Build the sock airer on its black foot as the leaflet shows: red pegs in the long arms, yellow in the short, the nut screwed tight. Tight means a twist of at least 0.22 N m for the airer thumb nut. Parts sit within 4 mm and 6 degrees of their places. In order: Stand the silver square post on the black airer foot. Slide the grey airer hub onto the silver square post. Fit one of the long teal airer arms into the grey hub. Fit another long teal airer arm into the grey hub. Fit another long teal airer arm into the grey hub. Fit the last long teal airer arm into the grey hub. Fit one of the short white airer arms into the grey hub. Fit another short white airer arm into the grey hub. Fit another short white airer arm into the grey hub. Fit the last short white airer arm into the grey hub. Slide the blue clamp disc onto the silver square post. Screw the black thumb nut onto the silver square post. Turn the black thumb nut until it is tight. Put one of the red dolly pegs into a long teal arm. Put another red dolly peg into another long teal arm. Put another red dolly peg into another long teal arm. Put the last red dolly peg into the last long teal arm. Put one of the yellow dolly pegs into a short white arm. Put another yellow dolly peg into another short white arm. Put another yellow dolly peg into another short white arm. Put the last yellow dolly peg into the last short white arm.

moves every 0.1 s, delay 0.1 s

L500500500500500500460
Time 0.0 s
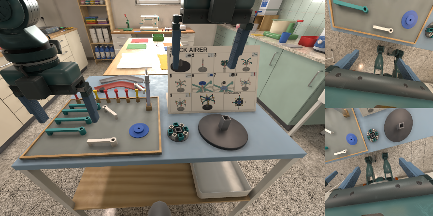C537 R524528324499600500600501501110e587502297 L447554312500600500600500501110e385533285 E499538

R504501497 L497497502500499500460
R511502493500502500500e514495490 L492493506500498500460e497493495
R522504486500503500500e526489478 L483490514500496500460e494490491
R533506479500504500500e536486467 L474490521500494500460e492489488
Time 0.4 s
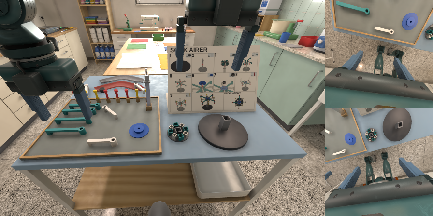C537 R528529322500600500600500498110e593500293 L444552315500600500600500504079e384531284 E499538

R540509474500505500500e541495465 L466491527500492500460e492490487
R543510471500506500500e543506467 L461491530500490500466e492490487
R545511470499506500500e542515469 L458492532501490500500e495491490
R545510471499506500500e540519469 L458493533501490501500e498492494
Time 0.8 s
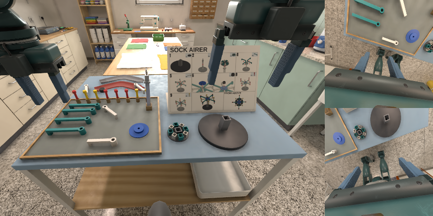C537 R545533310499600500600501491110e610501279 L429548327501600500599499517043e381527279 E499538

R544510471499506500500e537523468 L460495532500490501500e501489497
R545511472500506500500e534525467 L463495530500490500500e504484498
R545510473500506499500e531528465 L467495527501492500500e503482498
R544509473500506499500e527529465 L472496524501493501500e506482500
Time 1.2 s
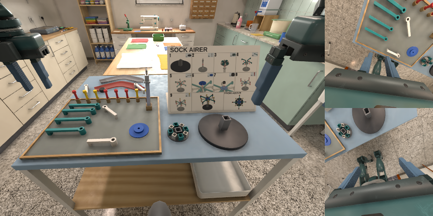C537 R564537298499600500598501482110e625512264 L413546339501600500595499530036e382521278 E499538

R539508475499505499500e521526466 L479497518501495501500e506485502
R532507479499504500500e516518466 L486497512500497501500e505490502
R524505485499503500500e510509470 L492497507500498501500e503494502
R516504490500502499500e506504477
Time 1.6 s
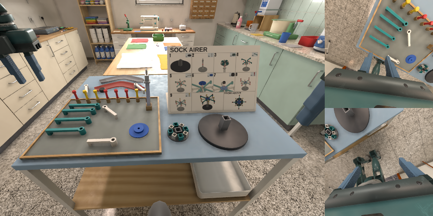C537 R577540289499600500597501476110e632520250 L406545345500600500594500535036e384517279 E499538

R509502494e502500486
hold
R501500500
hold
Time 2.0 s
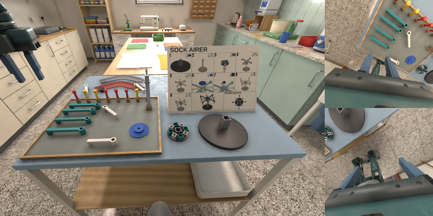C537 R580541288500600500597500475110e632520246 L406545345500600500593500536036e384516279 E499538

hold
B501498497
B504493490
R501500500 B508486480
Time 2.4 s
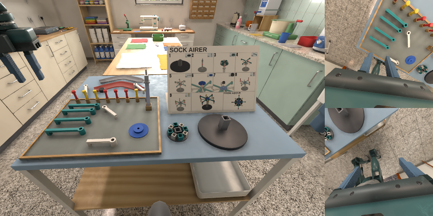C537 R580541288500600500597500475110e633520247 L406545345500600500593500536036e385517279 E499538

L502500501500500500500 B512478471
B516472463
B518467457
B519465453
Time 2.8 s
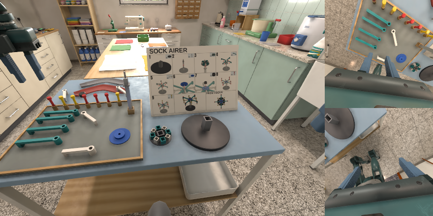C537 R580541288500600500597500475110e633520246 L406545345500600500593500536036e384517279 E499538

B519464451
B519465451
B518467455
B516471461
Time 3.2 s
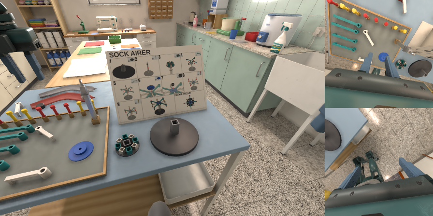C537 R580541288500600500597500475110e630520248 L406545345500600500593500536036e381517275 E499538

B513476468
B509483476
B505491487
hold
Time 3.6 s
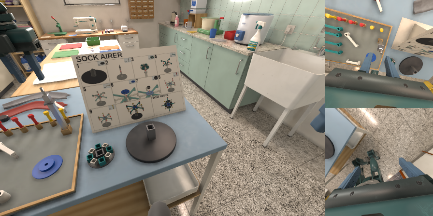C537 R580541288499600500597501475110e632520246 L406545345500600500593501536036e384516278 E499538

hold
hold
hold
hold
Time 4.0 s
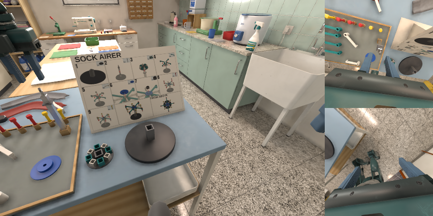C537 R580541288500600500597500475110e632520246 L406545345500600500593500536036e384517279 E499538

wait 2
E507501
E529505
E560510
E586515
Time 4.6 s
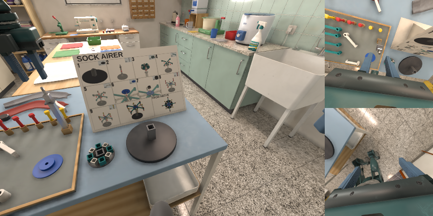C538 R583541283500600500595500470110e633520239 L413545350500600500595500530036e387516285 E502538

E593517
E578514
hold
hold
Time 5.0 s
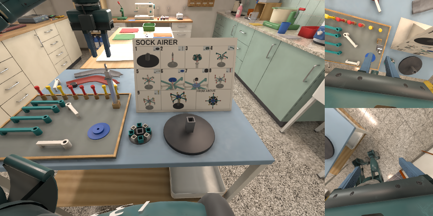C541 R596539252500600500579500439110e628519193 L460543374500600500600500495036e413515322 E523542

hold
hold
hold
hold
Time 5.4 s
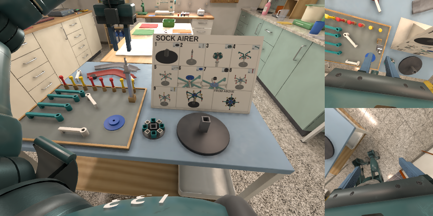C542 R597539247500600500576500435110e626519187 L467543376500600500600500490036e418515326 E525542

hold
L499504499
L498509498
L497510498500499500500
L498507498
hold
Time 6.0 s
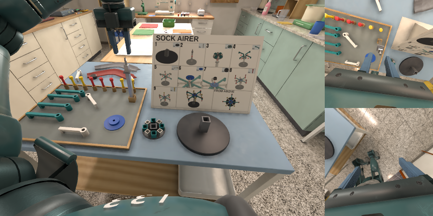C542 R597539247500600500576500435110e626519187 L467546376500600500600500491036e416516326 E525542

hold
L499501500
hold
L500500500
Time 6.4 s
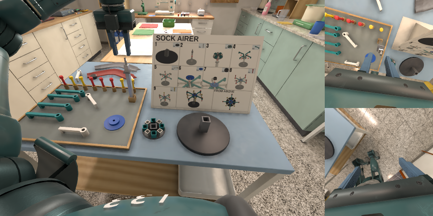C542 R597539247500600500576500435110e626519187 L466547375500600500600500491036e415517326 E525542

L503500501
L504500502500501500500
L504504502
L502508501
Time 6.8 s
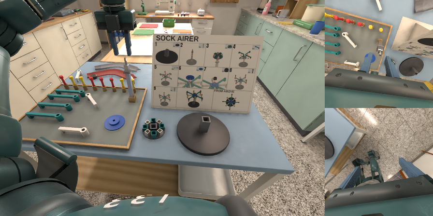C542 R597539247500600500576500435110e626519187 L467547376500600500600500490036e416517326 E525542

L501514501
L500519501
L499522500
L499522499
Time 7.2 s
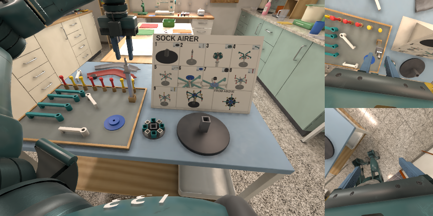C542 R597539247500600500576500435110e626519187 L468553376500600500600500490036e415520326 E525542

L500520499
L501517499
L501511500
L500506500
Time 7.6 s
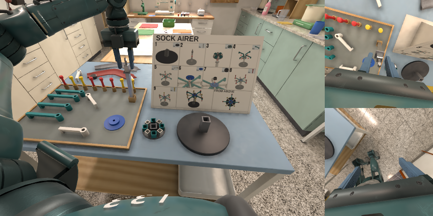C542 R597539247500600500576500435110e626519187 L468561376500600500600500490036e413523326 E525542

L500502500
hold
L500500500500501500464
hold
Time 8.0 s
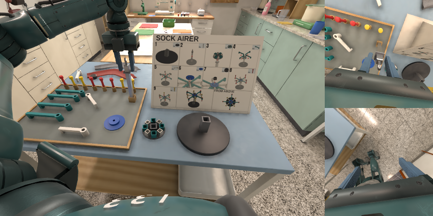C542 R597539247500600500576500435110e626519187 L468562376500600500600500490034e413523326 E525542

L500501500
hold
hold
hold
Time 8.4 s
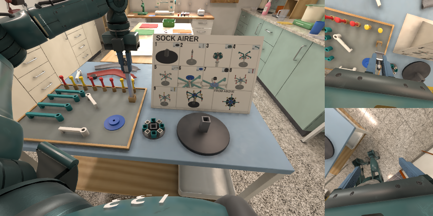C542 R597539247500600500576500435110e626519187 L468562376500600500599500489015e413523326 E525542

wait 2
L500491500
L500481500e503490499
L502474500
L505474498
L514474493
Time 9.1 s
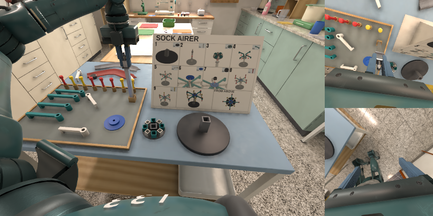C542 R597539247500600500576500435110e626519187 L468555376500600500599500489015e415519326 E525542

L524473486
L535473479
L542473475e523477502
L546480472e523475500
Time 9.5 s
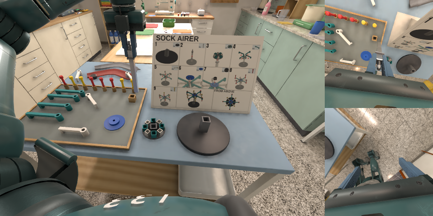C542 R597539247500600500576500435110e626519187 L479544369500600500599500489015e423513328 E525542

L547488470e524480501
L547496469e526488503
L549499470e530490504
L550499470e532490503
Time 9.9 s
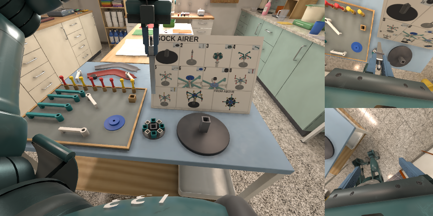C542 R597539247500600500576500435110e626519187 L498539357500600500599501490015e434506329 E525542

L550498469e535489502
L549497469e537490500
L548497469e539490498
L548499471e540492496
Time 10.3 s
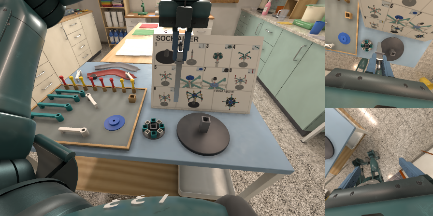C542 R597539247500600500576500435110e626519187 L519539344500600500599500490015e450502329 E525542

L545502473e539494495
L537507478e532498496
L528511483e524501497
L516513491
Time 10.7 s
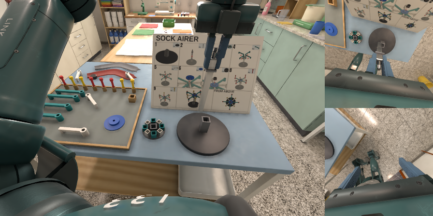C542 R597539247500600500576500435110e626519187 L536541333500600500599500489015e464500327 E525542

L507513496
L502508499
hold
hold
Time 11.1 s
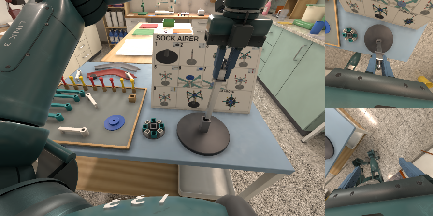C542 R597539247500600500576500435110e626519187 L539545331500600500599500489015e465501327 E525542

L499501500
L498503499500499500500
L498504499
L499504499
L500505499
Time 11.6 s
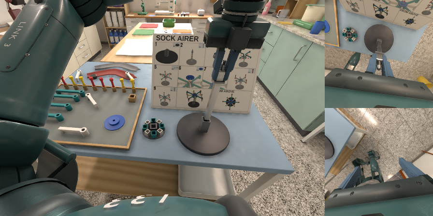C542 R597539247500600500576500435110e626519187 L539546331500600500600500490015e464502328 E525542

L500506500
L499505500
L499503500
L500501500
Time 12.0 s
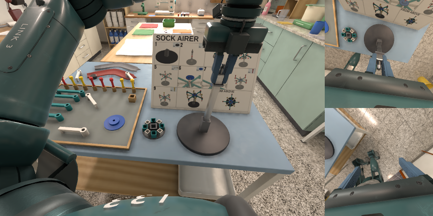C542 R597539247500600500576500435110e626519187 L539548331500600500600500490015e464503328 E525542

hold
hold
L500503500
L500507500
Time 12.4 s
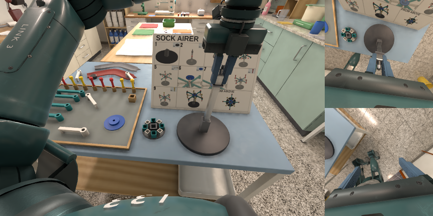C542 R597539247500600500576500435110e626519187 L539548331500600500600500490015e464503328 E525542

L499513500
L499517500
L499519500
L500518500
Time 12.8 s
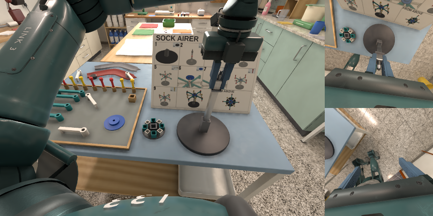C542 R597539247500600500576500435110e626519187 L539554331500600500600500490015e463506330 E525542

L500515500
L500511500e500500500
L499507500e500499500
L500503499
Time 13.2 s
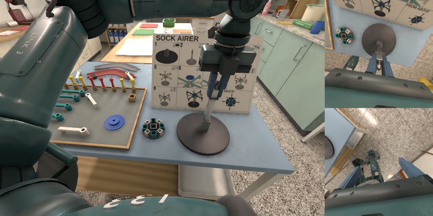C542 R597539247500600500576500435110e626519187 L539560331500600500600500490015e463507330 E525542

hold
L500501500
hold
hold
L499501500500500500515
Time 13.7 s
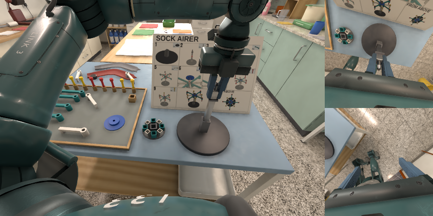C542 R597539247500600500576500435110e626519187 L539560331500600500600500490015e463508331 E525542

hold
hold
hold
L500496502
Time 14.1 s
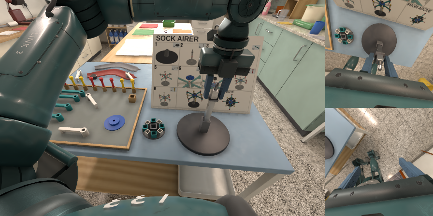C542 R597539247500600500576500435110e626519187 L538561331500600500600500490030e463508331 E525542

L498489506
L494485516500499500540
L488487529500498500540
L483493541500498500540
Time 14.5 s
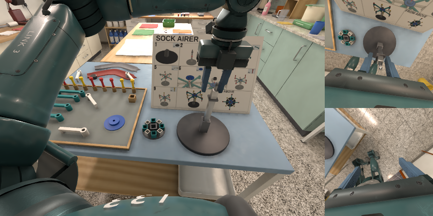C542 R597539247500600500576500435110e626519187 L536556338500600500600500492044e461507331 E525542

L478501546500498500540
L473509546500497500540
L468516541501496500538e478510505
L465523529501496500500e472510504
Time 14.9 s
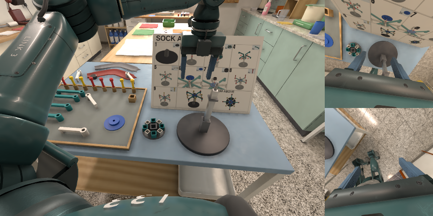C542 R597539247500600500576500435110e626519187 L525559356500600500600500496080e454511333 E525542

L464528514500496500500e466512503
L463532499500496500500e462512501
L464534486500496500500
L467534475500497500500
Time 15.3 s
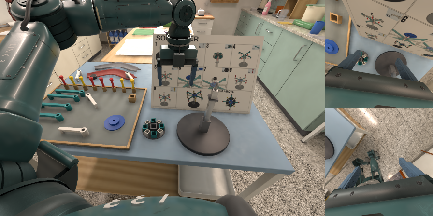C542 R597539247500600500576500435110e626519187 L510571357500600500600499502100e438516334 E525542

L469532467500497500500
L472530463
L475527462500498500500
L480525466499498500500
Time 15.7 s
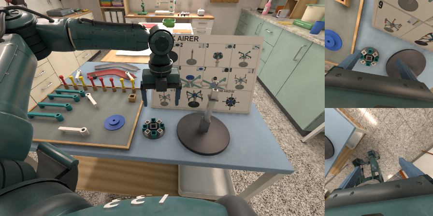C542 R597539247500600500576500435110e626519187 L498584343501600501600499505100e424522331 E525542

L486522472e485505495
L491519481
L496514490
L498510496
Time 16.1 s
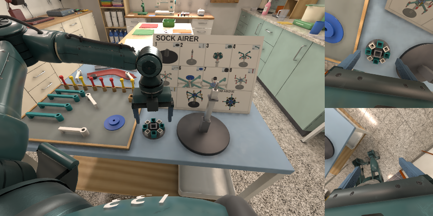C542 R597539247500600500576500435110e626519187 L494592334501600500600499506100e420524330 E525542

hold
hold
hold
L500503502500499501500
L499506503
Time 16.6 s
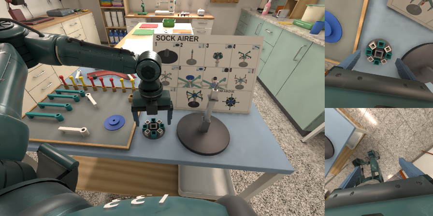C542 R597539247500600500576500435110e626519187 L494593334501600500600499506100e420525330 E525542

L499510502
L499512501
L500513501
L501511501
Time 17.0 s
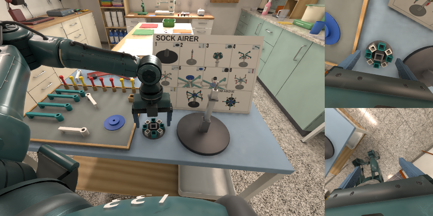C542 R597539247500600500576500435110e626519187 L493598335500600500600500507100e420527331 E525542

L501507500
L500504500
hold
hold
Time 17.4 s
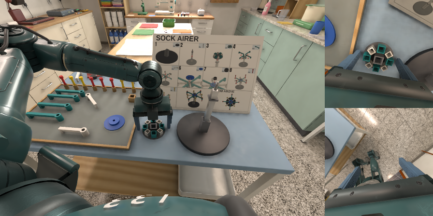C542 R597539247500600500576500435110e626519187 L494600335500600500600500507100e421528331 E525542

L500500500500499500460
L500500500500499500460
L500501500500500500460
L500501500500500500460
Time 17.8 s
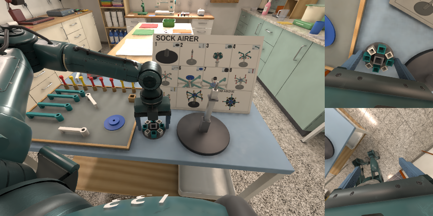C542 R597539247500600500576500435110e626519187 L494600335500600500600500508082e421528331 E525542

L500500500500500500490
L500500500500500500490
L500500500500500500490
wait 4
L500492500
L501482499
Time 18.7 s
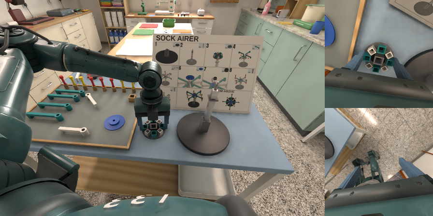C542 R597539247500600500576500435110e626519187 L494600335500600500600500508080e421527331 E525542

L505469499501501500500
L510459499
L514451500500501500500e510477499
L515448500499502500500e513476499
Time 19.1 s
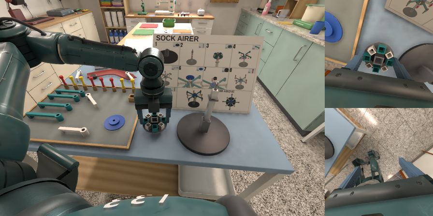C542 R597539247500600500576500435110e626519187 L496586335500600501600500507080e422521330 E525542

L517448500e516476499
L519449500500502500500e519476499
L521449499500502500500e521476498
L522450499500502500500e524477498
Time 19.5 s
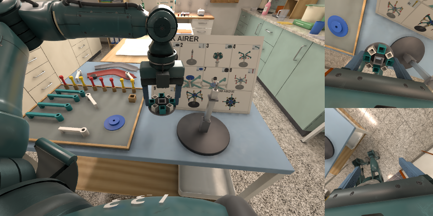C542 R597539247500600500576500435110e626519187 L504565335500600500600500504080e430511330 E525542

L526453499500502500500e528477497
L530455498500503500500
L537461497500504500500
L542468497500505500500
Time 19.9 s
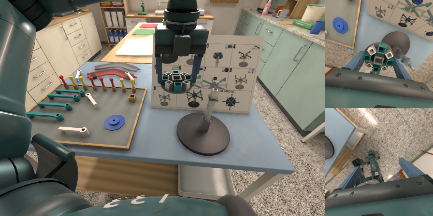C542 R597539247500600500576500435110e626519187 L515545334500600500600500500080e443502328 E525542

L546482497500505500500
L545495497501504500500
L539508498501504500500
L529514499500503499500e525503498
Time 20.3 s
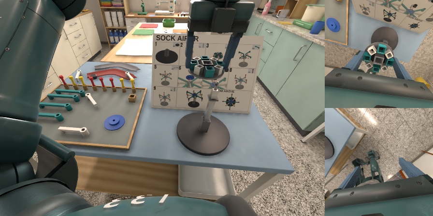C542 R597539247500600500576500435110e626519187 L533539332499600500600501493080e462500327 E525542

L516515499
L505513499
L500508500
hold
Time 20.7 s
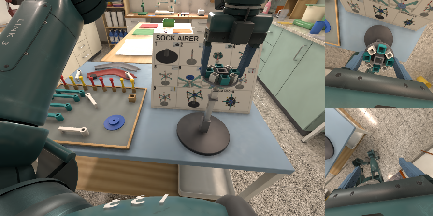C542 R597539247500600500576500435110e626519187 L539545332500600500600500491080e465501327 E525542

L500500500
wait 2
L499500500
L499501500
L499503500
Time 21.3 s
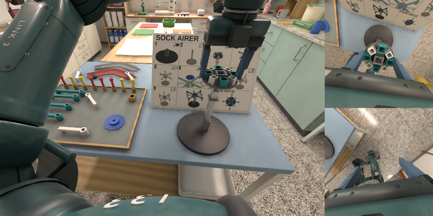C542 R597539247500600500576500435110e626519187 L539545332500600500600500491080e465501327 E525542

L499506500
L500509500
L500512500
L500512500
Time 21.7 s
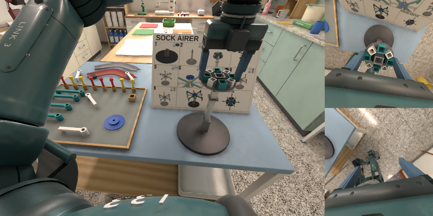C542 R597539247500600500576500435110e626519187 L539548332500600500600500491080e464503328 E525542

L500510500
L500506500
L500503500
hold
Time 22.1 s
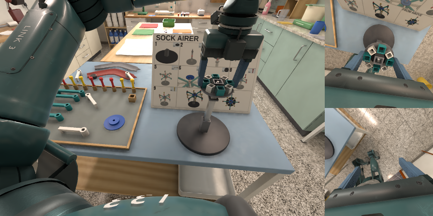C542 R597539247500600500576500435110e626519187 L539551332500600500600500491080e464504329 E525542

hold
L500500500
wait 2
L499501500
hold
L500502499
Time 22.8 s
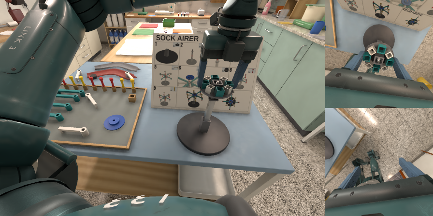C542 R597539247500600500576500435110e626519187 L539552332500600500600500491080e464504329 E525542

L500502499
L500503500
L500504501
L500504500
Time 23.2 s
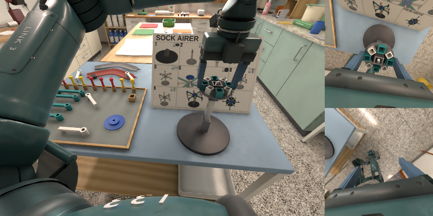C542 R597539247500600500576500435110e626519187 L539553332500600500600500492080e464505329 E525542

L499503500
hold
hold
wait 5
L499504500
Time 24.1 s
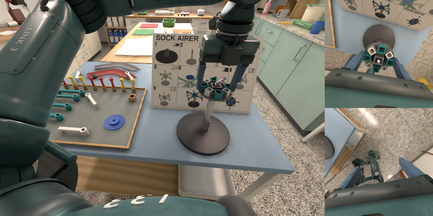C542 R597539247500600500576500435110e626519187 L538554332500600500600500491080e463505330 E525542

L499508500
L499511500501500501500
L499511500
L500508500
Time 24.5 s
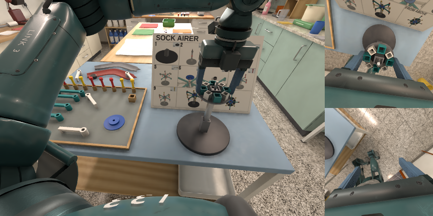C542 R597539247500600500576500435110e626519187 L538558332500600501600500491080e463507330 E525542

L499505500
hold
hold
L499502500500500500514
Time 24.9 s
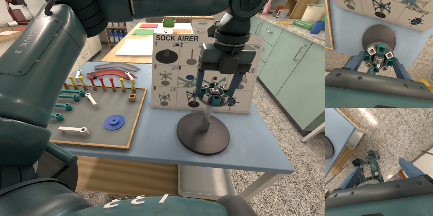C542 R597539247500600500576500435110e626519187 L538559332500600501600500491080e463507330 E525542

hold
L500501500
hold
L500498500
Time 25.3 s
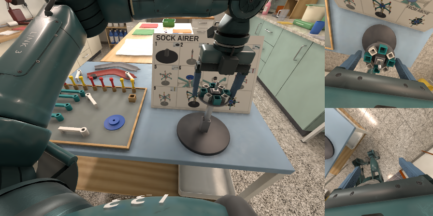C542 R597539247500600500576500435110e626519187 L538559332500600501600500491094e463507331 E525542

L500490500
L500480500e501489495
L498468500500501500500e500484493
L494461501500502500460e497484492
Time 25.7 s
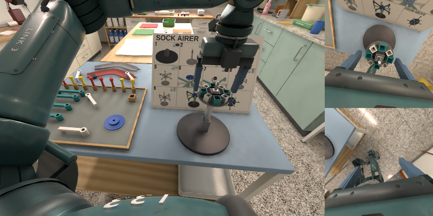C542 R597539247500600500576500435110e626519187 L538552332500600501600500491094e463504329 E525542

L485465503500504500460e489488495
L476474506500507500460e480493498
L464484510500510500460e468498502
L454492513500513501460e458504503
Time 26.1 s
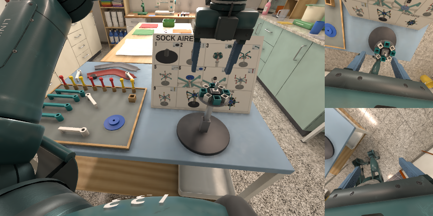C542 R597539247500600500576500435110e626519187 L529540334500600501598500482065e455500328 E525542

L447498516500515501467e453509503
L446502517499515500500e452513501
L446504517499515500500e452515499
L446506516500515501500e454517496
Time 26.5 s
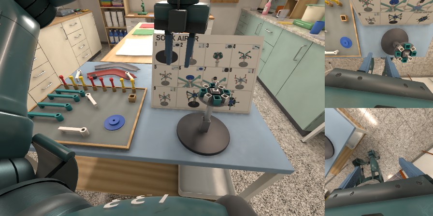C542 R597539247500600500576500435110e626519187 L507540341501600500592500461032e435505328 E525542

L446508516500515501500e455518493
L446509516500515501500e456519490
L446510516500515500500e458520488
L446511515500515500500e461520486
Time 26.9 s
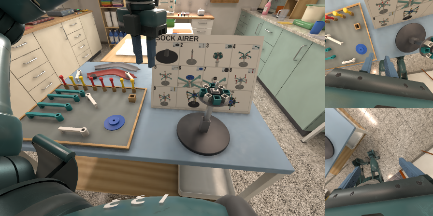C542 R597539247500600500576500435110e626519187 L484544348500600501581500442032e416513325 E525542

L446512516500515501500
L446513517500515501500
L446513517500515501500
L446513516500515500500
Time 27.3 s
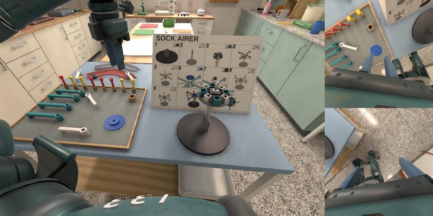C542 R597539247500600500576500435110e626519187 L462549355500600500567500426032e402522318 E525542

L447514515500515500500
L449515514500515501500
L448516515500515501500
L448517515500515501500
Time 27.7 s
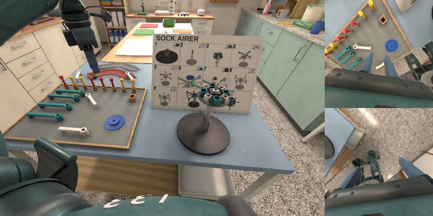C542 R597539247500600500576500435110e626519187 L440555361500600500550500413032e393530310 E525542

L448518516500515500500
L450519516500515500500
L450520515501514500500
L450521514501514501500
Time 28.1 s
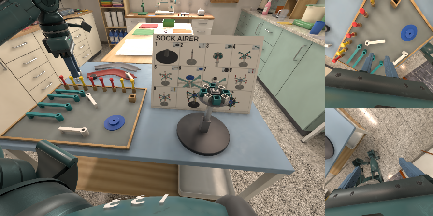C542 R597539247500600500576500435110e626519187 L418563367501600500531500405032e387534304 E525542

L450520515501514501500
L450521517500515501500
L450522517500514500500
L450524517501514500500
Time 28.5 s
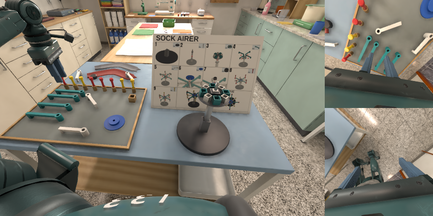C542 R597539247500600500576500435110e626519187 L400571373500600500513500401032e386536302 E525542

L454526515501513501500
L459527514501513501500
Re500500499 L467526512501511501500e506497509
L474525509501508501500
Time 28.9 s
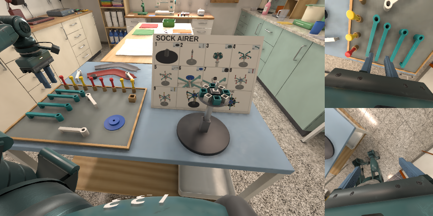C542 R597539247500600500576500435110e626519187 L380584379500600500493500400032e388536305 E525542

L485519506501504500500
L493515503
L499508502
L500503501500500501500
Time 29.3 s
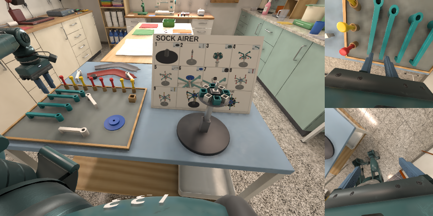C542 R597539247500600500576500435110e626519187 L375590381500600500489500401032e389536307 E525542

L501500500
hold
hold
L502500498
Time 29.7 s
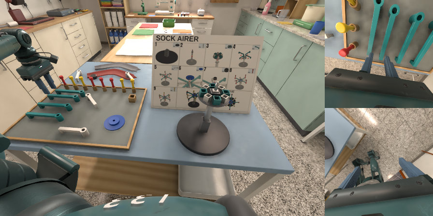C542 R597539247500600500576500435110e626519187 L376590381500600500489500401032e389536307 E525542

L503500496
L504499496
L504499496
L504500496500499499500
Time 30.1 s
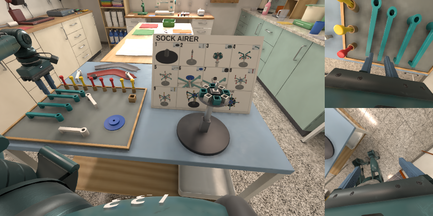C542 R597539247500600500576500435110e626519187 L377590379500600500490500401032e388537305 E525542

L503501496
L503502497
L502505498
L501509499
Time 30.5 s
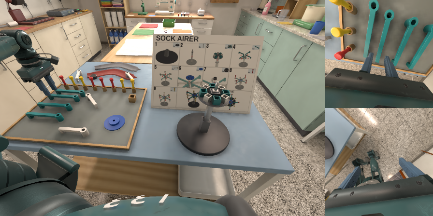C542 R597539247500600500576500435110e626519187 L378591378500600500490500400032e387537303 E525542

L500512499
L500512499
L500510499
L500507500
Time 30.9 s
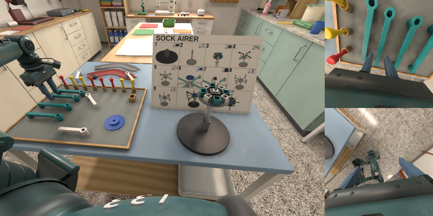C542 R597539247500600500576500435110e626519187 L378595378500600500490500400032e387538303 E525542

L500504501
hold
hold
L499500500500500500468
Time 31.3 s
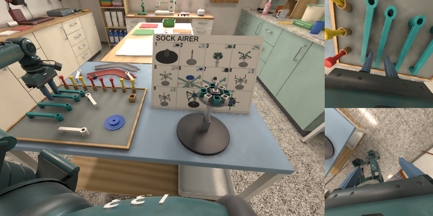C542 R597539247500600500576500435110e626519187 L378596378500600500490500400032e387538303 E525542

L499501500
hold
hold
hold
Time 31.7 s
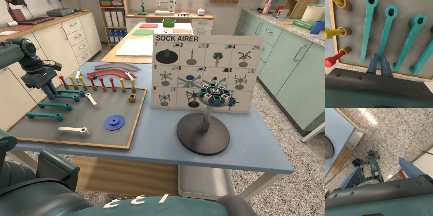C542 R597539247500600500576500435110e626519187 L378597378500600500490500400011e387538303 E525542

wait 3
L501491499
L505481498
L516472495
L528467493
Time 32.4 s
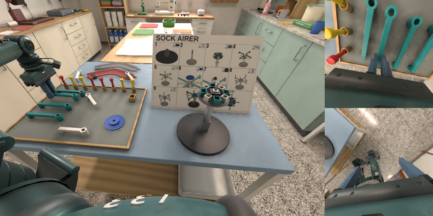C542 R597539247500600500576500435110e626519187 L380592377500600500490500400011e386538302 E525542

L538467491
L545470489
L548474487
L550475486
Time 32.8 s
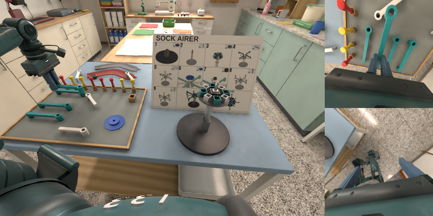C542 R597539247500600500576500435110e626519187 L396578373500600501490501400011e385537300 E525542

L550476486
L550477486
L552478486
L553478485
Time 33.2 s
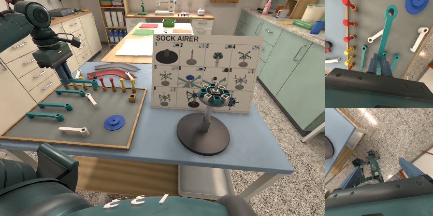C542 R597539247500600500576500435110e626519187 L416568367500600501490501400011e386536302 E525542

L553478485e512488515
L552479486e513485516
L553480486
L553481485
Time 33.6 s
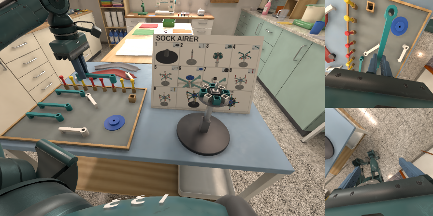C542 R597539247500600500576500435110e626519187 L438559361500600501490501400011e392530309 E525542

L552481485
L551481485
L551481485e527479520
L551481486e530477519
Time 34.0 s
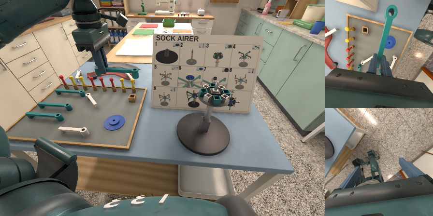C542 R597539247500600500576500435110e626519187 L457552355500600500490500400011e399525316 E525542

L552480486
L553481486
L552482486
L552484485e539474511
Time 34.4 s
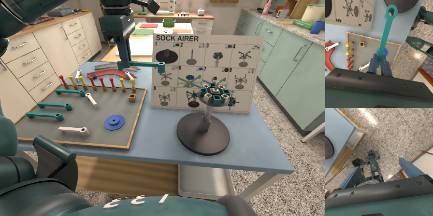C542 R597539247500600500576500435110e626519187 L481543348500600500490500400011e417514325 E525542

L553486484e540471506
L556487484e545473505
L557490485e548481505
L558492485e551485504
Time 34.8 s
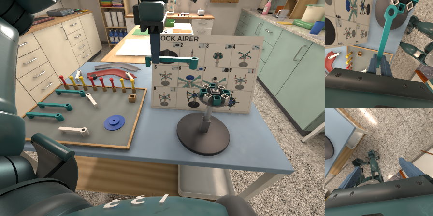C542 R597539247500600500576500435110e626519187 L503538342500600500490500400011e436504328 E525542

L557495485e551488501
L556497485e550491498
L555501485e550494496
L554505485e550497494
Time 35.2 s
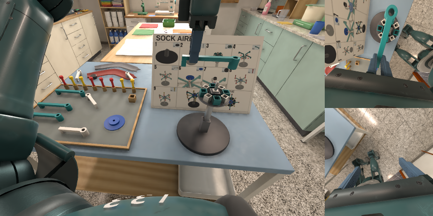C542 R597539247500600500576500435110e626519187 L527536335500600500490500400011e457499327 E525542

L552511486e548501492
L549517488e545506492
L537523491500500499500e532510496
L523527495e518511500
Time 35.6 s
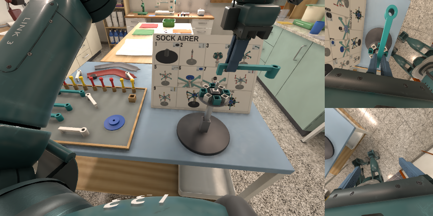C542 R597539247500600500576500435110e626519187 L548541330500600500490500400011e476501324 E525542

L509524499
L502517500
L500508500
L500503500
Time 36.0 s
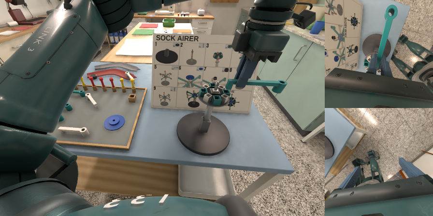C542 R597539247500600500576500435110e626519187 L552549329501600500490500400011e477504325 E525542

hold
hold
L499500502
L499500503
L499501502
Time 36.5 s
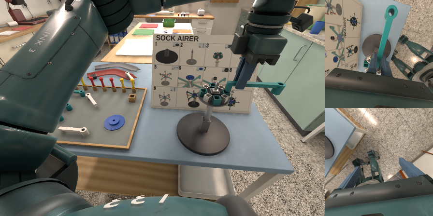C542 R597539247500600500576500435110e626519187 L552550329501600500490500400011e477505325 E525542

L500502501
L500503501
L500504501
L500507501
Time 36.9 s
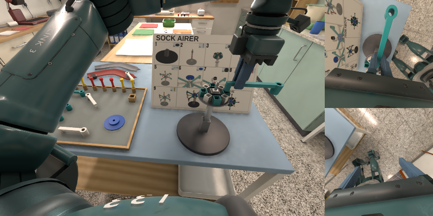C542 R597539247500600500576500435110e626519187 L552551330501600500490500400011e477505326 E525542

L500509500
L500510500
L500509501
L500506501
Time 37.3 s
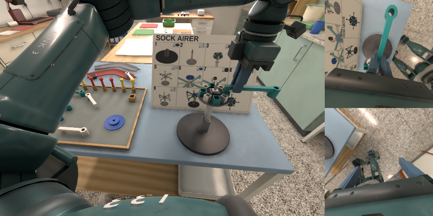C542 R597539247500600500576500435110e626519187 L552554330501600500490500400011e477506327 E525542

L500503500
L499501500
hold
hold
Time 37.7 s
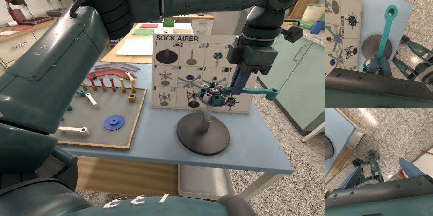C542 R597539247500600500576500435110e626519187 L552556330501600500490500400011e476507327 E525542

L500501500500500500514
L500501500500500500511
hold
hold
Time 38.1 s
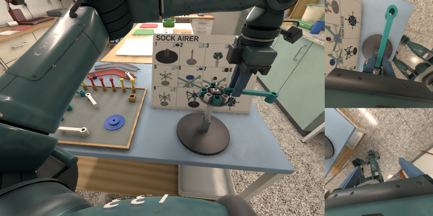C542 R597539247500600500576500435110e626519187 L552556330501600500490500400022e476507327 E525542

L500498500500500500510
L499490500
L498481500
L493470501e496486495
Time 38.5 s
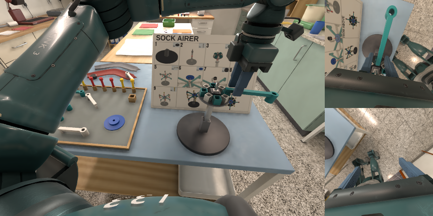C542 R597539247500600500576500435110e626519187 L551552330501600500490500400032e476506326 E525542

L486465502e490483495
L474468505e478485499
L462477508e467489503
L452488510
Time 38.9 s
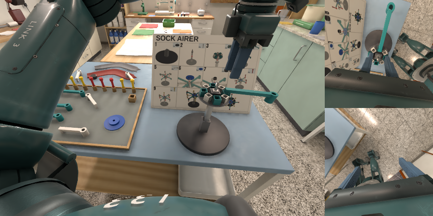C542 R597539247500600500576500435110e626519187 L541540332501600500490500400032e467500326 E525542

L447498511500501501500
L445506511
L445511511e447510504
L445513510e446512501
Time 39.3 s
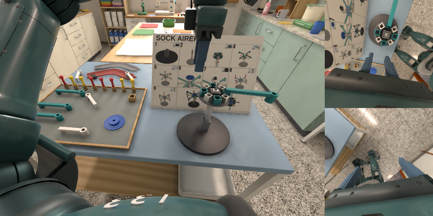C542 R597539247500600500576500435110e626519187 L519541337501600500490500401032e446503329 E525542

L446513509e448514497
L446513510e450516494
L445513511e451518491
L445512510e453519488
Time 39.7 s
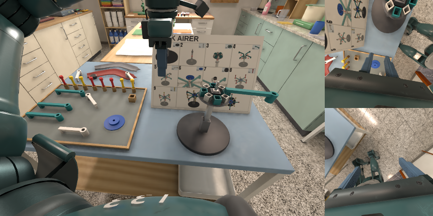C542 R597539247500600500576500435110e626519187 L496547341501600500489500401032e424509327 E525542

L445513509e454521485
L446514509500501500500e457522482
L445515510e459523479
L444514510
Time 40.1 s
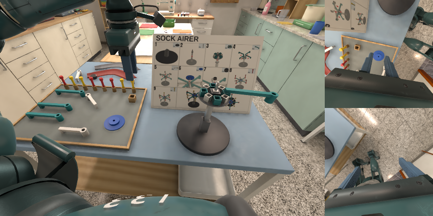C542 R597539247500600500576500435110e626519187 L473552345501600500489500401032e405519320 E525542

L445513510
L445515511
L445518512
L444519512
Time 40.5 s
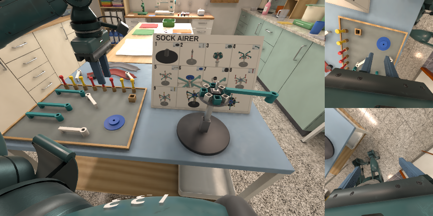C542 R597539247500600500576500435110e626519187 L453558349501600500489500401032e395527312 E525542

L445519510
L446518509500501501500
L447518509
L447519510
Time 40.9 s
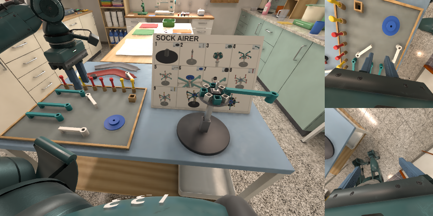C542 R597539247500600500576500435110e626519187 L430565353501600500488500401032e385536301 E525542

L448520510
L448520510
L448520510
L448520510e496508489
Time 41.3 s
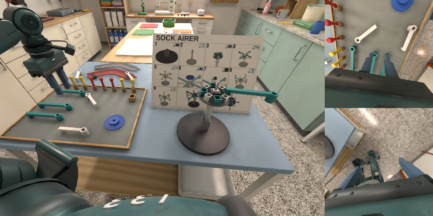C542 R597539247500600500576500435110e626519187 L406575358501600499488500401032e380541291 E525542

L449520511e499508493
L451520511
L454519510
L461519508
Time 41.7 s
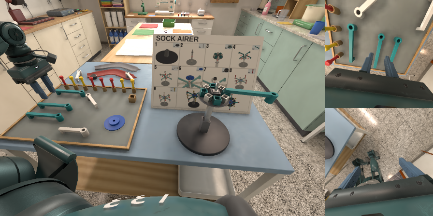C542 R597539247500600500576500435110e626519187 L385584362501600499488499401032e380543289 E525542

L471517507
L483515505
L492512503
L498506502
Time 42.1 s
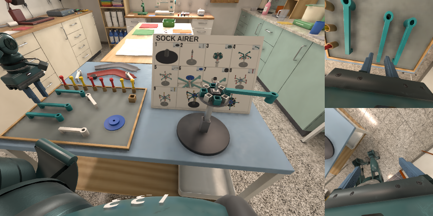C542 R597539247500600500576500435110e626519187 L377590364501600500487500401032e380543290 E525542

L500502501
hold
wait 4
L501500500
hold
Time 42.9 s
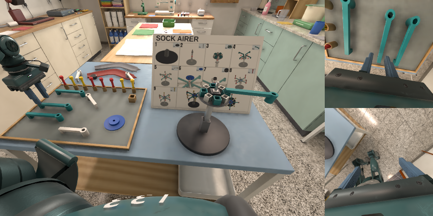C542 R597539247500600500576500435110e626519187 L377591365500600500488500401032e380543290 E525542

hold
hold
L500500498
L500500497500499500500
L501502497500498500500
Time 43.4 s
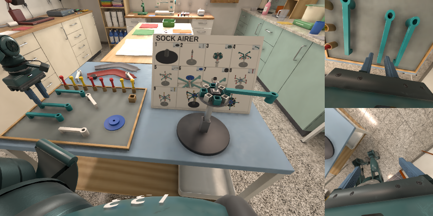C542 R597539247500600500576500435110e626519187 L377591364500600500488500401032e380543289 E525542

L501504498
L500508499
L500510500
L500511500
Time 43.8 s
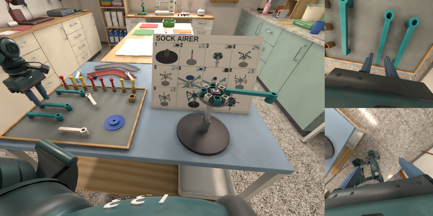C542 R597539247500600500576500435110e626519187 L377592363500600500489500401032e379543289 E525542

L499510500
L499507500
L500504500
hold
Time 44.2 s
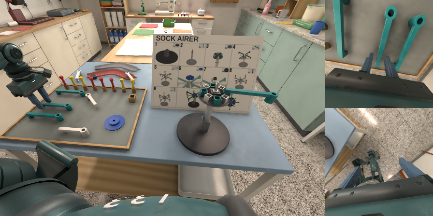C542 R597539247500600500576500435110e626519187 L377596363500600500489500401032e379543288 E525542

hold
L500500500500500500468
hold
L500501501
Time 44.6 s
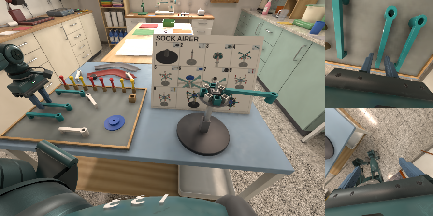C542 R597539247500600500576500435110e626519187 L377597363500600500489500401025e379543288 E525542

hold
hold
hold
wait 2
L502492500500499500500
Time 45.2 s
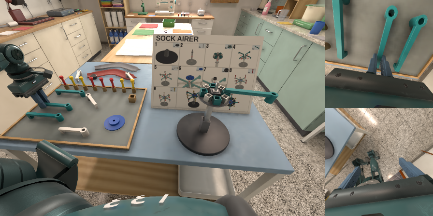C542 R597539247500600500576500435110e626519187 L377597364500600500489500401011e379543289 E525542

L507482499500498500500
L520474498500495500500
L533471496500491500500
L545471495500488500500
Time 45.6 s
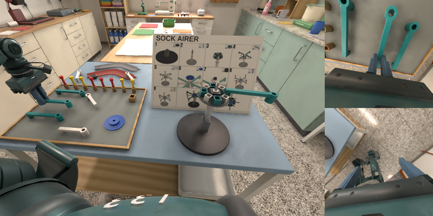C542 R597539247500600500576500435110e626519187 L382589363500600500495500400011e379543288 E525542

L551472494499486500500
L553475494499485499500
L553478495499485499500
L555480494500485499500
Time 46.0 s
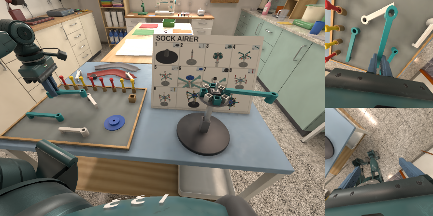C542 R597539247500600500576500435110e626519187 L403578360500600500515500401011e381541292 E525542

L557482493500485500500
L557481492500485500500
L555481493499485499500
L555480494499485499500
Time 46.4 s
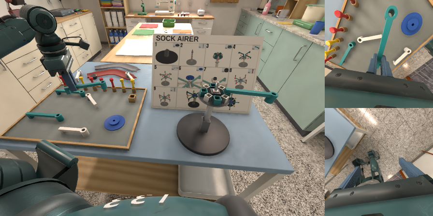C542 R597539247500600500576500435110e626519187 L423571358499600500533501406011e384538298 E525542

L555481495499485499500e520481527
L554481495500485500500e522476526
L553482495500485500500
L554483494500484499500
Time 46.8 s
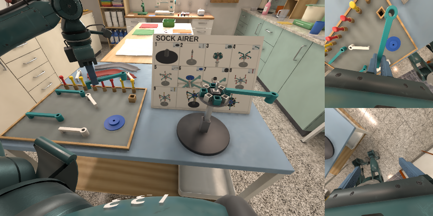C542 R597539247500600500576500435110e626519187 L449562355499600500555500416011e394527312 E525542

L555483494500484499500
L555482493500485499500
L555482493500485500500
L555483493500485500500e540475519
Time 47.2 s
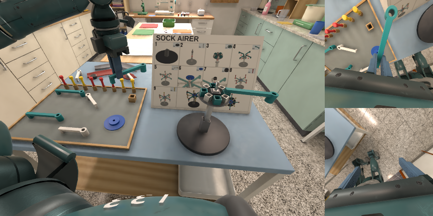C542 R597539247500600500576500435110e626519187 L471554352500600500572500430011e409518322 E525542

L555485494500484499500e541475516
L554486495501484499500
L555486495501485499500
L556488494500485500500
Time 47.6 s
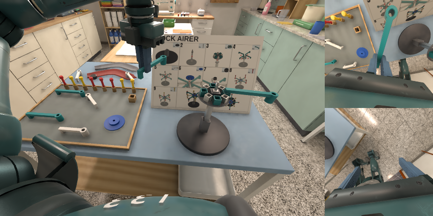C542 R597539247500600500576500435110e626519187 L494548350500600500585500448011e427509328 E525542

L557489494500484500500e551483506
L557491493500484499500e551484502
L556493493500484499500e551487499
L554498493500485499500e551492497
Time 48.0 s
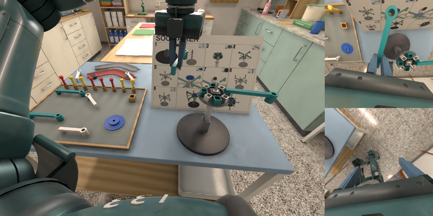C542 R597539247500600500576500435110e626519187 L518544347500600500595500469011e449503329 E525542

L552503493501486500500
L543509495501489500500
L530513497501492499500
L515515500500496499500
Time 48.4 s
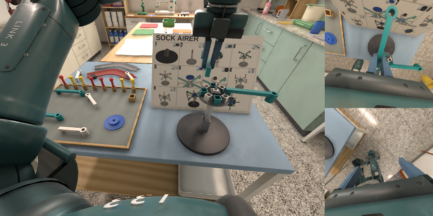C542 R597539247500600500576500435110e626519187 L537546344499600500599501487011e466503328 E525542

L506514500
L501509501
hold
hold
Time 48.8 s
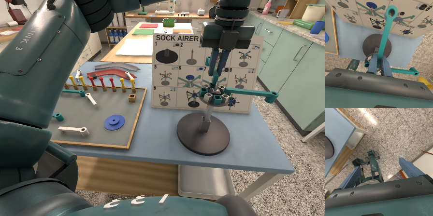C542 R597539247500600500576500435110e626519187 L540550344500600500599500489011e467504328 E525542

hold
L500500501500499500500
L500501501
L500503501501499500500
L500505500
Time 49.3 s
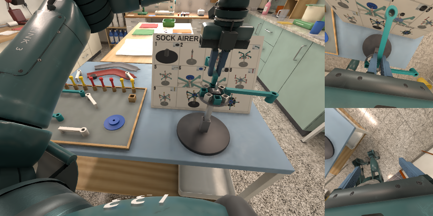C542 R597539247500600500576500435110e626519187 L540551344500600500599500490011e467505329 E525542

L500507500
L500509500
L500510500
L500509500
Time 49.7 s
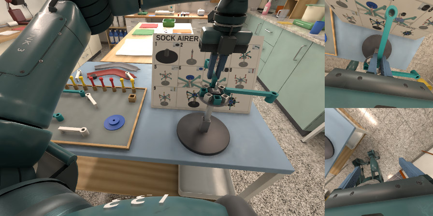C542 R597539247500600500576500435110e626519187 L540554344500600501600500490011e467506329 E525542

L500505500
L500502500
L500501500
hold
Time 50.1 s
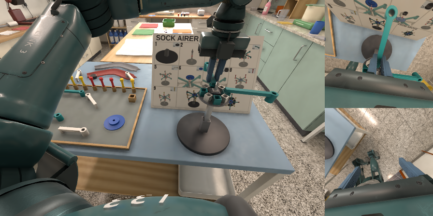C542 R597539247500600500576500435110e626519187 L540556345500600501600500490011e466507330 E525542

hold
hold
L500500500500500500514
L500500500500500500511
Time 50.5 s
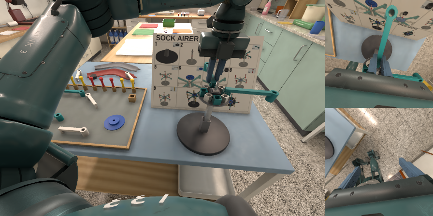C542 R597539247500600500576500435110e626519187 L540556345500600501600500490011e466507330 E525542

hold
hold
L499495500500500500510
L499486501e500491496
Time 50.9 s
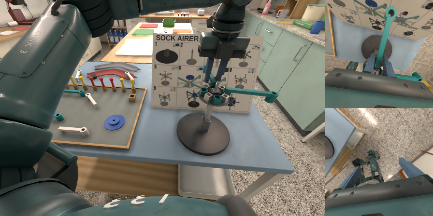C542 R597539247500600500576500435110e626519187 L540556345500600501600500490022e466507330 E525542

L492478503500502500500
L481477505500506500500
L466482510500510500500
L454488514500513500500
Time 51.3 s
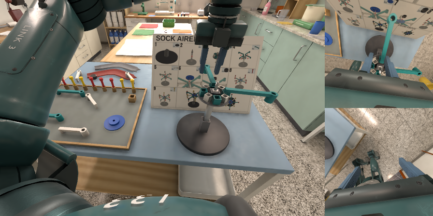C542 R597539247500600500576500435110e626519187 L533547347500600501598500482032e460503329 E525542

L446496515499515500500e452504503
L443502515499517500500e449507501
L443506515500517501500e450511499
L443508515500516501500e452513497
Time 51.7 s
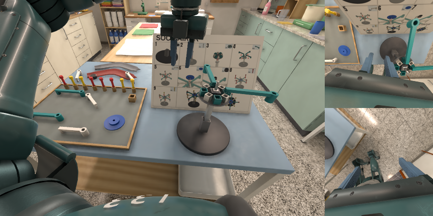C542 R597539247500600500576500435110e626519187 L510547353501600500592500460032e439506330 E525542

L444511515500516501500e454515494
L445512515500516500500e456517492
L445513514500516500500e459517490
L445514515500516501500
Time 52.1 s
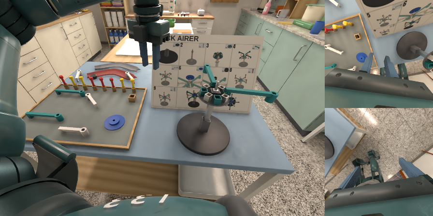C542 R597539247500600500576500435110e626519187 L487552359501600500580499440032e420513327 E525542

L445514516500516501500
L444515516500517500500
L443515515500517500500
L444514514500516501500
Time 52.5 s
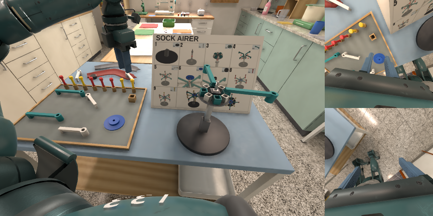C542 R597539247500600500576500435110e626519187 L463558366501600500564499423032e406522321 E525542

L445513513500516501500e476512483
L445513514500516501500
L445512515500516500500
L446512516500516500500
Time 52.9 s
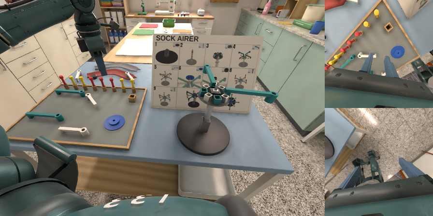C542 R597539247500600500576500435110e626519187 L441563372501600500545499411032e397527314 E525542

L446512516500517501500
L446512516500517501500
L444513515501516500500
L443514515501516500500
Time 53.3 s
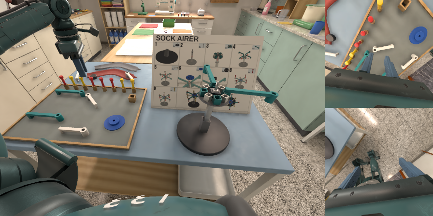C542 R597539247500600500576500435110e626519187 L421568378501600499525499403032e393530311 E525542

L445516515501516501500
L447517515500516501500
L450521514500516501500e505498506
L451525514501515500500
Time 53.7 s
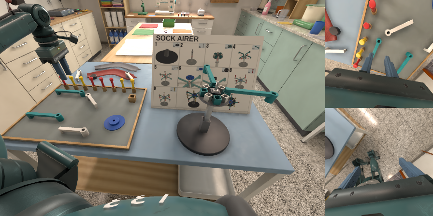C542 R597539247500600500576500435110e626519187 L395576384500600499500499400032e393532311 E525542

L458528513501513500500
L470530509501509501500
L483527506501506501500
L493520503
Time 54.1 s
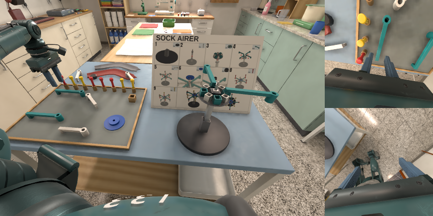C542 R597539247500600500576500435110e626519187 L381588388500600500486500401032e396534315 E525542

L499512502
hold
hold
hold
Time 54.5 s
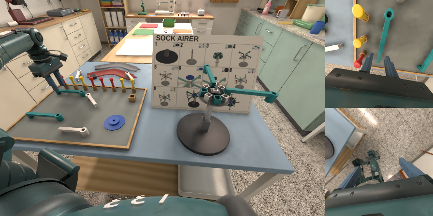C542 R597539247500600500576500435110e626519187 L381591389500600500485500401032e396535315 E525542

hold
L501500499500499500500
L502500498500498500500
L502503498500498500500
L501507499500498500500
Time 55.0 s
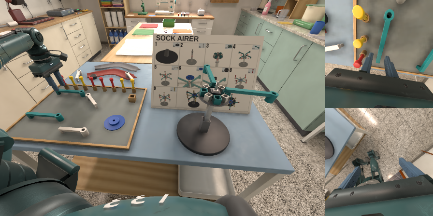C542 R597539247500600500576500435110e626519187 L382591388500600500486500401032e396535314 E525542

L500512500
L500513500
L501510500
L501505500
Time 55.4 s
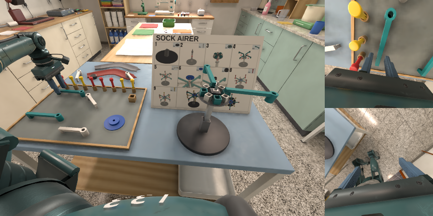C542 R597539247500600500576500435110e626519187 L382595388500600500488500401032e396536314 E525542

L500502500
L500501500
hold
L500500500500500500468
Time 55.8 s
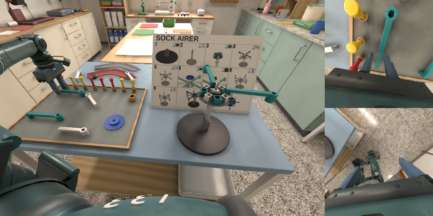C542 R597539247500600500576500435110e626519187 L382596388500600500488500401032e396536314 E525542

L500500500
hold
hold
hold
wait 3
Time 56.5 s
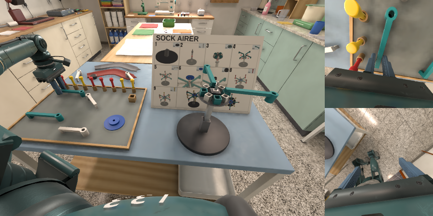C542 R597539247500600500576500435110e626519187 L382596388500600500488500401012e396536314 E525542

hold
hold
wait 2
L501491500
L502479499500501500500
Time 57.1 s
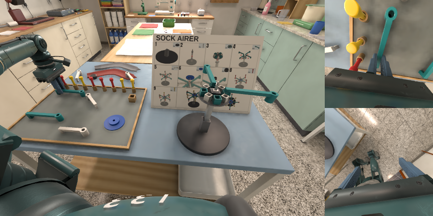C542 R597539247500600500576500435110e626519187 L382595388500600500488500401011e395536314 E525542

L508465497500503500500
L516457493500505500500
L527458487499507500500
L536462482499510500500
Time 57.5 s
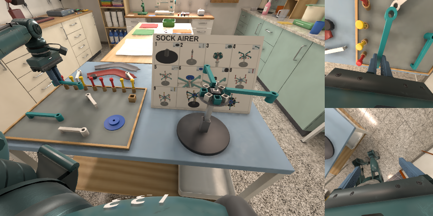C542 R597539247500600500576500435110e626519187 L388579385500600500482500402011e392533311 E525542

L543468480499512500500
L546472479500514500500
L549478477499514499500e496496493
L552481477499514499500
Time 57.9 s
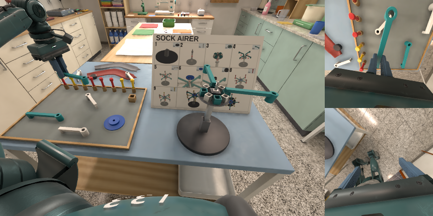C542 R597539247500600500576500435110e626519187 L407567376499600501464500407011e389533306 E525542

L554484478499515499500
L554485478499515499500
L553484477499515499500
L553482477499515499500
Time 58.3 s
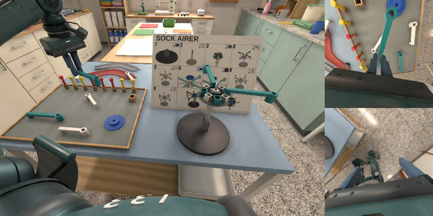C542 R597539247500600500576500435110e626519187 L428560367500600500445500416011e390531307 E525542

L553482477499515500500
L554483477499515500500e515483514
L553484477499514499500
L552484477499514499500
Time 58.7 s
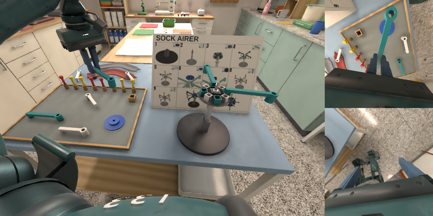C542 R597539247500600500576500435110e626519187 L450553357499600500429500429011e396525313 E525542

L552485477499515499500
L552485478499515500500
L552487477500515500500e528479516
L552489476500515499500e530479515
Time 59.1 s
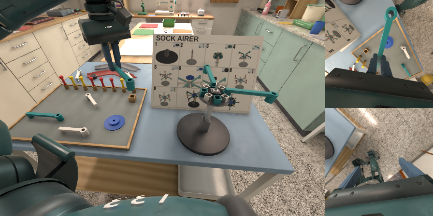C542 R597539247500600500576500435110e626519187 L468547349499600500417499444011e403520318 E525542

L552490476500515499500e533479514
L553490477499515499500
L552490478499515500500
L552491478499515500500
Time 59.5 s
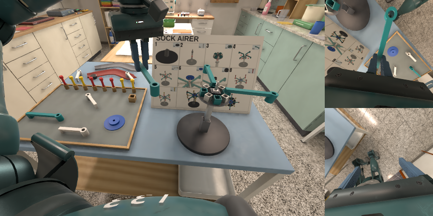C542 R597539247500600500576500435110e626519187 L493543338499600500406499466011e422509326 E525542

L552492478500515499500e544483508
L552493476500515499500
L552495475500515499500
L552499476500515499500
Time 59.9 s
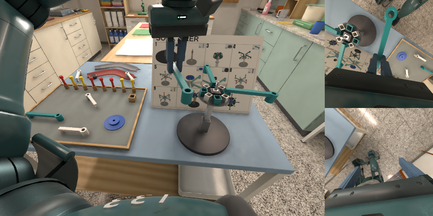C542 R597539247500600500576500435110e626519187 L514540328499600500401499487011e442503329 E525542

L551504477500515499500e549493499
L548509478500514500500e546496497
L538516483500511500500e536502499
L526522489500507499500e524506501
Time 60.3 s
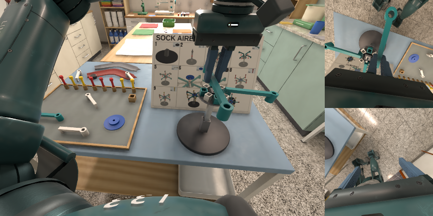C542 R597539247500600500576500435110e626519187 L533543319499600500400499506011e460502328 E525542

L513520495500504499500e511508503
L505515498e504507503
L501508499
hold
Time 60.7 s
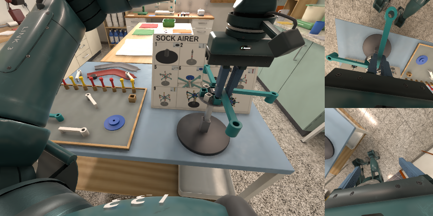C542 R597539247500600500576500435110e626519187 L537550318500600500401500510011e464504329 E525542

hold
hold
L501501500
L501502500501499500500
L501503500
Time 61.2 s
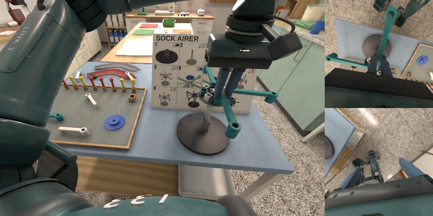C542 R597539247500600500576500435110e626519187 L537550318500600500400500509011e464505329 E525542

L501503499
L500504499
L500505500
L500504500
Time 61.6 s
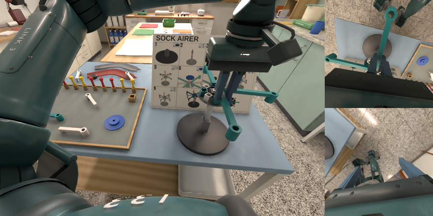C542 R597539247500600500576500435110e626519187 L537552317500600501400500509011e464505329 E525542

L500503500
hold
hold
hold
L500502500
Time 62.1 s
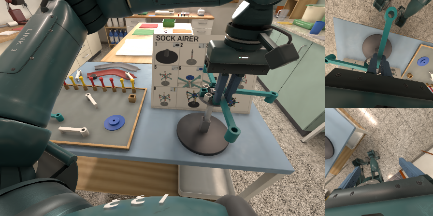C542 R597539247500600500576500435110e626519187 L537553317500600501400500509011e464506330 E525542

L500504500
L500506500
L500507500
hold
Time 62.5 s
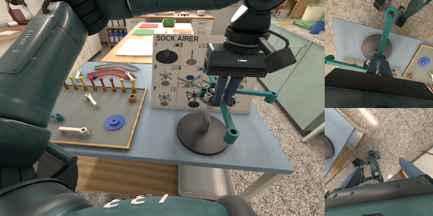C542 R597539247500600500576500435110e626519187 L537554317500600501400500509011e464506330 E525542

L500503500
hold
hold
hold
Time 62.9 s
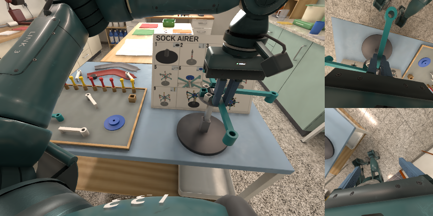C542 R597539247500600500576500435110e626519187 L537556317500600501400500509011e464507330 E525542

L500500500500500500514
L500500500500500500511
hold
hold
L500495500
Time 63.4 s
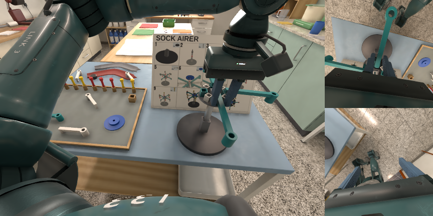C542 R597539247500600500576500435110e626519187 L537556317500600501400500509022e464507330 E525542

L499487500500499500500
L492481501500494500510
L481479503500485500500e481487496
L471481506500476499500e470486496
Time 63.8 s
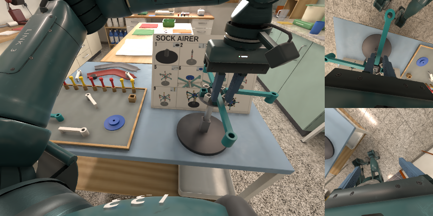C542 R597539247500600500576500435110e626519187 L536551318500600501400500506027e463505330 E525542

L463487507500468499500e462490496
L458495508500464500500e457495497
L455500509500462500500e455499496
L454503509500462500500e454501494
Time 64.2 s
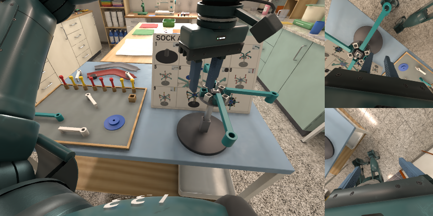C542 R597539247500600500576500435110e626519187 L520546321501600501409501458032e443501328 E525542

L455506508499462500500e455504492
L456508507499462500500e456506490
L455509508499462500500e456509488
L455509508500462501500
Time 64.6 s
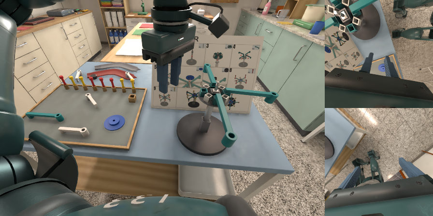C542 R597539247500600500576500435110e626519187 L501548324501600501444501417032e424504324 E525542

L455511509500462501500
L456512509500462500500
L454514509500462500500
L454514508499462500500
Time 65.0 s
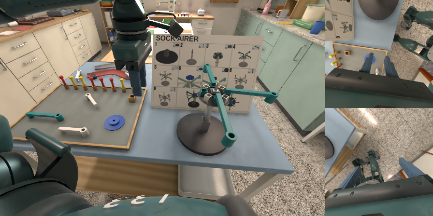C542 R597539247500600500576500435110e626519187 L482553328501600501497501400032e406512318 E525542

L455514508499462500500e465525478
L455513508500462501500
L455513508500462501500
L455515508500463500500
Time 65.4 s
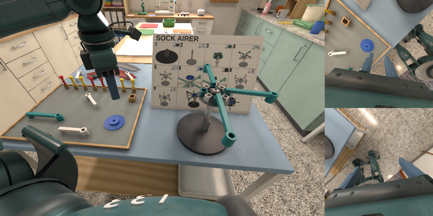C542 R597539247500600500576500435110e626519187 L464559331501600501549500413032e392524308 E525542

L454516508500462500500
L454516507500462501500
L454515508500462501500
L455514509500463500500
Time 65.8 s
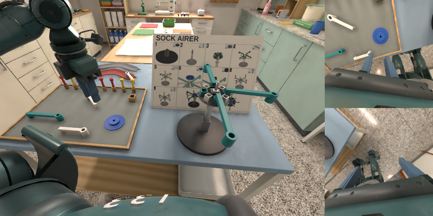C542 R597539247500600500576500435110e626519187 L445565335501600501587500451032e383538297 E525542

L456514510500462500500
L456514511500462500500
L456514510499462501500
L455513509500462501500e493511477
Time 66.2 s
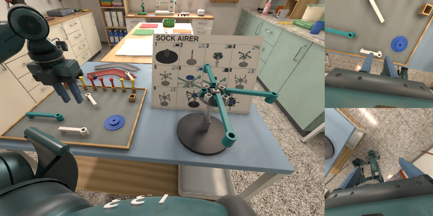C542 R597539247500600500576500435110e626519187 L426571339501600501600499504032e379548287 E525542

L454513507500463501500e493504476
L453513508500462500500e493495477
L453513509500462500500e494490480
L454513510500463501500e495488484
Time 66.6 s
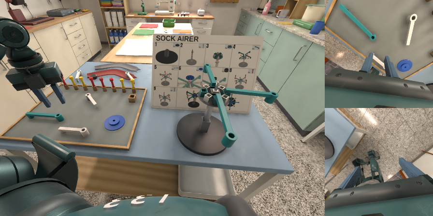C542 R597539247500600500576500435110e626519187 L409576342501600500587500550032e377548280 E525542

L454514510500462501500e497490489
L456514509501463501500e498494492
L458515509501465500500e499498495
L462515508500469500500
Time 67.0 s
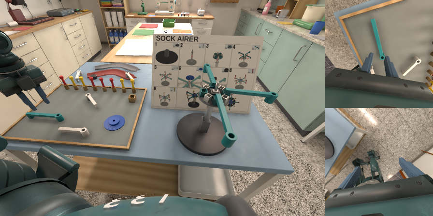C542 R597539247500600500576500435110e626519187 L390582346500600500548500588032e375544274 E525542

L469514507500475501500
L479513504500483501500
L489512502500491501500
L496509501501497500500
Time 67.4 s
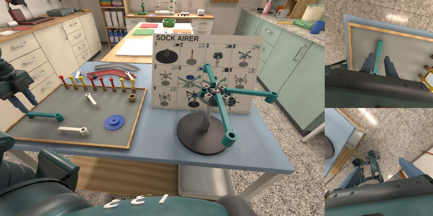C542 R597539247500600500576500435110e626519187 L376588349500600500511500599032e375544275 E525542

hold
L500501500
hold
hold
L504500500
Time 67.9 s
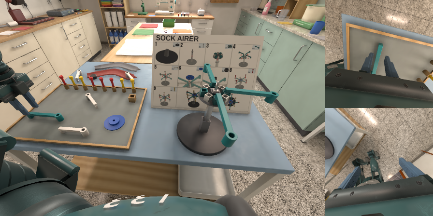C542 R597539247500600500576500435110e626519187 L376590349500600500510500599032e375544274 E525542

L506501499
L506503499
L504505499
L502509500
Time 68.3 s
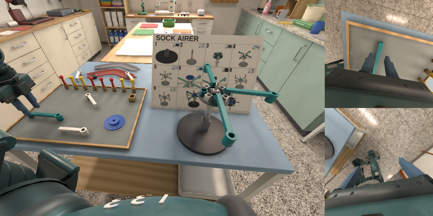C542 R597539247500600500576500435110e626519187 L378591349500600500510500599032e375544274 E525542

L500512500
L500512500
L500510499
L500507499
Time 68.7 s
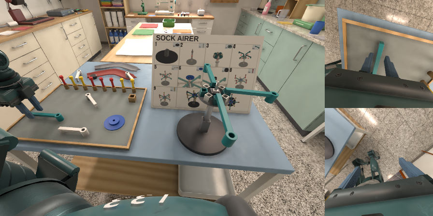C542 R597539247500600500576500435110e626519187 L378595349500600500510500599032e375544273 E525542

L500504500
hold
hold
L500500500500500500468
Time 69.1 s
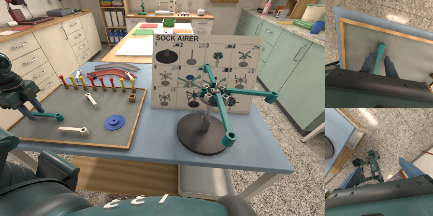C542 R597539247500600500576500435110e626519187 L378597349500600500510500599032e375544273 E525542

hold
hold
hold
hold
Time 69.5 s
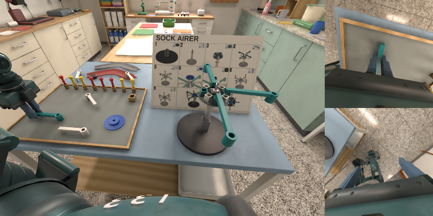C542 R597539247500600500576500435110e626519187 L378597349500600500510500599012e375544273 E525542

hold
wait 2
L501491500
L505481500500502500500
L516472499500509500500e501503504
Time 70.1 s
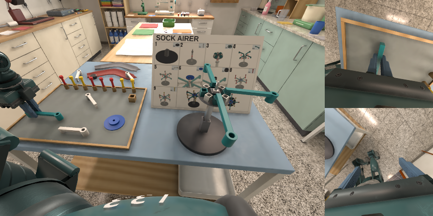C542 R597539247500600500576500435110e626519187 L379593349500600500511500599011e375543273 E525542

L528467497500517500500
L539466496500524500500
L546470495499528500500
L550473495499531500500
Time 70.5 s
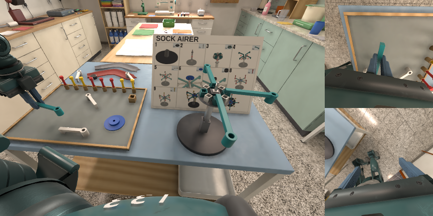C542 R597540247500600500576500435110e626519187 L394580347500600501541500591011e376544276 E525542

L551476496499531500500
L552477496499532500500
L553479495499533500500
L553480494500533499500
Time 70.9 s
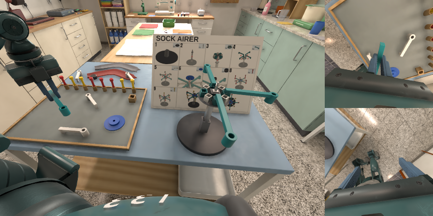C542 R597540247500600500576500435110e626519187 L415571345499600500578501563011e378541285 E525542

L553481494500533499500
L553483495500533499500
L554485495499534500500
L554486495499533500500
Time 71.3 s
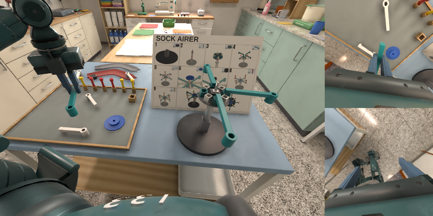C542 R597540247500600500576500435110e626519187 L437563342499600500598501520011e384537298 E525542

L555487495499533499500
L555488495500534499500e529483536
L555488494500534499500
L554486494500534500500
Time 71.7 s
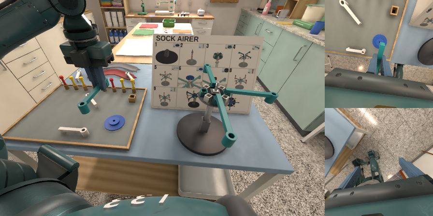C542 R597539247500600500576500435110e626519187 L460558340500600500596500471011e395530313 E525542

L553486494500533500500
L554486495500534499500
L554487495500534499500e542479524
L554487495500534500500e544474519
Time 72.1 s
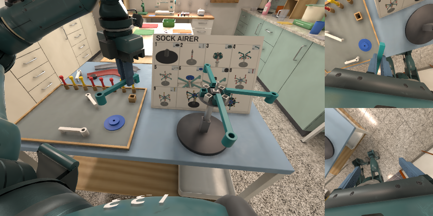C542 R597539247500600500576500435110e626519187 L480553338500600500575500434011e408525324 E525542

L554486495500534500500e546470514
L555487495500534499500e548476512
L554489495500534499500e550484511
L552493494500533500500e550491510
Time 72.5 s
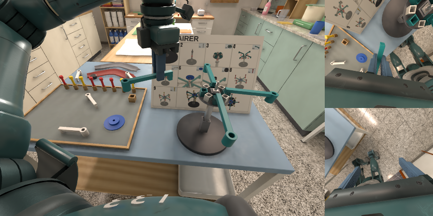C542 R597539247500600500576500435110e626519187 L505546335500600500529500404011e433513331 E525542

L548498493500530500500e545491505
L539504495500524499500e534491501
L529508497500518499500e524495500
L516511499500510499500
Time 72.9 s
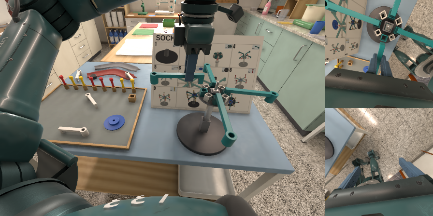C542 R597539247500600500576500435110e626519187 L521548333500600500493500400011e449510332 E525542

L506512500500504500500
L501508500
hold
hold
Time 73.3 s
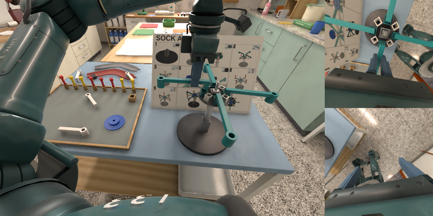C542 R597539247500600500576500435110e626519187 L523551333499600500489499401011e450511333 E525542

hold
L498500501
L498501501501499499500
L498503500
L499504499500500500500
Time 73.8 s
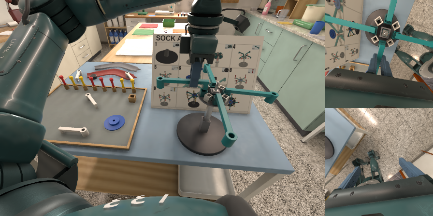C542 R597539247500600500576500435110e626519187 L523551333501600500490500400011e449511333 E525542

L500507500
L500509500
L500510500
L500509501
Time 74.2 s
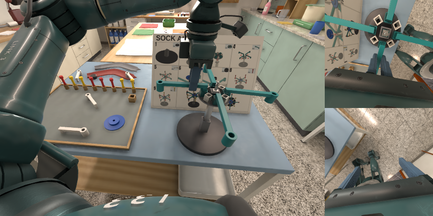C542 R597539247500600500576500435110e626519187 L523555333500600500490500401011e449513334 E525542

L500507501
L500504500
hold
hold
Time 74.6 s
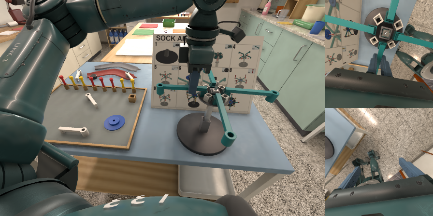C542 R597539247500600500576500435110e626519187 L523556333500600500490500401011e448514334 E525542

hold
L500501500500500500515
L500501500500500500511
hold
hold
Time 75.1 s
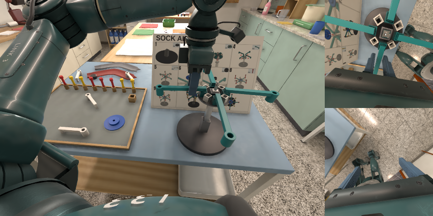C542 R597539247500600500576500435110e626519187 L523557333500600500490500400022e448514334 E525542

L500495500500500500510
L499487500
L491479503500502500500
L479476507500505500500
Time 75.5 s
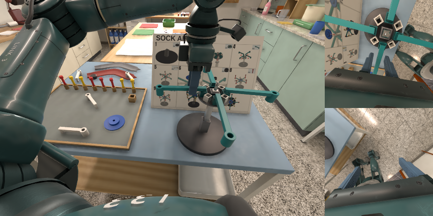C542 R597539247500600500576500435110e626519187 L522554333500600500490500400032e448513334 E525542

L466478512500507500500e472495495
L456482515500509500500e462497493
L450489517500511500500e456497489
L448498519500511500500e455503488
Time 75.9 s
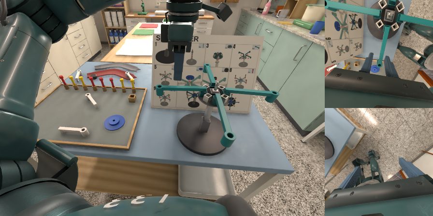C542 R597539247500600500576500435110e626519187 L507545338501600500479500402032e433511331 E525542

L449507519500511501500e457512489
L451515518500511501500e460517489
L452520518500511501500
L453523518500511500500
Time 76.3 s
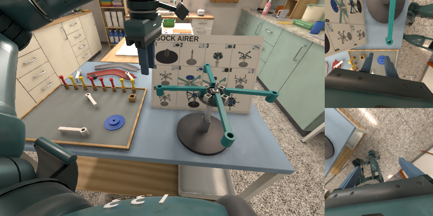C542 R597539247500600500576500435110e626519187 L486549346501600500463500407032e415517326 E525542

L454526517500510500500
L456529517500510500500
L457529517500510501500
L457529517500509501500
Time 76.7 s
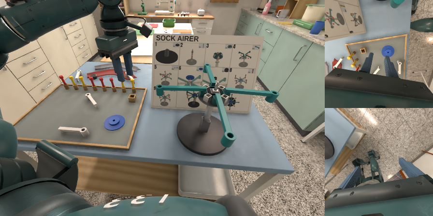C542 R597539247500600500576500435110e626519187 L470558352501600500451500413032e405525321 E525542

L457529517501509500500
L456528517501510500500
L454527516500510500500
L455527516500510500500
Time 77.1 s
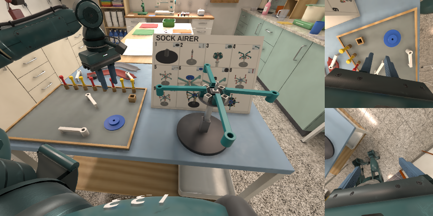C542 R597539247500600500576500435110e626519187 L449571360501600500438500421032e393534311 E525542

L457527515501510501500
L459526513501509501500
L463524511500508500500
L471522509500506500500
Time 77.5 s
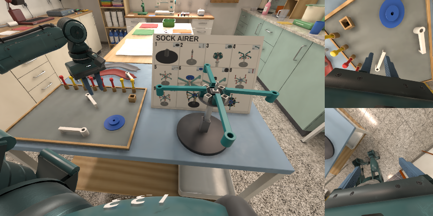C542 R597539247500600500576500435110e626519187 L432583366500600500428500430032e388537305 E525542

L481519507500504500500
L492515504
L498509502501501500500
hold
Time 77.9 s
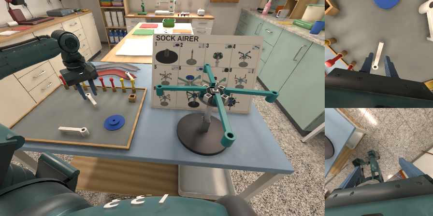C542 R597539247500600500576500435110e626519187 L425590369501600500425500434032e387538304 E525542

L500501500
hold
hold
L502500498
L504500497499500501500
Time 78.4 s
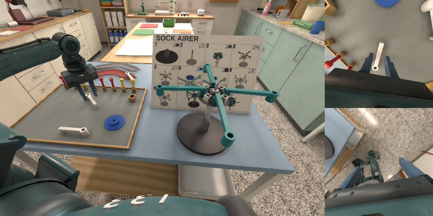C542 R597539247500600500576500435110e626519187 L425591369501600500425501434032e387538304 E525542

L504502497
L503505499
L501509500
L500511500
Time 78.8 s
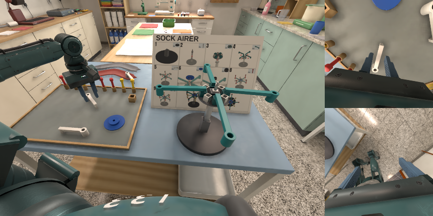C542 R597539247500600500576500435110e626519187 L426592368500600500425499434032e387538304 E525542

L500512500
L500510500
L500507500
hold
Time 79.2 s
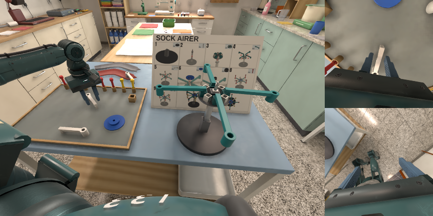C542 R597539247500600500576500435110e626519187 L426596368500600499425499434032e387539304 E525542

hold
hold
L500500500500500500468
L500501500
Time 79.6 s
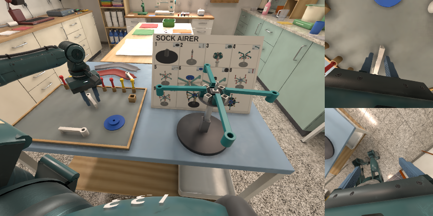C542 R597539247500600500576500435110e626519187 L426597368500600499425499434032e387539304 E525542

hold
hold
hold
hold
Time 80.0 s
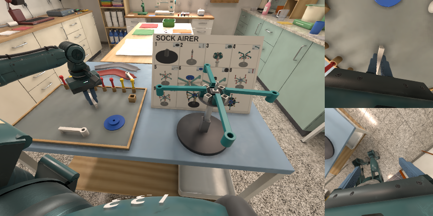C542 R597539247500600500576500435110e626519187 L426597368500600499425499434011e387539304 E525542

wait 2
L502493499
L506486499
L516478497
L527474494
L537469491500501500500
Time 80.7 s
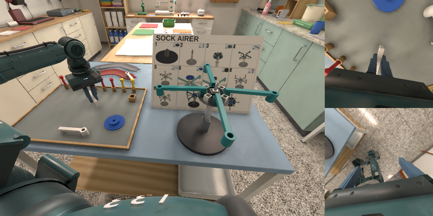C542 R597539247500600500576500435110e626519187 L431591367500600500425500434011e389538306 E525542

L542467489e513489515
L545465489e516487519
L545465489e519485520
L546466489
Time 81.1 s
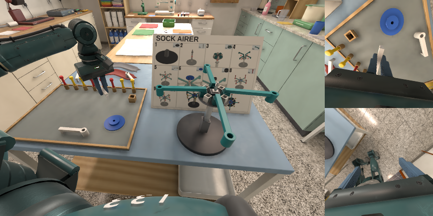C542 R597539248500600500576500435110e626519187 L448577363500600500424500435011e395533313 E525542

L545465490
L545465490
L544466490500501499500
L545466489
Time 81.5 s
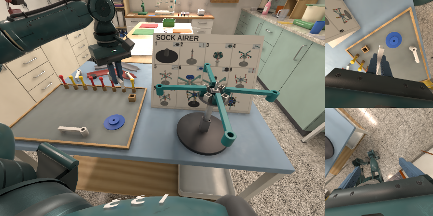C542 R597539247500600500576500435110e626518187 L467562358500600500424499435011e406525322 E525542

L545467489
L547469489
L549473489e540472512
L551478488500501500500e541469508
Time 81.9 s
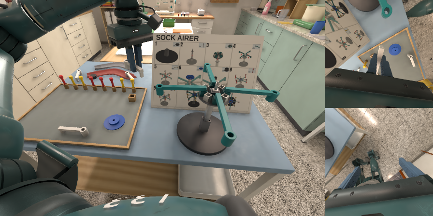C542 R597539247500600500576500435110e626518187 L486548353500600500423500436011e422516329 E525542

L553482487e543474507
L554489487e545484507
L554493488e547488505
L553500488e546492503
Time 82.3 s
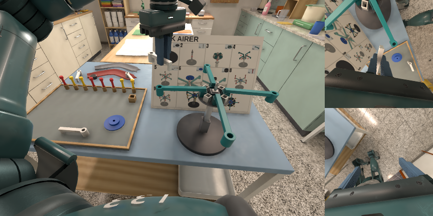C542 R597539247500600500576500435110e626519187 L508542348500600500423500436011e441508331 E525542

L550505488e544495502
L540514490e534501502
L529519492
L515519496
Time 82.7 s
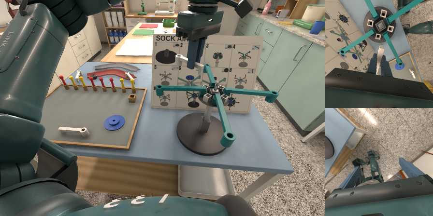C542 R597539247500600500576500435110e626519187 L526546343500600500423499436011e455508332 E525542

L505515498
L500508500
L500503500
hold
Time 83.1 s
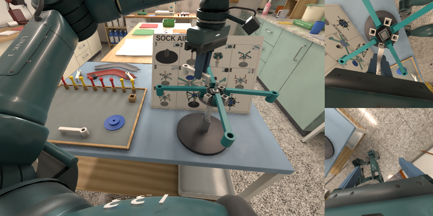C542 R597539247500600500576500435110e626519187 L529551342500600500423500436011e456510333 E525542

hold
L500501500500501500500
L500502500
L500504501
L500505501
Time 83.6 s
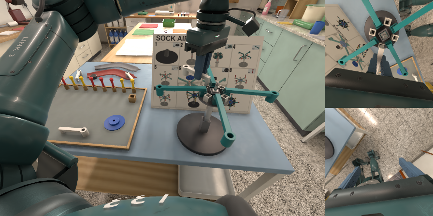C542 R597539247500600500576500435110e626519187 L529552342500600500422500437011e456511333 E525542

L500507501
L500508500
L500509501
L500509501
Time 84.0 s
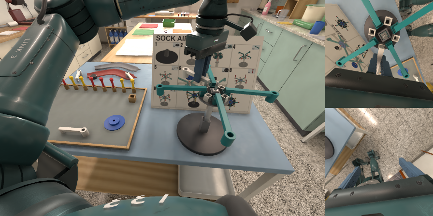C542 R597539247500600500576500435110e626519187 L529554343500600500422500437011e456512333 E525542

L500507501
L500504500
hold
hold
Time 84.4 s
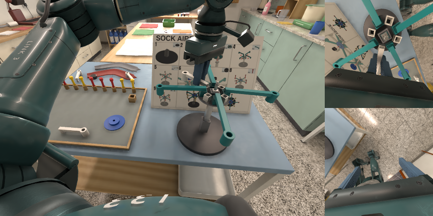C542 R597539247500600500576500435110e626519187 L529557343500600500422500437011e456513334 E525542

L500501501500500500515
L500501501500500500511
hold
hold
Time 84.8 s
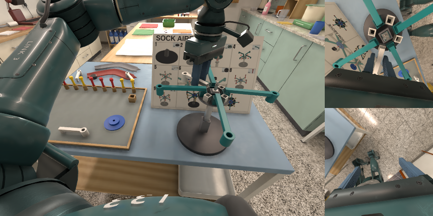C542 R597539247500600500576500435110e626519187 L529557343500600499422500437022e456513334 E525542

L500495499500500500510
L498487499
L490478498500498500500e493486495
L478472497500495500500e481485494
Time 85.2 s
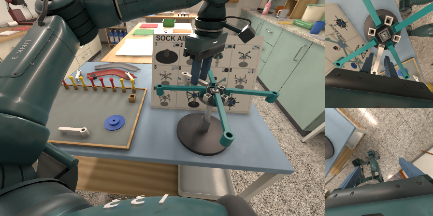C542 R597539247500600500576500435110e626519187 L528552343500600499423500436032e454511333 E525542

L463474496500492500500e467489495
L451482494500491500500e455496495
L444491494500489500500e448501493
L441497493500488501500e445507490
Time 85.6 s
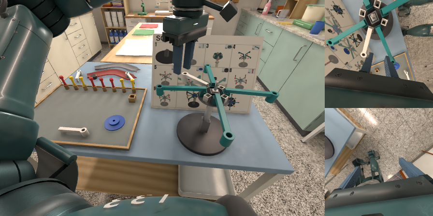C542 R597539247500600500576500435110e626519187 L509544341501600500432500427032e437508330 E525542

L441502493500488501500e445511487
L442508492499489501500e446515484
L443515491499489501500e447519481
L445521492499489501500e449525479
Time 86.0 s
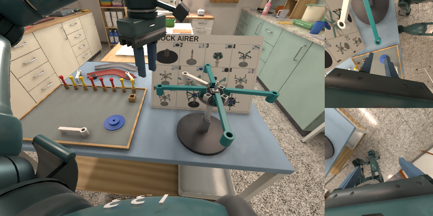C542 R597539247500600500576500435110e626519187 L486547337500600500445500417032e415514324 E525542

L446526493500489500500e452527475
L448528495500489500500
L450529495499490501500
L451531495499490501500
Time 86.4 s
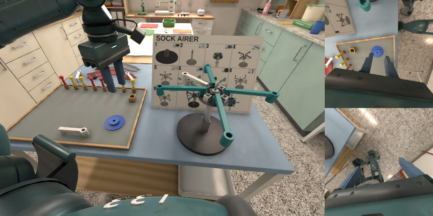C542 R597539247500600500576500435110e626519187 L464558335501600500459500409032e396526313 E525542

L451531495500490501500
L449530494500490500500
L449529494500490500500
L451529494500490501500
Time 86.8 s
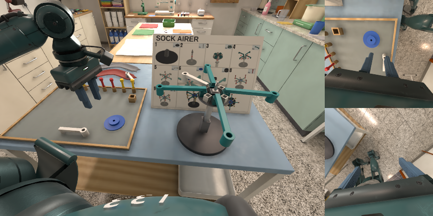C542 R597539247500600500576500435110e626519187 L443571333501600500472500404032e382539295 E525542

L452529494500490501500e484527455
L454529495500491500500e488524456
L459527496500492500500e491514460
L465523497500493501500e493505466
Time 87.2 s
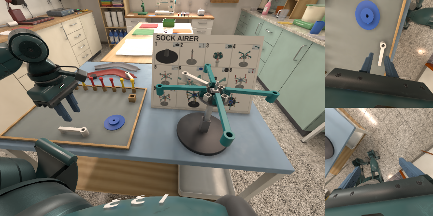C542 R597539247500600500576500435110e626519187 L424583331501600500485500401032e376548276 E525542

L476519497500495501500
L488515498
L496511499
hold
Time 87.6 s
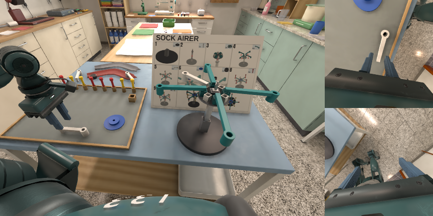C542 R597539247500600500576500435110e626519187 L417589330500600500489500401032e375548270 E525542

hold
hold
L501500499
L501501498
L501504498500499500500
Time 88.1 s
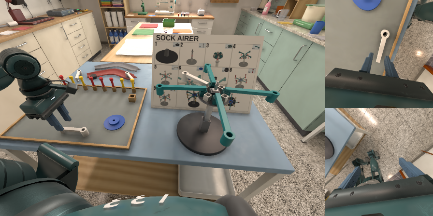C542 R597539247500600500576500435110e626519187 L418590330500600500489500401032e375548269 E525542

L500506498
L500510499
L500512500
L500513500
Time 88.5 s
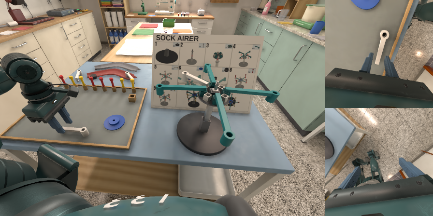C542 R597539247500600500576500435110e626519187 L418593329500600500490500400032e375548269 E525542

L500511500
L500507500
L500503500
L499501500
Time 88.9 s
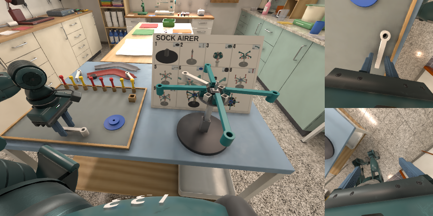C542 R597539247500600500576500435110e626519187 L418597329500600500490500400032e375548268 E525542

hold
hold
L501500501500500500468
hold
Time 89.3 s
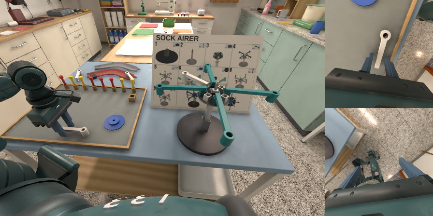C542 R597539247500600500576500435110e626519187 L418597329500600500490500400028e375548268 E525542

L501501500
hold
hold
hold
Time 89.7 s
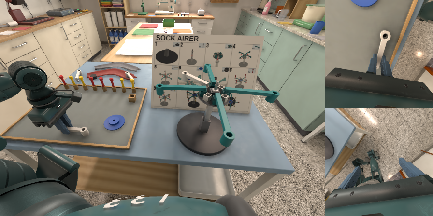C542 R597539247500600500576500435110e626519187 L418597329500600500490500400011e375548268 E525542

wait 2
L501492500
L504482501e501503506
L513470503501498500500e503501516
L522464505500496500500e503495526
L531461506500494500500e505489535
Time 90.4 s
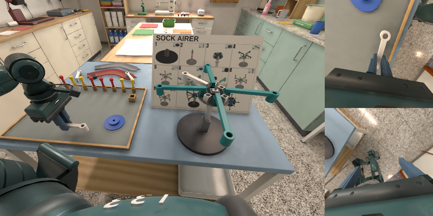C542 R597539247500600500576500435110e626519187 L421588330500600500492500400011e376548274 E525542

L537461506500494500500e509485542
L541462506500493500500e512480546
L541464506499493500500
L542466506499493500500
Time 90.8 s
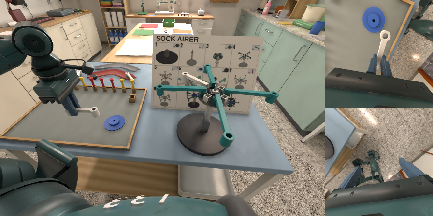C542 R597539247500600500576500435110e626519187 L437573332500600500502500400011e381540292 E525542

L542466507500493499500
L544466506500492499500
L545465506500492499500
L545466506500492500500e534469535
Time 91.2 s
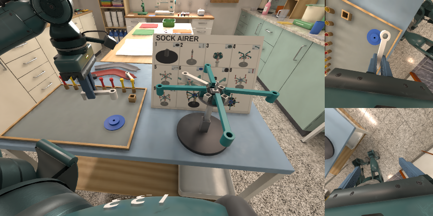C542 R597539247500600500576500435110e626519187 L455558335500600500512500401011e392530310 E525542

L545468505500492500500e536468530
L547471506501492500500e539469527
L548475507500492500500e541473524
L551478507500492499500e543470519
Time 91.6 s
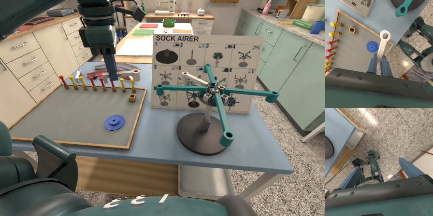C542 R597539247500600500576500435110e626519187 L474545337499600500524500403011e409517321 E525542

L553482505500491499500e544469514
L554486504501491499500e546472511
L554491504501491500500e548479510
L555493503500490500500e550483509
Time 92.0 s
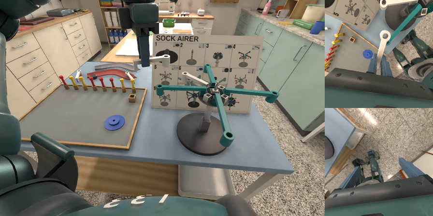C542 R597539247500600500576500435110e626519187 L496538339500600500536500407011e428505327 E525542

L556495503500490499500e551487507
L557499503501491499500e552490504
L557503503501491499500e553493501
L556506502500491499500e553496498
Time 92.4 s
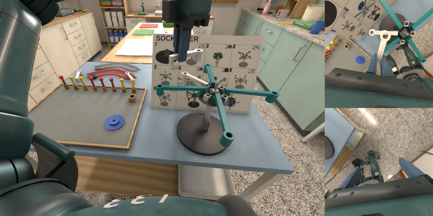C542 R597539247500600500576500435110e626519187 L519537340500600500548500412011e450501328 E525542

L554509502500491499500
L551514501501491500500
L547519501501492500500
L536524500500494499500
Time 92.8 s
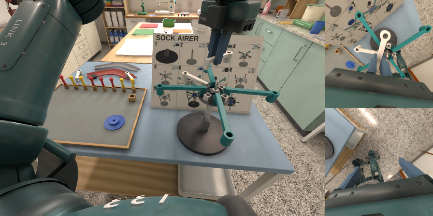C542 R597539247500600500576500435110e626519187 L541541340499600500560500420011e472502326 E525542

L524525500500496499500
L511521500
L503515500e501503502
L500508500
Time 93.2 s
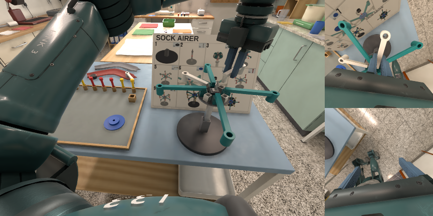C542 R597539247500600500576500435110e626519187 L550550340500600500563500423011e477506326 E525542

L499503500
hold
hold
hold
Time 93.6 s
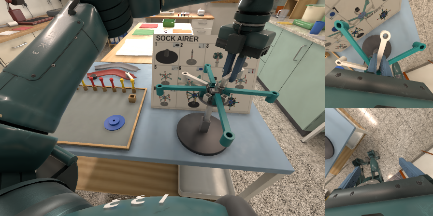C542 R597539247500600500576500435110e626519187 L550551340500600500563500423011e476506326 E525542

L499501500
L500503500
L500504500
L501507500
L501509500
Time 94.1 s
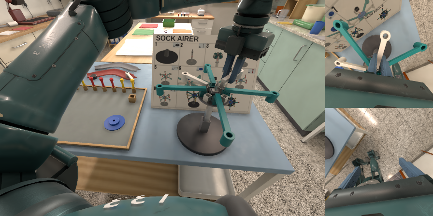C542 R597539247500600500576500435110e626519187 L550553340500600500563500423011e476507327 E525542

L500510500
L500508500
L500506500
L501504499
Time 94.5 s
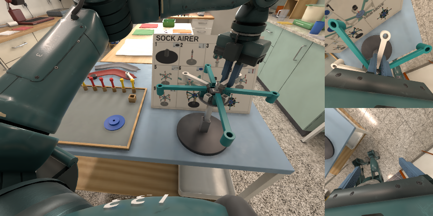C542 R597539247500600500576500435110e626519187 L550557340500600500563500423011e476508328 E525542

hold
hold
hold
L500502500500500500515
L500502500500500499511
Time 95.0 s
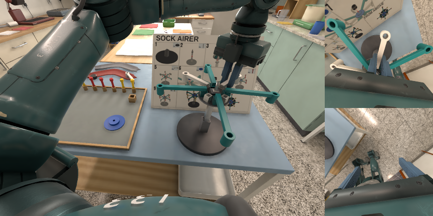C542 R597539247500600500576500435110e626519187 L550557340500600500563500423017e476509328 E525542

hold
L500499500
L500495500
L500488500
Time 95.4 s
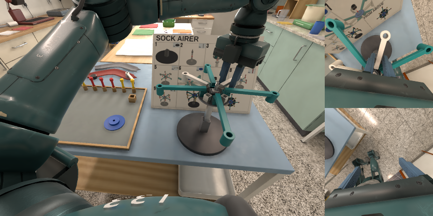C542 R597539247500600500576500435110e626519187 L550557340501600500563499423022e476509328 E525542

L500482500500500500510
L500478500
L500479500
L500484500
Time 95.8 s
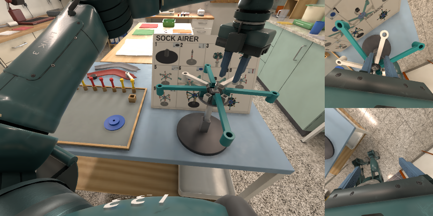C542 R597539247500600500576500435110e626519187 L550548340501600500563499423032e477506326 E525542

L500491500
hold
hold
hold
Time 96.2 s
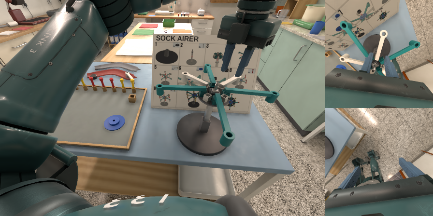C542 R597539247500600500576500435110e626519187 L550546340501600500563499423032e477505326 E525542

B499501496
B498503484
B497506466
B495509449
B494511437
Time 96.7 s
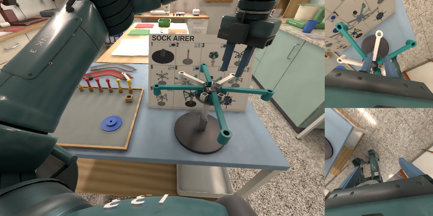C542 R597539247500600500576500435110e624519184 L550546340501600500563499423032e479505326 E525542

B494512432
B494512433
B494511438
B495509449
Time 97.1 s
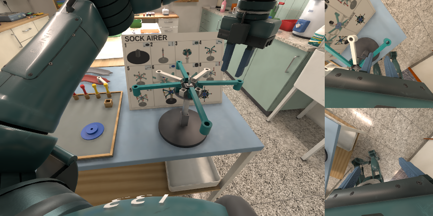C542 R597539247500600500576500435110e626519187 L550546340501600500563500423032e477505326 E525542

B497506464
B499503482
hold
hold
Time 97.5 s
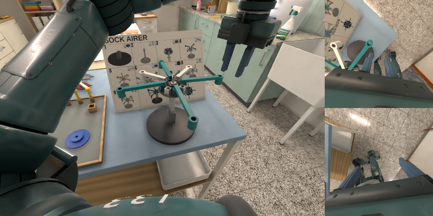C542 R597539247500600500576501435110e626519187 L550546340501600500563500423032e477505326 E525542

hold
hold
L491496500500502500500
L480492501500504500500
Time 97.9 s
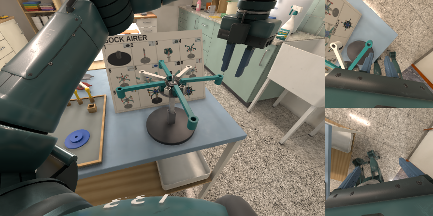C542 R597539247500600500576500435110e626519187 L550546340501600500563500422032e476505326 E525542

L465491502500508500500
L454494502500511500500
L446496503500513500500e447499508
L443495505500513500500e445500504
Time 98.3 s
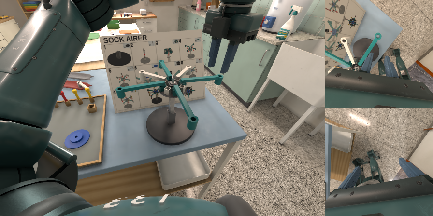C542 R597539247500600500576500435110e626519187 L534543340501600500553500415032e458504330 E525542

L441495507500514501500
L441497508499514501500
L442497511499514501500
L442497513500514501500e452511493
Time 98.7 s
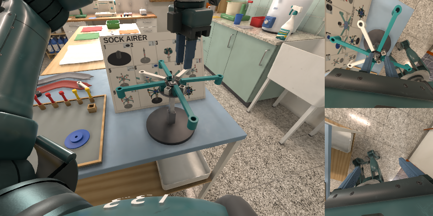C542 R597539247500600500576500435110e626519187 L510541343501600500535500406032e436507330 E525542

L443496515500514501500e455509490
L443496516500514501500e457505485
L444496518500515500500e461506484
L445496519500515501500e465506483
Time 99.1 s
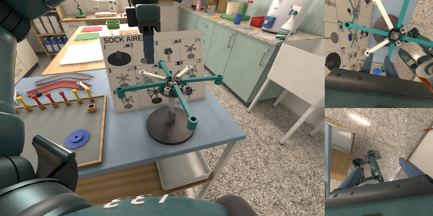C542 R597539247500600500576500435110e626519187 L486540350501600500515500401032e418511324 E525542

L445496521500514501500e470507485
L444496523500514501500e473509486
L445498525500514500500e478510488
L447500526500514500500
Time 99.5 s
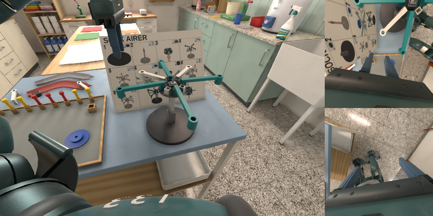C542 R597539247500600500576500435110e626519187 L466538358501600500497500400032e408513320 E525542

L448501526500515501500
L448502526500515501500e489505493
L449505527501514501500e491503494
L450508529501514501500e495504497
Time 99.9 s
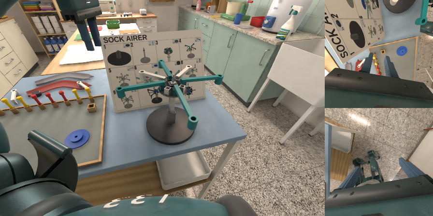C542 R597539247500600500576500435110e626519187 L442539370501600499474499403032e401517316 E525542

L453512531501514501500e500504501
L455516533500513501500
L457522533501513500500
L460529532501512500500
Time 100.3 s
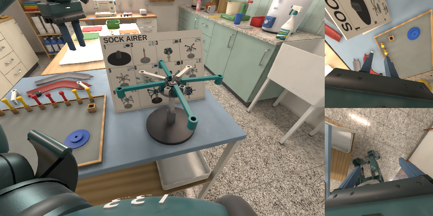C542 R597539247500600500576500435110e626519187 L422544383501600499456499410032e402519317 E525542

L464536530501511501500
L470542528501509501500
L476548523501508501500
L481552518501506501500
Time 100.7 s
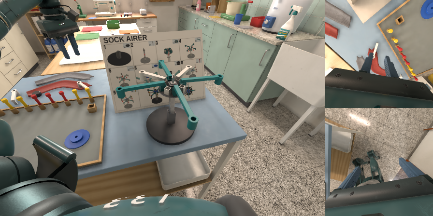C542 R597539247500600500576500435110e626519187 L409557393501600499444500417032e406522321 E525542

L486555514501505501500
L491555511
L495549507501502500500
L497540503
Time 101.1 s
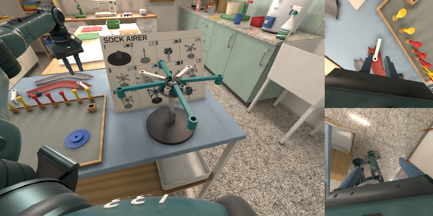C542 R597539247500600500576500435110e626519187 L402582399500600499438499421032e408532325 E525542

L498527501
L500517500
L501508500500500500500
hold
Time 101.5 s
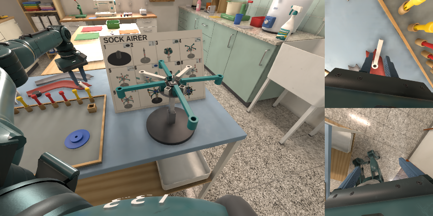C542 R597539247500600500576500435110e626519187 L402592399500600500438500422032e408536325 E525542

L500500500
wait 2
L502500499
L504501498501500501500e495494497
L505500497e493494495
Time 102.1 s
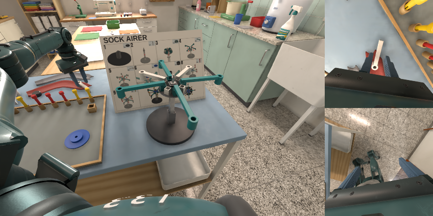C542 R597539247500600500576500435110e626519187 L402593399500600500438500422032e407535324 E525542

L504499497501499501500e493498495
L504500498501500501500
L504501498
L504503499500500501500
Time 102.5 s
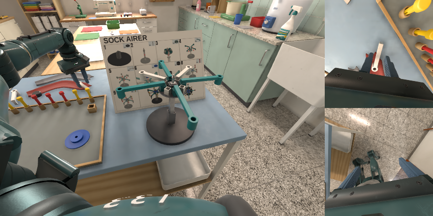C542 R597539247500600500576500435110e626519187 L404593398498600501438500422032e405535323 E525542

L503507499
L501512500
L499514500
L500511500
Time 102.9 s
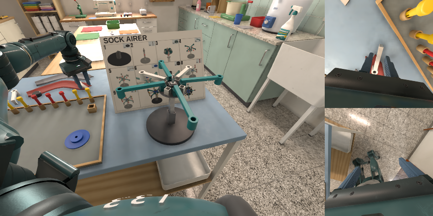C542 R597539247500600500576500435110e626519187 L405596398497600501438500422032e404535322 E525542

L500507500
hold
hold
hold
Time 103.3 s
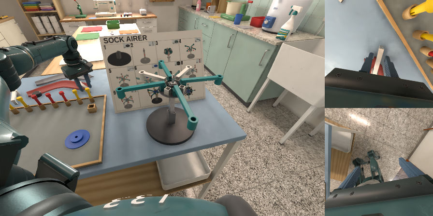C542 R597539247500600500576500435110e626519187 L405599398498600501438500422032e405537322 E525542

L500500500500500500468
hold
L501500500
hold
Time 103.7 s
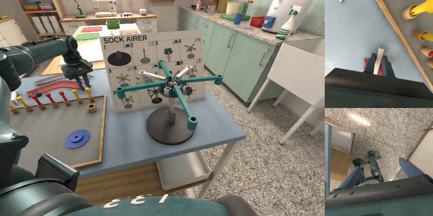C542 R597539247500600500576500435110e626519187 L405599398498600501438500422012e405537322 E525542

hold
hold
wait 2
L500491499
L500480498
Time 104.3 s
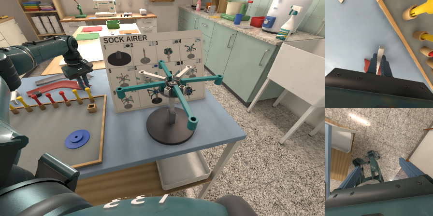C542 R597539247500600500576500435110e626519187 L405598398498600501438500422011e405536322 E525542

L502465496501498500500
L504455494500497500500
L506448490500496500500
L508447486499494500500e494482492
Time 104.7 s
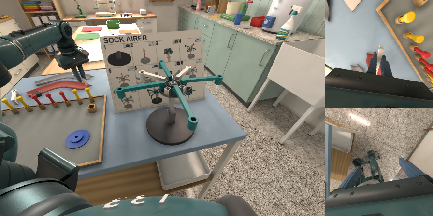C542 R597539247500600500576500435110e626519187 L407581395498600502441500419011e402531320 E525542

L510448482500492500500
L512451478499490500500
L515454474499488500500
L520457471499486499500
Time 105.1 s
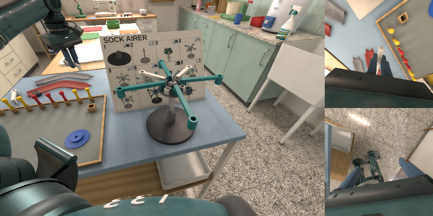C542 R597539247500600500576500435110e626519187 L411562388497600502450500413011e399527316 E525542

L524464466499484499500
L528471463499482499500
L531480462499481500500e491494488
L532487464499481500500e492491488
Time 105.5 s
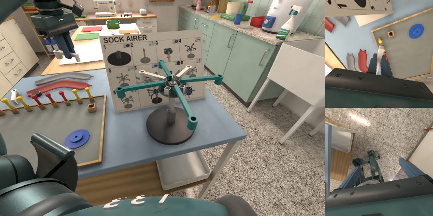C542 R597539247500600500576500435110e626519187 L421548374498600501472501404011e395525312 E525542

L533493464499480499500e493492489
L535496465499480498500e495495492
L537498468499480499500e499495497
L539499470499480499500e502495501
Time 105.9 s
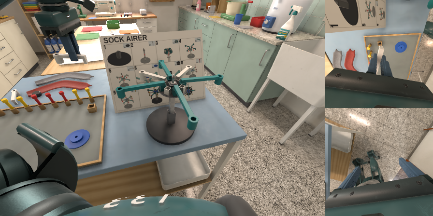C542 R597539247500600500576500435110e626519187 L436545358498600501504501400011e392522307 E525542

L540499472499481499500e506491504
L541499474499481499500
L542498476499480499500
L543498476500480499500
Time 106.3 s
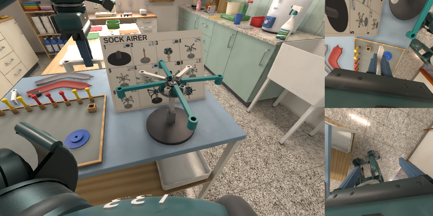C542 R597539247500600500576500435110e626519187 L453544347498600500531501405011e395518309 E525542

L544498476500481499500
L545498477499481498500e520477509
L546499479499480498500e523475509
L546499481500480499500e526474509
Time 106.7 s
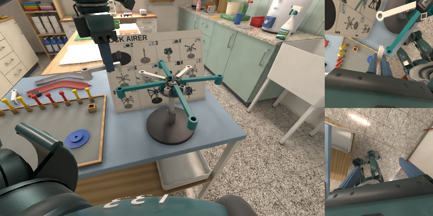C542 R597539247500600500576500435110e626519187 L470543337499600500556501417011e403509313 E525542

L547499484500480499500e531475510
L548500486500481499500e534475510
L548503488499481499500e536477510
L546507491500482499500e536481509
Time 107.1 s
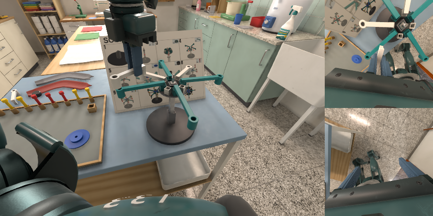C542 R597539247500600500576500435110e626519187 L487543332499600501574501433011e413501316 E525542

L539513493500485499500e532487508
L530517495500489499500e524493507
L517518497e513499505
L507515499499498499500
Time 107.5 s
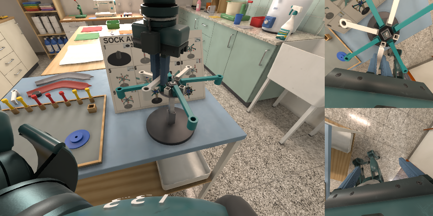C542 R597539247500600500576500435110e626519187 L502549329499600500586501449011e427495320 E525542

L501509500
L500503500
hold
hold
L501501500501501500500
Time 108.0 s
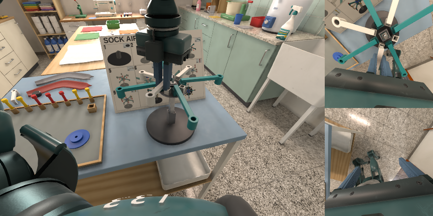C542 R597539247500600500576500435110e626519187 L502551329500600500586500450011e427495320 E525542

L502502500
L502503499
L501505499
L501507500
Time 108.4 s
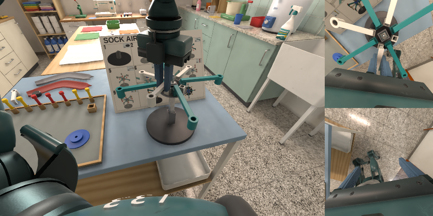C542 R597539247500600500576500435110e626519187 L503552329500600501586500449011e428495320 E525542

L501509501
L500510501
L500510500
L500507500
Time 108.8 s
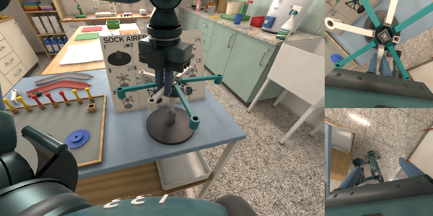C542 R597539247500600500576500435110e626519187 L503556329500600501586500449011e428496321 E525542

L500504500
hold
hold
hold
L500503501500500500514
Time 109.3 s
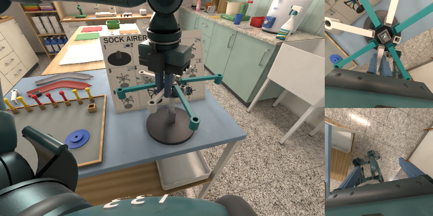C542 R597539248500600500576500435110e626519187 L503557329501600501586500449011e428497322 E525542

L500503501500500500511
hold
hold
L500495499
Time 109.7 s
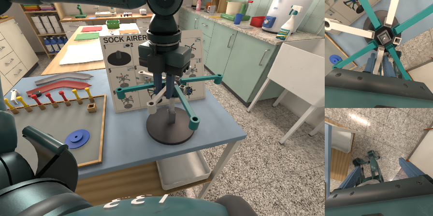C542 R597539247500600500576500435110e626519187 L503557329501600501586500449022e428497322 E525542

L500489500
L500482500500500500510
L499478500
L499478500e500491494
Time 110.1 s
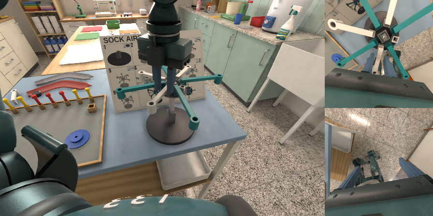C542 R597539247500600500576500435110e626519187 L503551329501600501586500449032e427496321 E525542

L500483500
L500490500
L500496500
hold
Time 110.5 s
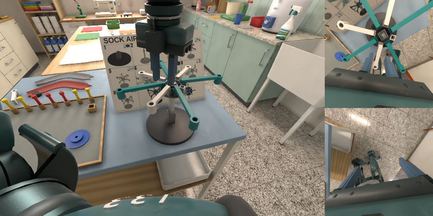C542 R597539247500600500576500435110e626519187 L503546329501600501586500449032e428494319 E525542

hold
B499502504
B494508514
B487517528
B482524540
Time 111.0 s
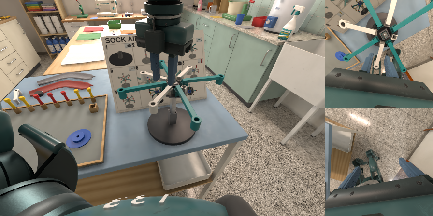C542 R597540248499600500576501435110e624519188 L502546329500600501586500449032e424494318 E525542

B479528546
B480527545
B483523538
B489515526
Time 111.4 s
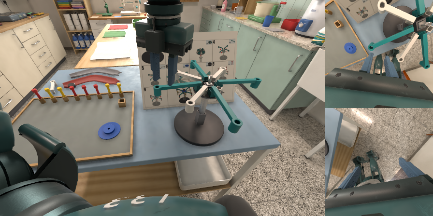C542 R597539247500600500576500435110e626519187 L503546329501600501586500449032e428494319 E525542

hold
hold
hold
hold
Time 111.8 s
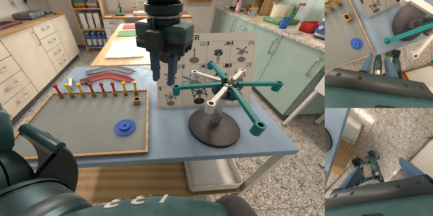C542 R597540247500600500576500435110e626519187 L502546329501600501586500449032e427494319 E525542

hold
hold
hold
L492500505500498500500
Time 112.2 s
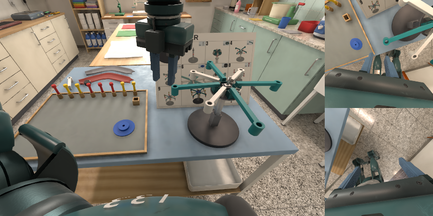C542 R597539247500600500576500435110e626519187 L503546329501600501586500449032e428494319 E525542

L483500511501496500500
L471503518502494501500
L463506524503492501500
L456509527503490501500e467516492
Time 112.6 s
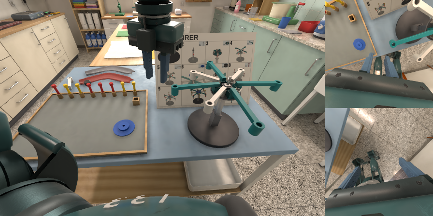C542 R597539247500600500576500435110e626519187 L494547334500600503589502455032e419498318 E525542

L452510528503489501500e466519490
L451510529504489502500e468521490
L452510530504489501500e471523490
L453510530504489501500e475521490
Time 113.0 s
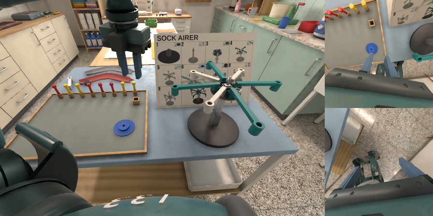C542 R597539247500600500576500435110e626519187 L475551346498600507595504469032e405507314 E525542

L454511530504489501500e477522490
L453511530504489501500e479522490
L452511530504490501500
L452511530504490501500
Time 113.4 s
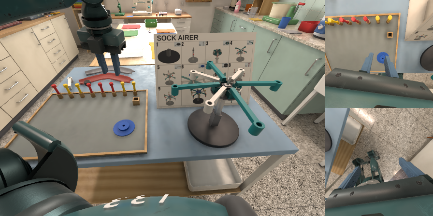C542 R597539247500600500576500435110e626519187 L455556359496599512599506484032e396516310 E525542

L452512531504489501500
L453512532504489500500
L453512532504489500500
L453514531505490500500
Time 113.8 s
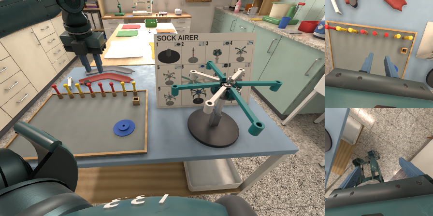C542 R597539247500600500576500435110e626519187 L436561371494599516600506500032e391524307 E525542

L453516531505490500500
L455518530505490500500
L456518530505490500500
L456519529505490500500e500509502
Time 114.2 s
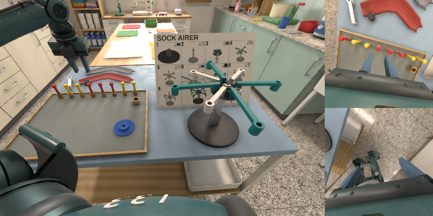C542 R597539247500600500576500435110e626519187 L417568384492597521599505515032e389529306 E525542

L455521529504490500500
L455523528504490499500
L457523528505490499500
L460524526505491499500
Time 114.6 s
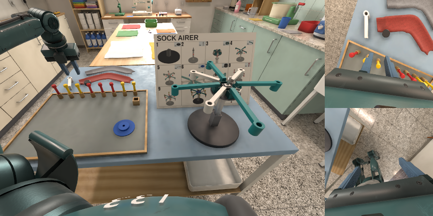C542 R597539247500600500576500435110e626519187 L400576394490597523596504527032e391530308 E525542

L463525525505492500500
L469525521504493500500
L477524516503495500500
L488520510
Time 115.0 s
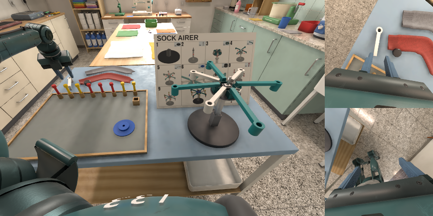C542 R597539247500600500576500435110e626519187 L384587403487595527592501539032e395531314 E525542

L495516505502499500500
L499508502
hold
hold
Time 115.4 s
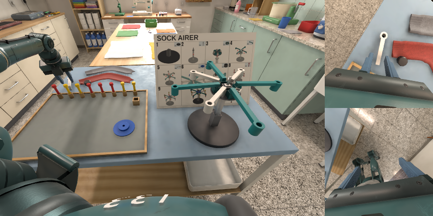C542 R597539247500600500576500435110e626519187 L381593406487595529591500541032e397533316 E525542

hold
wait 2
L501503501499500499500
L501507502
L500511501
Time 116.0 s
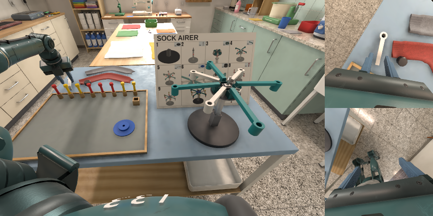C542 R597539247500600500576500435110e626519187 L381594406488595528591499541032e398534317 E525542

L499513501
L500513500
L501511500
L501507500
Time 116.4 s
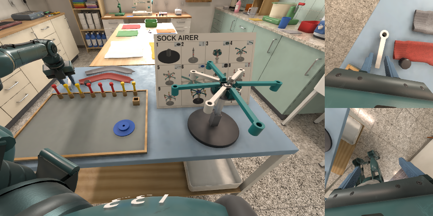C542 R597539247500600500576500435110e626519187 L381599406488595528591500541032e399535318 E525542

L500504501
hold
L500501500
hold
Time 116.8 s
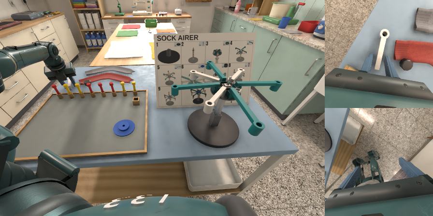C542 R597539247500600500576500435110e626519187 L381601407488595528591500541032e399536318 E525542

L500500500500499500468
hold
L500500500500500500500
hold
hold
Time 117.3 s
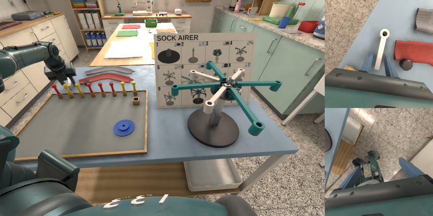C542 R597539247500600500576500435110e626519187 L381601407488595528591499541032e399536318 E525542

hold
hold
hold
hold
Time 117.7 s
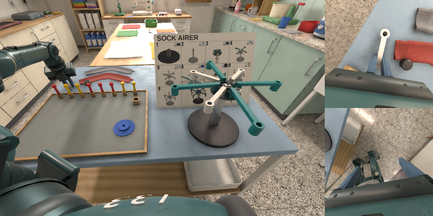C542 R597539247500600500576500435110e626519187 L381601407488595528591499541011e399536318 E525542

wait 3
L501491500
L503480499500501500500
L512467496500505500500
L522460492500509500500
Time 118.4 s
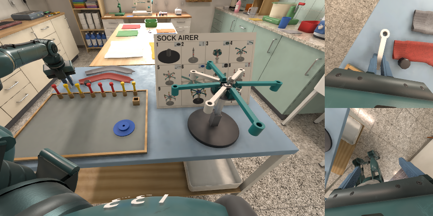C542 R597539247500600500576500435110e626519187 L382597406488595528591499541011e399535317 E525542

L532459488500513500500
L540462485500517500500
L545468483500519500500
L547473481499520500500
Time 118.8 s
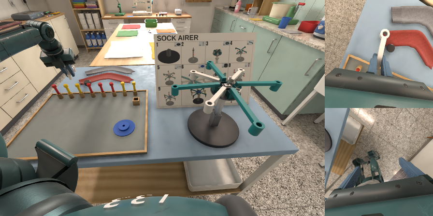C542 R597539247500600500576500435110e626519187 L394581402493595531597499524011e392532310 E525542

L548476480499521500500
L547478480499521500500
L547482481499520499500
L547485481499520499500e500495498
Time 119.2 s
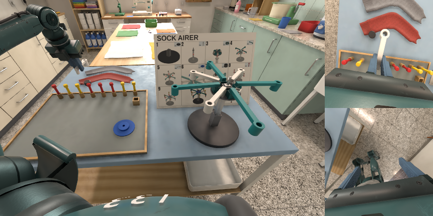C542 R597539247500600500576500435110e626519187 L415569393502595531600500492011e389532306 E525542

L547486481500521499500
L547485481500521500500
L547485481500520500500
L548486481499520500500
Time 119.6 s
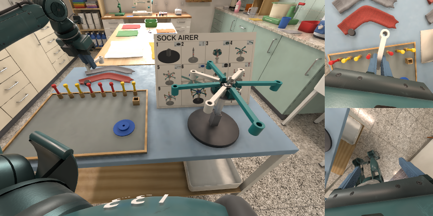C542 R597539247500600500576500435110e626519187 L435563385511595529593500464011e390530307 E525542

L548486481499520499500
L548487481500521500500e511486510
L548487481500520500500
L548487481500520499500
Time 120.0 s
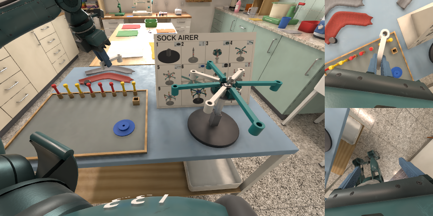C542 R597539247500600500576500435110e626519187 L454557377519595525579500438011e395524311 E525542

L548488481500520499500
L546489481500520500500
L546488480500520500500
L546487480500520500500e521484513
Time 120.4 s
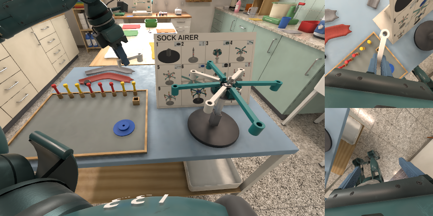C542 R597539247500600500576500435110e626519187 L474552368525595518558500419011e402519317 E525542

L546487481500520499500e524482513
L547487481500520499500e528482514
L546488481500520500500e530485514
L545488481500520500500e531487513
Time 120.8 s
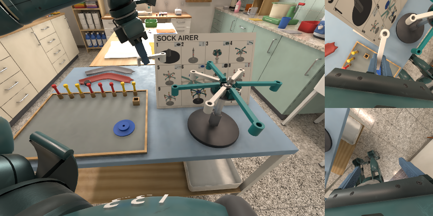C542 R597540247500600500576500435110e626519187 L493547360530595510532500405011e414512323 E525542

L545489481500520499500e532488512
L545491480500520499500e534489511
L545492479500520500500e537491511
L544492479500520500500e538492509
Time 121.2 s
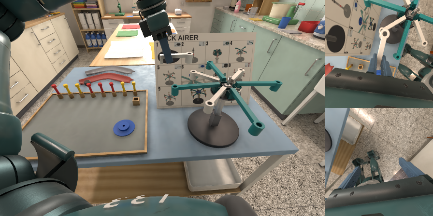C542 R597539247500600500576500435110e626519187 L512542352531595501504500400011e428508328 E525542

L545492479500520499500e539493508
L545493479500520499500e541493506
L545494479500520500500e544495504
L545496480500520500500e546497502
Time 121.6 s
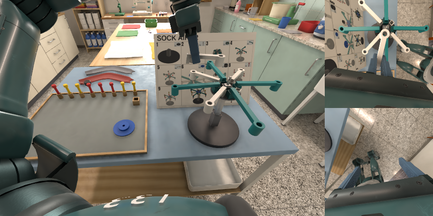C542 R597539247500600500576500435110e626519187 L530539343530595492474500403011e446505330 E525542

L545499480500520499500e547500501
L545503480500520499500e546502499
L543509480500519499500e545505497
L539514482501518500500
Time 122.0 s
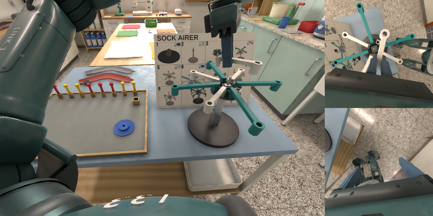C542 R597540247500600500576500435110e626519187 L549540334527595483448499415011e465506329 E525542

L530521487501514500500
L520525491500509499500
L510523496500504499500
L504518499
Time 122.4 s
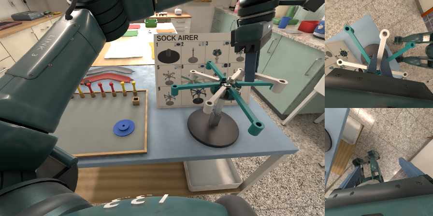C542 R597539247500600500576500435110e626519187 L560548329523595479433500425011e474511329 E525542

L501510500
hold
hold
hold
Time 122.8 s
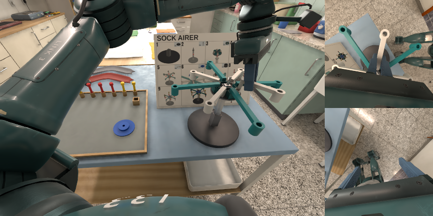C542 R597539247500600500576500435110e626519187 L561552329523595479433500426011e474512330 E525542

L499502500
L499504500500499500500
L499505500
L499504500
L499505500
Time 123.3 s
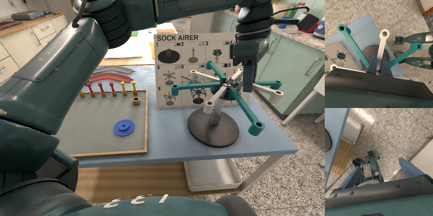C542 R597539247500600500576500435110e626519187 L560554329524595480434500425011e474513330 E525542

L499506500
hold
L500502500
Le500497499
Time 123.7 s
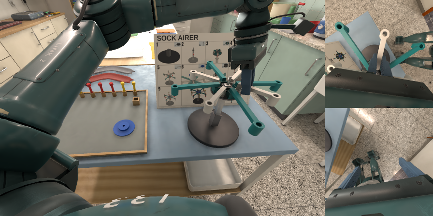C542 R597539247500600500576500435110e626519187 L560555329524595479434500425011e473514331 E525542

hold
hold
hold
L500502500
L500505500
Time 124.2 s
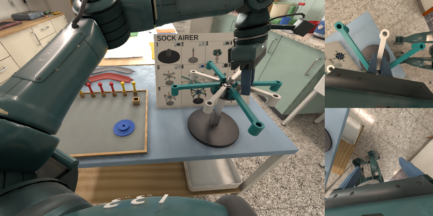C542 R597539247500600500576500435110e626519187 L560556329524595479434500425011e473513330 E525542

L500508500
L500508500
L500505500
L500503500
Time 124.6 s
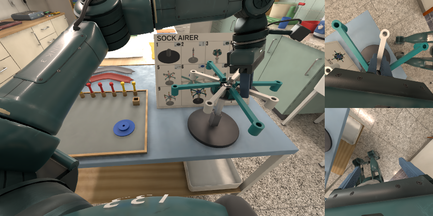C542 R597539247500600500576500435110e626519187 L560558329524595479434500425011e473514331 E525542

hold
hold
hold
L499504500499500500514
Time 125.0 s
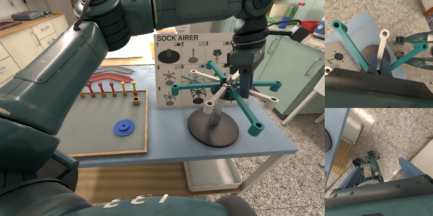C542 R597540248500600500576500435110e626519187 L560558329524595480434500425011e473514331 E525542

L499504500499500500511
hold
hold
L500494500500500500534
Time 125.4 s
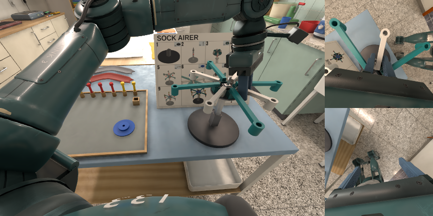C542 R597539247500600500576500435110e626519187 L560559329524595479434500425022e473515331 E525542

L499486499
L494478494
L487474485501500501500e489482496
L477474476502500502500e480479496
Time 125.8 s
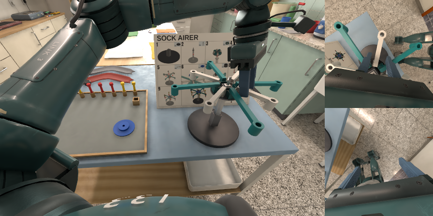C542 R597539247500600500576500435110e626519187 L557552326523595479434500425050e471511330 E525542

L467478467502501503500e471480497
L460485466502501503500e466484499
L456491467502500503500e464487498
L454496470503500503500e462491498
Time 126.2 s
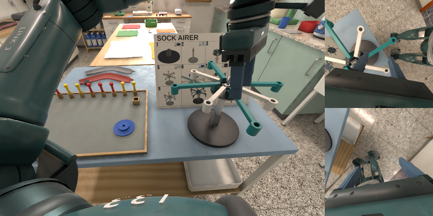C542 R597539247500600500576500435110e626519187 L542545313520597483434500425056e457503329 E525542

L451500474503501504500e461494497
L448504480503501504500e459497496
L446508485502501504500e457502496
L445513491502500504500e456507495
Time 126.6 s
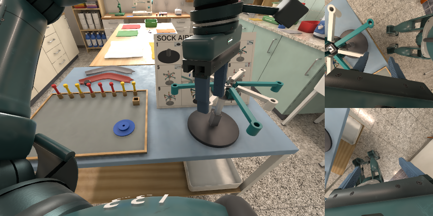C542 R597539247500600500576500435110e626519187 L521546304515598487433501426056e440502328 E525542

L446519497503500505500
L449526503503501505500
L454533510503501504500
L458536515502501503500
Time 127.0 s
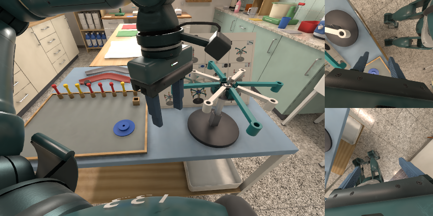C542 R597540247500600500576501435110e626519187 L500556305510599492433501426056e422510326 E525542

L461536519502500503500e463527490
L463535522502500504500e466525488
L464534526503500504500e468525486
L464533530503501503500e468526483
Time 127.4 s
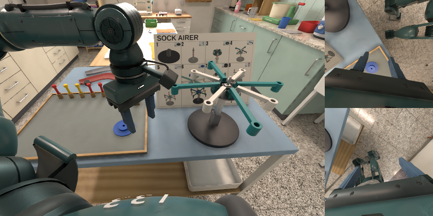C542 R597539247500600500576500435110e626519187 L486569313506600494432500426056e410518323 E525542

L464531533503501503500
L466531534502500503500
L469531534502500503500
L475529531502500502500
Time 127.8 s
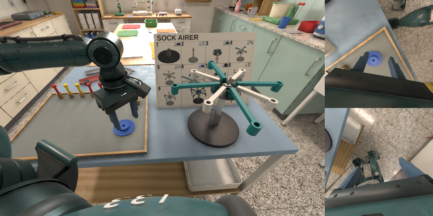C542 R597539247500600500576500435110e626519187 L470584328502600497432499427056e396531314 E525542

L481525526502500502500
L488521519502500501500
L495517510
L499511503
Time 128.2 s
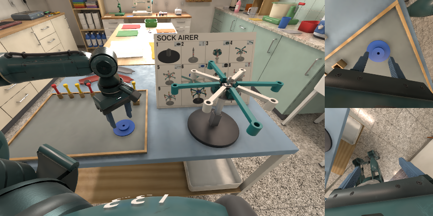C542 R597539247500600500576500435110e626519187 L465593336500600499432500427056e394534312 E525542

hold
hold
L500500500
hold
L501502499
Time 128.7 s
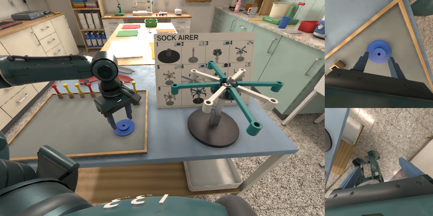C542 R597539247500600500576500435110e626519187 L465594336500600500432500427056e394534312 E525542

L502504498
L502508498
L501511499
L501510500
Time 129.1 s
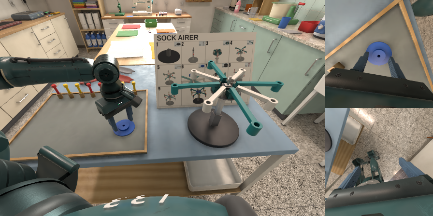C542 R597539247500600500576500435110e626519187 L466597335500600500432500427056e394535313 E525542

L500506500
L500503500
hold
L500500500
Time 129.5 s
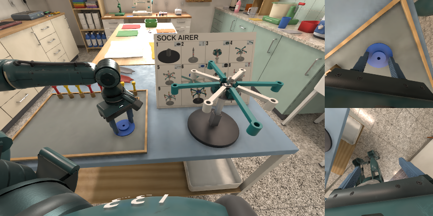C542 R597539247500600500576500435110e626519187 L466599335500600500432500427056e394535313 E525542

L500500500500500500460
L500500500500500500460
L500501500500500500460
L500501501500500500460
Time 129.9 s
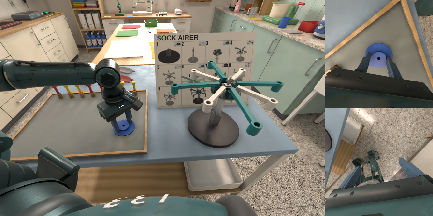C542 R597539247500600500576500435110e626519187 L466599335500600500432500427039e394535313 E525542

L500501500500500500490
L500501500500500500490
L500501500500500500490
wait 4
L501492500
L502481501
L505467501e503488502
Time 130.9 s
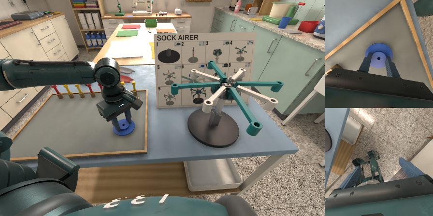C542 R597539247500600500576500435110e626519187 L466595335500600500432500427038e394535313 E525542

L510457501
L515451501
L519450501
L522450501
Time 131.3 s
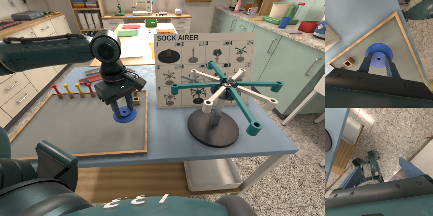C542 R597539247500600500576500435110e626519187 L471576336500600500432500427038e399528317 E525542

L525451501
L528453501500499500500e528472514
L530454501e531470513
L532456501e534471512
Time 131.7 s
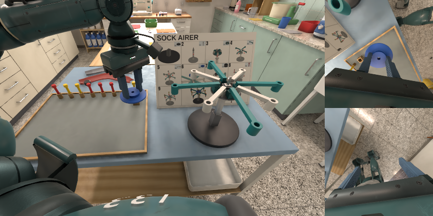C542 R597539247500600500576500435110e626519187 L483556336500600500432500426038e410517322 E525542

L535460501e537473511
L541468502e541476510
L546475502e546478509
L551484503500499500500e549482508
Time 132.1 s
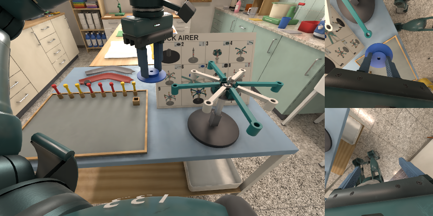C542 R597539247500600500576500435110e626519187 L499542337500600499432499426038e427506327 E525542

L554488504e552485507
L556492503e554488504
L556493501e553491501
L555496501e554494497
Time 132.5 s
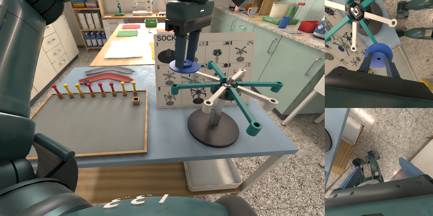C542 R597539247500600500576500435110e626519187 L522538337499600499433499426038e450501328 E525542

L554498502e553497494
L551503503501499499500
L547508503
L536514502
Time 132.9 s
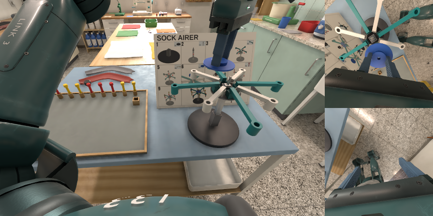C542 R597539247500600500576500435110e626519187 L541538338500600500434500425038e467500326 E525542

L524518502500500500500
L512518502
L504514501
L500508499
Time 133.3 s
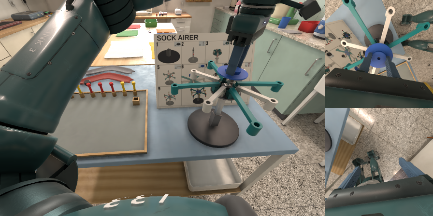C542 R597539247500600500576500435110e626519187 L550545338500600500434500425038e478505325 E525542

hold
L500500500
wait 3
L500499500
L500500500
L500501500
L500504500
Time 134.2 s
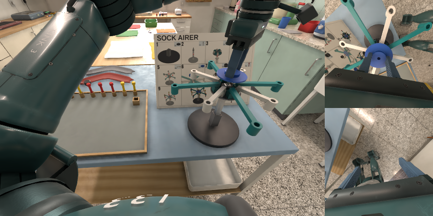C542 R597539247500600500576500435110e626519187 L550546338500600500434500425038e478505325 E525542

L500505500
L500504500e498499500
L500502500e499497499
hold
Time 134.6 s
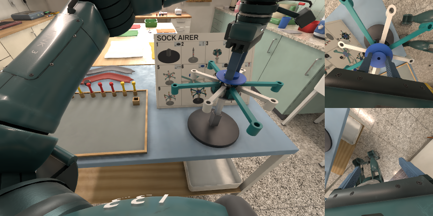C542 R597539247500600500576500435110e626519187 L550548338500600500434500425038e477505326 E525542

hold
L500502499
L500503499500499500500
L500504500500496499500
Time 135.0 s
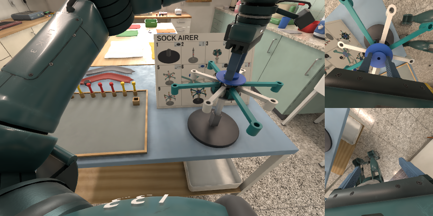C542 R597539247500600500576500435110e626519187 L550548338500600500434500425038e477505326 E525542

L500504500500493499500
L499504500500492500500
L499503500500492501500
L500504500500491500500
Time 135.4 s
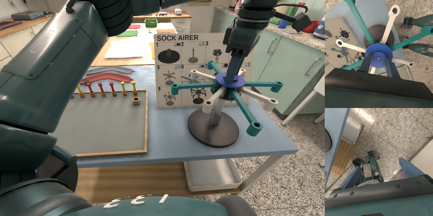C542 R597539247500600500576500435110e626519187 L550549338501600500441500419038e476505326 E525542

L500506500500491500500
L500507500500491500500
L500504501499492500500
hold
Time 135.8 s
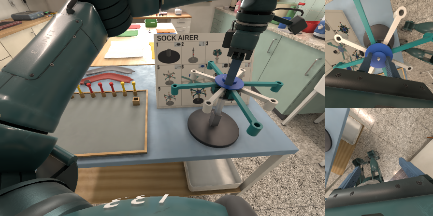C542 R597540247500600500576500435110e626519187 L550551338501600500452500412038e476506326 E525542

L500501500500498500500
hold
hold
L500500500500500500514
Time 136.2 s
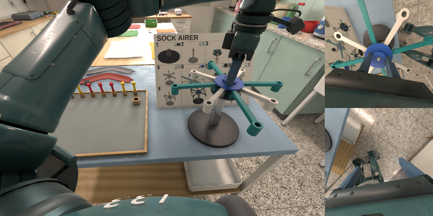C542 R597539247500600500576500435110e626519187 L550551338501600500455500411038e476506327 E525542

L500500500500500500512
hold
hold
L499499500
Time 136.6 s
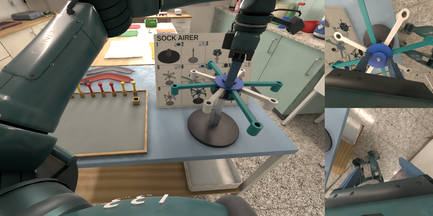C542 R597539247500600500576500435110e626519187 L550552338501600500455500411050e476506327 E525542

L498491500
L494483500500498500500
L483477501500494500500e485486497
L468476502500490500505
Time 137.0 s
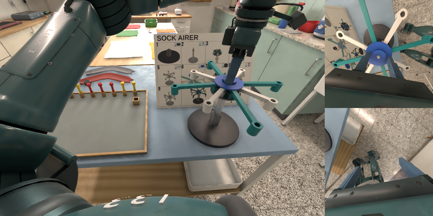C542 R597540247500600500576500435110e626519187 L548547338501600500457500410050e473503326 E525542

L455482504500486500500
L446489505500483500500
L443497505499482501497e445496503
L443501504499481501500e445498499
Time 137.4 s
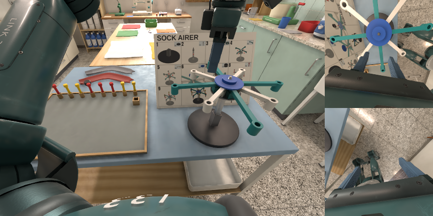C542 R597539247500600500576500435110e626519187 L532541339501600500473501404055e459500327 E525542

L443507503500481501500e445504497
L443511504500481500500e445510496
L443514505499482500500e446513493
L444516505499482501500e448515490
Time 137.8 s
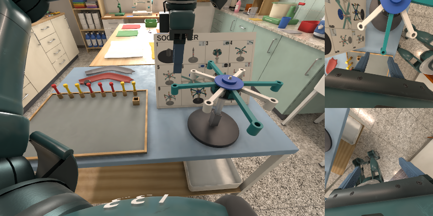C542 R597539247500600500576500435110e626519187 L506543341501600500503500400052e430503326 E525542

L444517505500482501500e451518488
L444517505500482501500e452521485
L443518505499482500500e453525482
L444520504499483500500e456527479
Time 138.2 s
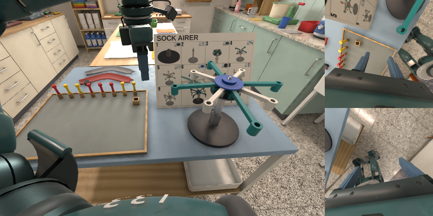C542 R597539247500600500576500435110e626519187 L482551344501600500529500404052e409512320 E525542

L444519504500483501500
L445518504500483501500
L446518505500482501500
L446519504500482501500
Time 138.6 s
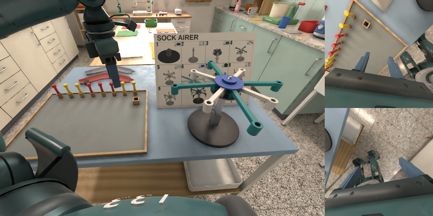C542 R597539247500600500576500435110e626519187 L459558345501600500552499414052e393524310 E525542

L445519504500482501500
L445518505500483500500
L444518506500482500500
L444517506500482501500
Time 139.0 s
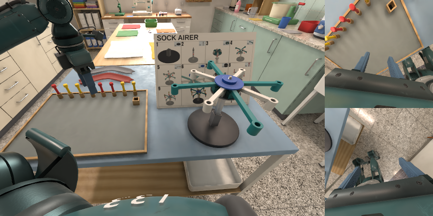C542 R597539247500600500576500435110e626519187 L436566348501600500572499430052e383538298 E525542

L445516505500483501500
L448514504500483501500e492521478
L454512504500485500500e495519483
L461510504500488500500e496511486
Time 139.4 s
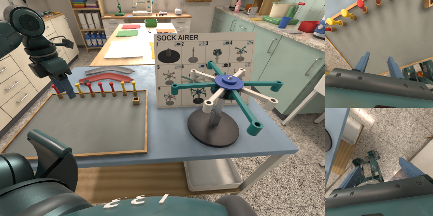C542 R597539247500600500576500435110e626519187 L414573350501600500587499451052e379547288 E525542

L471507502500491501500e496500489
L481504501500494501500e497497492
L492501500e499499497
Le500499500
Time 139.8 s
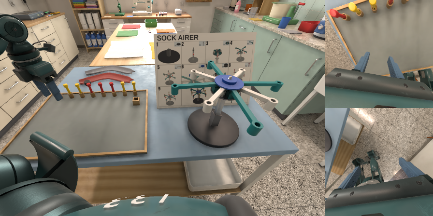C542 R597539247500600500576500435110e626519187 L403576350501600500592499461052e378548285 E525542

L500500500
hold
hold
hold
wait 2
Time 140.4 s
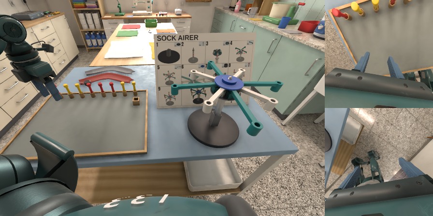C542 R597539247500600500576500435110e626519187 L403575350501600500592499461052e378547285 E525542

hold
B499501496
B497504487
B493508472
B488513457
L500500500 B485517444
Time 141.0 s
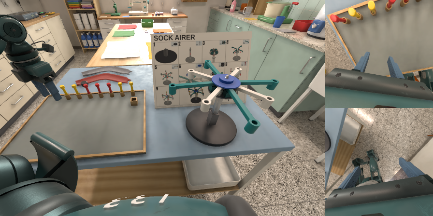C542 R597540247500600500576500435110e624519184 L403575350501600500592500461052e378547286 E525542

B482521434
B481523428
B480524424
B480524423
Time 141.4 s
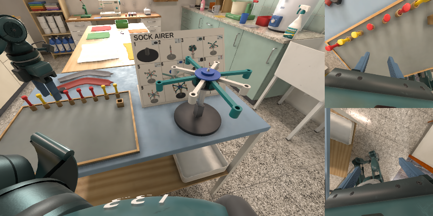C542 R597539247500600500576500435110e623519183 L403575350501600500592499461052e378547288 E525542

B481523426
B483521432
B485518442
B488515453
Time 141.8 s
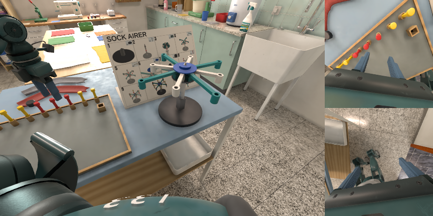C542 R597539247500600500576501435110e624519184 L403575351501600500592499461052e378547287 E525542

B491510467
B495505482
hold
hold
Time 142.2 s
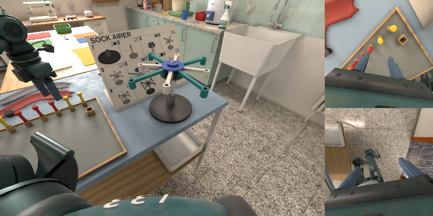C542 R597539247500600500576500435110e626519187 L403575350501600500592499461052e378547285 E525542

hold
hold
hold
L492497500500497500500
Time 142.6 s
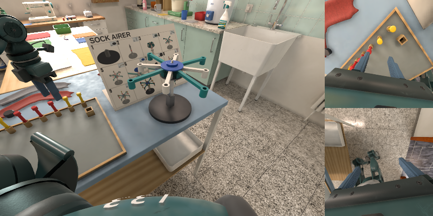C542 R597539247500600500576500435110e626519187 L403575350501600500592500461052e378547285 E525542

L482494501500494500500e498497495
L467496501500490500500e496493490
L455501500500486500500e496492489
L446503500500483500500e496492489
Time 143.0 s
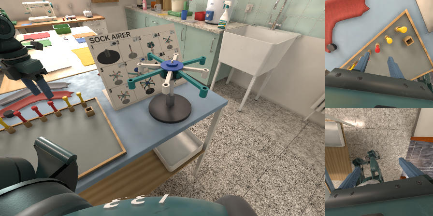C542 R597539247500600500576500435110e626519187 L391574351501600500596499474052e377545282 E525542

L442504502500482500500e498493494
L440508502500482501500
L441511502500482501500
L443517501500483501500
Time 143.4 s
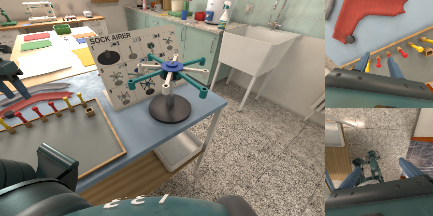C542 R597540247500600500576500435110e626519187 L367578352501600500600499499052e377544280 E525542

L444522501500483501500
L447525502500484501500
L452525502500485501500
L461524503501488501500
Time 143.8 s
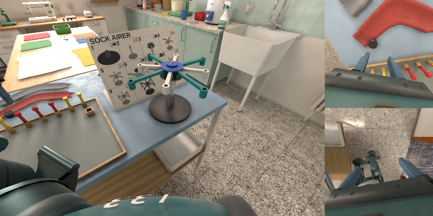C542 R597540247500600500576500435110e626519187 L345587352501600500597499522052e378541286 E525542

L470522503501490501500
L482518502500494501500
L492514502
L498508501
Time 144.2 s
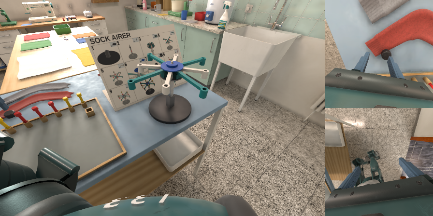C542 R597540247500600500576500435110e626519187 L337594353501600500595499532052e381540292 E525542

hold
hold
hold
L502494501501500501500
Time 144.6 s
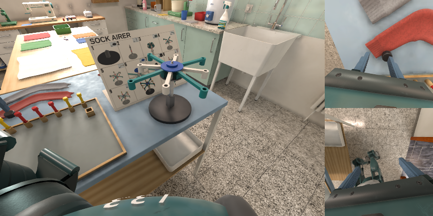C542 R597540247500600500576500435110e626519187 L336596353501600500595500531052e381540293 E525542

L505489502501500502500
L511488504501500503500
L515492504501500504500
L514498504502500504500
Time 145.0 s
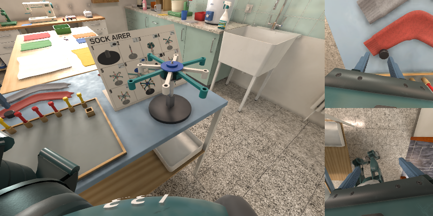C542 R597540247500600500576500435110e626519187 L340592354496600502595503531052e379541288 E525542

L510505503
L505510501501500501500
L503510501e499505499
L501506500
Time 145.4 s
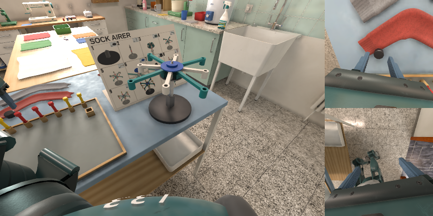C542 R597540247500600500576500435110e626519187 L343594355494600503595505532052e378542285 E525542

hold
hold
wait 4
L499500500
hold
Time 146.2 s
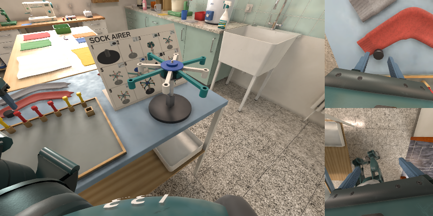C542 R597539247500600500576500435110e626519187 L343594355494600503595505532052e378542285 E525542

hold
hold
L500503499500501501500
L500506499
L500509499500501501500
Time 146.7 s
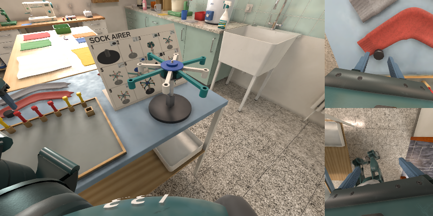C542 R597539247500600500576500435110e626519187 L343595355493600503595505531052e378542284 E525542

L500511500
L500511500
L499510500
L500507500
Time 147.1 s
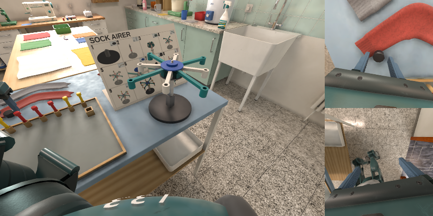C542 R597539247500600500576500435110e626519187 L343599355493600503595506530052e378542284 E525542

hold
L500501500
hold
L500500500500500500460
L500500500500500500460
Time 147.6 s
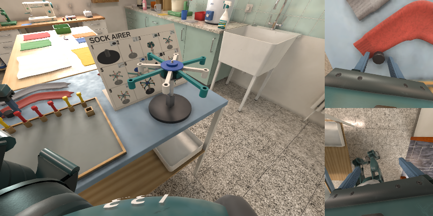C542 R597539247500600500576500435110e626519187 L343601355493600504595506530052e378542284 E525542

L500501500500500500460
L500501500500500500460
L500500500500500500465
hold
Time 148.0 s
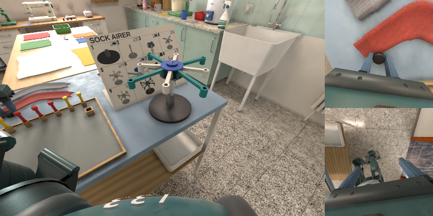C542 R597539247500600500576500435110e626519187 L343601355493600504595506530032e378542284 E525542

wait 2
L501491500
L503480502
L511470507500498500500
L519464514499496500500
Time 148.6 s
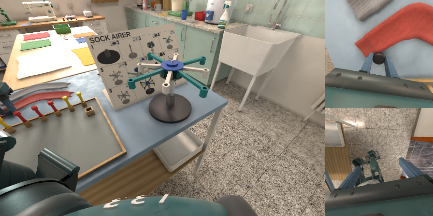C542 R597539247500600500576500435110e626519187 L344597355493600504595506530032e378542284 E525542

L527460520499495500500
L531460523500494500500
L534461524500493499500
L536463523500493499500
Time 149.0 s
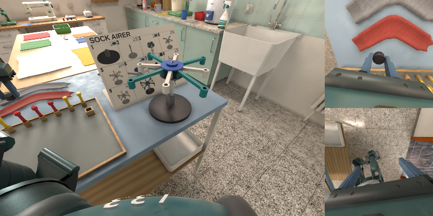C542 R597539247500600500576500435110e626519187 L355579363492600503592506538032e381539292 E525542

L537465521499493499500
L538465520500493500500
L539465519500492500500
L541464519500492499500
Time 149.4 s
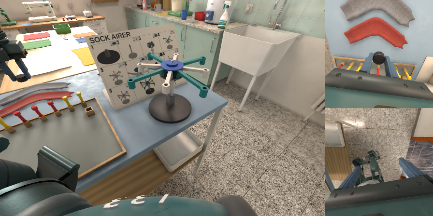C542 R597539247500600500576500435110e626519187 L371564372493600502588505548032e386535303 E525542

L541466519499493499500e520480524
L541467518499493499500e520471520
L540466516500492499500e520467516
L540465514501492499500e521467513
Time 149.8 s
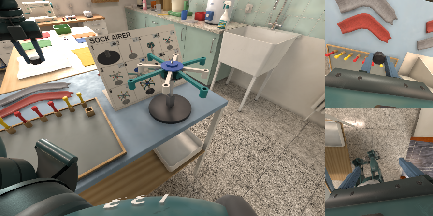C542 R597540247500600500576500435110e626519187 L388550379494600500582505557032e395525312 E525542

L542464513500492500500e526466514
L543464511500492500500e528466513
L546467509500492499500e529468511
L548471508501492499500e528472508
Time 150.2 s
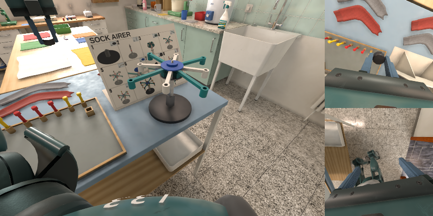C542 R597539247500600500576500435110e626519187 L405535384494600500575504566032e406511317 E525542

L551478507500491499500e529478509
L554486506500490499500e526486510
L556495503500489499500e521492509
L556501501500490499500e517496507
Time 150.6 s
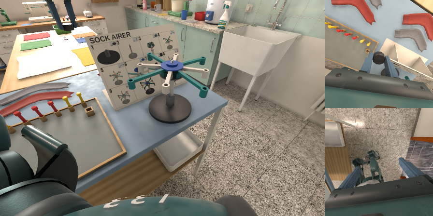C542 R597540247500600500576500435110e626519187 L427527387496600500565503576032e417504321 E525542

L556503497500490498500e515497506
L557504495500490498500e515497506
L557505492501490499500e515497505
L557507491501490499500e517496506
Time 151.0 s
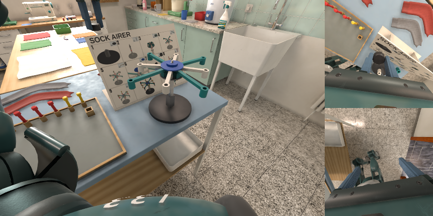C542 R597540247500600500576500435110e626519187 L451529385497600499553502585032e423502323 E525542

L556509489500490499500e518497506
L556509488500490499500e520497506
L554510485500490499500e519497505
L553511482500490499500e517497503
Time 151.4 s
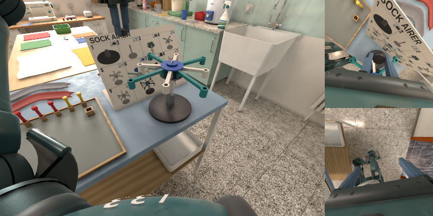C542 R597539247500600500576500435110e626519187 L474532380498600500541501591032e431501325 E525542

L552512480500490498500e517497503
L550513479501491499500
L547514478501492499500
L543515478500492499500
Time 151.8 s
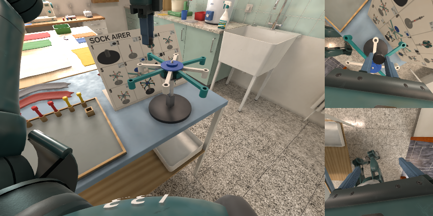C542 R597539247500600500576500435110e626519187 L495537372499600500528500596032e439500327 E525542

L534515481500493499500
L525515486500495499500e511499501
L515514491
L507511496
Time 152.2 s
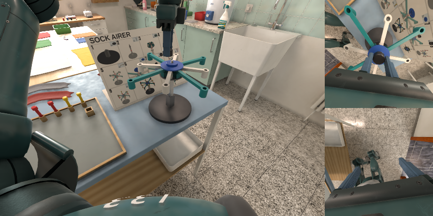C542 R597539247500600500576500435110e626519187 L508544365500600500519500598032e444500327 E525542

L501507499
hold
L500500500500499500500
hold
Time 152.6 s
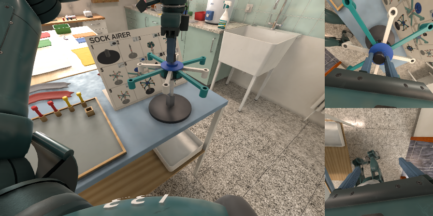C542 R597539247500600500576500435110e626519187 L509546364500600500519500598032e444501328 E525542

hold
L502499503
L504498506
L504499505
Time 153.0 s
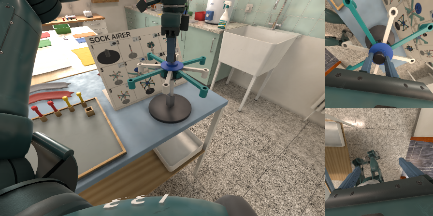C542 R597539247500600500576500435110e626519187 L510546365500600500518500598032e445501328 E525542

hold
hold
hold
hold
L499501501
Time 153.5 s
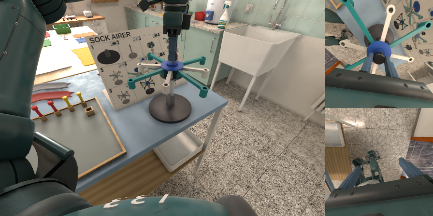C542 R597539247500600500576500435110e626519187 L510546366500600500519500598032e446501328 E525542

L499503500
L500504500
L500503500
L500503500
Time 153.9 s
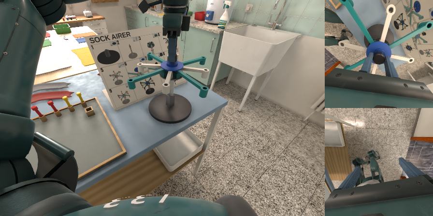C542 R597539247500600500576500435110e626519187 L510547366500600500518500598032e446501328 E525542

hold
hold
L500500499
hold
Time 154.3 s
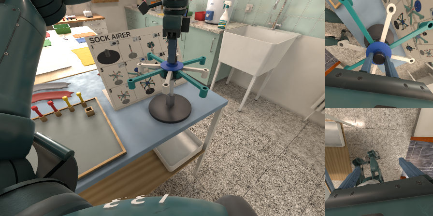C542 R597539247500600500576500435110e626519187 L510548366500600500518500598032e445502328 E525542

hold
hold
L499500500500523501500
L499500500500547501500e499505503
L499500500500557500500
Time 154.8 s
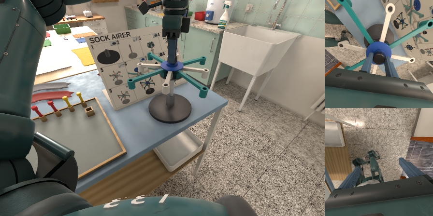C542 R597539247500600500576500435110e626519187 L510548366500600501539500592032e445503329 E525542

L499500500499558500500
L499500500499558501500e501507503
L500500500500558501500
L500500499500558500500
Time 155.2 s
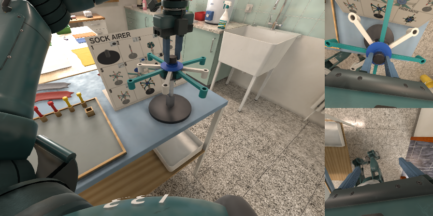C542 R597540247500600500576500435110e626519187 L510548366500600500594500533032e445506331 E525542

L499500499499558501500e500505502
L499500500499559501500
L499500500500559501500
L499500500500558500500e500505502
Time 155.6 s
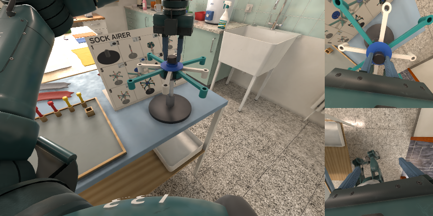C542 R597540247500600500576500435110e626519187 L510548365500600500588500453032e445509332 E525542

L500500500500558500500
L500500500500558501500
L500500500500558501500e501505502
L500500500499558500500
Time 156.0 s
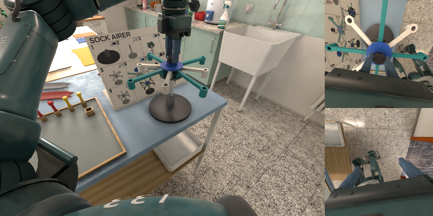C542 R597539247500600500576500435110e626519187 L510548365500600500524500403032e445511333 E525542

L500500500499558500500
L500500499499559500500e500504501
L500500499499558500500
L500500499499558500500
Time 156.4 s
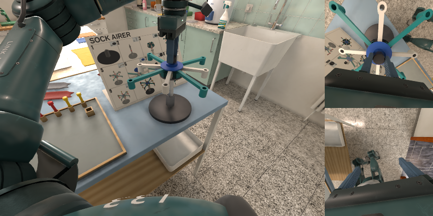C542 R597540247500600500576500435110e626519187 L510548366500600500454500411032e445513333 E525542

L500500500499558501500e501504501
L499500500499558501500
L499500500500559501500
L499500500500558500500e500503501
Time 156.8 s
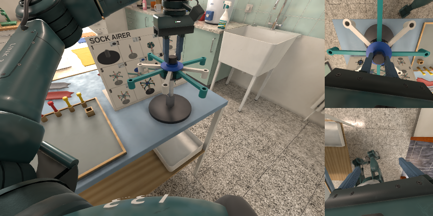C542 R597540247500600500576500435110e626519187 L510548366500600500403500475032e445515334 E525542

L499500499500558500500
L499500499500559501500
L499500500500555501500e502503501
L500500500500535501500
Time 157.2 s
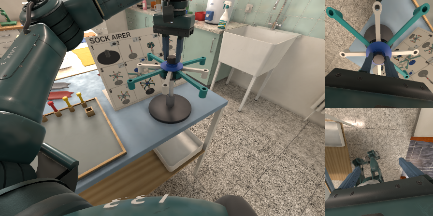C542 R597540247500600500576500435110e626519187 L510548366500600500422500563032e446517335 E525542

hold
hold
L499500500500500500500
hold
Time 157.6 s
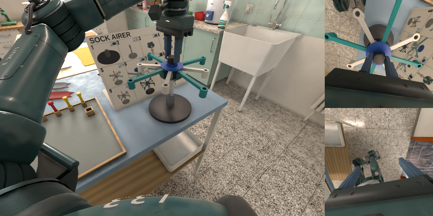C542 R597540247500600500576500435110e626519187 L510548366500600500437500578032e446517335 E525542

L499500500500500500514
L500500500
hold
hold
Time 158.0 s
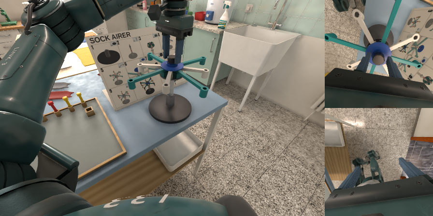C542 R597539247500600500576500435110e626519187 L510548366500600500437500578046e446517335 E525542

L500500500500497500500
L500500500500478500500
L500500500500456500500e500496499
L500500500500445500500
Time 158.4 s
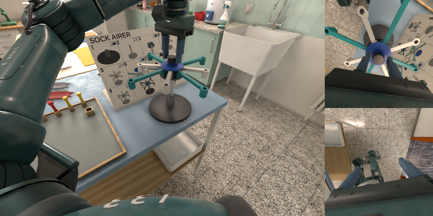C542 R597540247500600500576500435110e626519187 L510548366500600500416500555046e445516335 E525542

L500499500500443500500
L500500500500442500500e499495498
L500500500500442500500
L501500499500443500500
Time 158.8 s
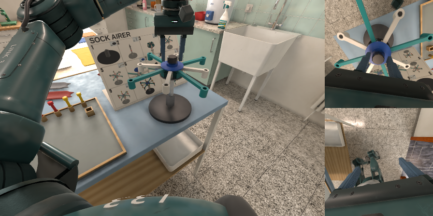C542 R597539247500600500576500435110e626519187 L510548366500600500401500486046e445515334 E525542

L501500499500443500500e499495498
L500500500500442500500
L499499500500442500500
L499500500500443500500e499495498
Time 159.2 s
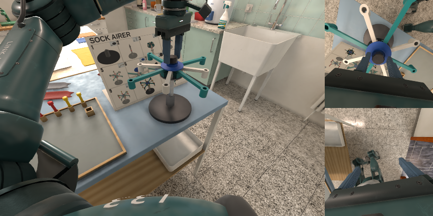C542 R597539247500600500576500435110e626519187 L510548365500600500451500413046e445513333 E525542

L500500500500443500500
L500500500500442500500
L500500500500443500500e500494498
L500500500500443500500
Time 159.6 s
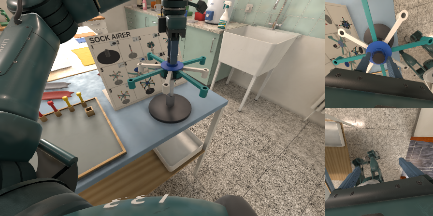C542 R597539247500600500576500435110e626519187 L510548365500600500531500405046e445511333 E525542

L501499500500443500500
L501500500500442500500e501493497
L500500500500443500500
L500500500500442500500
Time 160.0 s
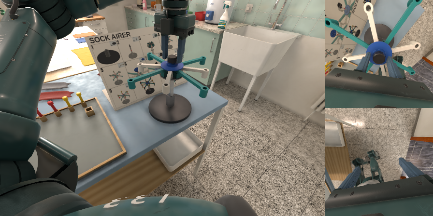C542 R597539247500600500576500435110e626519187 L510548365500600500591500458046e445508331 E525542

L500500501500443500500e500494497
L500500501500443500500
L500500500500443500500
L500500500500443500500e500492496
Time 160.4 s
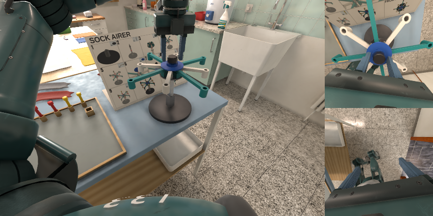C542 R597539247500600500576500435110e626519187 L510548366500600500596500528046e445506331 E525542

L500500500501443500500
L499499500501442500500
L500500499500443500500e500493496
L500500500500442499500
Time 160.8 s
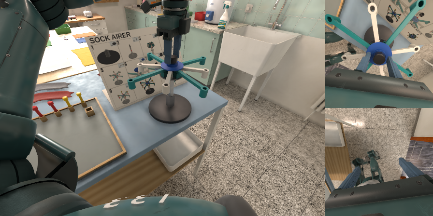C542 R597539247500600500576500435110e626519187 L510548366499600500535500594046e445503329 E525542

L500500500500447500500
L500500500500465500500
L500500500500486500500
hold
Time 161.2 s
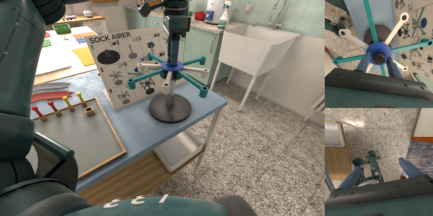C542 R597540247500600500576500435110e626519187 L510548366500600500485500599046e445501328 E525542

L499500500500500500479
L500500500
hold
hold
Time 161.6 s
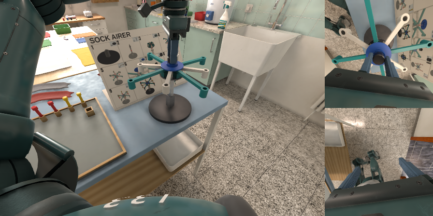C542 R597539247500600500576500435110e626519187 L510548366500600500484500599033e445501328 E525542

L500500500500504500500e500497498
L500500500500524500500
L500500500500545500490
L500500500500556500500e498508504
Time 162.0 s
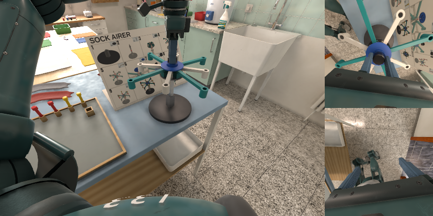C542 R597539247500600500576500435110e626519187 L510548366499600500506500600033e445501328 E525542

L500500500500558500500
L501500499500558500500
L500500499499558500500e500506503
L500500500499558500500
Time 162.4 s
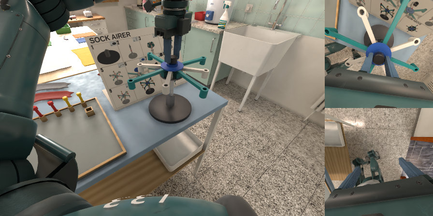C542 R597539247500600500576500435110e626519187 L510548366500600501584500555033e445505330 E525542

L500501500499558500500
L500501500500559500500e500506503
L500501499500558500500
L500501499500558500500
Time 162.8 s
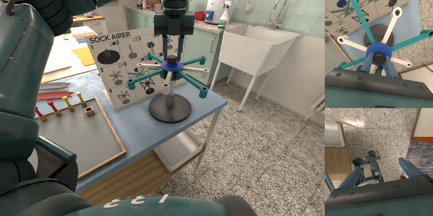C542 R597539247500600500576500435110e626519187 L510548366500600501599500485033e445507331 E525542

L499501499500559500500e500506503
L499501499500558500500
L499501500499558500500
L499501500499558501500e501505502
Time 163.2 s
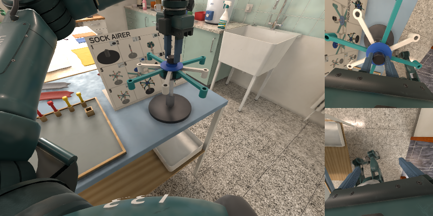C542 R597539247500600500576500435110e626519187 L510548365501600501556500417033e444509332 E525542

L499501500500558501500
L499501499500558500500
L498501500500559500500e499505502
L498501500500558501500
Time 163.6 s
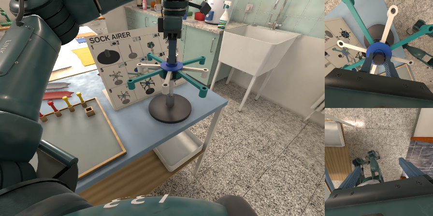C542 R597539247500600500576500435110e626519187 L510548365501600500465500406033e445513333 E525542

L499501500500558501500
L499501500500558501500e500504501
L499501500500558501500
L499501500500558501500
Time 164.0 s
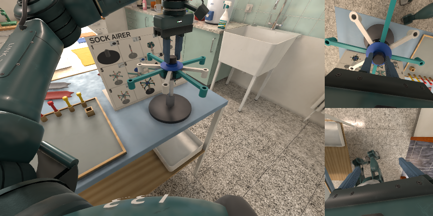C542 R597539247500600500576500435110e626519187 L510548365500600500407500462033e445514334 E525542

L500501500499558501500e502503501
L500501500499558501500
L500501500500558501500
L500501501500558500500e501503501
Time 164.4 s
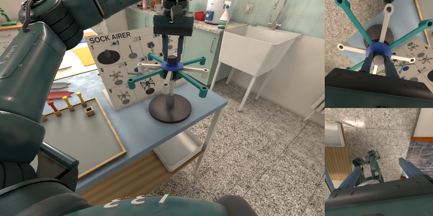C542 R597540247500600500576500435110e626519187 L510548366500600500410500543033e445516335 E525542

L500501501500555500500
L500501501500535500500
L500501500500514500500
hold
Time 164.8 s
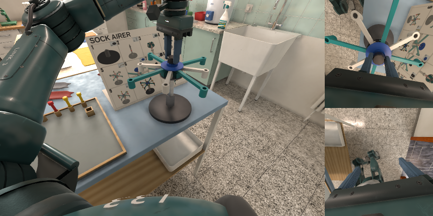C542 R597539247500600500576500435110e626519187 L510548366500600500443500582033e446517335 E525542

hold
L500501500500500500514
L500501500500500500513
hold
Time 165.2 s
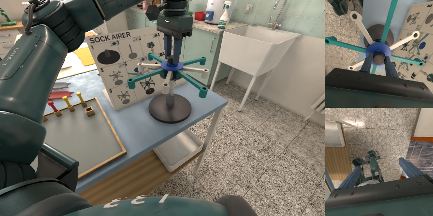C542 R597539247500600500576500435110e626519187 L510548366500600500443500582042e445517335 E525542

hold
L500499500500496500500
L500499500500477500500
L501500500500456500500e500496499
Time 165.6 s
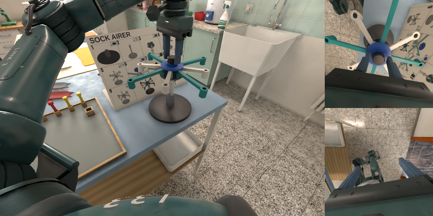C542 R597539247500600500576500435110e626519187 L510548366500600500433500574046e445517335 E525542

L501500500500444500500
L500500500500442500500
L500500500500442500500e499495498
L500500500500442500500
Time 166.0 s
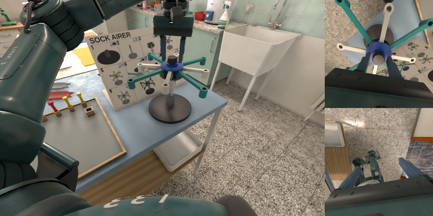C542 R597540247500600500576500435110e626519187 L510549366500600500400500503046e445516334 E525542

L500499500500442500500
L500500500500442500500e500496499
L500500500500442500500
L500500500500442500500e500494498
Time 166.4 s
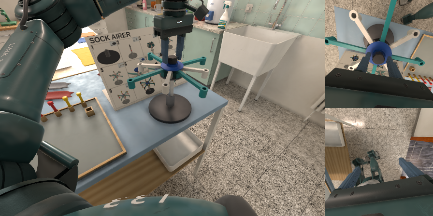C542 R597539247500600500576500435110e626519187 L510548365500600500431500428046e445514334 E525542

L500501500500442500500
L500500500500441500500
L500500500500441500500e500493498
L500500500500442500500
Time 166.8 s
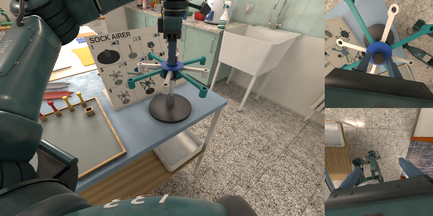C542 R597539247500600500576500435110e626519187 L510548365500600500507500400046e445512333 E525542

L500500500500442500500
L500500500500442500500e499494497
L499500500500442500500
L500499499500442500500
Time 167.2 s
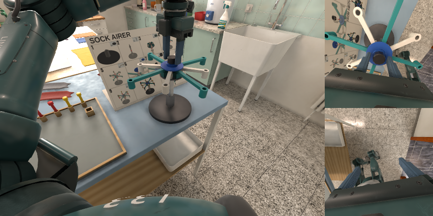C542 R597540247500600500576500435110e626519187 L510549365500600500571500430046e445510332 E525542

L500500499500442500500e500494497
L500500500500442500500
L500500500500442500500
L500499500500441499500e500492497
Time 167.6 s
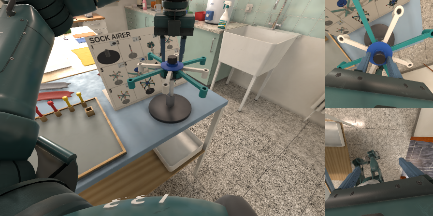C542 R597539247500600500576500435110e626519187 L510548365500600500599500516046e445507331 E525542

L500499500501442500500
L500499500500442500500
L500500501500442500500e501493496
L500500501500441500500
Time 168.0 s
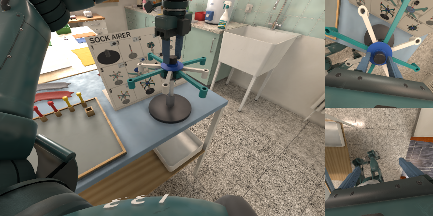C542 R597539247500600500576500435110e626519187 L510548366500600500555500584046e445504330 E525542

L500500500501441500500
L501501500500446500500e501492496
L500501500500466500500
L500499500500486500500
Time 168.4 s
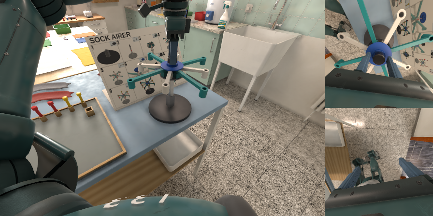C542 R597540247500600500576500435110e626519187 L510548366499600500487500599046e446501328 E525542

hold
L500500500500500500480
hold
hold
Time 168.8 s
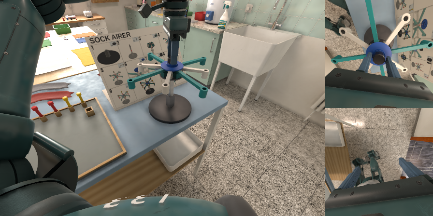C542 R597540247500600500576500435110e626519187 L510548366499600500485500599033e446501328 E525542

hold
L500500500500504500500
L500501500500523500500
L500501500500544500490
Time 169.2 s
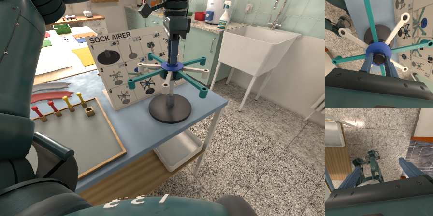C542 R597540247500600500576500435110e626519187 L510548366499600500497500600033e445502328 E525542

L500501500500556500500e498507503
L500501500500558500500
L500501500500559500500
L500501500499558500500e499507503
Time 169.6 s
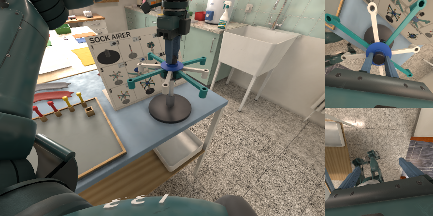C542 R597539247500600500576500435110e626519187 L510548366500600501571500571032e445505330 E525542

L500500500499558500500
L500500499500558500500
L500501500500558500500e499506503
L500501500500558500500
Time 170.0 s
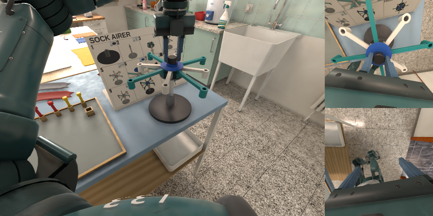C542 R597539247500600500576500435110e626519187 L510548366500600501600500495032e444507331 E525542

L500501500499558500500
L499501499499559500500e500506502
L499501500500559500500
L500501500500559500500
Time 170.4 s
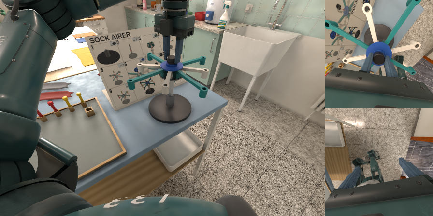C542 R597539247500600500576500435110e626519187 L510548366500600500564500423032e444510332 E525542

L500501500500558500500e501505503
L500501500500558500500
L499501500500558500500
L499501500500558501500e502504502
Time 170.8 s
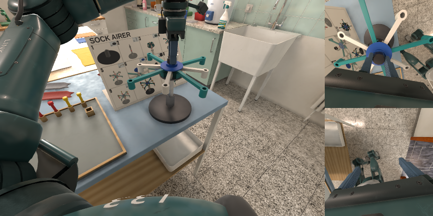C542 R597540247500600500576500435110e626519187 L510548366500600500486500401032e445513333 E525542

L499501500500558501500
L500501500500558501500
L499501500499558500500e501504502
L499501500499558500500
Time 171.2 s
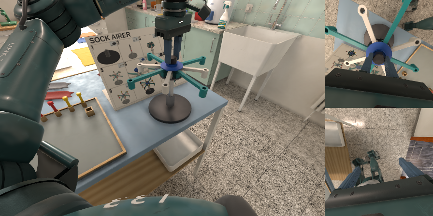C542 R597539247500600500576500435110e626519187 L510548366500600500424500435032e445514334 E525542

L499501500500559501500
L499501500500558501500e502503501
L500501500500558501500
L500501500500558501500
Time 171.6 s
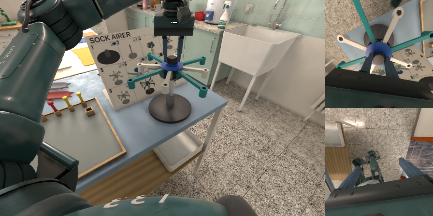C542 R597539247500600500576500435110e626519187 L510548366500600500403500523032e445516334 E525542

L500501500500559501500e503503502
L499501500500555501500
L499501500500535501500
L499501500500514501500
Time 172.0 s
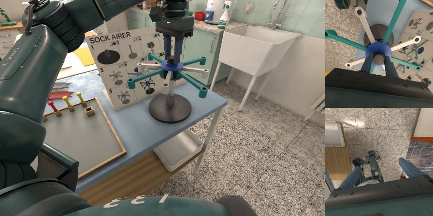C542 R597539247500600500576500435110e626519187 L510549366500600500441500581032e445518335 E525542

L500501501
L500501501500500500500
hold
L500501500500500500515
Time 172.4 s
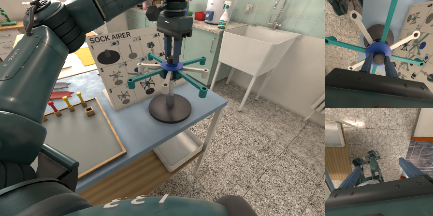C542 R597539247500600500576500435110e626519187 L510549366500600500443500582032e446518335 E525542

L500501500500500500513
hold
hold
L500499500500496500500
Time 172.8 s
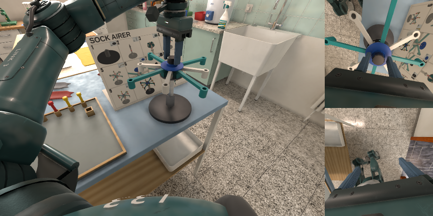C542 R597539247500600500576500435110e626519187 L510549366500600500443500582045e445518335 E525542

L500499500500477500500e500496499
L501500500500455500500
L501500500501444500500
L500500500500442500500e500495499
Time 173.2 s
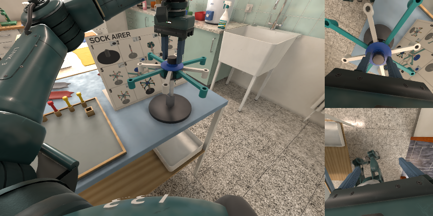C542 R597539247500600500576500435110e626519187 L510549366500600500410500543045e445517335 E525542

L499500499500442500500
L499499500500442500500
L500500500500442500500e501495499
L500500500500442500500
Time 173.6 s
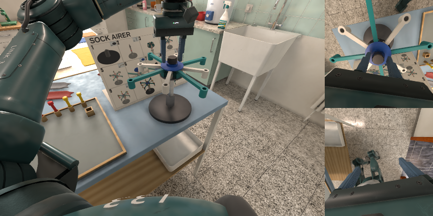C542 R597539247500600500576500435110e626519187 L510549365500600500407500463045e445515334 E525542

L500500500500441500500e499494498
L500500500500441500500
L500500500500442500500
L501500500500442500500e501494498
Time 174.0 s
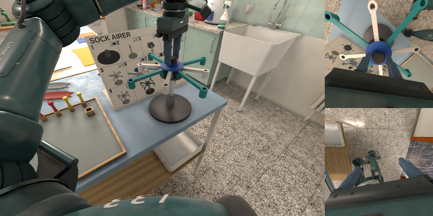C542 R597540247500600500576500435110e626519187 L510549365500600500466500406045e445513334 E525542

L500500500500442500500
L500500500500442500500
L500501500500442500500e500494498
L501500500500441500500
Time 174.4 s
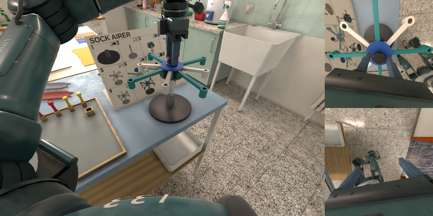C542 R597540247500600500576500435110e626519187 L510549365500600500546500411045e445511333 E525542

L500499500500442500500
L500500500500442500500e500494497
L500500501500442500500
L500499500500442500500
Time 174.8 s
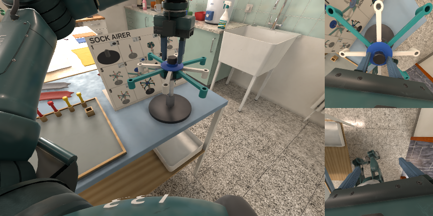C542 R597539247500600500576500435110e626519187 L510549366500600500597500475045e445508332 E525542

L500500500500442500500e499493497
L500500500500442500500
L500500500501442500500
L499500500501442500500e499493496
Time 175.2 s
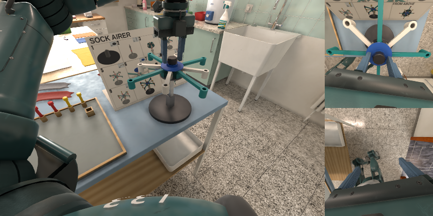C542 R597540247500600500576500435110e626519187 L510549366499600500584500554045e445506331 E525542

L499500500500441500500
L500500500500442499500
L501501500500442499500e501491496
L500500500500446500500
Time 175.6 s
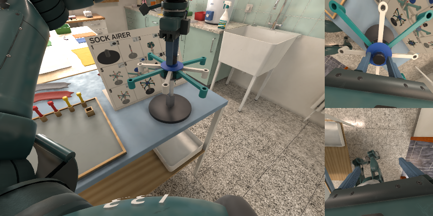C542 R597539247500600500576500435110e626519187 L510549366500600500516500599045e445503329 E525542

L500499499500465500500
L500500500500486500500
hold
L500500500500500500480
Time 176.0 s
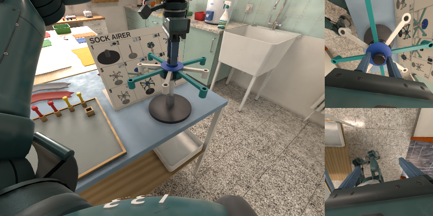C542 R597540247500600500576500435110e626519187 L510549366500600500484500599045e445501328 E525542

hold
hold
hold
L500500500500504500500
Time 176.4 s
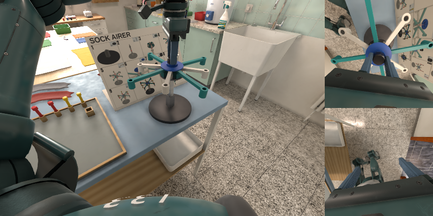C542 R597540247500600500576500435110e626519187 L510549366500600500484500599033e445501328 E525542

L500500500500523500500
L500500500500544500500
L500500500500556500490e499506503
L500500500500558500500
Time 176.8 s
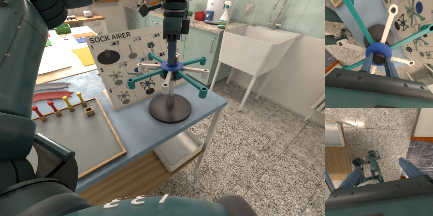C542 R597540247500600500576500435110e626519187 L510549366500600500536500593033e445504329 E525542

L500500500500558500500
L500500500500558500500e499506503
L500500500500558500500
L500500499500559500500
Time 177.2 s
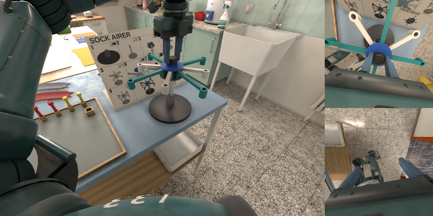C542 R597540247500600500576500435110e626519187 L510549366500600501593500537033e444506331 E525542

L499500499499558500500e500506502
L499500499499558500500
L500500500500558501500
L500500500500558501500e502506503
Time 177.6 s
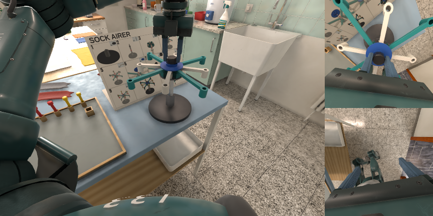C542 R597539247500600500576500435110e626519187 L510549366500600500590500456033e444509332 E525542

L499500500500558500500
L499500499500559500500e500504502
L499500499500559500500
L499500499500558501500
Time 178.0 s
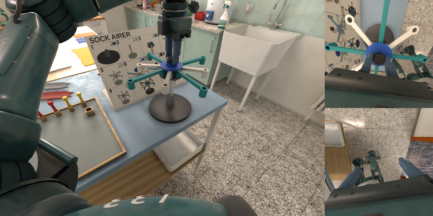C542 R597539247500600500576500435110e626519187 L510549365501600500527500404033e444511333 E525542

L499500500500558501500e501504502
L499500500500558501500
L499500500500558500500
L499500500500558500500e500503501
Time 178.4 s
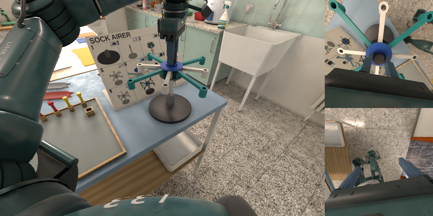C542 R597540247500600500576500435110e626519187 L510549365500600500447500415033e445514334 E525542

L500500500500558501500
L500500500500559501500
L500500500499559501500e502504501
L499500499499559501500
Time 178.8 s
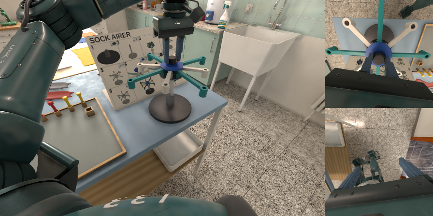C542 R597539247500600500576500435110e626519187 L510549366500600500402500482033e445515334 E525542

L499500499500558501500
L499500500500558500500e500503501
L499500500500558500500
L500500500500555500500
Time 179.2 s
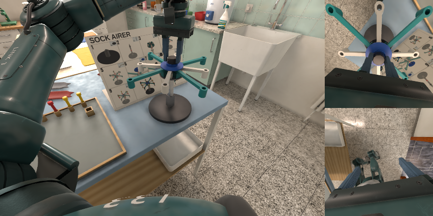C542 R597539247500600500576500435110e626519187 L510549366500600500420500560033e445517335 E525542

L500500500500535501500
L500500500500514501500
hold
hold
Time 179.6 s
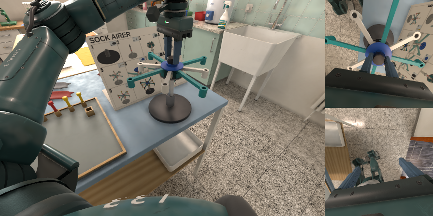C542 R597539247500600500576500435110e626519187 L510549366500600500443500582033e445518335 E525542

L500500500500500500514
L500500500500500500513
hold
hold
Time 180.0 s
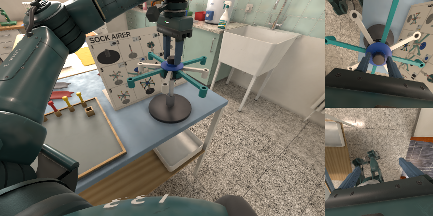C542 R597539247500600500576500435110e626519187 L510549366500600500443500582046e445518335 E525542

L500500500500497500500
L500500500500478500500e499495499
L500499500500458500500
L500499500500447500500
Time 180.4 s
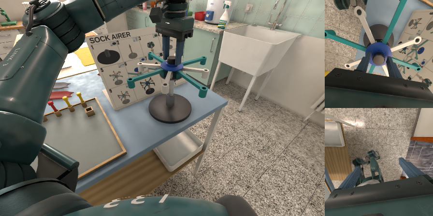C542 R597540247500600500576500435110e626519187 L510549366500600500428500569046e445518335 E525542

L500501500500444500500e500496499
L500501500500444500500
L500499500500445500500
L500499500500445500500e499496498
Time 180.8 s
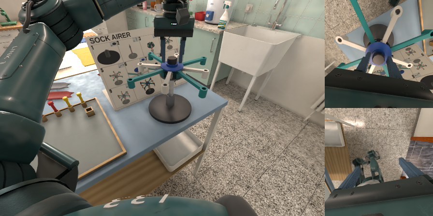C542 R597540247500600500576500435110e626519187 L510549366500600500401500487046e445516334 E525542

L500500500500444500500
L500500500500444500500
L500500500500445500500e499495498
L500500500500445500500
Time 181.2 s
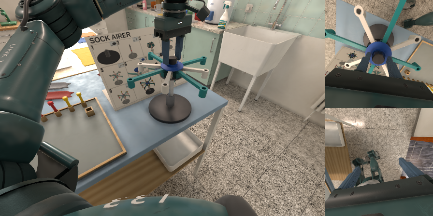C542 R597540247500600500576500435110e626519187 L510549365500600500440500420046e445514334 E525542

L500500500500445500500
L500500500500444500500e499495498
L500500500500444500500
L500500499500445500500
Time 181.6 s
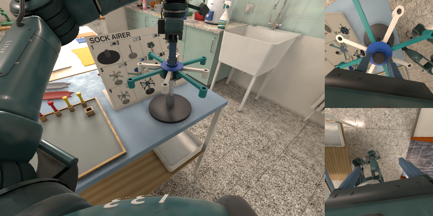C542 R597539247500600500576500435110e626519187 L510549365500600500505500400046e445513333 E525542

L500501500500445500500e500495498
L500501500500445500500
L500500500500448500500
L500500500500466500500e500495498
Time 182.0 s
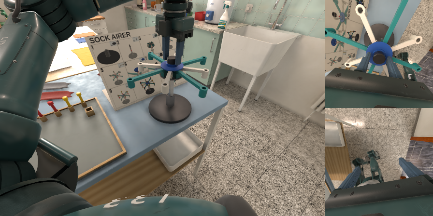C542 R597539247500600500576500435110e626519187 L510549365500600500580500440046e444510332 E525542

hold
hold
L500500500500500500480
hold
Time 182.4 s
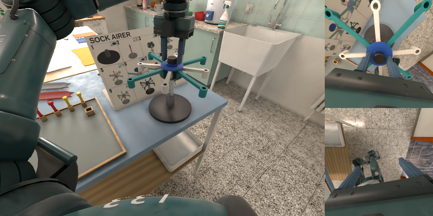C542 R597539247500600500576500435110e626519187 L510549365500600500587500450041e444509332 E525542

hold
hold
L500500500500504500490
L500500500500523500490
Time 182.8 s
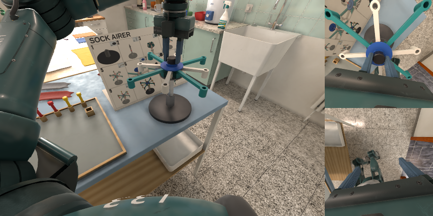C542 R597539247500600500576500435110e626519187 L510549365500600500586500448032e444509332 E525542

L500500500500543500490
L500500500500553500500e500505502
L500500500500556500500
L500500500500556500500
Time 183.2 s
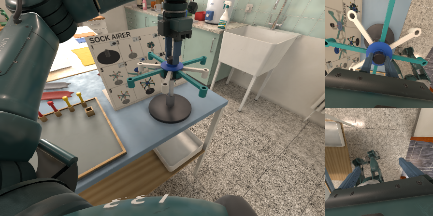C542 R597539247500600500576500435110e626519187 L510549365500600500534500406032e444511333 E525542

L500500500499556500500e501504502
L500500500499556500500
L500500499499556500500
L500500499499556500500e501504501
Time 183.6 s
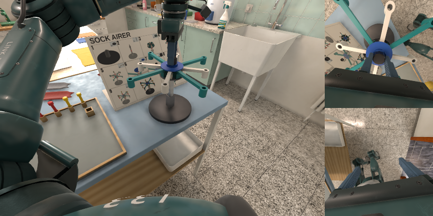C542 R597540247500600500576500435110e626519187 L510549366500600500456500410032e445514334 E525542

L499499499499556500500
L499500499499556501500
L499500499500556501500e500503501
L500499499500556501500
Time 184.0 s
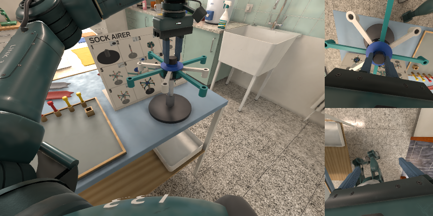C542 R597539247500600500576500435110e626519187 L510549366500600500405500468032e445515334 E525542

L499499499500553501500
L499499499499535501500
hold
L499499499500503500500
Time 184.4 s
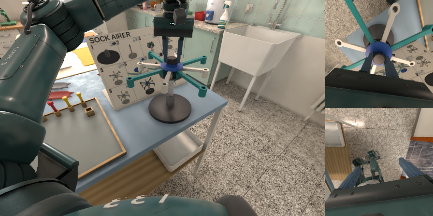C542 R597540247500600500576500435110e626519187 L510549366500600500401500517033e445517335 E525542

hold
hold
L499499499500509500500
L499499499500517500500e500499500
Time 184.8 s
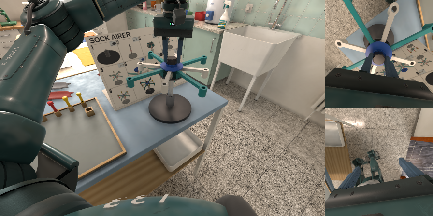C542 R597540247500600500576500435110e626519187 L510549366500600500402500521033e445517335 E525542

L499500499500514500500
hold
hold
L499500500500498501500
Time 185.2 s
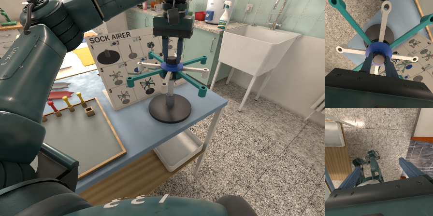C542 R597540247500600500576500435110e626519187 L510549366500600500405500532033e445517335 E525542

L499500500500495501500
L499500500500495501500
hold
hold
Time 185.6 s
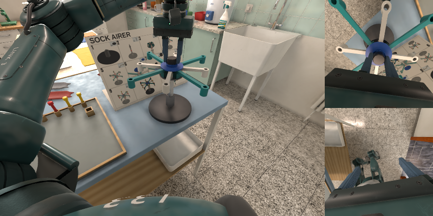C542 R597540247500600500576500435110e626519187 L510549366500600500404500528033e445517335 E525542

L499500500500499501514
hold
hold
L501500500500500500500
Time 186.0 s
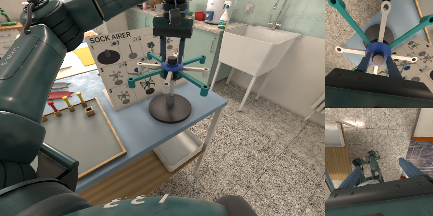C542 R597539247500600500576500435110e626519187 L510549366499600500404499527047e445517335 E525542

L501499500
L500493499
L500486499e502487496
L500480500e504481494
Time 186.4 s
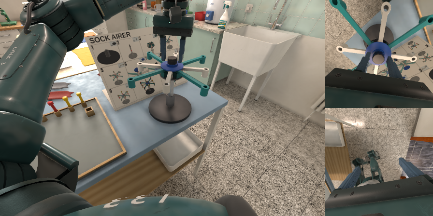C542 R597539247500600500576500435110e626519187 L510547365500600500404500527047e446515334 E525542

L501478500e505482494
L500482500e504487495
L500488500e503491496
L500494500e502495498
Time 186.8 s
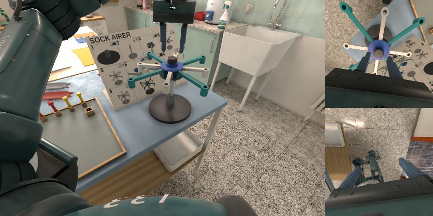C542 R597539247500600500576500435110e626519187 L510539365500600500404500527047e447509332 E525542

L500498500
hold
hold
B500500501
B503497506
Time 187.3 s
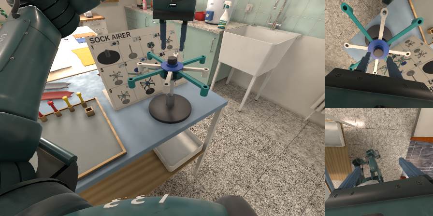C542 R597540247500600500576500435110e626519187 L510539365500600500404500527047e447508332 E525542

B507492517
B512486530
B516481542
B521477553
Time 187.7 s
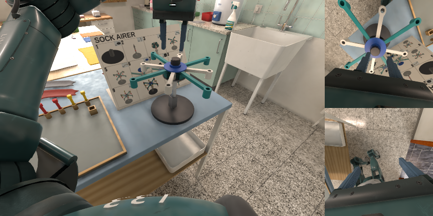C542 R597540247500600500576500435110e626519187 L510539365500600500404500527047e447508332 E525542

B525473563
B528470570
B531468575
B533467580
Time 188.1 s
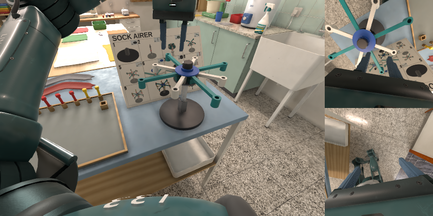C542 R597540248500600500576500435110e626519187 L510539366500600500404500527047e447508332 E525542

B533466581
B532466580
B531467577
B529469573
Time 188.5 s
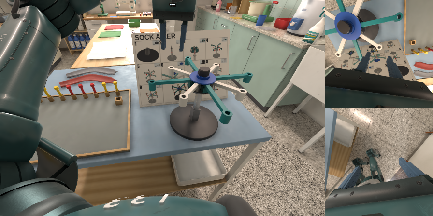C542 R597540248500600500576500435110e626519187 L510539366500600500404500527047e447508332 E525542

B526472566
B523476556
B519480546
B514485536
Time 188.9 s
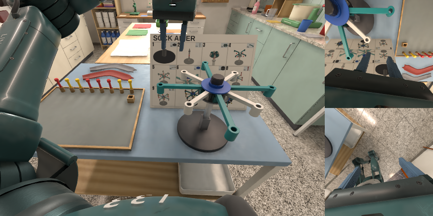C542 R597540247500600500576500435110e626519187 L510539365500600500404500527047e447508332 E525542

B508490524
hold
hold
hold
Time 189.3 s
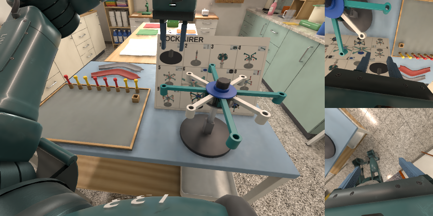C542 R597540248500600500576500435110e626519187 L510539365500600500404500527047e447508332 E525542

hold
hold
hold
L492500504500499500485
L484501508500497500500
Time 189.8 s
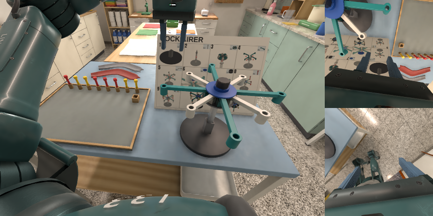C542 R597540247500600500576500435110e626519187 L510539366500600500404500527046e447508332 E525542

L472507514500495500500
L463514517500493500500
L457519521500492500500
L456521524500492500500e472511498
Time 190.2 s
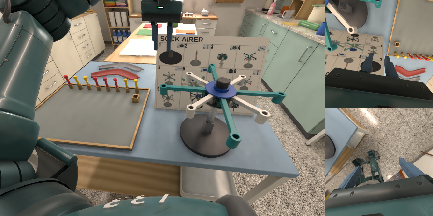C542 R597540247500600500576500435110e626519187 L499542371500600500402500521032e440511332 E525542

L455524524500492500500e471512496
L454525523500492500500e473513496
L453527523500492500500e474514495
L454528523500492500500
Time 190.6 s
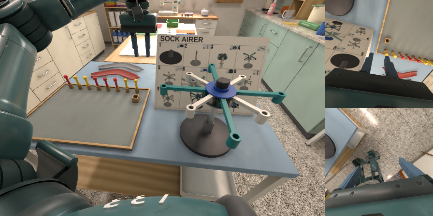C542 R597540247500600500576500435110e626519187 L479552381500600500400500508032e425518331 E525542

L455531522500492500500
L458532521500492500500
L460532521500493500500
L463530519501493501500
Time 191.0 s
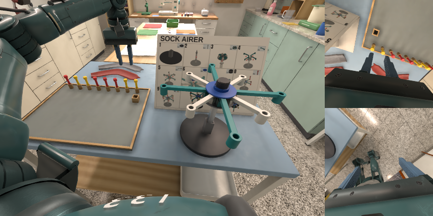C542 R597540247500600500576500435110e626519187 L460565391500600499400500496032e419525329 E525542

L469528515501494501500
L478524511500496500500
L488519506500498500500
L495514503
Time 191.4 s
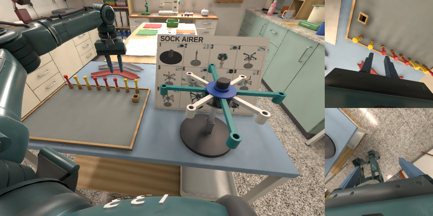C542 R597540247500600500576500435110e626519187 L449576397500600499401500489032e417529329 E525542

L499508500
L500503500
hold
hold
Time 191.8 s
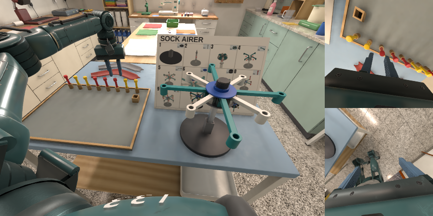C542 R597540247500600500576500435110e626519187 L448579397500600500401500489032e416530329 E525542

L498500499e498496498
L496500497
L496500496
L496501496
L497503498
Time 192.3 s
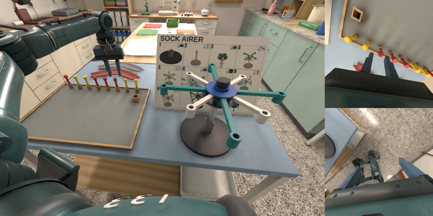C542 R597539247500600500576500435110e626519187 L447579396500600500401500489032e414529328 E525542

L498506498
L500510499
L500512499
L500510500
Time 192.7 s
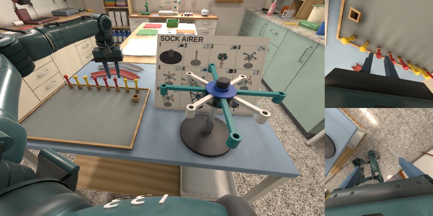C542 R597539247500600500576500435110e626519187 L446582395500600500401500489032e413530328 E525542

L500506500
hold
hold
L500500500500499499468
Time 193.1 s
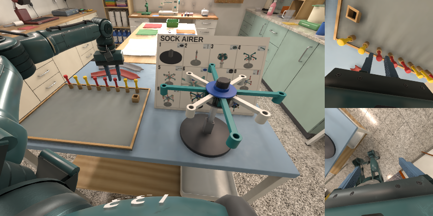C542 R597539247500600500576500435110e626519187 L446585395500600500401500489032e413531328 E525542

hold
L500501500500500500500
hold
hold
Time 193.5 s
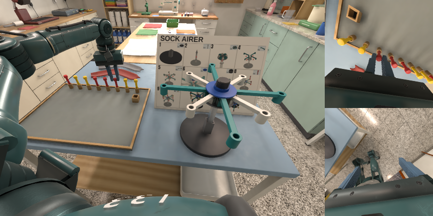C542 R597539247500600500576500435110e626519187 L446585395500600500401500488016e413531328 E525542

hold
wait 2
L501492500
L501480500
L502465499
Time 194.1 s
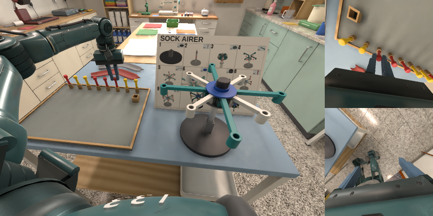C542 R597539247500600500576500435110e626519187 L447581395500600500401500488015e413530328 E525542

L503456496
L510453490
L518455482e502481498
L526460473e499482496
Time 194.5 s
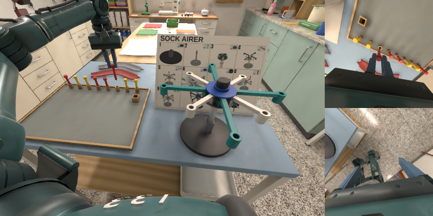C542 R597539247500600500576500435110e626519187 L450563391500600500401500488015e414524327 E525542

L530466468e498486495
L533471466e501488497
L535473465
L536474465
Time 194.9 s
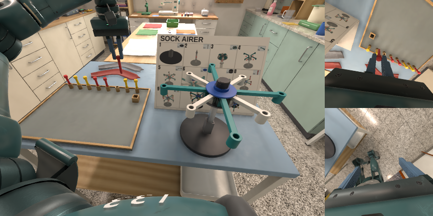C542 R597539247500600500576500435110e626519187 L462551379500600501401500488015e414519325 E525542

L536476465
L536477464e511482500
L536477464e513477498
L537478464e515473496
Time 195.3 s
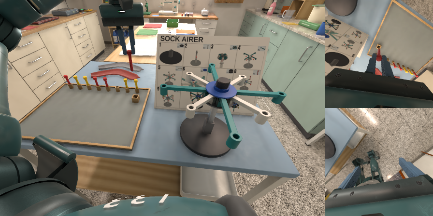C542 R597540247500600500576500435110e626519187 L476541364500600500401500488015e417514326 E525542

L537480463e518474496
L538482463e519477497
L538485463e522482499
L536490463e521485500
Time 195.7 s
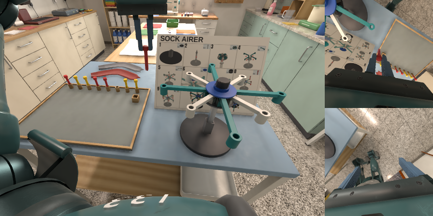C542 R597539247500600500576500435110e626519187 L494532347500600500401500488015e427502324 E525542

L532495465e520488500
L526503471500499500500e515492500
L519509479e511497501
L510512488e504501502
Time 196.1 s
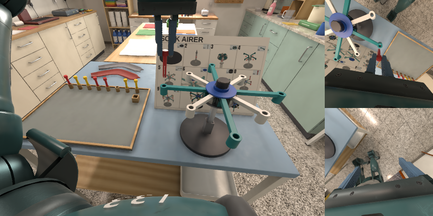C542 R597540247500600500576500435110e626519187 L505533335499600501401500487015e433498324 E525542

L503512496e499503502
L500508500
hold
hold
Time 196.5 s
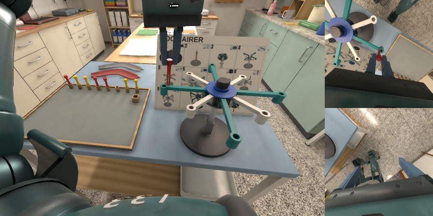C542 R597540247500600500576500435110e626519187 L506536333500600500401500487015e433499325 E525542

hold
L496500501500500499500
L493500502
L491500503501500499500
L493500503
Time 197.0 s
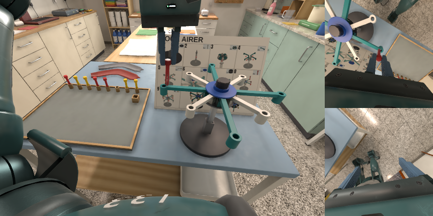C542 R597540247500600500576500435110e626519187 L504536334501600500401501487015e432500325 E525542

L496500501
hold
hold
hold
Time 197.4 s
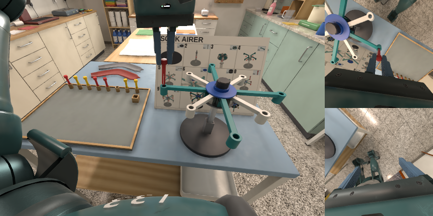C542 R597540247500600500576500435110e626519187 L502536334501600501401501488015e430500324 E525542

L500500501
L500501501
L500503501
L500504500
L500506500
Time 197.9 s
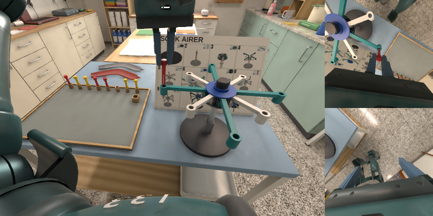C542 R597540247500600500576500435110e626519187 L502537335501600501401501488015e430501325 E525542

L500507500
L500506500
L500504500
hold
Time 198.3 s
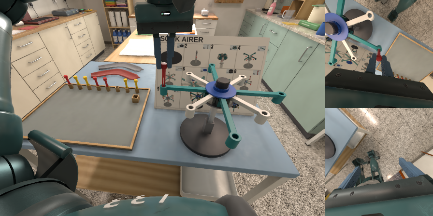C542 R597540247500600500576500435110e626519187 L502539335501600501401501487015e429502325 E525542

hold
hold
L500503500
L500508500
L500514500
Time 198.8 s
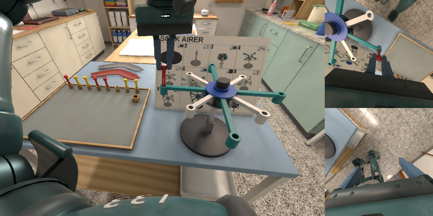C542 R597540247500600500576500435110e626519187 L502540335501600501401501488015e429502325 E525542

L500518500
L500520500e498505502
L500520501e498504501
L500516500
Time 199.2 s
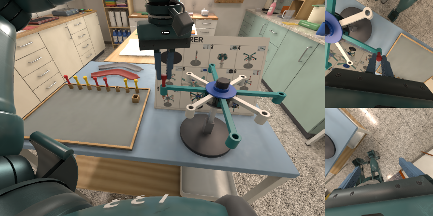C542 R597540247500600500576500435110e626519187 L503549335501600501401501487015e428505326 E525542

L500512499
L500507498
L500504498
L500502499
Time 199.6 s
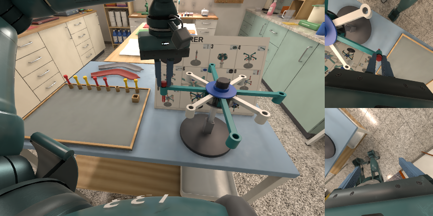C542 R597539247500600500576500435110e626519187 L502552334501600501401501488015e428506327 E525542

hold
hold
hold
L500500500500500500514
L500500500500500500510
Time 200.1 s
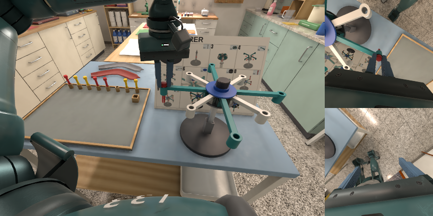C542 R597539247500600500576500435110e626519187 L502553334501600501401501487018e428506327 E525542

hold
hold
L499495500
L498487501500499500500
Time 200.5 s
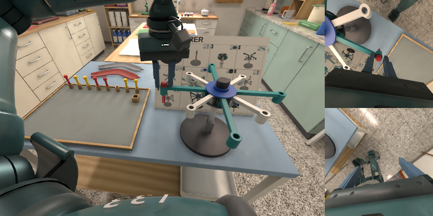C542 R597539247500600500576500435110e626519187 L502552334501600501401501488025e428506327 E525542

L494481505500496500500
L488480511500492499500
L481484518500487498506
L475491525500484497500
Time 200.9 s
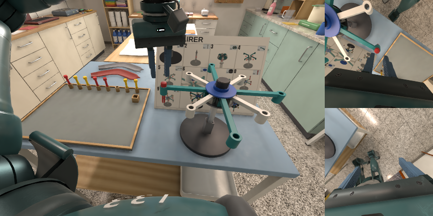C542 R597539247500600500576500435110e626519187 L498545338502600501403503477027e424505325 E525542

L472498528500482497500e477507493
L472504528499481497500e478508493
L472508528499480497500
L472513528499480497500
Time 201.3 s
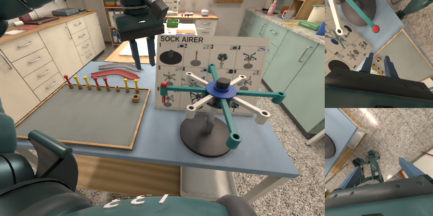C542 R597540247500600500576500435110e626519187 L486546350507600501413506452031e415509322 E525542

L472515527499481497500
L472516526499481497500
L472516526499481497500
L471516527498481497500e486512494
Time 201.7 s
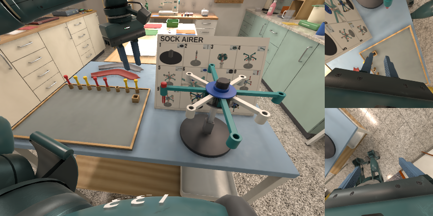C542 R597540247500600500576500435110e626519187 L475552361511599502430509429031e408516321 E525542

L470517528498481497500e488509494
L470518528498481497500
L471519528498481497500
L470520527498481497500
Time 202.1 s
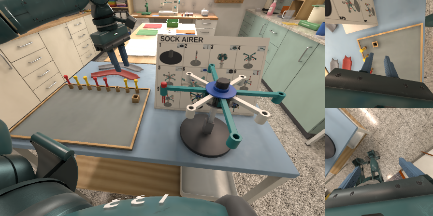C542 R597540247500600500576500435110e626519187 L462560373515599502452509413031e403520319 E525542

L471519527498481497500
L471517527497481497500
L471517529497481497500
L471516529497481496500e504504505
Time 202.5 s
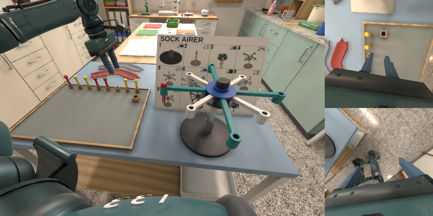C542 R597540247500600500576500435110e626519187 L450567384519598502478506403031e403524319 E525542

L472516527497482497500e506502505
L474515525497482497500e508503508
L478515522497485498500e509505508
L481514518498488498500e508504507
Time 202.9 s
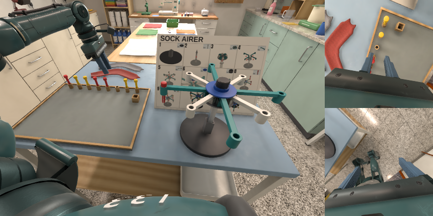C542 R597539247500600500576500435110e626519187 L440573395523597502503502400031e406526322 E525542

L487513513499492498500
L493512507499495499500
L498510503
hold
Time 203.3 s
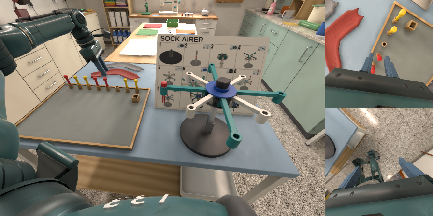C542 R597539247500600500576500435110e626519187 L436578398524597502511500401031e408527324 E525542

hold
hold
L498500499
L496500497500499500500
L495499496
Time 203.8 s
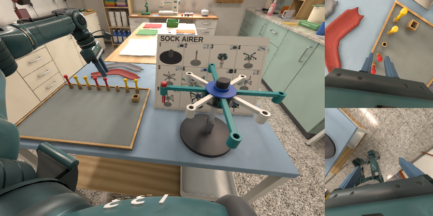C542 R597539247500600500576500435110e626519187 L435579398524597503511500401031e407527323 E525542

L495500496
L496503497
L498506498
L499510499
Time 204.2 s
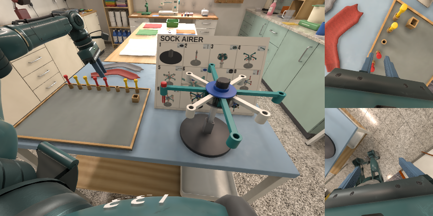C542 R597539247500600500576500435110e626519187 L434579397524597503512500401031e405528322 E525542

L499512500
L500510500
L500506500
hold
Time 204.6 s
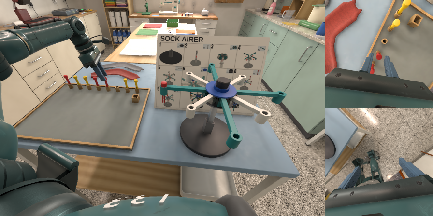C542 R597539247500600500576500435110e626519187 L434583397524597503512500401031e405529322 E525542

hold
L500500500500500500468
hold
L500501500
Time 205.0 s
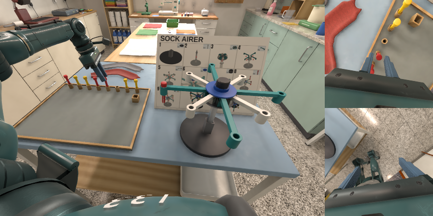C542 R597539247500600500576500435110e626519187 L434584397524597503512500401030e405529322 E525542

hold
hold
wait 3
L500492500
L501484500
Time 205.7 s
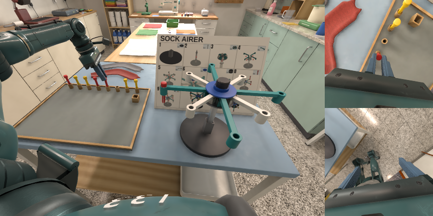C542 R597539247500600500576500435110e626519187 L434584397524597503512500401016e405529322 E525542

L503477499
L506475498500499500500
L516473496500498500500e502487499
L527471494500496500500
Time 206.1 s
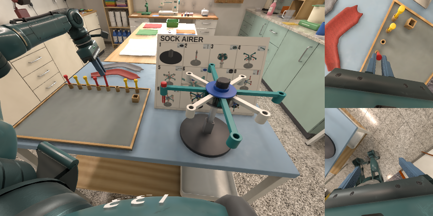C542 R597539247500600500576500435110e626519187 L435574396524597503513500401016e405526321 E525542

L536468492500495500500
L540466489500495500500
L542465489500495500500
L542466490500494500500
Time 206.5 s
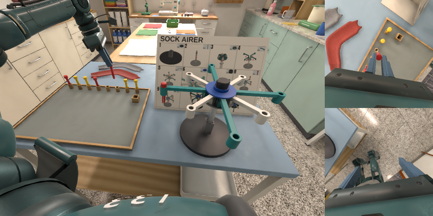C542 R597540247500600500576500435110e626519187 L450561392524597505520500402016e408520322 E525542

L543466491500494500500e518480505
L545465490500494500500e521478505
L545466489500494499500e523479506
L544468489500494499500e524480505
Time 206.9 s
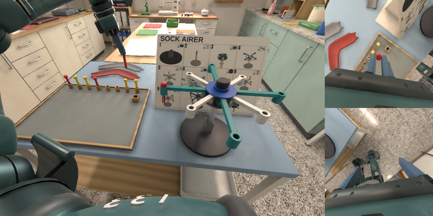C542 R597540247500600500576500435110e626519187 L468547388523597507529500404016e416512324 E525542

L543470489499494500500
L544472489500494500500
L547478488500493500500
L549485487500493499500
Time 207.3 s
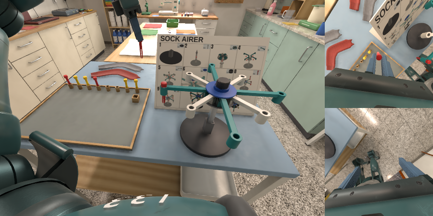C542 R597539247500600500576500435110e626519187 L486535383522597509537500407016e428504326 E525542

L552489487500493499500e534485503
L553491488500493500500e537485501
L554492487500493500500e539487500
L554495486500492500500e540491499
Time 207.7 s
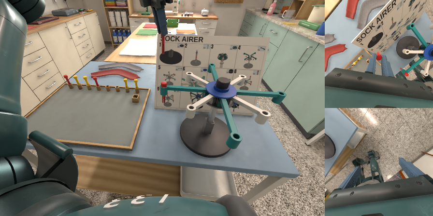C542 R597540247500600500576500435110e626519187 L508530378521597511547500412016e443499327 E525542

L554498487500492500500e543493498
L555500487500493499500e545496497
L553502488501493499500e545498495
L548504489501493500500e543501493
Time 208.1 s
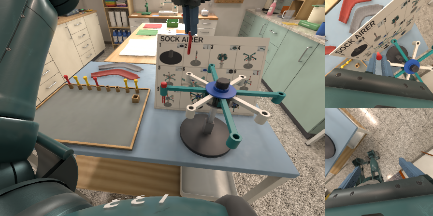C542 R597540247500600500576500435110e626519187 L531529372520597513556500417016e461497325 E525542

L539508491500495500500e536503494
L529512493500496500500
L516513497
L507512499
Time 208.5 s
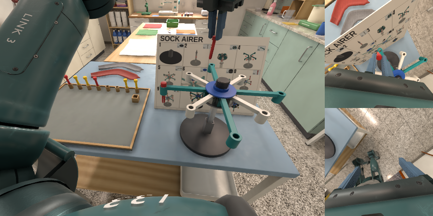C542 R597539247500600500576500435110e626519187 L545532369519597515562500421016e472498323 E525542

L501507500500500499500
L500503500
hold
hold
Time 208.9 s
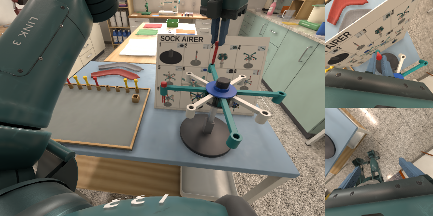C542 R597539247500600500576500435110e626519187 L547535368519597515562500422016e472499324 E525542

L500501500
L499502499
L499503499
L500503500
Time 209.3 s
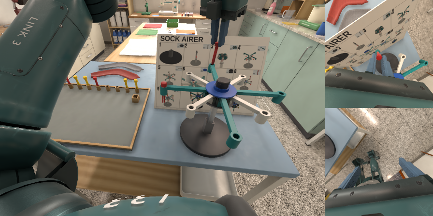C542 R597539247500600500576500435110e626519187 L546536368519597515562500422016e471499324 E525542

L500505500
L500507500
L499506500
L499504500
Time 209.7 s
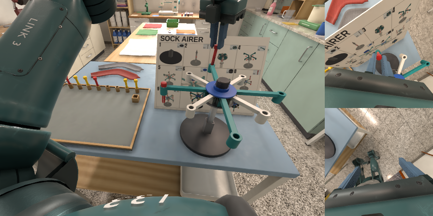C542 R597539247500600500576500435110e626519187 L546538368519597515562500422016e471500325 E525542

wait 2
L500500500
hold
L500501500
L501504500
L501507500
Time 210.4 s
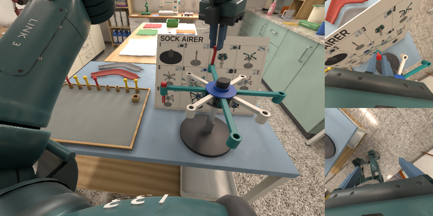C542 R597539247500600500576500435110e626519187 L546539368519597515562500422016e470500325 E525542

L500513501
L499518501
L499521500
L500519499
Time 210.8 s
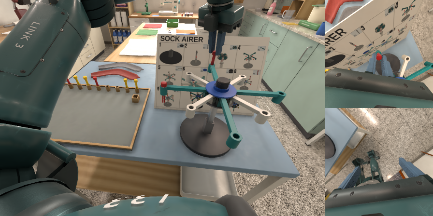C542 R597539247500600500576500435110e626519187 L546545368519597515562500422016e469503327 E525542

L500516500e498502502
L500512500
L500507500
L500504500
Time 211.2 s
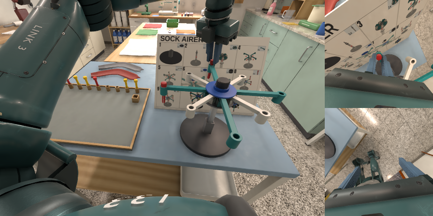C542 R597539247500600500576500435110e626519187 L546551368519597515562500422016e468504328 E525542

L500502500
hold
hold
L500500500500500500515
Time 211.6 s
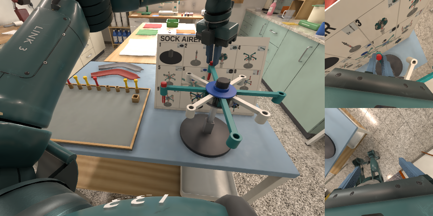C542 R597540247500600500576500435110e626519187 L546552368519597515562500422016e468504328 E525542

L500500500500500500510
hold
hold
L500499500500500500506
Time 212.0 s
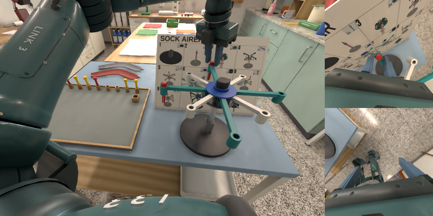C542 R597540247500600500576500435110e626519187 L546552368519597515562500422026e468504328 E525542

L498491500
L494483501500500501500
L480478504
L466478508499500502500
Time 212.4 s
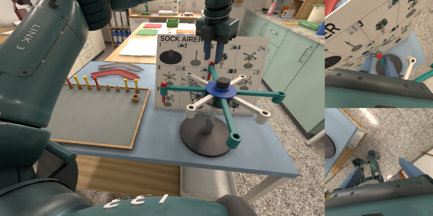C542 R597540247500600500576500435110e626519187 L544547368519597515562500422032e466502328 E525542

L453482511498500502500e467492500
L448487512498501502500e463494500
L444491512498501502500e460498501
L442493513498500503500e462501500
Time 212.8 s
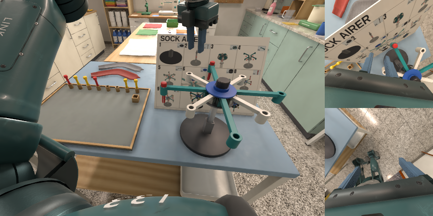C542 R597539247500600500576500435110e626519187 L525540373517598513562500421032e450500328 E525542

L443498513498500503500e464503499
L444503513497500503500e465505497
L445507513497500503500
L446509514498500503500
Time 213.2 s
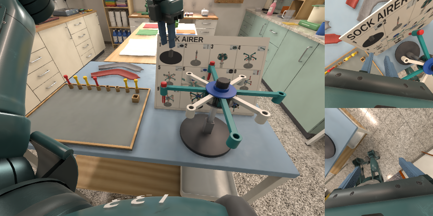C542 R597540247500600500576500435110e626519187 L501540379513599510562500421032e435502327 E525542

L445512513498501503500
L445516513498501503500e471512496
L446519513498500503500e473511494
L448520512498500503500
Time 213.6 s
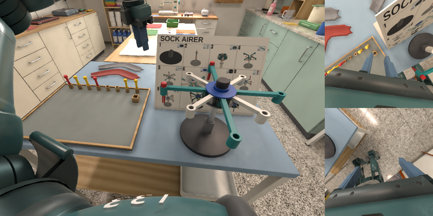C542 R597540247500600500576500435110e626519187 L479546384509599507561500421032e423507326 E525542

L449523511498500503500
L449525512
L449526513499500502500
L449526513498500503500e486512496
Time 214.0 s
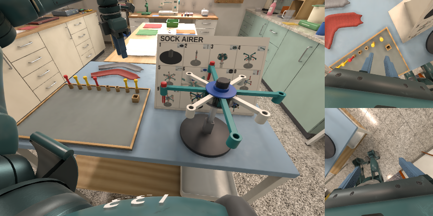C542 R597540247500600500576500435110e626519187 L457555389506600505561500421032e414514324 E525542

L450527513498500503500e490510497
L451527512499500503500
L452528511499500502500
L455527509498500502500
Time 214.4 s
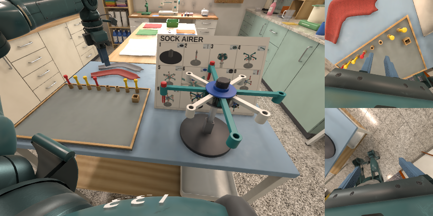C542 R597539247500600500576500435110e626519187 L437567395502600502560500420032e410519323 E525542

L463524507499500502500
L473520506500500502500
L484516504500500501500
L494512502
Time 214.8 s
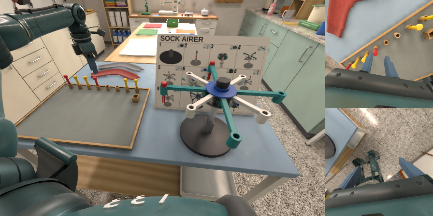C542 R597539247500600500576500435110e626519187 L423576398500600500560500420032e409524324 E525542

L499507500
hold
hold
hold
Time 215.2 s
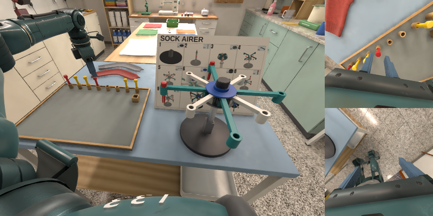C542 R597539247500600500576500435110e626519187 L422579398500600500560500420032e409524324 E525542

L500504501
L500508502
L499512501
L499513501
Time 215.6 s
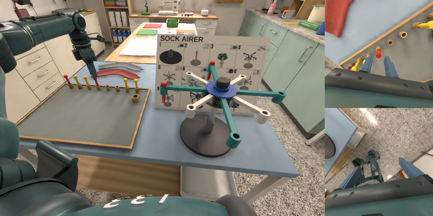C542 R597539247500600500576500435110e626519187 L422581398500600500560500420032e409525324 E525542

L499510500
L500505500
L500502500
hold
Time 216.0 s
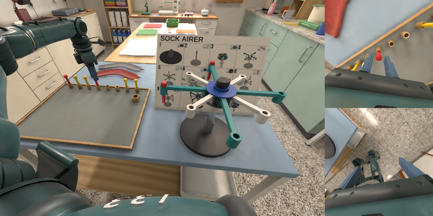C542 R597539247500600500576500435110e626519187 L421584398500600500560500420032e409526324 E525542

hold
L500500500500500500468
hold
hold
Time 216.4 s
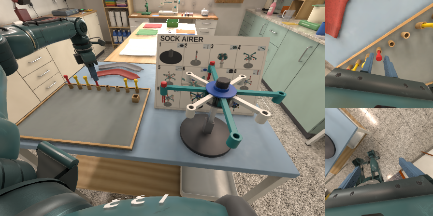C542 R597539247500600500576500435110e626519187 L421584398500600500560500420020e409527324 E525542

hold
hold
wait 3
L501491500
L502482500
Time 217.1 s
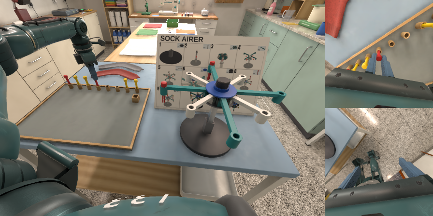C542 R597539247500600500576500435110e626519187 L421584398500600500560500420015e409526324 E525542

L503477498
L505477496
L512476489
L521474481
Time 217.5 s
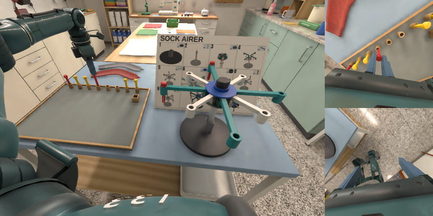C542 R597539247500600500576500435110e626519187 L423576397500600500560500420015e409524323 E525542

L527471473
L531469469
L534468468499500500500
L536468467e497488494
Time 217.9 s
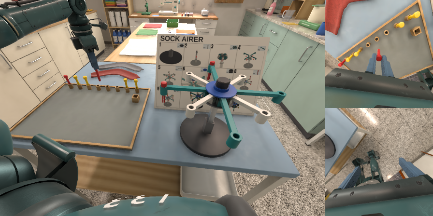C542 R597539247500600500576500435110e626519187 L435563386500600501560501420015e403520318 E525542

L537468467e500486495
L538469466e503486497
L538471466e505487499
L538472466e507486500
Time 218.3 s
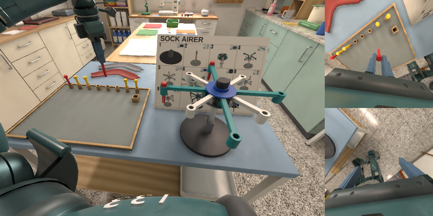C542 R597539247500600500576500435110e626519187 L450550372500600501560501420015e403515316 E525542

L538473466e510484501
L539473466e513482502
L540474465499499500500e515481502
L540477465e517480502
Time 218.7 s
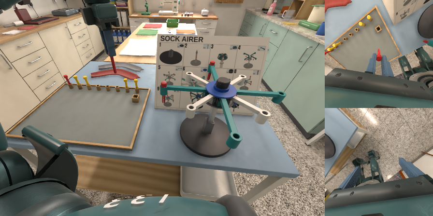C542 R597539247500600500576500435110e626519187 L463540360500600501560501420015e407510317 E525542

L540480465e519480502
L541483464e521480502
L542487463e522480501
L542490462e524480500
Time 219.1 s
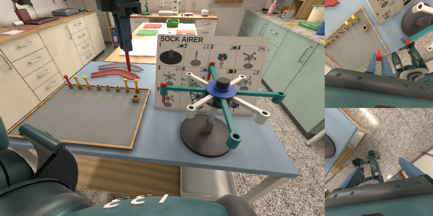C542 R597540247500600500576500435110e626519187 L482531343499600500561500421015e417499318 E525542

L541493462e526481500
L542494461e529481499
L542495461e531480498
L543496460e534480496
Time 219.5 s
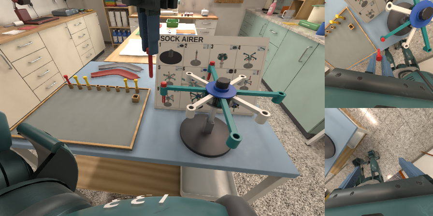C542 R597539247500600500576500435110e626519187 L499528327499600500561501421015e429490317 E525542

L543498462e536482495
L543500463500499499500e538484494
L543502463e539485493
L542503461e540486490
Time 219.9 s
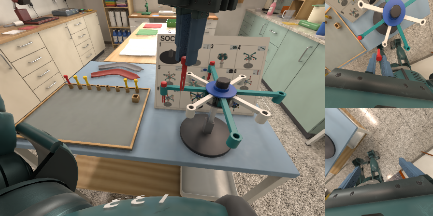C542 R597539247500600500576500435110e626519187 L517527310499600500562501421015e445483314 E525542

L540505462e540488489
L537508465e538491488
L530512470
L523515478
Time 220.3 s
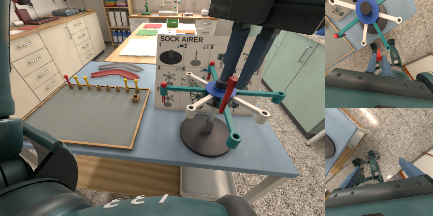C542 R597540247500600500576500435110e626519187 L533530295500600500562501421015e461479309 E525542

L512515488
L505514495
L501509499
hold
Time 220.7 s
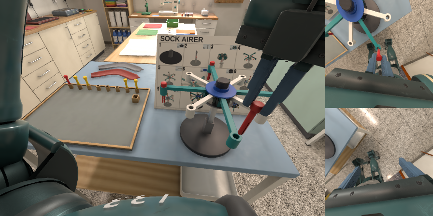C542 R597540247500600500576500435110e626519187 L538536290500600500562500421015e465480310 E525542

hold
hold
L498500501
L497501502499500501500
L498502503
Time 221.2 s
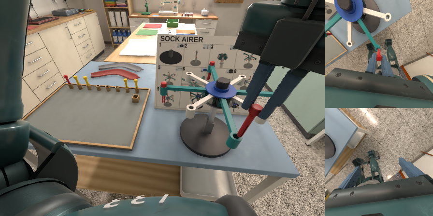C542 R597540247500600500576500435110e626519187 L537536290500600500562500421015e465480310 E525542

L499502502
L500503501
L500504500
L500505500
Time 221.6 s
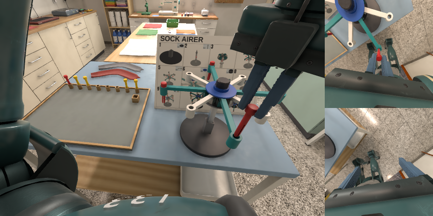C542 R597540247500600500576500435110e626519187 L537537291499600499562500421015e465481311 E525542

L500506500
L500505500
L500504500
hold
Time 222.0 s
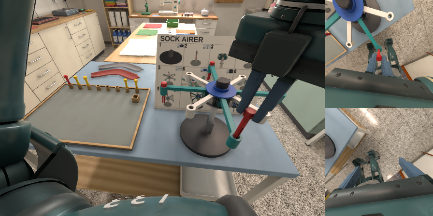C542 R597540247500600500576500435110e626519187 L537539291499600499562500421015e465481311 E525542

hold
hold
L500503500e499498498
L500508500
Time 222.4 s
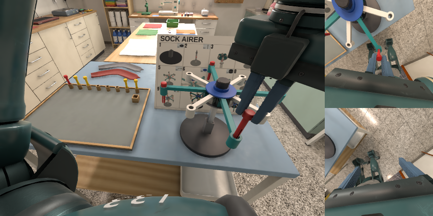C542 R597540247500600500576500435110e626519187 L537540291499600499562500421015e465481311 E525542

L500514499
L499518500
L499520500
L500519500
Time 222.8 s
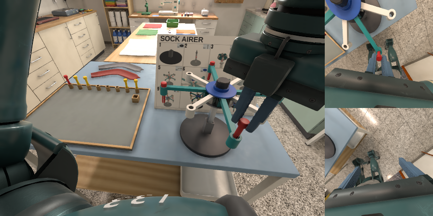C542 R597540247500600500576500435110e626519187 L536547291499600499562500421015e465483313 E525542

L500516500
L500513500
L500508500
L500505500
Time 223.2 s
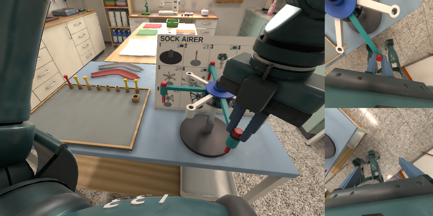C542 R597540247500600500576500435110e626519187 L537552291499600499562500421015e466484314 E525542

hold
hold
hold
L500500500500500500515
L500500500500500500510
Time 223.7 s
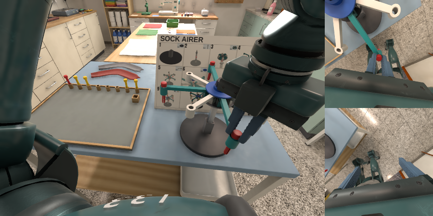C542 R597540247500600500576500435110e626519187 L537553291499600499562500421016e467485314 E525542

hold
hold
L500495500e498496497
L499487501e495494495
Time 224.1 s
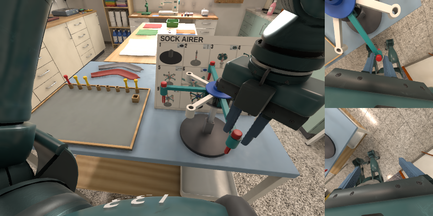C542 R597540247500600500576500435110e626519187 L536552291499600499562500421025e466484314 E525542

L493481506501499500506
L483479514501497500500
L472482523501495499500
L461489529502494499500e455502506
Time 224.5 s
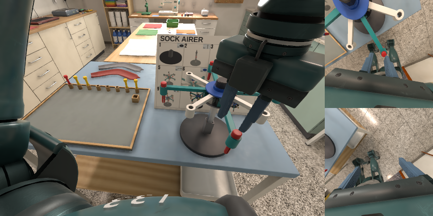C542 R597540247500600500576500435110e626519187 L530544296500600500565500424031e457483314 E525542

L455497532502494500500e450505505
L453503533502494500500e449510505
L453506535502493500500e450515504
L455507534502493500500e453517502
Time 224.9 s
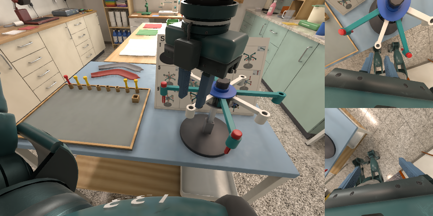C542 R597540247500600500576501435110e626519187 L511545310501600503572502430031e436487316 E525542

L455507533503493500500e454519499
L454508532503494500500e455522497
L454509532502494500500e456525495
L454511532502493500500e459527494
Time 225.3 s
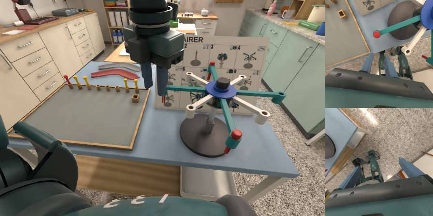C542 R597540247500600500576501435110e626519187 L495548322501600506577503436031e421493316 E525542

L454511532503493500500e462530493
L455511533503494500500e465530491
L455512534502494500500e468531490
L455512534502493500500e471530489
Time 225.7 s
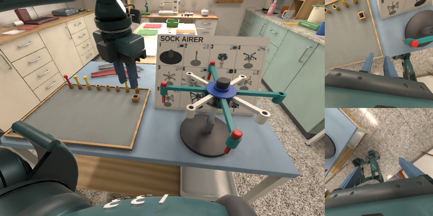C542 R597540247500600500576500435110e626519187 L474553337502600509583504445031e401509312 E525542

L454511534503493500500e474530488
L453510534503493499500e478529487
L453510534502493499500
L454510534502493499500
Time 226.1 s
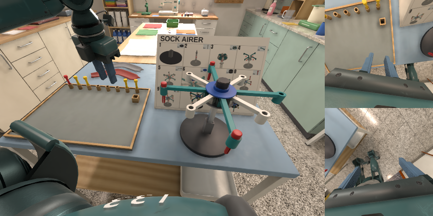C542 R597540247500600500576500435110e626519187 L455557351503599512588503453031e391522307 E525542

L455511534503493500500
L455510535503494500500
L455509535503494500500
L454510535503493499500
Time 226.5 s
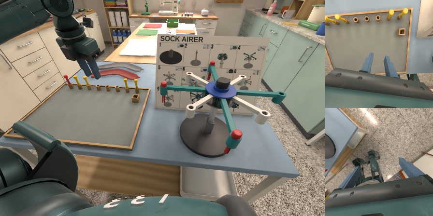C542 R597539247500600500576500435110e626519187 L436562365503599515592504461031e387530303 E525542

L454510535503493499500
L453509535503493499500
L454509534503493499500
L453510534503493499500
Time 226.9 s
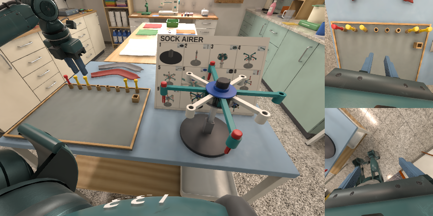C542 R597539247500600500576500435110e626519187 L417566379503598518596502471031e387532303 E525542

L454511534502494499500
L453512535502494499500
L455512534503494499500
L458512533503494499500
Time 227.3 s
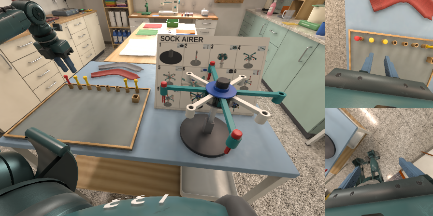C542 R597539247500600500576500435110e626519187 L398572393504598521598501479031e390530307 E525542

L464511529503495500500
L471510525503495500500
L481510517
L490510510
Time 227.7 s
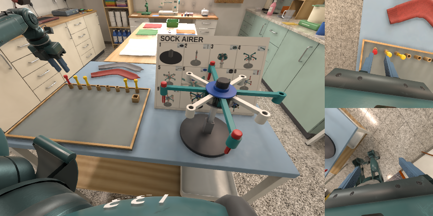C542 R597539247500600500576500435110e626519187 L385577402503597523599500486031e398528316 E525542

L497508504
L499504501501499500500
hold
hold
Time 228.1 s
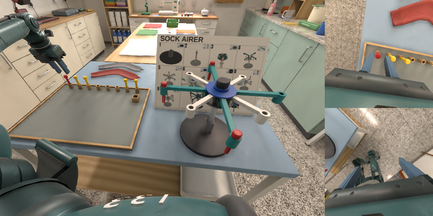C542 R597539247500600500576500435110e626519187 L385579403503597524599500486031e399529316 E525542

hold
L499503500
L499507499
L499511499
L500512499
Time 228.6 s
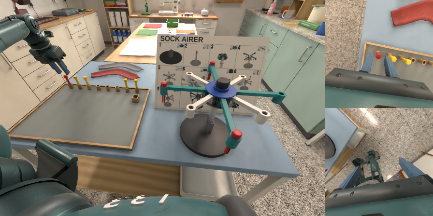C542 R597539247500600500576500435110e626519187 L384581403503597524599500486031e398530316 E525542

L501509500
L501505500
hold
hold
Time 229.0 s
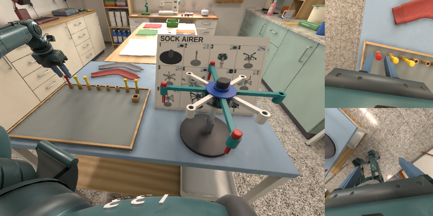C542 R597539247500600500576500435110e626519187 L384584403503597524599500486031e398531316 E525542

L500500500500500500468
hold
L500501500
hold
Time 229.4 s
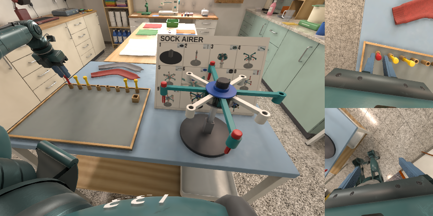C542 R597539247500600500576500435110e626519187 L384584403503597524599500486016e398531316 E525542

hold
hold
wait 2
L500491500
L500480500
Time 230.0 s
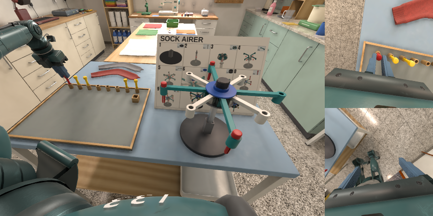C542 R597540247500600500576500435110e626519187 L384583403503597524599500486016e398530316 E525542

L502464499500501500500e504484502
L505455498
L514449496500501500500
L523450493499502500500
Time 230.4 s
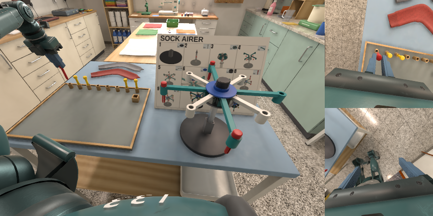C542 R597539247500600500576500435110e626519187 L387566402504597524599500485016e399524315 E525542

L534456489499504500500
L542465485500505500500
L546475482500505500500
L548481481500506499500
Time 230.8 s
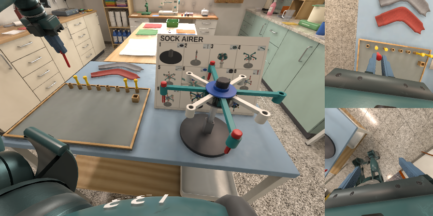C542 R597539247500600500576500435110e626519187 L403550396505597524598501479016e396520312 E525542

L550485480499506499500e495497493
L552487480499506499500e498494495
L554490479499506500500
L556492479499506500500
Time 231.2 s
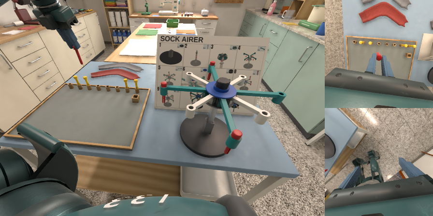C542 R597540248500600500576500435110e626519187 L424544387507597524596501471016e395519310 E525542

L556492479500506499500
L556490478500506499500
L555489478499506499500e511485505
L554489478499507500500e515481507
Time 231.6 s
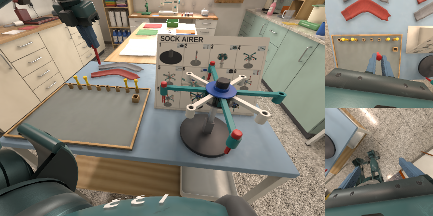C542 R597540247500600500576500435110e626519187 L447540378509597523593500463016e398515312 E525542

L553488478499506500500e517481507
L553487478500506499500e519482508
L553487478500506499500e522480508
L553487479500506499500e525479509
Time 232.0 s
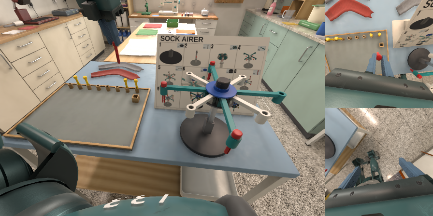C542 R597539247500600500576500435110e626519187 L469535369511597522589500455016e406507315 E525542

L553487479500506500500e528479509
L553487480500506500500e530480508
L553488480500506499500e533481507
L553489480499506499500e535481506
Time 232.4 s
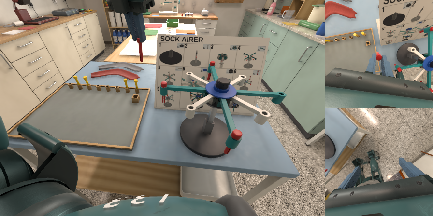C542 R597540247500600500576500435110e626519187 L491530360512597521585500448016e419498318 E525542

L553489480499506499500e538482505
L554489480500506500500e541483504
L554489479500506500500e542485503
L554490479500506500500e543486501
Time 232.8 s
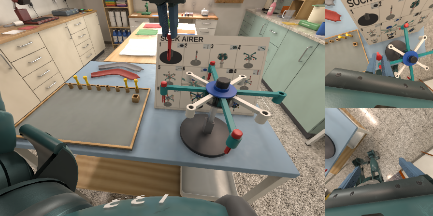C542 R597539247500600500576500435110e626519187 L513525352514597519581500441016e436491320 E525542

L553492480500506499500e543489499
L554494480500507499500e545492497
L554495480500506499500e547494495
L555496480500506500500e549496492
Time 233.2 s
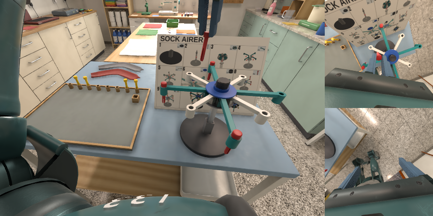C542 R597540247500600500576500435110e626519187 L532523344516597518576500435016e450488319 E525542

L555498480501506500500e550499491
L553501480501506499500e549502490
L552504480500506499500e548506487
L552506481500506499500e550509485
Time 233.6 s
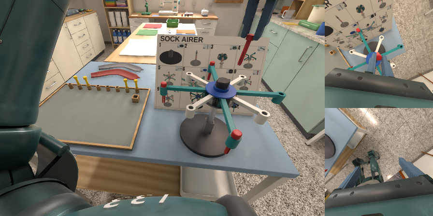C542 R597539247500600500576500435110e626519187 L557522334517597516569500428016e476488314 E525542

L551511481500506500500e549512483
L548515481501506500500e545514482
L539520484501505499500
L528522489500503499500
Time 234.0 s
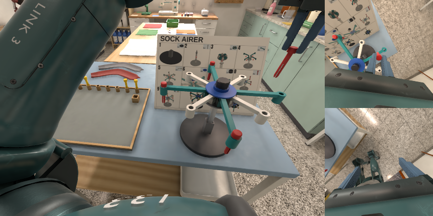C542 R597540248500600500576500435110e626519187 L577528327518597515563500422016e495494307 E525542

L514520495
L505516498
hold
L500503499
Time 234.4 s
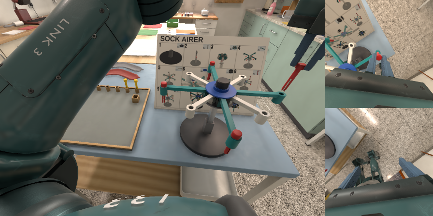C542 R597540247500600500576500435110e626519187 L581535325519597515562500422016e497497307 E525542

L500500500
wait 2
L499501499
L499502498
L499503499
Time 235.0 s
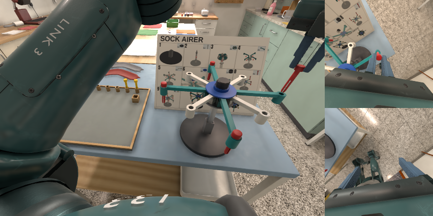C542 R597540247500600500576500435110e626519187 L580535325519597515562499422016e497497308 E525542

L500504500
L500506500
L500507500
L500506500
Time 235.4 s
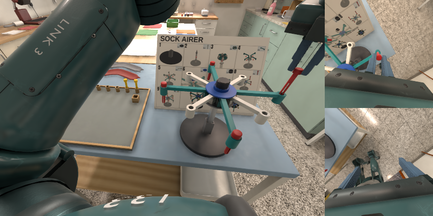C542 R597540247500600500576500435110e626519187 L580538325519597515562499422016e496497309 E525542

L500504500
hold
hold
hold
L500504499
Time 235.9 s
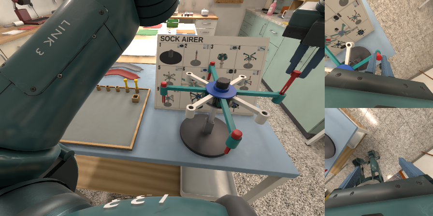C542 R597540247500600500576500435110e626519187 L580539325519597515562499422016e496497309 E525542

L500508499
L500514500e497501503
L499518500e497501504
L499519500
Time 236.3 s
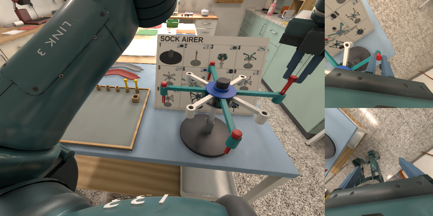C542 R597540247500600500576500435110e626519187 L580543324519597515562500422016e496498310 E525542

L500519501
L501516501
L500513500
L500507499
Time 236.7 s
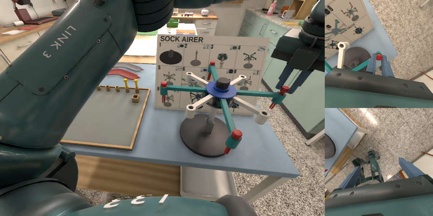C542 R597540247500600500576500435110e626519187 L580550325519597515562500422016e495500312 E525542

L500504500
L500502500
hold
hold
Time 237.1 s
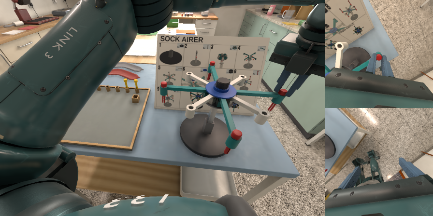C542 R597540247500600500576500435110e626519187 L580552324519597515562499422016e495501313 E525542

hold
L500500500500500500515
L500500500500500500510
hold
hold
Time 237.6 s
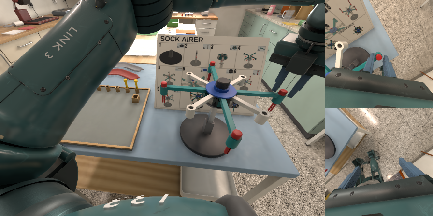C542 R597540247500600500576500435110e626519187 L580552324519597515562499422026e495501313 E525542

L499495501500500500506
L497487502
L489480506
L477477512499500501500
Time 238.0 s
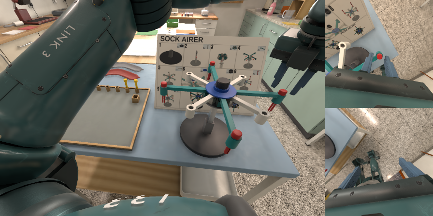C542 R597540247500600500576500435110e626519187 L578547325519597515562499422032e493499313 E525542

L465480520499501502500e471488511
L457486526498501503500e465490514
L453491529498500503500e461493516
L452494531498500503500e460498516
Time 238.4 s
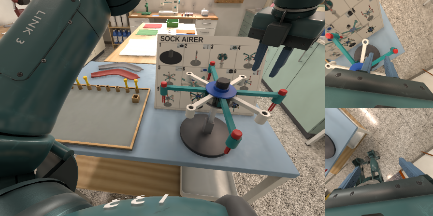C542 R597540247500600500576500435110e626519187 L564541334517598513562500421032e483496317 E525542

L451496531498500503500e460500514
L450497531498500503500e461502512
L449498530498500503500e461503511
L449500530498500503500e462505509
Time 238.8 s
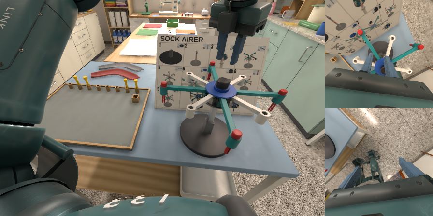C542 R597540247500600500576500435110e626519187 L541539348513599510562500421032e462496324 E525542

L449501530498501503500e464506507
L450502530498501503500e467507505
L450503530498500503500e469508504
L450504531498500503500e472509504
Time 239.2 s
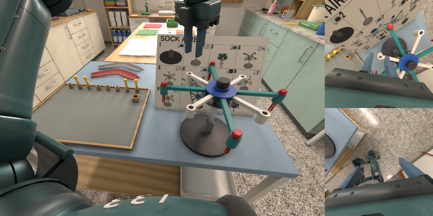C542 R597539247500600500576500435110e626519187 L521540361509599507561500421032e448498327 E525542

L450505531498500503500e474510503
L450507531498500503500e476510502
L451508531498500503500e480510502
L452508530498500503500e483510502
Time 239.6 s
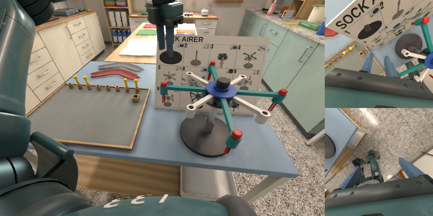C542 R597539247500600500576500435110e626519187 L502542372506600504561499420032e440502328 E525542

L452511530498500503500e485511502
L453516529499500503500e486512502
L457524526499500503500e487514503
L465534522499500502500e488517504
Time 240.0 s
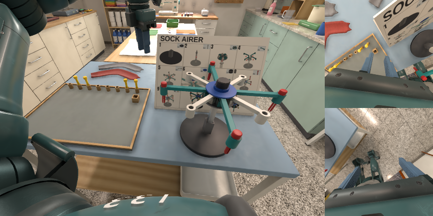C542 R597540247500600500576500435110e626519187 L483548385502600502561500420032e433506329 E525542

L474543516e488519505
L483550510499501501500e489521504
L490548505e492519504
L495542503e494516503
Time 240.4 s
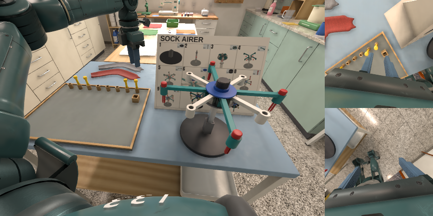C542 R597540247500600500576500435110e626519187 L473569391500600499560499420032e428516331 E525542

L498532501
L499523500
L500513500
L501505500
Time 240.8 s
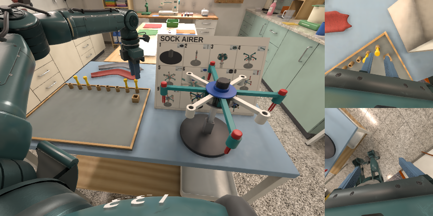C542 R597540247500600500576500435110e626519187 L472579391500600500560500420032e426520332 E525542

hold
L500500500
hold
L499500501
L498500502500499500500
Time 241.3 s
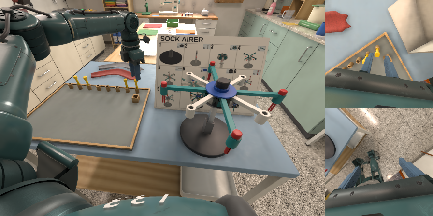C542 R597540247500600500576500435110e626519187 L472579391500600500560500420032e426520332 E525542

L497501502
L497505502
L498509501
L499512500
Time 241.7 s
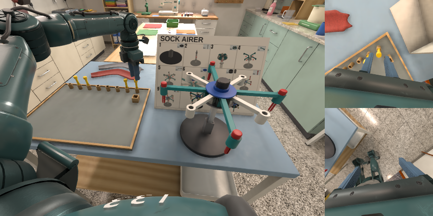C542 R597540247500600500576500435110e626519187 L471581392500600500560500420032e426521332 E525542

L500511500
L500508500
hold
L500501500
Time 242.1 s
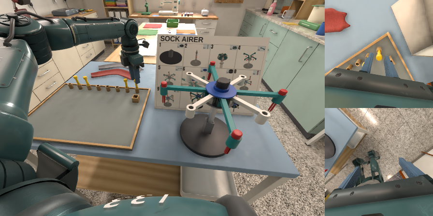C542 R597540247500600500576500435110e626519187 L471584392500600500560500420032e426523332 E525542

hold
L500500501500500500468
L500501500
hold
hold
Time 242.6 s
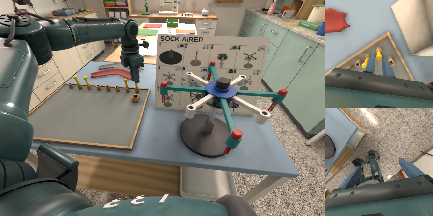C542 R597540247500600500576500435110e626519187 L471585392500600500560500420016e426523332 E525542

hold
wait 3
L500491500
L500481500
L501466499e502485497
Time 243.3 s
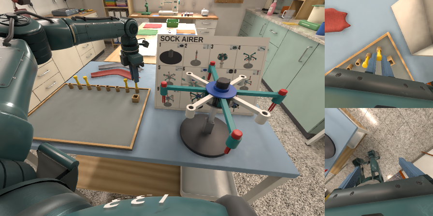C542 R597540247500600500576500435110e626519187 L471581392500600500560500420015e426522332 E525542

L501457498e503480495
L504449497
L507449494
L515451488500500501500
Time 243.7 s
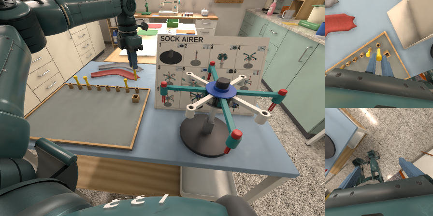C542 R597540247500600500576500435110e626519187 L472562391501600500560500420015e428514330 E525542

L524454482
L531460476e514478495
L535466474e515479494
L537471473500499500500e517482495
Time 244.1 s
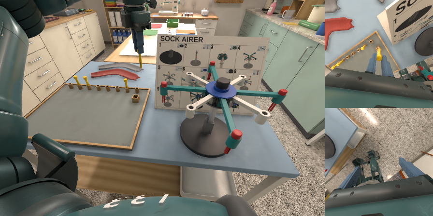C542 R597540247500600500576500435110e626519187 L482546383500600500560501420015e432507329 E525542

L540473472e519484496
L541476472e521485496
L541478471e523485495
L542482469e524487495
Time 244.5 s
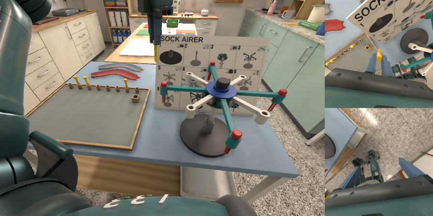C542 R597540247500600500576500435110e626519187 L498536371499600501561501421015e440500327 E525542

L543486468500499499500e524488495
L541492468e523490495
L538498470e522493496
L531505475e517497498
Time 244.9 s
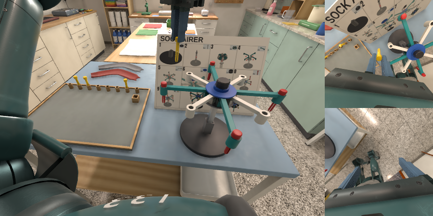C542 R597540247500600500576500435110e626519187 L517530357500600501562501422015e452494324 E525542

L522511482499500500500e512500500
L511514491
L504513497
L501508499
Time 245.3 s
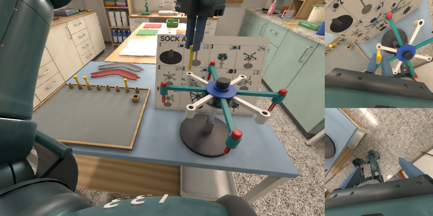C542 R597540247500600500576500435110e626519187 L523535352500600500562500422015e455495325 E525542

hold
L500500500
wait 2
L500501503
L501501504
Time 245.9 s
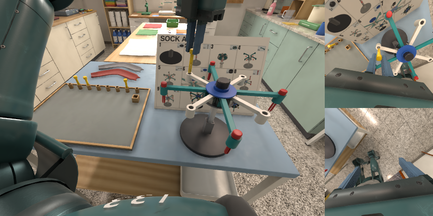C542 R597540247500600500576500435110e626519187 L523536351500600500562500422015e455495325 E525542

L501501504
L501501502
L501502501
L500503500
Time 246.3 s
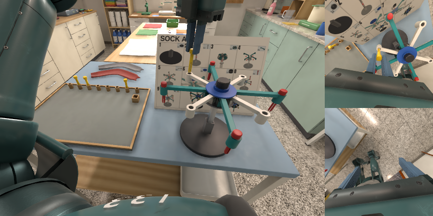C542 R597540247500600500576500435110e626519187 L524537353500600500562500422015e455496325 E525542

L500505500
L500507500
L500506500
L500504500
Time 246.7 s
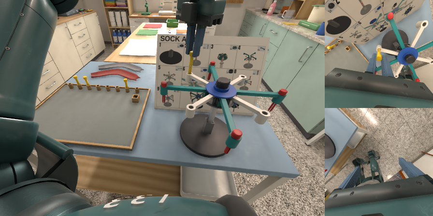C542 R597540247500600500576500435110e626519187 L524539353500600500562500422015e455497326 E525542

hold
hold
hold
L500504500
L499508500
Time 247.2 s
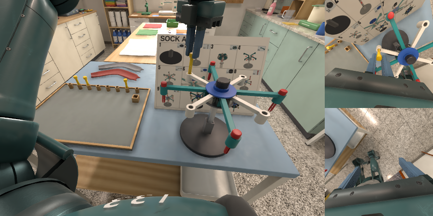C542 R597540247500600500576500435110e626519187 L524540353500600500562500422015e455497326 E525542

L499514500
L500518500
L500521500e498504503
L500520500
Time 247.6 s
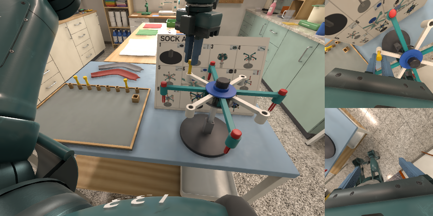C542 R597540247500600500576500435110e626519187 L524547353500600500562500422015e453499327 E525542

L499516500
L499513500
L499508500
L499504500
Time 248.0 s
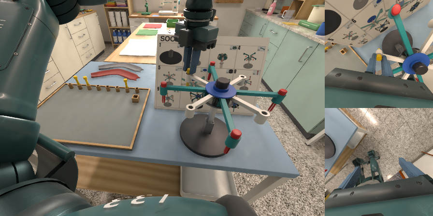C542 R597540247500600500576500435110e626519187 L523552353500600500562500422015e452501328 E525542

hold
hold
hold
L499501500500500501514
L500501500500500501510
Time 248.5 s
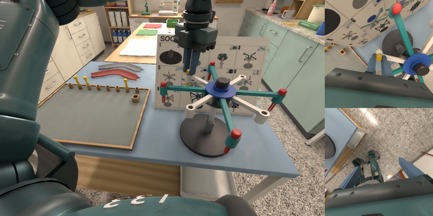C542 R597540247500600500576500435110e626519187 L523553353500600500562500422015e452501329 E525542

L500500500
hold
L499495500501500499506
L497487501
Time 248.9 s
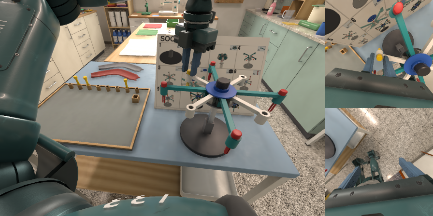C542 R597540247500600500576500435110e626519187 L523552353500600500562500422026e452501328 E525542

L489480506500500500500
L477476514
L466479521e479496496
L458487526e473500497
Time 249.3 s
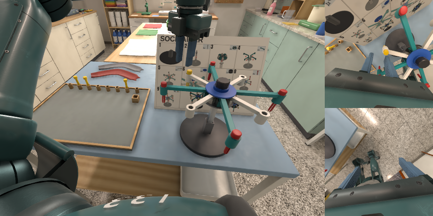C542 R597540247500600500576500435110e626519187 L515544358500600500562500422031e447499327 E525542

L455498527e471506499
L453509529500501500500e470511501
L454518529e472514502
L456525528e473516502
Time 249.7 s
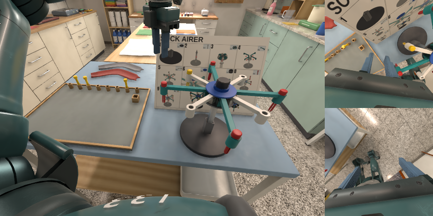C542 R597539247500600500576500435110e626519187 L496546370500600500561500421031e435503327 E525542

L458529526e475518501
L459531525e478518501
L461532525e481519501
L462531525e484517501
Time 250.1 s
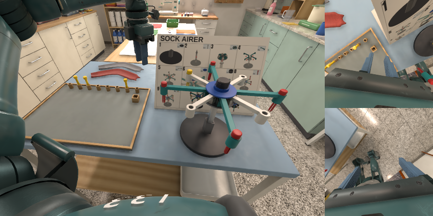C542 R597540247500600500576500435110e626519187 L479559380500600500561500421031e425511328 E525542

L463532523500501500500e486517501
L464532522e488516500
L468530520
L474527516
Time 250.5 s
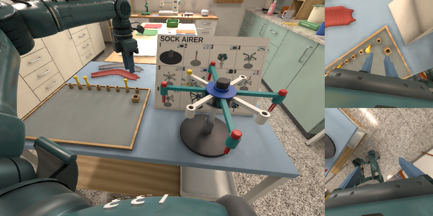C542 R597540247500600500576500435110e626519187 L464572390500600500561499420031e421518329 E525542

L484522511
L492517506
L497510502501500500500
L499505500
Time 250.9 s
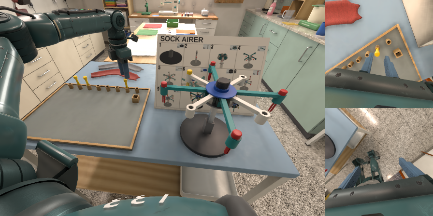C542 R597540247500600500576500435110e626519187 L459579393500600500561500420031e420521329 E525542

hold
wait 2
L499499501
L498500502
L498504502
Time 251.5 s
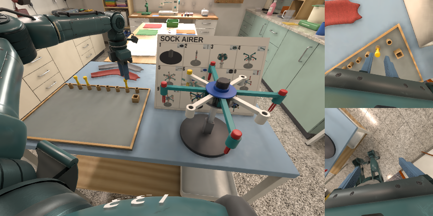C542 R597540247500600500576500435110e626519187 L459579393500600500561500420031e419521329 E525542

L499508502
L499511501
L499512500
L499509500
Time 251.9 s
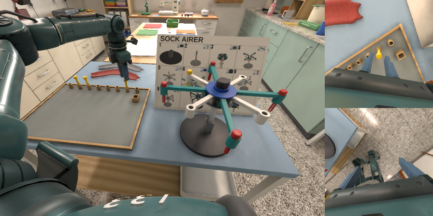C542 R597540247500600500576500435110e626519187 L458583394500600500561500420031e419523329 E525542

L500505500
hold
hold
hold
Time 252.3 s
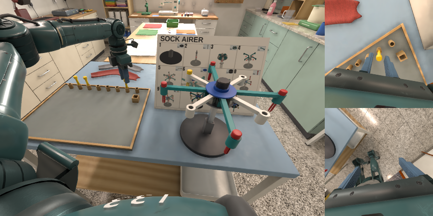C542 R597540247500600500576500435110e626519187 L458585394500600500561500420031e419524330 E525542

L500500500500500500468
L499501500
hold
hold
hold
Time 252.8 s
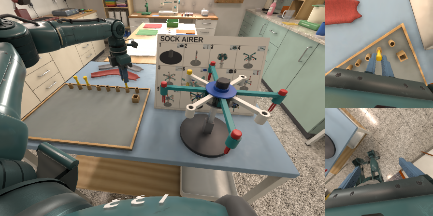C542 R597540247500600500576500435110e626519187 L458585394501600500561500420016e419524330 E525542

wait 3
L500492500
L500482500
L502476499e503488499
L504475496
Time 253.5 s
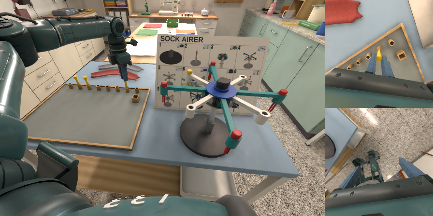C542 R597540247500600500576500435110e626519187 L458582394500600500561500420015e419523329 E525542

L510474488
L516471480
L520467473
L523464469
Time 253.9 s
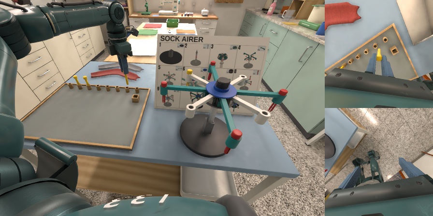C542 R597539247500600500576500435110e626519187 L463569388500600501561500420015e418516327 E525542

L524463467e499482493
L525462467e502480493
L525462466e504481494
L525462465499500500500e506482494
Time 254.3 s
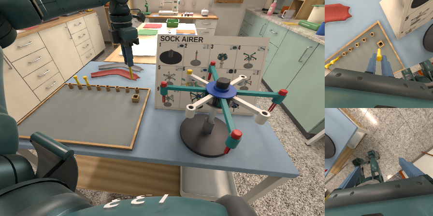C542 R597540247500600500576500435110e626519187 L473553374500600501561501420015e418509324 E525542

L525464465e507482494
L525465465e510481495
L526467465e511481495
L527470464500499500500e513481495
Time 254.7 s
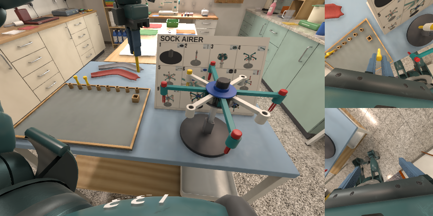C542 R597540247500600500576500435110e626519187 L483538359500600501561500421015e421501321 E525542

L528475462e514482494
L530481459e515483494
L532488457e516484495
L533494456e518484496
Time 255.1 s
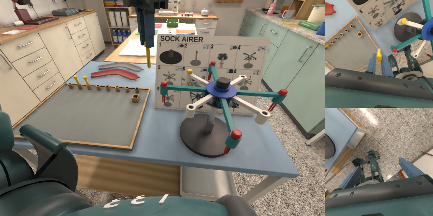C542 R597539247500600500576500435110e626519187 L495529343500600501561501421015e428493319 E525542

L534499456e520485496
L534503457e522486496
L533507458499499499500e523488496
L530509461e523490496
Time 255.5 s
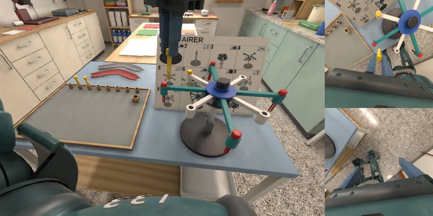C542 R597540247500600500576500435110e626519187 L509529325500600501562501421015e437488317 E525542

L525512469e520493497
L518514477
L510514487
L503512494
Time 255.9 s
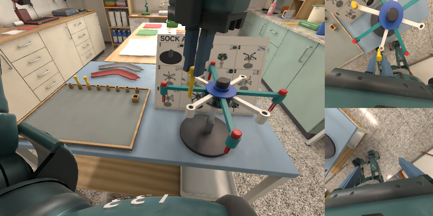C542 R597539247500600500576500435110e626519187 L518534313500600500562500422015e443485316 E525542

L501507499
hold
hold
hold
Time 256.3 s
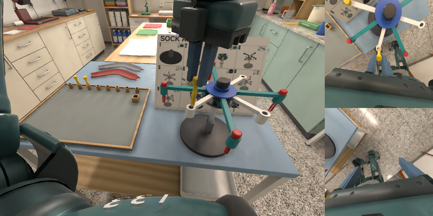C542 R597539247500600500576500435110e626519187 L519536312501600500562500422015e443486317 E525542

L499501500501500501500
L498502500
L498503499
L499503499
L500505500
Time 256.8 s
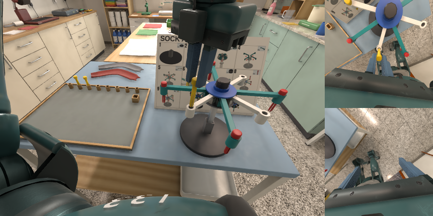C542 R597539247500600500576500435110e626519187 L518537312500600501562501422015e443486317 E525542

L500507500
L500506500
L500503500
L500501500
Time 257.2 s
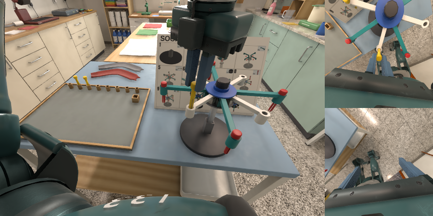C542 R597539247500600500576500435110e626519187 L518539312500600501562501422015e443487317 E525542

hold
hold
L500503500
L500507500
L500514500
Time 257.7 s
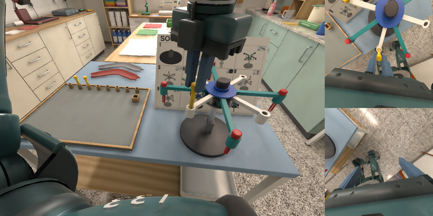C542 R597539247500600500576500435110e626519187 L518540312500600501562501422015e443487318 E525542

L500518500
L500520500e502503503
L500519500
L501515499
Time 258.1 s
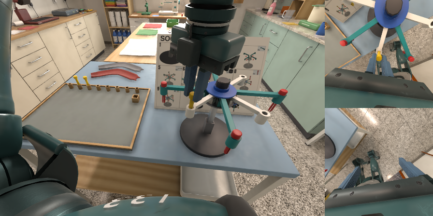C542 R597539247500600500576500435110e626519187 L518547312500600501562501422015e444489319 E525542

L501512499
L501508499
L501505499
L500502499
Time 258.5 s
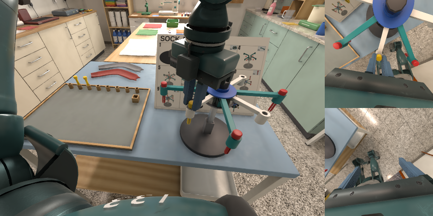C542 R597540247500600500576500435110e626519187 L519552311500600501562501422015e444490320 E525542

hold
hold
hold
L500500500500500501514
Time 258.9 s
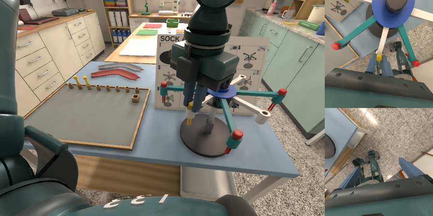C542 R597540247500600500576500435110e626519187 L519553311500600501562501422015e445490320 E525542

L500500500500500501510
hold
hold
L499495500500500500506
L498487501
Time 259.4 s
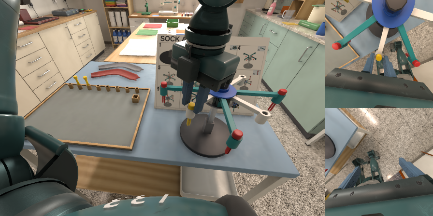C542 R597540247500600500576500435110e626519187 L519553311499600501562501422025e445490320 E525542

L492480506500499499500
L482478514501499499500
L470481523502498498500e466503495
L461487531502498498500e458509495
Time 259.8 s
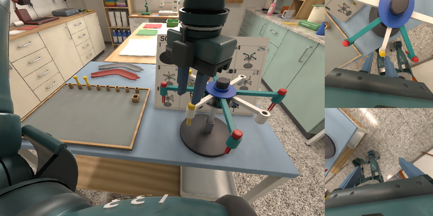C542 R597540247500600500576500435110e626519187 L513545315500600502563501422031e436490319 E525542

L457493536502497498500e456516496
L456499538502497499500e458521497
L456504537502497499500e460523496
L455509536502497499500e462525495
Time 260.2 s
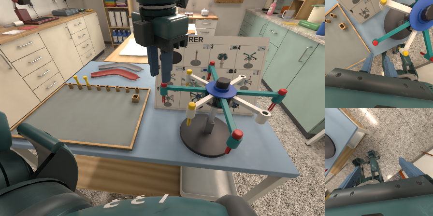C542 R597540247500600500576500435110e626519187 L498542328503600504566501425031e422495318 E525542

L455512535503497499500e463527493
L455513534503498498500e466528491
L455514534502498498500e469528490
L455515534502497498500e473527490
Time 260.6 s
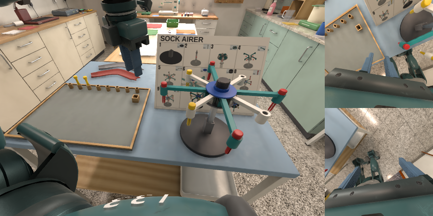C542 R597539247500600500576500435110e626519187 L477547344506600508569501427031e403509314 E525542

L457517534503497499500
L458516534503497499500
L458516535502497499500
L458517535502497499500
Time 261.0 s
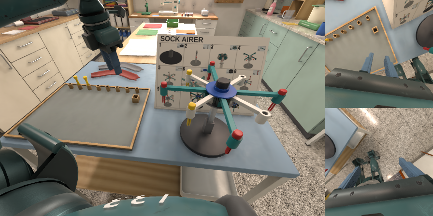C542 R597540247500600500576500435110e626519187 L462553357508599510571502430031e396518311 E525542

L457518535502497498500
L457517534502497498500
L457517534503497498500e494509495
L457518536503498498500e497506498
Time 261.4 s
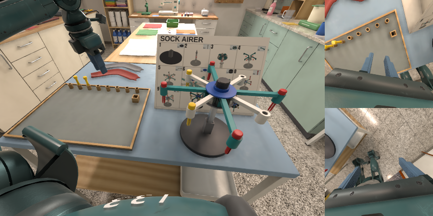C542 R597540247500600500576500435110e626519187 L444560371511599513574501433031e392526308 E525542

L457518536503498498500e500503501
L457518536502497498500
L459517534502497499500
L462517532502497499500
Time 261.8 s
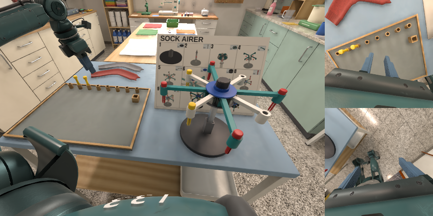C542 R597539247500600500576500435110e626519187 L424568387514598516577500436031e392527309 E525542

L467516528503498499500
L474514522502498499500
L483512516502499499500
L492511509
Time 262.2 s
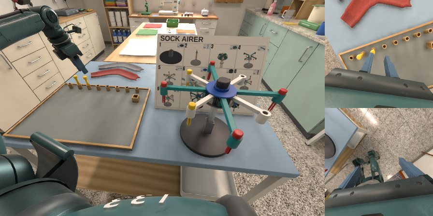C542 R597539247500600500576500435110e626519187 L411575398515597518579500438031e396527314 E525542

L498508504
L500504501
hold
hold
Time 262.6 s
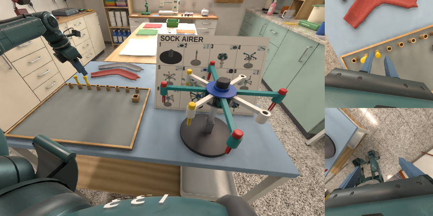C542 R597539247500600500576500435110e626519187 L409578399515597519579500438031e396528314 E525542

hold
L499504500
L499508501
L499512500
L500512500
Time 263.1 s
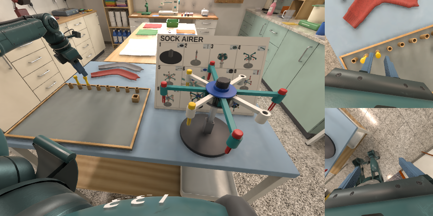C542 R597539247500600500576500435110e626519187 L409580399515597519579500438031e396528314 E525542

L500510500
L501506501
hold
hold
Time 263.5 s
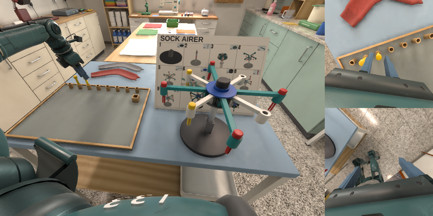C542 R597539247500600500576500435110e626519187 L409584400515597520579500438031e396529314 E525542

L500500500499500500468
hold
L500501500
hold
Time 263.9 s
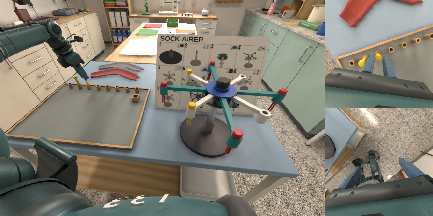C542 R597539247500600500576500435110e626519187 L409584400515597519579500438016e397529314 E525542

hold
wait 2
L499492500
L500483500
L503478500
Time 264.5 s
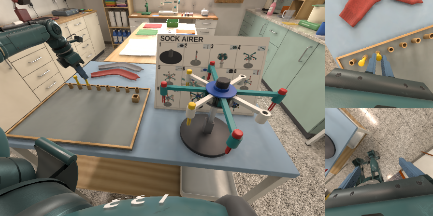C542 R597539247500600500576500435110e626519187 L409583399515597519579500438015e396529314 E525542

L507477498
L517475495
L527472492500501500500
L538470489500502500500
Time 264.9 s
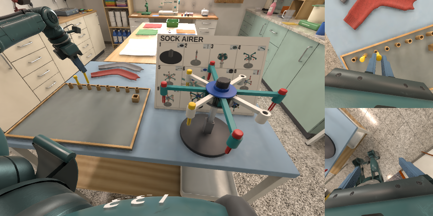C542 R597539247500600500576500435110e626519187 L414572398515597519579500438015e396526314 E525542

L545469487500502500500
L548470485500502500500e504488501
L549471484500502499500e507485504
L549472483499503499500e509485504
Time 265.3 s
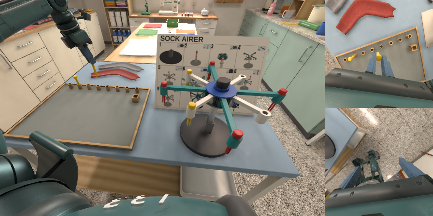C542 R597539247500600500576500435110e626519187 L432559392515597519577501436015e398522314 E525542

L549473482e511485505
L549474483500502500500e514484507
L550475484500502500500e517482508
L552476484500503500500e520481509
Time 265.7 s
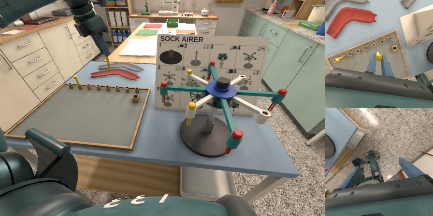C542 R597539247500600500576500435110e626519187 L452548385516597518575500434015e404515317 E525542

L553478484500503500500e523480509
L553480483e525481509
L553481483500502499500e527481509
L553482482500503499500e529481508
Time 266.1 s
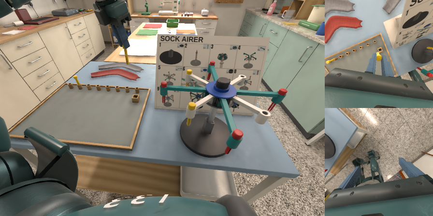C542 R597540247500600500576500435110e626519187 L474539378516597518573500432015e414507320 E525542

L553484481500503499500e531482507
L555484482500502500500e535482507
L555485483500502500500e539483507
L555488483499503500500e540485505
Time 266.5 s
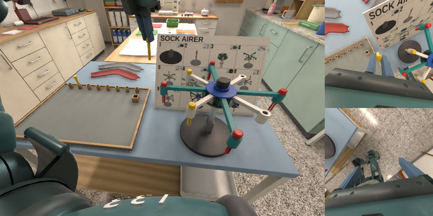C542 R597540247500600500576500435110e626519187 L497532371517597517570500429015e429499323 E525542

L554490483500503499500e540487503
L554491483500503499500e542488501
L554492483e544490500
L555494483500502500500e547492498
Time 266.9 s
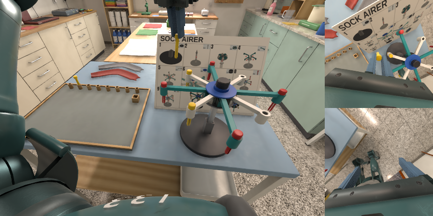C542 R597539247500600500576500435110e626519187 L519528363518597516567500426015e446494324 E525542

L555496483500503500500e548495496
L556499482e549498494
L555502482500502499500e549501492
L554505483501503499500e549504490
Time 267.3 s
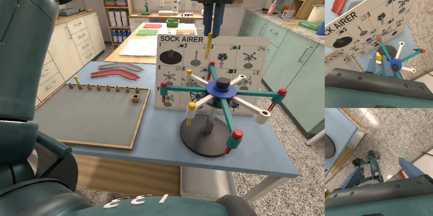C542 R597540247500600500576500435110e626519187 L542527356518597515565500424015e467493321 E525542

L550508485e546507489
L542512487500502500500e539509491
L532516489e529509493
L518516494
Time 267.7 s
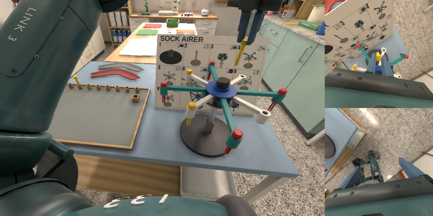C542 R597539247500600500576500435110e626519187 L560530350518597515563500422015e481495318 E525542

L507514497
L501508500
hold
L500500500500501500500
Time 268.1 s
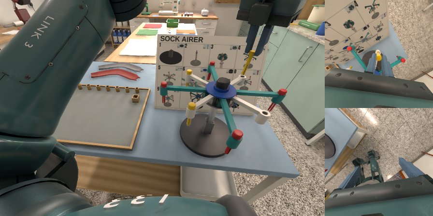C542 R597540247500600500576500435110e626519187 L565536348519597515563500422015e485498318 E525542

hold
hold
L500501499
L500502498
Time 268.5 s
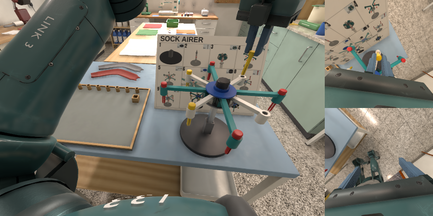C542 R597540247500600500576500435110e626519187 L565536348519597514562500422015e485498318 E525542

L500503498
L499503499
L499505500
L500507500
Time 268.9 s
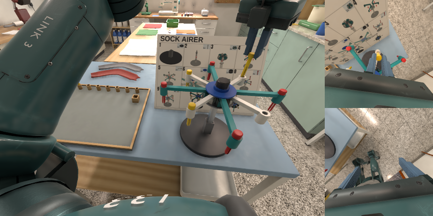C542 R597540247500600500576500435110e626519187 L565537348519597514562500422015e484498318 E525542

L500506500
L500504500
hold
hold
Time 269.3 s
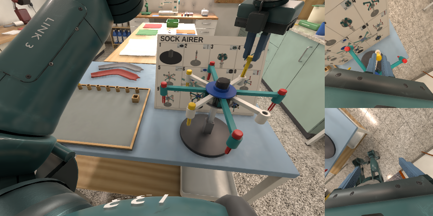C542 R597540247500600500576500435110e626519187 L565539348519597514562500422015e483499319 E525542

hold
L500503500
L500508501
L500514501
L500518500
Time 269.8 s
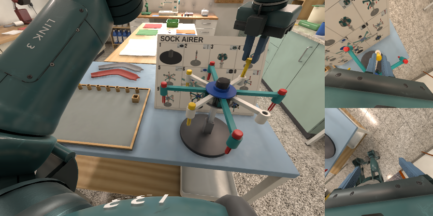C542 R597540247500600500576500435110e626519187 L565542348519597514562499422015e483500320 E525542

L500520500
L500520501
L499516501
L499513501e498502502
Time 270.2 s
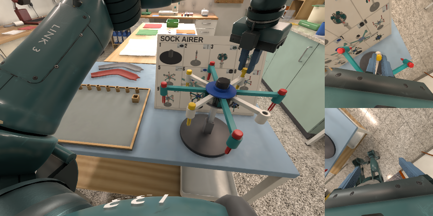C542 R597540247500600500576500435110e626519187 L565549348519597514562500422015e482502322 E525542

L500508500
L501504500
hold
L500501500
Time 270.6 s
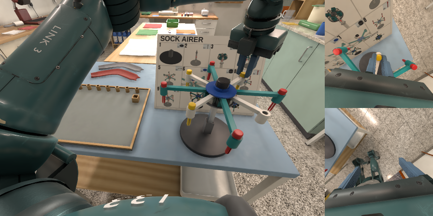C542 R597539247500600500576500435110e626519187 L565552348519597514562500422015e481502322 E525542

hold
hold
L500501500500500500514
L500501500500500500511
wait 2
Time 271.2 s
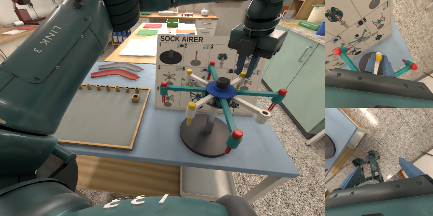C542 R597539247500600500576500435110e626519187 L565552348519597515562500422026e481502322 E525542

L499495500
L498487500
L490481503500499500506
L478480507499498500500
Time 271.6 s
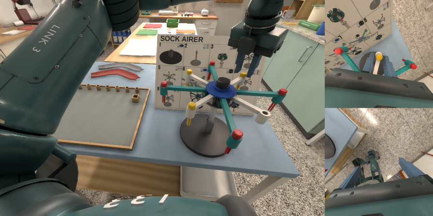C542 R597539247500600500576500435110e626519187 L564549348519597515562500422027e480501322 E525542

L464482512499496500500e468488505
L454487515500496500500e458488506
L448491516500496500500e452492507
L446495516500495500500e451496506
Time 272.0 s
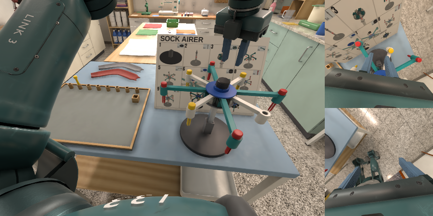C542 R597540247500600500576500435110e626519187 L548542353518597515566499425032e464497325 E525542

L446499516500495501500e452499504
L446502516500495501500e453503502
L445505517499495501500e453507501
L444507517499495501500e453508498
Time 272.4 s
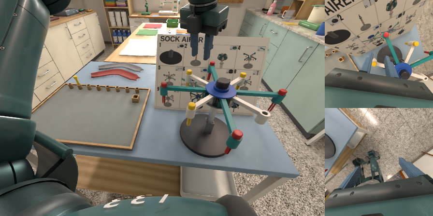C542 R597540247500600500576501435110e626519187 L526542360517597517571499430032e444498326 E525542

L444509516500496500500e454510496
L445513516500496500500e456513495
L446515516500496501500e459515494
L447516516500495501500e462516493
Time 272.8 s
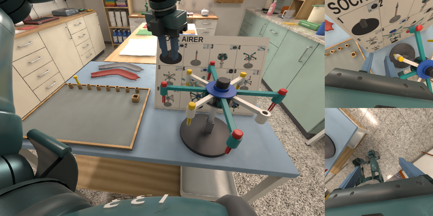C542 R597539247500600500576500435110e626519187 L503547367516597517575499434032e425503324 E525542

L447515516500495500500e464517491
L448513516500495500500
L447512516500496501500
L447513517500496501500
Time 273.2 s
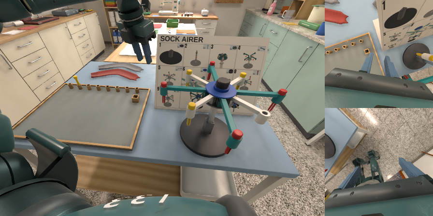C542 R597540247500600500576500435110e626519187 L484552373515597518579499439032e414509321 E525542

L447514517500495501500
L447514518500495500500e477515487
L447514518500495500500
L447513517501495500500
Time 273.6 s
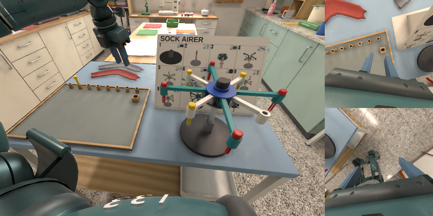C542 R597540247500600500576500435110e626519187 L462558380514597519583499444032e403516316 E525542

L447513516500495501500
L447513517500496501500
L447514518500496500500
L447514518501495500500e492508493
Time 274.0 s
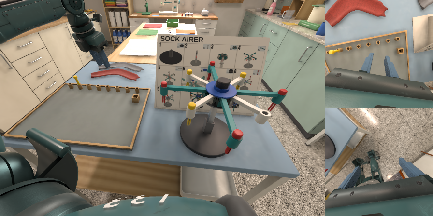C542 R597540247500600500576500435110e626519187 L437564388512597520587500450032e395524312 E525542

L448514517501495500500e495507497
L449514517501495501500e498508500
L450516517500496501500
L451516516500496500500
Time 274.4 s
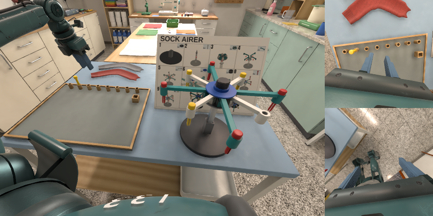C542 R597540247500600500576500435110e626519187 L418569395511597521590499456032e394527311 E525542

L458514513501496500500
L467513510
L478512507501498501500
L489512504
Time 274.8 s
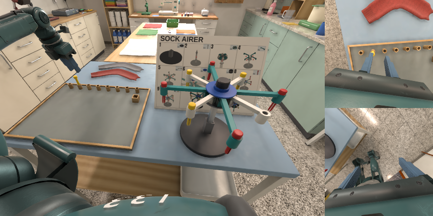C542 R597539247500600500576500435110e626519187 L399576401510597522592499460032e396529314 E525542

L496509502
hold
hold
hold
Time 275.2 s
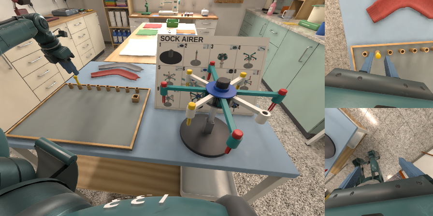C542 R597539247500600500576500435110e626519187 L397579401509597523592500461032e396529314 E525542

L500503500
L500506500
L500510499
L500511499500500499500
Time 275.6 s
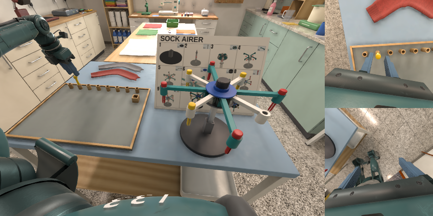C542 R597539247500600500576500435110e626519187 L397581401509597523592500461032e396530314 E525542

L499509499
L499505500
L500502500
hold
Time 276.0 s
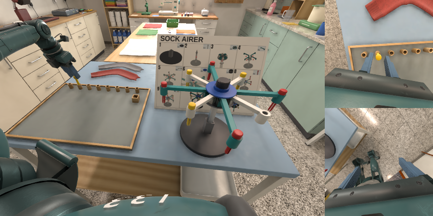C542 R597539247500600500576500435110e626519187 L397584401510597523592500461032e395531314 E525542

hold
L500500500500500500468
L500501500
hold
L499501500
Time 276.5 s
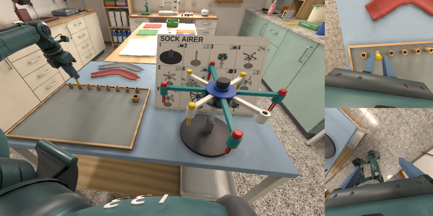C542 R597539247500600500576500435110e626519187 L397584401510597523592500461016e395531314 E525542

hold
hold
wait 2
L500491500
L501481499
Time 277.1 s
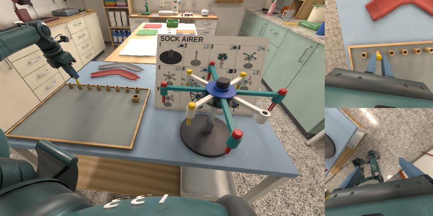C542 R597539247500600500576500435110e626519187 L397584401510597523592499461015e395531314 E525542

L503476498
L507476496
L518475490499501500500e495492492
L530473483499503500500
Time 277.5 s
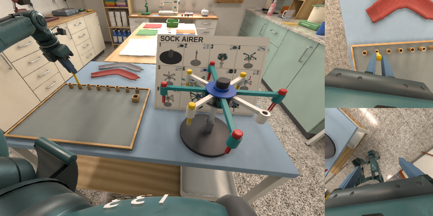C542 R597539247500600500576500435110e626519187 L398575400510597523592500461015e395529313 E525542

L539472478500504500500
L542474475500504500500
L544475474500504500500
L546475473499504500500
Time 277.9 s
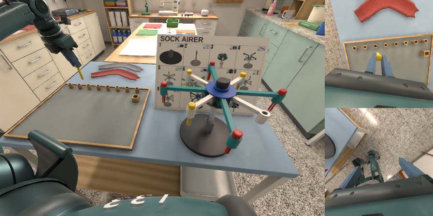C542 R597540247500600500576500435110e626519187 L415563390511597522590500456015e390529307 E525542

L547475474499504499500
L547476475499504499500e503490501
L548476475500504499500e505487503
L549477475500505500500e508485506
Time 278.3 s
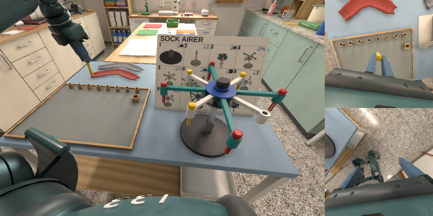C542 R597539247500600500576500435110e626519187 L434553380512597522587500451015e391525307 E525542

L549478474499505500500e510483507
L548479474499504500500
L549478473499504499500
L548478472500505499500
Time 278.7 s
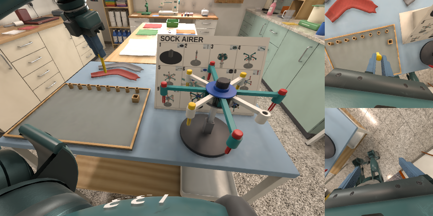C542 R597540247500600500576500435110e626519187 L454544369513597521584500446015e396518311 E525542

L547480472500505499500
L547481472500504500500e520476508
L547481472499504500500e524473508
L548481472500504500500e526473507
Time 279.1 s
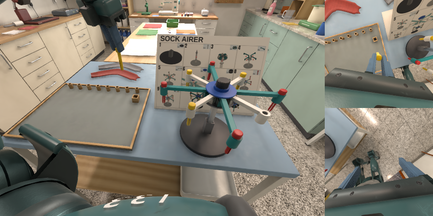C542 R597539247500600500576500435110e626519187 L471536358514597520581500442015e402511314 E525542

L548482473500505499500e528475507
L549483473500505499500e531475506
L548485474499504499500e534476506
L549487474500504500500e536477504
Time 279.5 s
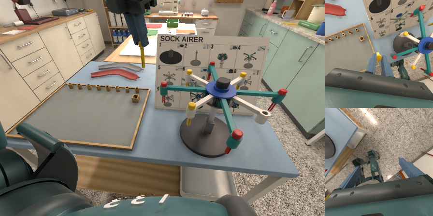C542 R597539247500600500576500435110e626519187 L491529347516597519577500437015e414500316 E525542

L550488473500505500500e539477503
L551489471500505499500e541478501
L551490471500504499500e542481499
L551494472500504499500e544484497
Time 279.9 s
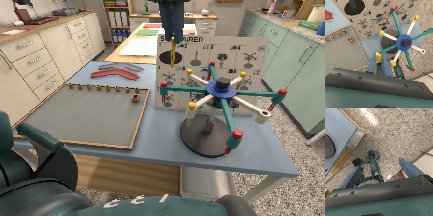C542 R597540247500600500576500435110e626519187 L514523334517597518573500431015e435489317 E525542

L551497471500505500500e545486496
L550500471500505500500e545488495
L550503470500505499500e546491493
L550506471500504499500e546494492
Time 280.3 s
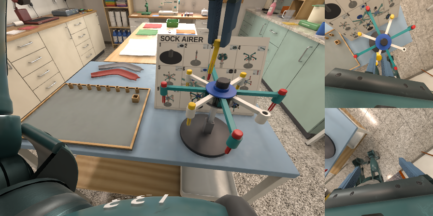C542 R597540247500600500576500435110e626519187 L535522321518597517568500427015e454483315 E525542

L548511472500504499500e545498491
L545516475500504499500e542501491
L537520480500504500500
L528522486500503500500
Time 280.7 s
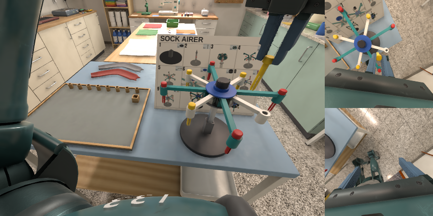C542 R597540247500600500576500435110e626519187 L552526311519597516564500423015e468483312 E525542

L515520492
L505516497
L500508500
hold
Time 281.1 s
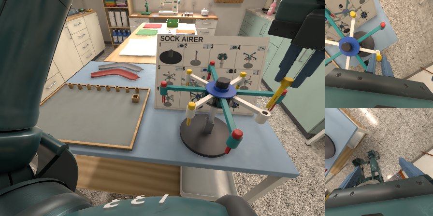C542 R597539247500600500576500435110e626519187 L560534307519597515562500422015e475485312 E525542

hold
L500500500
hold
L499502499500500499500
L499504498
L499504499
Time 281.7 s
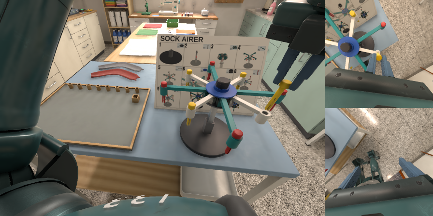C542 R597539247500600500576500435110e626519187 L560535307520597515562499422015e475486312 E525542

L500504501
L500506501499500500500
L500507500
L500506499
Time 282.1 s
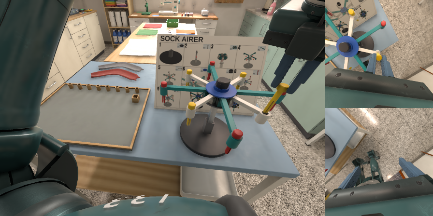C542 R597539247500600500576500435110e626519187 L560537307520597515562499422015e475486313 E525542

L500504499
L500502500
hold
hold
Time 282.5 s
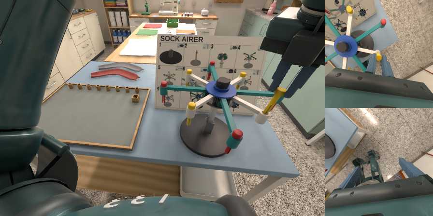C542 R597539247500600500576500435110e626519187 L560539307520597515562499422015e475487313 E525542

hold
L500503500
L500508499e500499499
L500515499
L500519499
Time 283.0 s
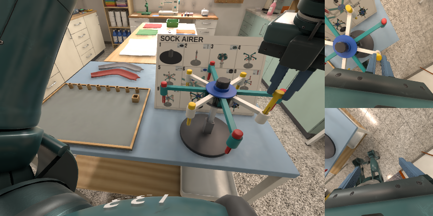C542 R597539247500600500576500435110e626519187 L560542306520597515562499422015e475487313 E525542

L500521501
L501520501
L501516501
L501512500
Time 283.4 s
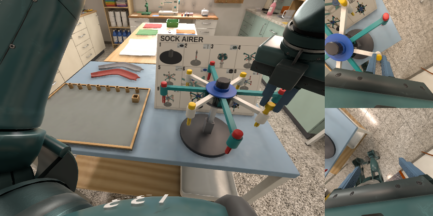C542 R597539247500600500576500435110e626519187 L560550307520597515562499422015e476490315 E525542

L500507500
L500504500
hold
hold
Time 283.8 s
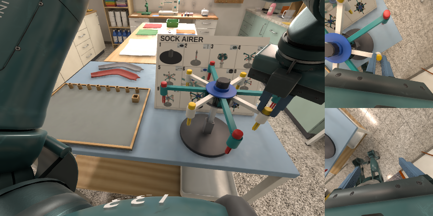C542 R597539247500600500576500435110e626519187 L560552307520597515562499422015e476490316 E525542

hold
L500500500500500500514
L500500500500500500510
hold
hold
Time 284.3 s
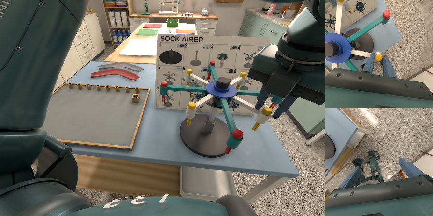C542 R597539247500600500576500435110e626519187 L560552307520597515562499422025e476490316 E525542

L500495499500500500510
L500486497e498493495
L498475491e497487490
L496465482
L495458474
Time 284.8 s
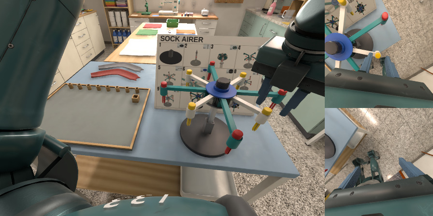C542 R597540247500600500576500435110e626519187 L559545304520597515562499422035e475486313 E525542

L496456470
L497460471
L497467474e500485481
L497478480
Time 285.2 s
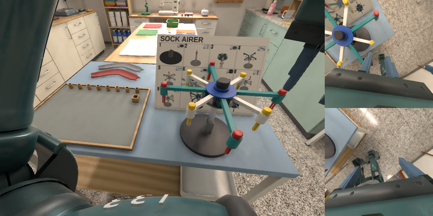C542 R597540247500600500576500435110e626519187 L558528293520597515562499422035e475480305 E525542

L498489486
L499497492
hold
hold
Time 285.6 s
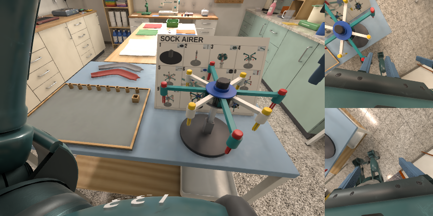C542 R597540247500600500576500435110e626519187 L557523287520597515562499422035e475478303 E525542

hold
hold
hold
hold
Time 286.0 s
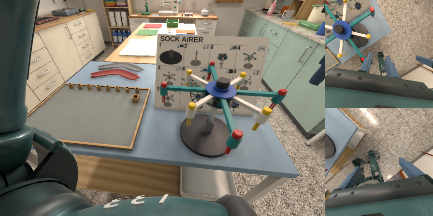C542 R597540247500600500576500435110e626519187 L557523287520597515562499422035e475478303 E525542

hold
hold
hold
hold
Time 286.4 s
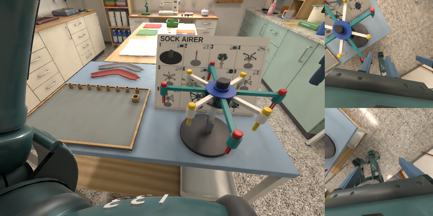C542 R597540247500600500576500435110e626519187 L557523287520597515562499422035e475478303 E525542

done
